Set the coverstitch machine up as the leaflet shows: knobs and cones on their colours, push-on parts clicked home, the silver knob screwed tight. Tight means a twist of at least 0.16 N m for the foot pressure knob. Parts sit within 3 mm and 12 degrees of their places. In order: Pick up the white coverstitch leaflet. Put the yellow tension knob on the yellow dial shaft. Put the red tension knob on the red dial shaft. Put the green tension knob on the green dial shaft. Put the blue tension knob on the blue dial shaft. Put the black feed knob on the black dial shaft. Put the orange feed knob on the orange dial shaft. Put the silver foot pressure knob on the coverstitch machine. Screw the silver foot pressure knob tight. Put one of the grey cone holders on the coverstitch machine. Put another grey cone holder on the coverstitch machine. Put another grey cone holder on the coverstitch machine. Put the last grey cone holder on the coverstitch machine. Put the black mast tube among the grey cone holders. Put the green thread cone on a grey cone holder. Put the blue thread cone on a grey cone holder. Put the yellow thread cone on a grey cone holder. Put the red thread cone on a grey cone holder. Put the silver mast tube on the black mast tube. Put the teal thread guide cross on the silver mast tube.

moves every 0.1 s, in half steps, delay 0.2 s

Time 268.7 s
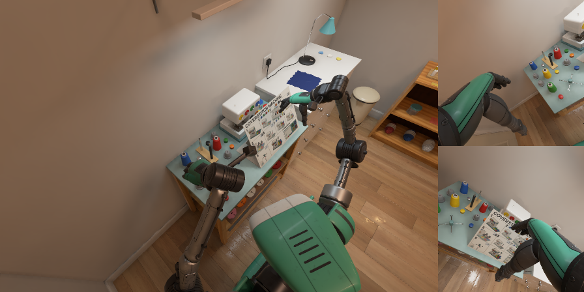C553 R567654403500600500433500574096t515488623i521606624m504606625r487607622l472604602e625677372 L479639323500600500567500426096t515512623i521394624m504394625r487393622l472396602e466649251

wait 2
Ri501500500r500489501l500498501
Ri502500500m501500500r500458494l502476507
Ri502500500m502500500r502437467l506446496
Rr503450448l507439468
Rl505462455
Rl501489465
Rl500500486
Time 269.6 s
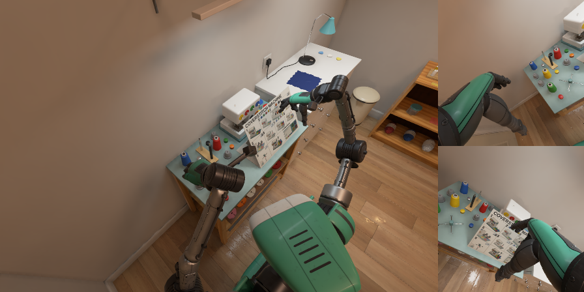C553 R567654403500600500433500574096t515488623i523605624m506606625r489543590l477549597e625677372 L479639323500600500567500426096t515512623i521394624m504394625r487393622l472396602e466649251

Rr500501495l501500495
R501494498l501501497 L501494498
R503484497l500501497e503486497 L504484495e503486497
R504470495502500501500r500500499l500501499e506472496 L507470494502500501500e505472493
R505456493e507462494 L507458494e505460493
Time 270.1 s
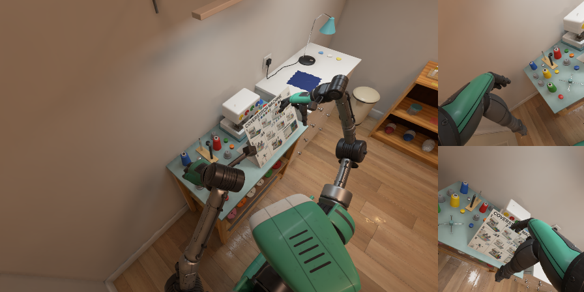C553 R567654403500600500433500574096t515488623i523606624m506606625r490540567l479538561e625676372 L479639323500600500567500426096t515512623i521394624m504394625r487393622l472396602e466649251

R505452493e500456496 L504452495e505456498
R503444497e494452498 L501444496e510452502
R500448500500500500500e494454498 L500448500499500502500e508456501
R499454502e497456497 L499454502e506458500
R500458500e500458496 L500458500e505458498
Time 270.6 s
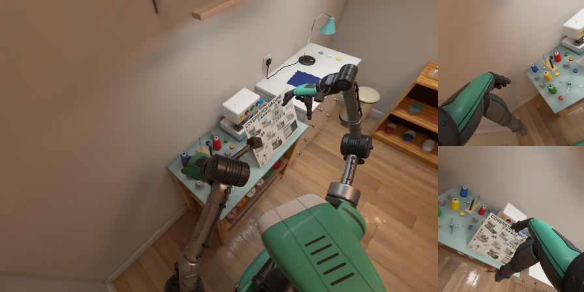C553 R568643401499600501433499574096t515488623i523606624m506606625r490540566l479539560e625665370 L480628321500600501567501426096t515512623i521394624m504394625r487393622l472396602e469638250

R500458500e500458496 L500458500e505460498
R500458500e500460496 L500458500e505460498
R500458500e500458496 L498458499e505460498
R500458500e498460495 L498458499e505462498
R497462501e500462496 L497462501e505464498
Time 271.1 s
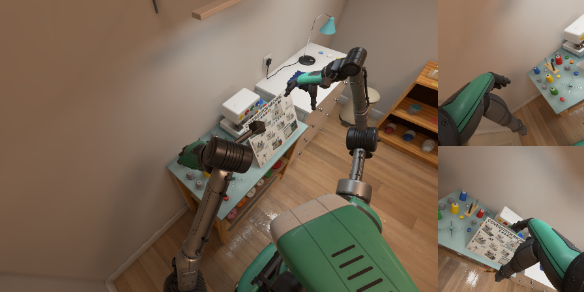C553 R568629401499600501432499574096t515488623i523606624m506606625r490540566l479539560e625653369 L480614321499600500567501426096t515512623i521394624m504394625r487393622l472396602e471627250

R497462501e497464497 L499464502e504464500
R497462501e500462496 L499462502e504464500
R499460502e500460496 L499460502e504462500
R500458500e496458494 L499458502501500498500e506460500
R499458502e496458494 L497460501e506462500
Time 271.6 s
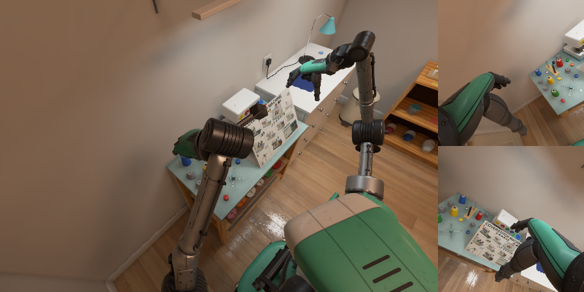C553 R567619402499600501432499574096t515488623i523606624m506606625r490540566l479539560e624642368 L480604322499600500567501426096t515512623i521394624m504394625r487393622l472396602e472616250

R497464501e498462495 L497464501e506464500
R497470503e500466496 L497470503e504468500
R497478503498500499500e503472497 L497478503e501472498
Re503482499 L497488503498500499500e496484499
R497498501 L497496501
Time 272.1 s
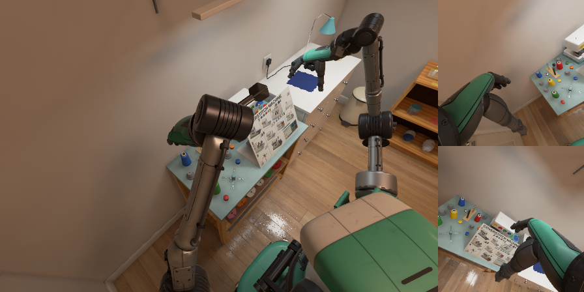C553 R567609402500600501433499574096t515488623i523606624m506606625r490540566l479539560e623632367 L480594322500600501567500426096t515512623i521394624m504394625r487393622l472396602e474606249

R499500502
hold
L500496500
hold
B501497498
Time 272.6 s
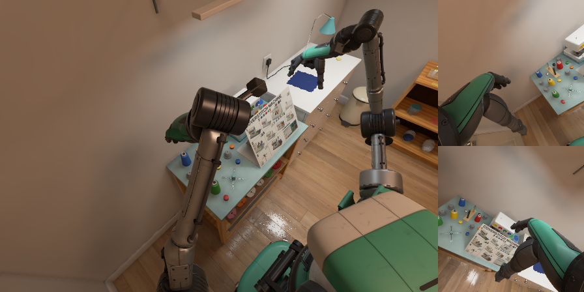C553 R567608403500600500432500574096t515488623i523606624m506606625r490540566l479539560e624630367 L479593323500600500567499426096t515512623i521394624m504394625r487393622l472396602e473605249

B503490494
B507479487
B511467480
B514457474
B515449469
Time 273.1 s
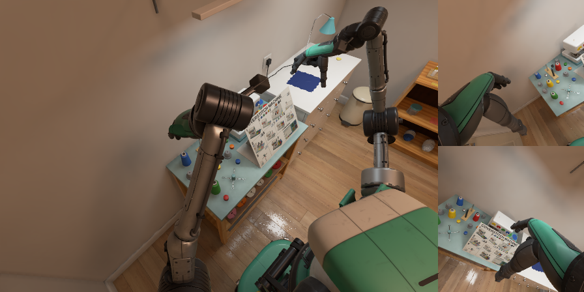C553 R571607405500600500434500575096t515488623i523606624m506606625r490540566l479539560e628630370 L481592327501600500566500425096t515512623i521394624m504394625r487393622l472396602e476604255

B517443466
B519439463
B519437462
B518438462
B518441464
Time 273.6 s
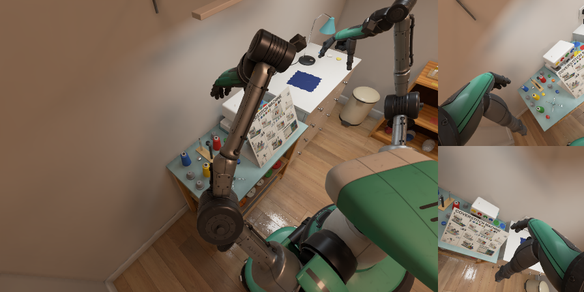C553 R605607431500600500443500582096t515488623i523606624m506606625r490540566l479539560e657630387 L507592363500600500557500418096t515512623i521394624m504394625r487393622l472396602e492604292

B517446467
R497496494 B515452471
B512462477
L495498491 B509473483
B505484490
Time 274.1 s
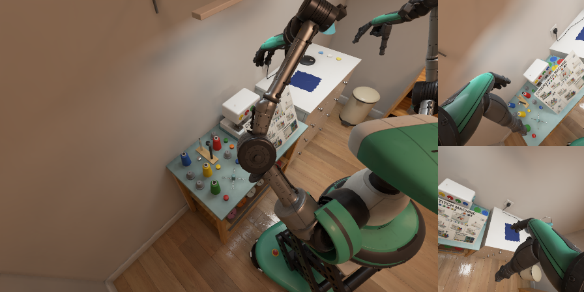C553 R646608452499600499454500589096t515488623i523606624m506606625r490540566l479539560e690630402 L540592398500600499546499411096t515512623i521394624m504394625r487393622l472396602e515604328

hold
hold
hold
hold
hold
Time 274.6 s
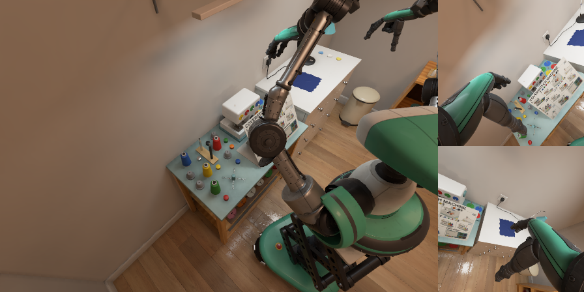C553 R656607456500600500457500590096t515488623i523606624m506606625r490540566l479539560e699630405 L548592406500600500543500410096t515512623i521394624m504394625r487393622l472396602e521604337

hold
hold
hold
hold
E514505
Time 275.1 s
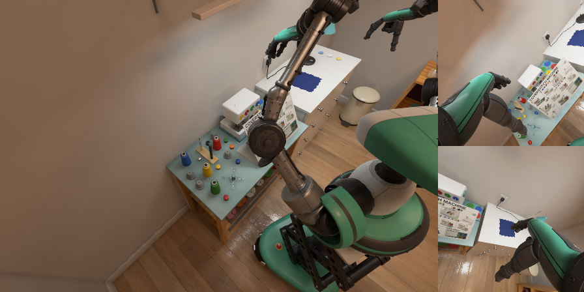C553 R656608456500600500457500590096t515488623i523606624m506606625r490540566l479539560e699630405 L548592406500600500543500410096t515512623i521394624m504394625r487393622l472396602e521604337

E541516
E576530
E606543
E624550
E624550
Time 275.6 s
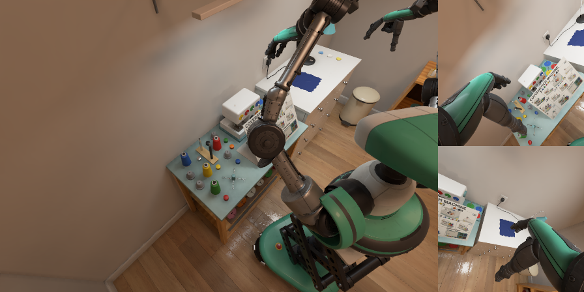C553 R655607456500600500457500590096t515488623i523606624m506606625r490540566l479539560e699630405 L548592406500600500543500410096t515512623i521394624m504394625r487393622l472396602e521604337

E608544
E576531
hold
hold
hold
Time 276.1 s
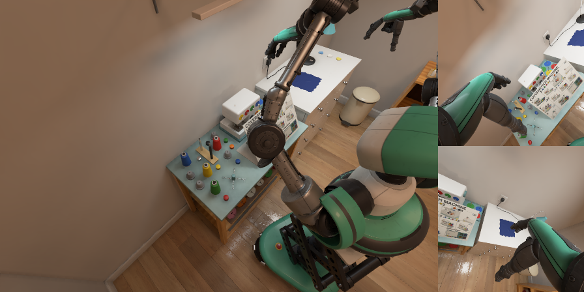C553 R655607456500600500457500590096t515488623i523606624m506606625r490540566l479539560e699630405 L548592405500600500543500410096t515512623i521394624m504394625r487393622l472396602e521604337

hold
hold
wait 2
L502518514500498500500t500495501i500505501m500506500r500506500l500504502e497502500
L500538531497496500500t500489501i500511501m500511500r500511500l500508504e496502498
L500564552497492500500t500489501i500512501m500512500r500512500e497500497
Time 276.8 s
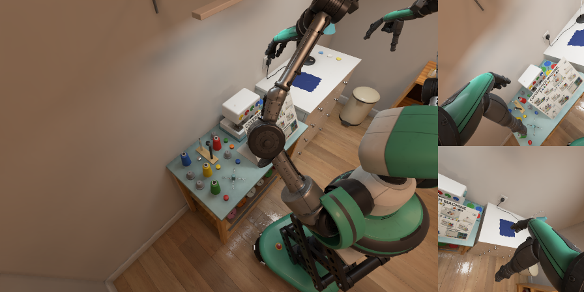C553 R655607456500600500457500590096t515488623i523606624m506606625r490540566l479539560e699630405 L548592405500600500543500410096t515512623i521394624m504394625r487393622l472396602e521604337

L500582568497488500500t500487500i500512500m500512500r500512500l500505502e501504504
L501596575496488498500t500488500i500511500m500512500r500512500l501506503e501520523
L504602575497488497500t500488500i500511500m500512500r500512500l501510503e503530537
L503604574499488498500t500495500i500502500m500502500r500506500l500510502
L501602575499488498500t501484499i500507500m500504500r500504500l500509501
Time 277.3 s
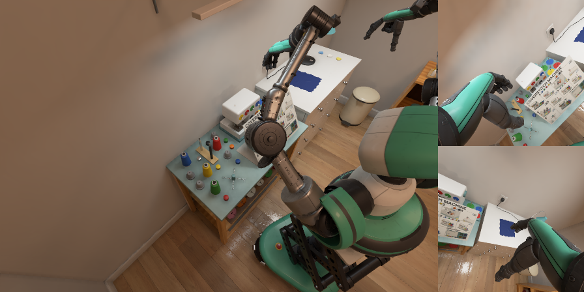C553 R655607456500600500457500590096t515488623i523606624m506606625r490540566l479539560e699630405 L549610420501600496549497413068t515495624i521412626m504411625r488411622l472405607e521606339

L506600574500488500500t500498500i500503500m500503500l500504500
L511602572500488500500t500491499i500507499m500505499
L509606569500488500500t499505500i500499500m500502500
L503608568502488499500
L505610567502488499500
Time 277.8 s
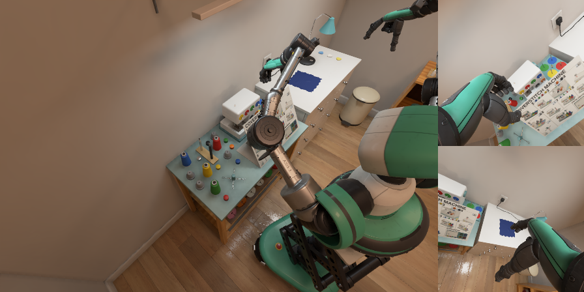C553 R655607456500600500457500590096t515488623i523606624m506606625r490540566l479539560e699630405 L550635438502600495558495419048t516483624i521421626m504419625r488419622l473417609e525617351

L506608566503488500500
L507602560503488500500
L505594551503490500500e541544533
L502580536503492500500e531534524
L501564520
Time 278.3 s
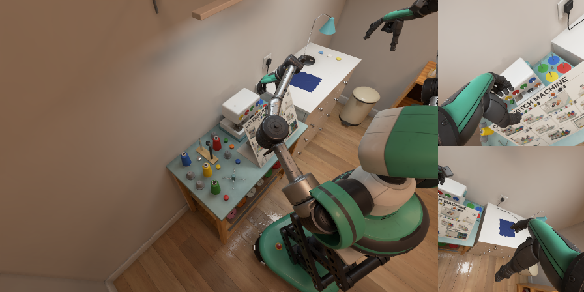C553 R655607456500600500457500590096t515488623i523606624m506606625r490540566l479539560e699630405 L553667457503600495567494426051t515486624i521419626m504420625r488419622l473417609e535631363

L501544507503498500500
L502528499
L500512497
hold
L500500500
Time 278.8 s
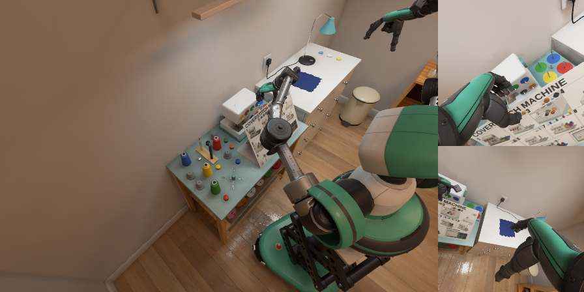C553 R655607456500600500457500590096t515488623i523606624m506606625r490540566l479539560e699630405 L554683463504600496570495429051t515486624i521419626m504420625r488419622l473417609e539638366

hold
L500502500
L502512499
L503526500
L504534499
L506536495
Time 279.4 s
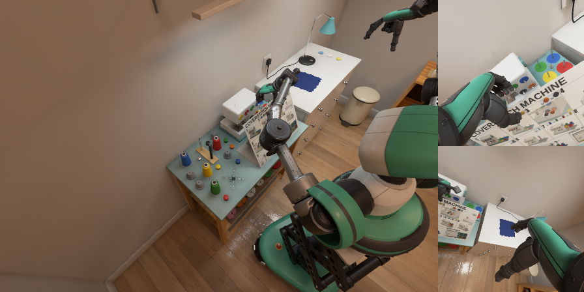C553 R655607456500600500457500590096t515488623i523606624m506606625r490540566l479539560e699630405 L554685463504600496570495429051t515486624i521419626m504420625r488419622l473417609e539639366

L503532495
L502522496
L500512497
hold
hold
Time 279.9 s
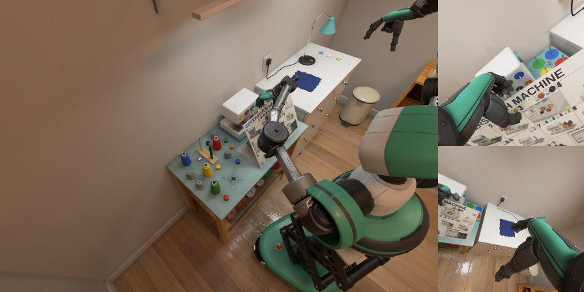C553 R655607456500600500457500590096t515488623i523606624m506606625r490540566l479539560e699630405 L555693462504600496570495429051t515486624i521419626m504420625r488419622l473417609e537643366

Lt500497500i500503500m500503500r500503500l500503500
Lt500495500i500505500m500505500r500505500l500505500
Li500505500m500505500r500505500l500505500
Lt500496500i500506500m500505500r500505500l500505500
Lt500496500i500506500m500505500r500505500l500505500
Li500506500m500505500r500505500l500505500
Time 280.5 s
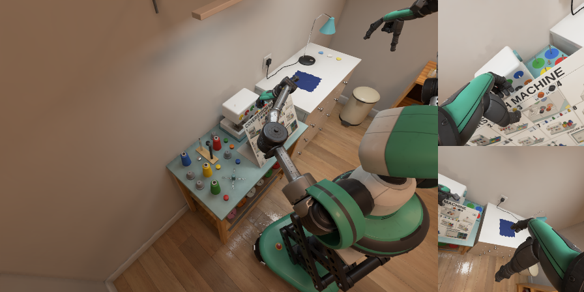C553 R655607456500600500457500590096t515488623i523606624m506606625r490540566l479539560e699630405 L555694462504600496570495429043t515483624i521424626m504424625r488423622l473422609e537643366

Lt500496500i500506500m500505500r500505500l500505500
Lt500496500i500506500m500505500r500505500l500505500
Lt500496500i500506500m500505500r500505500l500505500
Lt500496500i500506500m500505500r500505500l500505500
Lt500496500i500506500m500505500r500505500l500505500
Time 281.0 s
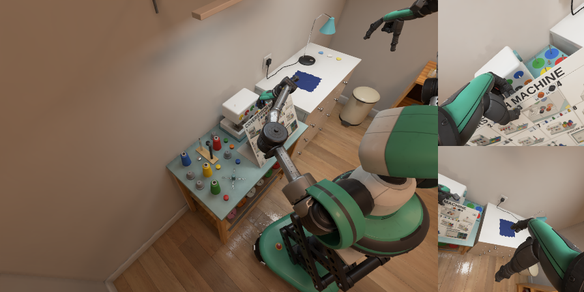C553 R655607456500600500457500590096t515488623i523606624m506606625r490540566l479539560e699630405 L555694462504600496570495429029t515477624i521433626m504432625r488431622l472430609e537643366

Lt500496500i500506500m500505500r500505500l500505500
Lt500496500i500507500m500505500r500505500l500505500
Lt500495500i500507500m500505500r500505500l500505500
Lt500495500i500507499m500505500r500505500l500505500
Lt500501500m500505500r500505500l500505500
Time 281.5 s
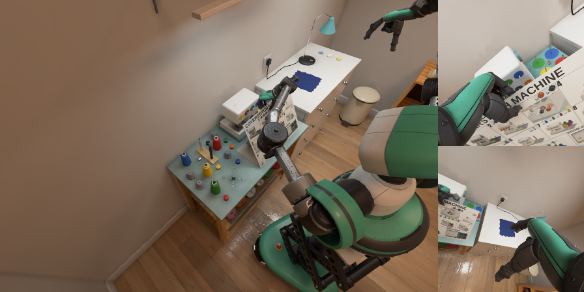C553 R655607456500600500457500590096t515488623i523606624m506606625r490540566l479539560e699630405 L555694462504600496570495429015t515472624i521442626m504440625r488439622l472438609e537643366

Lt500501500m500505500r500505500l500505500
Lt500497500m500500499r500507500l501506500
Lt501488498i500504499m500501499r500507500l501506500
Lt501489498i500503499m500500499
Lt501488497i500504499m500502500r500504500l501502499
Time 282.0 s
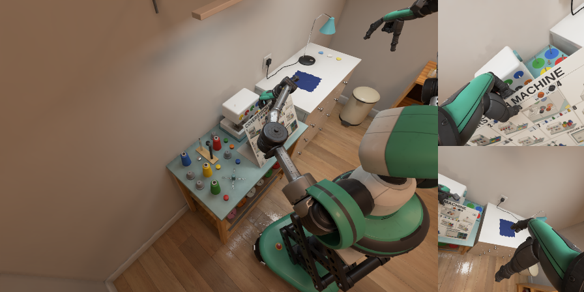C553 R655607456500600500457500590096t515488623i523606624m506606625r490540566l479539560e699630405 L555694462504600496570495429008t515471625i521449625m504447625r488447622l472446609e537643366

Lt501488497l501503499
Lt501487496i499504498m500502499r500502499
Lt501486496i499505498r501502498l501502499
Lt501485495l501503499
L502498499t501484495i500505498m500501500r501503499
L511488488t501483495i499506498r500502499l501502499
L522478476t501482494i499507497l501503499
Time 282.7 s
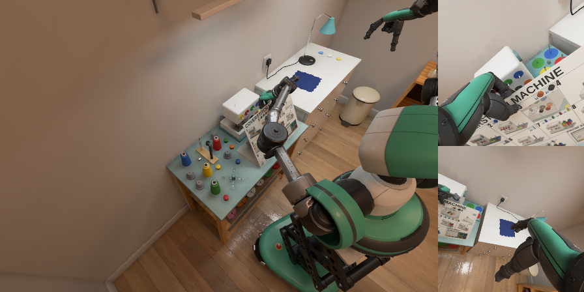C553 R655607456500600500457500590096t515488623i523606624m506606625r490540566l479539560e699630405 L555694462504600496570494429003t515468625i521451625m504449624r488452622l472447610e537643366

L531472468m500501499r500503498e485474489
L537470463t502480493i499510496m500503499
L539472459t502480493i499510496r501504498
L541476459t502480493i499512495
L538480462t502479492i500514494m500503498
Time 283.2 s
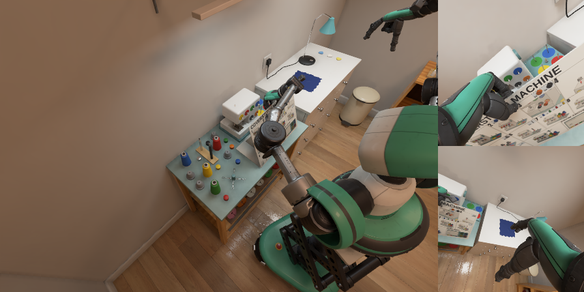C553 R655607456500600500457500590096t515488623i523606624m506606625r490540566l479539560e699630405 L561689455504600497570495429000t515465624i520451625m504450623r487452622l472449609e533639364

L534480469t502478492i500515493m500504498r501504498
L521474482t502478491i502516493
L507468496t502477490i500517492
L508478509495502497500t501475490m501504499
L512490511490504495500
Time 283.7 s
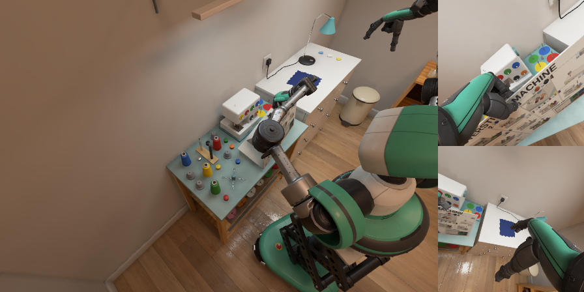C553 R655607456500600500457500590096t515488623i523606624m506606625r490540566l479539560e699630405 L569683446504600497570495429000t516464624i521451625m504452623r488454621l473450609e532635363

L493494495489506496500t501473489i497518492m501504498e499494498
L465490475489504496500t501472488m500505497e470492484
L440480454490502498500t501471487i497518491e446486467
L428470441492502499500t501470486i498518491l500501500
L426466435494502500500t501469485i498519490m501506496
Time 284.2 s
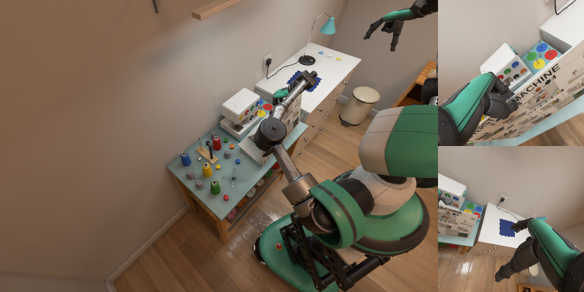C553 R656608456500600500457500590096t515488623i523606624m506606625r490540566l479539560e699630405 L568680445506599489568488427000t516464624i521452625m504452624r487453621l473450609e531634362

L427468433496502501500
L426470432494502502500t502468484i498522489
L424470433493500501500e444486435
L423470437493500501500
L424470442
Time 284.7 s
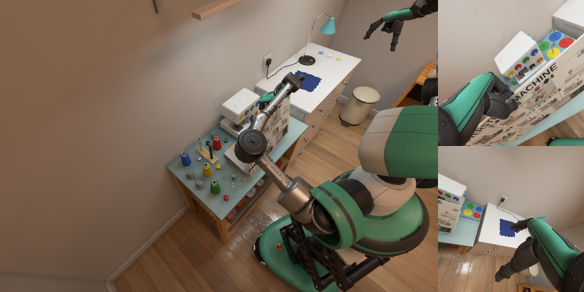C553 R655607456500600500457500590096t515488623i523606624m506606625r490540566l479539560e699630405 L548673429505599484566484427000t516463624i521451625m504452623r488454621l473451609e513631348

L424470442497500503500
L424470439497500503500
L427472436496500501500e468496432
L430474434496500501500
L431472435t501468485m501507496l500501500
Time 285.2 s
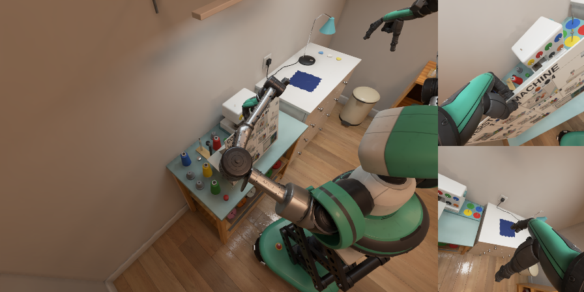C553 R655607456500600500457500590096t515488623i523606624m506606625r490540566l479539560e699630405 L526665413504598481567483427000t516464624i521452625m504452623r487453621l473451609e500631331

L431470438497500503500
L427470439
L424476439
L424476439498502501500
L428474438
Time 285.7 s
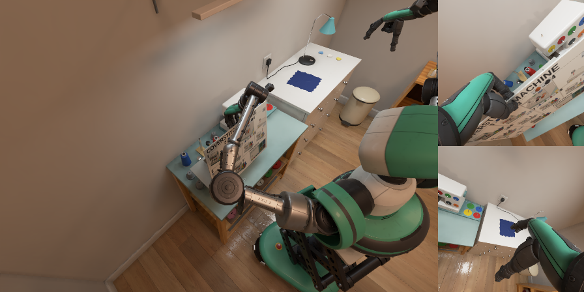C553 R655607456500600500457500590096t515488623i523606624m506606625r490540566l479539560e699630405 L507658396503598479567482428000t516464624i521452625m506452623r487453621l473452609e493632312

L428474435e498506439
L427478431
L428480428501500502500
L428482428
L427484431501500502500
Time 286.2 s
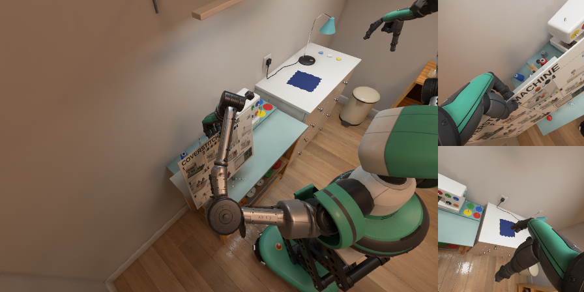C553 R655607456500600500457500590096t515488623i523606624m506606625r490540566l479539560e699630405 L486653380502598479566482427000t516464624i521452625m506452623r487453621l473452609e490636295

L429484432
L427484431503502500500
L426484429503502500500
L430484428503502500500
L433486428504502502500
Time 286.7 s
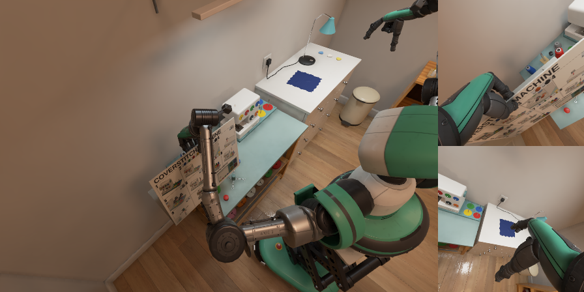C553 R655607456500600500457500590096t515488623i523606624m506606625r490540566l479539560e699630405 L465649361502598481566484426000t516464624i521452625m506452623r487453621l473452609e491642281

L432486427506502500500
L430488428506502500500
L437488436507502499500
L446488446507504499500
L466488463508506501500
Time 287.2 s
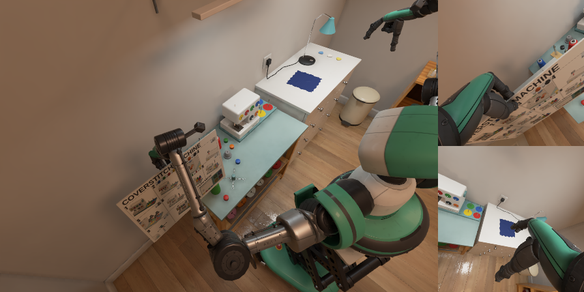C553 R655607456500600500457500590096t515488623i523606624m506606625r490540566l479539560e699630405 L446646343502599485564487424000t516464624i521452625m506452623r487453621l473452609e493645273

L484492482511508501500
L504494502510510499500t500468485m499508495r501502500l500501500
L515496514507508499500
L513498512
hold
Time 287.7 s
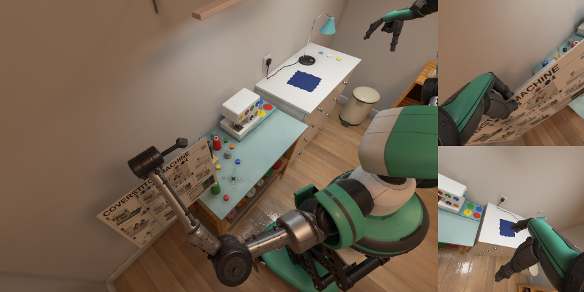C553 R655607456500600500457500590096t515488623i523606624m506606625r490540566l479539560e699630405 L438644335503600494559493419000t516464624i521452625m505452623r488453621l473452609e494646271

L503498500502500499500
Lm501507496r500503498
hold
hold
hold
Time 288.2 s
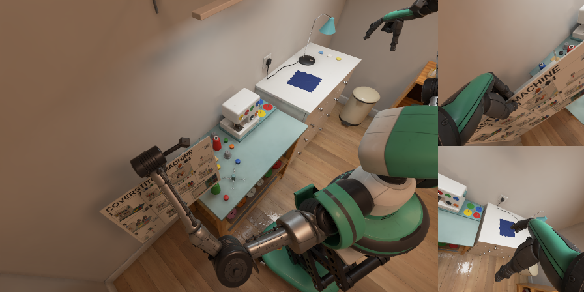C553 R655607456500600500457500590096t515488623i523606624m506606625r490540566l479539560e699630405 L439644337503600496557495418000t515464624i521452625m505452623r488453622l473453609e494647270

L501496502
hold
hold
hold
Lm499508495 B502502504
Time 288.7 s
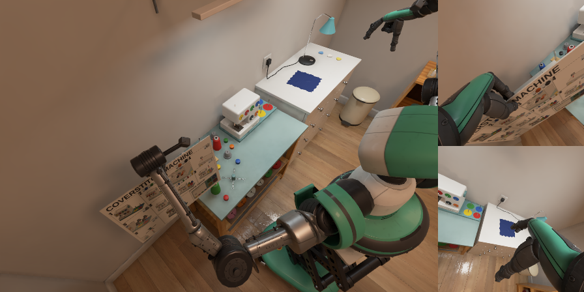C553 R655607456500600500457500590096t515488623i523606624m506606625r490540566l479539560e699630405 L439644337503600496557495418000t515464624i521452625m506452623r487453621l473453609e494646271

B509509516
B517519533
Lm501506496 B525528548
B530535559
B533539565
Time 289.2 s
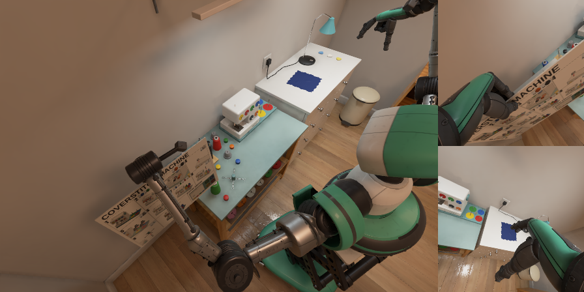C553 R645607459499600500453499588096t515488623i523606624m506606625r490540566l479539560e689630410 L435642330503600496561495421000t515464624i521452625m503452623r487453621l473453609e491646266

B533540566
B530537561
B525530551
B519521537
B511512521
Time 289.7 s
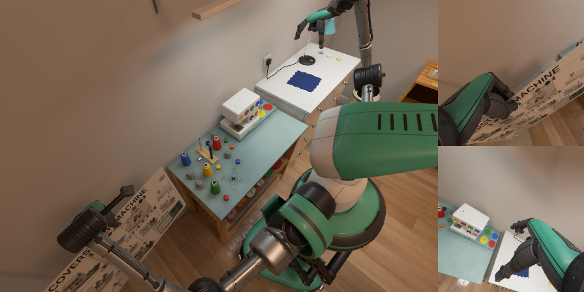C553 R582607467500600500434500575096t515488623i523606624m506606625r490540566l479539560e639630429 L407644293505600497578494437000t515464624i521452625m503452623r487453621l473453609e480646244

hold
hold
hold
hold
hold
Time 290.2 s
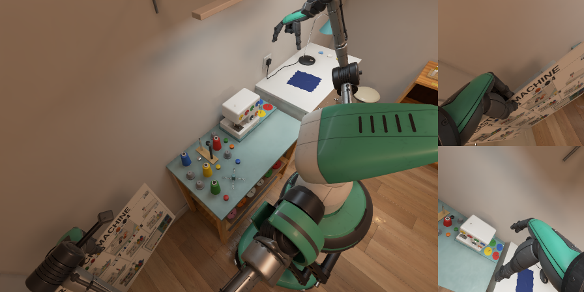C553 R564607466500600500429500570096t515488623i523606624m506606625r490540566l479539560e623630433 L402644280505600497582494443000t515464624i521452625m503452623r487453621l473453609e477646236

hold
Lt500468485i497522488r501502499
hold
hold
hold
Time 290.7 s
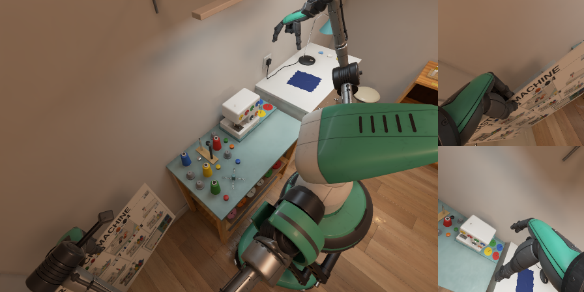C553 R564607466500600500429500570096t515488623i523606624m506606625r490540566l479539560e623630433 L402644280505600497582494443000t515464624i521452625m503452623r487453621l473453609e477646236

E490502
E465506
E432511
E403516
E388519
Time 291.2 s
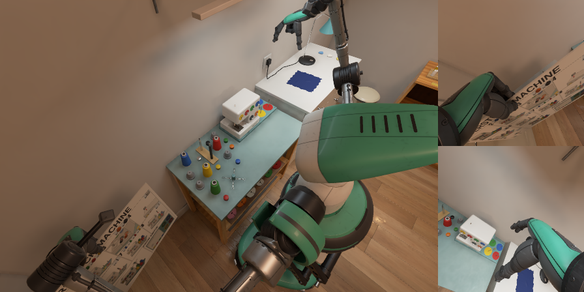C553 R564607466500600500429500570096t515488623i523606624m506606625r490540566l479539560e624630433 L403644280505600497582495443000t515464624i521452625m503452623r488453621l472452609e477646236

E392518
E415514
E449508
hold
hold
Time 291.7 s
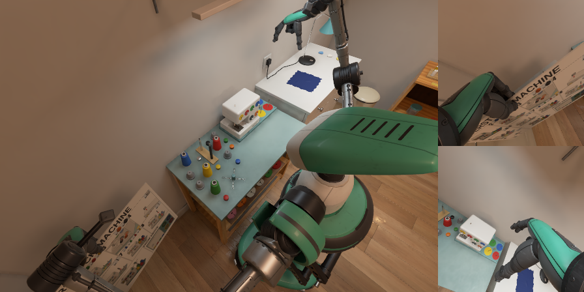C553 R565607466500600500429500570096t515488623i523606624m506606625r490540566l479539560e624630433 L403644280505600497582495443000t515464624i521452625m503452623r488453621l472452609e477646236

hold
hold
hold
Lt499469485m502507496r500501500
R497504498500496500500t500504501i500493501m500496500
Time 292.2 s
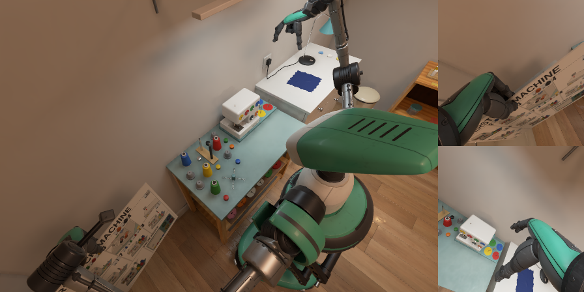C553 R565607466500600500429500570096t515488623i523606624m506606625r490540566l479539560e624630433 L403644280505600497582495443000t515464624i521452625m503452623r488453621l472452609e477646236

R483522489500486500500t500509501i500488501m500491500e514508500
R463544479503474499500t500511501i501486501m500488500e521518501 Lr501503499
R443566467503460499500t500513500i501488500m500488500
R431584456503450499500t500512500i500489500m500488500
R425592450502444501500t500512500i500489500m500488500
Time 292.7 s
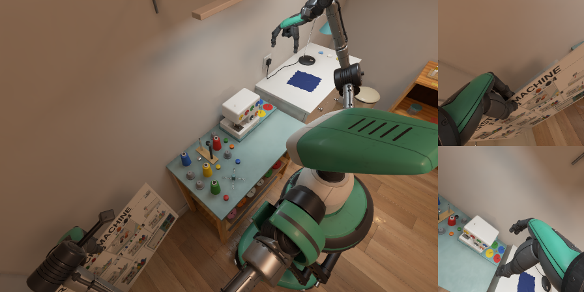C553 R560612464500600501422500562084t515496624i523594626m506598625r490540566l479539560e626632433 L403644280505600497582495443000t515464624i521452625m505452623r488452622l472452609e477646236

R426598449502442501500t500512500i500496500m500488500
R428602450503444502500t500505500i500495500m500495500
R428600450503444502500t500503500m500495500
R427594447502444504500t500499500i500499500m500499500
R427592443502444504500t500511499i500495499m500494499r500500498l500500498
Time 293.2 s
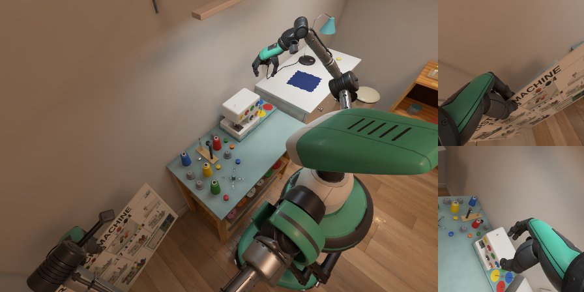C553 R542634453500600504403499522053t515513624i524581626m506581625r490540566l479539560e627643435 L403644280505600497582495443000t515464624i521452625m505452623r488453622l472452609e477646236

R433596441502446504500t500502500i500499500m501499500r500499500l500500499 Li497523488l501501499
R438602445502446504500t500508499i500495499m500496499r500500499
R440602446504448505500t500497500i500501500m500501500r500500501l500500501
R439602447504448505500
R440598446504450505500e450536497
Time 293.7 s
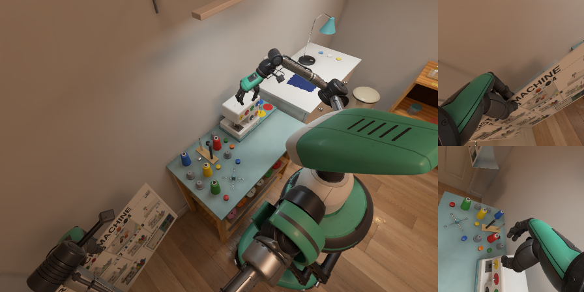C553 R521663438495600506406498467042t515519624i524576625m506576625r490540566l479539559e619654437 L403644280505600497582495443000t515464624i521452625m505452623r488453622l473453608e477646236

R440600446504450505500
R440602446504450505500
R440608446504450505500
R441606444506452506500
R444606439506452506500 Lt501468485
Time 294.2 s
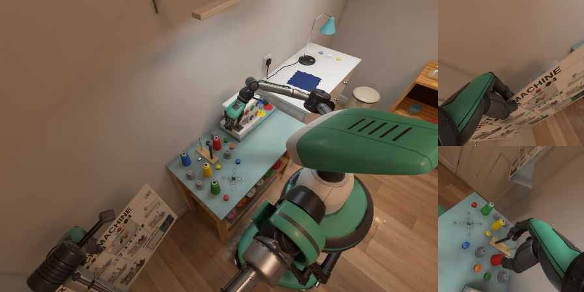C553 R504691423489599506432497427045t515517624i524577625m506577625r490540566l479539560e603666436 L403644280505600497582495443000t515464624i521453625m505452623r488453622l473453608e477646236

R447606438506452506500
R449604442506454506500e428534460
R454600452504460505500e435528457
R465592466504470505500e444526458
R477580481502480504500e463524465
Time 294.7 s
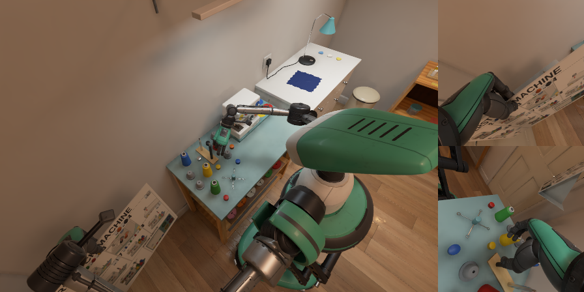C553 R488720408482598504470499405045t515517624i524577625m506577625r490540566l479539560e583677427 L403644280505600497582495443000t515464624i521453625m505452623r488453622l473453608e477646236

R488566493502490504500e477518476
R497548498502496501500
R500526500
hold
R502502501
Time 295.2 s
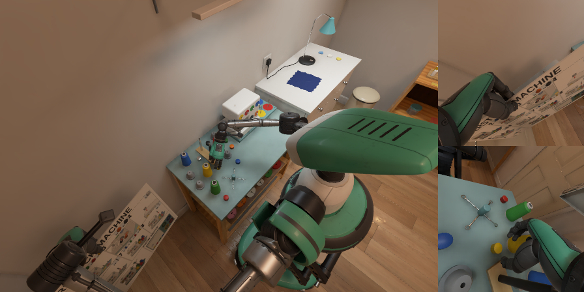C553 R482739403480598503487500401045t515517624i524577625m506577625r490540566l479539560e573683419 L403644280505600497582495443000t515464624i521453625m505452623r488453622l473453608e477646236

hold
Ll499500500
R500504500
R499522497
R500538496
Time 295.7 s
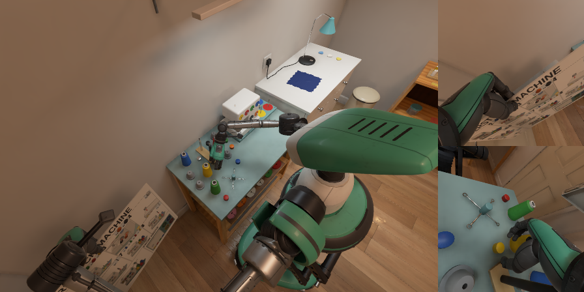C553 R482741403480598503487500401045t515517624i524577625m506577625r490540566l479539560e573683419 L403644280505600497582495443000t515464624i521453625m505452623r488453622l473453608e477646236

R500542496
R499534497t500504500i500497500m500497500
R501520498t500509500i500491500m500491500 Lt501469486r500503498l501500500
R502508501t500512500i500489500m500489500
Rt500510500i500489500m500490500
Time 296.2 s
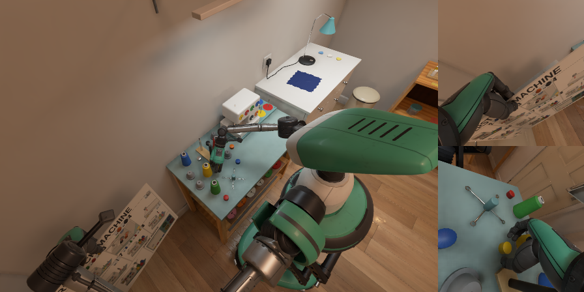C553 R482750402480598503487500401044t515517624i524576625m506576625r490540566l479539560e571686415 L403644280505600497582495443000t515464624i521453625m505452623r488453622l472452608e477646236

Rt500504499i500498499m500498499r500500499
Rt501516495i499493498m500494497r500500497l500500498
Rt503528490i498488496m500488495l501500497
R500494500t503531487i498485495m499486494r500500497
R503478499499500502500t503530488i498483495m499484494r500500497l501501497
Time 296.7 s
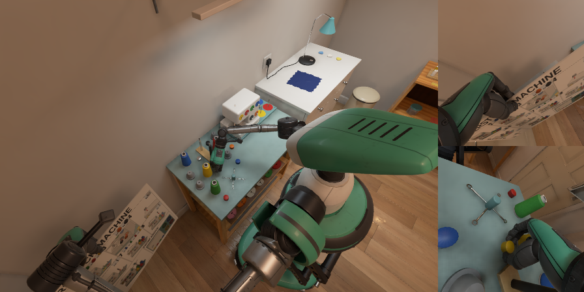C553 R482751402480598503487500401023t515528624i524566625m506566624r490540565l479539559e571687415 L403644280505600497582495443000t515465624i521453625m505452623r487453622l473452609e477646236

R507464504501502506500r500500497
R519458519504510517500r500500497l500500498
R531458534508518529500r500500497l500500498
R545460549511522540500t503528489i497485495m500486494l500500498e624502554
R554462557514524546500t503526490i497486495m500487495r500501497l500501498
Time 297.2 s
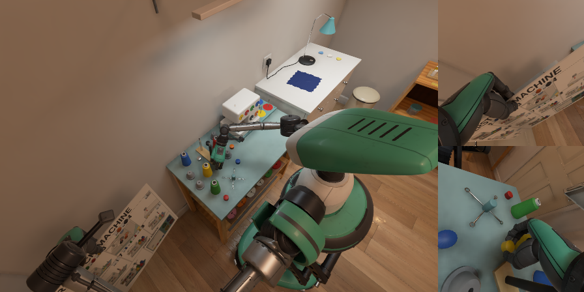C553 R483745404474597505484501401020t515530624i525565625m505565624r490540560l479540555e578687420 L403644280505600497582495443000t515465624i521453625m505452623r487453622l473452609e477646236

R557464559517526548500t503525490i497487495m500488495l500501498
R557464557519524549500t503525491i498487496
R557462557520522550500t503524491r499501499l500501499
R557462557520522550500t503525491
R558462555523522550500r499502499
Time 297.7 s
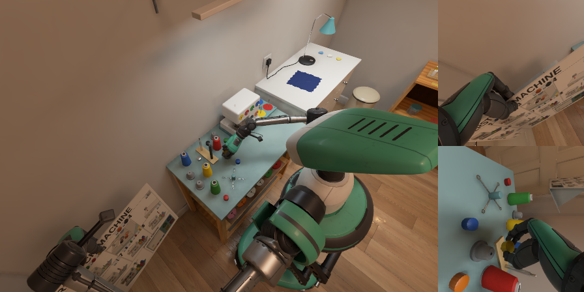C553 R496734419442576528461504408020t515530624i524565625m506565624r491541557l479541552e613686428 L403644280505600497582495443000t515465624i521453625m505452623r487453622l473452609e477646236

R557462552526522549500
R558462551529522549500t502524492m500489496
R559462549530520547500
R562462548531518545500
R564464549530516542500
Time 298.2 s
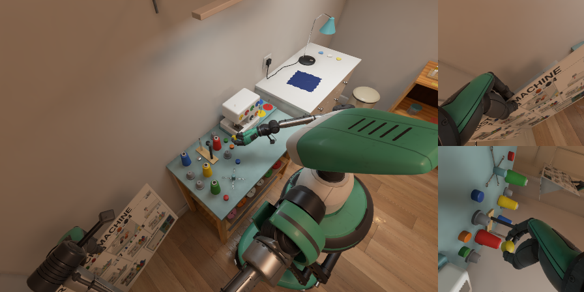C553 R511721434425536555442502419021t515530624i524565625m506565625r490543556l478542551e641679424 L403644280505600497582495443000t515465624i521453625m505452623r487453622l473452609e477646236

R557466548529514537500t503523492i498488496
R544470542524512529500
R528478534518510521500
R512488529513506513500
R495494523506504506500
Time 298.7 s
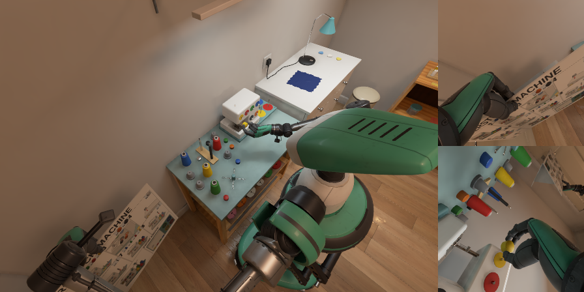C553 R526710445427494568431500427021t515529624i524565625m506565625r490543556l478542551e652671421 L403644280505600497582495443000t515465624i521453625m505452623r487453622l473452609e477646236

R488498516
R492500509
hold
hold
R497498501503500502500
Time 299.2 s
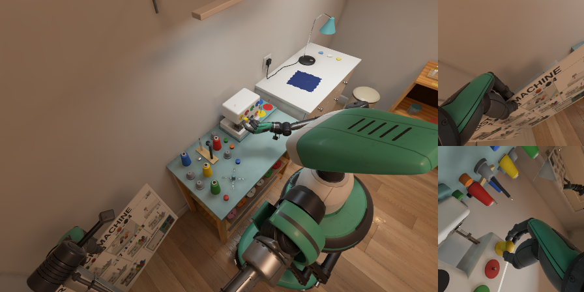C553 R526708450430486570429500429021t516529624i524565625m506565625r490543556l478542551e651673421 L403644280505600497582495443000t515465624i521453625m505452623r487453622l473452609e477646236

R493496503504498505500
R492498505
R492500505500500500500
R494500506
R494498506
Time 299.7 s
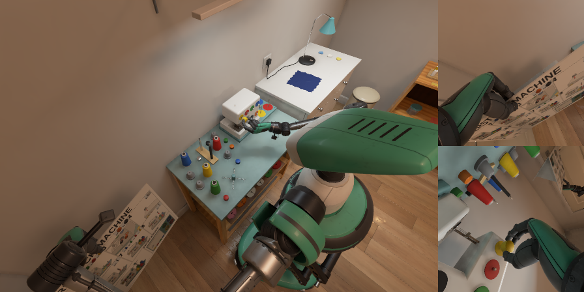C553 R525707451430483569430500429021t516529624i524565625m506565625r490543556l478542551e650674421 L403644280505600497582495443000t515465624i521453625m505452623r487453622l473452609e477646236

R494498506
R495500504
Lt502469486
R499500502
hold
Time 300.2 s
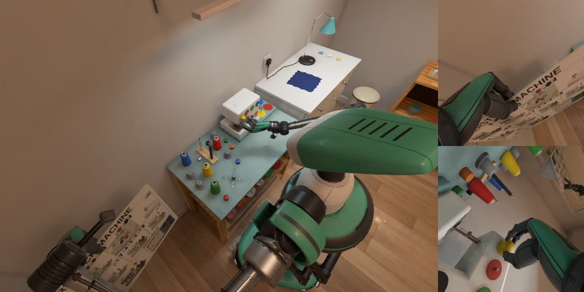C553 R523707452430483570429500429021t516529624i524565625m506565625r490543556l478542551e649676421 L403644280505600497582495443000t515465624i521453625m505452623r487453622l473452609e477646236

hold
R496500502
R491502504
R489502507
R489500507
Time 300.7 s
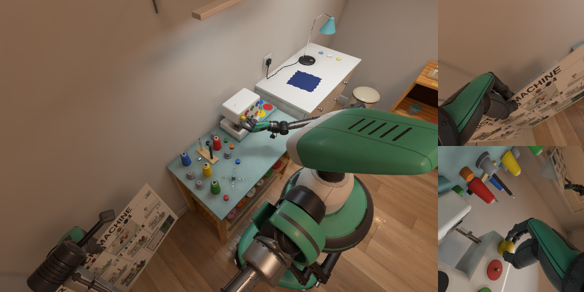C553 R523707453430484570429500429021t516529624i524565625m506565625r490543556l478542551e648676421 L403644280505600497582495443000t515465624i521453625m505452623r487453622l473452609e477646236

hold
hold
hold
R497500501t503519494i498492498m500493498
R503500495t501507498i499498499m500498499
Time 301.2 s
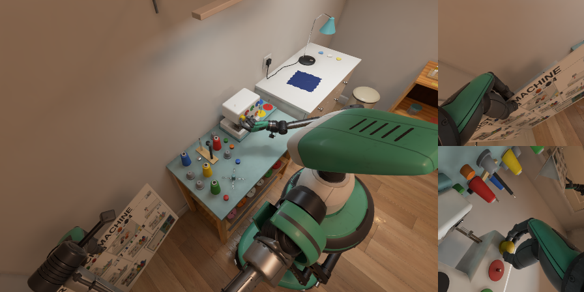C553 R522707454430483570429500429021t515528624i524564624m506564624r490543556l478542551e647677421 L403644280504600497582495443000t515465624i521453625m505452623r487453622l473452609e477646236

R512500484t500499500i500501500m500501500
R523500472t500499500m500501500
R522504462498498496500t500499500i501502500m500502500
R509508456493494489500t500499500i500503500m500503500
R480522442485486474500t500494500i500507500m500506500r500499502l500500503
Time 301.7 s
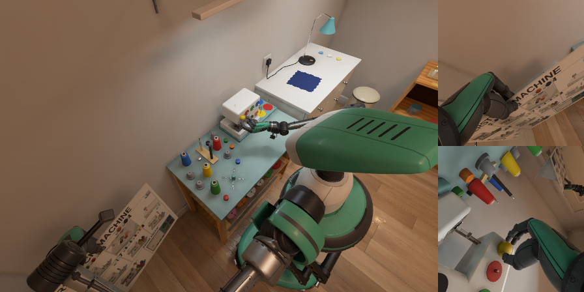C553 R524708451430484570429500429024t515525624i524565624m506565625r490543556l478542551e649675421 L402644280505600497582494443000t515465624i521453625m505452623r487453622l473452609e477646236

R454534426478480460500t500495500i500506501m500506501r500498506l500499504
R444536416474476451500i500504501r500499504l501498506
R446534409475474446500i500502500m500503500r501497504
R456532404476472445500r500498503l500500502
R465528398478472444500t500498500i500502500m500502500r500499503l500500502e434530518
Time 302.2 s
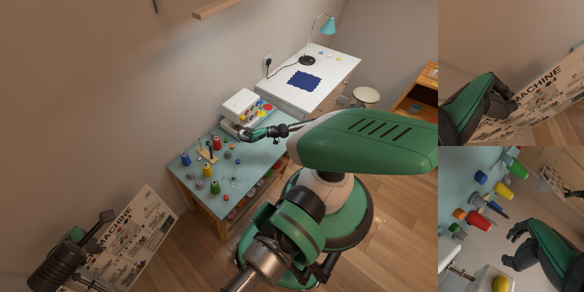C553 R516716433421514560441506420036t515521624i524572625m506572625r490541561l478540555e647676421 L403644280505600497582495443000t515465624i521453625m505452623r487453622l473452609e477646236

R473524396481470443500i500503500m500502500r500500502
R475522397482470442500t500497500i500503500m500503500r500500502l501499502
R474522399486468444500t500497500i500503500m500503500r500501502
R472522398488466443500
R472520398490466444500
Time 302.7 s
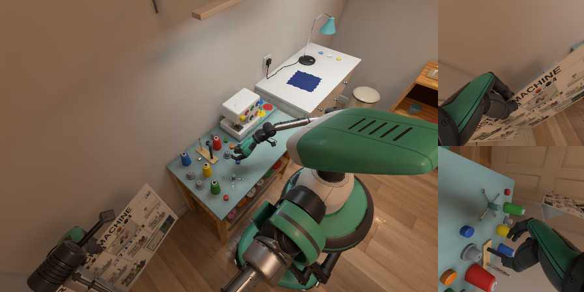C553 R506725406429563532468512406041t515519624i524575625m506575625r490539564l478540559e628685426 L403644280505600497582495443000t515465624i521453625m505452623r487453622l473452609e477646236

R470518396493466444500
R467520394495464445500
R464520395497462448500
R469520403498462454500
R474518410499466460500
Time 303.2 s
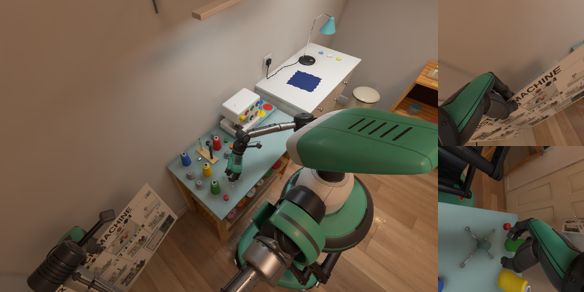C553 R499732377465593507506510401045t515517624i524577625m506577625r490540566l479539560e589690423 L403644280505600497582495443000t515465624i521453625m505452623r487453622l473452609e477646236

R477520427500474467500
R483522444500480477500e427478435
R490522470500488488500e457480463
R495520490e482488487
R498512499500500500500
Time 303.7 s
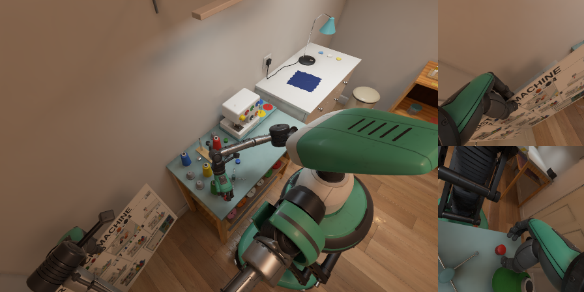C553 R492739355498600500536501407045t515517624i524577625m506577625r490540566l479539560e559686403 L403644280505600497582495443000t515465624i521453625m505452623r487453622l473452609e477646236

hold
hold
hold
R500520504e499500502
R499540506e497498498
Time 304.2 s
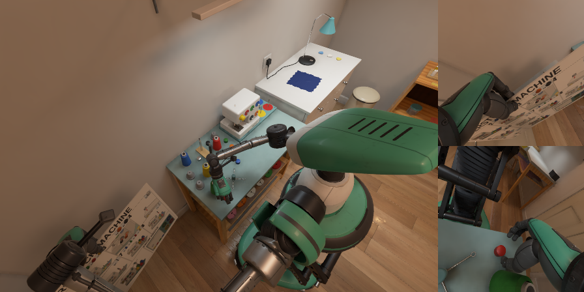C553 R492741354500600500538500408045t515517624i524577625m506577625r490540566l479539560e556684401 L403644280505600497582495443000t515465624i521453625m505452623r487453622l473452609e477646236

R500542504e495502492
R499534502499500502500t500503500i500498500m500497500
R500524500t500509500i500492500m500492500
R500510500t500512500i500488500m500488500
Rt500511500i500489500m500489500
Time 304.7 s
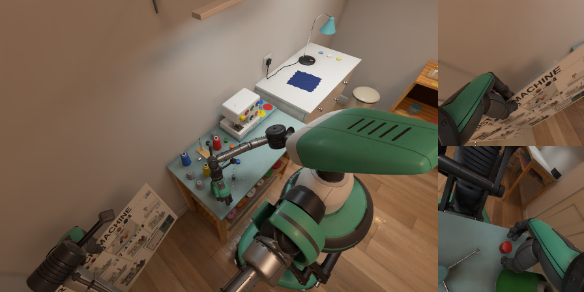C553 R491750355500600500538500408044t515517624i524577625m506577625r490540566l479539560e556685400 L403644280505600497582495443000t515465624i521453625m505452623r487453622l473452609e477646236

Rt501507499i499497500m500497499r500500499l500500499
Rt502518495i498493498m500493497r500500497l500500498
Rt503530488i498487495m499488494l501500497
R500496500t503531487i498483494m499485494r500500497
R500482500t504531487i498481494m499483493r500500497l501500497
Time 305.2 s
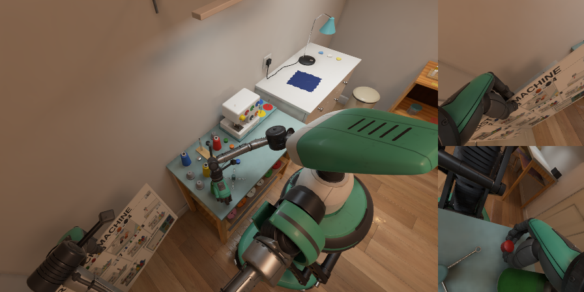C553 R491751355500600500538500408023t515529624i524567625m506566625r490540565l479539559e556686400 L403644280505600497582495443000t515465624i521453625m505452623r487453622l473452609e477646236

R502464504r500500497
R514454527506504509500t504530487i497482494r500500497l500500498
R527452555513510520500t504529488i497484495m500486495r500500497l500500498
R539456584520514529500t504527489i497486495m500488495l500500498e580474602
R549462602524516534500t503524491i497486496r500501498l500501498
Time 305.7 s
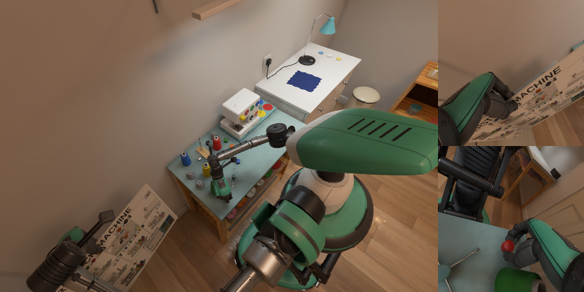C553 R492745357497600502537503407020t515530624i525565625m505564624r490540560l479539555e558684404 L403644280505600497582495443000t515465624i521453625m505452623r487453622l473452609e477646236

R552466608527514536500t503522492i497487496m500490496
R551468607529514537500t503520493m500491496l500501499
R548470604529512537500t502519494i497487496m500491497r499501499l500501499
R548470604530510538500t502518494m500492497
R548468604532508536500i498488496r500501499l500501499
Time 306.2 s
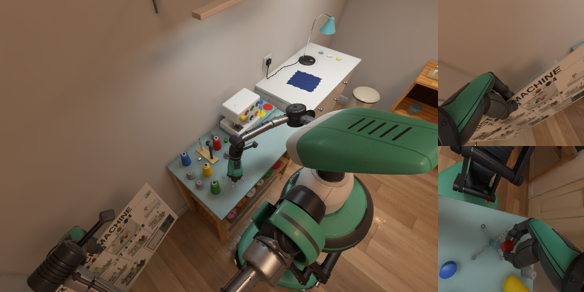C553 R503734384469591527518534408020t515531624i525567625m505564625r491540557l479540552e585677428 L403644280505600497582495443000t515465624i521453625m505452623r487453622l473452609e477646236

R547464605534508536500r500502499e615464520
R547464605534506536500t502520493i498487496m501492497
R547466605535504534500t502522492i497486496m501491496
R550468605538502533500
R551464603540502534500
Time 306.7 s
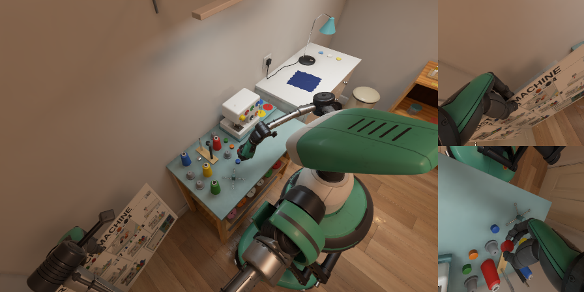C553 R516724413445563555495563422020t515530624i524566625m505564625r490543556l478542551e618668435 L403644280505600497582495443000t515465624i521453625m505452623r487453622l473452609e477647236

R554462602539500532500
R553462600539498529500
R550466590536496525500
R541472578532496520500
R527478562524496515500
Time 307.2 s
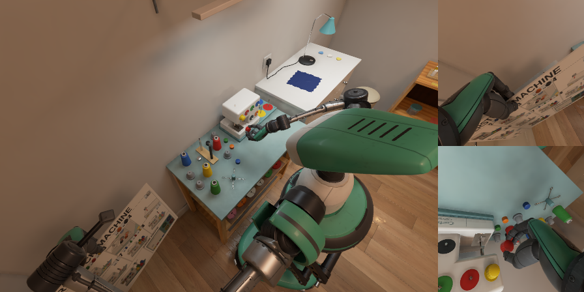C553 R530713441433522571473582449020t515530624i524567625m506564625r490543556l478542551e647659427 L403644280505600497582495443000t515465624i521453625m505452623r487453622l473452609e477647236

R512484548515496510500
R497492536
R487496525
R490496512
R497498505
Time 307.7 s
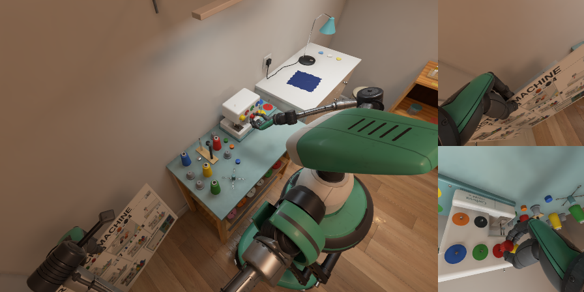C553 R536707457429500570465586464020t515530624i524567625m506564625r490543556l478542551e654655422 L403644280505600497582495443000t515465624i521453625m505452623r487453622l473452609e477647236

hold
hold
R494498501500502500500
R491498504
R490498505500502500500
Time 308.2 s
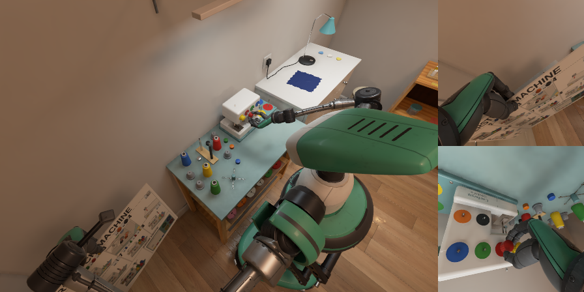C553 R534707459429500570465586464020t515530624i524567625m506564625r490543556l478542551e653656423 L403644280505600497582495443000t515465624i521453625m505452623r487453622l473452609e477647236

R491500506
R494500506
R497500508
R495500508
hold
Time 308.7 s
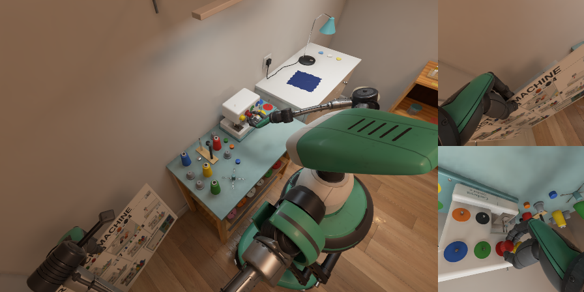C553 R532707460430500571464586464020t514530624i524567625m506564625r490543556l478542551e651657424 L403644280505600497582495443000t515465624i521453625m505452623r487453622l473452609e477647236

hold
R503500502
R508500498502500501500 Lt503469487i497522488m500506497r501502499
R505500496
hold
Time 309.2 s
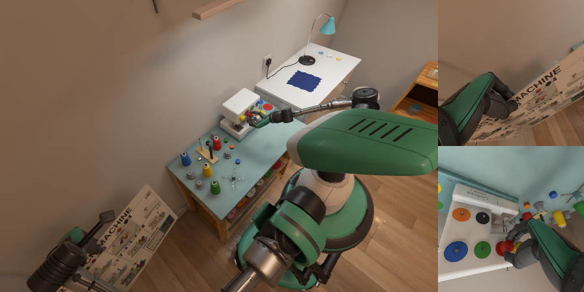C553 R532707460430500571464586465020t514530624i524567625m506564625r490543556l478542551e651657424 L403644280505600497582495443000t515465624i521453625m505452623r487453622l473452609e477647236

R500500500
R496502502
R493502507
R492500509
R492500509
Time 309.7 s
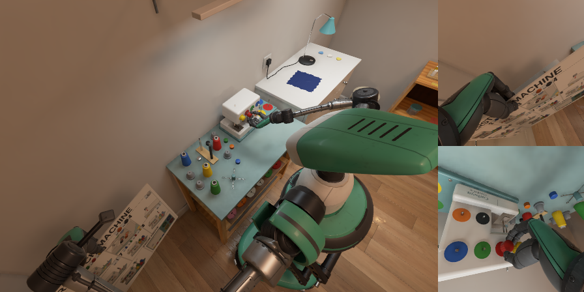C553 R532707459430499571464586465020t514530624i524567625m506564625r490543556l478542551e651657424 L403644280505600497582495443000t516465625i521453625m505452623r488453622l473452609e477647236

R491500511t504522492i498485495
hold
Rt504523492i498485495
Rt504525491i497484495m499490496
R493500512t505526490m499489496 Lt502469486r500502499l501501500
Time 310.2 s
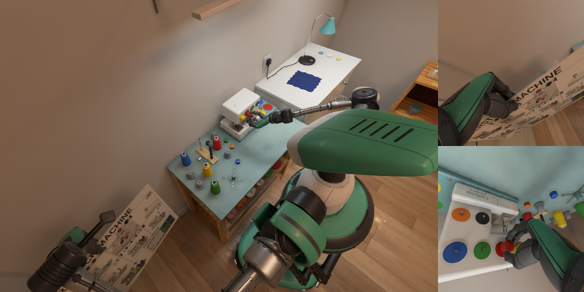C553 R532707460430500571464586465020t514530623i524566625m506564624r490543556l478542551e651658424 L403644279504600497582495443000t516465625i521453625m505452623r488453622l473452609e477647236

R494500510
R499500506501500503500t505527490
R503500502502498504500i498483494
R506500501
R507500500t504525491m501490497
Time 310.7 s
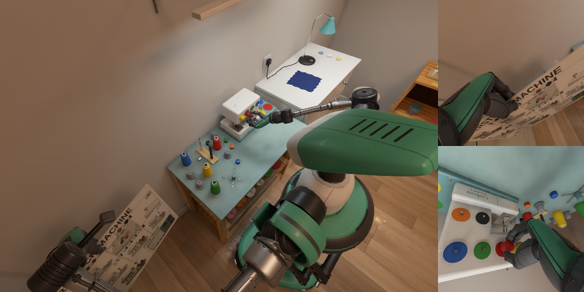C553 R532707460430499571463586465020t514530623i524566625m505564624r490543556l478542551e651657424 L403644279505600497582495443000t515465625i521453625m505452623r488453622l473452609e477647236

Rt504524491i497484495m501491497
R500498500
R497498501t503522492i496486495m500491496
Rt503521493m500492497
Rt503520493
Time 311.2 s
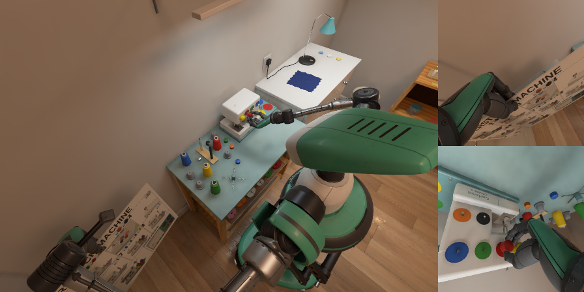C553 R533707460429498571463586466020t515530624i525566625m506564625r490543556l478542551e652657423 L403644280505600497582495443000t515465625i521453625m505452623r488453622l473453609e477647236

Rm500493497
Rt503522493m500492497
R503498499500498500500
R501496498
R499498502498498499500
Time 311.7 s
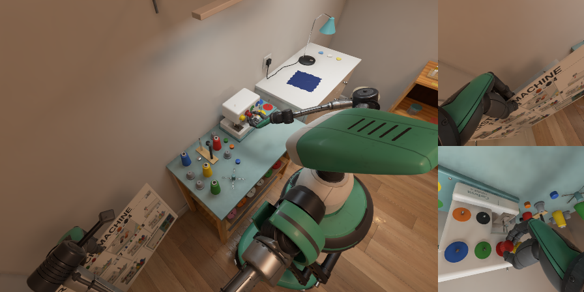C553 R532707460429498571463586466020t515530624i523566625m506564625r490543556l478542551e652657424 L403644280505600497582495443000t515465625i521453625m505452623r488453622l473453609e477647236

R495500504
R494500506
R494498506
hold
hold
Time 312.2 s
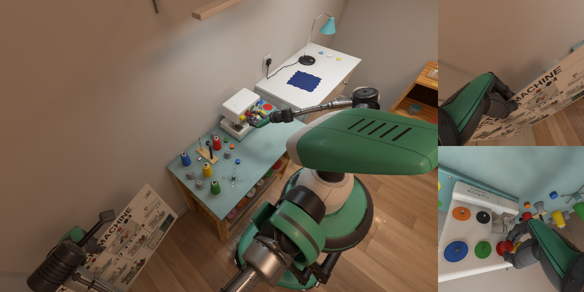C553 R532707460428498570464586465020t515529624i523566625m506563625r490543556l478542551e652657424 L403644280505600497582495443000t515465625i521453625m505452623r488453622l473453609e477646236

hold
Rt502523492
hold
R497500505
R492500509
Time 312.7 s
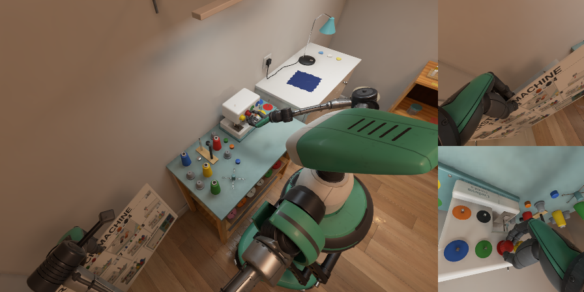C553 R531707461428498570464586465020t515529624i523566625m506563625r490543556l478542551e651657424 L403644280505600497582495443000t515465625i521453625m505452623r488453622l473453609e477647236

R490498508t502520493i499487496m500494497
R491498506t502516495i499490497m500496498
Rt502519494i499489497m500495498
R494498506t503523492i498487496m500494498
Rt503528490i497485495m499491497
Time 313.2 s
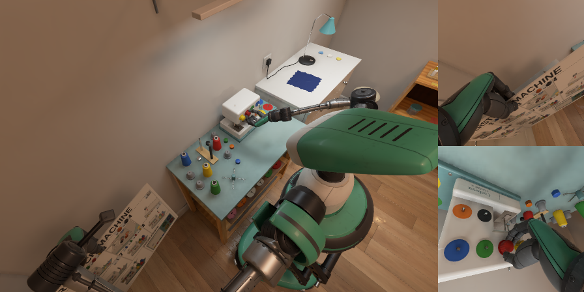C553 R530707462428499570464586464020t514529624i524565625m506563624r490543556l478542551e650658425 L403644280505600497582495443000t515465625i521453625m505452623r488453622l473453609e477647236

Rt503528489i497484495
Rt503522493i498488497m500493498
R499500502t501507498i500496499m501498499
R504500498t500499500i500501500m501501500
R513500487t500499500i500501500m500502500
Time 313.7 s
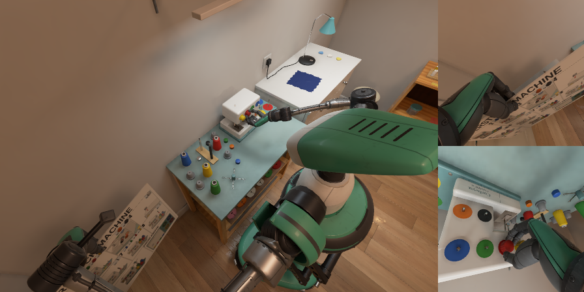C553 R530707462428499570464586464020t514529624i525565625m506563624r490543556l478542551e650658425 L403644280505600497582495443000t515465625i521453625m505452623r488453622l473453609e477647236

R525500475t500498500i500502500m500502500
R526502469496504502500t500498500i500502500m500502500
R518504471491510504500t500495500i500505500m500506500r500499501l500499501
R500514474478520509500t500495500i499504500m500506500r500497503
R482522477465530514500r500498506l501498505
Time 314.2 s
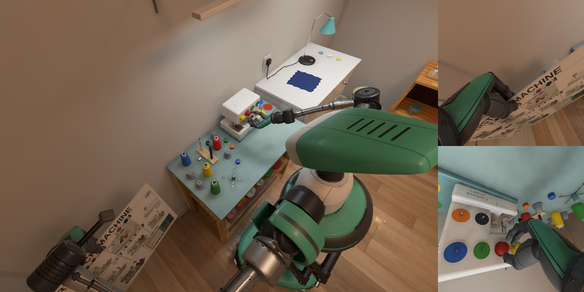C553 R534707458429499570463586464026t514526624i525568625m506566624r490543556l478542551e653656423 L403644280505600497582495443000t515465625i521453625m505452623r488453622l473453609e477646236

R473526479459536517500m500503501r500499504l501499504
R471524479458540518500r500500503l501498504e455528523
R470524481456542517500t501499500i500501500r500500502l501499503
R467522482456542517500m500501500r500500502
R465524480456542517500r500500502l500500502
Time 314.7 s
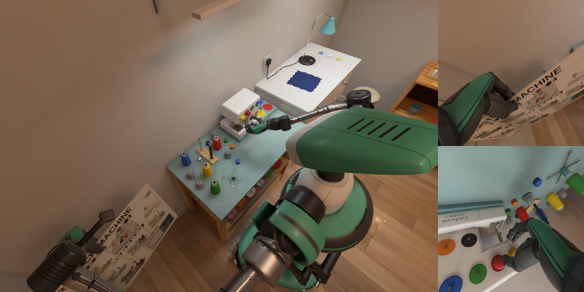C553 R530713452450515585441567454036t514521624i524572625m506573625r490540561l479539556e646661426 L403644280505600497582494443000t515465625i521453625m505452623r488453622l473453609e477647236

R464522482457542520500t500498500i500502500m500502500r500500502
R462522486458542521500r500500502
R461522490459544519500t500497500i500503500m500503500r500500502l500501501
R459520493459544519500
R459520498459544519500t500497500i500502500m500502500
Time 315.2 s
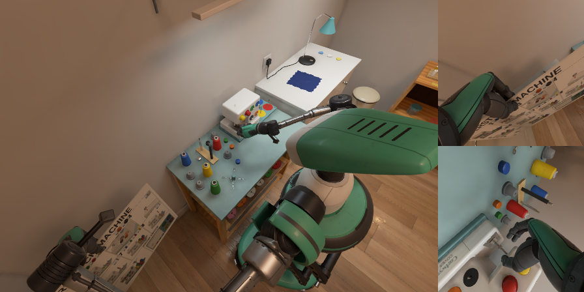C553 R522721448480544588414535463040t515520624i524574625m506574625r490540565l479538559e632671431 L403644280505600497582495443000t515465625i521453625m505452623r488453622l473453609e477646236

R455520500461544518500
R452520501461544518500
R454520506461544518500
R456518510461546518500
R454518513461546518500
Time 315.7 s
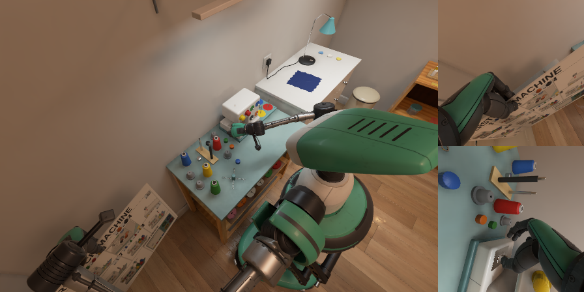C553 R511728447503572569401510494045t515516624i524577625m506577625r490540566l479539559e616681430 L403644280505600497582495443000t515465625i521453625m505452623r488453622l473453609e477646236

R454522516462544516500
R459522517464540515500
R465520518468536513500e458508488
R473520516475530510500
R481520512480522509500
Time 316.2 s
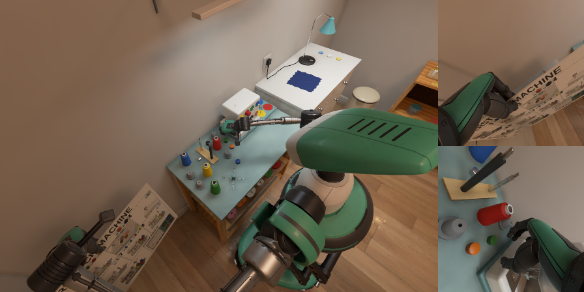C553 R500734449512592538405500530046t515516624i524577625m506577625r490540566l479539559e601688427 L403644280505600497582495443000t515465625i521453625m505452623r488453622l473453609e477646236

R491524506489512507500
R497522505496504502500
R500514500
hold
hold
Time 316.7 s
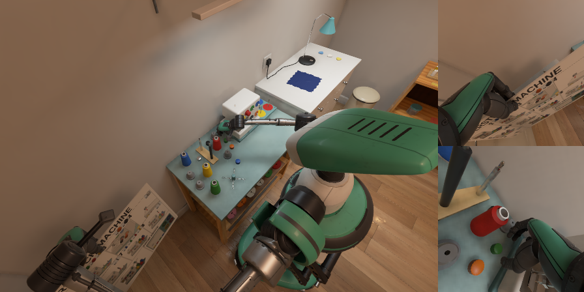C553 R494741452510598518413500550046t515516624i524577625m506577625r490540566l479539559e596690424 L403644280505600497582495443000t515465625i521453625m505452623r488453622l473453609e477646236

hold
R502520501
R503542502 Lt501470486l499501499
R503546499
R501536498t500503500i500498500m500497500
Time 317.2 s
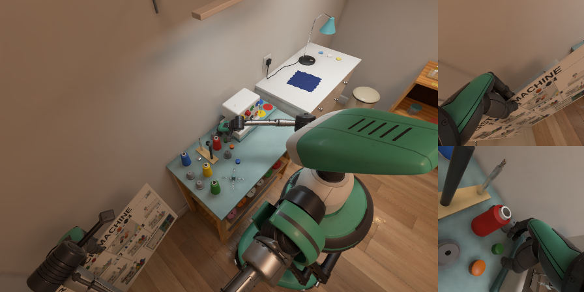C553 R494743452511598518413500550046t515516624i524577625m506577625r490540566l479539559e595691424 L403644280505600497582495443000t515465625i521453625m505452623r488453622l473453609e477646236

R501522498t500509500i500492500m500492500
R500510500t500512500i500489500m500488500
Rt500511500i500489500m500489500
Rt500503500i499499500m500498499
Rt501514496i499494498m499494497r500500498l500500498
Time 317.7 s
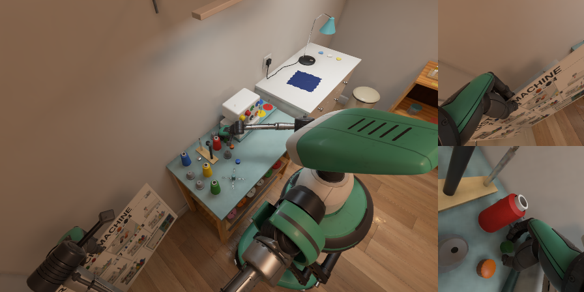C553 R495751452511598518413500550031t515524624i524570625m506570625r490540566l479539559e595694422 L403644280505600497582495443000t515465625i521453625m505452623r488453622l472453608e477646236

Rt503527490i498488496m499489494r500500497
R501496498t504531487i498484495m499485494r500500497l501500497 Lr500501500l501501500
R504482498r500500497
R507464497503500502500t503529488i497482494m500484494r500500497l501501498
R516454486512502510500r500500497l501501498 Lr501503499
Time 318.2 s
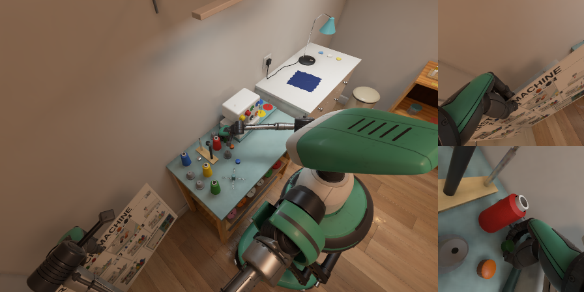C553 R494751452510598518413500550020t515531623i524567625m506565624r490540563l479539557e595694422 L403644280505600497582495443000t515465625i521453625m505452623r488453622l472453608e477646236

R530452474523504519500r500500497l500500498
R547454466535504527500m500486494l500500498
R561458463541504533500t503527489i498484495r500501497l500500498e588510499
R566462466540504534500l500501498e591506494
R566466473539502536500t502526490m499487495l500501498e588502487
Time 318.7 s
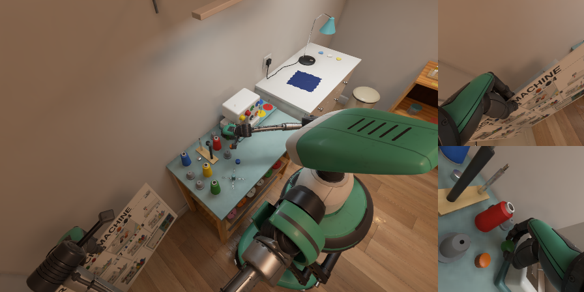C553 R500740447499594534415481550020t515530623i524566625m506564625r490540559l479540554e607694423 L403644280505600497582494443000t515465625i521453625m505452623r488453622l473453608e477646236

R567466483536500537500t502525490i497485495r499501499e587494486
R571466492535498538500t502524491i497486496m499488495l500501499e583486488
R571464507535498538500e579476491
R568462519535496538500r500501499e568468493
R565460536537496539500t502523491e554466496
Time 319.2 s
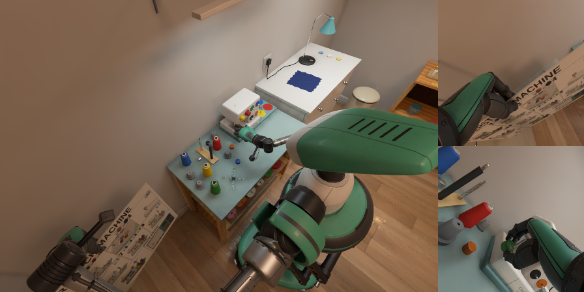C553 R517729442472571564430439536020t515530623i524566625m506564625r490542557l478541551e631693420 L403644280505600497582494443000t515465625i521453625m505452623r488453622l473453608e477646236

R565464548538496541500t502523492r500501499e542470498
R563464558539494543500t502522492m500489495e529474499
R562466563537492542500e518478502
R560468559534490536500
R554470553529492530500 Lr500502499l502501499
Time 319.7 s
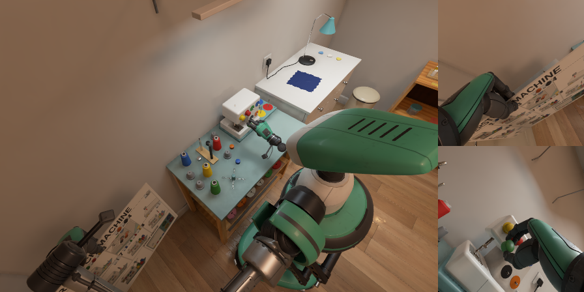C553 R534717452450531581457410508020t515530623i524566625m505564625r490543556l478542551e645685419 L403644280505600497582495443000t515465625i521453625m505452623r488453622l473453608e477646236

R536474544521494523500
R515482536515496514500
R496490528509498508500
R487496520m501490496 Ll500499500
R489500510
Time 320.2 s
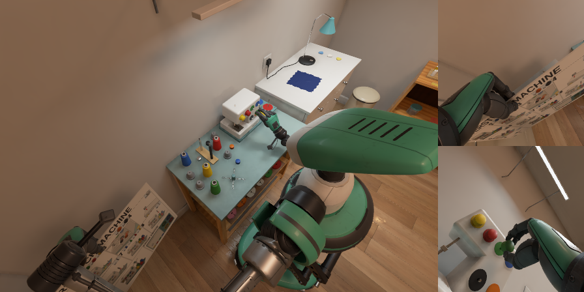C553 R544708464440500580479404484020t515530623i524566625m505564624r490543556l478542551e646682419 L403644280505600497582495443000t515465625i521453625m505452623r488453622l474453608e477646236

R497500505498502499500
hold
hold
R500498504 Lm500506496l500499501
R497496508502498501500t502521493i498487496
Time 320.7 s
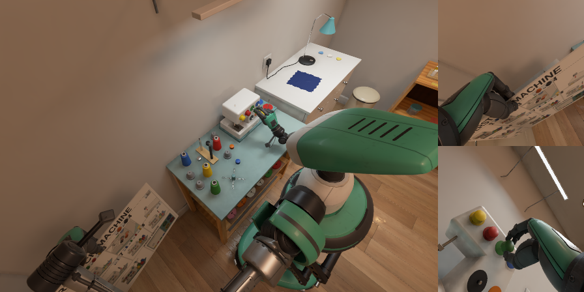C553 R543708468440497580481404482020t515530623i524566625m506565625r490543556l478542551e644684420 L403644280505600497582495443000t515465625i521453625m505452623r487453622l474452608e477646236

R493498507
R493500507 Lm501504498r501503498l499500500
R493500507
R496500507m499490497
Lm501506497l500501500
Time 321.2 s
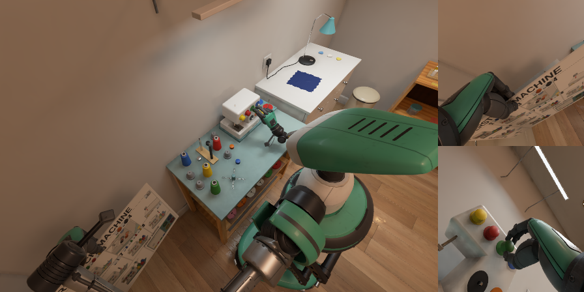C553 R541707469440496580482404481020t515530624i525565625m506564625r490543556l478542551e642685420 L403644280505600497582495443000t515465625i521453625m504452623r487453622l474451609e477646236

hold
hold
R497500505 Lm500507496
R492500509
R489500510t502520493i497488496m500491496
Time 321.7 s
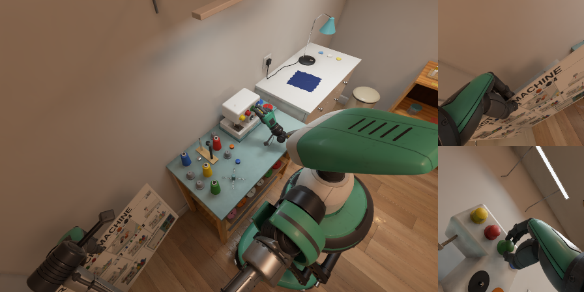C553 R541707470440496580482404481020t515530624i525565625m506564625r490543556l478542551e642685420 L403644280505600497582495443000t515465625i521453625m505452624r488453622l473452609e477646236

R490500508 Lm501505497
hold
R496500507t503523492i498487496m501490496
Rt503526490i498486495m500489495 Lm500507495
Rt503527490i498485495
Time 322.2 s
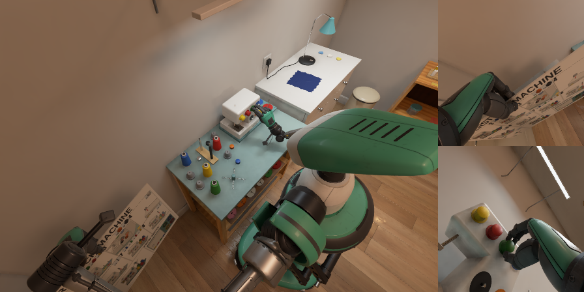C553 R539707471440495580482404481020t514529624i524565625m505564625r490543556l478542551e640686420 L403644279505600497582495443000t515465625i521453625m505452624r488453622l473452609e477646236

R497500505t502520494i498489497m500492497
R501500503t501507498i499496499m501497499
R505500496t500499500i500501500m501501500 Lm500506497r500502499
R517500485t500499500i500501500m500501500
R525502471497500501500t500499500i500502500m500502500
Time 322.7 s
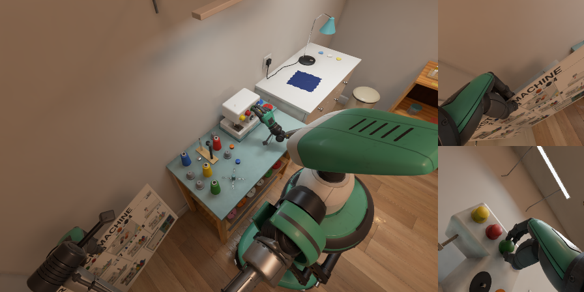C553 R539707471440496580482404481021t514529624i524565625m506564625r490543556l478542551e641686420 L403644280505600497582495443000t515465625i521453625m504452623r488453622l473452609e477646236

R523506460492502497500t500498500i500502500m500502500 Lm501504498r501503499
R508512450484504492500t500494500i500505500m500506500r500499501l500499501
R482524439467508484500r500497503
R459534430453512477500i499503500m500504500r500498506l501498505 Lm501505497
R449538423446512473500l500499503
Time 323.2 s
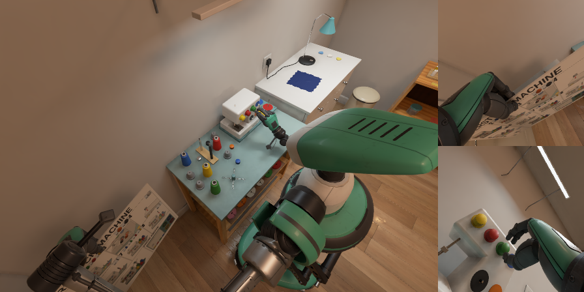C553 R543709463441503581479403488029t514525624i524569625m506569625r490542556l478542551e645683419 L403644280505600497582495443000t515465625i521453625m504452623r488453622l473452609e477646236

R446538421443512471500t501497500i500503500m500503500r500500503l501499506e478532493
R452534423442512473500t501496500m500503500r500500502e468536494 Lm501506496
R457532426443510471500i500503500m500503500r500500502l501499504e460542492
R458536428443510471500t500497500i500503500m500503500r500500502e448550489
R453540428441510470500r500500502l500500501e431556485 Lm500508495l501501499
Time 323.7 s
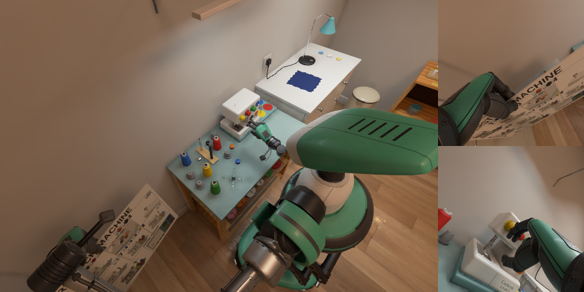C553 R530721443457553572460416538040t515520624i524574625m506574625r490540562l479539558e642690417 L403644280505600497582495443000t515465625i521453625m505452623r488453622l473452609e477646236

R452538430441510470500r500500502e419552482
R454532434441508470500 Lm499509494
R458528438445508470500 Lm498511493
R461526442449508473500
R467524451458506476500 Lm500506497l499499500
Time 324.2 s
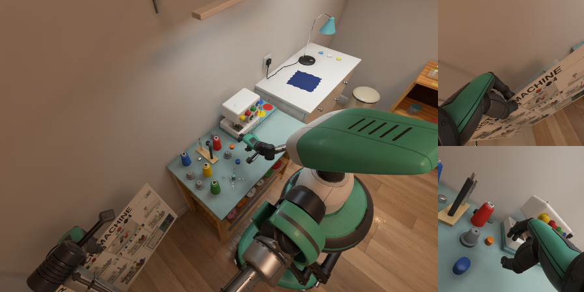C553 R518732423481592534449461577045t515517624i524577625m506577625r490540566l479539560e623704413 L403644280505600497582495443000t515465625i521453625m507453623r488453622l473453608e477646236

R474522462467504482500 Lm501504498
R485522479480504490500
R494522491
R500514500498500499500 Lm500507496
R502506501
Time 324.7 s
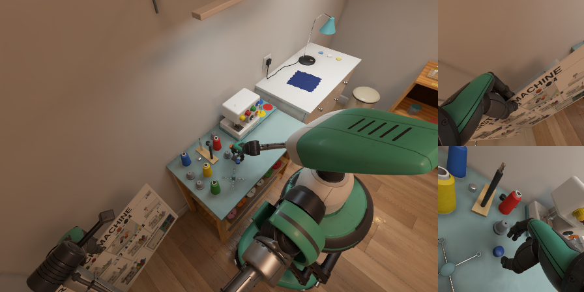C553 R511739411500600501450499586045t515517624i524577625m506577625r490540566l479539560e606710407 L403644280505600497582495443000t515465625i521453625m505452623r488453622l473452608e477646236

hold
Lm501505497
R500502500
R501520498
R502538497e508504498 Lm500507496
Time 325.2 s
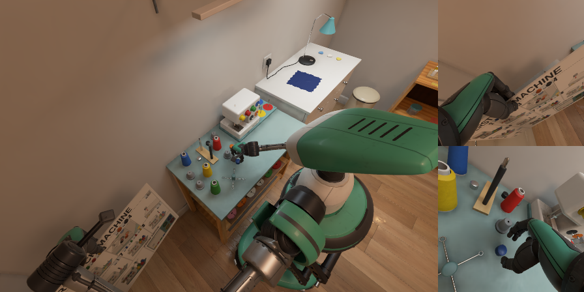C553 R511741411500600500450500586045t515517624i524577625m506577625r490540566l479539560e606710407 L403644280505600497582495443000t515465625i521453625m504452623r488453622l472452608e477646236

R501544498e509504496
R501538503t500502500i500498500m500498500e508504495
R501524503t500508500i500492500m500492500e507502497
R502510501t500511500i500489500m500489500
Rt500510500i500489500m500488500
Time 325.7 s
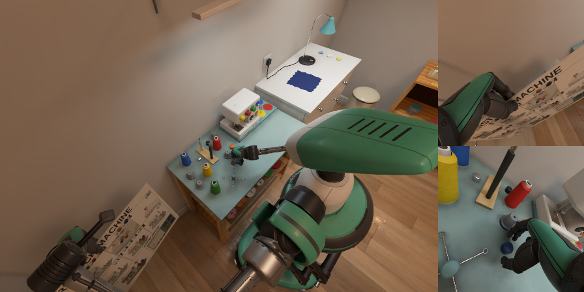C553 R511750410500600500450500586045t515517624i524577625m506577625r490540566l479539560e607711406 L403644280505600497582495443000t515465625i521453625m505452623r488453622l472452608e477646236

Rt500501500i499499500m500499500
Rt501512497i499495499m500495498r500500498l500500498
Rt502525492i498490497m500489495r500500497
R502498501t503531488i498485495m499485493r500500497l501500497
R502482501i498485495r500500497
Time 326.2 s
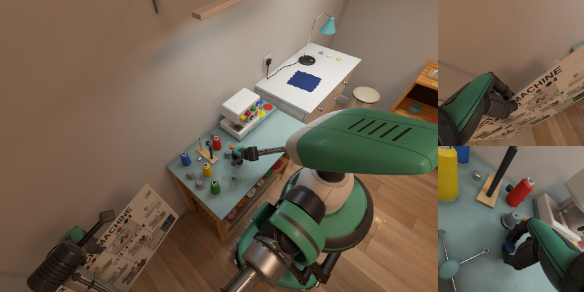C553 R511751411500600500450500586026t515526624i524567625m506567625r490540566l479539560e607711406 L403644280505600497582495443000t515465625i521453625m505452623r488453622l472452608e477646236

R502466504503500502500t503529488i498483494m499483493r500500497l501501497
R511460516514498509500t502526490i498484495m500485494r500500497
R523464531525496516500t501520493i499488496m501488496r500500497l500500498
R535468546537492523500t501522492i499488496r500501497l500500498
R545470556546490529500t502525491i498486496m500487495l500500498
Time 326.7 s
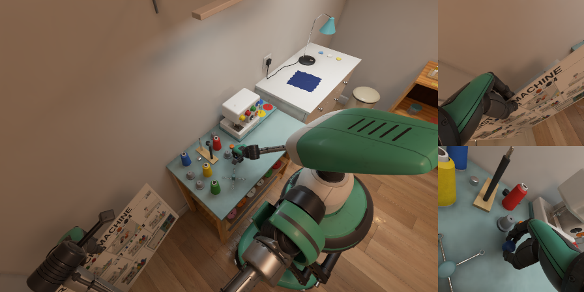C553 R512746412498600504449495586020t516530623i523565625m505566624r490540560l479540555e609710407 L403644280505600497582495443000t515465625i521453625m505452623r488453622l472452608e477646236

R551466562549490531500t502527489m499485494r500501498l500501498e593456528
R552464563550490529500t502528489i498485495r500501499e589448527
R554462569550488529500t502527489l500501499e585442523
R554462572550488529500t502526490i498486495r499501499l500501499e578438518
R553460578552488530500t502525491i498487496m500486495r499501499e563436516
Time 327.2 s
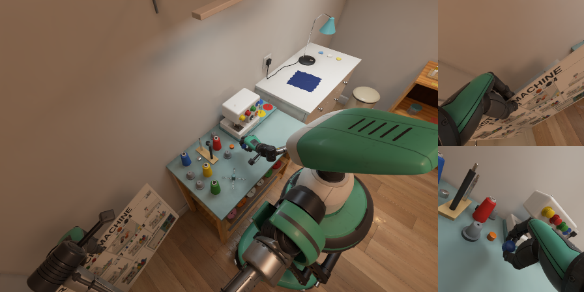C553 R523736428473586543449450570020t516530623i524565625m506566625r490541557l478541552e631701413 L403644280505600497582495443000t515465625i521453625m505452623r488453622l472452608e477646236

R551458581552486530500
R552458582550486529500t501524491m500487495r500501499 Lt502470487r501504498
R558460581550486529500i498488496
R562458582550484526500t501523492m499488495
R562454582548482525500t502522492i498489496
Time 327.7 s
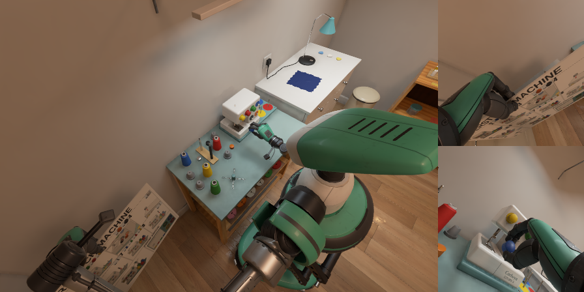C553 R535725447451553569459416536020t516530624i524564625m507566625r490542556l478542551e647685417 L403644280505600497582495443000t515465625i521453625m505452623r488453622l472452608e477646236

R558456574541482521500
R550464564533486516500
R532474551523490512500
R512482541515494507500t502523492
R495488530507498504500
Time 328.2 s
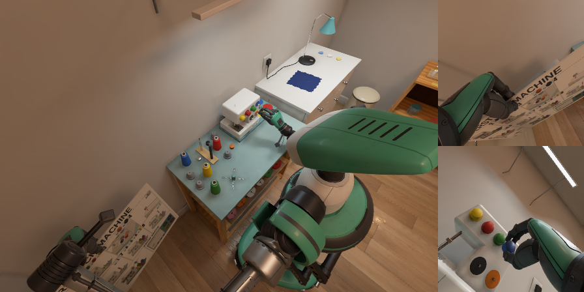C553 R551711469431508572478403489021t515529624i524564625m506566625r490543556l478542551e651676419 L403644280505600497582495443000t515465625i521453625m505452623r488453622l472452608e477646236

R488494523t501516495i498492498m500491497r500501500
R491498511
hold
hold
R501498503t501518494i499491497m500490496
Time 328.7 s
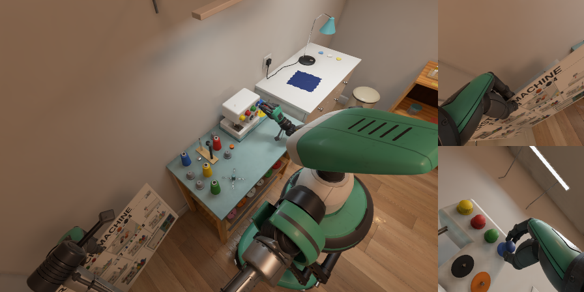C553 R551708476429500571482403482021t515529624i524565625m506566625r490543556l478542551e648679420 L403644280505600497582495443000t515465625i521453625m505452623r488453622l472452608e477646236

R500496504t501519494i499490497
R499498506t501520494m500489496
R497500505t501520493i498490497
R495500504
R494498506
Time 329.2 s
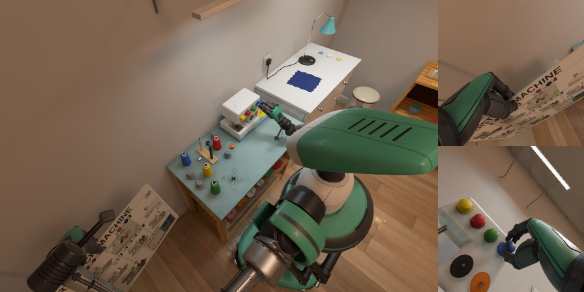C553 R551708477429500571481403482021t515529624i524564625m506566625r490543556l478542551e648679420 L403644280505600497582495443000t515465625i521453625m505452623r488453622l472452608e477646236

R494498506
R496500507
hold
hold
hold
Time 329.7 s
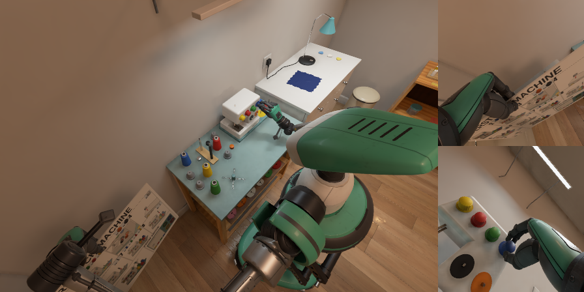C553 R549707479429500571482403482021t515529623i524565625m506566625r490543556l478542551e647680420 L403644280505600497582495443000t515465625i521453625m505452623r488453622l472452608e477646236

R497500505
R492500509
R488500511
R489500510 Lt503470486m500506496
Rt502521493i498489497m499488495
Rt503525491i498487496m499486494
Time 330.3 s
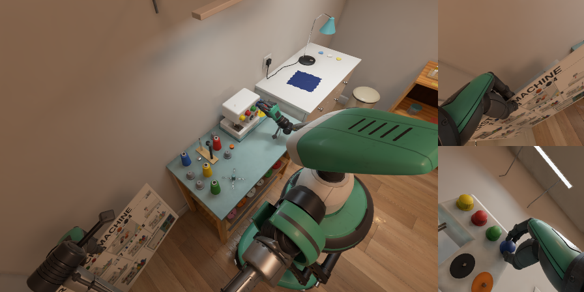C553 R548707480429500571482403482021t515529623i524565625m506566625r490543556l478542551e646681420 L403644280505600497582495443000t515465625i521453625m505452623r488453622l472452608e477646236

Rt503529488i498485495m499485493
R496500507t504531487m500484493
Rt503524491i498489496m500488495
R500500504t501508498i499496499m500496499
R506498499t500499500i500501500m500501500
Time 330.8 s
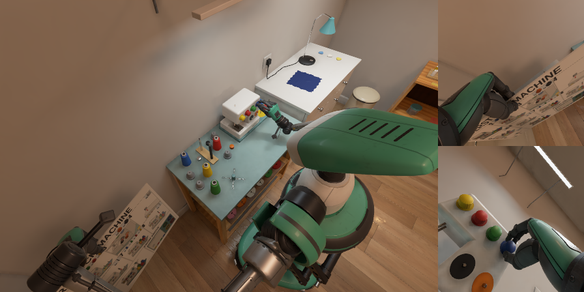C553 R548707480429500571482403482020t515530623i524564625m505565624r490543556l478542551e646681420 L403644279505600497582495443000t516465624i521453625m505452623r488453622l472452608e477646236

R515498488t500498500i500501500m500501500
R522498476t500498500i500502500m500502500
R522500464497502498500t500499500i500502500m500502500
R509502456492504497500t500495500i500505500m500505500r500499501l500499501
R477510436480510494500i500505500r500499502l500500503
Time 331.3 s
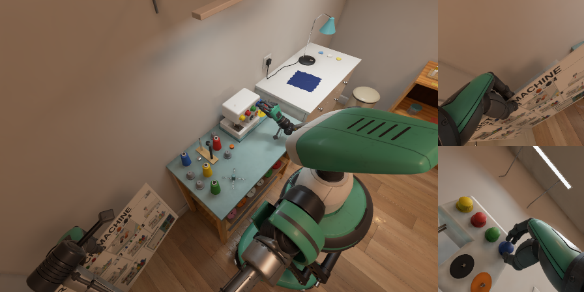C553 R550707478429501571481403482025t515527624i524566625m506568625r490543556l478542551e648679420 L402644280505600497582494443000t516465624i521453625m505452623r488453622l472452608e477646236

R448516413467514489500t500496500r500498506l500499503
R430514402460518484500i500502500m501501500r500499504l501497504e493520496
R423510400455518481500t500498500i500502500m501501500r500499507l501498505e480538494
R423506404452518479500t500498501r500499505l500500503e468554491
R424502414451516476500t500496501i500503501m500503501r500499503l500501503e451566488
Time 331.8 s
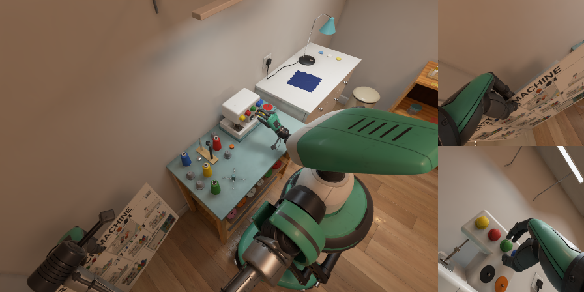C553 R542711459438522575473404507035t515522624i524572625m506573625r490541561l478540555e650679418 L403644280505600497582494443000t516465624i521453625m505452623r488453622l472452608e477646236

R410496432451516476500m500503500r500500502e421580486
R394496450451514476500i500503500m500503500r500500501e386584485
R381500475452514475500t500498500m500502500l501499501e358572486
R373506496452512475500i500502500e340550484
R369506510454512476500e331524484
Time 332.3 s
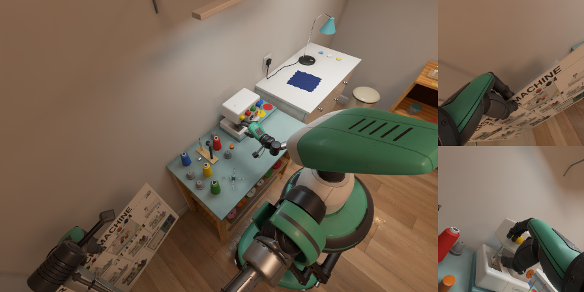C553 R518713439458565563462424552043t515518625i524576626m506576625r490540566l478540559e632698415 L403644280505600497582495443000t516465624i521453625m505452623r488453622l472452608e477646236

R370506520454514476500e329496480
R377506527454514476500e336470480
R387506533456512477500
R407518536460512477500
R427532534465512480500
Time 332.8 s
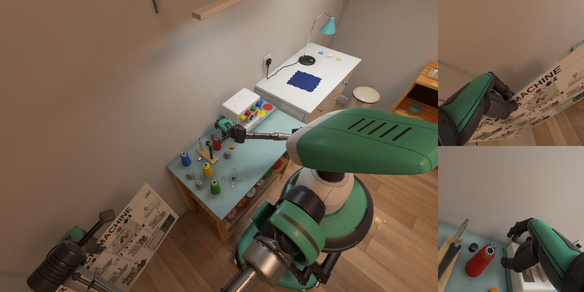C553 R484716440482593531457464583046t515517625i524578626m506577625r490540566l479539560e587702411 L403644280505600497582495443000t516465624i521453625m505452623r488453622l472452608e477646236

R450558527472508485500
R467582522480506490500
R485586517490506494500
R500576512497504498500e489490495
R506556509e501496506
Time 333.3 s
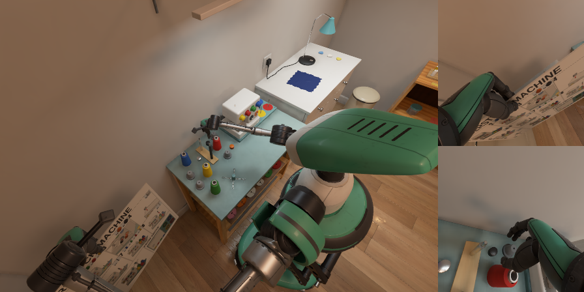C553 R466728446499600502460498592046t515517625i524578626m506577625r490540566l479539560e560688404 L403644280505600497582495443000t516465624i521453625m505452623r488453622l472452608e477646236

R508538510e504500505
R504520505
hold
hold
hold
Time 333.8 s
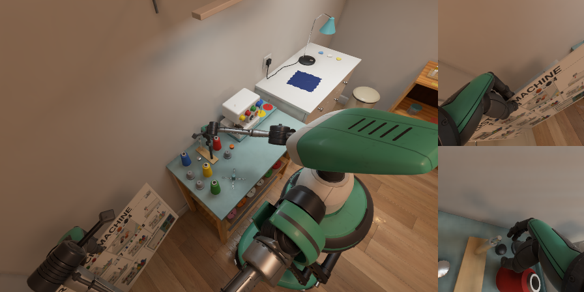C553 R465741447500600500461500592046t515517625i524578626m506577625r490540566l479539560e558686403 L403644280505600497582495443000t516465624i521453625m505452623r488453622l472452608e477646236

hold
hold
R503522502
R504542505e492496497
R502546504e490490496
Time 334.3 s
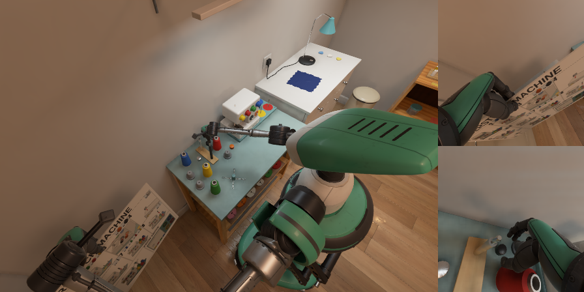C553 R465741447500600500461500592046t515517625i524578626m506577625r490540566l479539560e559686403 L403644280505600497582495443000t516465624i521453625m505452623r488453622l472452608e477646236

R501534503t500504500i500497500m500497500e489488495
R500520500t500509500i500491500m500491500e492492497
R502508501t500513500i500487500m500488500e494496501
Rt500503499i500498499m500498499e499500502
Rt501514496i499493498m500493497r500500498l500501498 Lt503470487m499505498r501504498
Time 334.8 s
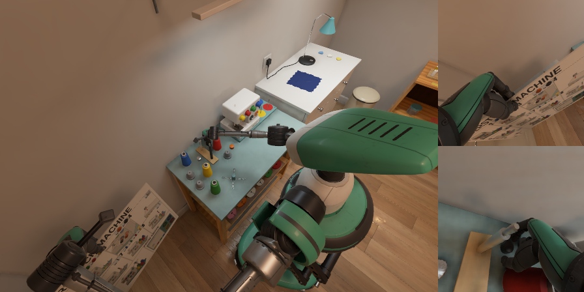C553 R466751448500600500461500592038t515520625i524574626m506573626r490540566l479539560e556684402 L403644280505600497582495443000t516465624i521453625m505452623r488453622l472452608e477646236

Rt500499500i500499500m500496500r499500500l500501500
Rt501511498i499492499m500494499r500500499l500500499
R500496500t503523492i498486496m499490496r500500497l500500498 Lm501502499r500504498
R500482500t503526491
R500460500t502524492m499491496r500500497l501501497
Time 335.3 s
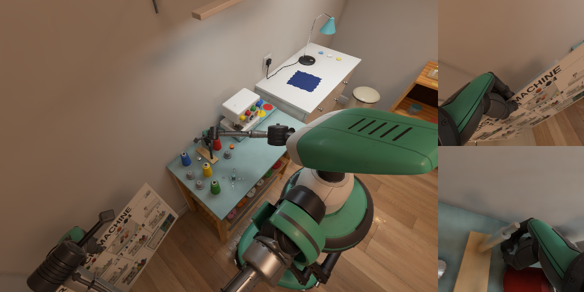C553 R466751448500600500461500592023t515527624i524567625m507565625r490540565l479539559e556684402 L403644280505600497582495443000t516465624i521453625m503453623r488453622l472452608e477646236

R500430504506496499500i498487496r500500497 Lm500504498
R497408508514490497500i498486496m500490497l501501498
R501404510527478495500t503526490i498485495m500489496r500500497l500500498
R507418511539468494500t504529488i498483495m500487495l500500498e537494547
R521442508545464493500t504530488r500501497l500500498 Lm501503499
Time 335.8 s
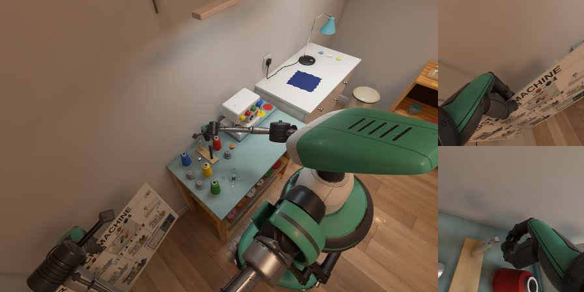C553 R465740449500600503459497591020t514530624i524566625m505564624r490540561l479540555e560683407 L403644280505600497582495443000t516465624i521453625m504452624r488453622l472452608e477646236

R533462504545462493500t504528489l500501498
R553482498545460493500t504527490i497484495m500488495
R573496494545460493500t503525490m500489495r500501499l500501499 Lt502470487m500504497
R595510488546460491500t503524491i498486495m500490496l500501499
R609518484546460491500t503523492i498486496r499501499e628500545
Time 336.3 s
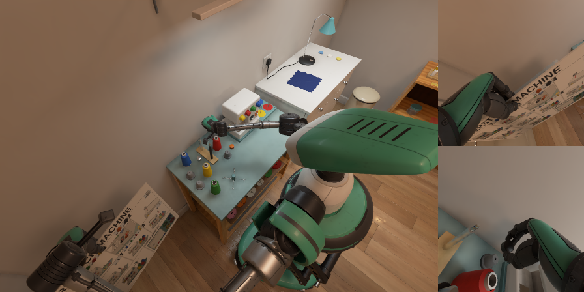C553 R472722452499590544431468565020t515530624i524566625m506564624r490541557l478541552e576684420 L403644280505600497582494443000t516465624i521453625m504452624r488453622l472452608e477646236

R616524481546460491500t503522492m500491496r499501499e633490536 Lm501503499
R617526483544462490500i498487496e632484524
R612526490544462490500e625476512
R605522498545462488500t502521493m500491497r500501500 Lm500505497
R595520507546462487500
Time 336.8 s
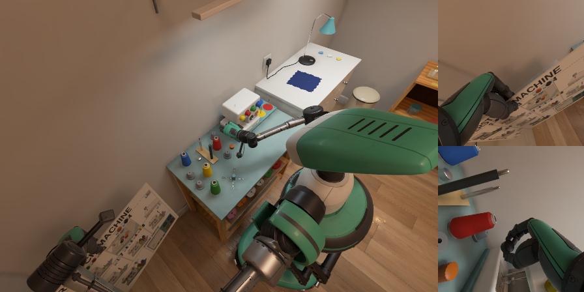C553 R500725448484565574412457518020t515530624i524566626m506564624r490542556l478542551e610684430 L403644280505600497582495443000t516465624i521453625m504452624r488453622l472452608e477646236

R585516515546462484500
R577512525546464484500 Lm501503499
R570506532546464484500
R565504539547464482500
R563504542545466481500 Li496523488m501504497
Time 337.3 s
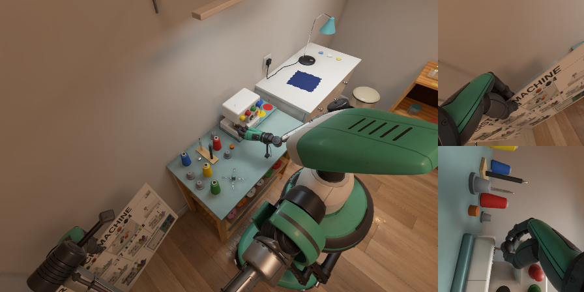C553 R523728450462534586409472471020t515530624i524566625m506564625r490543556l478542551e636674428 L403644280505600497582495443000t516465624i521453625m503452624r488453622l472452608e477646236

R562504541543468480500t502520493i498488496m500492496
R557500541541470481500
R550500541537474483500 Lm500505497
R543502541530478486500t502522493i498486496m500491497
R527500536524482489500t502524491i497485495m500490496
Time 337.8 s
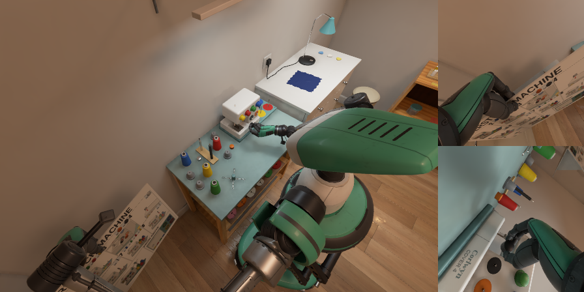C553 R537728458442510581419503441020t515530624i524566625m505564624r490543556l478542551e649664424 L403644280505600497582495443000t516465625i521453625m505452623r488453622l472452608e477646236

R512500529517488492500t502525491
R500500523509494496500t502524491
R491500518
R491498511
hold
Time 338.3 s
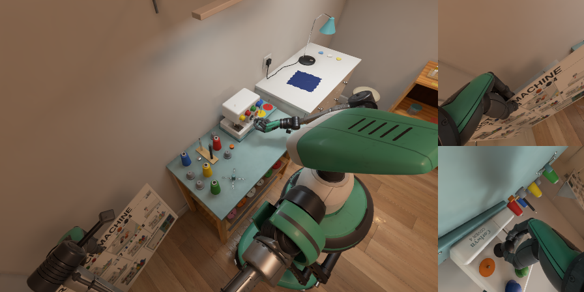C553 R545727467429500571432526432020t514530624i524566625m505564624r490543556l478542551e651661424 L403644280505600497582495443000t516465625i521453625m504452623r488453622l472452608e477646236

hold
hold
R498502503
R494504506502500501500
R493502507
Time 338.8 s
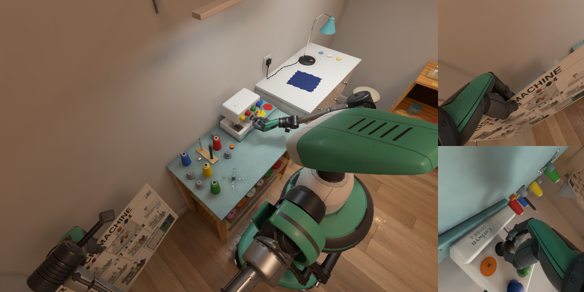C553 R543727468429500571432526432020t514530624i524566625m505564624r490543556l478542551e650662424 L403644280505600497582495443000t516465625i521453625m504452623r488453622l472452608e477646236

R495500508
R494498506
R495500504
R496500502
hold
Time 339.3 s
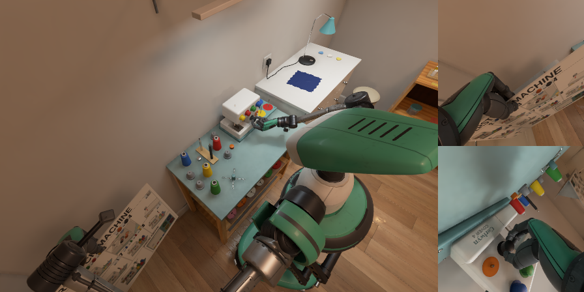C553 R542728470429499571432526432020t514530624i524566625m505564624r490543556l478542551e648663425 L403644280505600497582495443000t516465625i521453625m504452623r488453622l472452608e477646236

Lt501469487m501504498
hold
Rt504523492
R495500504 Lt501469486m500506496
R490500508
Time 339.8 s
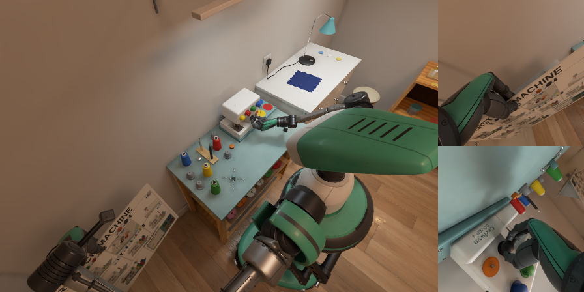C553 R541728471429499571432526432020t514530624i524566625m505564624r490543556l478542551e648663425 L403644280505600497582495443000t515465625i521453625m505452623r488453622l472452608e477646236

R488500511
R489500510 Lm501504498r501504498
R492500509t503525491
hold
Lm500506496
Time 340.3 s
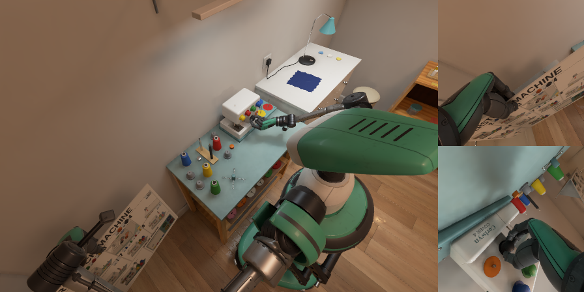C553 R540728472429499571432526432020t514529624i524565625m505564624r490543556l478542551e647664426 L403644280505600497582495443000t515465625i521453625m504453623r488453622l472452608e477646236

hold
Rt502520494i498489497m501493498
R498500503t501507498i499496499m500497499 Lm501504498
R503500499t500499500i500501500m500501500
R514500490t500499500i500501500
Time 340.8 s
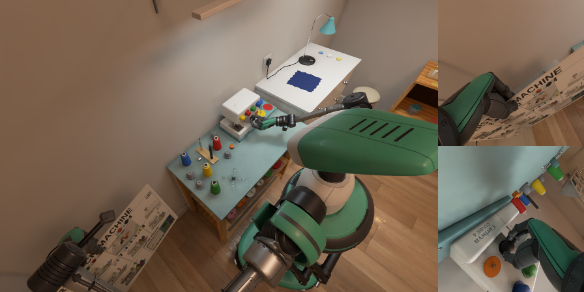C553 R540728472429499570432526432020t514529624i523565625m505564624r490543556l478542551e647664426 L403644279505600497582495443000t515465625i521453625m504453623r488453622l472452608e477646236

R525500478t500499500i500502500m500502500 Lm500505497
R525502468494504501500t500499500i500502500m500502500
R513504464486508503500t500494500i500506500m500506500r500499501l500499501
R491504461473516505500t501494500i500504500r500500503l500500503
R472508459462524504500i500503500m501504501r500499504l500499504
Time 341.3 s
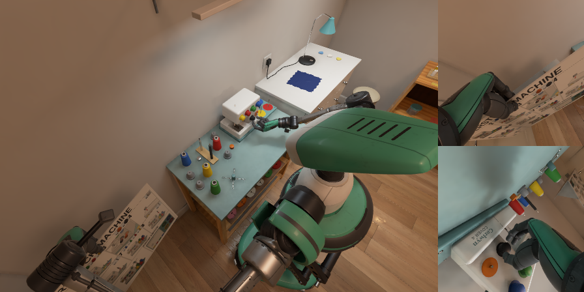C553 R543728468430500571431525432025t514527624i524568625m505566624r490543556l478542551e650662424 L403644280505600497582495443000t515465625i521453625m504453623r488453622l472452608e477646236

R461508457455526505500m501502501r500499503l501498506
R462506459455526505500r500497504
R467504463456526503500m500501500r500498504l500500502e480512509
R469504466456526503500t500498500i500502500m500502500l500500502e478506512
R468502468454524502500r500500502
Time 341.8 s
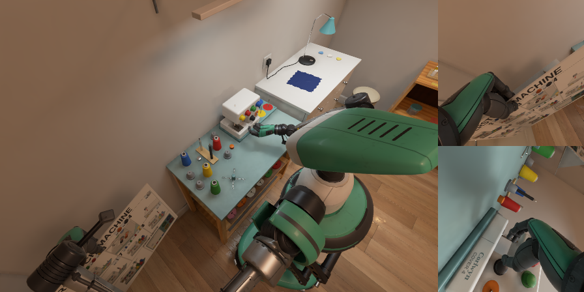C553 R537731458445523580417500444036t515521624i524572625m506572625r490541561l478540557e649665424 L403644280505600497582495443000t515465625i521453625m504453623r488453622l472452608e477646236

R465504469452524501500t500497500i500503500m500503500r500500502
R459504467452526498500
R455502470452528498500t500497500i500503500m500503500l501499501
R453504470448528496500r500501501
R452506472448530493500
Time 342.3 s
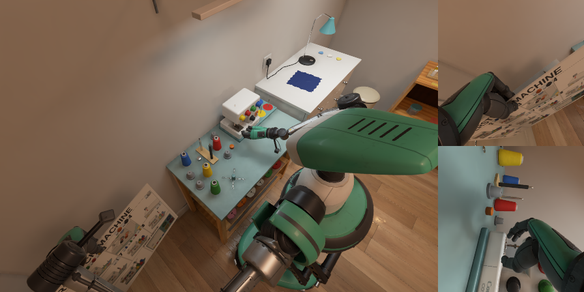C553 R529733450461552576408480466041t515519624i524575625m506575625r490540565l478540559e641667428 L403644280505600497582495443000t515465625i521453625m504453623r488453622l472452608e477646236

R447504476446530492500
R446504480445532489500
R447500486444532488500
R453500489444530488500
R459500493450526490500e443488509
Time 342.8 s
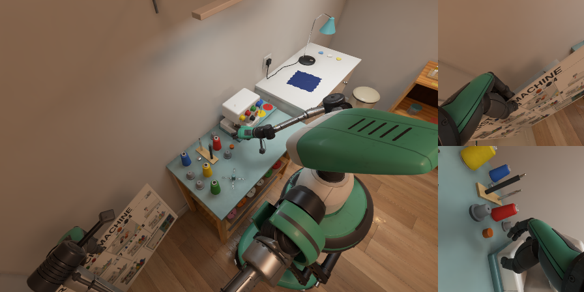C553 R516735442481585550403477503046t515516624i524577625m506577625r490540566l479539560e625670433 L403644280505600497582495443000t515465625i521453625m504453623r488453622l472452608e477646236

R468504499457522490500
R476506501466516490500
R481510500475512494500
R490516501485508498500
R497520501
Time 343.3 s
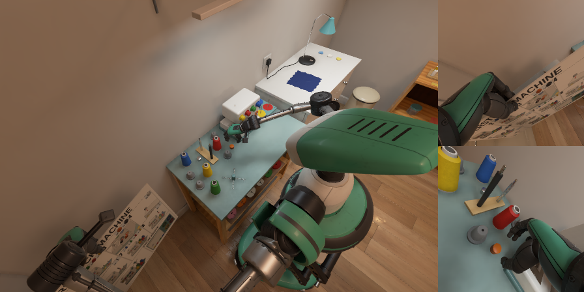C553 R505737439499600507406497535046t515516624i524577625m506577625r490540566l479539560e611669435 L403644280505600497582495443000t515465625i521453625m504453623r488453622l472452608e477646236

R501514498
hold
hold
hold
R502522501
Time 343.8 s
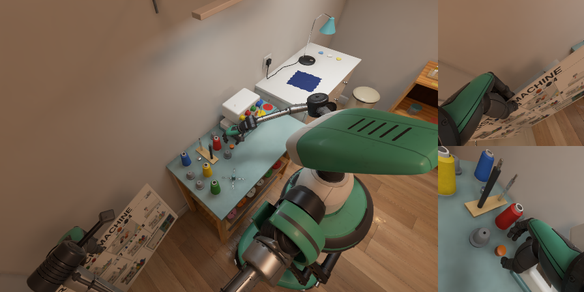C553 R503741438500600500408500538046t515516624i524577625m506577625r490540566l479539560e608670435 L403644280505600497582495443000t515465625i521453625m504453623r488453622l472452608e477646236

R502544501
R502548501
R501538503t500503500i500498500m500497500
R501524503t500509500i500492500m500492500
R502510501t500512500i500488500m500488500
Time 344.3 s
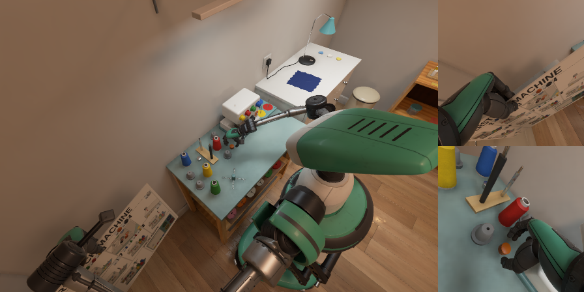C553 R503748439500600500408500538046t515516624i524577625m506577625r490540566l479539560e607673434 L403644280505600497582495443000t515465625i521453625m504453623r488453622l472452608e477646236

R502502501t500511500i500488500m500489500
Rt500502500i500499500m500498500l500500499
Rt501513496i499495498m500495497r500500498l500500498
Rt503526491i498489496m500489495r500500497l501500497
R500496500t504531487i498484494m499485493r500500497
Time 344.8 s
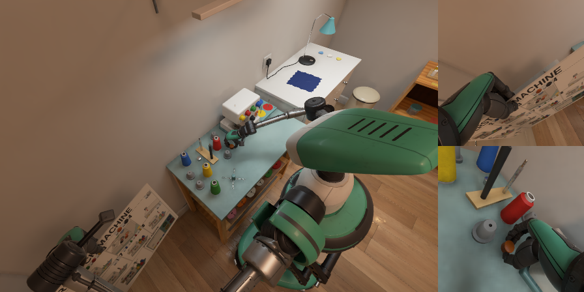C553 R503751439500600500408500538025t515526624i524566626m506566626r490540566l479539560e607675433 L403644280505600497582495443000t515465625i521453625m504453623r488453622l472452608e477646236

R500484500i498484495r500500497l501501497
R503470499500498500500t503530488i498483495m499484494r500500497
R510472495507492500500r500500497l500500498
R518482490518484497500r500500497l500500498e513484506
R530494486529476495500t504529488l500500498e518486504
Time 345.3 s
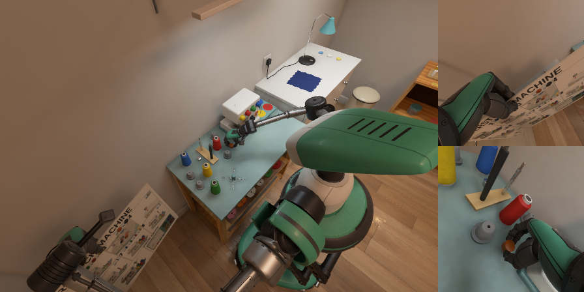C553 R504748439500600500407500538020t515530623i524566625m505565624r490540562l479540556e607674434 L403644280505600497582495443000t515465625i521453625m504453623r488453622l472452608e477646236

R539498487539468494500t504527489i498485495m500486494r500501497l500501498
R549502490543464492500t503526490i498486495m500487494l500501498
R550502496543462492500t503525491i498486496m500487495
R550500503543462492500t503524491i497487496m500488495r500501499l500501499
R549496512543462492500l500501499
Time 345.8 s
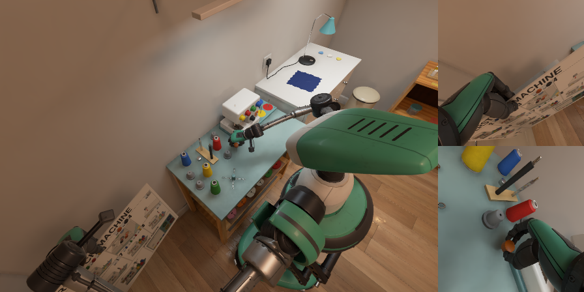C553 R512746437502596529401497514020t515530623i524566625m506565625r490541558l479540553e614671435 L403644280505600497582495443000t515465625i521453625m504453623r488453622l472452608e477646236

R550492522544462490500t503523492i498487496r499501499
R551488527544462490500r499501499
R550486534544462490500
R548486540544462490500
R547488541544464490500
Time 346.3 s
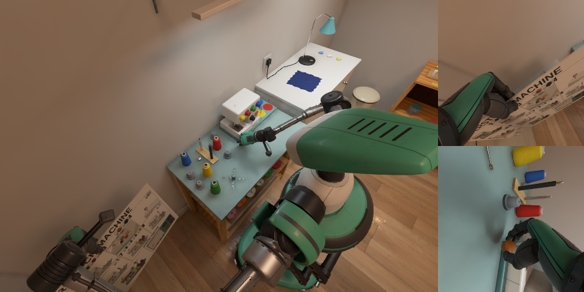C553 R525744442493576564403508479021t515529624i524566625m506565625r490542556l478542551e627667433 L403644280505600497582495443000t515465625i521453625m504453623r488453622l472452608e477646236

R546488540545464488500t502522492i498488496m499489495r500501499
R543486541545464488500
R543484541543464487500
R541486540543466487500t503524492i498487496
R541486540545466485500
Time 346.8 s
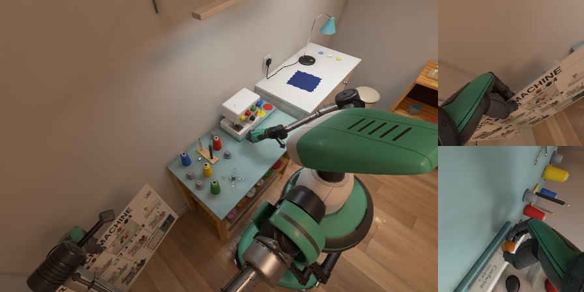C553 R537739453473546585417533456021t515529624i524565625m506565625r490543556l478542551e641662429 L403644280505600497582495443000t515465625i521453625m504453623r488453622l472452608e477646236

R541486540546464484500t503525491m500488495
R541484544544466483500
R540480546542466482500
R537478547541468483500
R533480542536472485500
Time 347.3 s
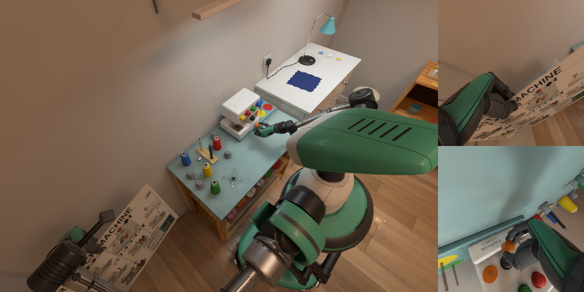C553 R547734464449517585440564452021t515529624i524565625m506564625r490543556l478542551e651658424 L403644280505600497582495443000t515465625i521453625m504453623r488453622l472452608e477646236

R526486538530478486500
R513488532522482490500
R503492525514488492500t503524491m500489496
R493498522508494495500
R485500517
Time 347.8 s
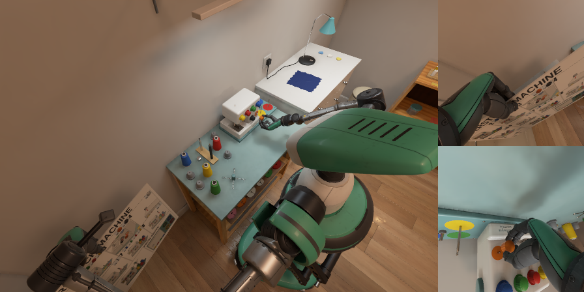C553 R554729474431501572462584462020t515529624i524565625m506564625r490543556l478542551e656655420 L403644280505600497582495443000t515465625i521453625m504453623r488453622l472452608e477646236

R489500510
hold
hold
Rt502523492
hold
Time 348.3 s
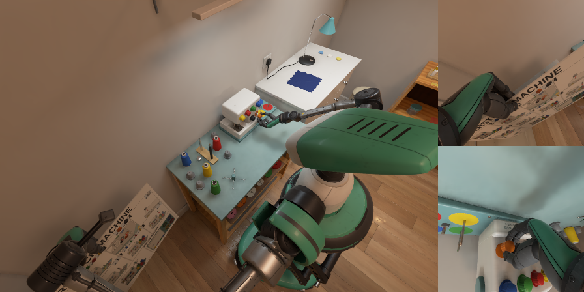C553 R552728477429500570465586464021t515530624i524565625m506565625r490543556l478542551e655656422 L403644280505600497582495443000t515465625i521453625m504453623r488453622l472452608e477646236

R499496502503500502500
R497494501504500505500
R497496501
R497498501
R495498504
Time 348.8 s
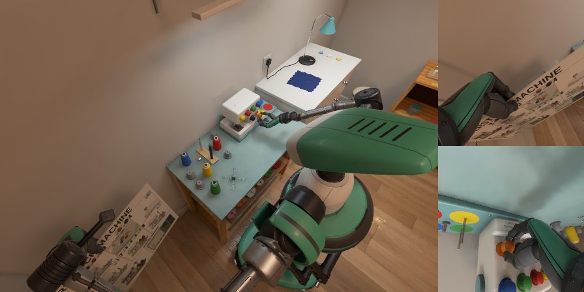C553 R552728477429498571464587466021t515529624i524565625m506565625r490543556l478542551e654656422 L403644280505600497582495443000t515465625i521453625m504453623r488453622l472452608e477646236

R493500507
R495500508
R496498507
R498498503
hold
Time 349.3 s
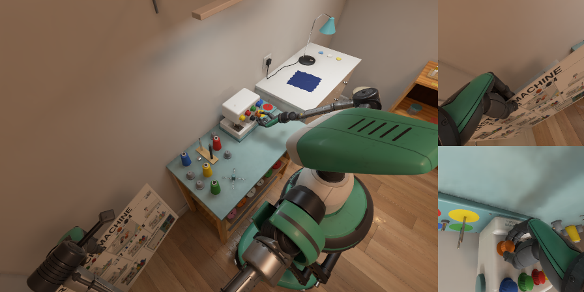C553 R550728479429497571463586466021t515529624i524565625m506565625r490543556l478542551e653657423 L403644280505600497582495443000t515465625i521453625m504453623r488453622l472452608e477646236

hold
R495500504
R490500508
R489500510 Li496523487
R490500508t503522492m500489496
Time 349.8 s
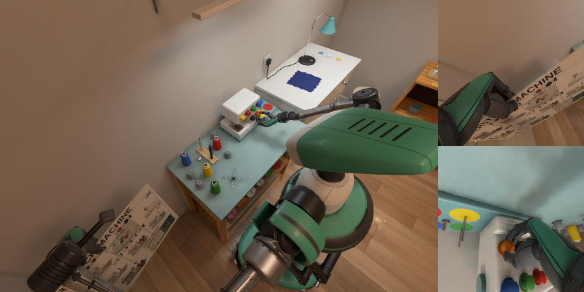C553 R550727479429497571463586466021t515529624i524565625m506565625r490543556l478542551e653657423 L403644280505600497582495443000t515465625i521453625m504453623r488453622l472452608e477646236

R494500506
hold
Rt503524491
hold
Rt503519494i498491497m499492497
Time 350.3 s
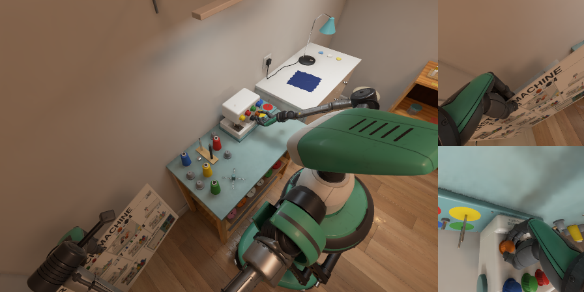C553 R548728481429498570463586466021t515529624i524565625m507564625r490543556l478542551e651658424 L403644280505600497582495443000t515465625i521453625m504453623r488453622l472452608e477646236

R499500502t501507498i499497499m500497499
R504498498t500499500i500501500m500501500
R516498486t500499500i500501500
R526496474t500499500i500502500m500502500
R522498464496502502500t500498500i500502500m500502500
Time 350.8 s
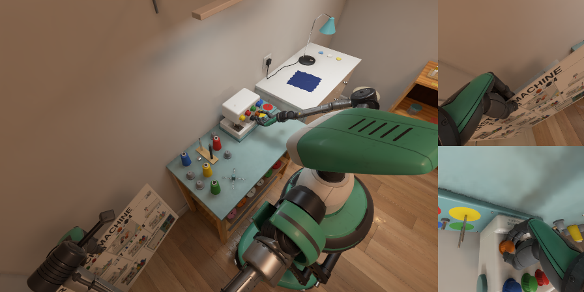C553 R549728481429498570463586466023t515527624i524566625m506565625r490543556l478542551e652657424 L403644280505600497582495443000t515465625i521453625m504453623r488453622l472452608e477646236

R506498457490508508500t500494500i500505500m500506500r500499501l500499501
R477494443479518518500r500499502
R453490432469528523500m500504500r500498506l501498505
R435486424461534528500i500502500r500499504l501499504
R427482421459538528500r500497504l501498504e447518533
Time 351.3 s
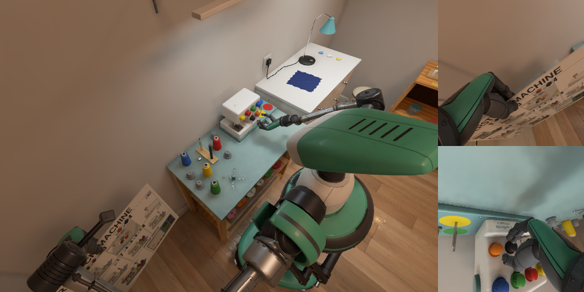C553 R550727470434498575455581462034t515522624i524571625m506571625r490542557l478541552e655656421 L403644280505600497582495443000t515465625i521453625m504453623r488453622l472452608e477646236

R421482427459540528500r500498503l500500504e430518541
R416480438459540528500r500499503l500500504
R409476443457540527500l500500502
R401468443456540525500m500501500r500501503l501500501
R397464442457540523500r500501502
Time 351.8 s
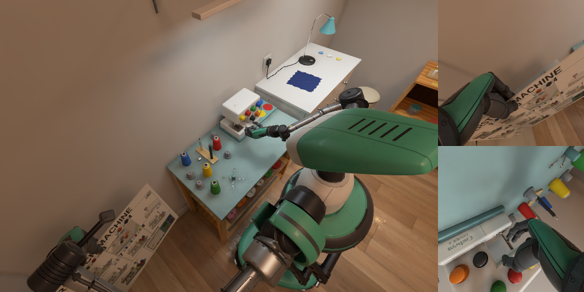C553 R531723452462516591423549460037t515521624i524573625m506572625r490539563l478539558e640662430 L403644280505600497582495443000t515465625i521453625m504453623r488453622l472452608e477646236

R395462441458540521500e366522510
R396458437457542520500e362516498
R399454432457542520500t500499500i499501500e364516483
R403454429457544520500e368518469
R405458429458544518500e373516458
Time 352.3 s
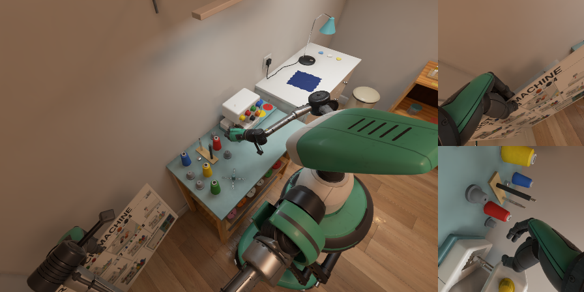C553 R506716439488544589404519478037t515521624i524573625m506573625r490540566l479539559e606668435 L403644280505600497582495443000t515465625i521453625m504453623r488453622l472452608e477646236

R406468432459542519500e380514446
R407478437461542518500e391512436
R411496454459544517500e406512432
R415518470458544518500
R415546489459542519500 Lt500469486m501506496
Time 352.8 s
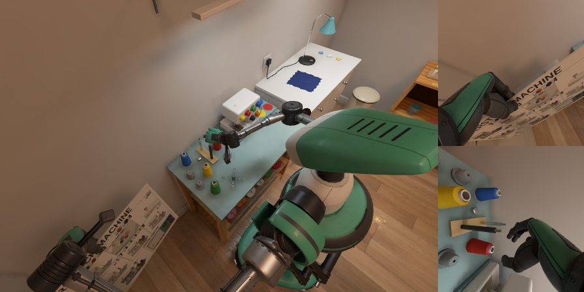C553 R478707419511578562402499519039t515520624i523574625m506573625r490540566l479539559e572672424 L403644280505600497582495443000t515465625i521453625m504453623r488453622l472452608e477646236

R419570506461538518500
R433592520467530515500e457508445
R451600526478522512500e466490460
R471590524487514509500e476488471
R486572519494508506500e487498475
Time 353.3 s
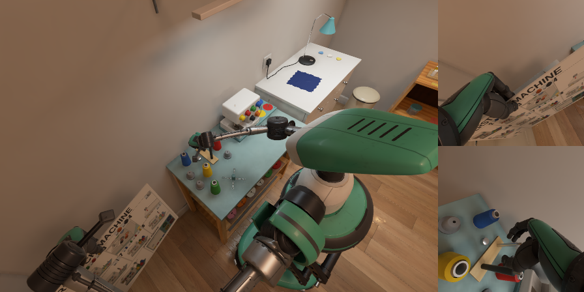C553 R457722415516596524416500555039t515520624i523574625m506573625r490540566l479539559e554676405 L403644280505600497582495443000t515465625i521453625m504453623r488453622l472452608e477646236

R496554514500502504500
R501536510
R502518504
hold
hold
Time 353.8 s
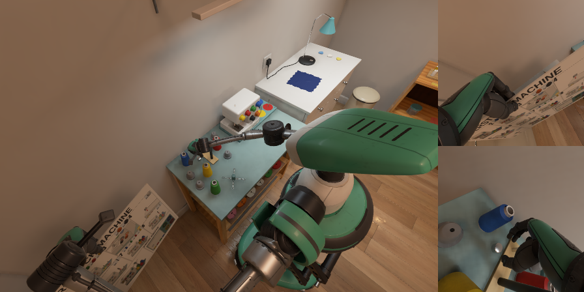C553 R452740418513598516421501561039t515520624i523574625m506573625r490540566l479539559e550676399 L403644280505600497582495443000t515465625i521453625m504453623r488453622l472452608e477646236

hold
hold
R499520502499500502500
R499540502
R500544500
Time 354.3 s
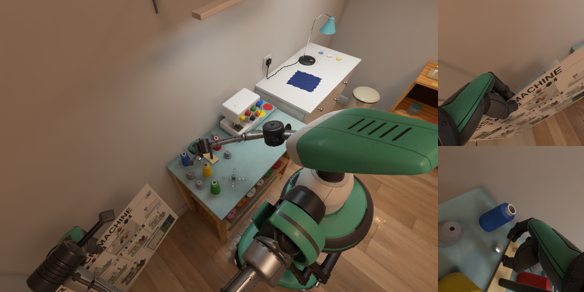C553 R452741418513598517421500561039t515520624i523574625m506573625r490540566l479539559e550676399 L403644280505600497582495443000t515465625i521453625m504453623r488453622l472452608e477646236

R500536500t500502500i500499500m500498500
R499524502t500508500i500493500m500492500
R498512499t500511500i500489500m500489500
R500504500t500501500i500498500m499500500
Rt501507499i500498500m500497499r500500499l500500499
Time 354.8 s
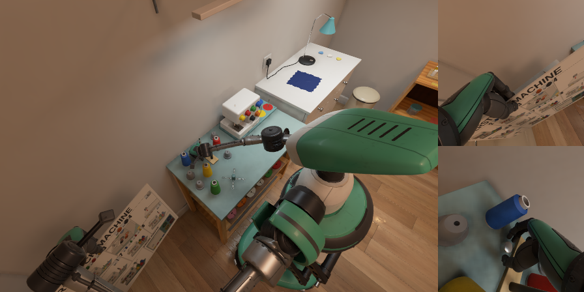C553 R452750419513598516421500561037t515521624i523573625m506572625r490540566l479539559e548679393 L403644280505600497582495443000t515465625i521453625m504453623r488453622l472452608e477646236

Rt502517495i499494498m500493497r500500497l500500497
Rt503530489i499486496m500485494
R500496500t503528489i498486495m499485494r500500497l501500497
R499480502i498485495m499484493r500500497l501501498
R499458502500498500500l501501498
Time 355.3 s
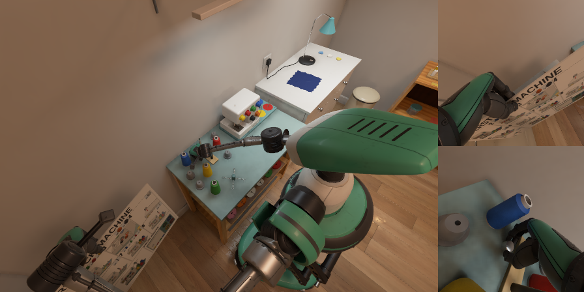C553 R452751419512598516421500561019t516531623i523566625m507565625r490540563l479539557e548679392 L403644280505600497582495443000t515465625i521453625m504453623r488453622l472452608e477646236

R502428504500496500500t503528488i498485495r500500497l500500498
R508402505498492499500l500500498e521462565
R522384514497484498500t503529487i498484495r500501497l500500498e535452583
R538380526496476495500e550454590 Lt501469486i497524486m501505497
R552388542496472495500m499484494r500501498l500501498e562462589
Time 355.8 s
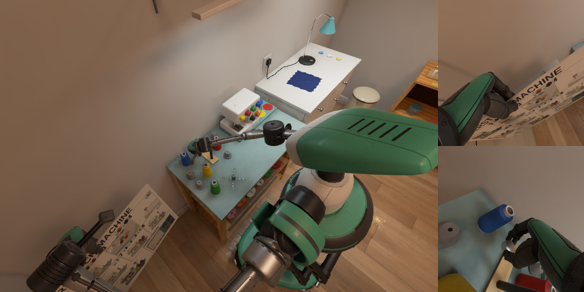C553 R452737419512598517419500558018t516532623i524566625m506564624r490540560l479540554e551675402 L403644280505600497582495443000t515465625i521453625m504453623r488453622l472452608e477646236

R559396556495470497500e570464580
R570412570492470497500t502527489r500501499e579470573
R577424577494470499500t502526489i497484495m501486493l500501499
R582434580494472499500t501525490i497485495m501487494r499501499
R584436581493472500500t501523491i498486496r499501499
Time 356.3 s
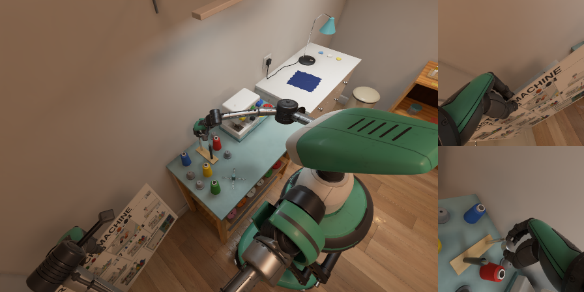C553 R466708431509598516407503536017t516532623i524566625m505564625r490541557l478541551e569664424 L403644280505600497582495443000t515465625i520453624m506453623r488453622l472452608e477646236

R588440579494470501500t501522492i498487496m500488495r499502499
R590442578496470502500
R590444578496472502500t501521492i498488496m500489495r500501500e578482523
R590448575496472502500e572480517
R581458567498476503500t501521493
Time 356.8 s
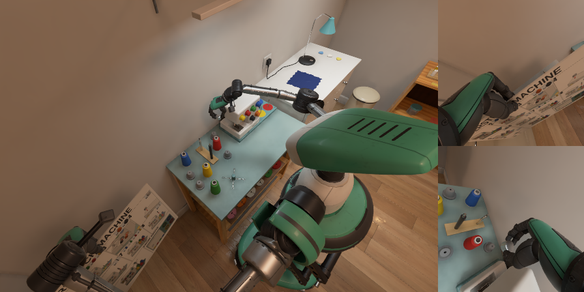C553 R489692451504599514401503510018t516531623i524565625m506564625r490543556l478542551e593661435 L403644280505600497582495443000t515465625i520453624m506453623r488453622l472452608e477646236

R568472554499480502500t501522492
R548486540497484501500t501523491m500488495
R531498526497490501500
R516512512
R507518504500498500500
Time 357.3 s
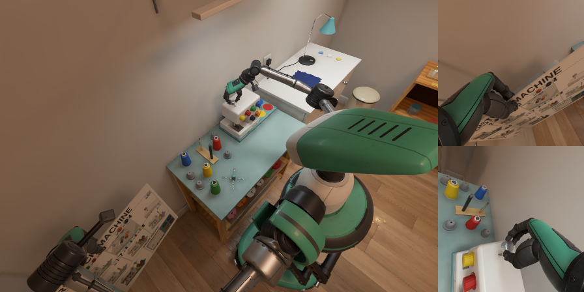C553 R508683466499599513401500489018t515531623i524565625m506564625r490543556l478542551e607658437 L403644280505600497582495443000t515465625i520453624m506453623r488453622l472452608e477646236

R503514499
Rt502523491
R502500501
hold
hold
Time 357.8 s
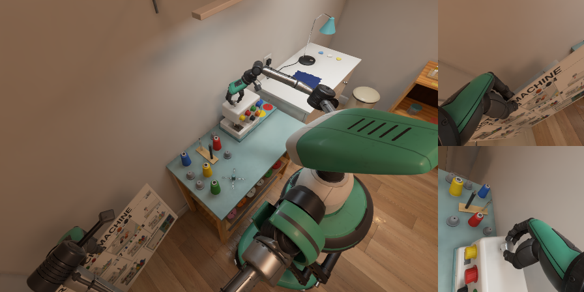C553 R510686467498599512401500487018t515531623i524565625m507564625r490543556l478542551e609660437 L403644280505600497582495443000t515465625i520453624m506453623r488453622l472452608e477647236

R502500501502500501500
R502502504503500502500
R502502504503500502500 Lt502469486m499506497
R500504500
R498506499
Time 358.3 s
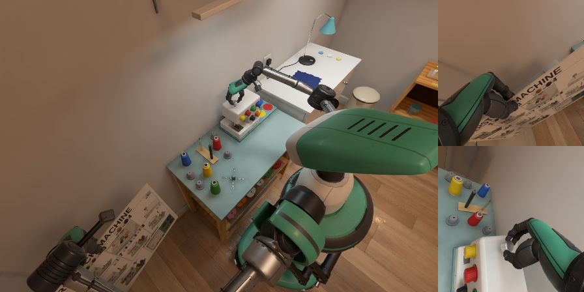C553 R510686468498599513401500487018t515531623i524565625m507564625r490543556l478542551e609660437 L403644280505600497582495443000t515465625i520453624m506453623r488453622l472452608e477646236

R499508497 Lm501504497
R501508498
R501508498
hold
hold
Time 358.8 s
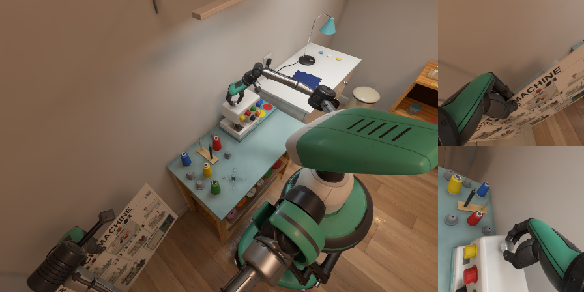C553 R510688468497599514401499487018t515531623i524565625m507564625r490543556l478542551e610661437 L403644280505600497582495443000t515465625i520453625m505452623r488454622l472452608e477646236

hold
R502500501497500501500
R503494499496500502500
R502490501
R502490501
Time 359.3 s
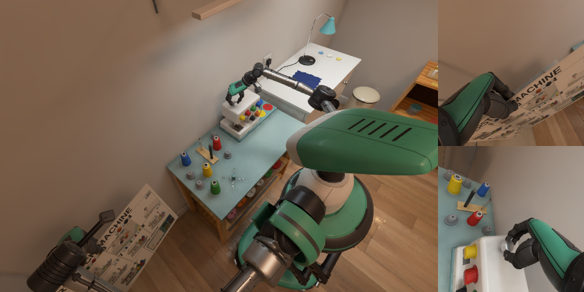C553 R510688468497599514401499487018t515531623i524565625m507564625r490543556l478542551e610661437 L403644280505600497582495443000t515465625i520453625m505452623r488453622l472452608e477647236

R502496501
R502504501t503523491i497488496
R502508501
R502510501
R501508498
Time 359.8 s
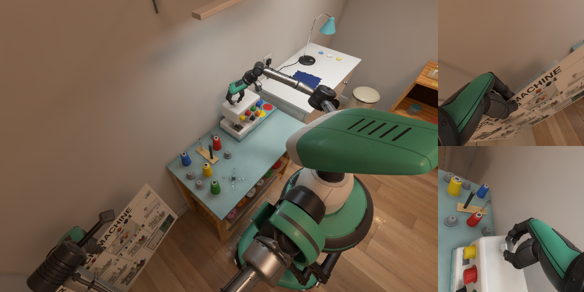C553 R510687468496599513401498487018t515531623i524565625m507564625r490543556l478542551e610661437 L403644280505600497582495443000t515465625i520453625m505452623r488454622l472452608e477646236

R501506498
R500504500
hold
hold
hold
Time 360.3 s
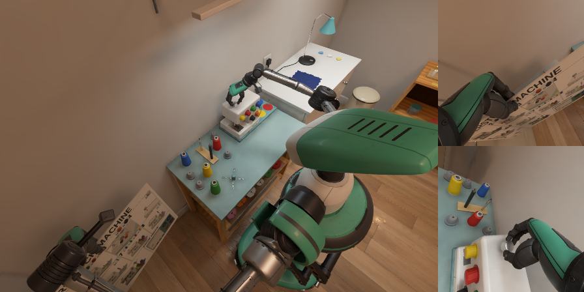C553 R510689468496599513401498487018t516531623i523565625m506564625r490543556l478542551e611661437 L403644280505600497582495443000t515465625i520453625m505452623r488454622l472452608e477646236

R501504498
R501508498
R500508500
hold
Rt503525491i498487496
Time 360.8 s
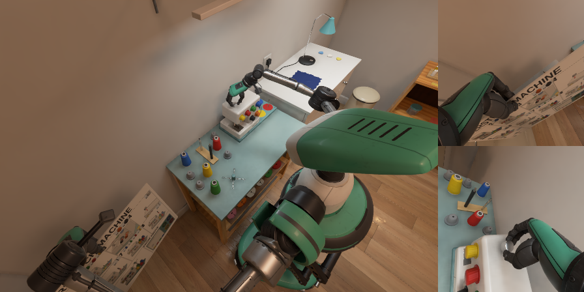C553 R510690468496599513401498487018t516531623i523565625m506564625r490543556l478542551e611662437 L403644280505600497582495443000t515465625i520453625m505452623r488454622l472452608e477646236

hold
R500502500498506499500t503528489i498486496m499486494
R500504500498530499500t503530488i498485495m499486493
R500504500500560500500t503530487m499485493
R501504498500584500500
R501504498500598500500e491504499
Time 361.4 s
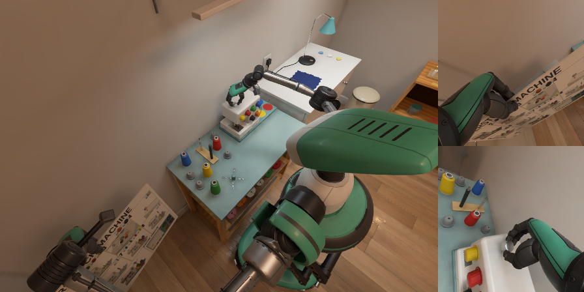C553 R510690468497599512400498496018t515531623i524565625m506563624r490543556l478542551e611662437 L403644280505600497582495443000t515465625i520453625m505452623r488453622l472452608e477646236

R500504500500606500500
R500504500500612500500t504528489m500486494
R498504499501614498500t503523491i498488496m500488495
R498504499501614498500t502518494i498490497m500491496
R499504497501602498500t501508498i499496499m500496499
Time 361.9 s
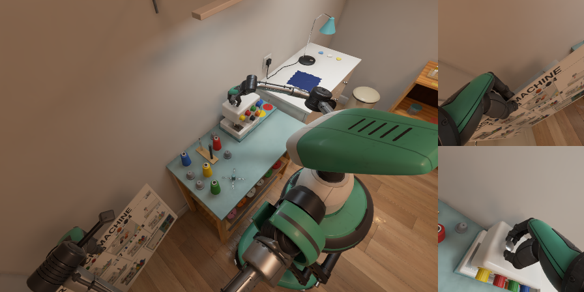C553 R510690468508599509442498582018t515531623i524565625m505563624r490543556l478542551e606662437 L403644280505600497582495443000t515465625i520453625m505452623r488453622l472452608e477646236

R499504497501584498500t499500500i500501500m501500500e419490478
R501504498501528498500t500499500m500501500
R503504499501466498500t500498500i500501500m500501500
R504504500499422497500t501498500i500501500m500501500
R504500500498400499500t500495500i500504500m500503500
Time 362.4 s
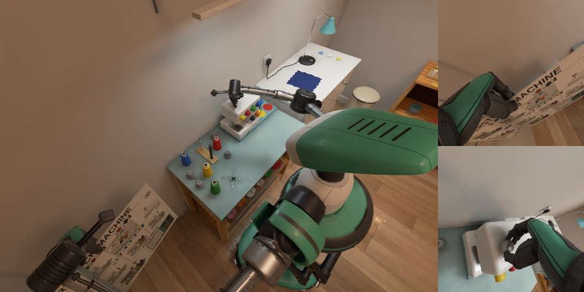C553 R510690467512599503498497600022t514530623i524567625m505566625r490543556l478542551e587661433 L402644280505600497582494443000t515465625i520453625m505452623r488453622l472452608e477646236

R504498500500390500500t500492501i500507500m500507500r500500503l500499501
R504498500499386502500i500506500m501507500r500498506l501498505e586498509
R503498502499388502500i500502500m501504500r500496505l500498504
R502496504499390502500r500498505l501499506
R501496506498392503500r500501503
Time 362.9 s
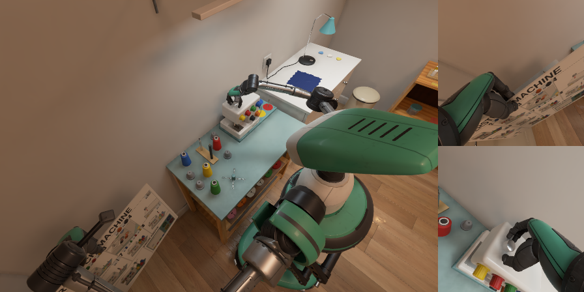C553 R510691467507599512417499556037t515522624i524574625m506573625r490542560l478540554e608662437 L403644280505600497582495443000t515465625i520453625m505452623r488453622l472452608e477646236

R501498506498396503500r500501503l501500504
R500498504499396502500t501502500r500500503
R498498503499390502500t501509498i499497499m500496499r500499501l500499500
R498498503497396501500t500505500i500495500m500495500r500499501l500500501
R499500502497410501500t500508500i500491500m500491500
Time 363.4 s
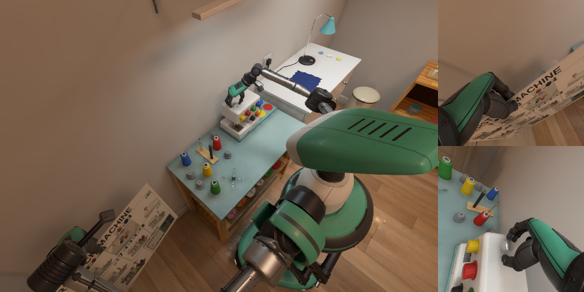C553 R510691468494599512408499462037t515522624i524574625m506573625r490541566l479539559e607663436 L403644280505600497582495443000t515465625i520453625m505452623r488453622l472452608e477647236

R501498498500454500500t500501501i500490501m500491501
R501498498501516498500t500503500i500496500m500496500
R503500499501568498500t500502500e584522517
R506500499500598500500t501516495i499494497m500496497r500500498l500500498 Lt503469486i497523487m500504498
R507500497500608500500t504528490i498487496m499489495r500500497
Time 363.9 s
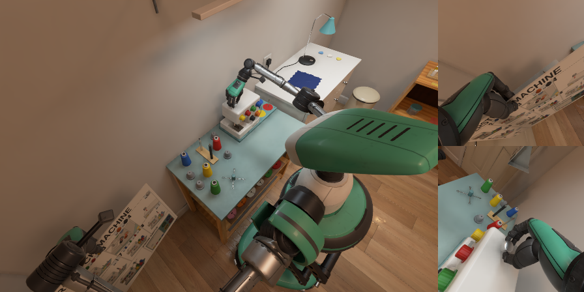C553 R509691468490599508427498432022t515527625i524565626m506563625r490540566l479539560e591660435 L402644280505600497582494443000t515465625i520453625m505452623r488454622l472452608e477647236

R503500495499608502500t505533486i497483494m499486493r500500497l501500497
R501500494501606503500t506530487i497482494r500500497
R499500494502608501500t507531487i497481494m500485494r500500497l501501497e508506498
R499498494500612500500i497480493r500500497
R499498494500614500500t508530487i497481493m500486494r500500497l500500498
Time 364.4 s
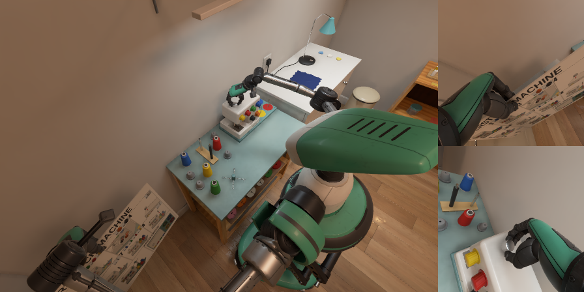C553 R510691468501599513403498522017t512532623i524565625m506562624r490540562l479539557e613663437 L403644280505600497582494443000t515465625i521453625m505452623r488453622l472452608e477647236

R498500496500616500500t505519493i498488496m499491496r500500499l500500499
R498498496501616498500t500503499i499498499m499498499r500500501l500500501
R498498496501608498500t499500500i499500500m500501500
R498498496503594499500t499499500i500501500
R499498497502558497500t500499500i500501500m500501500e441488484
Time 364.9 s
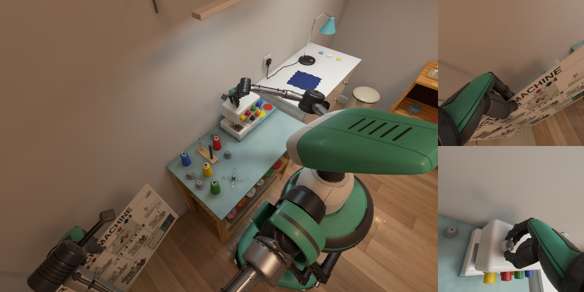C553 R511691468511599505470498596019t512531624i524566625m505563625r490540560l479540555e598664435 L403644280505600497582495443000t515465625i521453625m505452623r488453622l472452608e477646236

R501498498502498497500t501498500i500502500m500501500
R503498499501444498500t502491500i499506500m500506500r500500502l500500501
R504498500500408500500i499507500m500509500l500500502
R506498501499392502500t502493501i500504500m501509500r500501503
R503498502499388502500m500503500r500500502l500500502e590498511
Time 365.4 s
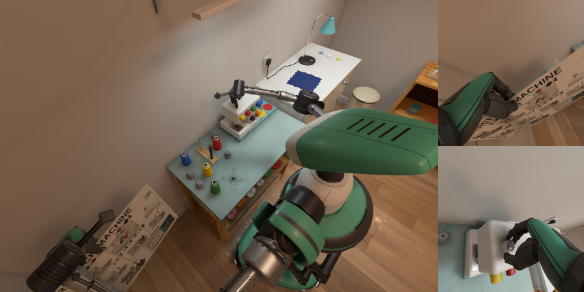C553 R510691467512599505475498597030t513525624i524571626m506569625r490540562l479540556e592663434 L403644280505600497582494443000t515465625i521453625m505452623r488453622l472452608e477647236

R501498503499388502500i500499500r500500502
R501498503499390502500t501500500r500500502
R502500504499390502500l500499501
R502498504499392502500
R501498506499392502500t500502500i500498500m500498500l501499501
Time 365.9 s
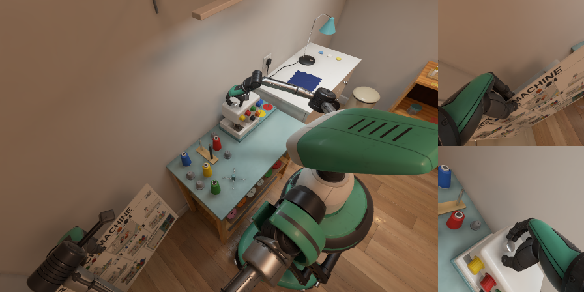C553 R510691467503599513404499529038t514520625i524573625m506574625r490540565l478540559e611664436 L403644280505600497582495443000t515465625i521453625m505452623r488453622l472452608e477646236

R500498504499390502500t501506499i500497500l501500500
R498498503499392502500t500503500
R497498501497404501500t500507500i500495500m500493500
R498498499498424499500t500503500i500495500m500490500
R501498498498458499500t500504500i500495500m500495500
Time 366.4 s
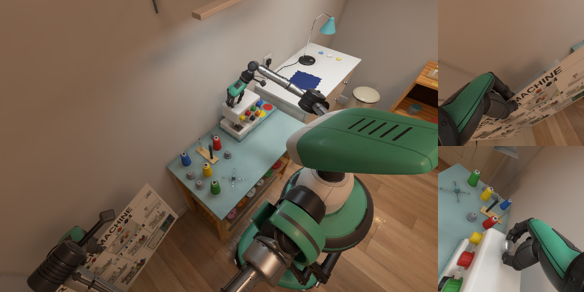C553 R510691469490599509424498436032t515524624i524570625m506572625r490540566l479539559e599663436 L403644280505600497582495443000t515465625i521453625m505452623r488453622l472452608e477646236

Rt500504500i500494500m500495500
R503498499501498498500t500506499i499497499m500498499
Rt502519494i498491497m500491497r500500497l500500498
R502500501500508500500t504531487i498485494m500487493
R502500501500534500500t504532486i498483494m500485493r500500497l500500497
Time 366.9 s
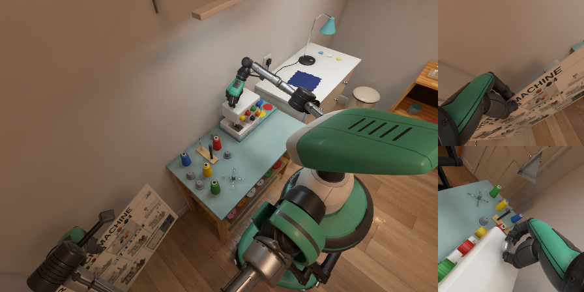C553 R510691468488599505443497418021t515528625i524565626m506563625r490540566l479539559e585658433 L403644280505600497582495443000t515465625i521453625m505452623r488453622l472452608e477646236

R503500499500564500500t504533486i497481494m499485493r500500497e583530522
R504498498500590500500t503524491i497485495m499489496r500500497l501501498
R504500498500606500500t504525490i497484495r500500497l501501498
R502500497499608502500t505529488i498483494m500487494r500500497l500501498
R503500495501604503500t505530487i498482493m500486493l500500498
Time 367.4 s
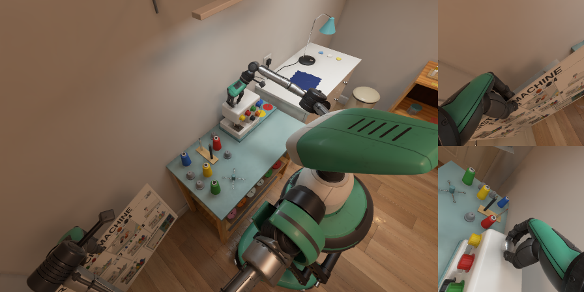C553 R510691468493599511410499457018t514531624i524565625m506561625r490540561l479540555e600663436 L403644280505600497582495443000t515465625i521453625m505452623r488453622l472452608e477646236

R501502494502606501500i497482494m499486494r500501497l500500498e524506499
R501502494500612500500t506529488m499486494l500501498
R501502494500614500500
R500502496501614498500t506525490i498484495m500488495r499501499l500501499
R499502494501614498500t505519494i499487496m500491496l500501499
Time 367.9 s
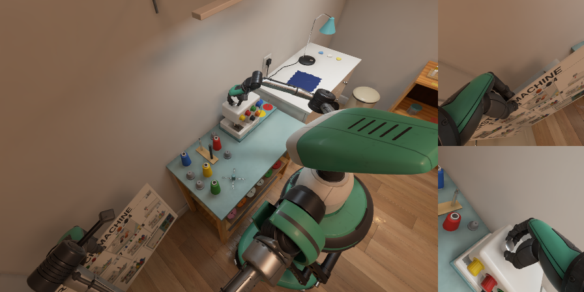C553 R511691468504599512415498553017t514531624i523565626m505561625r491541557l479541552e611665436 L403644280505600497582495443000t515465625i521453625m505452623r488453622l472452608e477646236

R498502496501614498500t503514496i499490497m500494497
R498502496501600498500t501505499i499496499m500498499
R498500496499578497500t499500500i499501500m500501500r501499500l500499501
R499502497499522497500t500499500i499501500m500501500e475492494
R502502497501462498500i499502500m500501500
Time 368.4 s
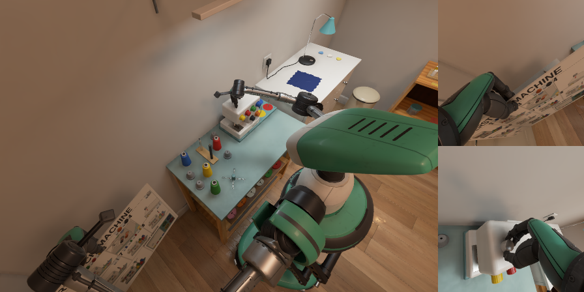C553 R510691467511599503497497600019t514530624i524566626m505562625r490542556l478542551e590665433 L403644280505600497582495443000t515465625i521453625m505452623r488453622l472452608e477646236

R504500498501418498500t501498500i499502500m500501500
R503500499498396499500t500495500i500504500m500505500r500500501
R502500501498388499500t500492500i500507499m501510500r500499502l500500502
R502498501499388502500m501510499r499500505l501497503e582496509
R503496502499390502500t501496500i500501500m501505500r499499504l501498505
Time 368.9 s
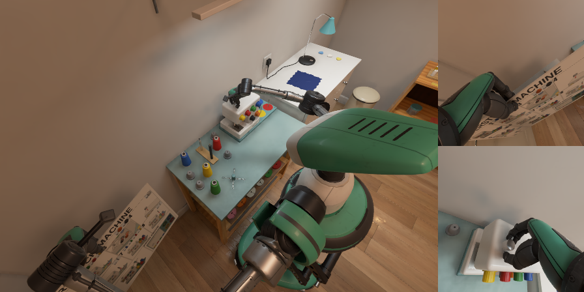C553 R510691467510599509445498584028t514526624i523571626m505568625r491541557l478541552e599666435 L403644280505600497582495443000t515465625i521453625m505452623r488453622l472452608e477646236

R504498505499390502500m501500500l500500503
R503500507499392502500r500500502l500500503
R500498507499392502500t500501501i500499500m500500501r500500505l500500503
R500498504497390501500t500501500i500499499m499500500
R498498503497390501500t501508499i500495499m500496499r500501501l501500500
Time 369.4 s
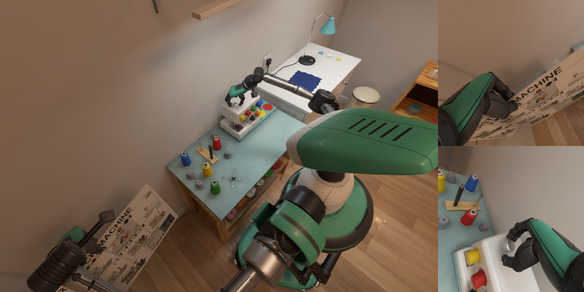C553 R510691468498599514400499497038t515521624i523574626m507574625r490540562l478539558e611666436 L403644280505600497582495443000t515465625i521453625m505452623r488453622l472452608e477646236

R497500501499400502500t500503500i500496500m500496500r500501501l501500500
R498500499499416502500t500507500i500492500m500492500
R501500498498466499500t500506500i500492500m500492500r500500501l500500501
R503500499499528497500t501512497i500495499m500495498r500500499l500500499
R504500500501576498500t502525491i499492497m500492496r500500497l500500497e589528516
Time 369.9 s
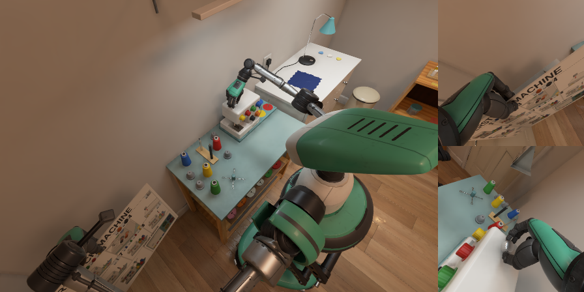C553 R509691468487599506437497422026t515526624i523566625m506568625r490540566l479539559e590661434 L403644280505600497582495443000t515465625i521453625m505452623r488453622l472452608e477646236

R506498499500600500500t504532487i498487495m499489495
R503498495500608500500t505529488i497485495m499490496r500500497l501501497
R501498494500610500500t506530488i497481494m499487495r500500497
R500498493502610501500m500487495l501501498
R499498494502608501500r500500497l500500498
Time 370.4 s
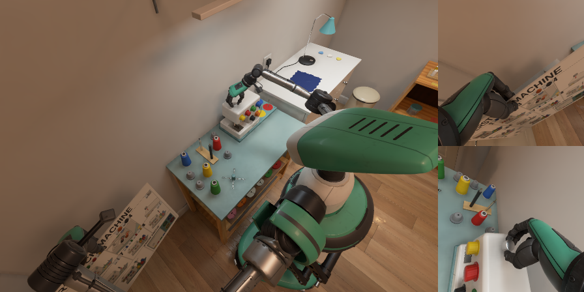C553 R510691468497599512401499488018t513532623i524566625m505563623r490540563l479540556e607665436 L403644280505600497582495443000t515465625i521453625m505452623r488453622l472452608e477646236

R500500496500608500500t507530487l500500498
R500500496500612500500
R498498496501614498500t507526489i497483494m500489495r500501497l500501498e425494495
R498500496501614498500t506523491i497485495m500490496
R499498497501606498500t503512496i499492498m500495498r500500499
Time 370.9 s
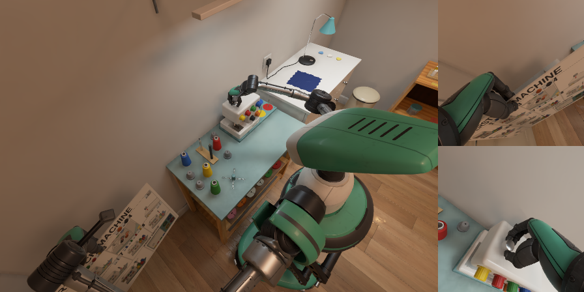C553 R511691468508599509438498578017t514532623i524566625m506563624r490540559l479540553e607665436 L403644280505600497582495443000t515465625i521453625m505452623r488453622l472452608e477646236

R499498497501592498500t499500500i501500500m500500501r500499502l500499501
R499498497502546497500t499499500i501500500m500501500
R501498498500484496500t499499500i500501500m500502500
R503498499499434497500t500499500i499502500m500501499e560498517 Lt504469486m500504498r501505497
R504500500500404500500t500498500i499502500m500502500
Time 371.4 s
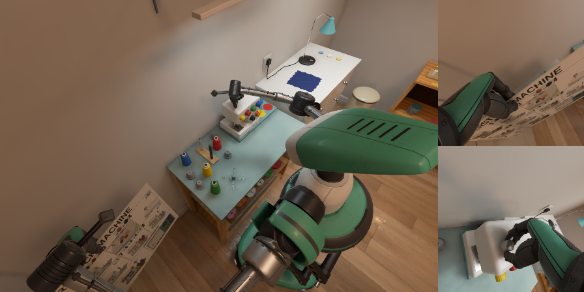C553 R510691467512599503501497600021t514530624i525568626m506565624r490540559l478540553e587664433 L403644280505600497582494443000t515465625i521453625m505452623r488453622l472452608e477647236

R506500501500390500500t501490500i499507500m500508500r500500502l500500502
R503500502500386500500i500505500m501510501l500499504
R501498503499388502500t501493501i500502500l500499503
R502498504499390502500m501501501r500500502
R504498505499392502500m500498500r500500502l501500502
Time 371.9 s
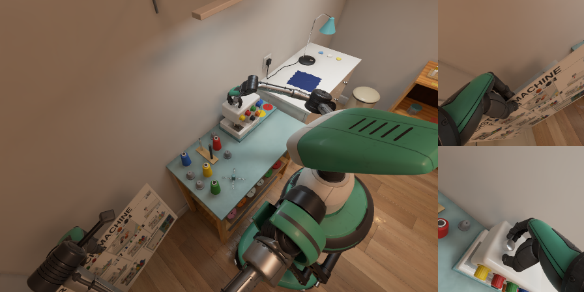C553 R511691467508599511427498569036t514522624i524574626m506573625r490540561l478540555e607665436 L403644280505600497582495443000t516465625i521453625m505452623r488454621l472452608e477646236

R501496506499394502500r500500502
R500498504499392502500t500502500i500498500m500497500r500500504l501500503
R498498503497388501500t501506499i500497500m500498500r500500502
R498498503497392501500t500502500i500498500m500499500r500500502
R499500502500408500500t500506500i500494500m500495500
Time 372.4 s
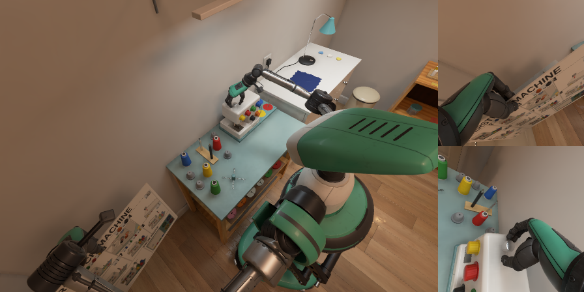C553 R510691468494599512406498466037t515521625i524572626m506573625r491540565l479539559e607666436 L403644280505600497582495443000t516465625i521453625m505452623r488454621l472452608e477646236

R500500500500432500500t500510500i500494500m500489500
R501498498498464499500t500505500i500494500m500489500
Ri500494500m500495500
R503500499501500498500t501508498i499496499m500498499
Rt502522493i498491497m499493496r500501498l500500498
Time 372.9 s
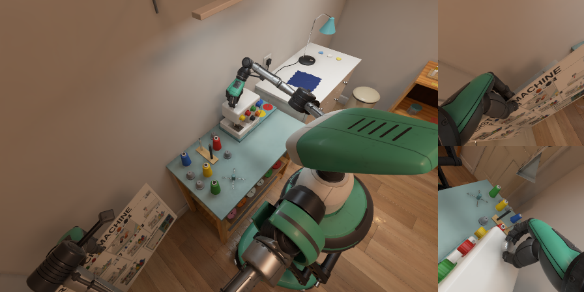C553 R509691468487599505444497418022t515527625i524566626m506563626r491540566l479539560e585659433 L403644280505600497582495443000t516465625i521453625m505452623r488454621l472452608e477646236

Rt504534486i498485494m499487493r500500497l500500497
R500498500500512500500t505535485i498483494m499486493
R501498498500540500500i497482493m500485493r499500497l501500497e558520517
R504498498500568500500m500487494r500500497
R504498498500592500500r500500497l501501498
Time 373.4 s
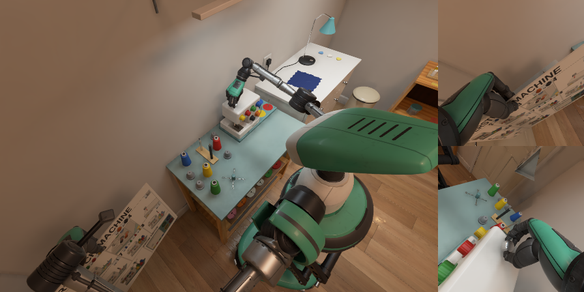C553 R509691468489599506437498422017t514531624i525564625m505560624r491540563l479539557e586659433 L403644280505600497582494443000t516465625i521453625m505452623r488454621l472452608e477646236

R505498496500608500500t505532487i497482494m500488495r500500497l500500498
R503498495502610501500t505531487i498483494m500489495l500500498
R501500494501608503500t504529488m500489495r500501497l500500498
R500500493499608502500t504527489i497484494m500489495l500501498
R500500493500610500500t505525491i497485495m500490496
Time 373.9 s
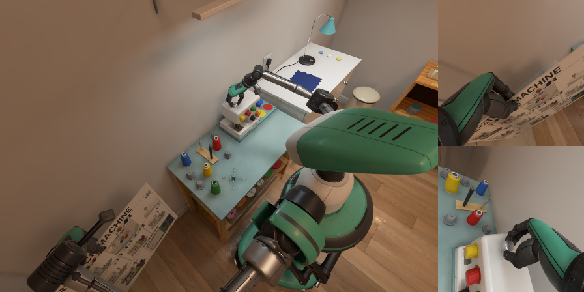C553 R510691469498599513400499490017t514531624i524565626m506561624r490540559l479539554e609665436 L403644280505600497582494443000t516465625i521453625m505452623r488454621l472452608e477646236

R499500494500612500500t506524491r499501499l500501499e460492501 Lt502469486r501504498
R497498493500612500500t504517495i498489497m500492497
R497498493501614498500t501505499i499497499m500498499r500500501
R499498494501610498500t500499500i499500500m500501500r501499501l500499501
R499500494501596498500t500499500i499501500m500501500
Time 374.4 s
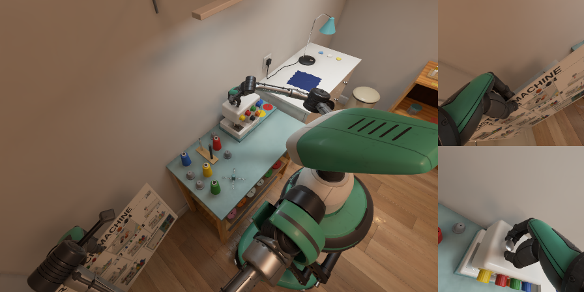C553 R511691468509599508448498585018t513531624i525565626m506562625r490541557l478541551e605664436 L403644280505600497582495443000t515465625i521453625m505452623r487454621l472452608e477646236

R499500494502568497500t500498500i500501500m500501500
R499500497502510497500t500498500i500502500m500501500e486492496
R501498498499452497500t501493500i500505499m500504499r500500501l501500501
R504498500498414499500t502491500i499509499m500508499r499500503l501500503
R504500500499394502500t502493500i499505500m500508499r499499504l500499503
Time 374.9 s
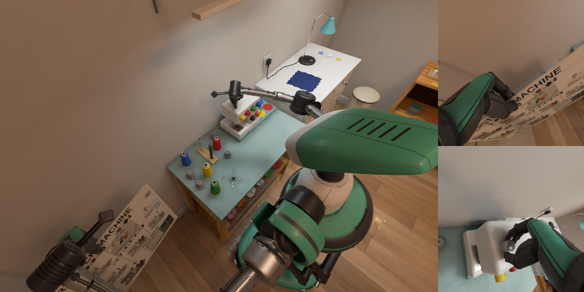C553 R510691467513599503494497600024t512528624i525569626m506567626r491540558l478540552e588663433 L402644280505600497582494443000t515465625i521453625m505452623r487454621l472452608e477646236

R504500500499388502500i499501500m500504500r499500506l500498503
R503498502500388500500r500501504l500499503e577496508
R502498504499388502500m500499501r500501503
R504496505499390502500r500500502
R501496506499392502500l500500501
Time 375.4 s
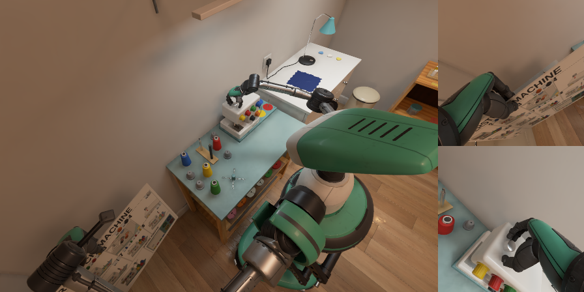C553 R510691467506599512414499551039t514520624i524574625m506575625r490540564l479538557e609664436 L403644280505600497582494443000t515465625i521453625m505452623r487454621l472452608e477646236

R500498507499394502500t501502500i500499500m500498500l500501502
R500498504496390502500t501503500
R499498502497390501500t501511498i499495499m500494498r500500498l501501499
R497500501499402502500t500503500i500497500m500496500r500501500l501500500
R498500499499422502500t500506501i500492501m500492501r500500501
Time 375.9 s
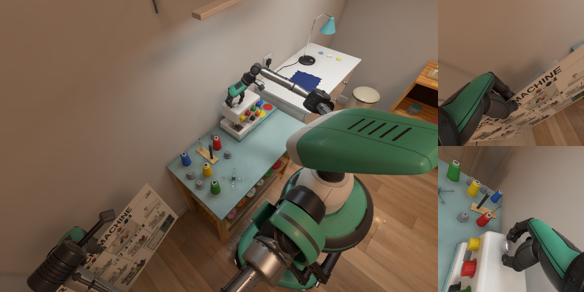C553 R510691468493599510411498454035t515522624i524573625m506572625r490540566l478539559e605664436 L403644280505600497582495443000t515465625i521453625m505452623r487454621l472452608e477647236

R501498498500478500500t499495501i500490501m500491501r500500501l500500501
R504498498499540497500t500508498i500497499m500497498r500500499e550512510
R506500499499582497500t502521493i499495497m500494496r500500497l500500498
R506500499500604500500t504533488i498490495m499491494
R502498497500608500500i498487495m499488494r500500497l501500497
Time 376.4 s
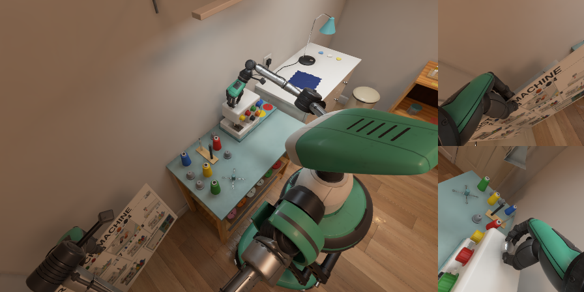C553 R509691468490599508427498431022t515526624i524564626m506562625r490540566l479539559e594662435 L402644280505600497582494443000t515465625i521453625m505452623r487454621l472452608e477646236

R500498496500606500500t505529489i498483495m499485494r500500497
R499498494502608501500i498482494m500484493r500500497l501501498e526504500
R499498494501612503500t505529488m500484494r500500497l500500498
R499500494501614503500t506529487r500500497l500500498
R500500496500614500500
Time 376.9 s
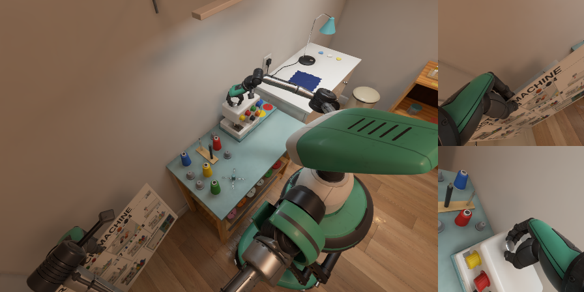C553 R510691468503599513405499530018t513531623i524565625m506563624r490540561l479540555e612664436 L403644280505600497582494443000t515465625i521453625m505452623r487454621l472452608e477646236

R499500494501616498500t507526490i497485495m499486494r500501498l500501498
R498500496501616498500t506522492i497486496m499488495l500500498
R498500496503604499500t502510497i499493498m500495498l500500499
R498500496501586498500t499500500i501500500m501501500r500499501l500499501
R499500497501534498500t499499500i501500500m501502500
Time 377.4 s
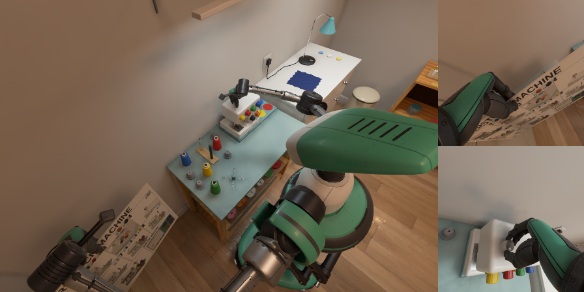C553 R510691467511599504478498598018t514532623i523566625m505562624r490541558l479540552e596665435 L403644280505600497582495443000t515465625i521453625m505452623r487454621l472452608e477646236

R499500497501472498500t499498500i500501500m500501500
R501500498501426498500t500498500i499501500m500501500e568500519
R503498499500400500500t500496500i499503500m500503500
R504498500499390502500t501492501i500507500m501507500r500500503l501500502
R503500502499388502500i500506500m501508500
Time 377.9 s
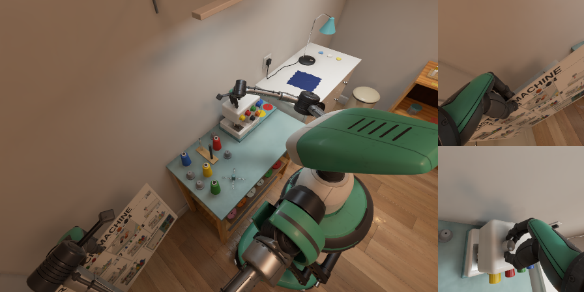C553 R510691467512599506467498595024t513529623i524569625m506567625r491540559l478539553e593665434 L403644280505600497582495443000t515465625i521453625m505452623r487454621l472452608e477646236

R502498504499390502500t502495500i500502500l500501504
R502498504499392502500t501497500m500501500r500500502l500500503
R502498504499392502500r500500502l500500503
R501498506499392502500r500500502
R500498504499392502500t501501500r499501503l500500502
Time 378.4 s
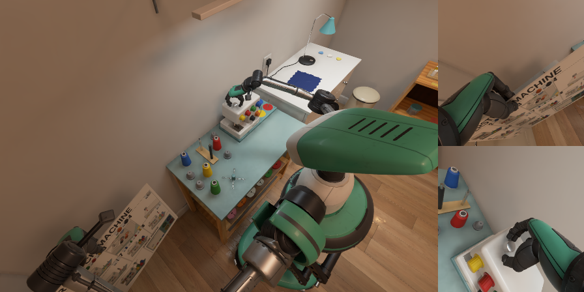C553 R510691467502599513402499521038t514521624i524574625m507574625r491540563l479539558e611666436 L403644280505600497582495443000t515465625i521453625m505452623r487454621l472452608e477646236

R500498504497390501500t501508499i499497499m500497499r499501502l500500501
R498500503497396501500t500502500i500498500m500498500
R496500502499410502500t500505500i500493500m500493500r500500501
R498498499500438500500t500508501i500490501m500490501
R501498498499470497500t500503500i500496500m500497500
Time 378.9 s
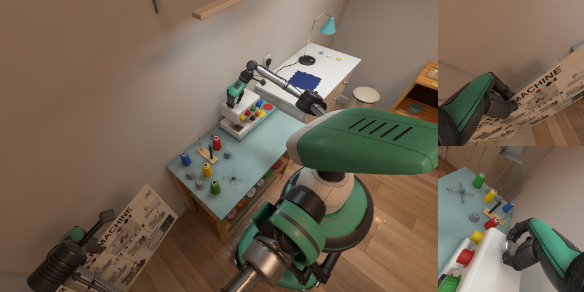C553 R509691468489599508428497431032t515524624i524571625m507571625r490540566l478539560e596664435 L403644280505600497582495443000t515465625i521453625m505452623r487454621l472452608e477646236

R503498499t501514496i499495498m499495498r500500498l500500498
Rt503526490i498489496m499491495r500500497l501500497
Rt504533486i498485495m499487494r500500497
R501498498500518500500t504530487i498484494r500500497l501501497
R502498497500546500500t504531487i498482494m500488496r500500497e570528520
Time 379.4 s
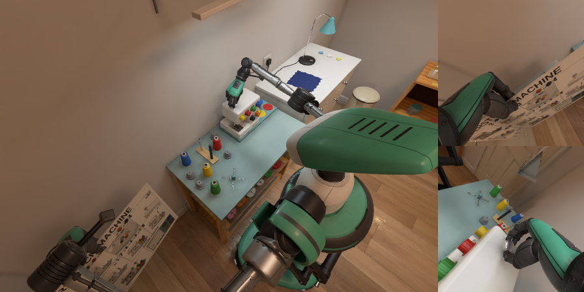C553 R509691469488599505443498418018t515531623i523566625m506562623r490540564l479539557e584658432 L403644280505600497582495443000t515465625i521453625m505452623r487454621l472452608e477646236

R504496498502574501500m500489496r500500497l500500498
R505496496500598500500r500500497l500500498
R505496496499608502500t507531487l500500498
R503498495501610503500r500501497l500501498
R501498494502608501500
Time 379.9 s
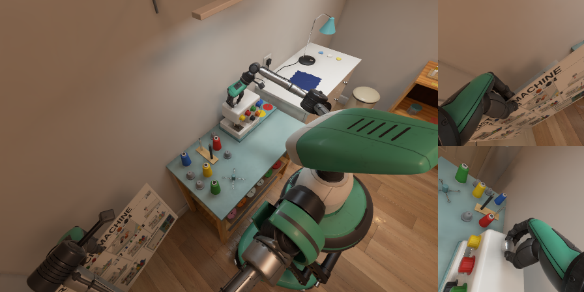C553 R510691469493599511410499455016t512532623i525565625m506561623r490540560l479540554e602665436 L403644280505600497582494443000t515465625i521453625m505452623r487454621l472452608e477647236

R501498494500608500500
R499498494500610500500t509530487i496482494r500501499l500501499
R499498494502612501500e453492499
R499498494503614499500t508525490i497485495m500491496r500501499l500501499
R498498496501614498500t507520493i498487496m500493497r500501499
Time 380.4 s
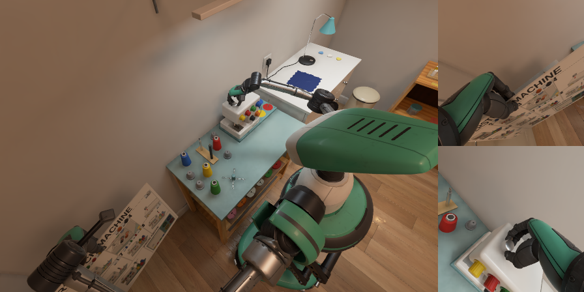C553 R511691468506599511420498560016t513532623i524566625m506561624r490541557l478541552e610665436 L403644280505600497582495443000t515465625i521453625m505452623r487454621l472452608e477647236

R495498497501608498500t504512496i499492498m500496498
R495498497501594498500t500502500i499498500m500499500r500500501
R497498498501558498500t499500500i500501500m500501500r500499501
R498498499501496498500t500499500i500501500m500501500e501492503
R501498498501442498500t501499500i500502500m500502500
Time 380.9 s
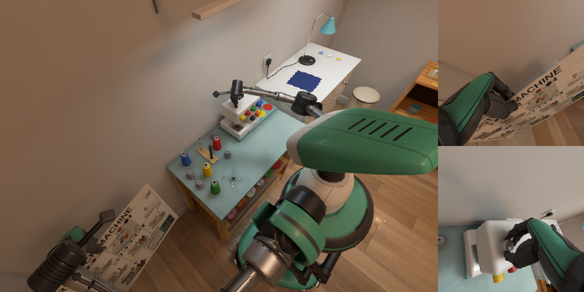C553 R511691467512599502501498600019t513531624i524567626m506562624r490542557l478542551e589664433 L403644280505600497582495443000t515465625i521453625m505452623r487454621l472452608e477646236

R503498499500408500500t501498500i500502500m500502500
R503498502500392500500t501491500i499507500m500507500r500500502l500499501
R503500502500388500500t501491500m501510500r500498503l501498505
R503498502500388500500i499503499r500499506l500499503e572496505
R503498502499390502500i500499500m501503501l501499505
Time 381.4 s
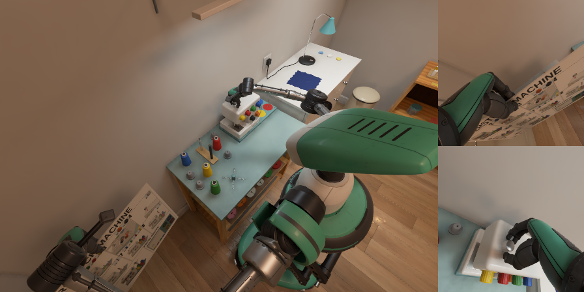C553 R510691467509599510438498579031t514525624i524573626m505569624r490541558l478541552e602665436 L403644280505600497582495443000t515465625i521453625m505452623r487454621l472452608e477646236

R502498504499392502500m500499501l500499504
R501500506497392501500r500500502
R500500507497392501500t501502500i500498500m500497500r500500503l500499502
R499500506499390502500t501504500i500497499m500498499r500500502
R499500502499392502500t501511498i499494498m500495498r500501499l501500499
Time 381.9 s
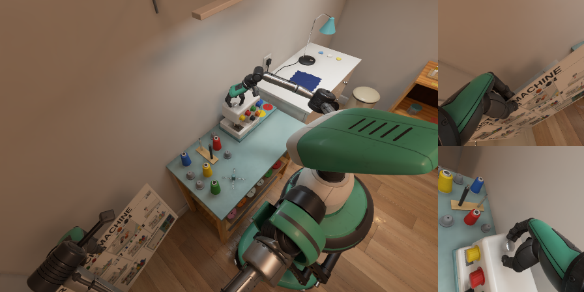C553 R510691468498599513401499489038t514520624i524573626m506573626r490540564l478539558e611665436 L403644280505600497582495443000t515465625i521453625m505452623r487454621l472452608e477646236

R497498501497404501500t500503500i500494500m500495500r500500501l500500501
R498498499498432499500t500506501i500491501m500490501l500500501
R501500498500492500500t500499501i500501501m500501501l500500501
R503502499501550498500t501514496i499497498m500497497r500500498l501501498
R507500500501588498500t503527490i498492496m499493495r500500497e600526518
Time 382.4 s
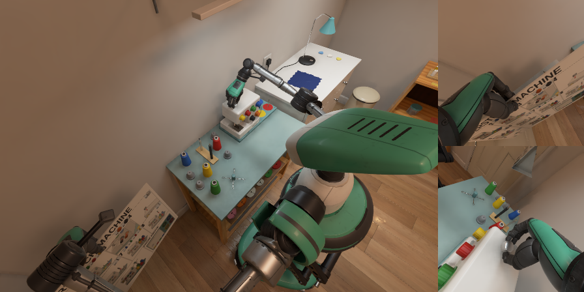C553 R509691468488599506437497422023t515527625i524565626m506565625r491540566l478539560e589660434 L403644280505600497582495443000t515465625i521453625m505452623r487454621l472452608e477646236

R507498497500604500500t504530487i499488495m499488494l501500497
R501496494499610502500t505529488i498483495m500489496r500500497l500500498
R500496493501610503500i498481494m500488496l500500498
R498496492502610501500i497480494m500488496r500500497l500500498e520508498
R500498493502612501500t506528488r499500497l500501498
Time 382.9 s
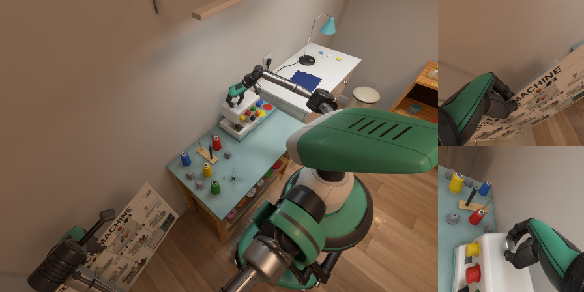C553 R510692469498599512400499496017t513533623i524567625m506563623r491540562l479540556e609665436 L403644280505600497582495443000t515465625i521453625m505452623r487454622l472452608e477646236

R499498494502614501500t507529488i497482494l500501498
R499496494500616500500t507528488r500501497l500501498
R496496495500616500500t507527489i498482494m500489496l500501498
R496496495503612499500t505520493i499486496m500492497
R495496497503598499500t501507498i499495499m500498499r500500501l500500501
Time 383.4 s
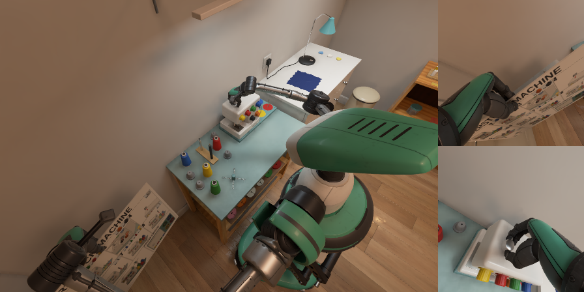C553 R511692468509599508446498584017t514532623i523567625m506562623r490540558l478541553e604666436 L403644280505600497582495443000t515465625i521453625m505452623r487454622l472452608e477646236

R495496497501574498500t499500500i499501500m500501500
R498498499501516498500t500499500i499502500m500502500r499499501e482490496
R500498500501456498500t501499500i500502500m500501500
R502498501500416500500t501498500i500502500m500501500
R503498502500396500500t501493500i500505500m500505500r500500501l500499501
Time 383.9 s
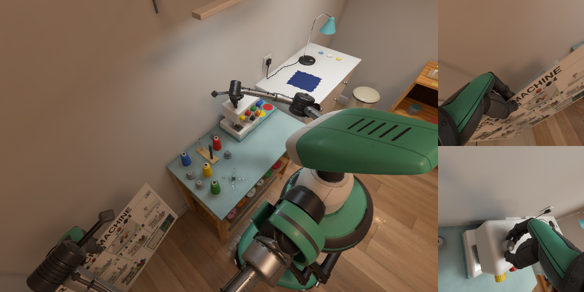C553 R510692467513599502501498600021t512530623i524569625m506564624r490540559l478541553e587665432 L403644280505600497582495443000t515465625i521453625m505452623r487454621l472452608e477646236

R503498502500388500500t501490500i500505500m500509500r500500502l501498503
R502500501499388502500t501492501i500502500m500508501l501499504e579496509
R502498501499390502500t501497501m500503501r500501504l501499504
R502498504499390502500l500500502
R504498505499392502500r500501503l500500502
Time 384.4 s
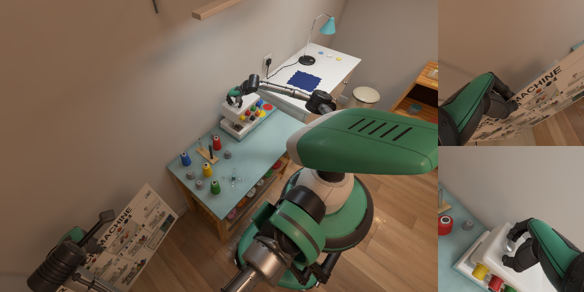C553 R510692468506599512415499553038t514520624i524573625m506574625r490540561l479539557e608666436 L403644280505600497582494443000t515465625i521453625m505452623r487454621l472452608e477646236

R503500507499392502500t501502500i500499500r500500503
R501500506497390501500t501504499m500499500
R498500503497390501500t500502500
R497498501497400501500t500506500i500494500m500494500
R499498497497416501500t500510500i500489500m501489500
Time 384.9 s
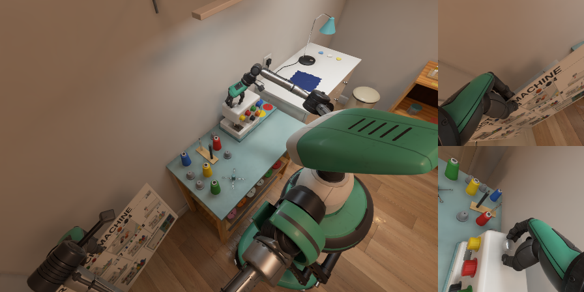C553 R510692469493599511410499456034t515523624i524572625m506573625r490540566l478539559e605666436 L403644280505600497582495443000t515465625i521453625m505452623r487454621l472452608e477646236

R502498497500448500500t500504500i500496500m500496500
R503498499501480498500t501514496i499494498m500495498r500500498l501500499
Rt503526490i498489496m499491495r500500497l501500497
Rt504533486i498484495m499487494 Lt501469485r501503499
R501498498500502500500t504530487i498484495r500500497l501500497
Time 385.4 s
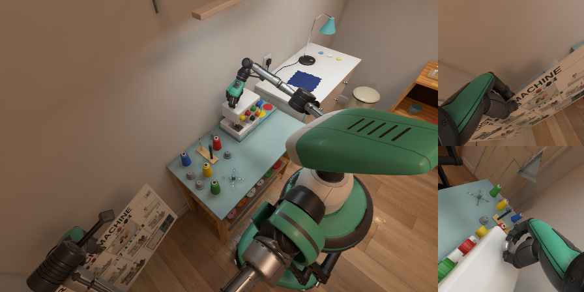C553 R510692468488599505443498418020t515530624i523566625m506564624r490540565l479539559e586659433 L403644280505600497582495443000t515465625i521453625m505452623r487454621l472452608e477646236

R502498497500524500500t504531487i498481494m500486495r500500497
R502498497500554500500l500500498
R502498497500584500500t505531486m500488495r500500497l500500498e600534518
R504500498500604500500t506532486i497483494l500500498
R502500497500610500500
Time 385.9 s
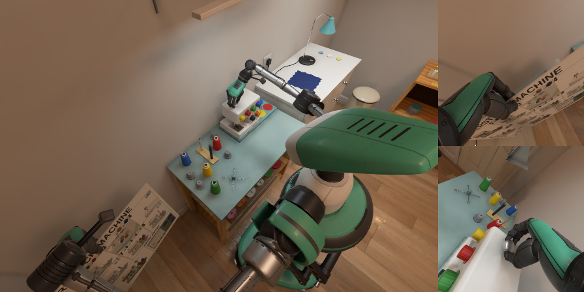C553 R510692468490599509423498436017t513531624i525565625m506562624r490540561l479539555e593663434 L403644280505600497582494443000t515465624i521453625m505452623r488453622l472452608e477646236

R502500497499610502500r500501498l500501498
R500498496501608503500
R500498496502608501500
R499498494500610500500t508531487r500501499l500501499
R498498496500614500500
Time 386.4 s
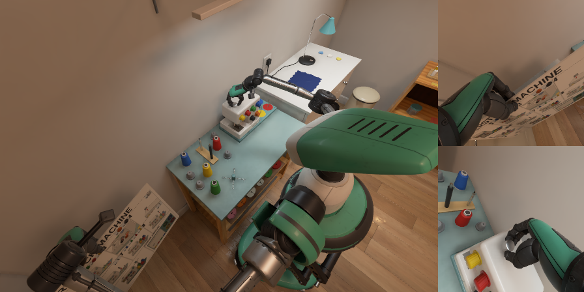C553 R510692468501599513402498520017t513532624i525565625m505562624r490541558l479540552e612666436 L403644280505600497582495443000t515465624i521453625m505452623r488453622l472452608e477646236

R498498496503614499500t507525490i496486495m501492496r500501499l500501499e422494493
R497498498503614499500t506519493i497488496m501494497
R497498498503604499500t502509497i499494498m500497499
R498498496501588498500t499500500i501499500m499500500
R499498497501542498500t499499500i501500500m499500500r500500501l500500501
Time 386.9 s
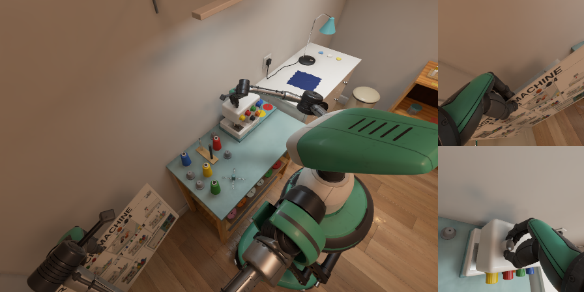C553 R511692467511599505476498597018t515532624i524566625m506562624r490542557l478542551e597665435 L403644280505600497582495443000t515465624i521453625m505452623r488453622l472452608e477646236

R499498497501480498500t500499500i500501500m500501500e517494506 Lt502469486m500505497r501505497
R503498499500428500500t500498500i500501500m500501500
R504498500500400500500t500497500i500503500m500503500
R503500499500390500500t501491500i499508500m501509500r500500502l501498502
R502500501500388500500m502511500r500500504l500499503 Lm500504498r501504498
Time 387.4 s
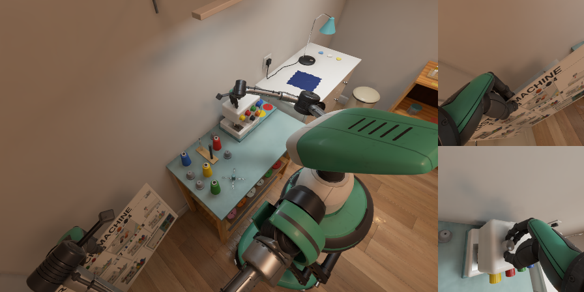C553 R510691467512599506469498595023t513529624i525569626m505565625r490542557l478542552e593665434 L403644280505600497582495443000t515465624i521453625m504452623r488454622l472452608e477646236

R501500503499388502500i499503500r500499503l501497504e567496506
R502500504499390502500i499499500m501501501l501499505
R504498505499392502500i499498500r500500502 Lm500503498r501504498
R503498507497394501500i499498500r500500502l500501503
R501500506497392501500t501502501i500497500m500497500r500499505l500500502
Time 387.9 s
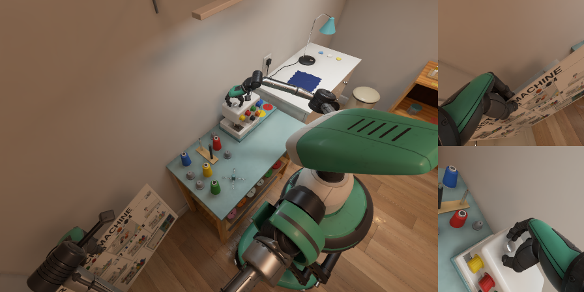C553 R510692467502599514403499522039t514521624i524574626m507575625r490541561l479539557e611665436 L403644280505600497582495443000t515465624i521453625m504452623r488453622l472452608e477647236

R498500503497390501500t501505500i500497500m500497499r500499503l500500501 Lm501502499
R498500503499394502500t501500501m500498500
R499498502499408502500t500504500i500494500m500494500
R500498500498448499500t500509500i500489500m500489500 Lm500504498r501504498
R502498497499510497500t500509498i500496499m500497499
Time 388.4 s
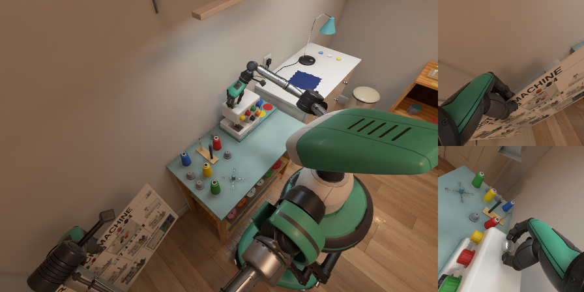C553 R510692469489599508427498432033t515523625i524571626m507571625r491540565l479539559e597664435 L403644280505600497582495443000t515465624i521453625m504452623r488453622l472452608e477647236

R506500499501564498500t502520494i499491497m499493497r499501498l500500498e580526515
R507500500500596500500t504531487i498486494m499489494r500500497
R504498498499608502500t505531487i497483494m499488494r500500497l501500497 Lm501503499r500503499
R500498496500610500500t506530488i497480494m500487495r500500497
R499498494502608501500t507529488i497480493r500500497l501501498e542508501
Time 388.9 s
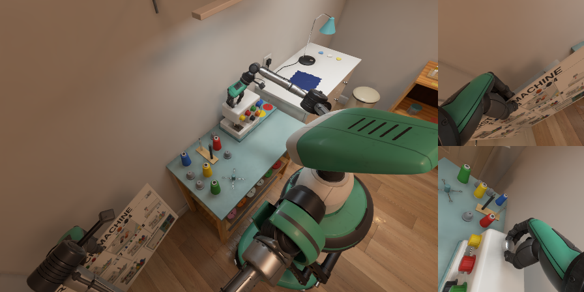C553 R510692469494599511407498463017t513532623i524566625m506563624r490540563l479539558e602665436 L403644280505600497582495443000t515465624i521453625m504452623r488453622l472452608e477646236

R499498494502608501500r500500497l501500498 Lm500505497r501505497
R500498496502610501500t509530487i496482493r500500497l500500498
R500498496500612500500
R499496494500614500500t509526489i496485495m499489495r500501497l500500498 Lm501502499r501504498
R498496496503616499500t508522492i497486496m499491496l500501498
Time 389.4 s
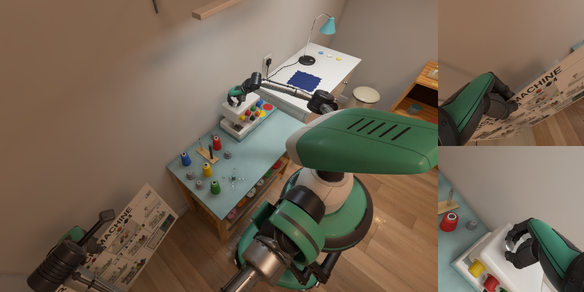C553 R510692468506599511419498558017t512532623i525565625m507562624r490540559l479539554e610666436 L403644280505600497582495443000t515465624i521453625m504453623r488454621l472451608e477647236

R498496496503610499500t505514496i499491498m500495498r500500499
R498498496501596498500t500504499i500497499m500499499r500499501l500500501 Lt502469487m500505498
R498498496501564498500t498500500i500500499m501501500
R499498497501504498500t499499500i500501500m500501500
R501498498501448498500t500498500i500501500m500501500 Lt502469486m501503498
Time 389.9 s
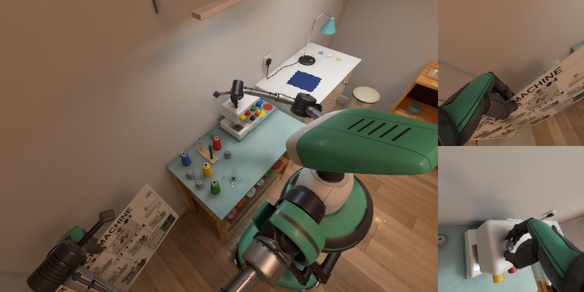C553 R511692467512599502500498600019t513531624i525567626m506563624r491540558l479540553e589667433 L403644280505600497582495443000t515465625i521453625m504452624r488453622l472451608e477647236

R503498499501410498500t501498500i500502500m500502500e583500522
R504500500500392500500t501492500i500506500m500507500r500500502l500500502
R504500500499388502500t502492500i499507500m500509500l500500503 Lm500505497
R503500502499388502500i499503500r499501504l500500503
R502500504499390502500t501497501m500502501r500500504l500500503
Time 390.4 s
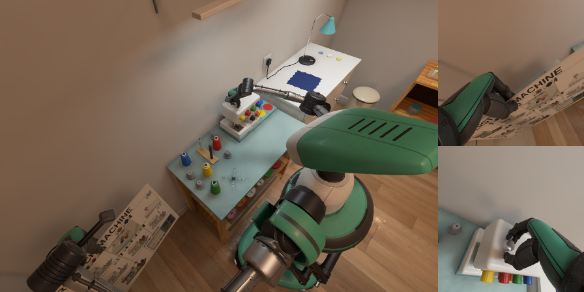C553 R511692467510599509440498580030t513525624i524572626m506569624r491540559l478540554e601667435 L403644280505600497582495443000t515465625i521453625m504452624r488453622l472451608e477646236

R502498504499392502500r500500504 Lm501503498
R502498504499392502500r500500502l500500502
R501500506499392502500t501502500i500498500m500498500r500500503l501499502
R500500504497390501500t501505499r500500501 Lm500505497
R498498503497390501500t501511498i500495499m500496499r500500499l501500499
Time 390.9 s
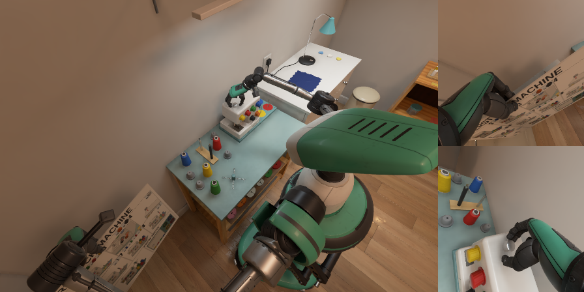C553 R511692468497599513400499491038t514520625i524573625m506573625r490540564l478540558e611667436 L403644280505600497582495443000t515465625i521453625m504452623r488453622l472451608e477646236

R497500501499402502500t500504500i500495500m500495500r500500501l500501500
R498500499500422500500t500507501i500491500m500491500r500500501l500500501 Lm501503498r501504498
R501498498501456498500t500502500i500499500m500498500l500500501
R501498498t502518495i499492498m500493497r500501498l500500498
R503500499499498497500t503530487i498487495m499489494r500500497 Lm500505498r501503499
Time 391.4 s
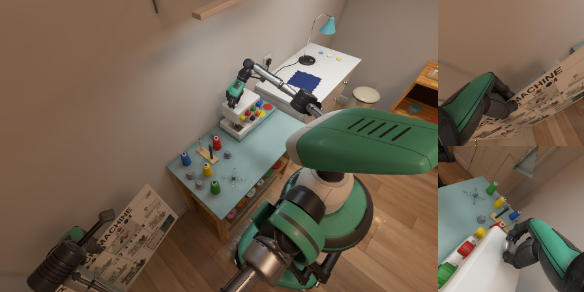C553 R509692468487599506441497419023t515528625i524566626m506565625r490540566l479539560e588661434 L403644280505600497582495443000t515465625i521453625m504452623r488453622l472451608e477646236

Rt503532486i498485495m499487494l501500497
R499498497500500500500t504532486i498483494m499486494r500500497l501501497
Rt504531487m500487495r500500497 Lm501503498
Rl500500498
R499498497500504500500t504531486r500500497l500500498
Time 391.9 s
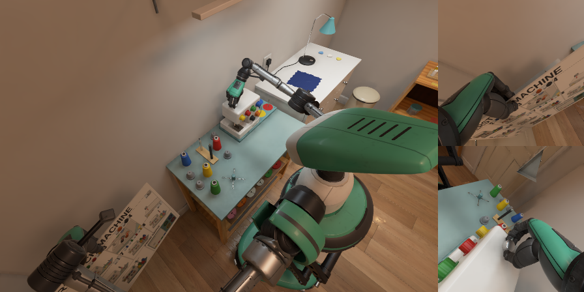C553 R510692468488599505443497418018t515531624i524565625m505563623r491540562l479540556e585660433 L403644280505600497582495443000t515465625i521453625m503452624r488453622l472451608e477646236

R500498500501530498500e540516511 Lm501504497
R501498498501562498500r499500497l500501498
R503498499500588500500
R503498499499604502500 Lm500506497r500504498l501500500
R501498498501610503500r500501499l500501498e586508507
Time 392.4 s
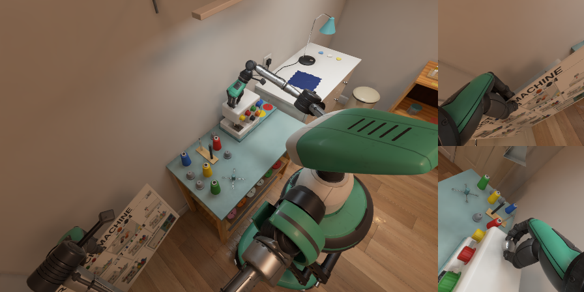C553 R510692468491599509421499439017t515532624i524565625m506563624r490540558l479541553e594663435 L403644280505600497582495443000t515465625i521453625m505452623r488453622l472451608e477646236

R499498497501610503500
R499498497499608502500 Lt503469486m501504498
R498498496499608502500i497483494r500502499
R497500498500610500500
R497500498500612500500t504529487m500489495
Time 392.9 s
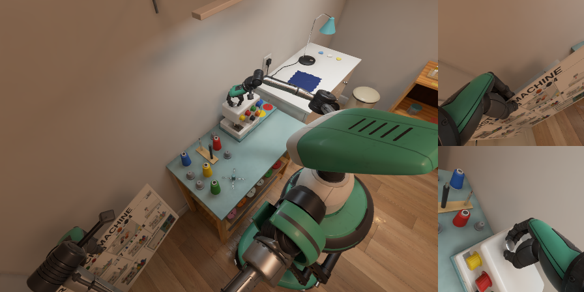C553 R511692468502599513406498534017t515532624i524565625m506563624r490541557l478542551e612666436 L403644280505600497582495443000t515465625i521453625m504452623r488453622l473451608e477646236

R497498498500614500500t504526489i497485495m500491496 Lm500505497
R498498499499614497500t503521492i497488496m500492497e403490486
R498498499499602497500t501509498i499495499m500497499
R498498499499582497500t501500500i501500500m499500500
R499498497499528497500t501500500i501501500m500501500 Lm501504498r501504498
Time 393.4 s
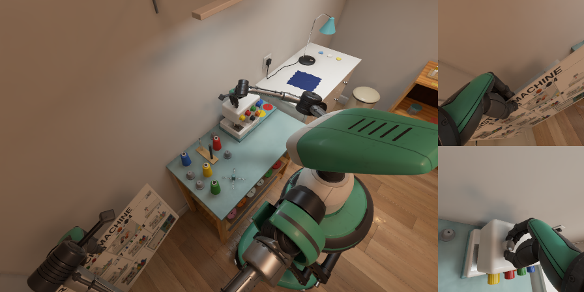C553 R510692467511599505480498598018t514531624i524565625m506563624r490543556l478542551e596666434 L403644280505600497582495443000t515465625i521453625m504452623r488453622l473451608e477646236

R501500498499466497500t501499500i500502500m500502500
R503500499499422497500t501499500i500503500m501502500
R504500500498398499500t500496500i500505500m500504500e590498521
R506500499498388499500t500491499i499507500m501508500r500498503l500499501
R506500501500386500500t500492500i499504500m501508500r500498506l500498505
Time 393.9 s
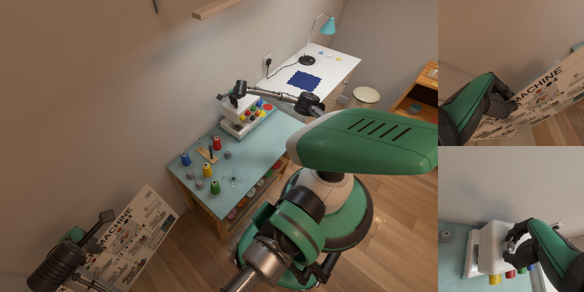C553 R510692467511599507466498594024t515528624i525568625m506567624r490543556l478542551e593666434 L403644280505600497582495443000t515465625i521453625m504452623r488453622l473451608e477647236

R505500503499388502500m501504500r500498505l500498504
R502500504497390501500t500499501m500500501l501499506 Lm500505497
R502498504497392501500r500500502
R502498504497392501500m500501500r500500505l501500504
R501500503497390501500t501503500m500499500r500500504 Lm501504498
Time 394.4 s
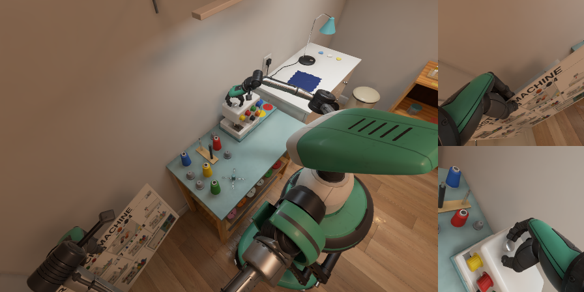C553 R510692468502599514402499519039t514520624i524573625m506574625r490540562l478539557e611666436 L403644280505600497582495443000t515465625i521453625m504452623r488453622l473451608e477646236

R499500502496388502500t501508499i499497500m500497499r500500501l500499500
R497498501496398502500t500503499i500498500m500498500r500500501l500499500
R497498501499412502500t500506500i500493500m500494500
R499498497500460500500t500508500i500489500m500489500l500500501
R502498497499522497500t500502500i500498500m500499500
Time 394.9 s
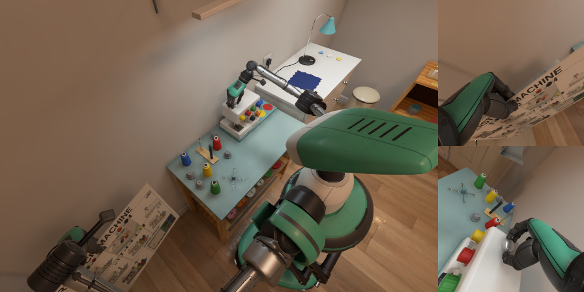C553 R510692469489599508429498430031t515525624i524571625m506571625r490540566l479539559e595664435 L403644280505600497582495443000t515465625i521453625m504452623r488453622l473451608e477646236

R506500499499572497500t501515496i499495499m500495498r500501498l500501498e588528515
R506500499500600500500t504527490i498489496m499491496r500500497l501500497
R505500496499610502500t505531486i498484494m499487494r500500497l501501497
R501498494499610502500t506528488i498483494r500500497l501501497
R500498493499608502500t507529488i497480494m500487495r500500497
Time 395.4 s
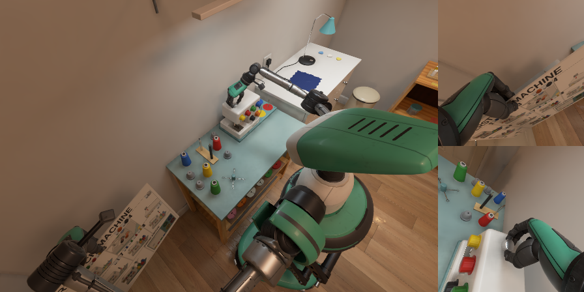C553 R510692469495599512406499467017t513533623i524567625m506563624r490540564l479539557e603665436 L403644280505600497582495443000t515465625i521453625m504452623r488453622l473451608e477646236

R499498494502608501500t510528488r500500497l500500498
R499500494502610501500t513529487r500500497l500500498
R499500494500614500500 Lm501505497
R500498496500616500500t518522491i496488496m500491496r500501497l500501498e425494495
R499498494501616498500t519515495i497490497m500494498l500501498
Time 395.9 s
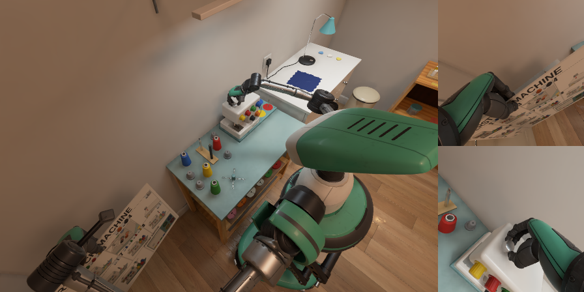C553 R510692468505599511421497561012t504535622i525563625m506562624r491540560l479540554e610666436 L403644280505600497582495443000t515465625i521453625m504452623r488453622l473451608e477646236

R496498491502598497500t511507499i498494499m500499500r500500499l500500499 Lm500506496
R491496487502564497500t498498500i501499500m500505502r500499501l500499501
R489496488501538498500t497495501i501501500m500506502
R489498491499526497500t498494501i501501500m500505501r500500501 Lm500505497
R496498495499524497500t501496500i500501499m500504500r500500501
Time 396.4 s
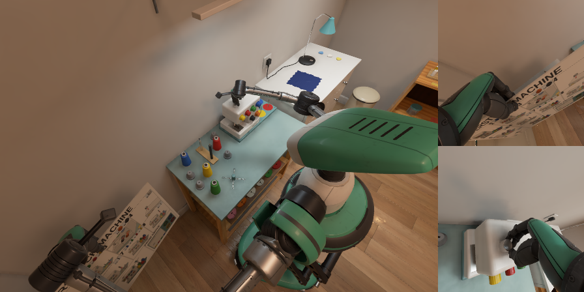C553 R512692468512599504491497600008t505539621i524565625m506559623r491540558l478540553e592665434 L403644280504600497582495443000t515465625i521453625m504453623r488453622l473451608e477646236

R497498498500526500500t501497500i500501499m500503500
R498500499500508500500t504489502i500507500m500509501r500500502l500500502 Lm501503498
R498500499500468500500t507488502i499509500m500511501l501499503e529496511
R503500499500430500500t508490502i499506500m500510501r500500502l501498503
R506498501500406500500t506495501i499502500m500502500r500500502l501499503 Lm501505497
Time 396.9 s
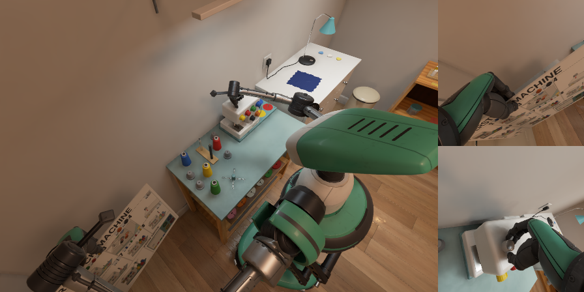C553 R510692467513599502506497600022t505531622i525570625m506567624r491540560l478540554e585665432 L403644280505600497582495443000t515465625i521453625m503452623r488453622l473451608e477646236

R506498501498392499500t504497501i499498500m500499500l500500502
R503500502498386499500r499500502
R502500501499388502500r499500502l500500501e571496507
R502500501499390502500r500500502l500500501
R502498504499392502500t501503500r500500502l500500502
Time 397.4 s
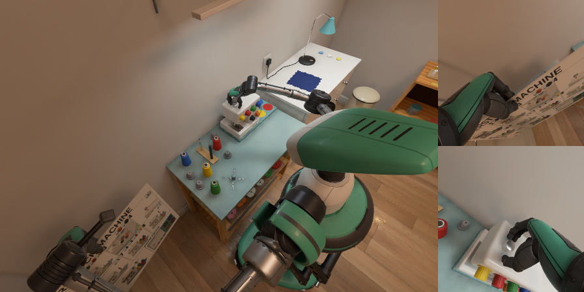C553 R510692468508599512422499563039t514520624i523574625m506574625r490540563l479539558e606666436 L403644280505600497582495443000t515465625i521453625m504452623r488453622l473451608e477646236

R501498506499392502500t501507499i500498500m500498500r500501500l500501500
R500500504497390501500t501513498i500495500m500494499r500501498l501501498
R500500504497388501500t502521494i499490498m500490497r500500497
R498500503497392501500t499498501i500499501m500499501r500500502l500500501
R496498502499406502500t499493502i501500501m500497502
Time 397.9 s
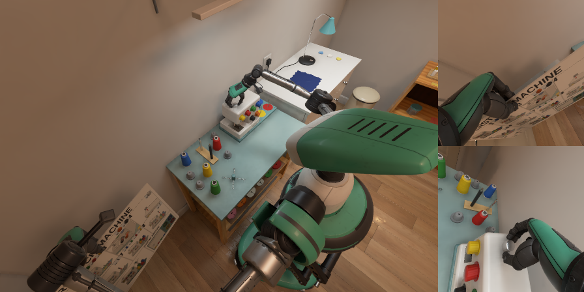C553 R510692468495599512406499467026t516529623i523570625m506570624r490541564l479539558e608665436 L403644280505600497582495443000t515465625i521453625m504452623r488453622l473451608e477647236

R496498500499428502500t498502500i500497500m500500501r500500502
R499500497498462499500t501521493i499489497m500490496r500500498l500500498
Rt503534486i498483494m500485493r500500497
R503498499501498498500r500500497l501500497
Rt504531487i498484495r500500497l501501498
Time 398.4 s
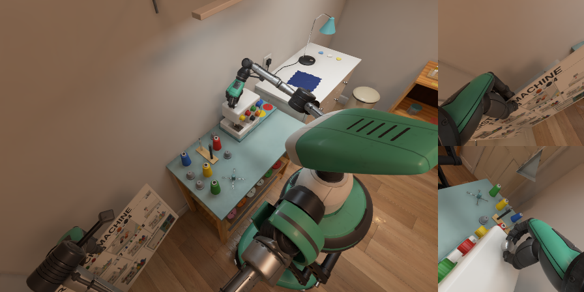C553 R509692469488599505443497418019t515530623i523566625m506563623r490540564l479539558e586659433 L402644280505600497582494443000t515465625i521453625m504452623r488453622l473451608e477647236

Rr500500497l501501498
Rm499489496r500500497l500500498
Rr500500497l500500498
hold
Rr500501498l500501498
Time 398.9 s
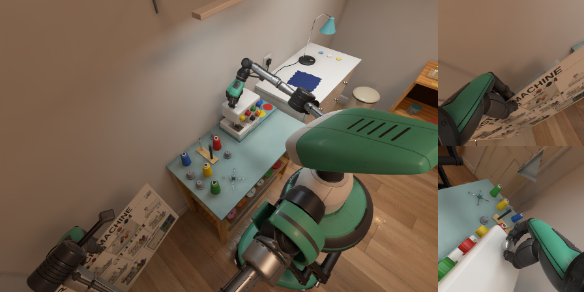C553 R509692469488599505444498418018t515532623i523566625m506562623r490540560l479540554e585659433 L403644280505600497582495443000t515465625i521453625m504452623r488453622l473451608e477647236

hold
hold
R502498497500516500500t505530487r499501499l500501499
R500498496500532500500
R502498497500542500500e558520513
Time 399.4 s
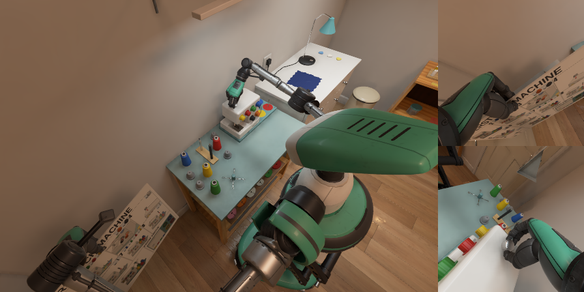C553 R509692469488599506443498418017t515532623i523566625m506562623r490541557l479541552e585659433 L403644280505600497582495443000t515465625i521453625m504452623r488453622l473451608e477647236

R502498497500550500500r500501499l500500499
R502498497500554500500
R501498498499552502500t510530487r500501499
R500496500499540502500
R501496498500526500500t515530487m500489495
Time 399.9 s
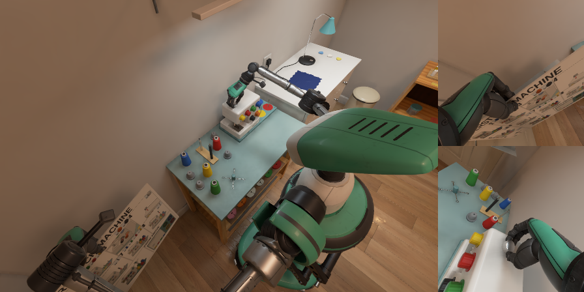C553 R510692468491599509417498445016t509532623i524564624m506562624r490542556l478542551e599664435 L403644280505600497582495443000t515465625i521453625m504452623r488453622l473451608e477646236

R502496497502520501500
R502496497502520501500
R502496497500518500500t517529487m499491496
R502496497501518498500
R501498498500498500500t518529487i497485495
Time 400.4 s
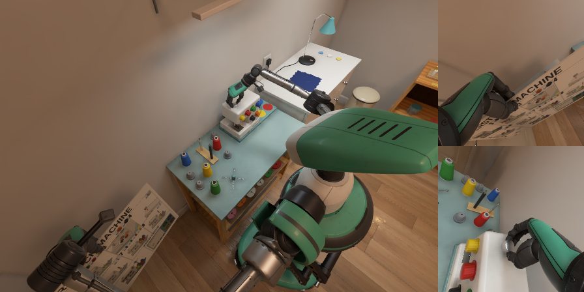C553 R510692469493599511405497470013t508534622i524564624m506560623r490543556l478542551e606666436 L403644280505600497582494443000t515465625i521453625m504452623r488453622l473451608e477646236

Rt517528487i497483494m500495498
hold
Rt516528487m501498499
hold
R502498497500500500500
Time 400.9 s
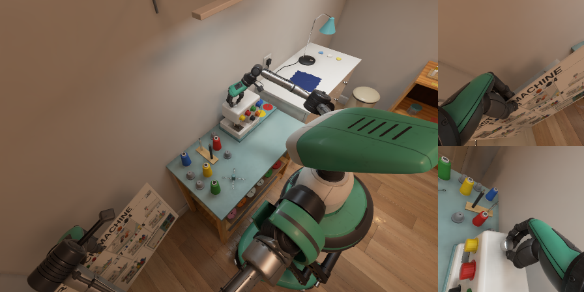C553 R510692470493599511404496471011t511535622i523566625m505556622r490543556l478542551e606666436 L403644280505600497582494443000t515465625i521453625m504452623r488453622l473451608e477646236

Rt517527487m500498499
hold
R501498494
Rt515526488
R501498491t508512496i499491498m500499500
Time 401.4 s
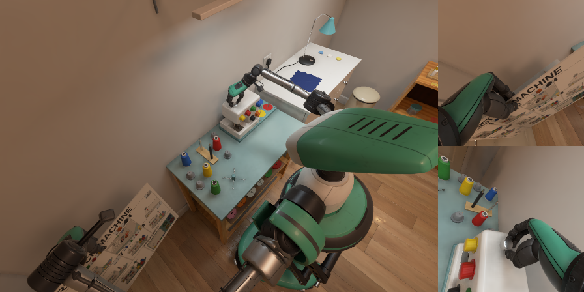C553 R510692470492599511404496471011t512535622i523566625m506556622r490543556l478542551e606666436 L403644280505600497582494443000t515465625i521453625m504452623r488453622l473451608e477646236

R500496488501500498500t499500500i500499500m500501500
Rt500499500i500501500
R502498489t501499500i500502500m500502500
Rt502499500i500503500m500503501
Rt502498500i500504500m500504501
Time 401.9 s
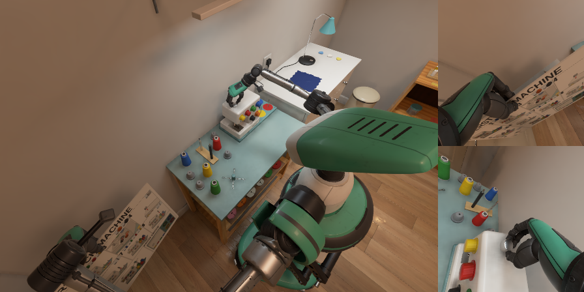C553 R510692470493599511404496471014t510533623i523567625m506556622r490543556l478542551e606666436 L403644280505600497582494443000t515465625i521453625m504452623r488453622l473451608e477646236

Rt504490500i500508500m501513502r500499502l500499501
Rt505488500i500505500m501516502r500498506l501498506
Rt505489501i500502500m501513502r500499505l501499504
Rt502497501i500498500m500504501r500499503l500499503
R501500503495492497500t500501501i500497500m500499501r500500502l501499503
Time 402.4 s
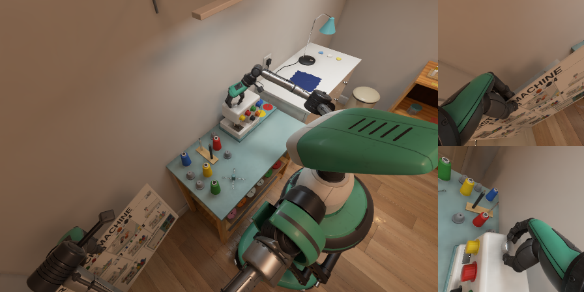C553 R510692468493599511404497471036t514522623i523575625m506571624r490541560l478540554e607666436 L403644280505600497582495443000t515465625i521453625m504452623r488453622l473451608e477646236

R501498503489480491500t499502500i500501500m500500501r500499505l501499504
R499498502488472490500t499502500i500501500
R497498498488472490500t500508499i500497500m500497499r500500502
R498498499491480492500t500502500i500498500m500496499r500500501l500500501
Rt500506500i500493500m500491500
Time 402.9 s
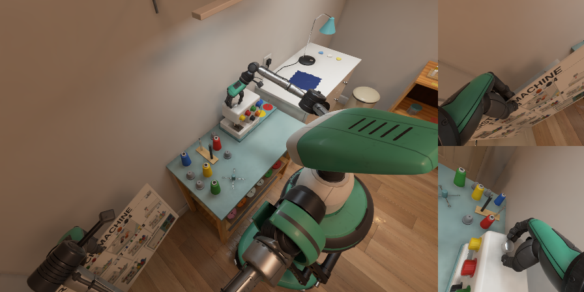C553 R510692468498600503410499457038t515521624i523574625m506574626r490540565l479539559e599664435 L403644280505600497582495443000t515465625i521453625m504452623r488453622l473451608e477646236

Rt500508500i500489500m500489500
R503498499t500505500i500494500m500496500
Rt501511497i500497499m500498498r500500498l500501499
Rt503522492i499494497m499494496r500500497l501500497
Rt503527490i498490496m499490495l501500497
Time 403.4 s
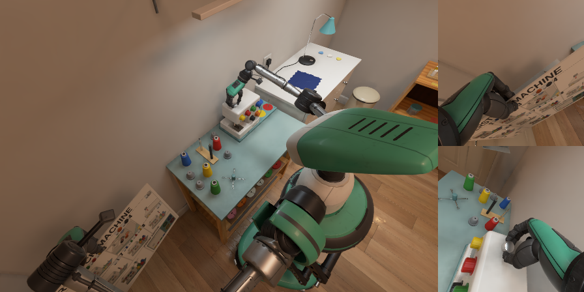C553 R510691468500600500412500452022t515528624i523565626m506564625r490540566l479539560e594662435 L403644280505600497582495443000t515465625i521453625m504452623r488453622l473451608e477646236

Rt503526489i498488496m499490495r500500497l501500497
Rt504527488i498486495m500489495r500500497l501500497
Rt504530487i498483494m500486494
Ri498483495m500486495r500500497l500500498
Rl500500498
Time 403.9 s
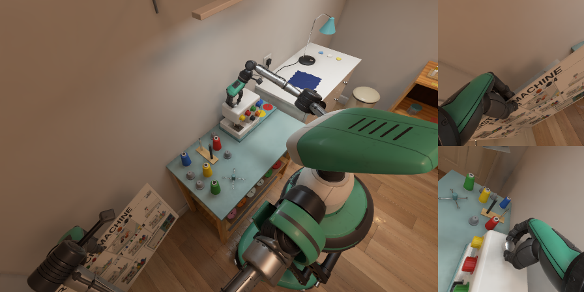C553 R510692468500600500412500452018t515531623i523566624m506563623r490540561l479539555e594662435 L403644280505600497582495443000t515465625i521453625m504452623r488453622l473451608e477646236

Rt504531487r500501497
Rl500501498
hold
R499498497500508500500
R499498497500518500500r499501499l500501499
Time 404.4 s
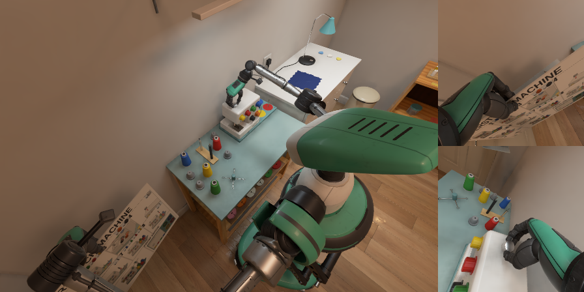C553 R510692468500600500412500452018t514530623i523565625m506562624r490541558l479540552e594662435 L403644280505600497582495443000t515465625i521453625m504452623r488453622l473451608e477646236

R499498497500526500500
R500498500500528500500 Lm500504498r501505497
R500498500499528502500t507532487r500502499l500501500
R500498500500528500500
R498498499500528500500t510532487i498486495
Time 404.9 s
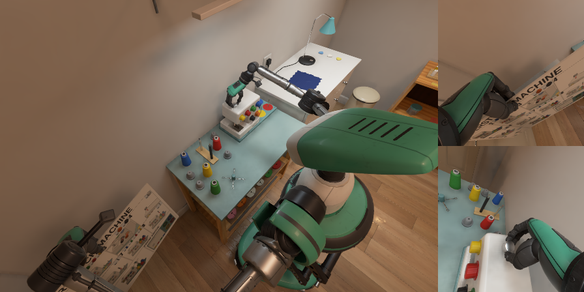C553 R510692468500600500405500469018t511530623i523564625m506563624r490542556l478541551e599664435 L403644280505600497582495443000t515465625i521453625m504452623r488453622l473451608e477646236

R500498500500530500500
R500496500500524500500t513532486m499486494
R500496500500516500500
R500496500500512500500
R500496500500512500500
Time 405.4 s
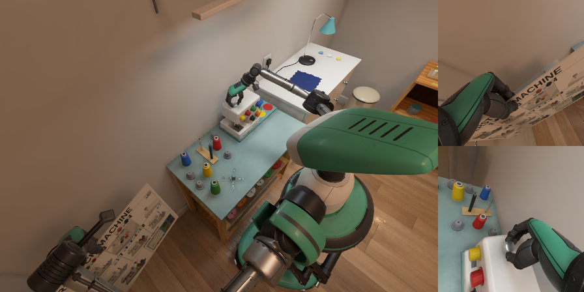C553 R510692468500600500400500492017t509531623i524563625m506563625r490543556l478542551e605665436 L403644280505600497582495443000t515465625i521453625m504452623r488453621l473451608e477646236

R500498500500500500500t515531487 Lr501504498
hold
Rt517531486
hold
hold
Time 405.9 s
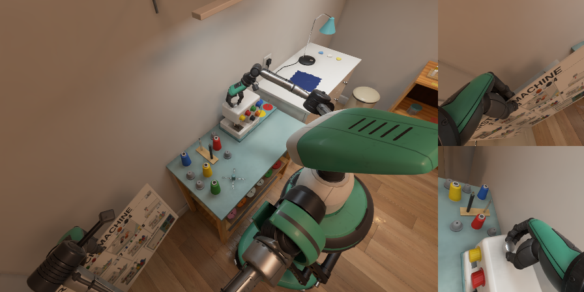C553 R510692468500600499400500494017t509531623i524563625m505563625r490543556l478542551e605665436 L403644280505600497582495443000t515465625i521453625m504452623r488453622l473451608e477646236

Rt514528489i497487495m500487494
Rt507513496i498494498m500494497
Rt499500500i500501500m499500500
Rt500499500m500501500
Rt501499500i500502500m500502500
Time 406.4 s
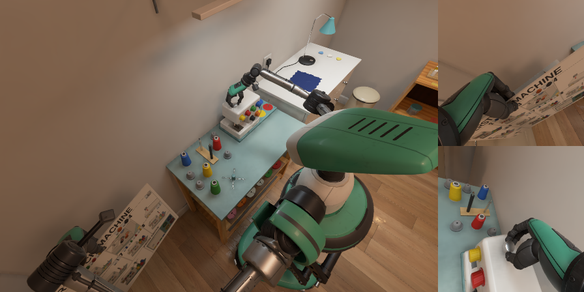C553 R510692468500600499400500494018t509530623i524563625m506563624r490543556l478542551e605665436 L403644280505600497582495443000t515465625i521453625m504452623r488453622l473451608e477646236

Rt501499500i500502500m500502500
Rt501497500i500504500m500504500
Rt504491500i500508500m500508500r500498504l501498502
Rt505492501i500506501m501507501r500499503l500499503 Lt504469486r500503498
R500500500t504495501r500498507l501498506
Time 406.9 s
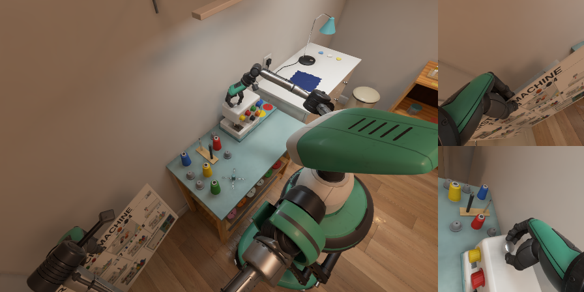C553 R510691468500600500400500494024t509527623i524567625m505566625r490543556l478542551e605665436 L403644280505600497582495443000t515465625i521453625m504452623r488453622l473451608e477646236

Rt503499500i499501500r500500504l500500504
Rt502501500r500500504l500500502
R503496499r500500502l500500502
R503484499r500500502
R502470501
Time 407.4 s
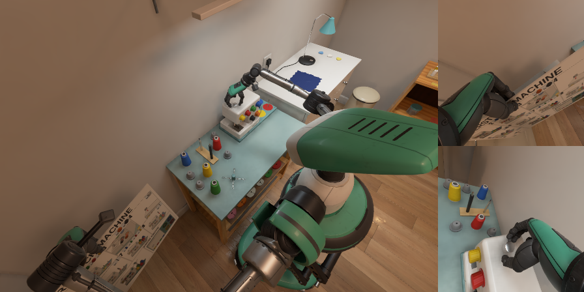C553 R510692468500600500400500494038t515520624i524573625m506573626r490541563l478540557e605665436 L403644280505600497582495443000t515465625i521453625m504452623r488453621l473451608e477646236

R498466496r500499501l501500501
R494470487r500499501
R481488459501502498500
R464508426499504497500r500500501l500499501
R448526402499504497500
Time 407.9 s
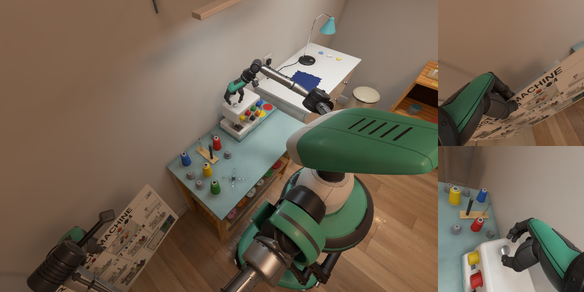C553 R509685466500600500400500495037t515521624i523573625m506573626r490540565l479540559e604663436 L403644280505600497582495443000t515465625i521453625m504452623r488453621l473451608e477646236

R443538396499504497500t500499500i500501500m500501499
R439544393499506497500e466516490
R437548394t500498500i500502500m500502500
R437550397500504500500t500497500i500503500m500503500
R441554399500506500500t500498500i500502500m500502500
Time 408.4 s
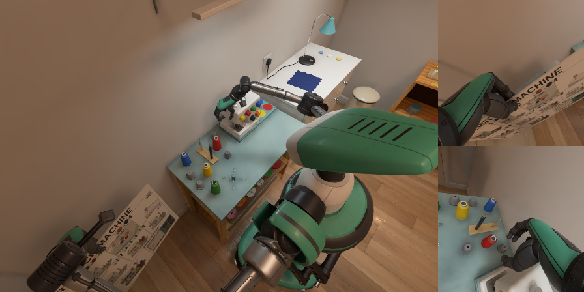C553 R493694440503600499400503500039t515520624i523574625m506574625r490540566l479539560e598667434 L403644280505600497582495443000t515465625i521453625m504452623r488453621l473451608e477646236

R442556397499506502500t500496500i500503500m500503500
R441558395499506502500t500497500
R443560396501506503500
R442558400501506503500e438522459
R441558399501506503500e437520453
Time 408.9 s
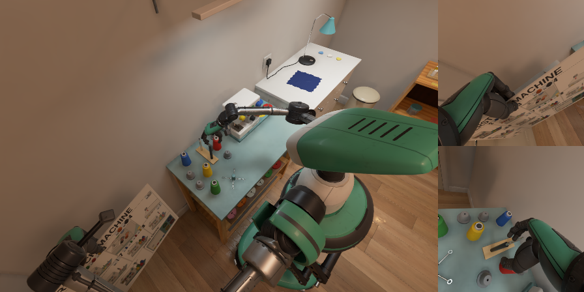C553 R476709412503600499400503505047t515516624i524578625m506578625r490540566l479539560e583674428 L403644280505600497582495443000t515465625i521453625m504452623r488453621l473451608e477646236

R443556396501506503500e436522444
R449552397502506504500e441522439
R452546406502506504500e445518437
R461548423501506503500e456518442
R471548444501504503500 Lt503470487i496524487
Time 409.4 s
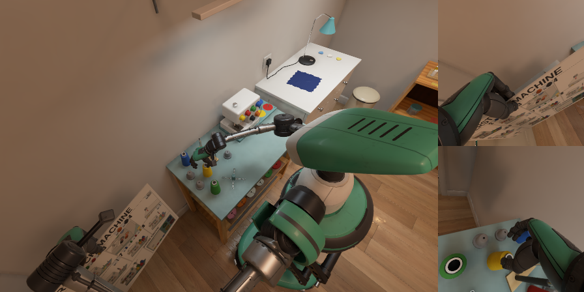C553 R462723388502600499400502509048t515515624i524578625m506578625r490540566l479539560e565680415 L403644280505600497582495443000t515465625i521453625m504452623r488453621l473451608e477646236

R486542470
R497534489501502503500
R503520499
R503508502
hold
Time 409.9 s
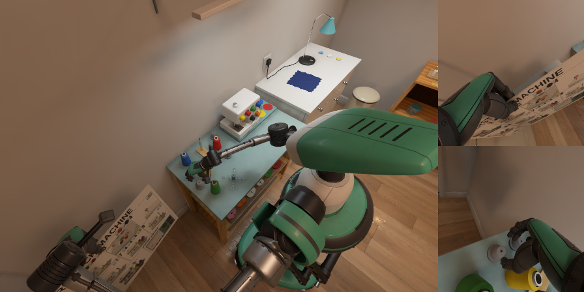C553 R455735375500600500401500513048t515515624i524578625m506578625r490540566l479539560e558685404 L403644280505600497582495443000t515465625i521453624m504452623r488453621l473451608e477646236

hold
R503514499
R504528500
R504538500
R502538501
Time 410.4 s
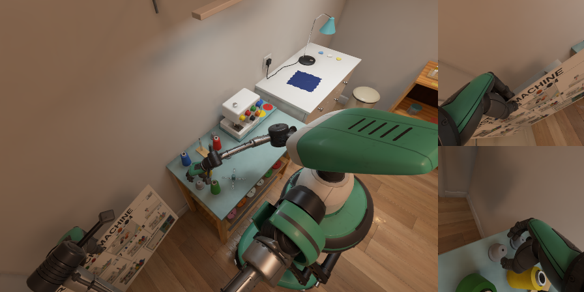C553 R455738375500600500401500513048t515515624i524578625m506578625r490540566l479539560e559686404 L403644280505600497582495443000t515465625i521454624m504452623r488453621l473451608e477646236

R502532501
R501522498t500503500i500498500m500498500
R503516499t500509500i500492500m500492500
R503510499t500512500i500489500m500488500
Rt500511500i500489500m500488500
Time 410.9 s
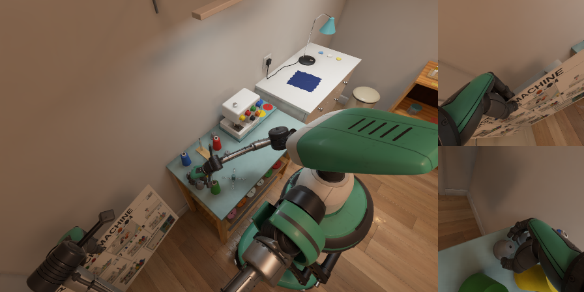C553 R455746375500600500401500513045t515517624i524577625m506577625r490540566l479539560e559689402 L403644280505600497582495443000t515465625i521454624m504452623r488453621l473451608e477646236

Rt501502500i500499500m500499500
Rt502514496i499495498m500495497r500500498l500501498
Rt503528490i498489496m500489494r500500497l501500497
R502496501t503532487i498485495m499485493r500500497l501501497 Lt503469486r501503499
R502480501t503529488m499485494r500500497l501501497
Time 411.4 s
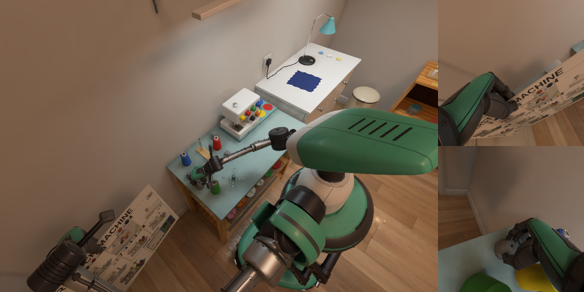C553 R456747375500600500401500513027t515526624i523568625m506568625r490540565l478539559e560690401 L403644280505600497582495443000t515465625i521454624m504452623r488453621l473451608e477646236

R503458502t503531488i498482495m499483494r500500497
R509430508r500500497l500500498e502472527
R515408514500498500500t503530488r500500497l500500498e504464538
R521394527e512462545
R528390539500498500500t503531488r500501497l500501498
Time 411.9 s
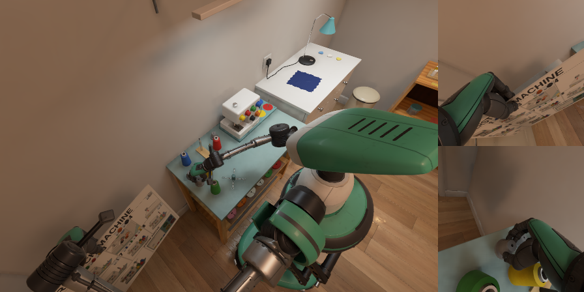C553 R457736376499600500401499513025t515528624i524567625m505568625r490540560l479540555e560687405 L403644280505600497582495443000t515465625i521454624m504452623r488453622l473451608e477646236

R543396555
R559410568500498500500
R573430579i498484495r500501499l500501498
R584446588499500497500e581478563
R588456593
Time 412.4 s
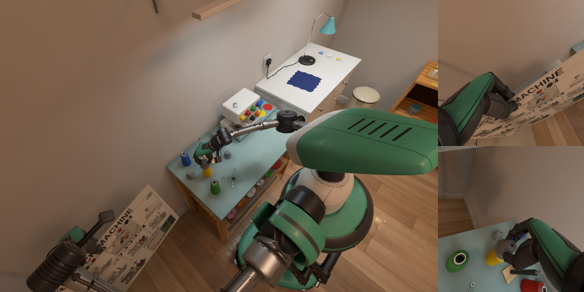C553 R468710389498600500401498511025t515528624i524567625m505568625r490541557l479541552e569678418 L403644280505600497582495443000t515465625i521454624m504452623r488453622l473451608e477646236

R587458595t502531488r499501499
R580460590
R572462581499502497500
R559470563
R549478550
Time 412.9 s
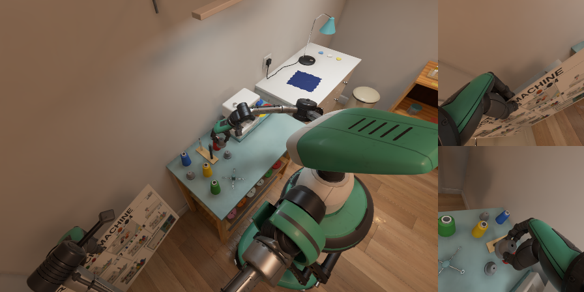C553 R489699410499600500401499512025t514528624i524567625m505568625r490542556l478542551e592674431 L403644280505600497582495443000t515465625i521453624m504452623r488453622l473451608e477646236

R534484536
R521488523
R510494511
hold
hold
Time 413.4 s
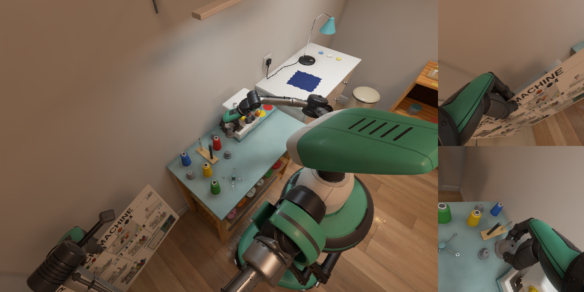C553 R501694422500600500401500513025t514528624i524567625m505568625r490543556l478542551e604671434 L403644280505600497582495443000t515465625i521453624m504452623r488453622l473451608e477646236

hold
R499500502 L502502501
R498512503e493524500 L499514502e499514502
R499530502498500499500e490554501 L499530502e495532504
R500550500e490574501 L499546502498500499500e496544502
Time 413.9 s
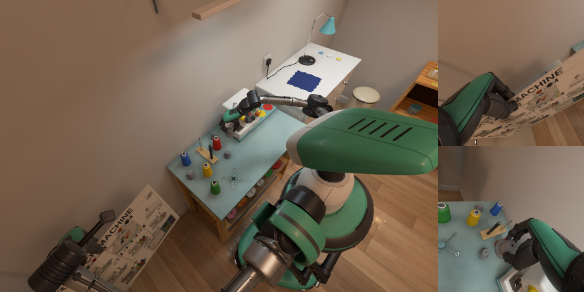C553 R501694423500600500401500513025t514528624i524567625m505568625r490543556l478542551e605671434 L403644280505600497582495443000t515465625i521453624m504452623r488453622l473451608e478646236

R498556503e491574499 L498552503e501544498
R499550502e492566502 L499546502e501540498
R503542499e491562504 L503540499e500540500
R503538499e490560505 L503538499e499540502
R500540500e490560505 L501536498e499540502
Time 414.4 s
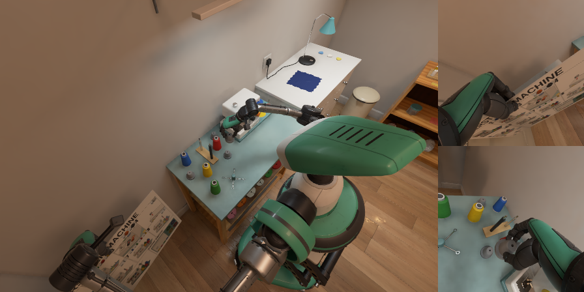C553 R500707423501600499401501513025t514528624i524567625m505568625r490543556l478542551e602688434 L402658280505600496582494443000t515465625i521453624m504452623r488453622l473451608e478657236

R500538500t504531488i497483494m501483493e489558507 L500536500e499538502
R502538501e489560507 L503536499e502538501
R503532499e487562506 L504534498e502538501
R502522497e481558507 L504522498e497536505
R501508498502500501500e483538504 L505508496502500501500e502518501
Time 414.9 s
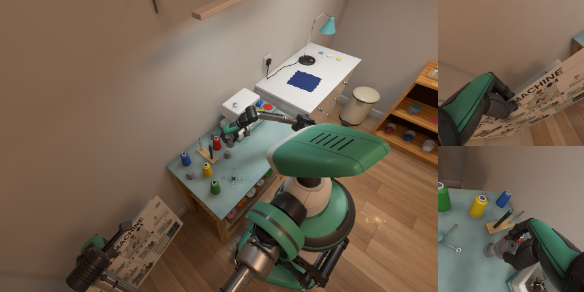C553 R501718423501600499401501513025t514527624i524567625m507568625r490543556l478542551e600704436 L402669280505600496582494443000t515465625i521453624m504452623r488453622l473451608e478667236

R502498501e493516500 L504498498e504502498
R503494499
hold
hold
hold
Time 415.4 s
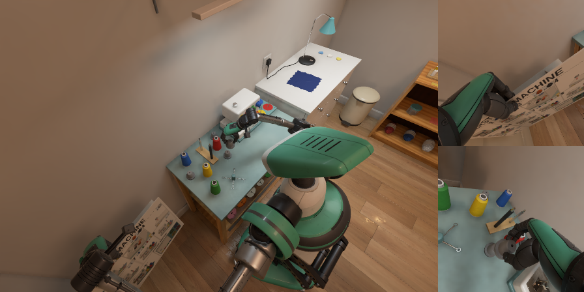C553 R501720423500600500401500513025t514527624i524567625m507568625r490543556l478542551e597713437 L403670280504600497582495443000t515465625i521453624m504452623r488453622l473451608e479672236

E503490
E510468
E516448
E517444
Rt505531488 E512461
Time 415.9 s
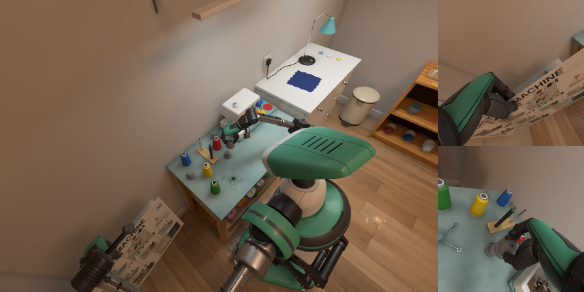C553 R501720423500600500401500513025t514527624i524567625m507568625r490543556l478542551e597713437 L403671280505600497582495443000t515465625i521453624m504452623r488453622l473451608e479672236

hold
hold
hold
hold
hold
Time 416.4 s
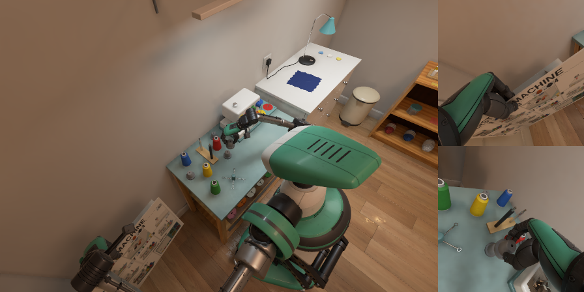C553 R501720423500600500401500513025t515527624i524567625m507568625r490543556l478542551e597713437 L403671280505600497582495443000t515465625i521453624m504452623r488453622l473451608e479672236

hold
R517482510500502497500
R535462523501502496500
R552438541501504496500
R567422554500504493500
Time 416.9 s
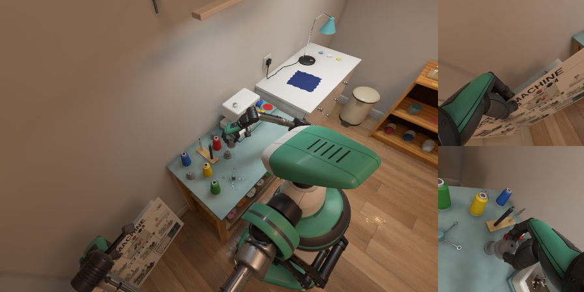C553 R503717424501600500401501514025t515527624i524567625m507568625r490543556l478542551e598712437 L403671280505600497582494443000t515465625i521453624m504452623r488453622l473451608e479672236

R576416566500504490500
R576418573502504491500
R571424582500506493500
R570430591502506494500e540448510
R565438597502504497500e544444508
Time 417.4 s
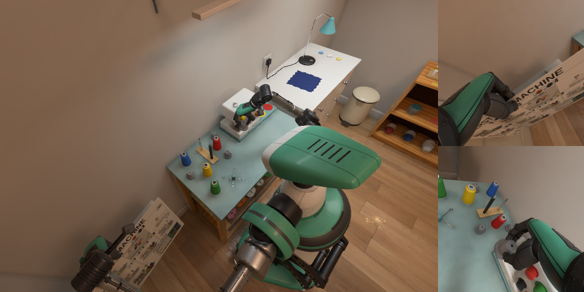C553 R522697440507600501402507517025t515527624i524567625m507568625r490543556l478542551e606702441 L403671280505600497582495443000t515465625i521453624m504452623r488453622l473451608e479672236

R561444599503504500500e534456505
R556456606503504500500t506531488e518470503
R553464611503504500500
R549474616503504502500
R545486618504504505500
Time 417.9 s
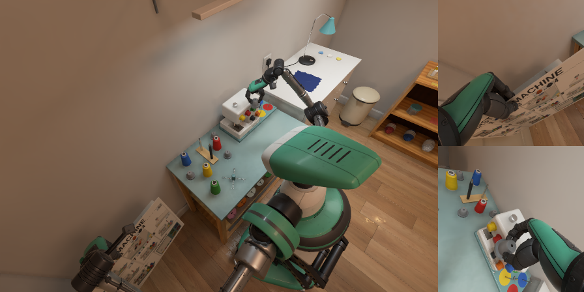C553 R539683467509600502403508521025t516527624i524567625m507567625r490543556l478542551e615690443 L403671280505600497582495443000t515465625i521453624m504452623r488453622l473451608e479672236

R538500620504504505500
R527516622502504507500t503532488
R511538620501504506500
R496560614501504506500
R481582593499502504500
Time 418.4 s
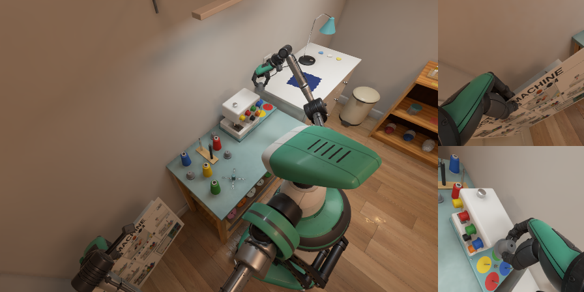C553 R549682499504600502403503525025t517527624i524567625m507567625r490543556l478542551e612685443 L403671280505600497582495443000t515465625i521453624m504452623r488453622l473451608e479672236

R471598573
R472606551500500503500t502531488i498484495m499484493
R475606534500500503500
R480596520
R487580511500502500500
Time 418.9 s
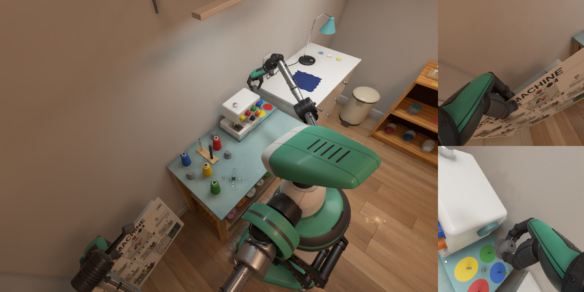C553 R545706519500600500403500525025t516527624i524567625m507567625r490543556l478542551e600684444 L403671280505600497582495443000t515465625i521453624m504452623r488453622l473451608e479672236

R492556504
R496536502
R499518502
R500506500
hold
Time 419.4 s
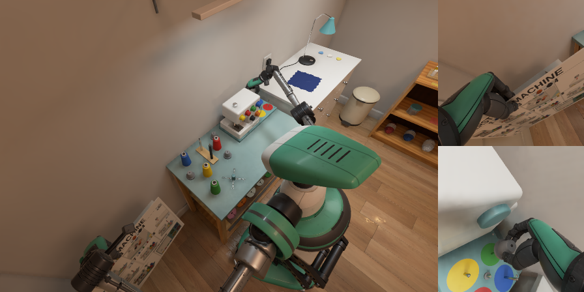C553 R542722521500600499404500526025t516527624i525566625m507567625r490543556l478542551e597691443 L403671280505600497582495443000t515465625i521453624m504452623r488453622l473451608e479672236

hold
R504498498505500504500
R506496492508500503500t502530489i497486496m499485494
R506496492505500504500
R502500497
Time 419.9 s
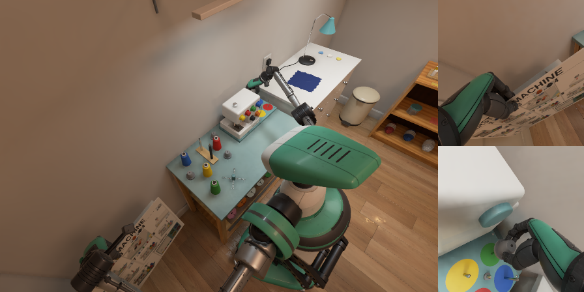C553 R542722521499600502404499526025t516527624i525566625m507567625r490543556l478542551e599692443 L403671280505600497582494443000t515465625i521453624m504452623r488453622l473451608e479672236

R500506500
R499510502
R500510500
R501508498
hold
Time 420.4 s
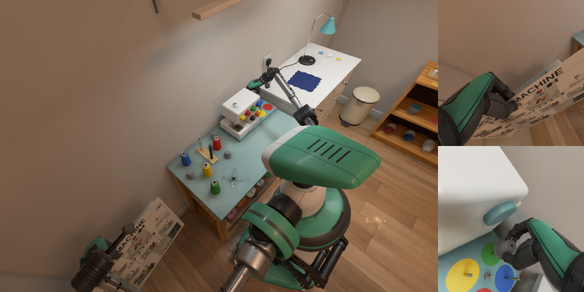C553 R542724521498600503404497526025t516527624i524567625m507567625r490543556l478542551e602695443 L403671280505600497582494443000t515465625i521453624m504452623r488453622l473451608e479672236

hold
hold
R501520498t502529489
R500542497
R500554497
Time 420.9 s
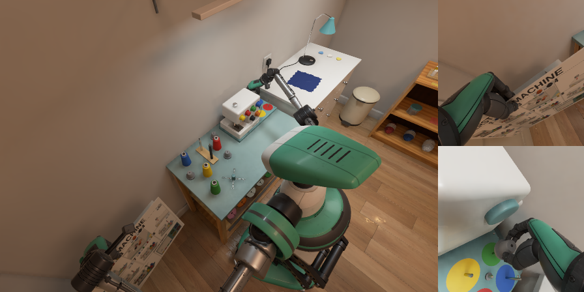C553 R542725520498600503404497526025t515527624i524567625m507567625r490543556l478542551e603696443 L403671280505600497582495443000t515465625i521453624m504452623r488453622l473451608e479672236

R501552498
R500542497
R498532496t505528490
R499526494t506528490 Lt502469486i497522487m501505497
R499526494
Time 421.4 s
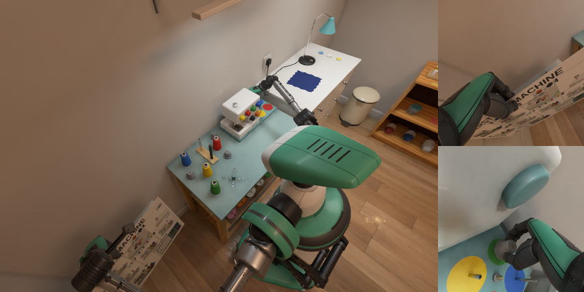C553 R542737520498600503404497526025t513527624i524566625m507568625r490543556l478542551e603701441 L403671280505600497582494443000t515465625i521453624m504452623r488453622l473451608e479672236

R501524496
R502522494
hold
R501516496t508528490m499484493
hold
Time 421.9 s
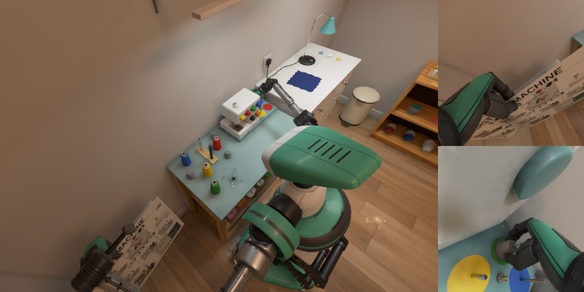C553 R542741520497600504404496526025t512528623i524566625m506569625r490543556l478542551e604703441 L403671280505600497582495443000t515465625i521453624m505452623r488453622l473451608e479672236

Rt509530489i497485495m499483493
R501516496t509531488m500482493
R501520496
R500524497t510531488
Ri498484495
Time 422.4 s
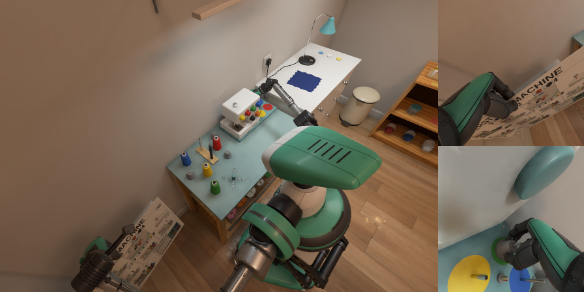C553 R542741520497600504404496526025t512528623i523566625m505568625r490543556l478542551e604703441 L403671280505600497582495443000t515465625i521453624m505452623r488453622l473451608e479672236

R501522496t506532487i499485495m500484493
hold
hold
R502508497t503516495i498493498m500491497
R502494497t500499500i499500500m500499500
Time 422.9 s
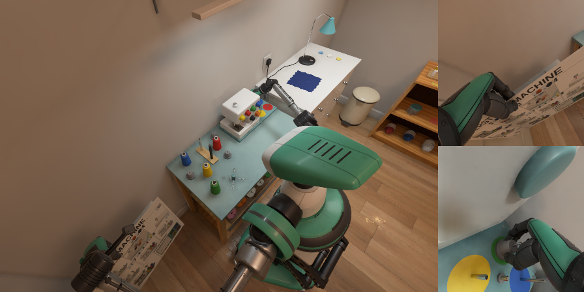C553 R542742520497600504404496527024t512528623i524566625m506569625r490543556l478542551e604703441 L403671279505600497582495443000t515465625i521453624m505452623r488453622l473451608e479672236

R502478497i499501500m500500501
R502460497t501498500i500501500m500501500
R504446498t501498500i500502500m500501499
R501446498t500496500i500503500m500502499
R500448500t501492500i500507500m500507500r500498503l500499501
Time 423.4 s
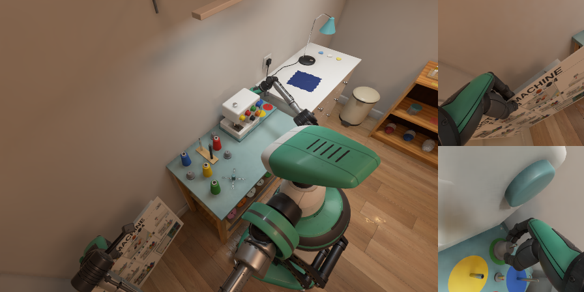C553 R543736520498600503404497526028t512526623i524568625m505570625r490543556l478542551e604702441 L403671280505600497582495443000t515465625i521453624m505452623r488453622l473451608e479672236

R499444502t502493501m501505501r500498506l501498505
R498420499r500499505l500498504
R495394494r500500503l501499506
R490380490502500501500t501500500r500500502
R483378485502498504500r500500502l501500504e481440506
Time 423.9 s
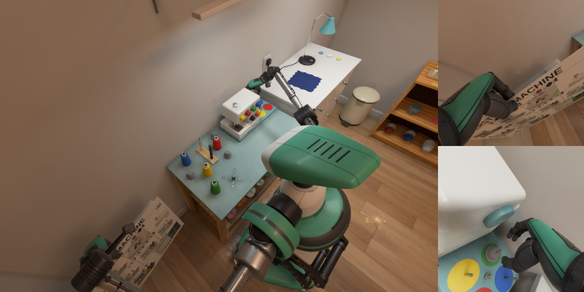C553 R542718520498600503404497526043t514518624i524575625m506576626r490541561l478540555e603696443 L403671280505600497582494443000t515465625i521453624m505452623r488453622l473451608e479672236

R472382474502498504500r500500502l500500502e480444503
R462388460502496504500r500500502 Lt503470486i497523487
R446408438502494504500r500500502
R434430421500494503500
R428458410498492499500
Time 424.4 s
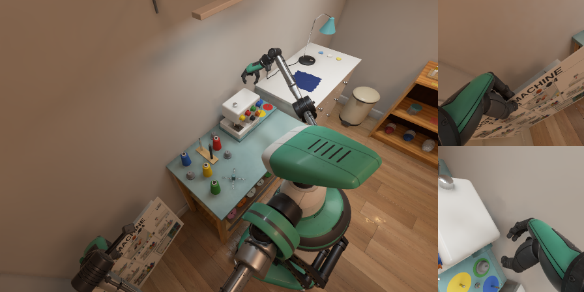C553 R535687512495600505403493524043t515518624i524575625m506576626r490541565l478539559e597681444 L403671280505600497582495443000t515465625i521453625m505452623r488453622l473451608e479671236

R425478403498490499500t500499500i500501500
R423496399498490499500
R421506398497490498500i500502500
R417518400496488495500e464516491
R418524402496488495500t500499500m500501499e463514490
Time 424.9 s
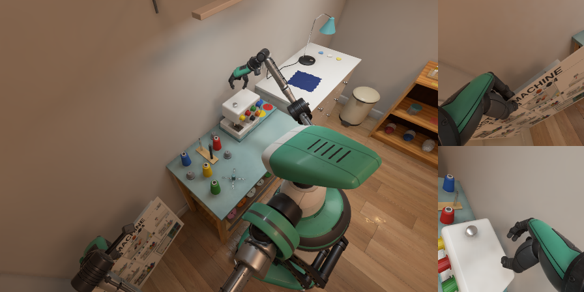C553 R514679487495600505402494516044t515517624i524576625m506576626r490541565l478539559e591684443 L403671280505600497582494443000t515465624i521453625m505452623r488453622l473451608e479671236

R421524402497490498500
R426524401497492498500t500498500i500501500m500502500
R427526397498490499500
R427530394498490499500
R427534400498490499500
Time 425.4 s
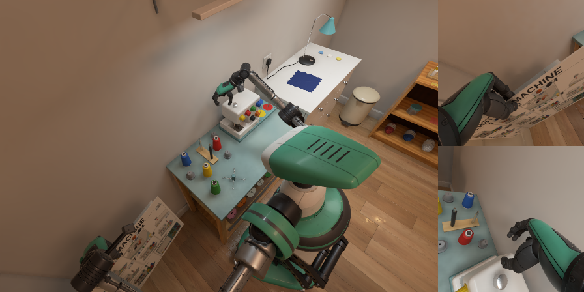C553 R492685461499600502400498507047t514516624i524578625m506578625r490541565l478539559e580689440 L403671280505600497582494443000t515465624i521453625m505452623r488453622l473451608e478672236

R429538403498492499500
R429542403498492499500
R427546404498492499500
R429548403499492502500
R434550404499492502500e457514464
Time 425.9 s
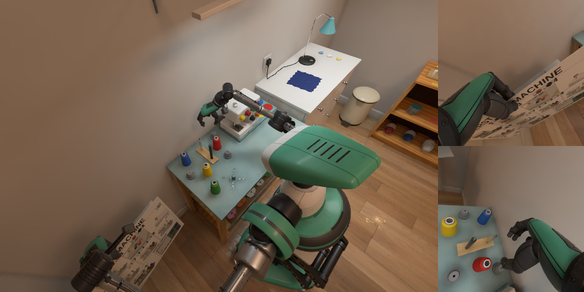C553 R471696434500600501400500499048t514515624i524578625m506578625r490541565l478539559e566693434 L403671280505600497582494443000t515465624i521453625m505452623r488453622l473451608e479672236

R439552408499492502500
R443556409499492502500
R445564413500494500500
R447566417500494500500
R451572424499494502500
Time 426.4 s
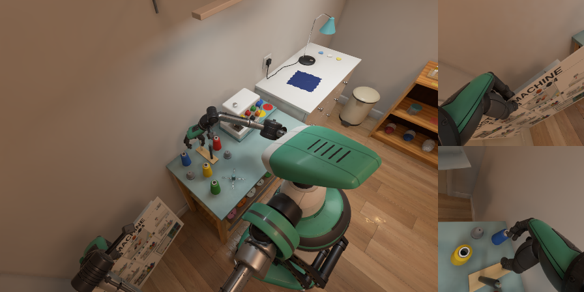C553 R453711409500600500400500491048t514515624i524578625m506578625r490541566l478539559e554698423 L403671280505600497582495443000t515465624i521453625m505452623r488453622l473451608e479672236

R456576435500496503500e480506470 Lt504470487r500504498
R470572453e490494490
R485560474499498502500e499492502
R495546489e504498505
R500530497e505500506
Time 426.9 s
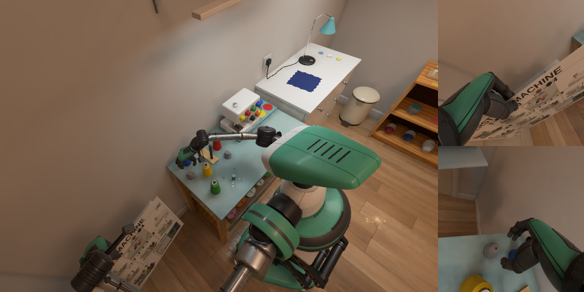C553 R442730392500600500401501487048t514515624i524578625m506578625r490541566l478539559e546700414 L403671280505600497582494443000t516465624i521453625m505452623r487453622l473451608e479671236

R503516500
R502504501
hold
hold
hold
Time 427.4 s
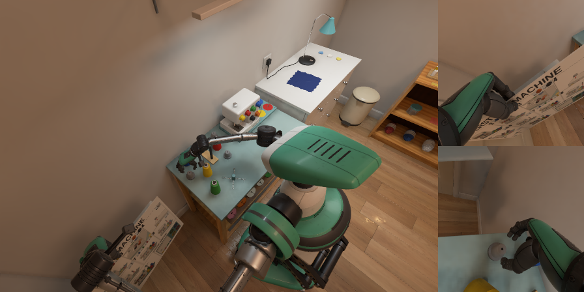C553 R441736391500600500401500487048t514515624i524578625m506578625r490541566l478539559e547700414 L403671280505600497582494443000t516465624i521453625m505452623r487453622l473451608e479672236

hold
hold
R502498501
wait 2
R501522498
R500546497502500501500
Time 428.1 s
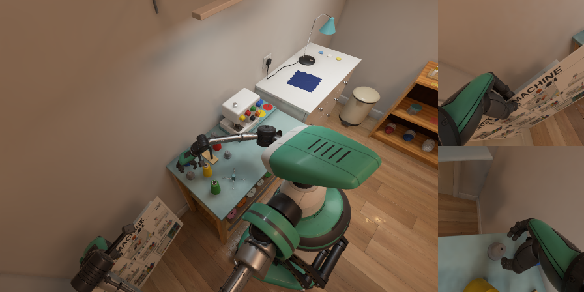C553 R441736391500600500401500487048t514515624i524578625m506578625r490541566l478539559e547700414 L403671280505600497582495443000t516465624i521453625m505452623r487453622l473451608e479672236

R498552496
R498540499t501503500i500498500m500497500
R500524500500500500500t501509500i500492500m500491500
Rt500512500i500489500m500488500
R501500498t500511500i500489500m500489500
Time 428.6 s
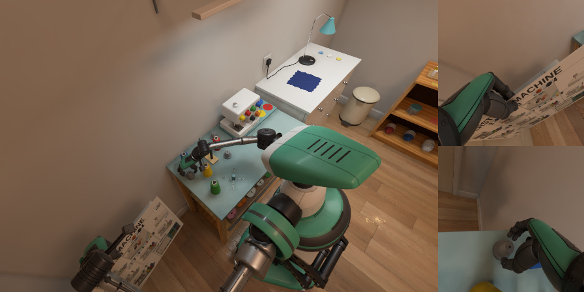C553 R441746391500600500401500487045t515517624i524577625m506577625r490541566l478539559e547704413 L403671280505600497582494443000t516465624i521453625m505452623r487453622l473451608e479672236

R501500498t500505500i500496500m500494499
Rt500503499
Rt502518495i499493498m499492496r500500498l501500498
Rt503530489i498487496m499486494r500500497
Rt504533487i498485495m499484493l501500497
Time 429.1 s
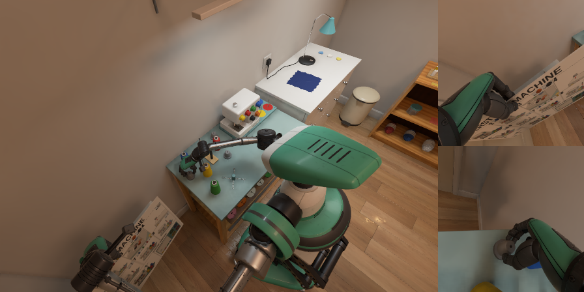C553 R441746391500600500401500487028t515525624i524568625m506567626r490541565l478539559e547705413 L403671280505600497582495443000t516465624i521453625m505452623r487453622l473451608e479672236

R500488500t503533487i497483495m500482493r500500497
R500472500r500500497l500500498
R503444502l500500498
R510416510500502500500t503532487r500500497l500501498
R524398525500506500500t503530488i498484495m499483493l501501498e511456533
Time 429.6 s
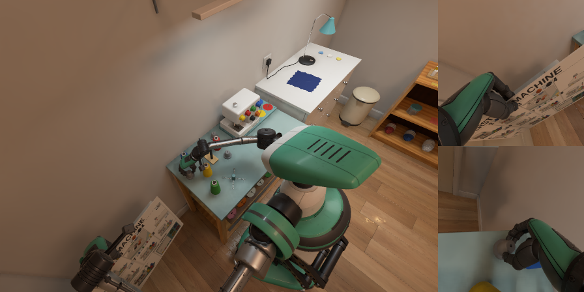C553 R441743391500600500401500487024t515527624i524567625m506566625r490540561l479539556e547704413 L403671280505600497582494443000t516465624i521453625m505452623r487453622l473451608e479672236

R542394541500508500500t502529489i498485495m499484493r500501497l500501498
R556398556498510499500t502527490i498486495m499485493l500501498
R563408566498510499500i498486496m499485494r500501498 Lt503470487r502505498
R567416571500512497500t502526491i498487496m500486494r500501499l500501498
R573420573500514497500
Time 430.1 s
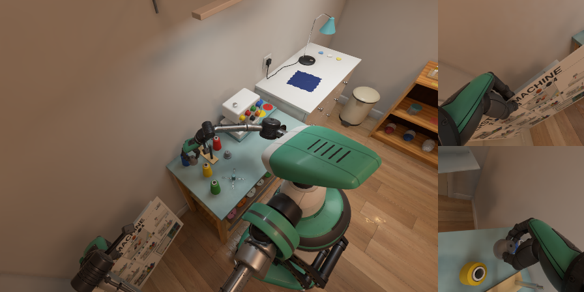C553 R451717400499600500400499493024t515527624i524567625m506566625r490541557l478541552e552694422 L403671280505600497582495443000t516465624i521453625m505452623r487453622l473451608e479672236

R579426575500514497500e559472548
R580430576500514500500t501526491i498486496r499501499
R579438578500514500500
R581444579500514497500
R584452582500514497500
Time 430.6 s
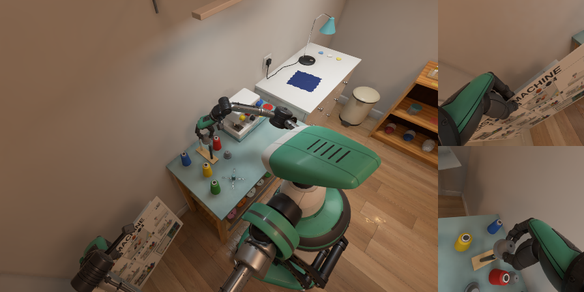C553 R469698418499600500400499505025t515527624i524567625m506566625r490542556l478542551e567688435 L403671280505600497582494443000t516465625i521453625m505452623r488454622l473451608e479672236

R587458584500514497500i498487496
R587462584500514497500e572486523
R586462586501514498500
R589460585501514498500
R591462582500514500500
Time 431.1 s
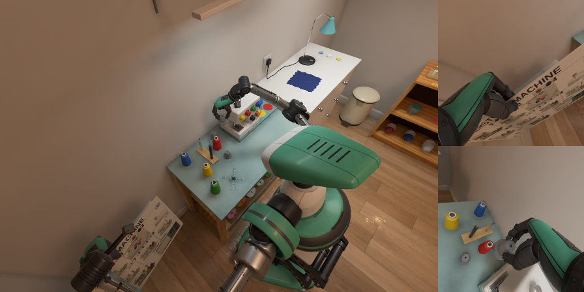C553 R494685441500600500402500519025t515527624i524567625m506566625r489543556l478542551e585685442 L403671280505600497582495443000t516465625i521453625m505452623r488454622l473451608e479672236

R592464580500514500500
R591468579501514498500
R594470579501516498500
R600474581500516500500e567486497
R600484583500516500500e569488494
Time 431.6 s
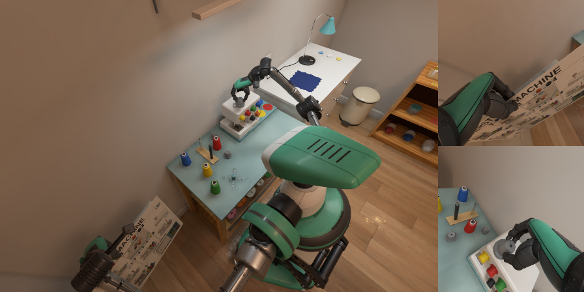C553 R519675462500600501405500532025t515527624i524567625m506566625r489543556l478542551e603682444 L403671280505600497582495443000t516465625i521453625m505452623r488454622l473451608e479672236

R594494584503516500500
R584512584501518498500
R576526588500518500500
R566546589500518500500
R554564585500518500500
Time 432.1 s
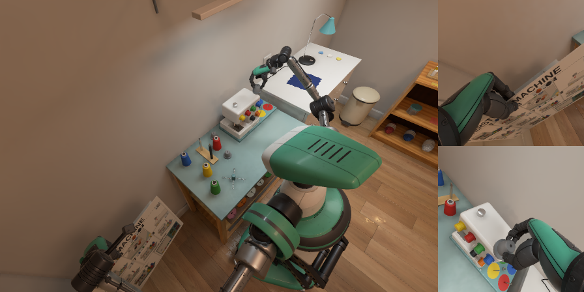C553 R542674482500600501411500545025t515527624i524567625m506566625r489543556l478542551e619680442 L403671280505600497582495443000t516465625i521453625m505452623r488454622l473451608e479672236

R540584571500516500500
R527602555500514500500
R517612537500510500500
R509612524500506500500
R505602514e529508487
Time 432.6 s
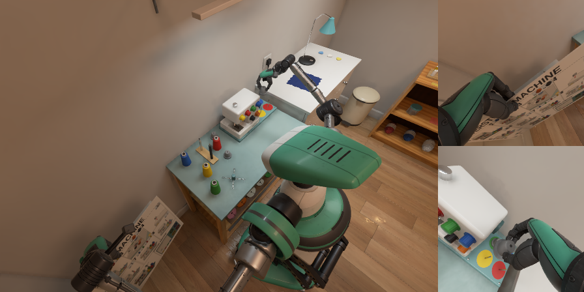C553 R555693502500600500419500558025t515527624i524567625m506566625r489543556l478542551e629685439 L403671280505600497582495443000t516465625i521453625m505452623r488454622l473451608e479672236

R502586504
R503564500
R501546498500502500500
R500524500
R500510500
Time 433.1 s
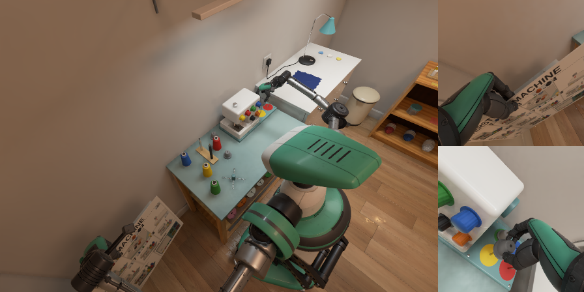C553 R557719506500600500420500560025t515527624i524567625m506566625r489543556l478542551e636688436 L403671280505600497582495443000t516465625i521453625m505452623r488454622l473451608e479672236

hold
hold
Li497522488r500504498
R503498500
R506500502502500501500
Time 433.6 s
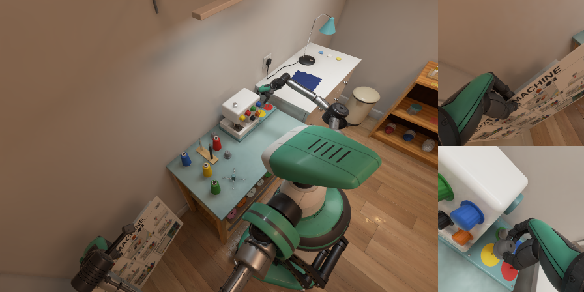C553 R557722506500600500421500561025t515527624i524567625m506566625r489543556l478542551e636689435 L403671280505600497582495443000t516465625i521453625m505452623r488454622l473451608e479672236

R506502502
R504504501500500503500
R503506500
R503508500500500500500
R502508501
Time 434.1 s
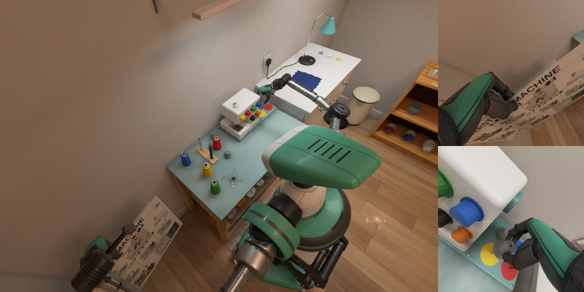C553 R558722506499600501421499561025t515527624i524567625m506566625r489543556l478542551e638688435 L403671280505600497582495443000t516465625i521453625m505452623r487454622l473451608e479671236

R502508501
hold
R502502501
Rt501525491m499487495
hold
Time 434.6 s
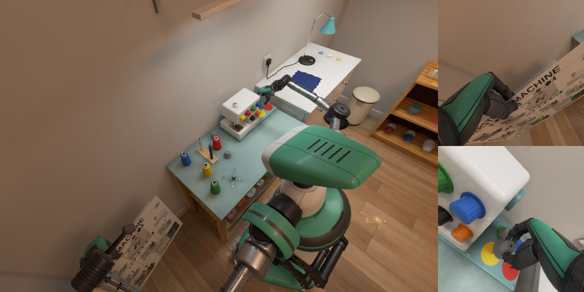C553 R558724506499600501421499561025t515527624i524567625m506566625r489543556l478542551e638688435 L403671280505600497582495443000t516465625i521453625m505452623r487454622l473451608e479672236

R500500500
hold
Rt501527491i498486496m500486494
hold
R500500500
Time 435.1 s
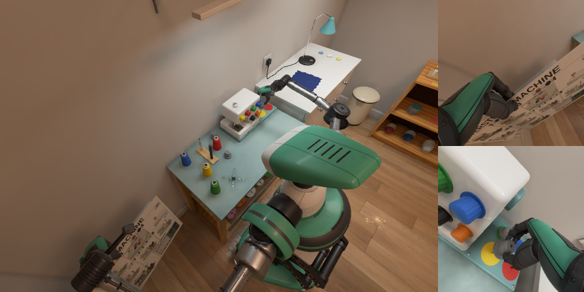C553 R558724506499600500421499561024t515527624i524567625m506566626r489543556l478542551e638689435 L403671280505600497582495443000t516465625i521453625m505452623r487454622l473451608e479672236

hold
hold
R503520500
R503540500t502526491i499487496
R500552500
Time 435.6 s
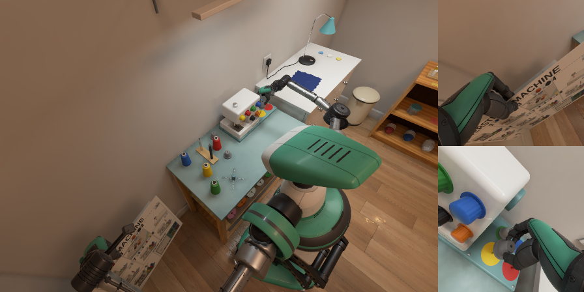C553 R558725506499600501421499561024t514527624i524566625m506566625r489543556l478542551e638689435 L403671280505600497582495443000t516465625i521453625m505452623r487454622l473451608e479672236

R499552502
R499546502
R500536500
R500528500
R500526500
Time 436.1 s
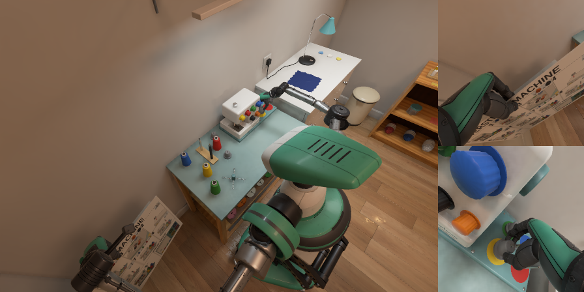C553 R557737506499600500421499561024t514527624i525566625m506566625r489543556l478542551e638691434 L403671280505600497582495443000t516465625i521453625m505452623r487454622l473451608e479672236

R500522500t502525491i497488496m500487495
R503522500
Rt503527491
R502520501t504531488i498486495m499485494 Lt502470487r502504497
Rt504533488i497485495m499484494
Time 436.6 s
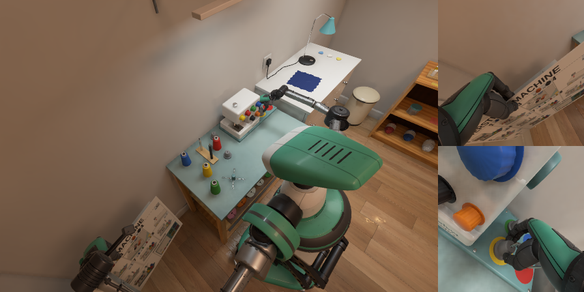C553 R557741506498600501421498561024t514526624i524565625m506566625r489543556l478542551e638692434 L403671279505600497582495443000t516465625i521453625m505452623r487454622l473451608e479671236

Rt504534487
R502518501t503526492i498489497m500488496 Lr500503498
R502508501t501509498i500496499m501496499
R502496501t500499500i501500500m500501500
R500480503t500499500i500501500m500501500
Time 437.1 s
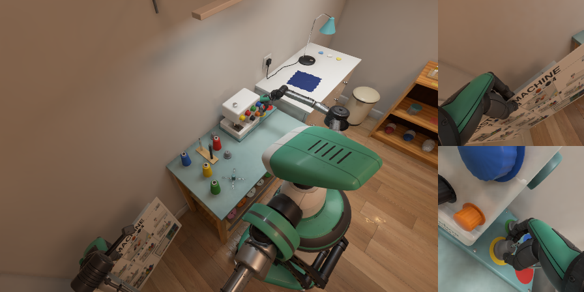C553 R557741506499600501421498561024t514526624i524566625m505566625r489543556l478542551e638692434 L403671279505600497582495443000t515465624i521453625m505452623r488454621l473451608e479671236

R502462501t500498500i500502500m500502500
R501448498t500498500i500502500m500502500
R500448497t500495500i500506500m500506500r500499501l500499501
R502452497t501494500i500507500m500507500r501497503
R508454489498498499500t501496500i499506500m501506500r500498506l500499504
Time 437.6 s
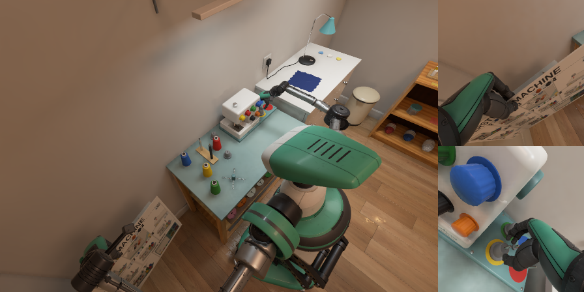C553 R557734506499600501421499561030t514523624i525568625m506568625r489543556l478542551e638690434 L403671280505600497582495443000t515465624i521453625m505452623r487453621l473451608e479672236

R526450462498496493500l501497505
R544446430497494488500r500500503l501498506
R547450406495490486500r500500502l501500503
R538456391493488485500r500500502l500501503
R514468383493486485500r500500502l500500502
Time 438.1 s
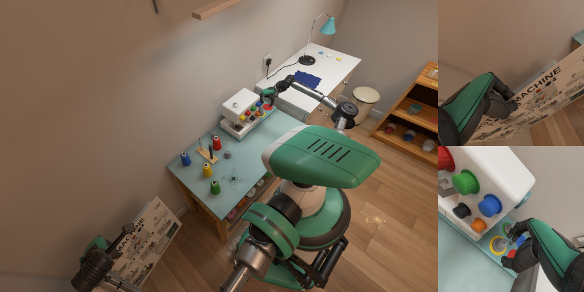C553 R564720495505600499419504558042t515518624i524575625m506575625r490540562l478539557e644684431 L403671280505600497582494443000t515465624i521453625m505452623r487454621l473451608e479672236

R485478382494484491500t500499500i500502500m500502500r500500502
R451492387497482498500r500500502
R429504393499482502500t500498500i500502500m500502500
R417516400499482504500
R415522403501482508500i500501500m500501500
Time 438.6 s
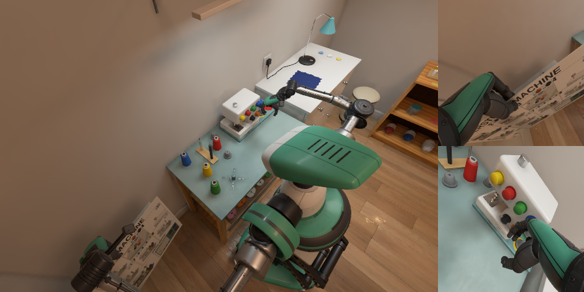C553 R560713465513599499412512546045t515517624i524577625m506577625r490540565l478539559e653674424 L403671280505600497582495443000t515465624i521453625m505452623r487454621l473451608e479671236

R413522406501482508500
R413522409501482508500e436554540
R410524416500482510500
R407526424500482510500
R401528435500484507500
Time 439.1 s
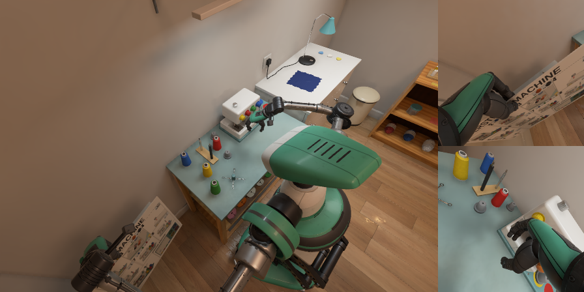C553 R536719441507600502405506531047t515516624i524578625m506578625r490540566l478539559e641686433 L403671280505600497582495443000t515465624i521453625m505452623r487454621l473451608e479672236

R395528447498484506500
R393530456496486505500
R400532464498488503500
R421532476499492504500
R442530487500494503500
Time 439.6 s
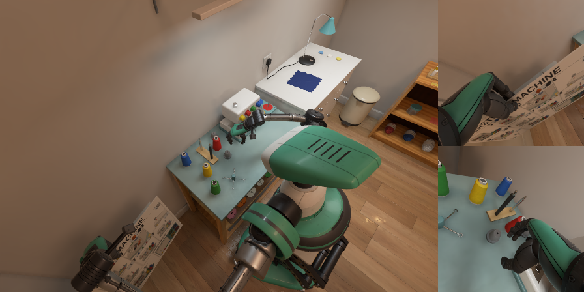C553 R507727426501600500401501517047t515516624i524578625m506578625r490540566l478539559e613703440 L403671280505600497582494443000t515465624i521453625m505452623r487454621l473451608e479672236

R469530495
R488528499499498502500
R499516502
hold
R502500501
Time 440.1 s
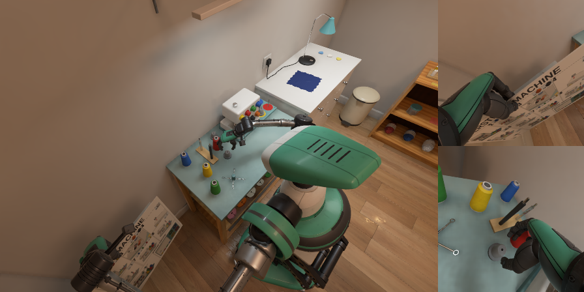C553 R496735423501600500401501513047t515516624i524578625m506578625r490540566l478539559e600708439 L403671280505600497582495443000t515465624i521453625m505452623r487454621l473451608e479672236

hold
R502502501
R500514503
R498526503
R498536503e507506498
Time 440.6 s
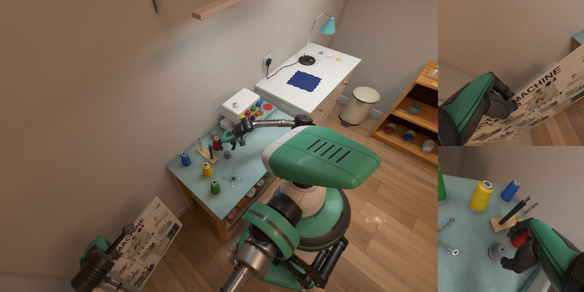C553 R496736423500600500401500513047t515516624i524578625m506578625r490540566l478539559e600709439 L403671280505600497582495443000t515465624i521453625m505452623r487454621l473451608e479672236

R499540502
R500534500
R500526500t500503500i500498500m500497500
R500514500502502501500t500508500i500492500m500491500
R503508500t500512500i500489500m500488500
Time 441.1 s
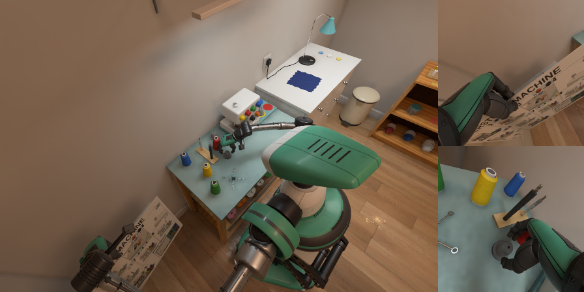C553 R496745424500600500401500513047t515516624i524578625m506578625r490540566l478539559e602711438 L403671280505600497582495443000t515465624i521453625m505452623r487454621l473451608e479672236

Rt500511500i500489500m500489500
Rt500505500i500496500m500495499
Rt501504499 Lt502469486m499506497r501503499
Rt502518495i499493498m499492496r500501498l501501498
R500496500t504530489i498486496m499486494r500500497 Lm500504498
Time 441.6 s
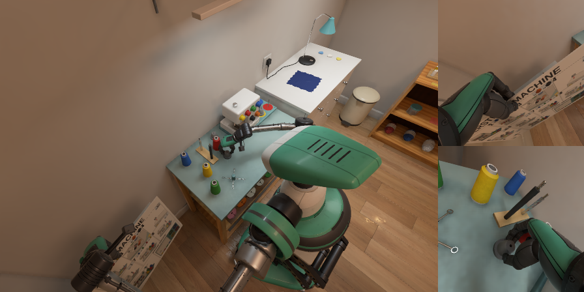C553 R496747424500600500401500514028t514525625i524568625m507567626r490540566l478539559e602712437 L403671280505600497582495443000t515465624i521453625m505452623r487454621l473451608e479672236

R500480500t504532487i498484495m499484493r500500497l501501497 Lm501500500
R502458501t504533487i497482494m500483493r500500497
R520430507500502500500i497481494m500482493r500500497l500500498 Lm501503498
R541408512498506499500t503531487r500500497l500500498
R561402525498512499500t503532487l500500498 Lm500505498
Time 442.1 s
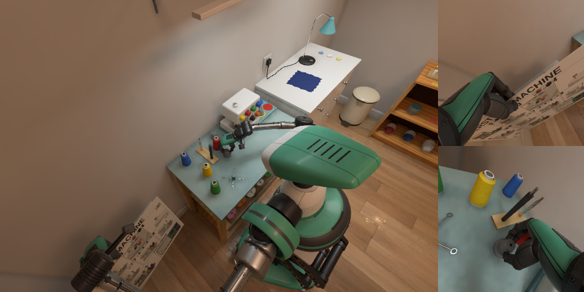C553 R496741424500600500401500514025t515528624i524568625m506566625r490540562l479540556e602711438 L403671280505600497582494443000t515465624i521452625m504451624r488453622l473451608e479672236

R577404537500516500500t503531488i498482495m499483493r500501497l500501498
R590410544501518498500
R593414546500520497500t503529489i498483495m499484493r500501498l500501498e578442502 Lm501503498
R591424552498520496500t503527490i497485495m499485494r500501498l500501498
R588434560500522497500t503525491i497486495m499486494
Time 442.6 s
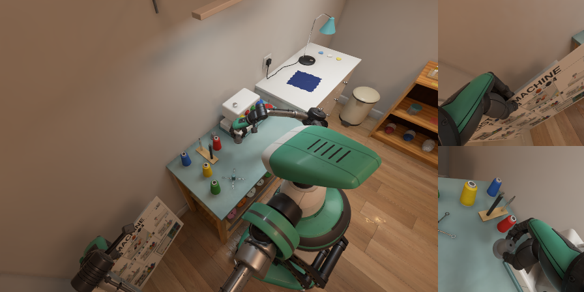C553 R515716432500600501404500526024t515527624i525568626m506566626r490541558l478541553e615700441 L403671280505600497582495443000t515465624i521453625m503452624r488453622l473451608e479672236

R587442571500524497500t503523493i497486496m500487495r500501499
R588444582500524497500m500488495r500501499 Lt502470487m500505498
R584450589500524497500t502524492
R579458592500526497500
R573468603500526497500 Lm501503498
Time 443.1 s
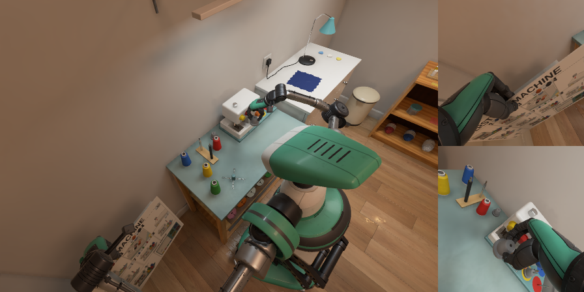C553 R539699450502600500411501546025t515527624i524568625m506566625r490542556l478542551e635686436 L403671280505600497582495443000t515465624i521453625m504452624r488453622l473451608e479672236

R569476613501526498500t502526491m500487495
R562484615501526498500t502527490i498485495m500486494
R556490616502526501500 Lm500505497
R542500618502524501500
R529514623503524500500
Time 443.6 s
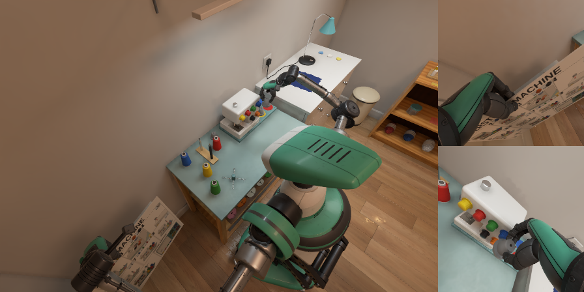C553 R558692478502600499425503566025t515527624i524568625m506566625r490543556l478542551e644681431 L403671280505600497582495443000t515465624i521453625m504452624r488453622l473451608e479672236

R510532622503522500500e451522526 Lm501503499r501503499
R498546618502520501500t503528490i498485495
R486550617503520502500
R480556615504518501500 Lm501504497
R475562605504516501500
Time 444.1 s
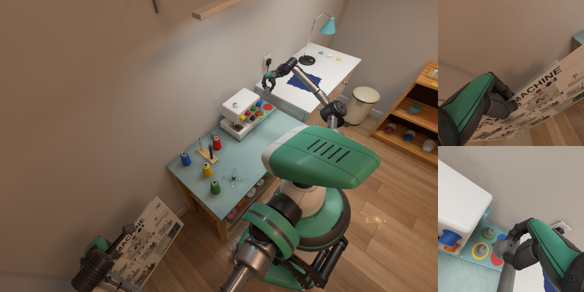C553 R563699510501600498440502580025t514527624i524567625m506566625r490543556l478542551e633686437 L403671280505600497582495443000t515465624i521453625m504452624r488453622l473451608e478672236

R471568590504514501500
R477564568506510499500 Lm500505497
R484558545504506498500
R492544524
R496532509
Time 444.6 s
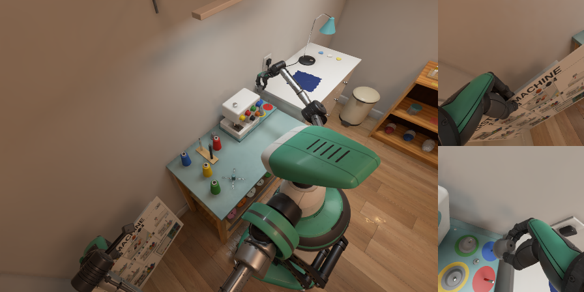C553 R558716534500600499450501587025t514527624i524567625m506566625r490543556l478542551e612690443 L403671280505600497582494443000t515465624i521453625m504452623r488453622l473451608e479672236

R496518502 Lm501504498
hold
R498500499502500501500
hold
hold
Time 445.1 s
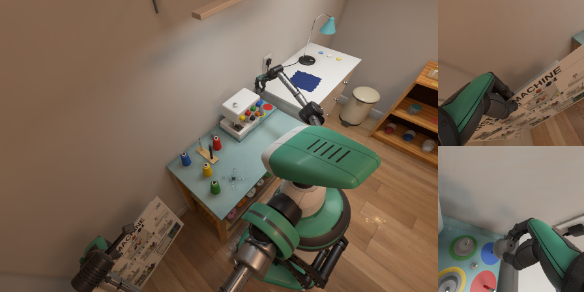C553 R558722536501600500451500587025t514527624i524567625m506566625r490543556l478542551e609691443 L403671280505600497582495443000t515465624i521453625m504452623r488453622l473451608e479672236

hold
Lm500505497
R500500500501500498500
R499504502502500497500
R497506500502500497500 Lm501504498
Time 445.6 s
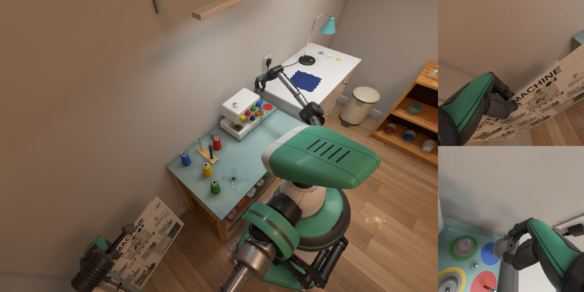C553 R558722536500600500451500587025t514527624i524567625m506566625r490543556l478542551e609692443 L403671280505600497582495443000t515465624i521453625m504452623r488453622l473451608e478672236

R498508499
R500508500
R503508500
R503506500
R502506501500500500500
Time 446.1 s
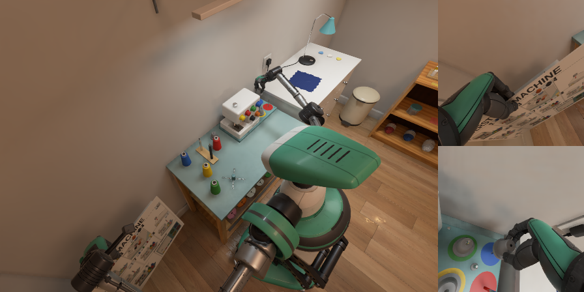C553 R557724536502600502451499587025t514527624i524567625m506566625r490543556l478542551e609692443 L403671280505600497582495443000t515465624i521453625m504452623r488453622l473451608e478672236

hold
hold
R503500500502500501500
R504494501
R506490502
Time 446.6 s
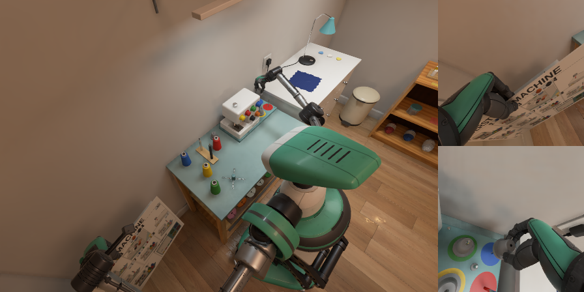C553 R557724536502600502451499587025t514527624i524567625m506566625r490543556l478542551e609692443 L403671280505600497582495443000t515465624i521453625m504452623r488453622l473451608e479672236

R506490502
R504496501
R501504498
R500508500
R502510501
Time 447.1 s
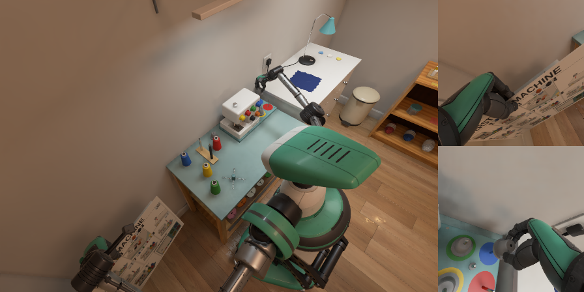C553 R558723537501600503451498587025t514527624i524567625m506566625r490543556l478542551e610692443 L403671280505600497582495443000t515465624i521453625m504452623r488453622l473451608e478672236

R500508500
R500508500
hold
hold
hold
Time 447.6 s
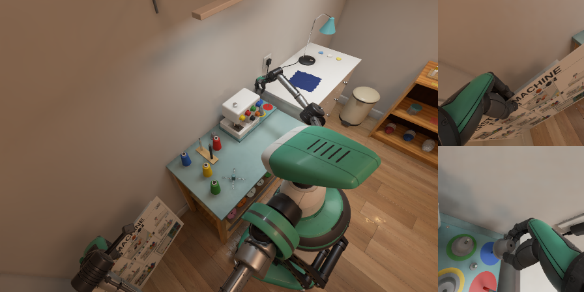C553 R558725537501600503451498587025t514527624i524567625m506566625r490543556l478542551e611693443 L403671280505600497582495443000t515465624i521453625m504452623r488453622l473451608e478672236

R501520498
R501540498
R500552500 Lm501505497
R500552500
R500544500
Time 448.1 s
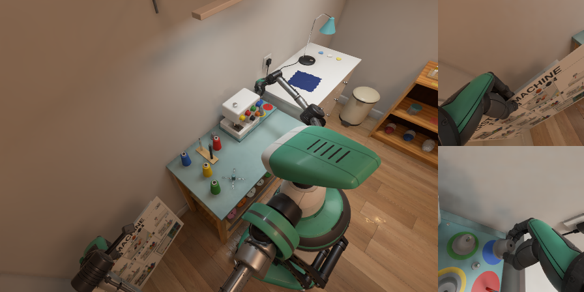C553 R558731537501600503451498587025t514527624i524567625m506566625r490543556l478542551e611695442 L403671280505600497582495443000t515465624i521453625m504452623r488453622l473451608e478672236

R502536501
R502528501 Lm500506497
R502526501
R500522500
R500526500500500500500e501502498
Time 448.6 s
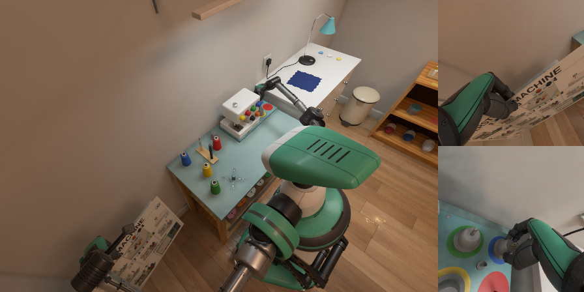C553 R558741537501600503451498587025t514527624i524567625m506565625r490543556l478542551e611699442 L403671280505600497582495443000t515465624i521453625m504452623r488453622l473451608e479672236

Rt504530489i498484495
R499524502
Rt505531488i497484495
Rt504532488i497485496m499485494
R500522500t503524492i498489497m500489496
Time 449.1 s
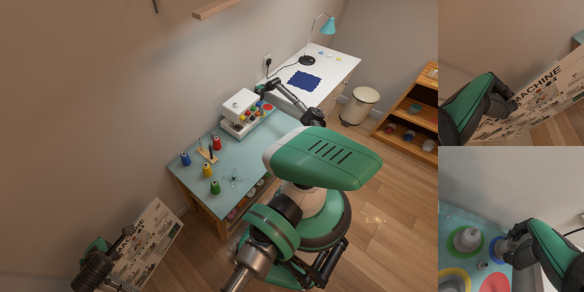C553 R558741537500600504451496587024t514526624i524567625m506565625r490543556l478542551e611699441 L403671279505600497582495443000t515465625i521453625m504452623r488453622l473451608e479671236

R500512500t501508498i500496499m500496499
R499498502t501499500i501500500m501500500
R499482502t500499500i501501500m500501500
R498464499t500499500i500502500m500502500
R500450497t500499500i500503500m500503500
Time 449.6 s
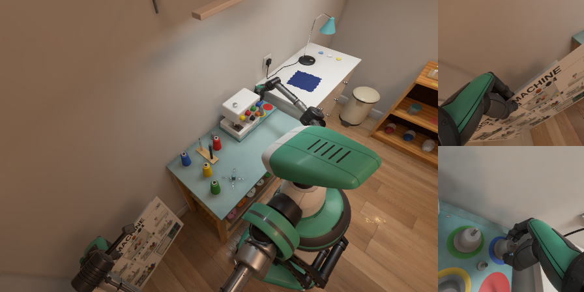C553 R558741537501600503451498587028t514524624i524567625m506565625r490543556l478542551e611699441 L403671280505600497582494443000t515465625i521453625m504452623r488453622l473451608e479672236

R500446497t501495500i500506500m500507500r500499502l500499501
R501446498t501494500i500507500m500508500r500497503l500500503
R501442498i499504500r500498506l501498505
R493420485i499502500r500499504l500499503
R482398467498500499500l501498504
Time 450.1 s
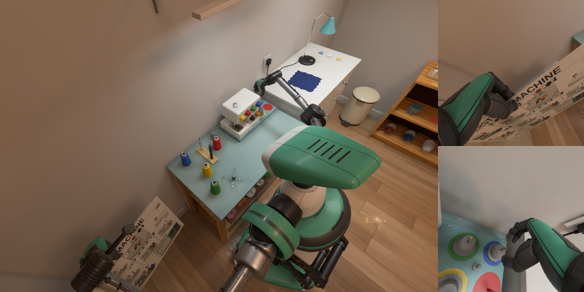C553 R557728536501600503451498587040t515519624i524575625m506574625r490540558l478541553e611695442 L403671280505600497582495443000t515465625i521453625m504452623r488453622l473451608e479672236

R471392444m500501500r500500502
R463400428498500499500l501499503e508472503
R458412419497500498500r500500502
R451422414497500498500r500500502l500500502
R442434410497500498500r500500502l500500501
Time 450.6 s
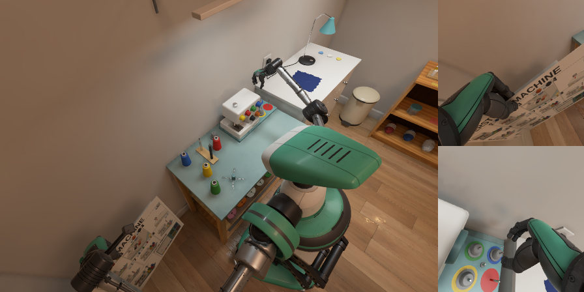C553 R550702524502600503451498587043t515517624i524575625m506576625r490540563l479539558e613688443 L403671280505600497582495443000t515465625i521453625m504452623r488453622l473451608e479671236

R436440408497500498500i500501500r500500502
R428448405
R422454403t500499500i500502500m500502500
R421464402498498499500e450484500
R422472400500498500500t500498500i500502500
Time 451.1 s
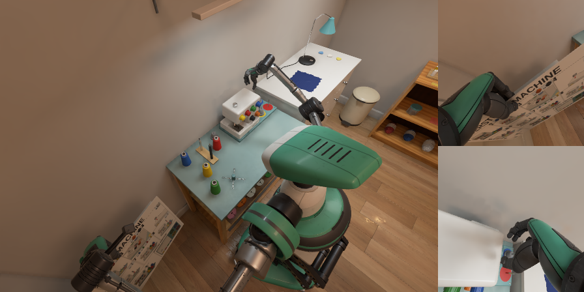C553 R533685499503600502451500587044t515517624i524576625m506576625r490540566l479539560e607684444 L403671280505600497582494443000t515465625i521453625m504452623r488453622l473451608e479671236

R423482396502496501500
R422494393503496502500
R418512402503498502500
R412530418502498504500e439508488
R412550440
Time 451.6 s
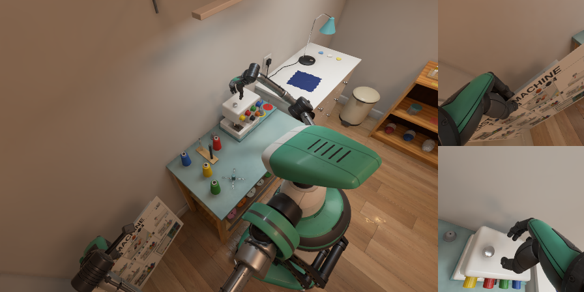C553 R511681472502600504449498586047t515516624i524578625m506578625r490540566l479539560e593683444 L403671280505600497582495443000t515465625i521453625m504452623r488453622l473451608e479671236

R418568460499500502500
R421584476496500502500
R423594490496500502500
R432600502496502502500
R444604509496502502500
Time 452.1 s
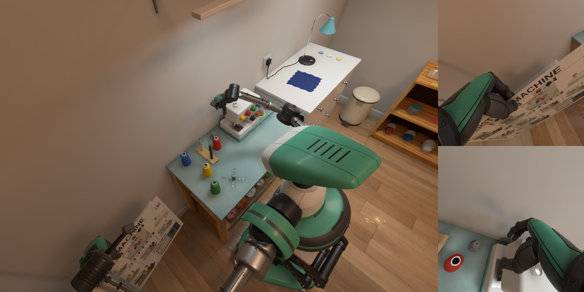C553 R488698460501600503449498586047t515516624i524578625m506578625r490540566l479539560e578688440 L403671280505600497582495443000t515465625i521453625m504452623r488453622l473451608e479672236

R461608509e488536486
R475606507499500502500e500536490
R486592505
R493574502
R499552502
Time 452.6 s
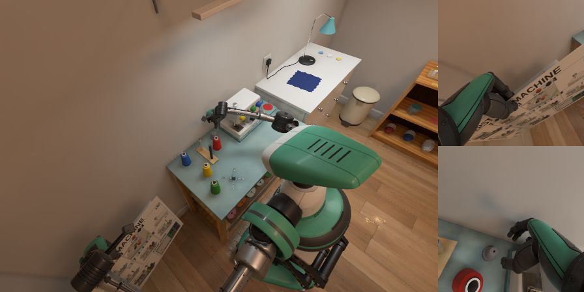C553 R475726462500600500450500587048t515516624i524578625m506578625r490540566l479539560e571697435 L403671280505600497582495443000t515465625i521453625m504452623r488453622l473451608e479671236

R502532501
R502514501
R502504501
hold
hold
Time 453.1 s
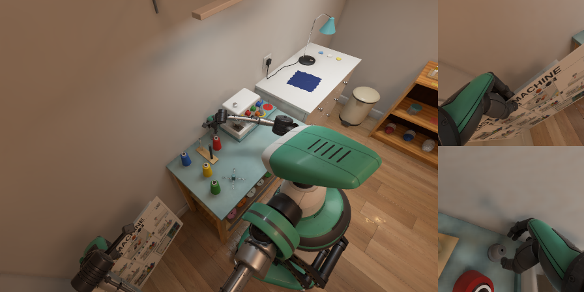C553 R475736462500600500450500586048t515516624i524578625m506578625r490540566l479539560e572703434 L403671280505600497582495443000t515465625i521453625m504452623r488453622l473451608e479671236

hold
hold
hold
R501496498
hold
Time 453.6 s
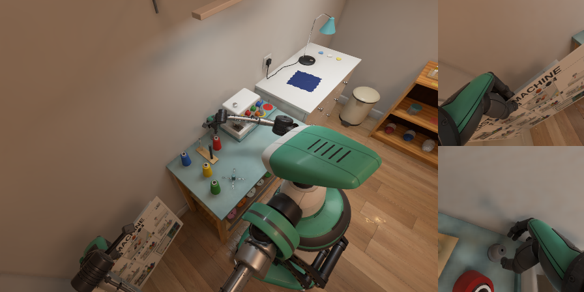C553 R475736462500600500450500586048t515516624i524578625m506578625r490540566l479539560e572703434 L403671280505600497582495443000t515465625i521453625m504452623r488453622l473451608e479671236

hold
hold
R503512500
R504526498
R504538498
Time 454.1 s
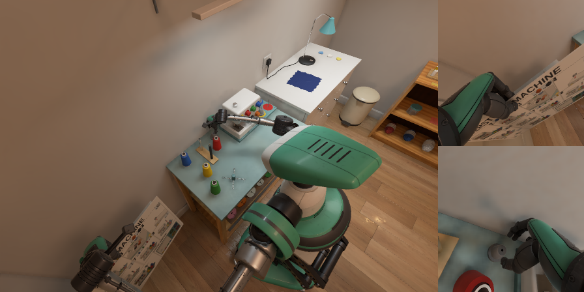C553 R475736462500600500450500587048t515516624i524578625m506578625r490540566l479539560e572703434 L403671280505600497582495443000t515465625i521453625m504452623r488453622l473451608e479671236

R501540498
R500534500
R498522499t500503500i500498500m500497500
R501514498t500509500i500492500m500492500
R501506498t500512500i500488500m500488500
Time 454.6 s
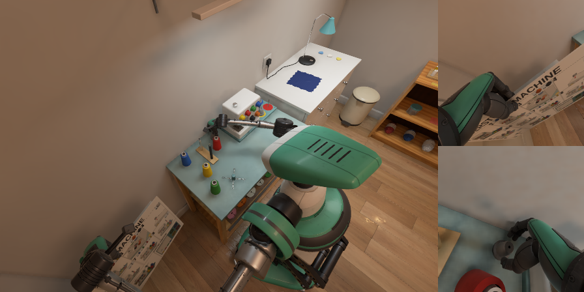C553 R475745462500600500450500586047t515516624i524578625m506578625r490540566l479539560e573707433 L403671280505600497582495443000t515465625i521453625m504452623r488453622l473451608e479671236

Rt500511500i500489500m500489500 Lt503470487m501506496r500502499
R500500500t501502500i500499500m500499500
Rt502514496i499495498m500494497r500501498l500501498
Rt503527490i498489496m500488494r500500497l501500497
Rt503531487i498485495m500485493l501500497
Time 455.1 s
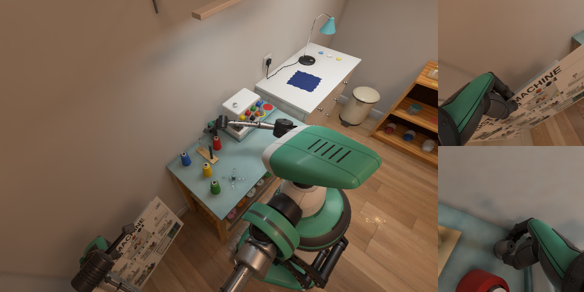C553 R475747462500600500450500587029t515525624i524568625m506568626r490540566l479539560e573708432 L403671280505600497582495443000t515465625i521453625m505452623r488453622l473451608e479671236

Rt502529489r500500497l501500497
R503488500t502530488i498483495m499483493r500500497
R504470501l500500498
R507440500r499500497l500500498e501474513
R508412499e497462515
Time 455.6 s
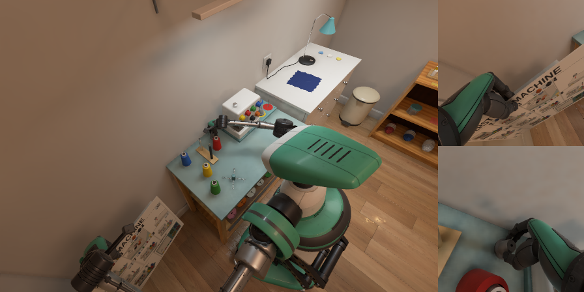C553 R475745461500600500450500586024t515528623i523568625m506568625r491540561l479539555e573707432 L403671280505600497582494443000t515465625i521453625m505452623r488453622l473451608e479671236

R508392499500500497500r500501497l500501498e492454511
R507378500e484446508
R513372502501498496500e487442508
R522374504502496494500r499501499l500501499e492442507
R531376505502496494500e498442506
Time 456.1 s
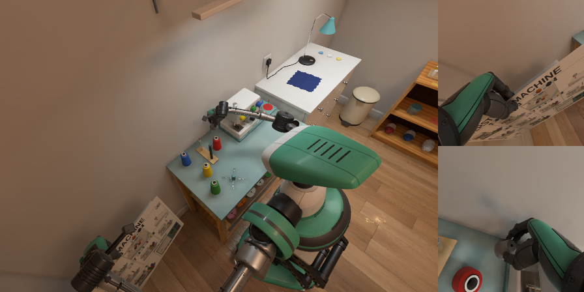C553 R477719461501600500450500586024t515528623i523567625m505567625r490541557l479540552e572697435 L403671280505600497582495443000t515465625i521453625m505452623r488453622l473451608e479672236

R537378510502496494500e501440506
R545388516502496494500r500501499l500501499e507444508
R552402521502494494500e516452509
R562416533501494496500
R579426551501494498500
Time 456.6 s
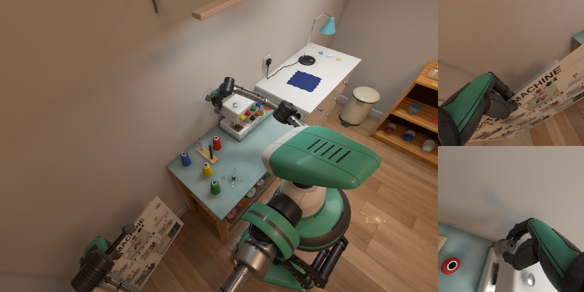C553 R487687464506600503446501584024t515528623i523567625m505567625r490542556l478542551e571682437 L403671280505600497582494443000t515465625i521453625m505452623r488453622l473451608e479672236

R595442567500494500500
R604462579499492502500
R607488581496492502500
R608510577495492504500e589516518
R604524574496494505500e593522511
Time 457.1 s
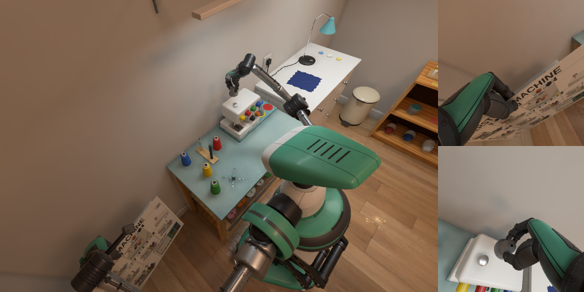C553 R511672480506600503441501581024t515528623i523567625m505567625r490542556l478542551e585676442 L403671280505600497582495443000t515465625i521453625m505452623r488453622l473451608e478672236

R603530576498494503500
R600534576499492502500
R597540574500492503500
R596552568500494503500t501530488r500501500
R595564563499494502500
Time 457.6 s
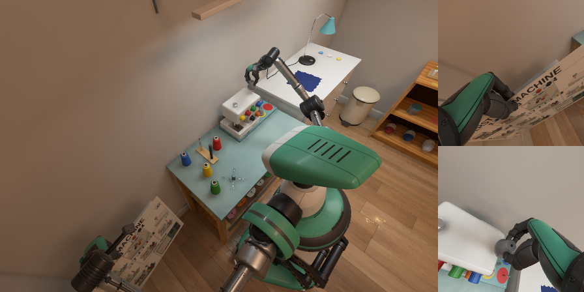C553 R539679500503600501435501576024t515528623i523567625m505567625r490542556l478542551e607681444 L403671280505600497582495443000t515465625i521453625m505452623r488453622l473451608e479672236

R592574558499494502500
R586582556500494503500
R577588551500494503500e555514483
R564592545499496502500e543508485
R545588533499498502500
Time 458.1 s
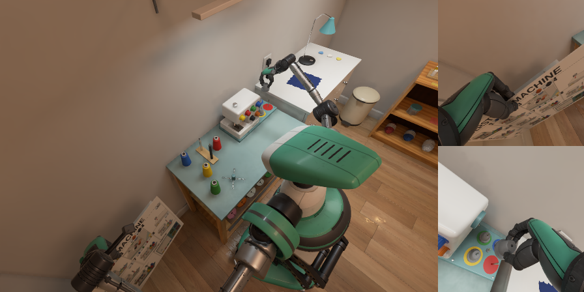C553 R563699515501600501431500572024t513528623i523567625m505567625r490543556l478542551e625687440 L403671280505600497582495443000t515465625i521453625m505452623r488453622l473451608e479672236

R527582520
R514564508
R507544500
R502524497
Rt504530488
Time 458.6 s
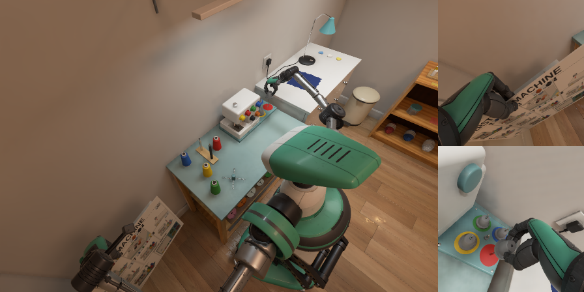C553 R572720521500600500430500571024t513528623i523567625m505567625r490543556l478542551e633690437 L403671280505600497582495443000t515465625i521453625m505452623r488453622l473451608e479672236

hold
hold
R502504501500500503500
R503508500499500504500 Lr500503498
R503510500
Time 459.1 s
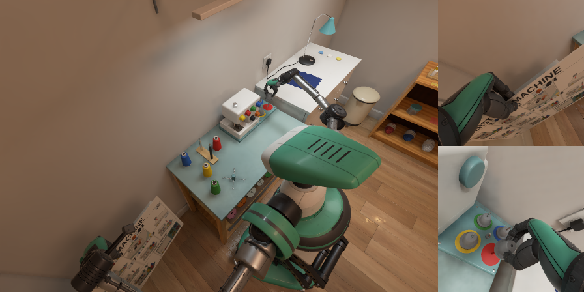C553 R572722521500600500430500571024t513528623i524567625m505567625r490543556l478542551e635691436 L403671280505600497582495443000t515465625i521453625m505452623r488453622l473451608e479672236

R503510500
R503510500
R503508500
hold
hold
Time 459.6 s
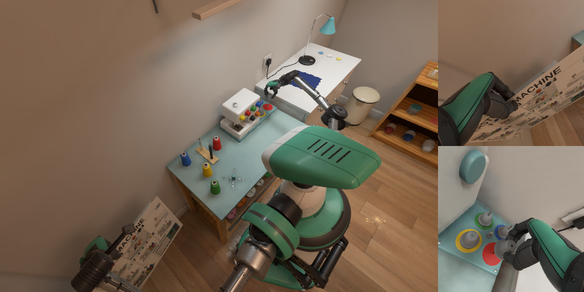C553 R573725521498600500430499571024t513528623i524567625m505567625r490543556l478542551e636691435 L403671280505600497582495443000t515465625i521453625m505452623r487453621l473451608e479672236

hold
R502520501
R502540501
R500552503
R498552503
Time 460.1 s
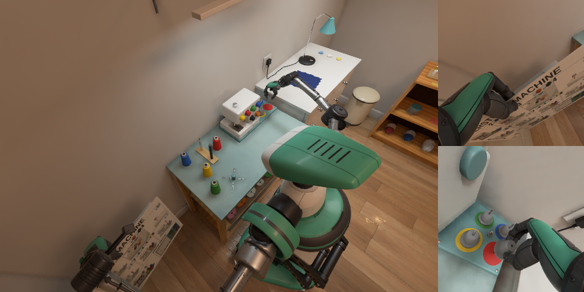C553 R573728521498600500430499571024t514528623i524567625m505567625r490543556l478542551e636691435 L403671280505600497582495443000t515465625i521453625m505452623r487453621l473451608e479672236

R498546503502500501500
R500536503t504532488m501484494
R502528501
R502526501
R500524500
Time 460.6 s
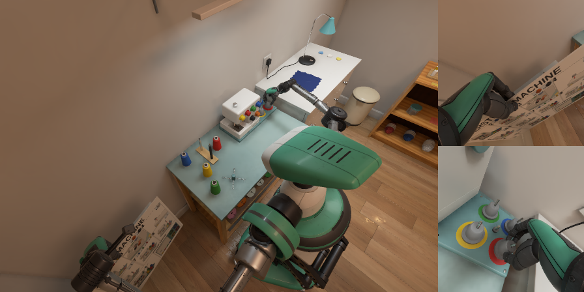C553 R573740521498600500430499571024t514527624i524566625m506567625r490543556l478542551e636694435 L403671280505600497582495443000t515465625i521453625m505452623r487453621l473451608e479672236

R501528498
R500528500t504531488i498486495m499485494
hold
hold
hold
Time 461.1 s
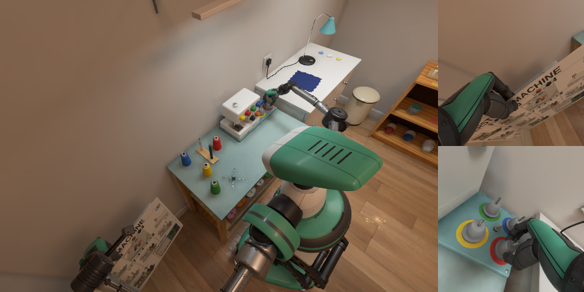C553 R573741521497600501430497571024t514527624i524566625m506567625r490543556l478542551e637695434 L403671279505600497582495443000t515465625i521453625m505452623r487453621l473451608e479672236

R500514500t502517495i499493498m500492497
R500502500t501500500i500500501m500499500
R500484500t500499500i500501500m500501500
R501464498t500498500i500501500m500501500
R501446498t500499500i500502500m500502500
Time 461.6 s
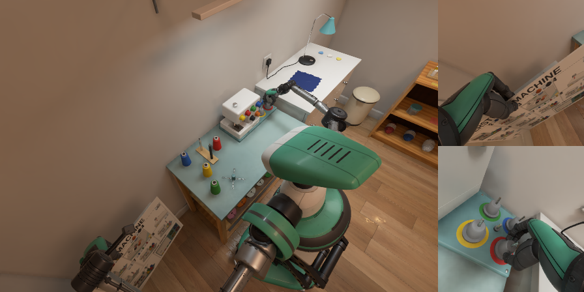C553 R573741521498600500430498571026t514526624i524567625m506567625r490543556l478542551e637694434 L403671280505600497582495443000t515465625i521453625m505452623r487453621l473451608e479672236

R500442500t500497500i500503500m500503500
R499442502t500493500i500508500m500507500r500498504l500499501
R497438498t501494500i500506500r500499504l501498505
R482418484499496502500r500498507l500498504
R465396467500492503500m501502500l501498506
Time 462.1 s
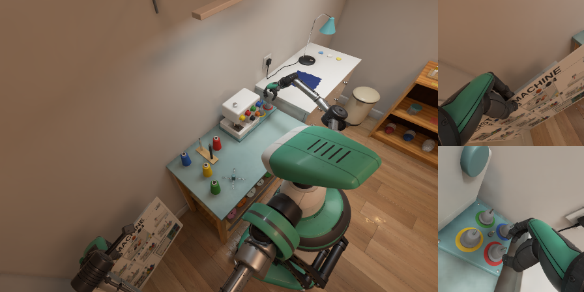C553 R572727521498600500430498571037t514520624i524573625m506573625r490542558l478541551e636692435 L403671280505600497582495443000t515465625i521453625m505452623r487453621l473451608e479672236

R449392448502488504500i499501500r500499505e490480507
R438396432502486504500r500500502l501500504e487482508
R431406425502484504500r500500502l500500502e476490512
R426414421502482504500e467494515
R425426420500480503500e462496514
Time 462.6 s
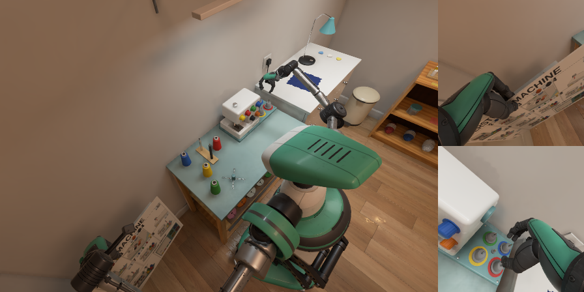C553 R560700509495600502423495564043t515518624i523576625m507576625r490540565l479539559e634688437 L403671280505600497582495443000t515465625i521453625m505452623r487453621l473451608e479671236

R423436419500480503500
R420452416499480502500
R414464414499480502500
R412480410498478499500
R411494405500478497500
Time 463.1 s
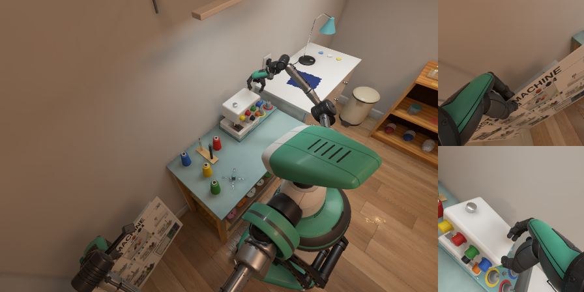C553 R538683487492600502413493549043t515518624i523576625m507576625r490540566l478539560e623687441 L403671280505600497582495443000t515465625i521453625m505452623r487453621l473451608e479671236

R409504401500478497500e441502506
R406512399500480497500
R409520401500480497500
R412528403500480497500
R415530406500480497500
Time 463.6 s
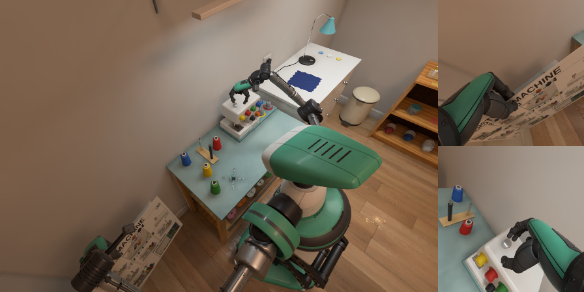C553 R513683461495600500405495531043t515518624i523576625m507576625r490540566l478539560e606687444 L403671280505600497582495443000t515465625i521453625m505452623r487453621l473451608e479671236

R415530406498480499500
R415530406501480498500
R416532408501480498500e427504481
R421536412501482498500e432504477
R428538419498484499500e437508474
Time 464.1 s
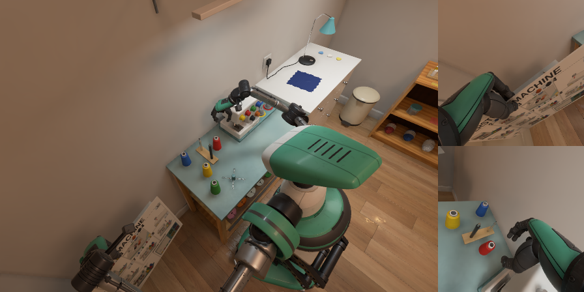C553 R491691439498600500401498515043t515518624i523576625m507576625r490540566l478539560e585690441 L403671280505600497582494443000t515465625i521453625m505452623r487453621l473451608e479671236

R443534436500486500500
R458532452500490500500
R478528476
R493524492
R500514500
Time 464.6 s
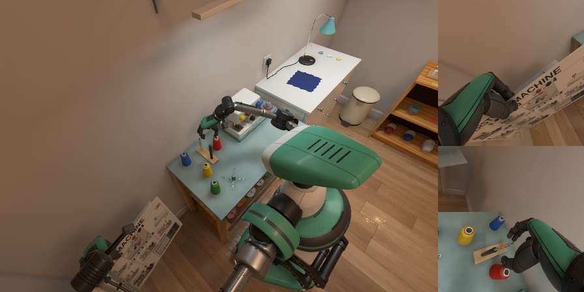C553 R472701419500600500400500500043t515518624i523576625m507576625r490540566l479539560e570692436 L403671280505600497582495443000t515465625i521453625m505452623r487453621l473451608e479671236

hold
hold
hold
Rt500499501i500502501m500499500
Rt500493502i499509502m499491497
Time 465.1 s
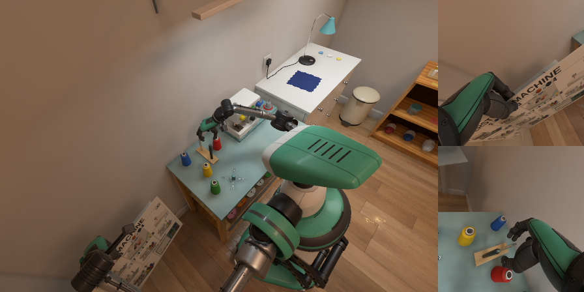C553 R472704419500600500400500500043t515518624i523576625m507576625r490540566l479539560e570694435 L403671280505600497582495443000t515465625i521453625m505452623r487453621l473451608e479671236

Rt500483502i496517502m498475480
Rt500476499i493524498m499470459
Rt500478497i494520497m501479460
Ri495512497m501493476
Ri498504499m501498491
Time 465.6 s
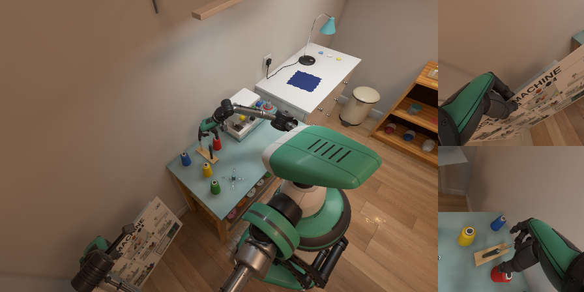C553 R472704419500600500400500500055t515502626i520594627m505550603r490540566l479539560e570694435 L403671280505600497582495443000t515465625i521453625m505452623r487453621l473451608e479671236

Rm500500495
Rm500501495
R503504500t500511501i500495501
R503510500t500516502i500490502
R500516500t500516501i500488501
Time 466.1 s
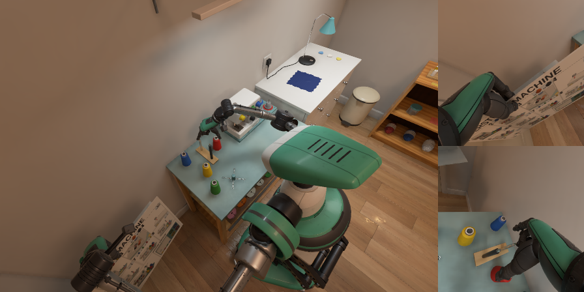C553 R472704419500600500400500500071t515488623i515605624m506544575r490540566l479539560e570694435 L403671280505600497582495443000t515465625i521453625m505452623r487453621l473451608e479671236

R500518497t500513500i500487500
R500520497t500512500i500489500
R500520497t500513500i500489500
R500514497t500512500i500488500
Rt500503500i500489500
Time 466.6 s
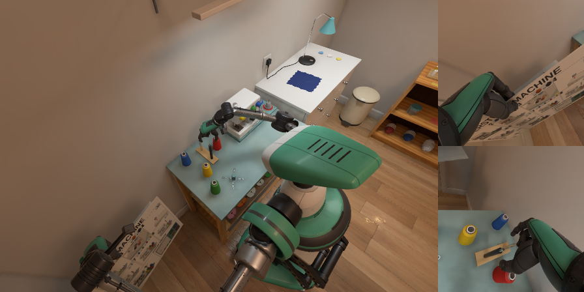C553 R472708418500600500400500500041t515510624i515587625m506544574r490540566l479539560e571696435 L403671280505600497582495443000t515465625i521453625m505452623r487453621l473451608e479671236

Rt500501500i500495500
Rt500502500i500496500
Rt500499500i500499500
Rt501507499i501491499m500500499r500500499l500500499
R503510500500498500500t500501500i499499500m500499500r499500500l501500500
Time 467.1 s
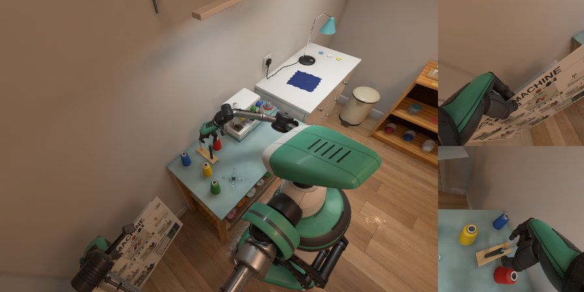C553 R472710418500600500400500500024t515520625i515574626m506544574r490540566l479539560e571697435 L403671280505600497582495443000t515465625i521453625m505452623r487453621l473451608e479671236

R504524501t500506499i500495499r500500499
R504534501t499499500i499503500m500500501r500500501
R503540500t500499500 Lt502470486r502504499
R503536500
R502526501t500501500i500499500
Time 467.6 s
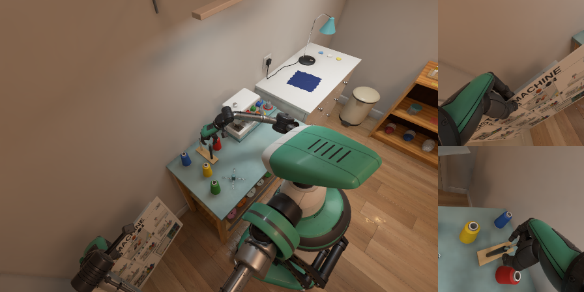C553 R472715418500600500400500500019t515523624i515570625m506543574r490540566l479539560e572699435 L403671280505600497582495443000t515465625i521453625m505452623r487453621l473451608e479671236

R502516501t500504500i500496500
R500510500
Rt500504500i500496500
Rt500503500i500496500
R502498501t500503500i500496500
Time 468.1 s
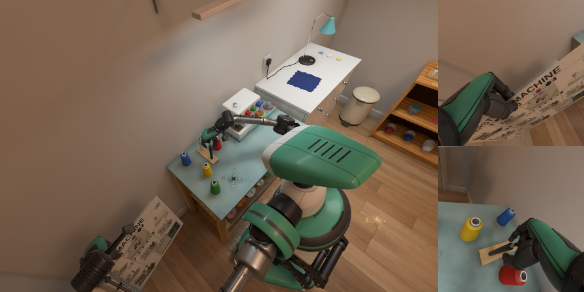C553 R472721418500600500400500500016t515525624i515569625m506543574r490540566l479539560e574703435 L403671280505600497582495443000t515465624i521453625m505453623r488454622l473451608e479671236

Rt500503500i500496500
Rt500503500i500496500
Rt500503500i500496500
Rt500503500i500495500
Rt500503500i500495500
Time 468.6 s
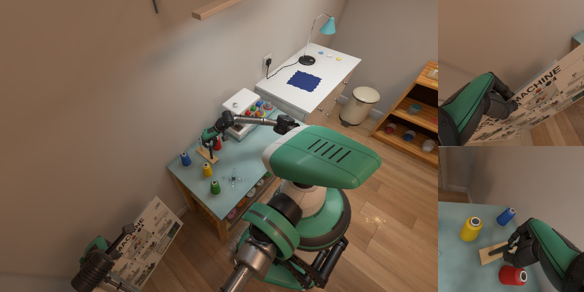C553 R472721418500600500400500500008t515530624i516563625m506543574r490540566l479539560e574703435 L403671280505600497582495443000t515465624i521453625m505453623r488454622l473451608e479671236

Rt500504500i501495500
Rt500503499i501496499r500500499
R501492498t501510497i502491496m500500497r500500497l500500498
R501482498t501516495i502485494l500500497
R500474497t501516494i502485494m500500497r500500497
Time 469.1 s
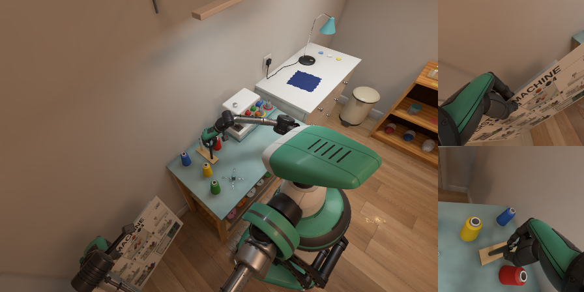C553 R472721418500600500400500500005t515532625i516559626m506544575r490540566l479539560e574703435 L403671280505600497582495443000t515465624i521453625m505453623r488454622l473451608e479671236

R501474498t501517494i502485494m500500497r500500497l501500497
R506470502t502516495m500500497r500500497
R515464506500502500500i503484494m500500497r500500497l501501498e506478509
R538456516500506500500m500500497r500500497l500500498
R567452524501510498500
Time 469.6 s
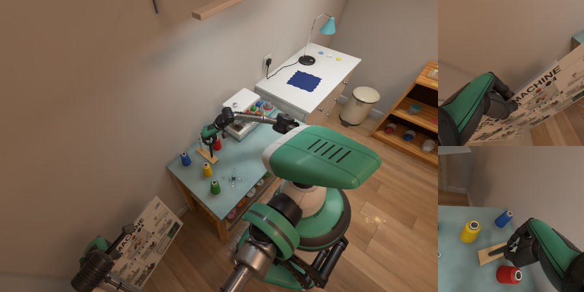C553 R472715418500600500400500500003t515533624i516558625m506544570r490540561l479539555e573700435 L403671280505600497582495443000t515465624i521453625m505453623r488454622l473451608e479671236

R584452532500512497500m500500497r500501497l500500498
R591458535500512497500
R592464538500514497500m500500497l500501499
R591468542498514496500
R589472548498514496500m500501498r499501499l500501499
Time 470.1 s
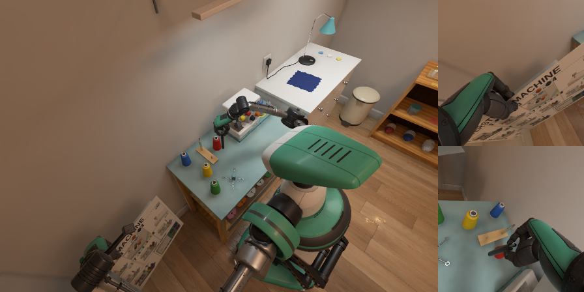C553 R492703425501600500400501510003t515533624i516558625m506544565r490541557l479539552e585696440 L403671280505600497582495443000t515465624i521453625m505453623r488454622l473451608e479671236

R587476554498516496500
R583478559498516496500
R581478565499516494500t503516495r500502499l500501499e578480502
R581478569501518496500
R581482572501518496500
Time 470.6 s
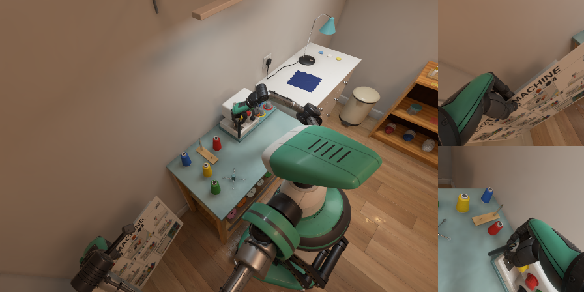C553 R515696438503600498403503524003t515533624i516558625m506545563r490542556l478541551e606694443 L403671280505600497582495443000t515465624i521453625m505453623r488454622l473451608e479671236

R578484572500516497500
R574484572500516497500
R571486572501518496500
R573488573501518496500 Lt503470487r500503498
R570492577500518497500
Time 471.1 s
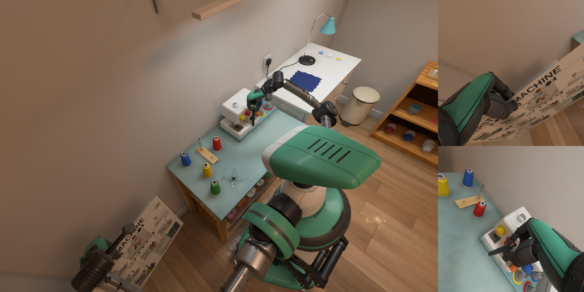C553 R537691457505600498408506539004t516533624i516558625m506545563r490543556l478542550e625688440 L403671280505600497582495443000t515465624i521453625m505453623r488454622l473451608e479672236

R567498581500518497500
R559500585501516498500
R549504588502516501500
R537510592502516501500
R526518596503516502500
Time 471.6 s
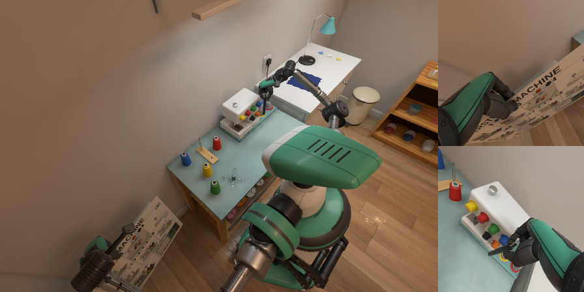C553 R554690479506600497416507553004t516533624i516558625m506545563r490543556l478542550e635685436 L403671280505600497582495443000t515465624i521453625m505453623r488454622l473451608e479672236

R514524599503516502500e476506509
R504526602503516502500
R495530601505514504500
R487538595504512505500
R485546578504510505500
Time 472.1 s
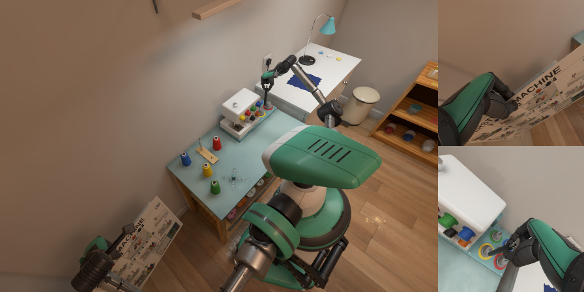C553 R560696505503600497424505565004t516533624i516558625m506545563r490543556l478542550e630686439 L403671280505600497582495443000t515465624i521453625m505453623r488454622l473451608e479671236

R486548557505508504500
R491544533
R493532512
R497518500
R498508499
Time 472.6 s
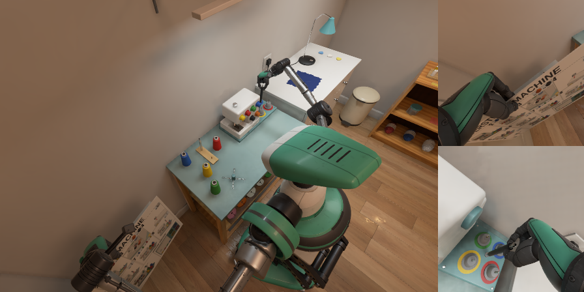C553 R557708521501600498429502570004t516533624i516558625m506545563r490543556l478542550e619689442 L403671280505600497582495443000t515465624i521453625m505453623r488454622l473451608e479671236

hold
R500498500
hold
R502500501
R502506501
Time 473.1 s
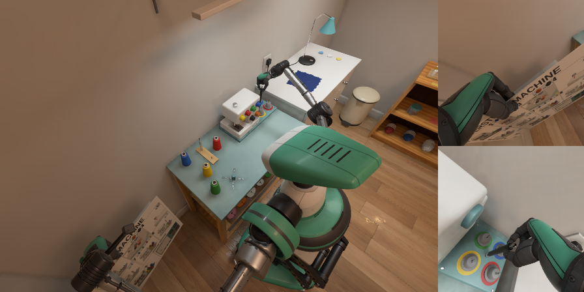C553 R557709521501600499429501570004t516533624i516558625m506545563r490543556l478542550e619690442 L403671280505600497582495443000t515465624i521453625m505453623r488454622l473451608e479671236

R502510501
R502510501
R501508498
R501508498
hold
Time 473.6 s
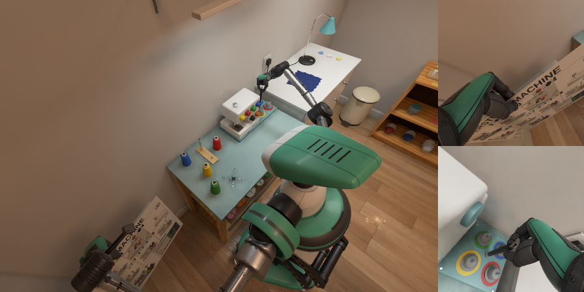C553 R557712522500600499429501570004t516533624i516558625m506545563r490543556l478542550e620691441 L403671280505600497582495443000t515465624i521453625m505453623r488454622l473451608e479671236

R500502500
Ri502485495
hold
hold
R501504498
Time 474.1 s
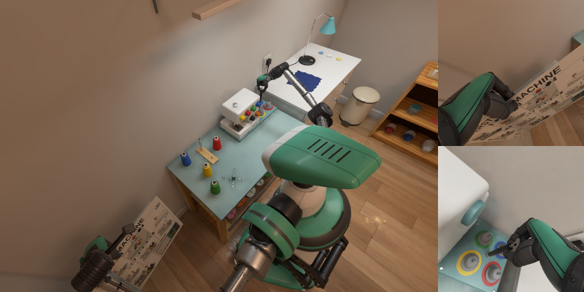C553 R557713521500600499429501570003t516533624i516559625m506545563r490543556l478542550e620692441 L403671280505600497582495443000t515465624i521453625m505453623r488454622l473451608e479671236

R503512500
R503516500
R503516500
R502514501
R502512501
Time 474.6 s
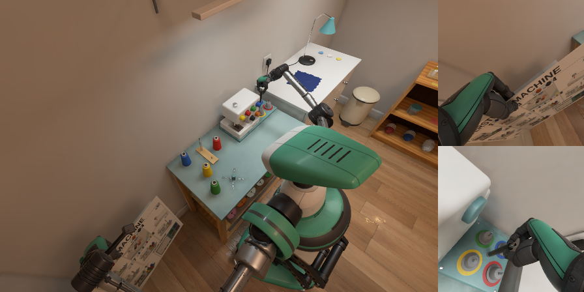C553 R557715521501600499429501570003t516534624i516559625m506545563r490543556l478542550e621692441 L403671280505600497582495443000t515465624i521453625m505453623r488454622l473451608e479671236

R500508500
hold
hold
hold
hold
R500500500t501508498i501493498
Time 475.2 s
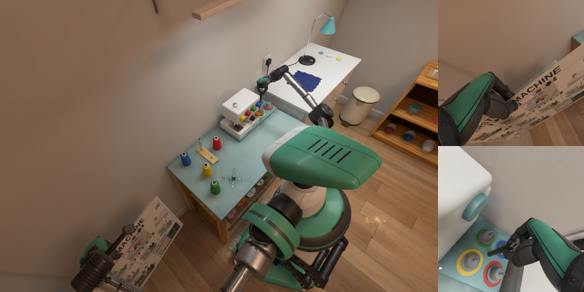C553 R557717521500600499429501570003t516533624i516558625m506545563r490543556l478542550e621693441 L403671280505600497582495443000t515465624i521453625m505453623r488454622l473451608e479671236

R500494500t500499500i500501500
R502480501
R502462501t500499500i500501500
R500452497t500499500i500502500
R498450493t500497500i499504500m500500501r500499501l500500501
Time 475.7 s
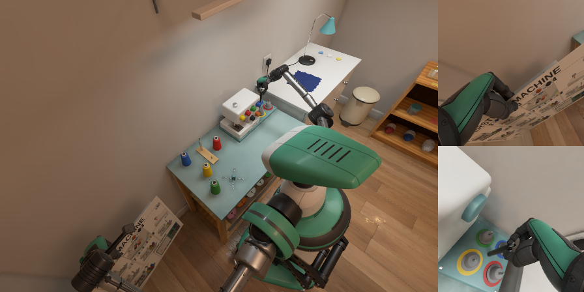C553 R557715522500600499429501570006t516531624i516560626m506545563r490543556l478542550e621693441 L403671280505600497582494443000t515465624i521453625m505453623r488454622l473451608e479671236

R495440484500498500500t499493500i499509500m500498504r500498504l500499503
R486428468500494500500m500499503l501497504 Li497521488m500505497r501504498
R472426437502486501500m500499507r500499507l501499504e506480502
R456432411502482501500m500500505r500499505
R447448397500480500500m500500503r500500504l500500502
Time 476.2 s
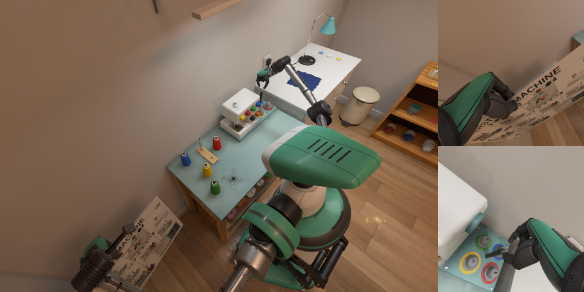C553 R556700518500600499428501569015t515526624i515568626m506544566r490541559l478540553e618688442 L403671280505600497582494443000t515465624i521453625m505453623r488454622l473451608e479671236

R439460391500478500500m500500502r500500502l500500502
R438470385500476500500m500500502r500500502
R440474379497476500500m500500502l500500502
R441484377497476500500m500500502e486504502
R440494379497476500500t500497500i500502500m500500502r500500501e480502503
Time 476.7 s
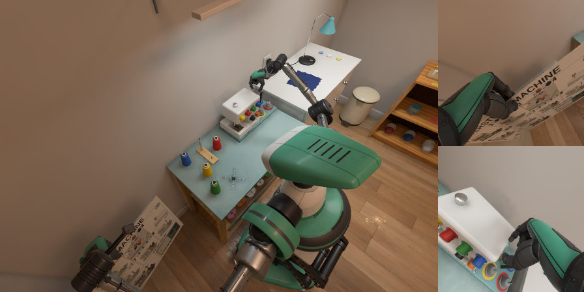C553 R540687491500600502416499554017t515524624i515570626m506543572r490541565l478540557e619687442 L403671280505600497582494443000t515465624i521453625m505453623r488454622l473451608e479672236

R439506381498476499500i500503500l501500501
R438514382498476499500t500498500i500502500
R438520382498476499500t500495500i500505500
R440522382497476500500t500498500i499502500
R442524383497476500500t500493500i499507500
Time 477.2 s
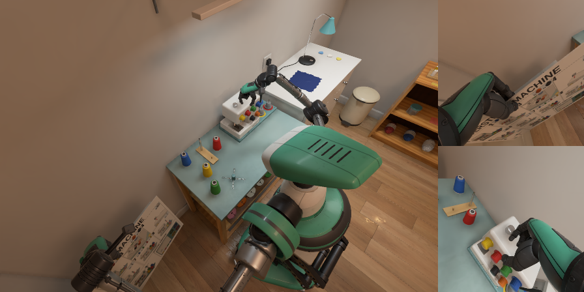C553 R524686459500600501406500534021t515522624i515572626m507543574r490540566l479539559e612689443 L403671280505600497582495443000t515465624i521453625m505452623r488454622l473451608e479671236

R441524385497478500500t500498500i500501500
R442526386498478499500t500493500i500506500e436510495
R445528385500476500500t500494500i500506500e436510493
R446530384499478502500e435514487
R449534383499478502500e431516482
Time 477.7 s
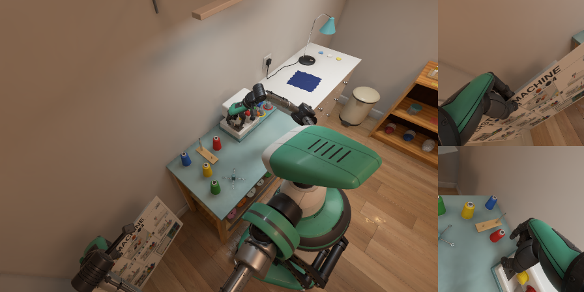C553 R507693428501600500401501514030t515516624i515578626m506543574r490541566l479540559e597693443 L403671280505600497582495443000t515465624i521453625m505452623r488454622l473451608e479671236

R450538382499478502500
R448542382499478502500
R449542383499478502500
R451544384499480502500
R455546392499482502500
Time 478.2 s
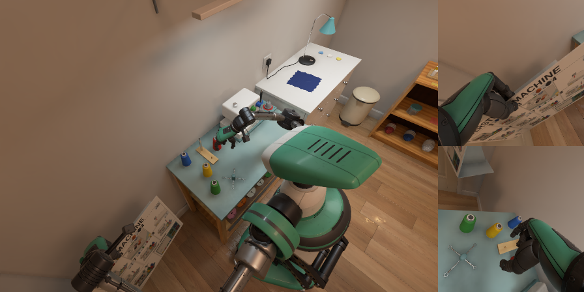C553 R493701400501600500400501495038t515511624i515583626m506543574r490541566l479540559e577697438 L403671280505600497582495443000t515465624i521453625m505453623r488454622l473451608e479671236

R457546406499482502500
R469544428499486502500
R481542449499492502500
R490536473499496502500
R497528490
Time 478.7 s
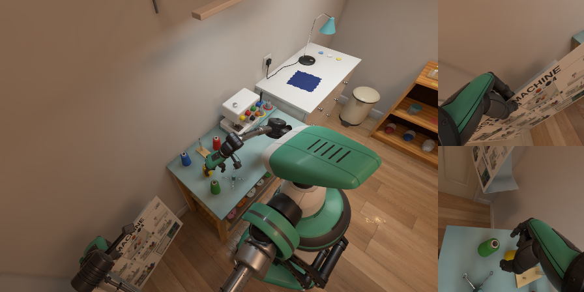C553 R479715370501600500403501476038t515511624i515583626m506543574r490541566l479540559e561702427 L403671280505600497582495443000t515465624i521453625m505452623r488454622l473451608e479671236

R501514498
R502504501
hold
hold
R499516502e505500504
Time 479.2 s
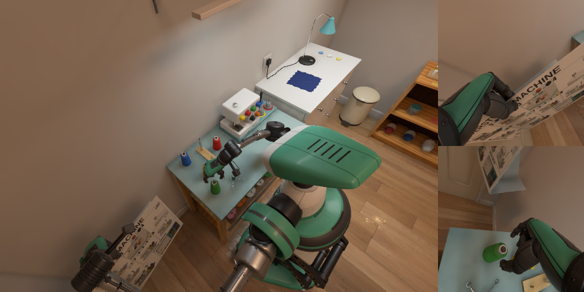C553 R478721366500600500403500474038t515511624i515583626m506543574r490541566l479540559e560705426 L403671280505600497582495443000t515465624i521453625m505452623r488454622l473451608e479671236

R497532500
R497540500
R498542499502500501500
R501536498
R503526500t500504500i500499500
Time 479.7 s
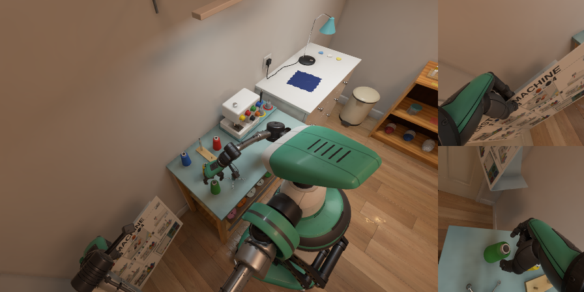C553 R477727367500600500403500474038t515511624i515583626m506543574r490541566l479540559e561706426 L403671280505600497582495443000t515465624i521453625m505453623r488454622l473451608e479671236

R502514501t500510500i500493500
R500508500t500513500i500489500
R500504500t500511500i500489500
Rt501502499i501496499
Rt501511497i502487497m500500498r500500498l500500499
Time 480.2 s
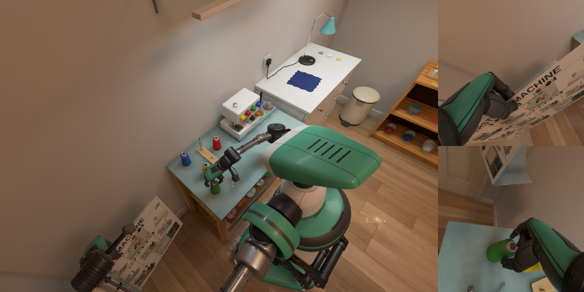C553 R477733366500600500403500474026t515519624i515577626m506543574r490541566l479540559e563709425 L403671280505600497582495443000t515465624i521453625m505453623r488454622l473451608e479671236

Rt502521494i503478494m500500497r500500497l500500497
R502496501t502526493i503475493m500500497
R502480501m500500497r500500497l501501498
R504458505t502526493i503474493m500500497r500500497l501501498
R509432524500504500500m500500497l501501498
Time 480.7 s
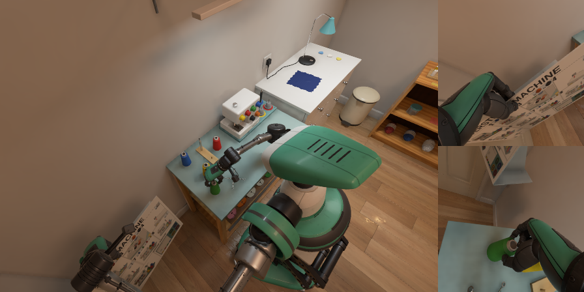C553 R477733366500600500403500474022t515522624i515573625m507543571r490540564l479540557e563709425 L403671280505600497582495443000t515465624i521453625m505453623r488454622l473451608e479671236

R519414549501508498500t503527492m500500497r500500497l500500498
R527408572501512498500
R535412588502516497500m500500497r500501497l500500498
R543418596502518497500
R547424599504518498500e549458538
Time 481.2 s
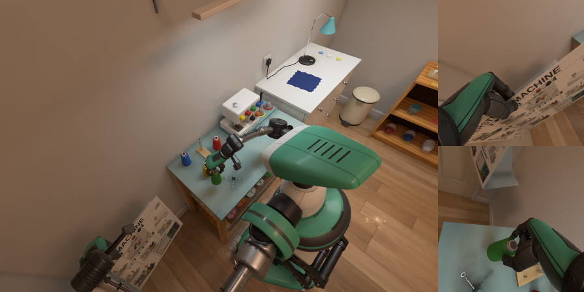C553 R481715376500600501402500479021t515522624i515573625m507543567r490540560l479540554e564702430 L403671280505600497582495443000t515465624i521453625m505453623r488454622l473451608e479671236

R544428602504518498500m500501498r500501498l500501498
R541428607502520497500
R539430608504520495500
R539432606504520495500m500501499r499501499
R542436605502522497500
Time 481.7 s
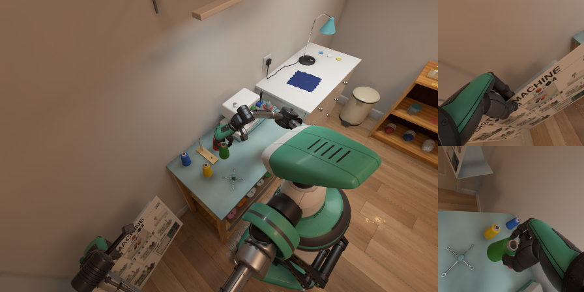C553 R493695403502600503400502497022t515522624i515573625m507544563r490542557l478541551e577692439 L403671280505600497582495443000t515465624i521453625m505453623r488454622l473451608e479672236

R543442606503522500500
R547446604504520498500
R551446602504520498500
R553448603503520500500
R552450605503520500500e542470506
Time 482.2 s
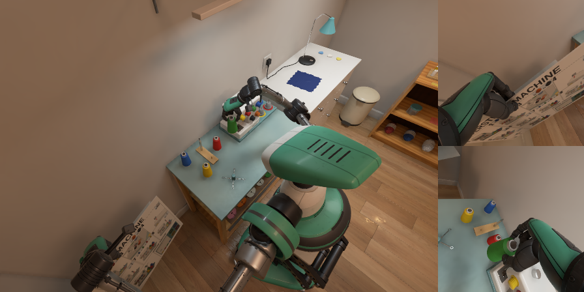C553 R505679431505600505401505516022t515522624i515573625m507545563r490543556l478542551e588684443 L403671280505600497582495443000t515465624i521453625m505453623r488454622l473451608e479672236

R554454609504520501500
R557458611504520501500
R562468615504520501500
R565472617503522502500
R562480618503522502500
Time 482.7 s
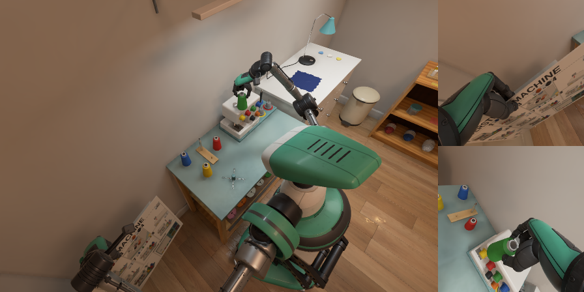C553 R518667457506600506405504532022t515522624i515573625m507545563r490543556l478542551e598677444 L403671280505600497582495443000t515465624i521453625m505453623r488454622l473451608e479672236

R557488619505522504500
R550500618502524504500
R544512619501524506500
R531536617499524504500
R521560610496524505500
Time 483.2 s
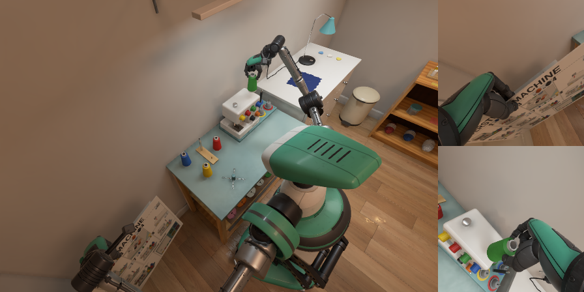C553 R536662491505600506415501553022t515522624i515573625m507545563r490543556l478542551e603673444 L403671280505600497582495443000t515465624i521453625m505453623r488454622l473451608e479672236

R510586592496520505500e499518502
R502606568498516503500
R500616544498512503500
R498616526499508502500
R501602513
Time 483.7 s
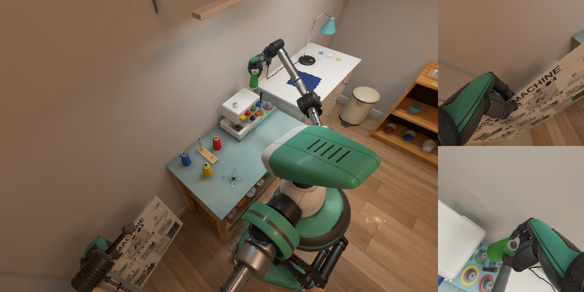C553 R542680517502600501426501568022t515522624i515573625m507545563r490543556l478542551e602676444 L403671280505600497582494443000t515465624i521453625m505453623r488454622l473451608e479672236

R501582506502502501500
R500558503
R500538500
R500518500
hold
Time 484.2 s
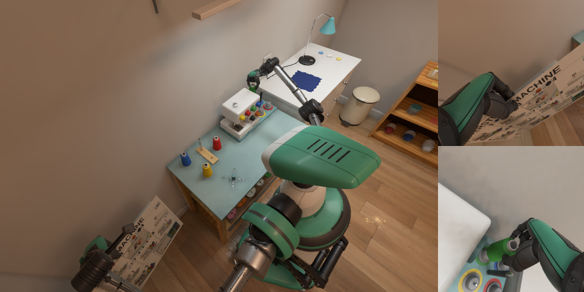C553 R542705521501600500429500571022t515522624i515573625m507545563r490543556l478542551e608688444 L403671280505600497582495443000t515465624i521453625m505453623r488454622l473451608e479672236

hold
R501498498
R501500498
R503512500499500502500
R502526501
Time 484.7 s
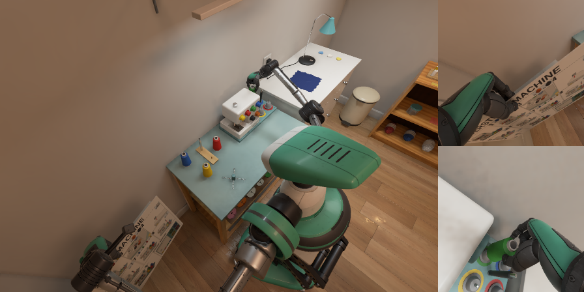C553 R542708521501600500429500571022t515522624i515573625m507545563r490543556l478542551e608689444 L403671280505600497582495443000t515465624i521453625m505453623r488454622l473451608e479672236

R502540501499500502500
R501546498e518514496
R502548497
R504542498
R501532498 Lt502469487i497521489m500504498
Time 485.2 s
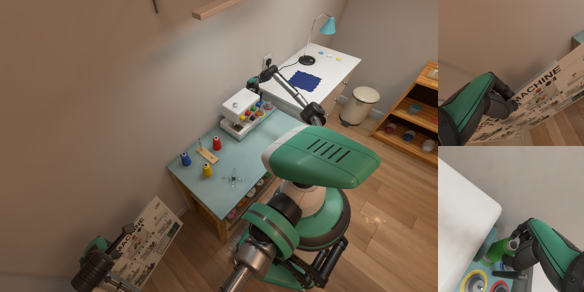C553 R542717521500600500429500571022t515522624i515573625m507545563r490543556l478542551e611692443 L403671280505600497582494443000t515465624i521453625m505453623r488454622l473451608e479672236

R501522498
R501514498
R502512497
R501506498
hold
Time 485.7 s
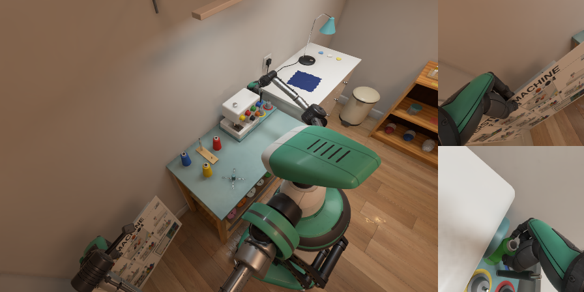C553 R542725521500600500429500571022t515522624i515573625m507545563r490543556l478542551e613695442 L403671280505600497582494443000t515464625i521452625m505452623r488454622l473451608e479672236

hold
Rt503520495i502480495
R501496498t501507499i501493499
Rt500499500i500501500
R503492500
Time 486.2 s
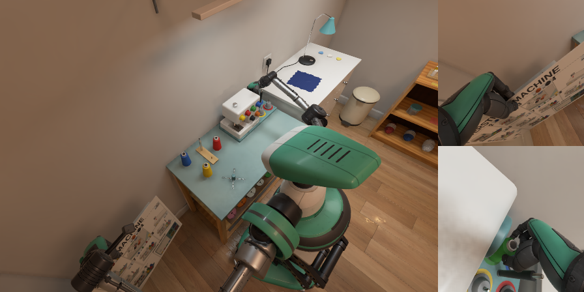C553 R542725520499600500429500571022t515522624i514573625m507545563r490543556l478542551e613695442 L403671280505600497582494443000t515464625i521452625m505452623r488454622l473451608e479672236

R503478500t499499500i500502500
R501460498t499498500i500502500
R498448499t500494500i500505500m500499502r500499501l500499501
R498440499t500493500m500499505r500497503
R492418491m500500506r500498506l500499504
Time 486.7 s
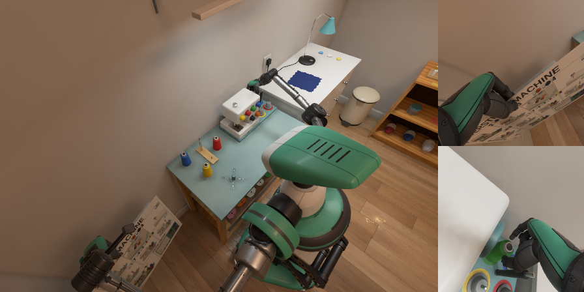C553 R542721520499600500429500571026t514520624i515576625m507545563r490543556l478542551e613694442 L403671280505600497582495443000t515464625i521452625m505452623r488454622l473451608e479672236

R481400479502496501500m500500506l501499503
R462394464502494501500m500500506r500500503l501499506
R441402452502492501500t501500500m500499505r500500502
R423418436502490501500r500500502l500500503e457466501
R414434424502488501500r500500502l500500502
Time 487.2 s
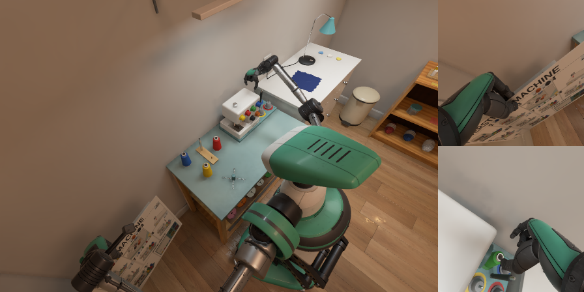C553 R536695515498600501427498569034t514513624i515580625m507544572r490540562l479539556e607686444 L403671280505600497582495443000t515464625i521452625m505452623r488454622l473451608e479672236

R413456416502486501500r500500502
R411478412500486500500r500500502
R406496411498486499500
R404508412498486499500t500499500i500501500r500500501
R405518413500486497500
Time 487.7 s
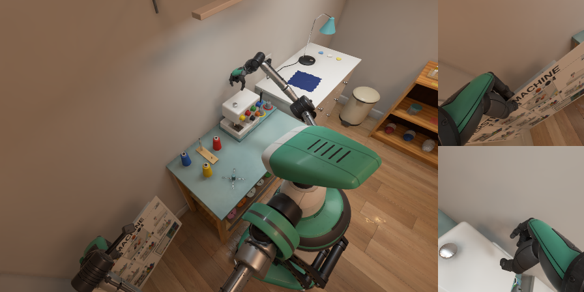C553 R512683494498600502420498560034t515513624i515580625m507543574r490540565l478539559e595681444 L403671280505600497582495443000t515464625i521452625m505452623r488454622l473451608e479672236

R410526414500488497500t500498500i500502500e448504487
R414530412498488499500t500499500e449506485
R414530407497488500500t500498500i500502500e447510481
R415532403498488499500e443510476
R415530400498486499500e441508472
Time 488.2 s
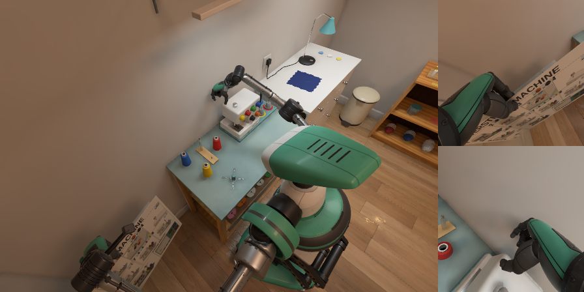C553 R486689471500600500413500549036t515512624i515582625m507543574r490540566l478539559e580682441 L403671280505600497582494443000t515464625i521452625m505452623r488454622l473451608e479672236

R413530402500486500500e438506467
R412532403499488502500e435506460
R414534404499488502500e436504455
R417540407500488500500
R419544408500488503500
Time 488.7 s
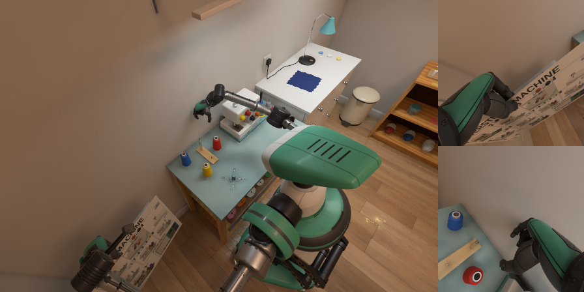C553 R462698445501600499408501539038t515510624i515583625m507543574r490540566l478539559e563684433 L403671280505600497582495443000t515464625i521452625m505452623r488454622l473451608e479671236

R423548409500490503500
R431550412500490503500
R437548417502490501500e456492448
R451546434502492501500e470482460
R466542458500496503500e482486474 Li497522488m500505497r501503499
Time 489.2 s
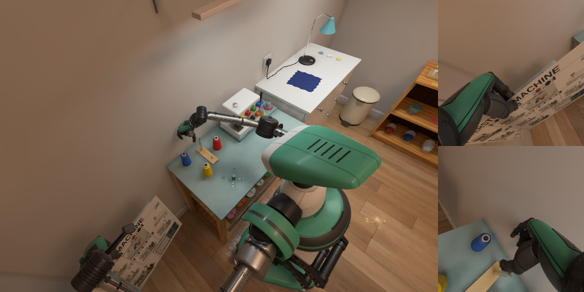C553 R441711420501600500404501529038t515510624i515583625m507543574r490540566l478539559e546686418 L403671280505600497582494443000t515464625i521452625m505452623r488454622l473451608e479671236

R483534480e493494490
R495526496e499502502
R499514504 Lt502470486m500504498r500503498
hold
hold
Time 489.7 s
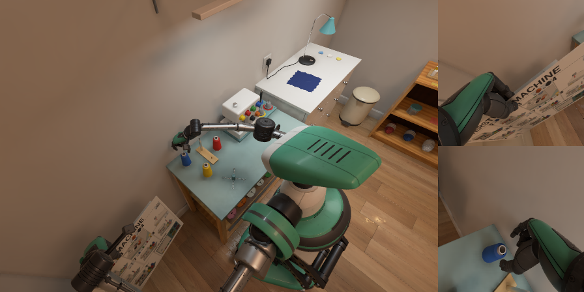C553 R434720413500600500403500526038t515510624i515583625m507543574r490540566l478539559e541683411 L403671280505600497582494443000t515464625i521452625m504452623r488453622l473451608e479672236

Lm501503498
R503500500
R503514500e504500505
R503530500e505500506
R503538500e507502508 Lm500505497r501504498
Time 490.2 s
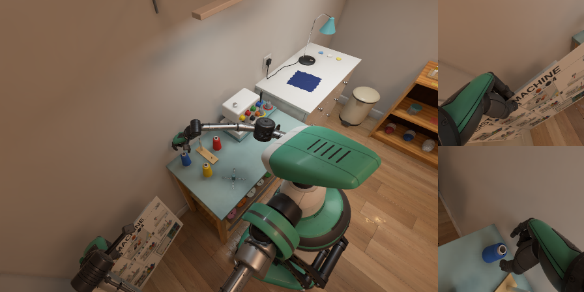C553 R434721413500600500403500526038t515510624i515583625m507543574r490540566l478539559e542684412 L403671280505600497582495443000t515464625i521452625m504452623r487453622l473451608e479672236

R504542501e504506508
R502538501e502508504
R499528502t500504500i500497500 Lt501470487m501503499
R498516499t500509500i500492500
R501510498t500512500i500488500
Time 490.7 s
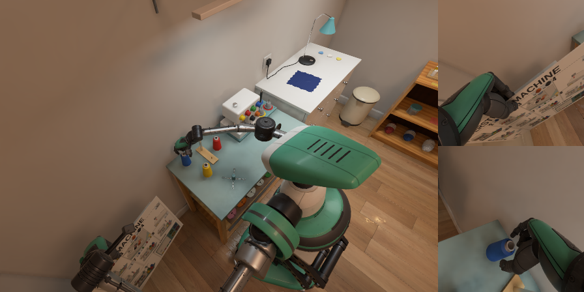C553 R434731413500600500403500526038t515510624i515583625m507543574r490540566l478539559e543685413 L403671280505600497582494443000t515464625i521452625m503452623r487453622l473451608e479672236

Rt500511500i500488500 Lm501505497
Rt500502500i501496500
Rt501510498i502488497m500500498r500501498l501500498
Rt502521495i503478494m500500497r500500497
R500496500t502525493i503476493m500500497r500500497l501500497
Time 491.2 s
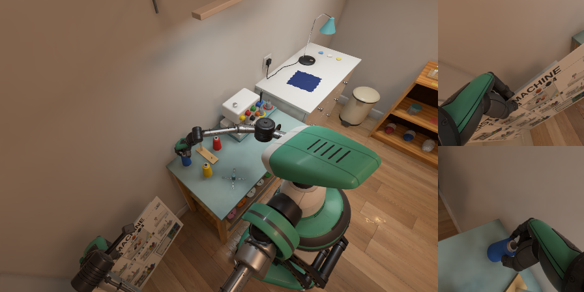C553 R434733413500600500403500526024t515519625i515574626m507543574r490540566l478539559e543686413 L403671280505600497582495443000t515464625i521452625m505452623r487453622l473451608e479672236

R500480500t502528492i503474492m500500497r500500497
R500458500m500500497r500500497l500500498e500472500
R507428510i504473492m500500497r500500497l500500498e506452509
R519404524500504500500m500500497r500500497l500501498e514448518
R536394539498508499500e529450531
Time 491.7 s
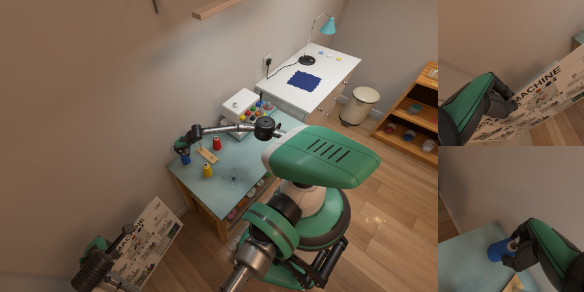C553 R434727413500600500403500526022t515521624i514572625m507544569r490540561l479540555e542684413 L403671280505600497582495443000t515464625i521452625m505452623r487453622l473451608e479672236

R551394552498510499500m500500497r500501497l500501498
R563402563498510499500
R566410569498512499500
R571420572498512499500t503527492m500501498r500501499l500501498
R573426576498512499500
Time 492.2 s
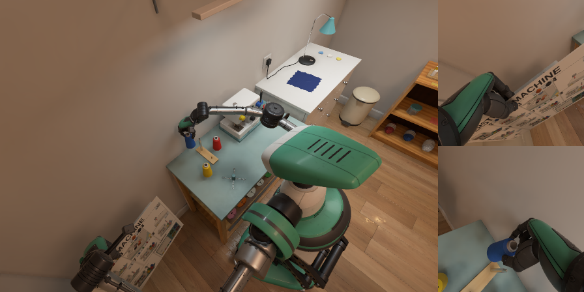C553 R446701425500600500406500534022t515521624i515572625m507544565r490541557l478541552e551671422 L403671280505600497582494443000t515464625i521452625m505452623r487453622l473451608e479671236

R573432583500514497500
R574436589500516497500r500501499
R577438591500516500500
R582440590500514500500e555478526 Lt502470486m500506497
R585446590498514499500e556478521
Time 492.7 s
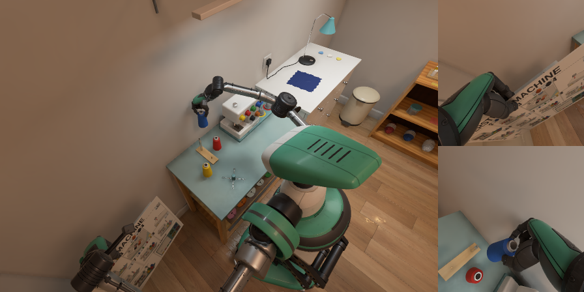C553 R464684444501600499410501544022t515521624i515572625m507545563r490542556l478542551e565664432 L403671280505600497582495443000t515464625i521452625m505452623r487453622l473451608e479671236

R586456588500516497500
R586466588501516498500 Lm500504497
R587468591500516500500
R589472595500518500500
R589474595500518500500e543492509 Lm501503499r501503499
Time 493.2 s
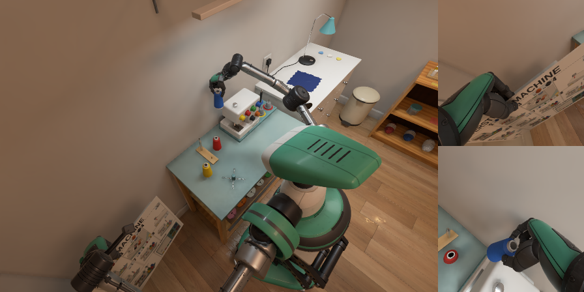C553 R489670470501600499418501558022t515521624i515572625m507545563r490542556l478542551e580661438 L403671280505600497582495443000t515464625i521452625m504452623r487453622l473451608e479672236

R590486594500516500500e543494509
R591496592500516500500e542498506
R592504590502518501500 Lt502470487m501505497
R594510589503518500500
R592524587501516498500
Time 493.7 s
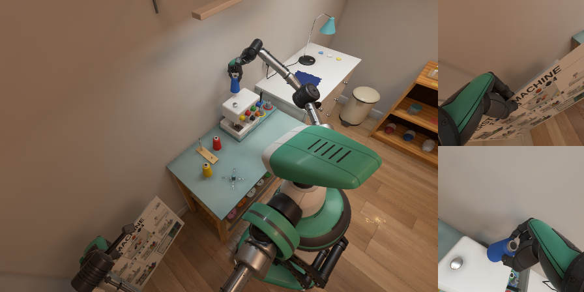C553 R514666495500600498429501570022t515521624i515572625m507545563r490542556l478542551e592660441 L403671280505600497582495443000t515464624i521452625m504452624r488453622l473451608e479671236

R589536585500516500500 Lm500507496
R584546582502516501500
R582552580503516500500t504527492r499501500e531516505
R580562576501514498500 Lm500505497
R577572571501514498500
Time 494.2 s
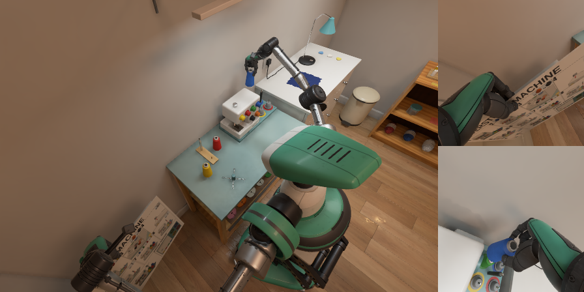C553 R538676518499600499440500580022t515521624i515572625m507545563r490542556l478542551e602664442 L403671280505600497582495443000t515464625i521452625m504452623r488453622l473451608e479671236

R567582564503512500500
R557588554503510500500 Lm501503498
R538584536500506500500
R519572519500504500500
R508552506 Lm500505497
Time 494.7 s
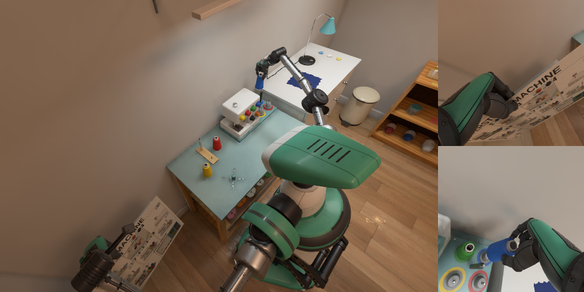C553 R556697535500600499449501586022t516521624i515572625m507545563r490543556l478542551e607671444 L403671280505600497582495443000t515464625i521452625m504452623r488453622l473451608e479672236

R501534498
R500514497
Lm501503498
hold
hold
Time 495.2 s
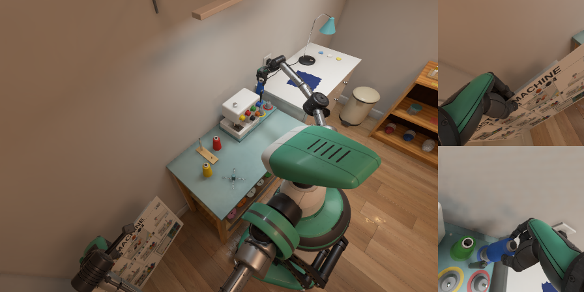C553 R558708536500600500450500587022t516521624i515572625m507545563r490543556l478542551e610677444 L403671280505600497582495443000t515464625i521452625m503452623r488453622l473451608e479672236

R499514502 Lm501505498
R498530503
R499542502
R500546500e511512498 Lm500506497
R500546500
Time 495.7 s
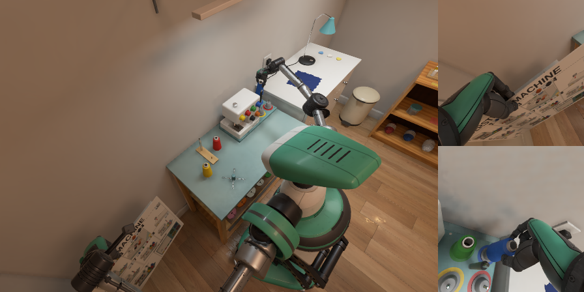C553 R557712536500600500450500587022t516521624i515572625m507545563r490543556l478542551e610678444 L403671280505600497582495443000t515464625i521452625m505452624r488453622l473451608e479672236

R500540500
R500532500
R502522501 Lm501504497
R502518501
R500514500
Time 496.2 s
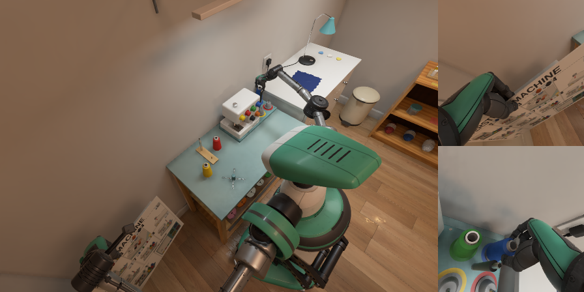C553 R557723536500600499450501587022t516521624i515572625m507545563r490543556l478542551e612682444 L403671280505600497582495443000t515465625i521452625m504452624r488453622l473451608e479672236

R500508500 Lm500506497
hold
hold
R500500500t501521495i502480495
R500496500t500507499i500493499
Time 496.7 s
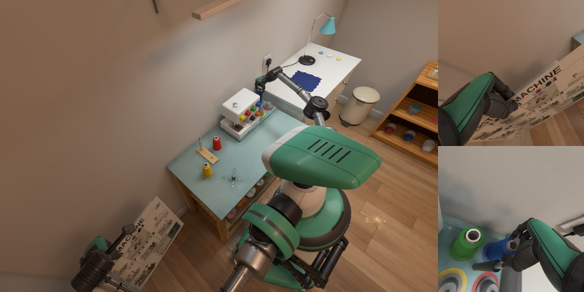C553 R557725537500600500450500587022t516521624i515572625m507545563r490543556l478542551e612683444 L403671280505600497582495443000t515465625i521452625m504452623r488453622l473451608e479672236

R500494500t500499500i500501500
R500492500t500499500
R500478500t501499500i501502500
R502462501t500498500
R501450498t500494500i500505500m500500502r500499501l500499501
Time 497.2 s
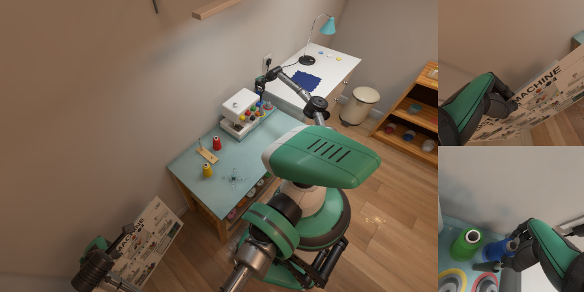C553 R557724537500600499450501587025t516519624i515574625m507545563r490543556l478542551e612683444 L403671280505600497582494443000t515465625i521452625m504452623r488453622l473451608e479672236

R500442493t499494500i500505500m500499506r500500503
R488424479500496500500r500499504l501498505
R476406462500490500500m500500506r501497504l501499504
R459406438500484500500m500500506r500498506l501499506e511470498
R447416417500478500500r500500504e517476497
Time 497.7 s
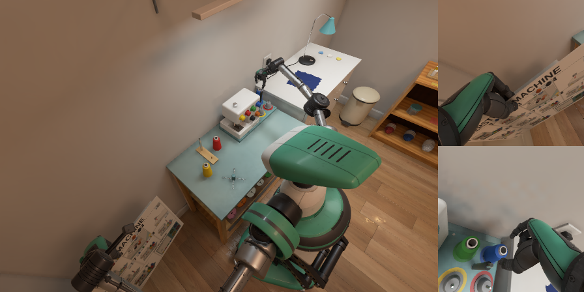C553 R555708534500600500448500586033t516513624i516579625m507544568r490542559l478540554e611678444 L403671280505600497582494443000t515465625i521452625m504452624r488453622l473451608e479672236

R437432407500474500500r500501503l500499503e511482498
R431444402498474499500r500500502l500500502e501484498
R428458395497474500500e501488498
R427470387497474500500
R429478383497472500500
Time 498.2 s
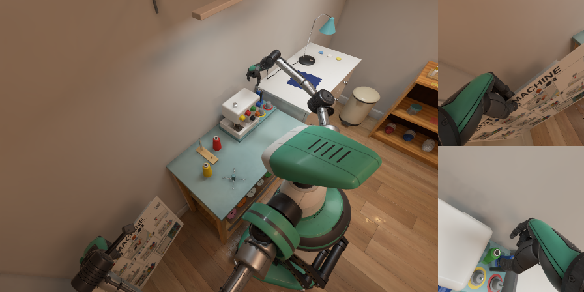C553 R541689514500600501433500575034t516513624i516580625m507544574r490541565l478539559e615672443 L403671280505600497582495443000t515465625i521452625m504452624r488453622l473451608e479671236

R429482381497472500500i499502500
R430488382499472502500
R432496380499474502500t500499500e479494502
R434498380497474500500t499499500i500501500e474492501
R434500380498472499500t499498500i500502500e464492501
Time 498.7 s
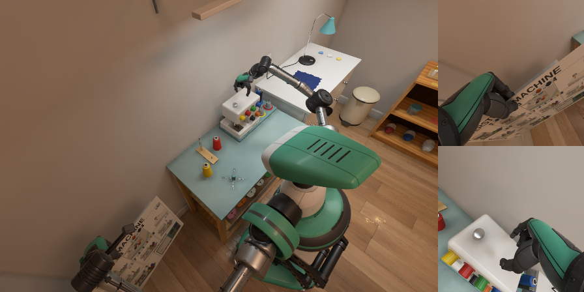C553 R519683480500600501416500554035t516513624i515581625m507544574r490540566l478539560e612672443 L403671280505600497582495443000t515465625i521452625m504452624r488453622l473451608e479672236

R435508385498474499500e459500502
R434512387499474502500e457500501
R433520389499474502500t500499500e451500499
R433520389499474502500
R433526389500474500500
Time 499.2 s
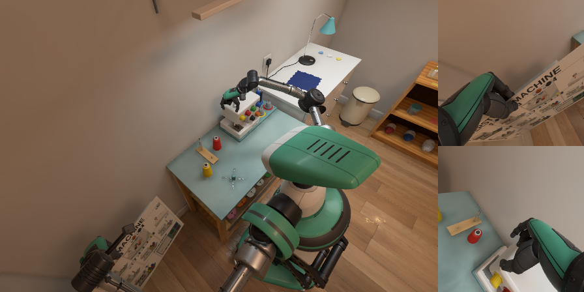C553 R500685449500600500405500532037t515511624i515583625m507544574r490540566l478539560e603670444 L403671280505600497582494443000t515465625i521452625m504452624r488453622l473451608e479672236

R433530389500474500500
R435538390499474502500e429508485
R436544391499474502500e431508482
R440550396499476502500e434510479
R443558406499478502500
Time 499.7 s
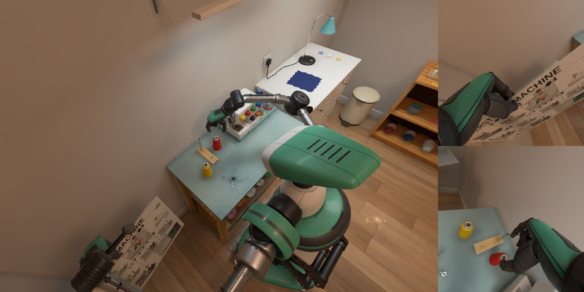C553 R481694419500600500400500508038t515510624i515583625m507544574r490540566l478539560e585671442 L403671280505600497582495443000t515465625i521452625m504452624r488453622l473451608e479672236

R448564415499480502500
R456570425500482500500
R471570449500488500500
R483564473499494502500
R495548489
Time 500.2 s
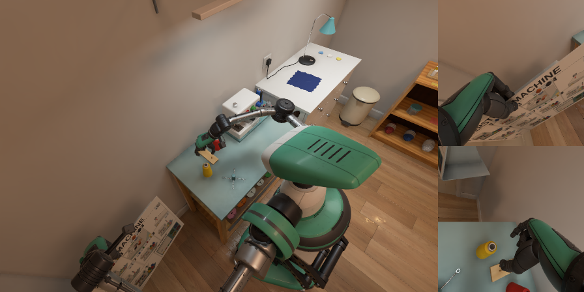C553 R467711396501600500401501489038t515510624i515583625m507544574r490540566l478539560e567677435 L403671280505600497582494443000t515465625i521452625m504452624r488453622l473451608e479672236

R500532497
R503516500
hold
hold
hold
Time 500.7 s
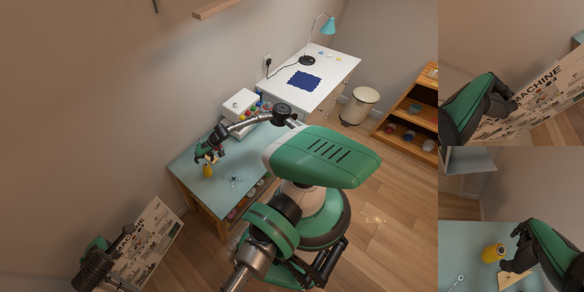C553 R465720393500600500401500487038t515510624i515583625m507544574r490540566l478539560e565683434 L403671280505600497582495443000t515465625i521452625m504452624r488453622l473451608e479672236

R503516500
R507532498502498501500e505508504
R508542496e508512503
R507542498e506516502
R504536498
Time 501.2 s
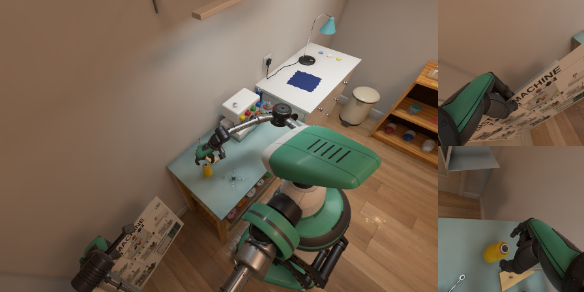C553 R466725393500600500401500487038t515510624i515583625m507544574r490540566l478539560e566684434 L403671280505600497582494443000t515465625i521452625m504452624r488453622l473451608e479672236

R502528501t500503500i500497500
R500518503t500508500i500492500
R500510503t500512500i500488500
Rt500511500i500488500
Rt500501500i500498500
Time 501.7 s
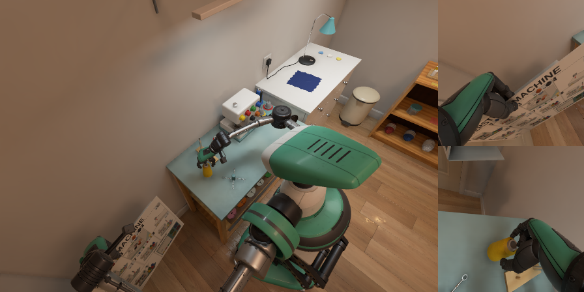C553 R467733393500600500401500486033t515513624i515580625m507544574r490540566l478539560e567687435 L403671280505600497582494443000t515465625i521452625m504452624r488453622l473451608e479671236

Rt501508498i502490498m500500499r500500499l501500499
Rt502518496i503480495m500500497r500500497l501500497
R501496498t502526493i503474492
R503480500i503475492m500500497r500500497l501500497
R508462503500502500500t502528492i504473491m500500497r500500497l501500498
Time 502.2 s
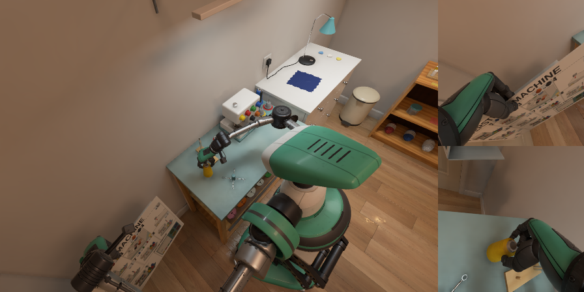C553 R466733393500600500401500486023t515520624i515572625m507544572r490540564l479539558e567688435 L403671280505600497582495443000t515465625i521452625m504452624r488453622l473451608e479671236

R527450520500508500500m500500497l500500498
R552446538500512500500m500500497r500500497l500500498
R577444557501518498500m500500497l500500498e574470534
R593448569500522497500e593470536
R599454575500526497500m500500497r500501498l500501498e602476530
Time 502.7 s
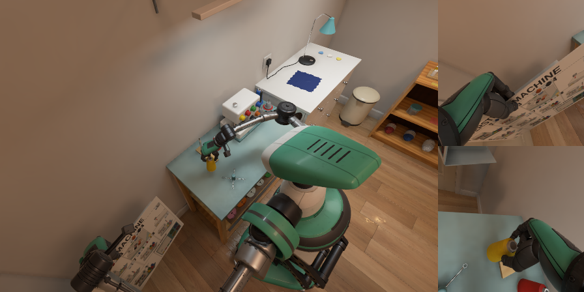C553 R474723399500600501400500493022t515521624i515572625m507544567r490540560l479539554e572684438 L403671280505600497582494443000t515465625i521452625m504452624r488453622l473451608e479671236

R598460577501526496500e605484523
R595460580501526496500e602484513
R594464579501526496500m500501499r500501499l500501499e602488506
R591464582502528497500e598490498
R592462585501528498500e597490489
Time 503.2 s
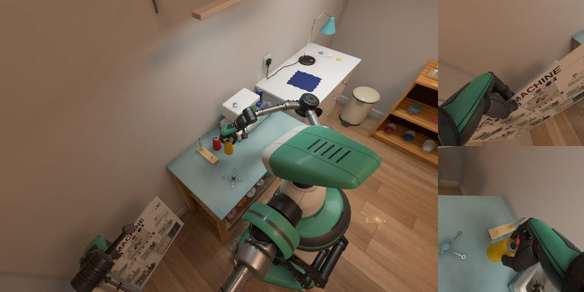C553 R500711419502600501401501517022t515521624i515572625m507544564r490541557l479540552e599678444 L403671280505600497582495443000t515465625i521452625m504452624r488453622l473451608e479672236

R594464581501528498500m500501499r499501499l500501499e599492483
R598466577502528497500
R598468572502526497500
R599468571501526498500 Lt503470487r501504498
R604474571501528498500
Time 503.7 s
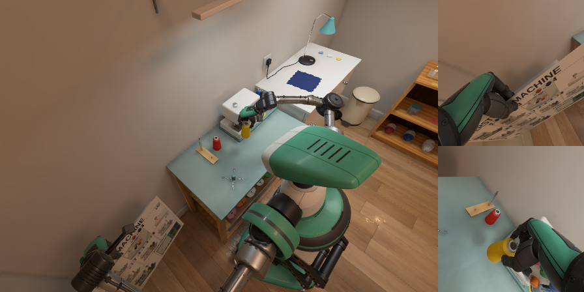C553 R526702439503600502409502541023t515521624i515572625m507545562r490542556l478542551e626676440 L403671280505600497582494443000t515465625i521452625m504452624r488453622l473451608e479672236

R603478576501528498500
R595482587503528500500
R582484598502528501500
R565488610500530500500
R548496617500530500500
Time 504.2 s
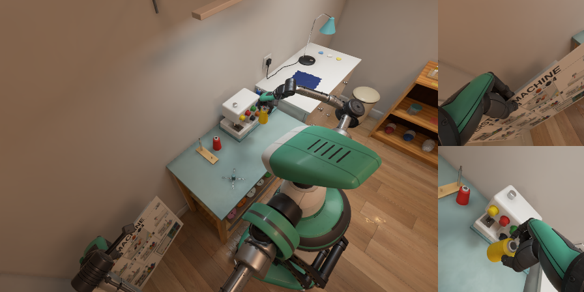C553 R552696460503600503423501563023t515521624i515572625m507545562r490542556l478542551e647677429 L403671280505600497582495443000t515465625i521452625m504452623r488453622l473451608e479672236

R524504619499528502500
R504512617500526503500
R487520612500524503500
R478526601500520503500e448496534
R477534575502514501500
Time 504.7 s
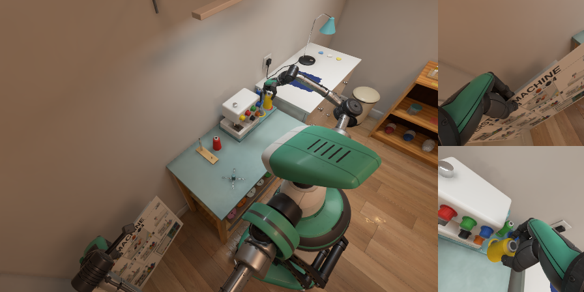C553 R561697491501600500441501581023t515521624i515572625m507545562r490542556l478542551e645678430 L403671280505600497582495443000t515465625i521452625m504452623r488453622l473451608e479672236

R482536551502510501500
R491536526502506501500
R496528509
R498514499
R498504499
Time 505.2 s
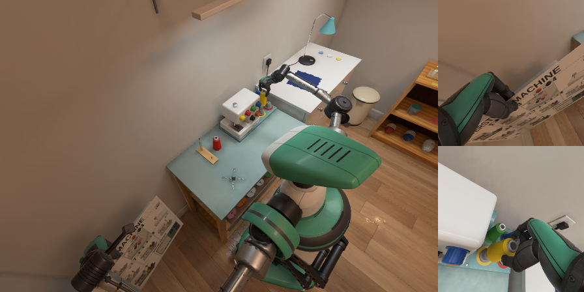C553 R557706506500600499450501586023t515521624i515572625m507545562r490542556l478542551e636678436 L403671280505600497582494443000t515465625i521452625m504452623r488453622l473451608e479671236

hold
R500500500
hold
hold
R503514500
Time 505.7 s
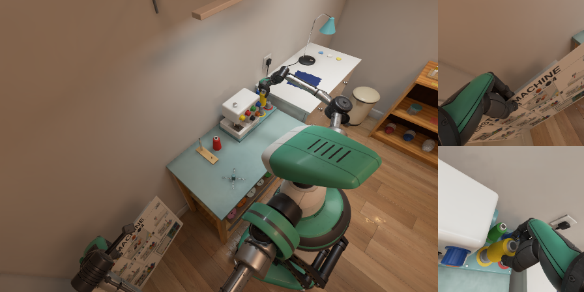C553 R557707506500600500450500586023t515521624i515572625m507545562r490542556l478542551e636679436 L403671280505600497582495443000t515465625i521452625m504452623r488453622l473451608e479671236

R504532501499500502500
R503546502
R502550504
R500548503
R502542501
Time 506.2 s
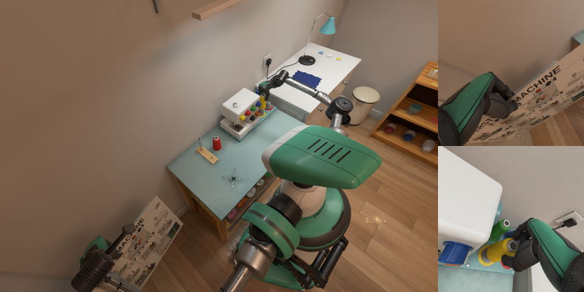C553 R557715506500600500450500586023t515521624i515571625m507545562r490542556l478542551e637680435 L403671280505600497582495443000t515465625i521452625m504452623r488453622l473451608e479671236

R503534500
R501526498
R501520498
R498514499
hold
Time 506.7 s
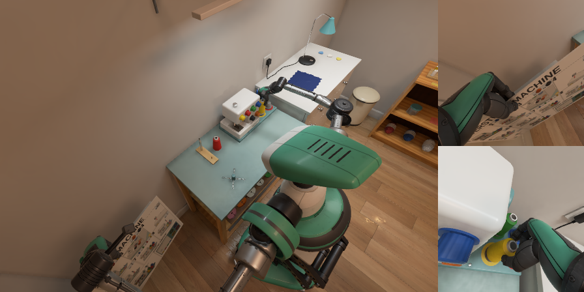C553 R557725506500600499450500586023t515521624i515571625m507545562r490542556l478542551e638681435 L403671280505600497582495443000t515465625i521452625m504452623r488453622l473451608e479671236

hold
hold
R503502500t501521495i503479495r500501500
R503500500t500507499i501493499r500501500
R501498498t500499500i500501500r500499500
R501494498t500499500i500501500r500499500
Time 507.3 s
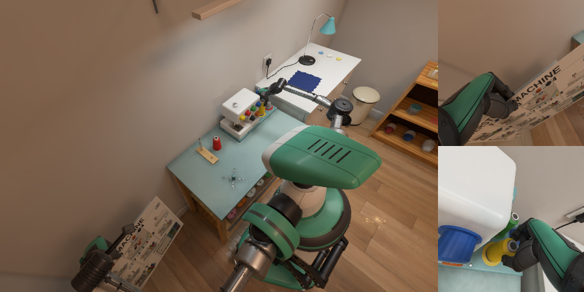C553 R557725506499600500450500586023t515521624i514572625m507545562r490543556l478542551e638682435 L403671280505600497582495443000t515465625i521452625m504452623r488453622l473451608e479671236

R503480500t500498500i500501500
R503462500t500498500i500501500
R500448500t500495500i500505500m500499502r500500501l500499501
R497440498t500495500i500506500m500498506r500499502
R496418482500496500500m500498507r500499506l501498505
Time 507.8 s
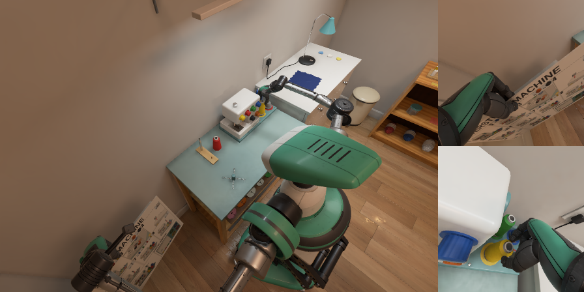C553 R558720506500600500450500586028t515517624i514575625m507545562r490542556l478542551e639681435 L403671280505600497582495443000t515465625i521452625m504452623r488453622l473451608e479671236

R493398462500492500500m500499507r500499504l501499503
R483392438502488501500m499500506l501499506
R471398421502484501500r500500502e495476504
R452412413502480501500l500499504 Lm500506496r500503498
R436428408500478500500t500499500i500501500m500500501r500500502
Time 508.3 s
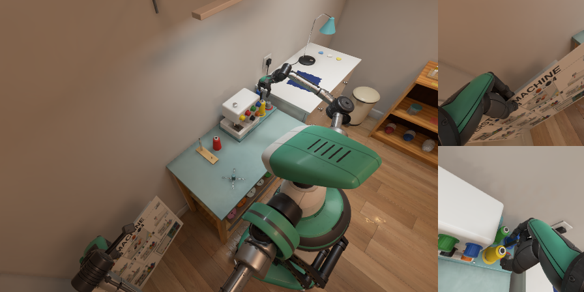C553 R554696496499600501444498583033t515513624i514580625m506543573r490541561l479540557e638678435 L403671280505600497582495443000t515465625i521452625m504452623r488453622l473451608e479671236

R421452408498478499500r500500502
R413472406500478500500t500498500i500502500r500500502 Lm501504498
R407490404500476500500i501502500r500500502e444488519
R405504406498476499500i501502500r500500502l501500500e441486516
R402516411497476500500t500499500e432488515
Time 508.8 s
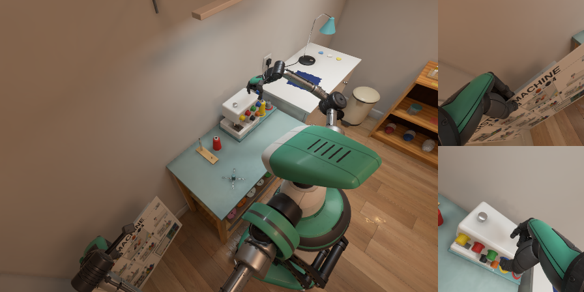C553 R534682472498600502429497570036t515512624i514581625m506543574r490541565l478539559e628673439 L403671280505600497582494443000t515465625i521452625m503452623r487453621l473451608e479671236

R399524418499478502500
R400540427500478500500
R403554433498478499500
R403568443498480499500
R404578452500482500500e427520498 Lm501505497
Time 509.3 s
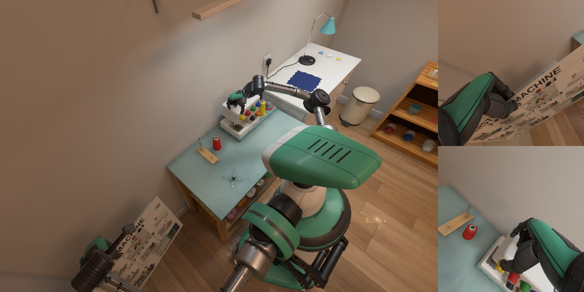C553 R507689450499600501415499553037t515511624i515583625m506543574r490540566l479539560e609671443 L403671280505600497582495443000t515465625i521452625m503452623r487453622l473451608e479671236

R413584463499484502500e432522495
R426586473499488502500e443528493
R447580481502492501500e460530493
R468568486502494501500e478528496
R486550495e496520499
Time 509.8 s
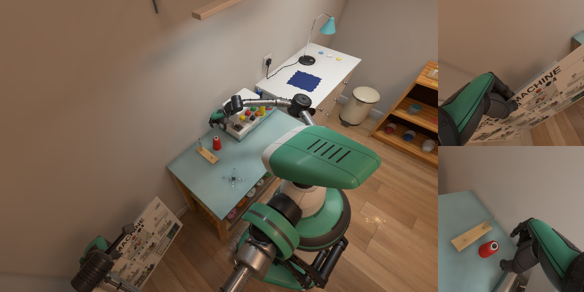C553 R483710439501600500408501540037t515511624i515583625m506543574r490540566l479539560e590677443 L403671280505600497582495443000t515465625i521452625m504452623r487453622l473451608e479672236

R499534502
R503516502
hold
hold
R500498500
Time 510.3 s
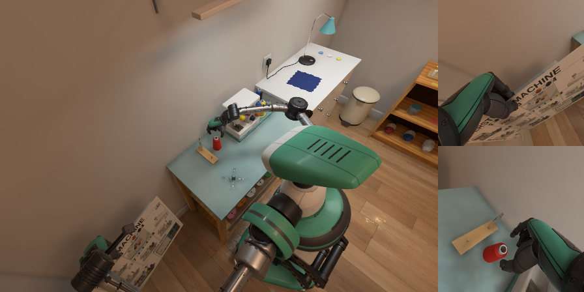C553 R480721438500600500408500538037t515511624i515583625m506543574r490540566l479539560e587682443 L403671280505600497582495443000t515465625i521452625m504452623r487453622l473451608e479672236

R500500500
R500514503
R501530506
R500542503
R501546498
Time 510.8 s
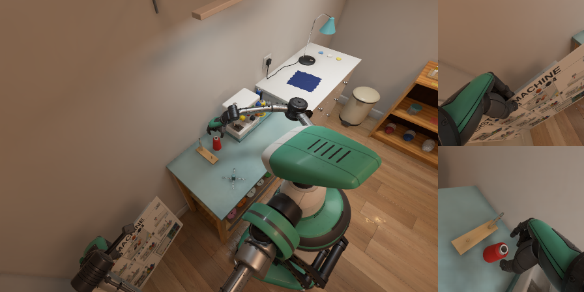C553 R480723439500600500408500538037t515511624i515583625m506543574r490540566l479539560e587682443 L403671280505600497582495443000t515465625i521452625m504452623r487453622l473451608e479672236

R501538498
R500528500t501503500i500497500
R500518500t501508500i500492500 Lt502470487i497522488m501506497
R500510500t500512500i500488500
Rt500511500i500489500
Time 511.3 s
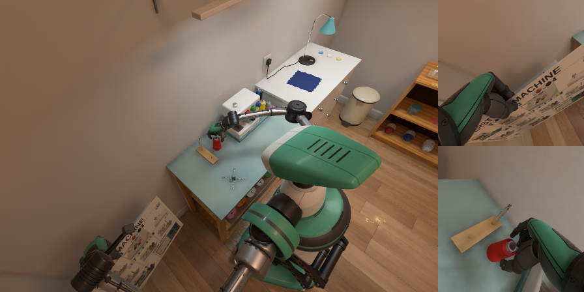C553 R480733439500600500408500538035t515512624i515581625m506543574r490540566l479539560e587687442 L403671280505600497582495443000t515465625i521452625m504452623r487453622l473451608e479672236

Rt500502500i500497500
Rt501510498i501488498m500500498r500500498l500500498
Rt502521495i503479494m500500497r500500497
R502496501t502525493i503474492m500500497l501500497
R501480498m500500497r500500497
R504458498t502528492i503473492m500500497r500500497l501501497
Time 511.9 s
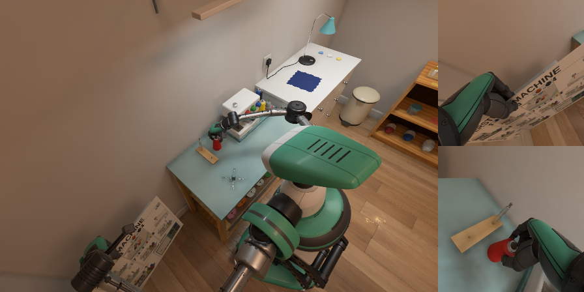C553 R480733439500600500408500538023t515520624i515572625m506543572r490540564l479539558e587688442 L403671280505600497582495443000t515465625i521452625m504452623r487453622l473451608e479672236

R526434495m500500497e522470507
R555418493500502500500m500500497r500500497l500500498e549462511
R584414490500504500500m500500497l500500498
R604422490501504498500 Lm501506496r501502499
R614432497501504498500m500500497r500501497l500501498
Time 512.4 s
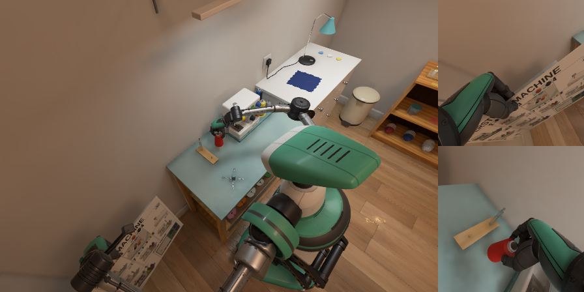C553 R485721438500600500408500539022t515521624i515572625m506543567r490540560l479540554e592682444 L403671280505600497582494443000t515465625i521452625m504452623r487453622l473451608e479672236

R617438506500504497500
R616446521498506496500
R611450535498506496500m500501499r499501499l500501499
R609462551498506496500
R609472565498508496500
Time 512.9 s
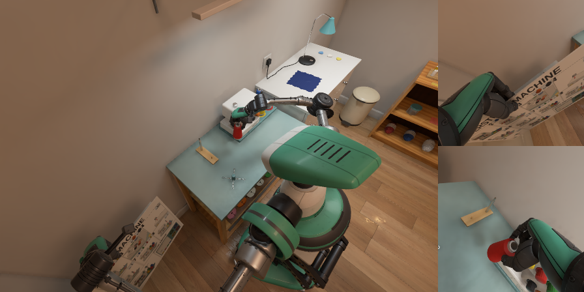C553 R515703438500600501410500543022t515521624i515572625m506543564r490541557l479540552e618677443 L403671280505600497582495443000t515465625i521452625m504452623r488453622l473451608e479672236

R604478581498508496500m500501500r500502499
R596480593497508498500
R588484597497508498500
R584488599498508499500
R580494604500508500500
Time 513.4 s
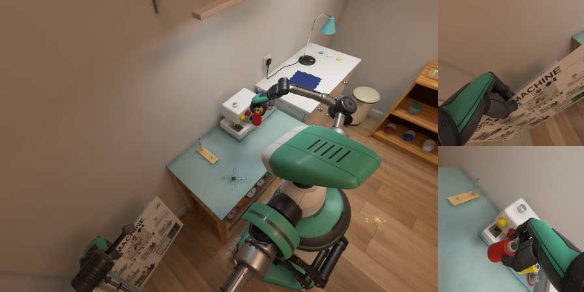C553 R543695456502600500413502549023t515521624i515572625m506545563r490543556l478541551e641677433 L403671280505600497582495443000t515465625i521452625m504452623r488453622l473451608e479672236

R574502609501508498500
R560506614501508498500
R546512616502508501500
R535518618502508501500
R528524617502506501500e463498527
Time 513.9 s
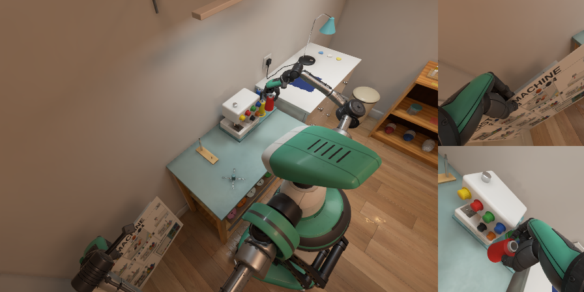C553 R562695481503600498416503555023t515521624i515572625m506545563r490543556l478541551e647678429 L403671280505600497582495443000t515465625i521452625m504452623r488453622l473451608e479672236

R518526607503506502500e455496527
R512526595504506501500e455494524
R505530571503504500500e459502519
R502528548
R501528526503502500500
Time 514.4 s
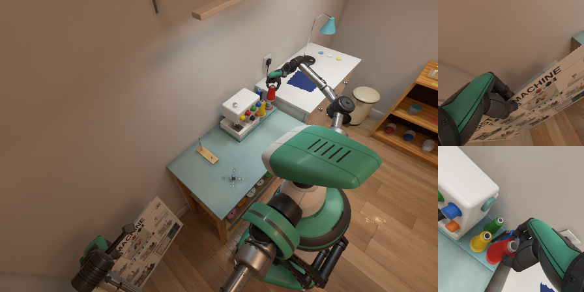C553 R571701513501600498420502560023t515521624i515572625m506545563r490543556l478541551e637677436 L403671280505600497582495443000t515465625i521452625m504452623r488453622l473451608e479671236

R501522508
R502512501
R500502500502500501500
hold
hold
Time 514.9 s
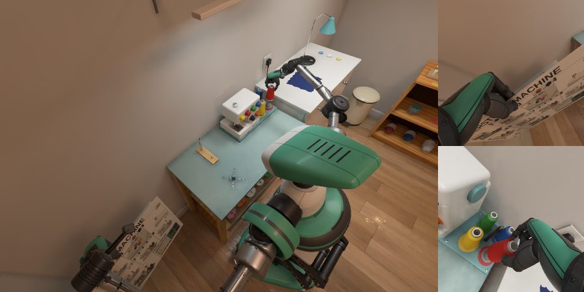C553 R572708520501600499421501561023t515521624i515572625m506545563r490543556l478541551e633679438 L403671280505600497582495443000t515465625i521452625m504452623r488453622l473451608e479671236

R502514501
R502528504499500502500
R503540502
R502546501
R500546500
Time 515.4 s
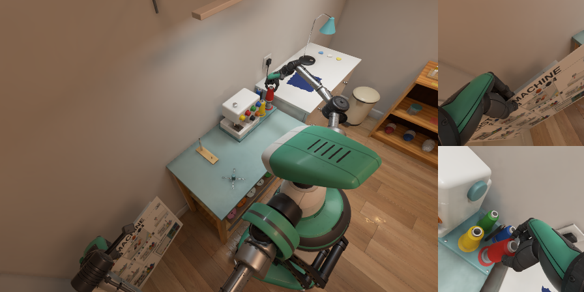C553 R572711521500600500421500561023t515521624i515572625m506545563r490543556l478541551e633680437 L403671280505600497582495443000t515465625i521452625m504452623r488453622l473451608e479671236

R498540499
R501530498
R503522500
R502516501
R500514500 Lt501470486i497523487m501507495r500501499
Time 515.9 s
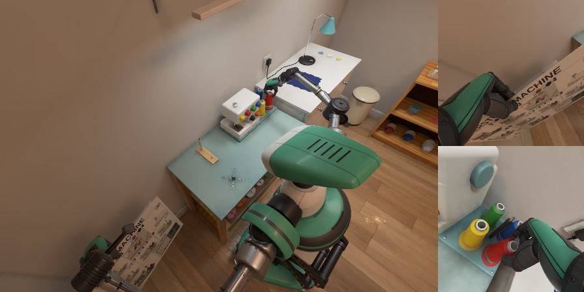C553 R572722521500600499421500561023t515521624i515572625m506545563r490543556l478541551e635682437 L403671280505600497582495443000t515465625i521452625m504452623r488453622l473451608e479671236

hold
R501502498t501527492i504473491
hold
hold
R502498501t501521495i503479495
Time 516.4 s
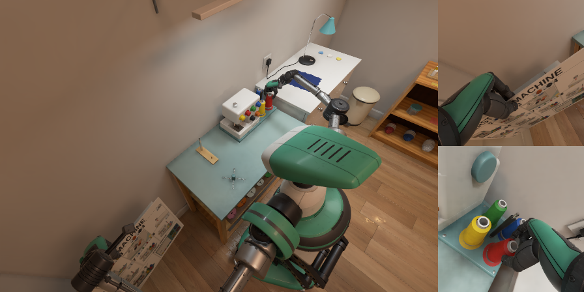C553 R572725521500600499421500561023t515521624i515572625m506545563r490543556l478541551e635683437 L403671280505600497582494443000t515465625i521453625m505452623r488452622l473451608e479671236

R502496501t500507499i501493499
Rt500499500i500501500
R501492498i500501500
R503476500t501499500i500502500
R502460501t500498500i500502500
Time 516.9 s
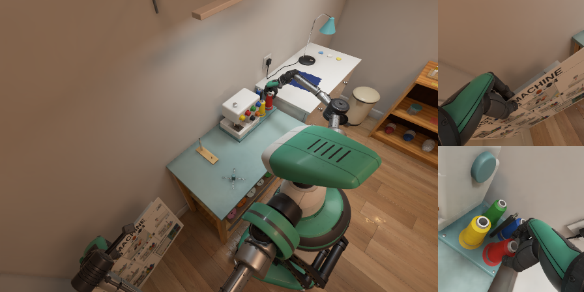C553 R572725521500600499421500561025t514519624i514573626m506545563r490543556l478541551e635683437 L403671280505600497582494443000t515465625i521453625m505452623r488452622l473451608e479671236

R500448500t500495500i500505500m500499502r500499501l500499501
R495440496t500494500i500505500m500499505r500499502l501498503
R479420485500498500500t501496500i501504500m500498507r500498506l501498505
R460406470m500499507r500499504e481478509
R440408453500496500500m500500506r500499506e484472505
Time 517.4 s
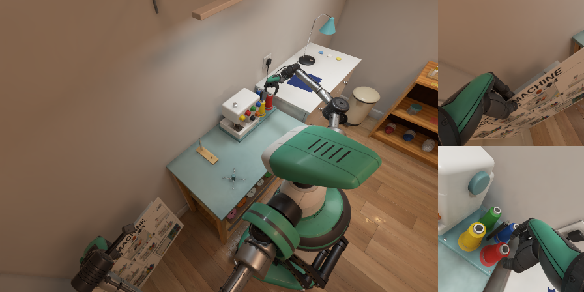C553 R572714521500600500421500561031t514515624i514578626m506544565r490542557l478540552e634681437 L403671280505600497582495443000t515465625i521453625m505452623r488452622l473451608e479671236

R423420436499494502500r500499505l500500502e481478506
R413434426499492502500r500499503
R404446422499492502500r500500502l500500502
R399456418500492500500r500500501 Lt503470487
R394462415500492500500t500502500i500498500m500500501l501500502
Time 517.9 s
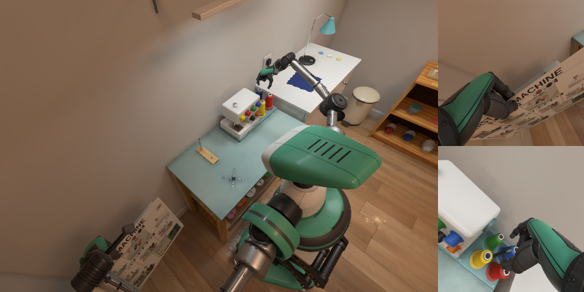C553 R554692507499600499418499557034t515513624i515580626m506543574r490540565l478539557e629675439 L403671280505600497582495443000t515465625i521453625m505452623r488452622l473451608e479671236

R391472415500492500500t500506500i500494500m501500500e447482511
R392480418500492500500t500502500i500498500m500500501e444480509
R395488420499492502500t500503500i500497500
R397496424499492502500t501511498i501489498m500500498r500500498l500500498
R397502424500492500500t500504500i500496500m500500499r500500501l500500501
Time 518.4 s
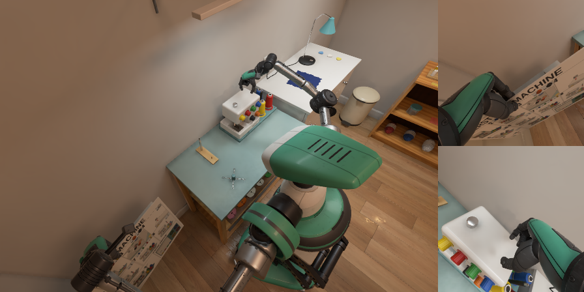C553 R525683486499600500414499551028t515517624i515576626m507543574r490540566l479539559e616671442 L403671280505600497582495443000t515465625i521453625m505452623r488452622l473451608e479671236

R395510420500494500500t500506499i500494499m500500499r500500499l500501500
R395518420500494500500t499498501i499503501m500500501r500500501l500500501e423490493
R398524423500494500500e424490489
R401534425500494500500e422500485
R401548425502494501500e421510482
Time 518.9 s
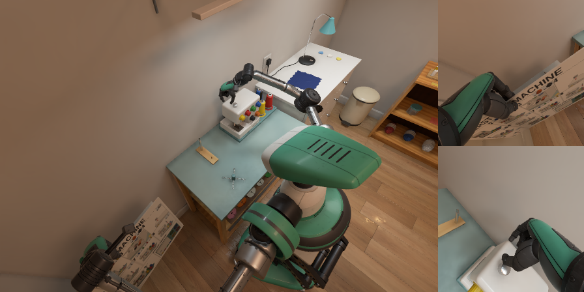C553 R496685465500600499411500545018t515523624i515570625m506543573r490540565l479539559e595669443 L403671280505600497582495443000t515465625i521453625m505452623r488452622l473451608e479672236

R406558426502494501500e427514478
R411564425502494501500e429516475
R418566432
R428568442500496500500
R446564455
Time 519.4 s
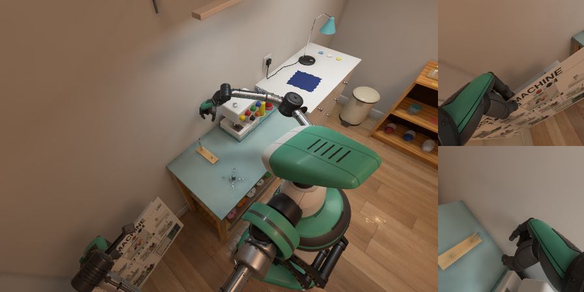C553 R469698445500600500408500540022t515521625i515573626m506543574r490540566l479539560e574671438 L403671280505600497582494443000t515465625i521453625m505452623r488452622l473451608e479671236

R464560468500498503500
R483548483
R498534493
R501516498
R502504501
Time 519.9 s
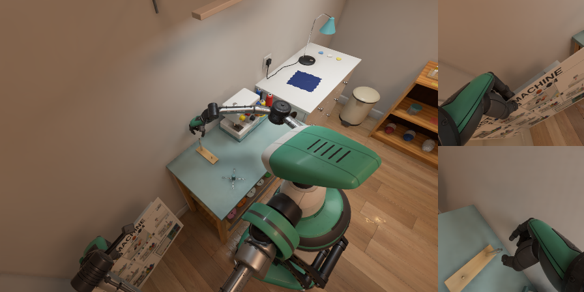C553 R456715434500600500408500538022t515521625i515573626m506543574r490540566l479539560e563677433 L403671280505600497582494443000t515465625i521453625m505452623r488452622l473451608e479671236

hold
hold
R502514501
R503530500e503506502
R503542500
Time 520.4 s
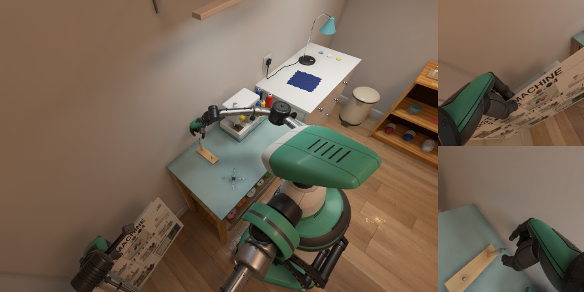C553 R456717434500600500408500538022t515521625i515573626m506543574r490540566l479539560e563679433 L403671280505600497582495443000t515465625i521453625m505452623r488452622l473451608e479671236

R503542500
R504538501
R504526501t500504500i500496500
R500514500t500506500i500494500
R498506499t500506500i500494500
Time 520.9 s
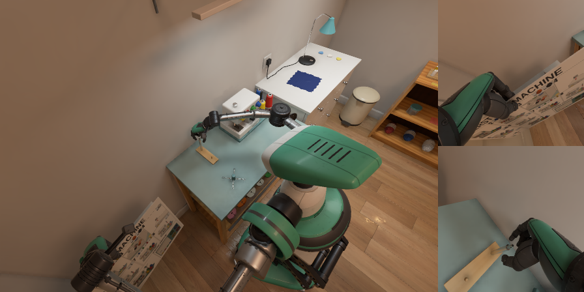C553 R456727434500600500408500538022t515521625i515573626m506543574r490540566l479539560e564682433 L403671280505600497582494443000t515465625i521453625m505452623r488452622l473451608e479671236

Rt500505500i500493500
Rt500505500i500493500
Rt500505500i500493500
Rt500505500i501493500
Rt500505500i501493500
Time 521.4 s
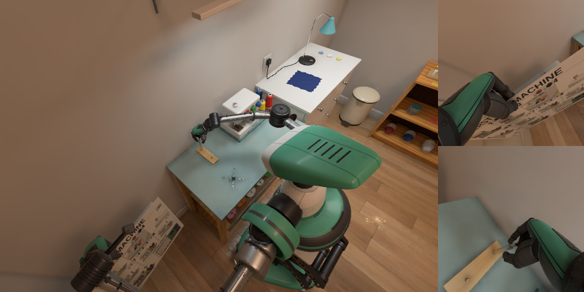C553 R456729434500600500408500538011t515528625i515565626m506543574r490540566l479539560e564683433 L403671280505600497582495443000t515465625i521453625m505452623r488452622l473451608e479671236

Rt500505500i501493500
Rt500506498i501493497
R502490501t501512496i502487495m500500497r500500497l500500498
R502480501t502519493i503482492l501500497
R502472501i503483493m500500497r500500497
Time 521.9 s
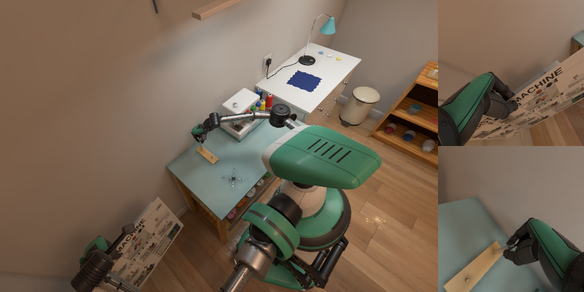C553 R456729434500600500408500538003t515533625i516557627m506543574r490540566l479539560e564683433 L403671280505600497582495443000t515465625i521453625m505452623r488452622l473451608e479671236

R503470500t502519494i503482493m500500497r500500497l501501497
R503460502m500500497r500500497
R505448504m500500497r500500497l500500498
R515432513m500500497r500500497l500500498e511466505 Lt504469487i497522488m500507497
R528416526501502498500
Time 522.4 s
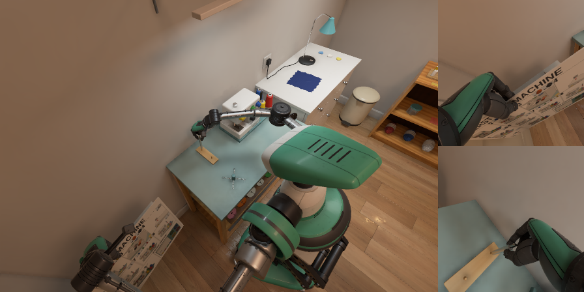C553 R456722434500600500408500538001t515534625i516557626m507544569r490540561l479540555e564681433 L403671280505600497582495443000t515465625i521453625m505452623r488452622l473451608e479671236

R540410537m500500497r500501497l500501498
R545412540500504500500
R550416547
R552416551500504500500m500501498r499501499l500501499
R557418554500504500500e539466511
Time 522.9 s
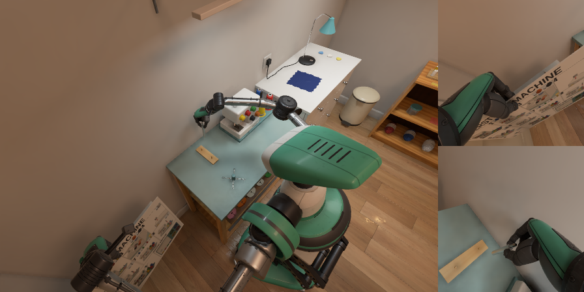C553 R464701442500600500408500540001t515534625i516557626m507544565r490541557l479541552e570672436 L403671280505600497582495443000t515465625i521453625m505452624r488452622l473451608e479671236

R561424552498504499500e540468510
R566430556500506500500r500502499e537474510
R568434560500506500500e543480509
R570440564500504500500e541480508
R571450565500504500500
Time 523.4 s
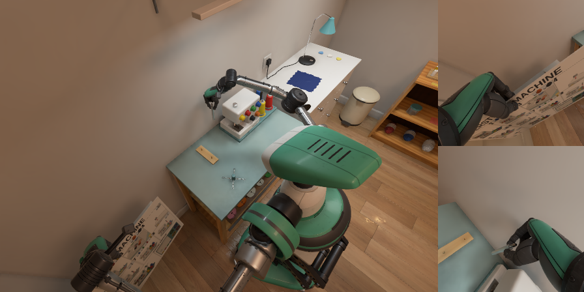C553 R480680455500600500410499544002t515534625i516557626m507545563r490542556l478542551e580664439 L403671280505600497582495443000t515464625i521452625m505452624r488452622l473451608e479671236

R573452566500506500500
R576462568501506498500
R577466567501506498500
R579470565500506500500
R579482565500506500500e539494504
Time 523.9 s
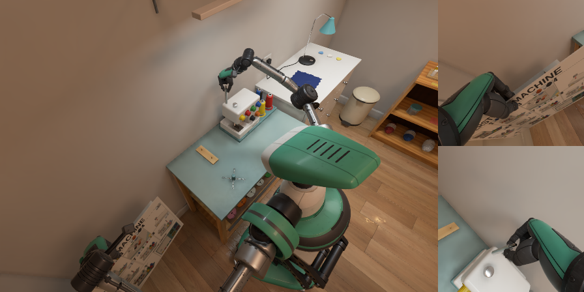C553 R498667471499600500412499548002t515534625i516557626m507545563r490543556l478542551e591661441 L403671280505600497582495443000t515464625i521453625m505452624r488452622l473451608e478672236

R579494568500506500500e539498504
R581504569500506500500e542508504
R582514568501508498500e538514506
R581518569501508498500e539512501
R581526569500506500500e535512503
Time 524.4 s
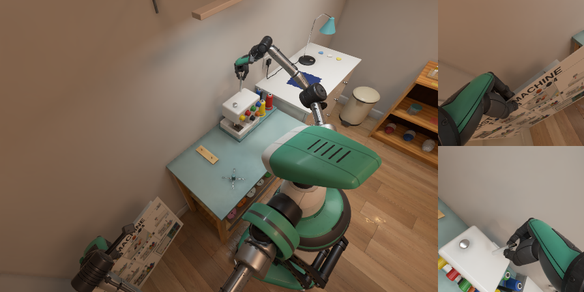C553 R521663490499600500415499553002t515534625i516557626m507545563r490543556l478542551e602661442 L403671280505600497582494443000t515464625i521452625m505452624r488452622l473451608e479672236

R579530568500506500500e534514500
R577536567500506500500
R576540566501506498500
R574544564501506498500 Lt503470486m500507495r500501500
R560548554
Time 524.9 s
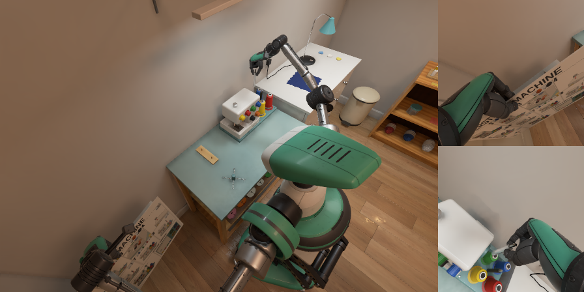C553 R543670508499600500419499558002t515534625i516557626m507545563r490543556l478542551e612665442 L403671280505600497582495443000t515464625i521452625m505452624r488452622l473451608e479672236

R545550540500504500500
R525542523 Lm501506497r500502499
R508532509
R500516500
Lm500508495
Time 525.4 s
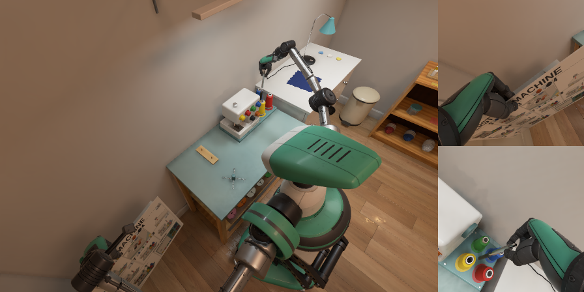C553 R557683521500600500421500561002t515534625i516557626m507545563r490543556l478542551e616670442 L403671280505600497582495443000t515464625i521452625m504452623r487452622l473451608e479672236

hold
Lm501507496r501502499
R500500500 Lm502503499
R500504500502500501500 Lm501504498
R501508498 Lm500508495
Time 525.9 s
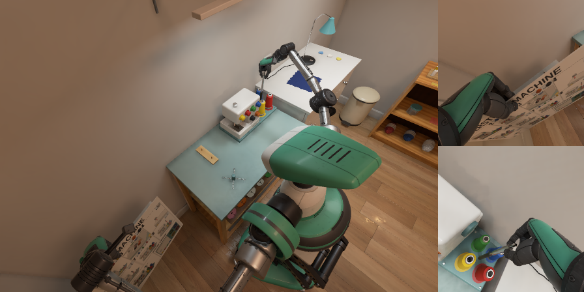C553 R557685521500600501421500561002t515534625i516557626m507545563r490543556l478542551e617671442 L403671280505600497582495443000t515465625i521453625m502453623r487452622l473451608e479671236

R503508500
R502508501 Lm501505497
R502508501 Lm502503499
R501508498
R501504498 Lt502470487m502505497r500501500
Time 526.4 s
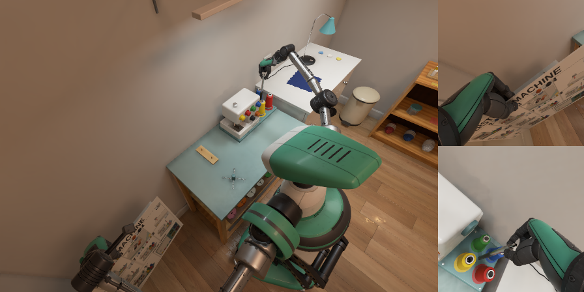C553 R557687521500600501421499561002t515534625i516557626m507545563r490543556l478542551e618672442 L403671280505600497582495443000t515464625i521452625m502452623r488452622l473451608e479671236

Lm501507496
hold
Lm500508495r501503499
R500500500 Lm501507496
R501506498 Lm502505497
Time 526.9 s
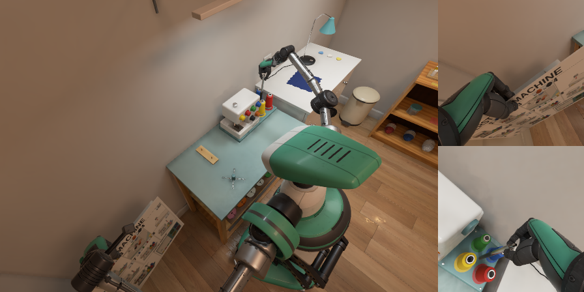C553 R557688521500600501421499561002t515534625i516557626m507545563r490543556l478542551e619673442 L403671280505600497582495443000t515464625i521452625m504452624r487452622l473451608e479671236

R503514500 Lm502503498r500502499
R503516500 Lm501507496
R502514501
R502512501 Lm500508495
R500512500
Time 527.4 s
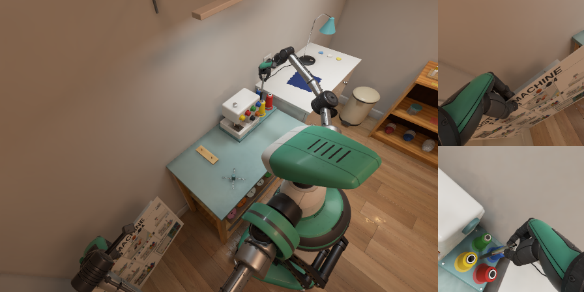C553 R557691521500600501421499561002t515534625i516557626m507545563r490543556l478542551e620674442 L403671280505600497582495443000t515464625i521453625m505452624r487452622l473451608e479672236

R501510498
Lm502503498
Rt504517494
R502508501
Lm501506496
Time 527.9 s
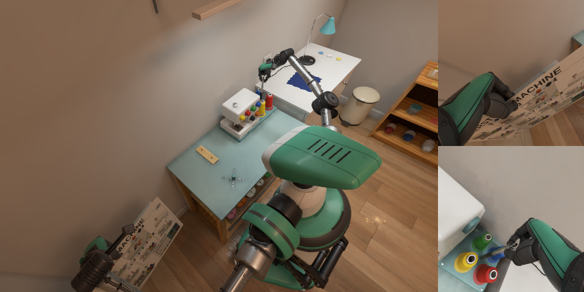C553 R557692521499600502421498561001t515535624i516557626m507545563r490543556l478542551e620674442 L403671280505600497582495443000t515465625i521453625m503452623r487453622l473451608e479671236

Rt503515495i503483494
R500504500t501506498i501493498
R500498500t500499500i500501500
R500484500t500499500
R500466500t500499500i500502500
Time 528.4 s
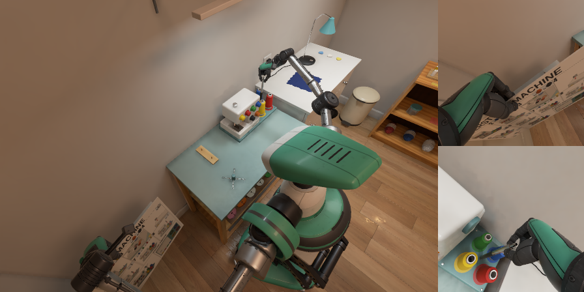C553 R557692521499600502421498561002t515534624i516558626m507545563r490543556l478542551e620674442 L403671280505600497582495443000t515465625i521453625m504452623r487452622l473451608e479671236

R501452498t500498500i500502500e486474499
R500448497t500496500i499504500m500500501
R497456490500498500500t500491500i499510499m500501503r500499502l500498504
R494468478500494500500m500500505r500498506l500499503
R480482446500486500500t500496500m500498507r500499504l501498506
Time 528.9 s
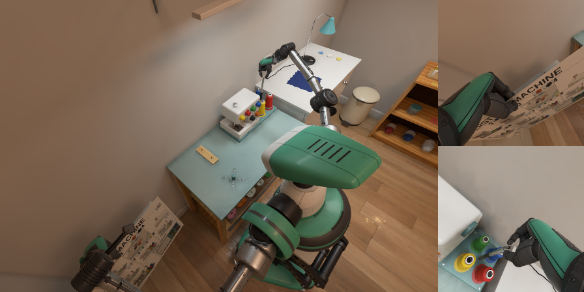C553 R557685521499600501421499561006t515532625i516560626m507545563r490543556l478542551e617670442 L403671280505600497582495443000t515465625i521453625m504452623r487452622l473451608e479671236

R468494412500478500500i500502500m500499504r500499506
R461502392500472500500r500499505l501499504
R458504382500470500500m499500502r500498503
R454512380498470499500r500500502e534508490
R453522378498470499500t500499500m500500502r500500501l500500501
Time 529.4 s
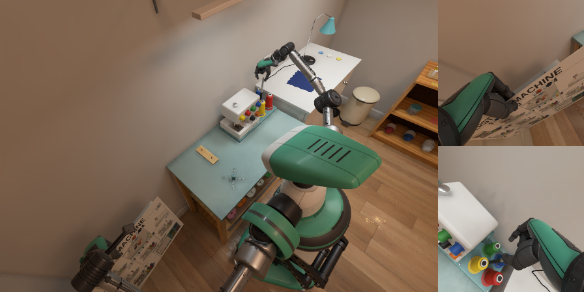C553 R551679507499600502414498551017t515524625i515570625m507544570r490541563l479539558e623672441 L403671280505600497582494443000t515465625i521453625m504452623r487452622l473451608e479671236

R450528379497468500500m500500502
R448532378496468499500i500501500m500500502
R449534380497470500500t501498500i500502500m500500502
R450536382497470500500t501499500i500501500
R454538384497470500500t500497500i500503500e489504505
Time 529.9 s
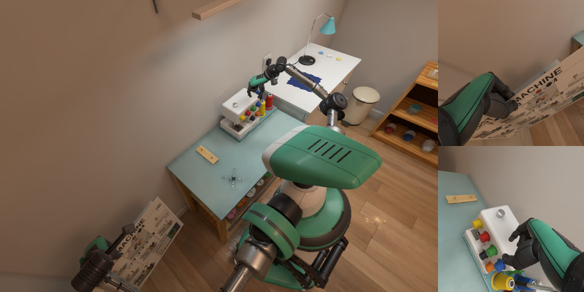C553 R536685472500600502402500522018t514524625i515570626m506543573r490540566l479539560e629674439 L403671280505600497582494443000t515465625i521453625m504452623r487452622l473451608e479671236

R456542384498470499500t500499500i500501500e486500505
R461544384498472499500t500496500i500503500
R464544384497472500500 Li497523487m501505497r501503498
R462548386497470500500
R460550389497472500500
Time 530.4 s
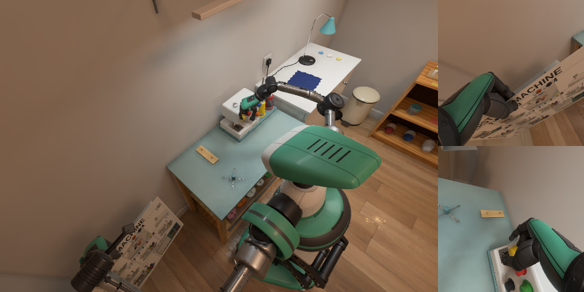C553 R523696441501600502400501495023t515521625i515573626m506544574r490540566l479539560e626676440 L403671280505600497582495443000t515465625i521453625m504452623r487452622l473451608e479671236

R462554390499472502500
R466558391499472502500e444512509
R468562392497472500500e440514508
R467564396497474500500e432520505
R471566404499476502500e433524500
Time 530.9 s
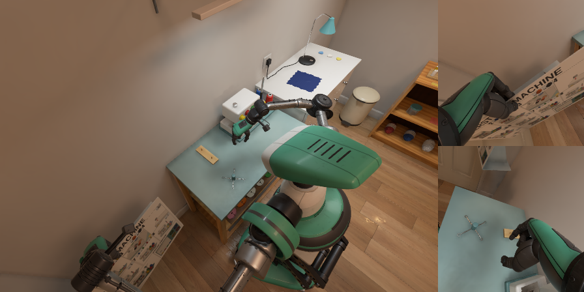C553 R513710411500600501405501469026t515518625i515575626m506544574r490540566l479539560e613679443 L403671280505600497582494443000t515465625i521453625m504452623r487452622l473451608e479671236

R476566415499480502500
R484566434499484502500
R492562454499488502500
R493550475
R494538491
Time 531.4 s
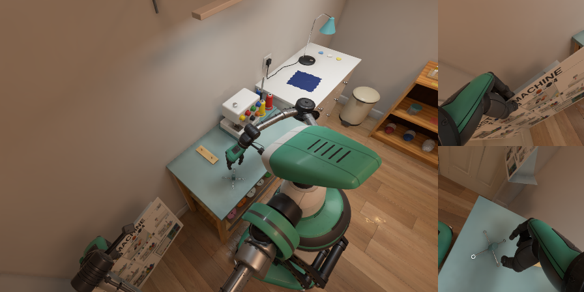C553 R505728387501600500413501450026t515518625i515575626m506544574r490540566l479539560e597686444 L403671280505600497582495443000t515465625i521453625m504452623r487452622l473451608e479671236

R498522499
hold
hold
hold
R500522500502500501500
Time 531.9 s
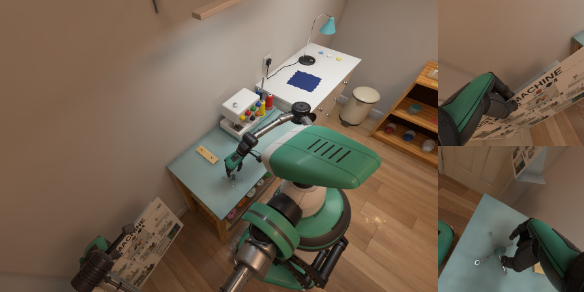C553 R504736383500600500415500448026t515518625i515575626m506544574r490540566l479539560e594690443 L403671280505600497582495443000t515465625i521453625m504452623r487452622l473451608e479671236

R500542500
R500546503
R500538503t500504500i500497500e501510498
R499526502t500507500i500494500
R497510500
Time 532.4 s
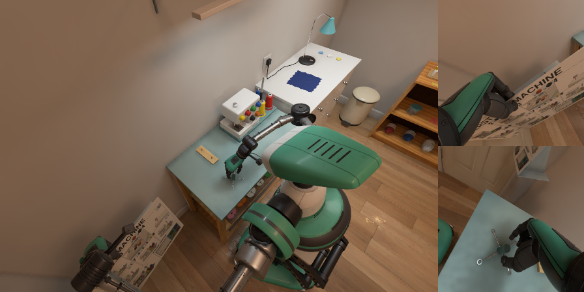C553 R503742383500600500415500448026t515518625i515575626m506544574r490540566l479539560e595693443 L403671280505600497582495443000t515465625i521453625m504452623r487452622l473451608e479671236

R499502502t500505500i500494500
Rt500505500i500494500
Rt500505500i500494500
Rt500505500i500494500
Rt500505500i500494500
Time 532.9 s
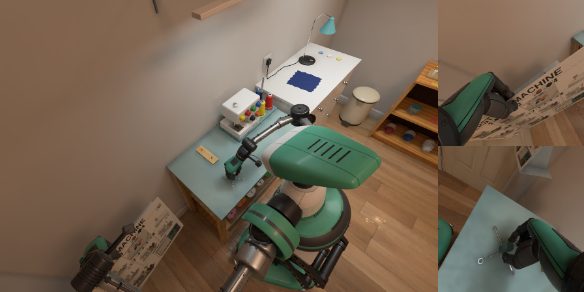C553 R503747384500600500415500448014t515526625i515567626m506544574r490540566l479539560e594694443 L403671280505600497582495443000t515465625i521453625m504452623r487452622l473451608e479671236

Rt500501499i500497499
Rt500507498i501492497m500500499l500500499
R503488500t501513496i502486495m500500497r500500497l501500497
R504470498t502519494i503483494
R507442510500504500500m500500497r500500497l501501497
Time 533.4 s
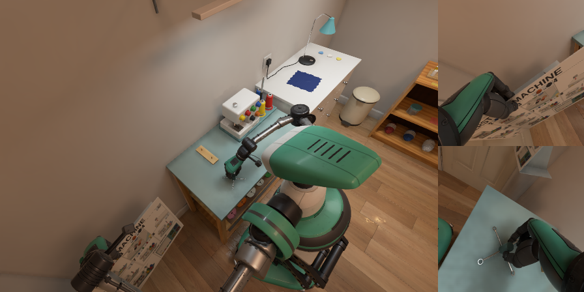C553 R503747384500600500415500448009t515529625i515563626m506544574r490540566l479539560e594694443 L403671280505600497582495443000t515465625i521453625m504452623r487452622l473451608e479672236

R513418527500510500500m500500497r500500497l501501497
R526410549501516498500m500500497
R539412568501522498500m500500497r500500497l500500498
R548418583501528498500e582458500
R555424587503530500500m500500497r500501497l500500498e589460494
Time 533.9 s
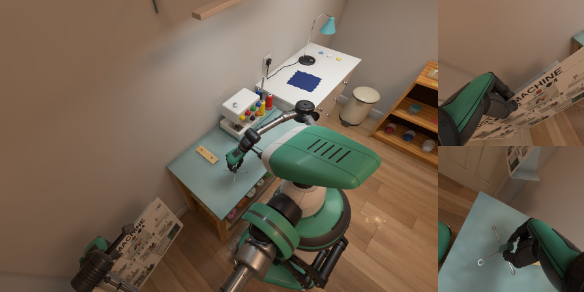C553 R506731389500600501411500454007t515531624i516561625m507544569r490540561l479540555e600687444 L403671280505600497582494443000t515465625i521453625m504452623r487452622l473451608e479671236

R556426586503532500500
R555428587501532498500m500500497l500501498
R556430589501530498500m500500497r499501498
R558430590503530500500
R557428591502532501500
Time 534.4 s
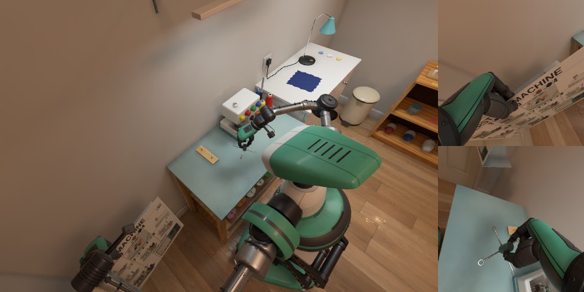C553 R521710412500600502402500480007t515531624i516561625m507544565r490541558l479540552e623679441 L403671280505600497582495443000t515465625i521453625m504452623r487452622l473451608e479671236

R552426595502532501500m500501499r500502499l500501499
R548432597501532498500
R545440600501532498500
R539446606500534500500
R534446609502534501500
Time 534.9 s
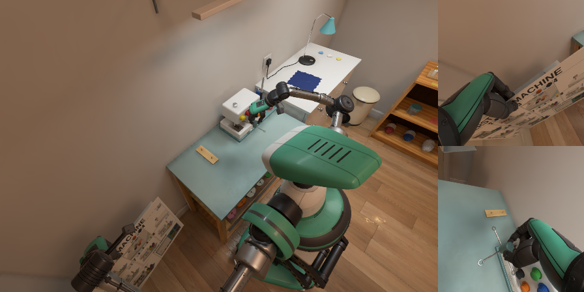C553 R535691436500600503400500509007t515531624i516561625m507545563r490543556l478542551e637676435 L403671280505600497582495443000t515465625i521453625m504452623r487452622l473451608e479671236

R530452614502532501500e492488507
R531462620500532500500e488490506
R529470623500532500500e477490511
R526474626500532500500e471490513
R525474628500532500500e464486516
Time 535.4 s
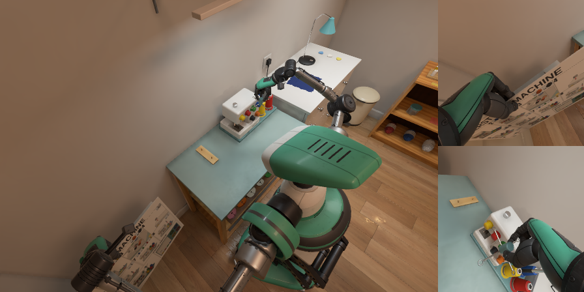C553 R545678465500600503408499538007t515531624i516561625m507545563r490543556l478542551e637674435 L403671280505600497582495443000t515465625i521453625m504452623r487452622l473451608e479671236

R527476629500532500500
R525480625500532500500
R524484619501532498500
R521492607501528498500
R515496591501524498500
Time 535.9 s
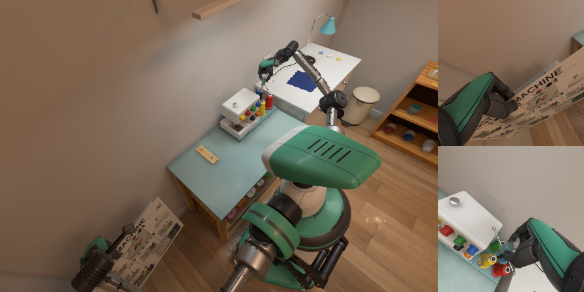C553 R553672498500600500422500563007t515531624i516561625m507545563r490543556l478542551e626670440 L403671280505600497582495443000t515465625i521453625m504452623r487452622l473451608e479671236

R511504570503520500500
R506510549503514500500
R504518528
R502524511 Lt502470486r500502499
R500518503
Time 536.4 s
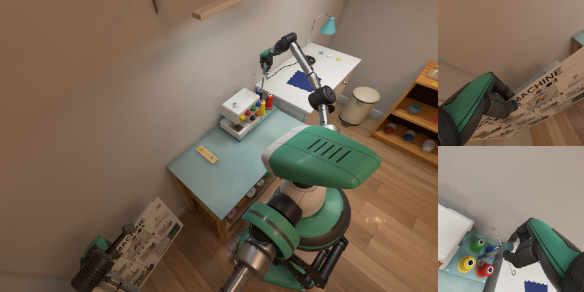C553 R557671520500600499436501577007t515531624i516561625m507545563r490543556l478542551e613665442 L403671280505600497582495443000t515465625i521453625m504452623r487452622l473451608e479671236

R500508500
hold
hold
R502504501500506503500
R502508501498508506500
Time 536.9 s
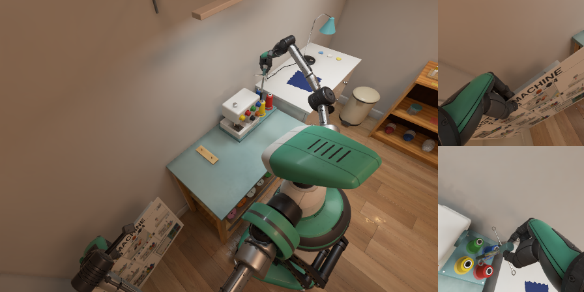C553 R557675521500600500437500578007t515531624i516561625m507545563r490543556l478542551e614667442 L403671280505600497582495443000t515465624i521453625m504452623r487452622l473451608e479671236

R502510501
R500510500
R503510500
R503506500
hold
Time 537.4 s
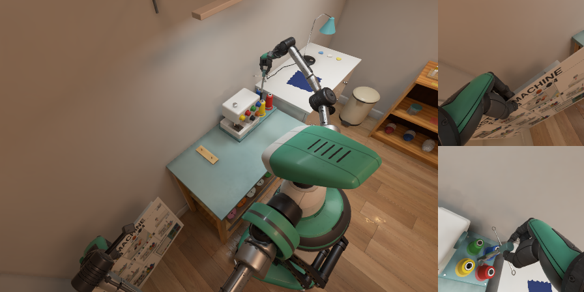C553 R557677521498600500440499580007t515531624i516561625m507545563r490543556l478542551e615669442 L403671280505600497582495443000t515465624i521453625m504452623r487452622l473451608e479671236

R500500500
hold
hold
R501508498e512496497
R502516497e514504498
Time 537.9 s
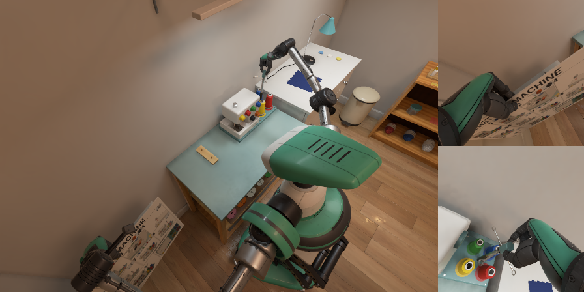C553 R558678521498600500440499580007t515531624i516561625m507545563r490543556l478542551e616669442 L403671280505600497582495443000t515465624i521453625m504452623r487452622l473451608e479671236

R504518498e514510498
R503520500
R501520498
R501520498
R502520501t503517495
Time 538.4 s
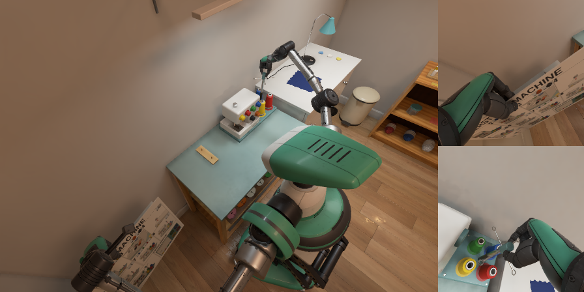C553 R558682521498600500440499580007t515531624i516561625m507545563r490543556l478542551e619670442 L403671280505600497582494443000t515465624i521453625m504452623r487452622l473451608e479671236

R502518504498502499500
hold
hold
R502506501t503512497i502487496 Li497524487r501503499
R500494503t501504499i501495499
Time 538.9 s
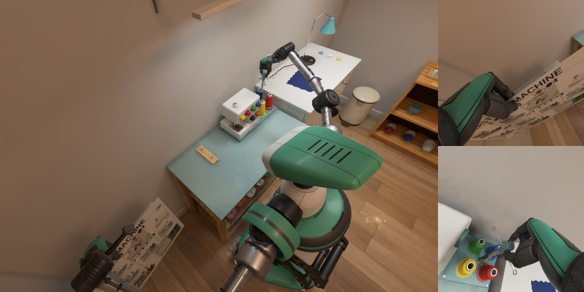C553 R558682521497600501440498580007t515532624i516562625m507545563r490543556l478542551e620671442 L403671279505600497582495443000t515465624i521453625m504452623r487452622l473451608e479671236

R500480503t500499500i500501500
R501466498t500499500
R502456491503498502500t500499500i500502500
R500460483505494504500t500498500i500502500
R504478464510488510500t500493500i500508500m500500502r500499502l500499501
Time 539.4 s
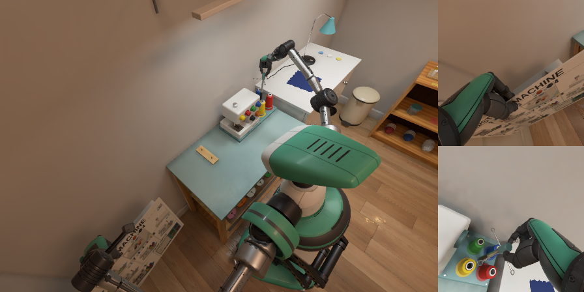C553 R558679521498600499440499580010t515530624i516564626m507545563r490543556l478542551e617669442 L403671280505600497582494443000t515465625i521454624m504452623r487452622l473451608e479672236

R508496442516480519500t500493500m500498507r500498506l501498505
R512510422521474525500m500499508r500498504l500499504
R512516409523470527500m500499507r500497504l501499506
R512524402521470528500t500499500i499500500m499500505r500499505
R511532404521472528500l501499504
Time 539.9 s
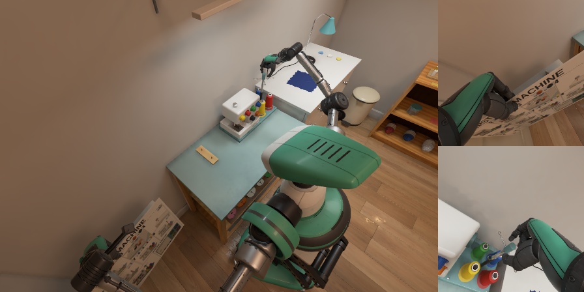C553 R558675510485598511431481570019t515523624i516571625m507543569r490541560l478540554e634674437 L403671280505600497582494443000t515465625i521454624m504452623r487452622l473451608e479671236

R510530418517476525500m500500502r500501503l500500502
R510526435513480519500r500500502l500500501e558510441
R506518455509486514500
R503512470506492509500
R501506486
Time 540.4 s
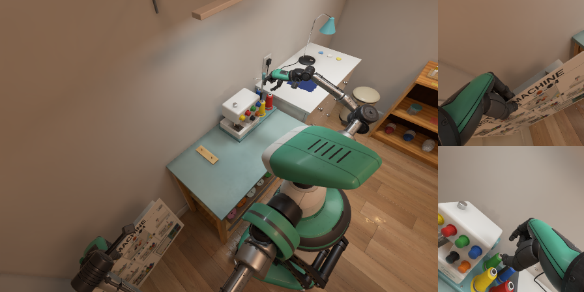C553 R559681488461589524424454547020t515522624i515572626m506543574r490540565l479539559e659678418 L403671280505600497582495443000t515465625i521454624m504452623r487452622l473451608e479672236

R501502496
Li497522487m501504498r501504498l499500500
hold
hold
Lm500506497
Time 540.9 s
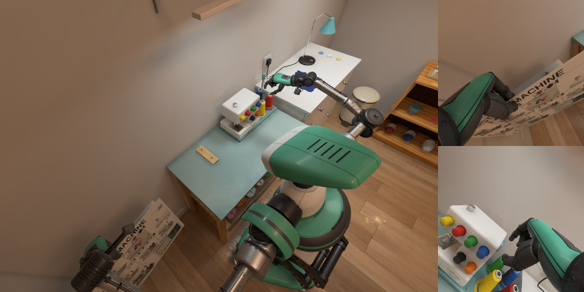C553 R559682484457587525425450543020t515522624i515572626m507543574r490540566l479539559e662679414 L403671280505600497582495443000t515465625i521454624m504452623r487452622l473451608e479672236

B499499500
B498495502
B496489504
Lm500505498l501500500 B494484506
B492479507
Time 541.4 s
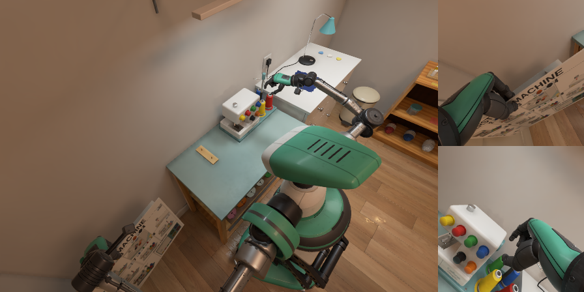C553 R559682484457587525424450543020t515522624i515572626m507543574r490540566l479539559e663679414 L403671280505600497582494443000t515465624i521453624m504452623r487453622l472451608e480672236

B490473509
B488468511
B486464512
B485460513
B483456515
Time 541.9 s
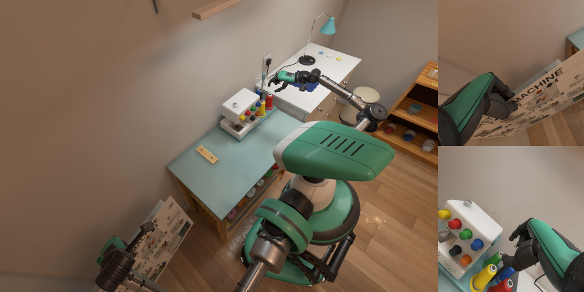C553 R566682489456587523423450540020t515522624i515572626m507543574r490540566l479539559e672679423 L417671280505600497584494446000t515465624i521453624m504453624r487453622l473451608e494672239

B482453516
B481450517
B481448517
B480447518
B480447518
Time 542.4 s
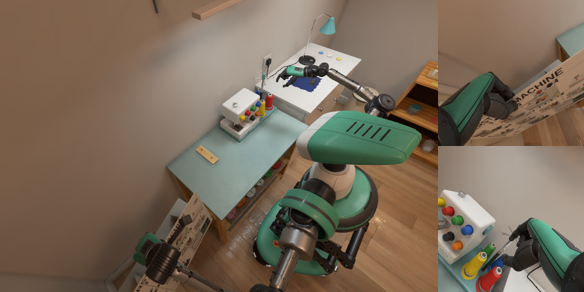C553 R580682499455587521421450536020t515522624i515572626m507543574r490540566l479539559e689679439 L443671282505600497587495451000t515465624i521453624m504453624r487453622l473451608e522672245

B480446518
B480446518
B481448518
B481450517
B482452516
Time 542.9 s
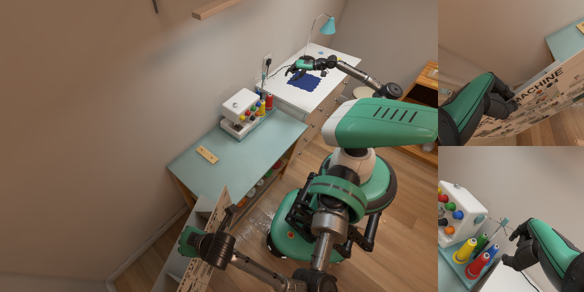C553 R596682512453587518419450531020t515522624i515572626m507543574r490540566l479539559e708679459 L473671287505600498590495457000t515465624i521453624m504453624r487453622l473451608e555672255

B483454516
B484458515
B485462513
B487466511
B489470510
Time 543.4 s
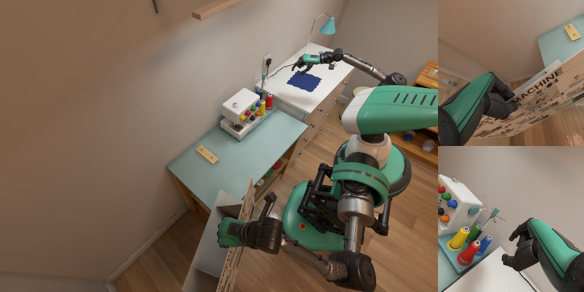C553 R608683525452587515417450526020t515522624i515572626m507543574r490540566l479539559e724679479 L500671292505600498592495462000t515465624i521453624m504453624r487453622l473451608e583672266

B491476508
B493481506
B495487504
B497493503
hold
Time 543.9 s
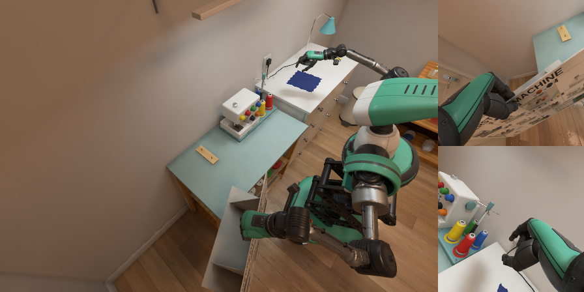C553 R615683532452587513416450523020t515522624i515572626m507543574r490540566l479539559e732679491 L514671296505600498594495465000t515465624i521453624m504453624r487453622l473451608e599672273

hold
hold
hold
hold
L499494486500506503500
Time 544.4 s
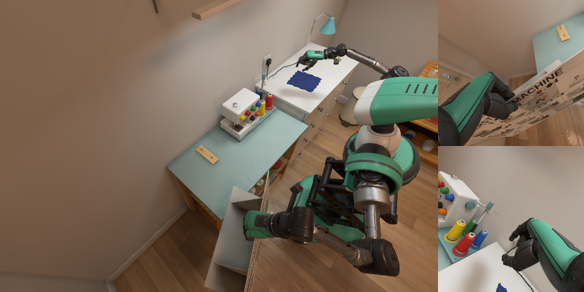C553 R616682533452587513416450522020t515522624i515572626m507543574r490540566l479539559e733679492 L516671296505600498594494466000t515465624i521453624m504453624r487453622l473451608e601672273

L495492478499512506500
L501490502502516506500
L513490538502518506500
L523492569504518505500
L528494588504516502500
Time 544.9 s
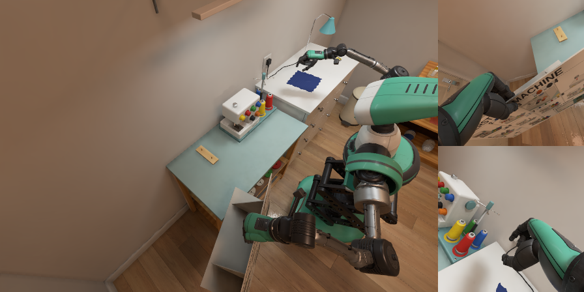C553 R616682533452587513416450522020t515522624i515572626m507543574r490540566l479539559e733679492 L516670295502600499591497459000t515465624i521453624m504453624r487453622l473451608e601672273

L530496597504514502500
L529496600504512502500
L529496600503510500500
L529496600503510500500
L532496597503508500500
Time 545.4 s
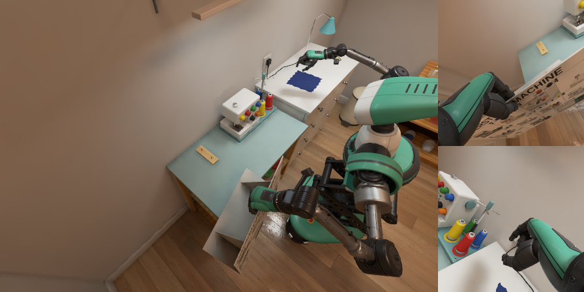C553 R616682533452587513416450522020t515522624i515572626m507543574r490540566l479539559e733679492 L523669318499600501584501446000t515465624i521453624m504453624r487453622l473451608e602672273

L534496593503508500500m501505496
L536500592503508500500
L536504592502506499500
L533506592502506499500
L531504593502506499500
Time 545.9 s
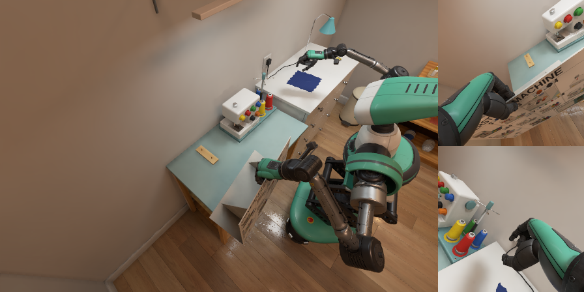C553 R616682533452587513416450522020t515522624i515572626m507543574r490540566l479539559e733679492 L533669344499600502580502440000t515465624i521453624m504452623r487453622l473451608e593675277

L533506594500506500500e438516550
L533508594500506500500
L533508592
L532508590500504500500
L533506592501504502500
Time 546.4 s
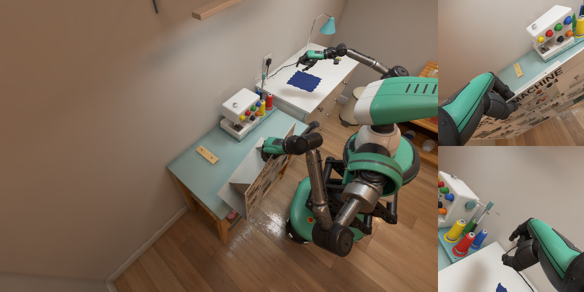C553 R616682533452587513416450522020t515522624i515572626m507543574r490540566l479539559e733679492 L541671366500600502577501436000t515465624i521453624m504452623r487453622l473451608e577679290

L534504596500506500500
L537502599e459484577
L535502598500504500500e470470571
L531502596t504469487m500506497
L527504594500504500500e478478577
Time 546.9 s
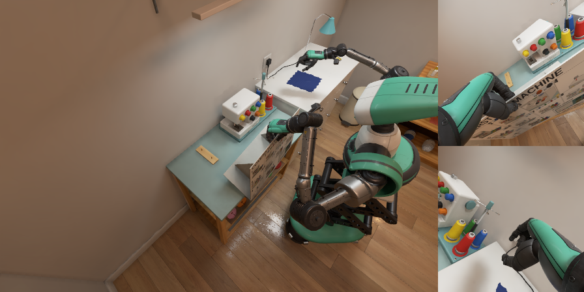C553 R616682533452587513416450522020t515522624i515572626m507543574r490540566l479539559e733679492 L551673394500600501574501433000t515465624i521453624m504452623r487453622l473451608e564679311

L527506594500504500500e485470571
L530506591500504500500m501504497e490472573
L531508593500504500500e493480580
L528508595500504500500
L531504596
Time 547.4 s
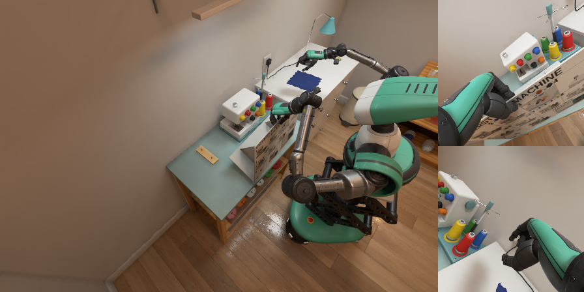C553 R616682533452587513416450522020t515522624i515572626m507543574r490540566l479539559e733679492 L560675419501600500572500431000t515465625i521453624m503453623r487453622l473451608e559672332

L532504590500502500500
L529502577499502498500
L522500559499502498500
L511498530499502498500
L501498504497502497500
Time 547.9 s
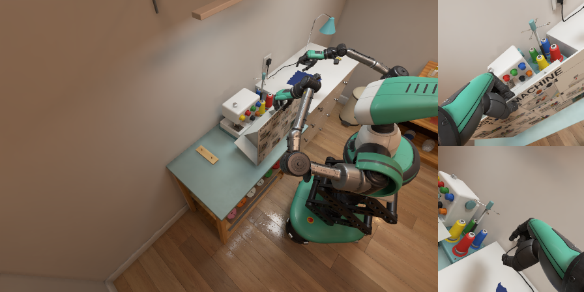C553 R616683534452587513416450522020t515522624i515572626m507543574r490540566l479539559e733679492 L568677444502600498570497429000t515465625i521453624m504452623r487453622l473451608e561668355

L497506493
L497514493
L498510494
hold
hold
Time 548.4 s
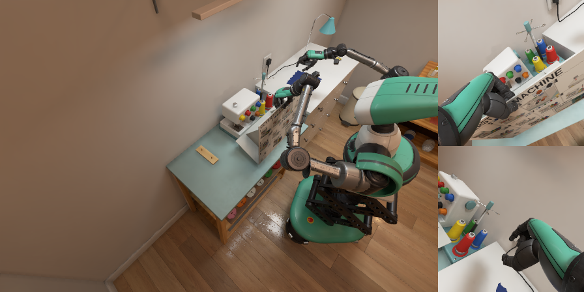C553 R616682533452587513416450522020t515522624i515572626m507543574r490540566l479539559e733679492 L569679447503600496569495428000t515465625i521453624m504452623r487453622l473451608e562669358

hold
hold
hold
L500498497
hold
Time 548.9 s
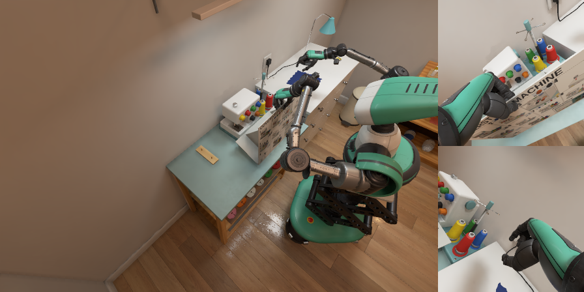C553 R616682534452587513416450522020t515522624i515572626m507543574r490540566l479539559e733679492 L569680446503600496569495428000t515465625i521453624m504452623r487453622l473451608e561669358

hold
hold
L512502490498500501500
L523506481
L525506480498500501500
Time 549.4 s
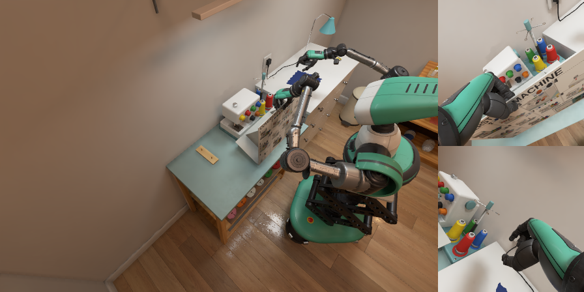C553 R616682534452587513416450522020t515522624i515572626m507543574r490540566l479539559e733679492 L569680446503600496569495428000t515465625i521453624m504452623r487453622l473451608e561669357

L519504482498502501500
L512502490
hold
hold
hold
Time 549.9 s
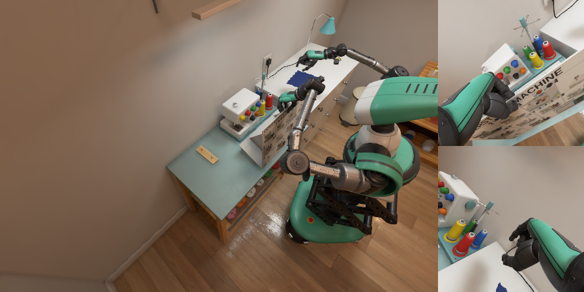C553 R616682533452587513416450522020t515522624i515572626m507543574r490540566l479539559e733679492 L574682442502600495569495427000t515465625i521453624m504452623r487453622l473451608e561670355

L500500500
L502504499
L502508499e499498496
L502510499t503469486m501504498
L500508500
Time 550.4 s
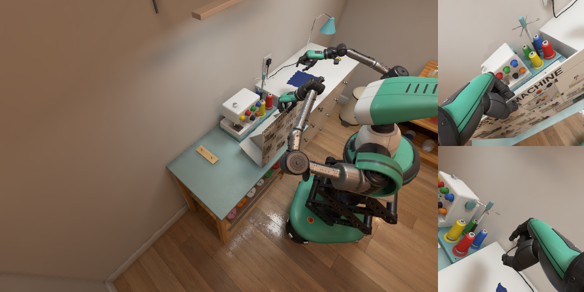C553 R616682533452587513416450522020t515522624i515572626m507543574r490540566l479539559e733679492 L574682442502600495569495427000t515465625i521453624m504452623r487453622l473451608e561671355

L502508499
L502508499
L502498499
hold
hold
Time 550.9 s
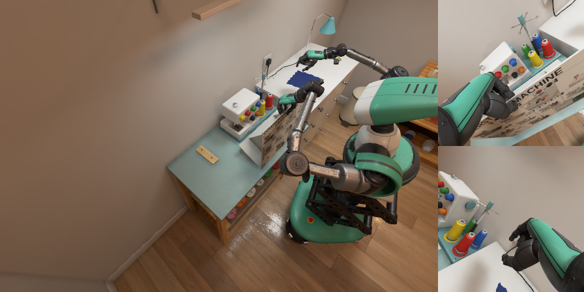C553 R616682533452587513416450522020t515522624i515572626m507543574r490540566l479539559e733679492 L574685442502600495569495427000t515465625i521453624m504452623r487453622l473451608e560671354

hold
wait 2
L498498501
L487500513
L476502525
L470504532
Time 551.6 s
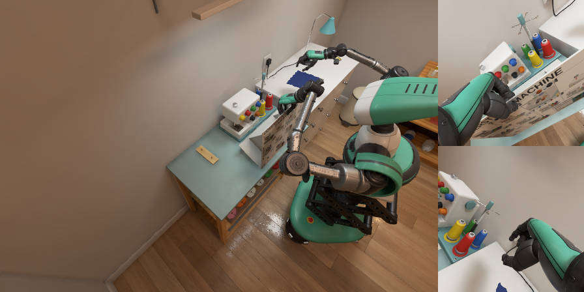C553 R616682533452587513416450522020t515522624i515572626m507543574r490540566l479539559e733679492 L574685442502600495569495427000t515465625i521453624m504452623r487453622l473451608e560671354

L466506535
L466510535
L468512534
L467516532
L467518532
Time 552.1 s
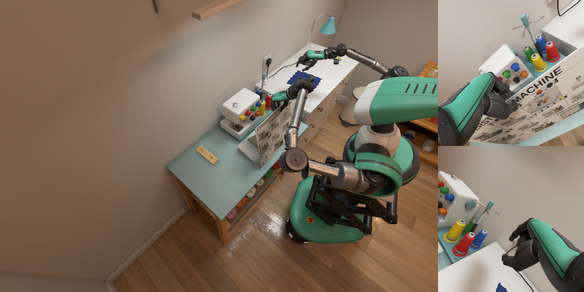C553 R616682534452587513416450522020t515522624i515572626m507543574r490540566l479539559e733679492 L566687450503600495568494427000t515465625i521453624m504452623r487453622l473450609e561672359

L468522531
L470524530
L475522526
L482516519
L490510510
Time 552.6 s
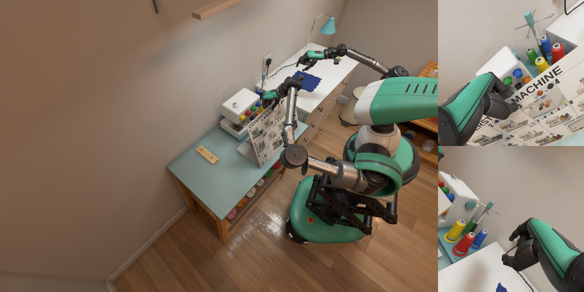C553 R616682533452587513416450522020t515522624i515572626m507543574r490540566l479539559e733679492 L558691459503600494568494427000t515466625i521453625m504452623r487452622l473448609e563673365

L498506504i497523487l502504499
hold
hold
L501502502t501483495i499512495m500502499r501502499l501502499
L501500502t500499500i500501500m500501500r500501500l500500499
Lt500501500i500500499m500499500r500499500l500499500
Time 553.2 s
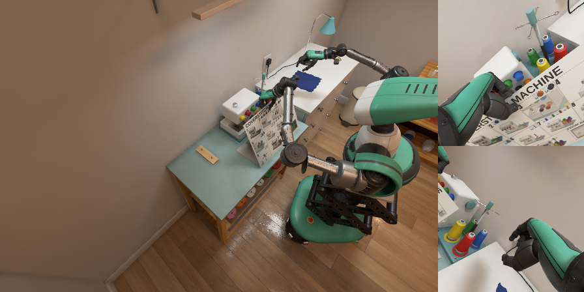C553 R616682533452587513416450522020t515522624i515572626m507543574r490540566l479539559e733679492 L555693462504600494568493427000t515466625i521453625m504452623r487452622l473448610e564674367

L503496500t500501500i500500499m500498500r500498500l500498500
L501480502t500500499i500497500m500497500r500497500l500498500e502482499
L498464504t500500499i500498499m500496500r500496500l500497500
L497452505t501503499i500487499m500489501r500488500l500490500
L500454503t501509499i501480498m500488500r500483500l498485500
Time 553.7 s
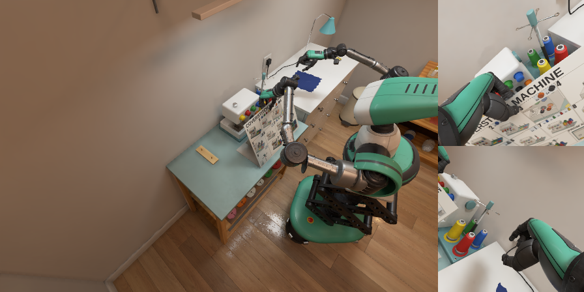C553 R616683533452587513416450522020t515522624i515572626m507543574r490540566l479539559e733679492 L555692462503600494569494427007t514472625i521450625m504450623r487450622l473446610e564673367

L515462490t501513500i500478498m500484501r500480500l500481500
L537472475t500499500i500495500m500495501r500495499l500496499
L567478456t500501500i499498501m500494501r500496499l501497499
L590480440t500502500i500498502m500494501r500496500l500496499
L598482434497500500500t500510500i500491501m500488500r500489500l500490500e492486468
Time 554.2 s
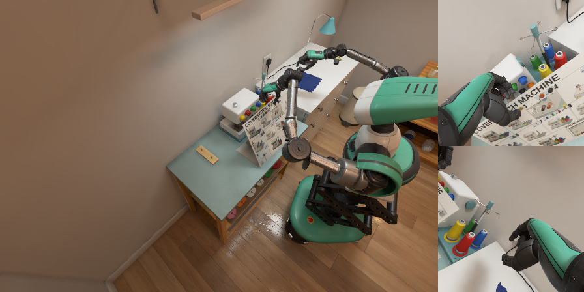C553 R616683534452587513416450522020t515522624i515572626m507543574r490540566l479539559e733679492 L558681461502600495569495427034t515480624i521429624m504433625r487430622l473428610e565668368

L592484436t500514500i500486500m500485500r500487500l500488500e497462461
L580488446t500510500r500489500l500489500e501452460
L566494454t500504500i500494500e503460469
L547498469e504472479
L530500480e501484486
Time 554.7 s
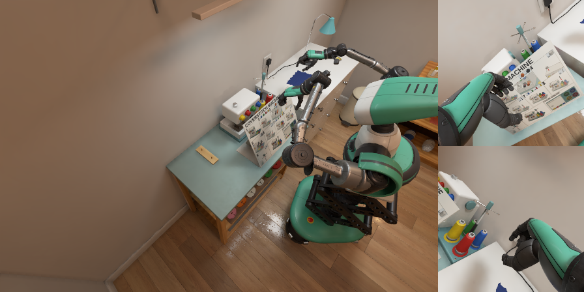C553 R616682533452587513416450522020t515522624i515572626m507543574r490540566l479539559e733679492 L581677444501600495569496427058t515491624i521417625m504418625r487418622l473416609e563661358

L515498490e502488493
hold
hold
L500500500
hold
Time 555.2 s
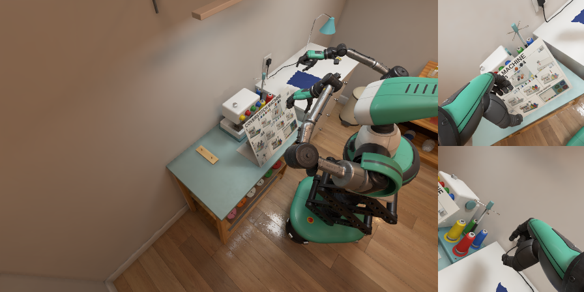C553 R616682533452587513416450522020t515522624i515572626m507543574r490540566l479539559e733679492 L589677439502600494569495428060t515491624i521416625m504416625r487415622l473413609e564657354

hold
hold
hold
hold
hold
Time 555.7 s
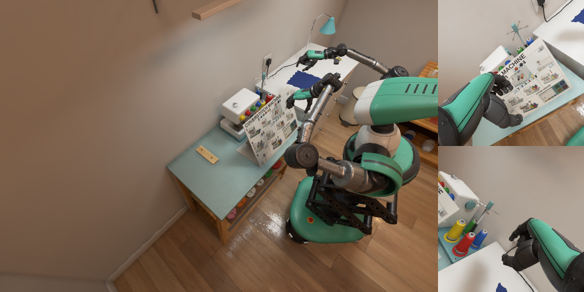C553 R616682533452587513416450522020t515522624i515572626m507543574r490540566l479539559e733679492 L589677439502600494569494427059t515491624i521416625m504416625r487415622l473413609e564657355

hold
hold
hold
hold
hold
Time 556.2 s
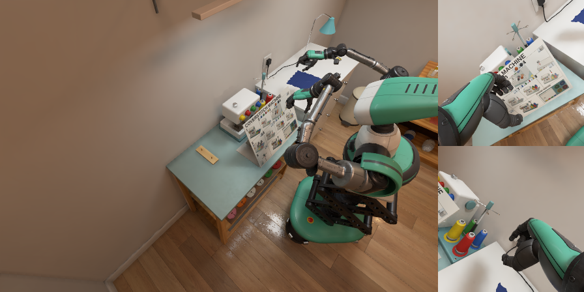C553 R616682533452587513416450522020t515522624i515572626m507543574r490540566l479539559e733679492 L588677439502600494569494427059t515491624i521416625m504416625r487415622l473413609e564657355

done
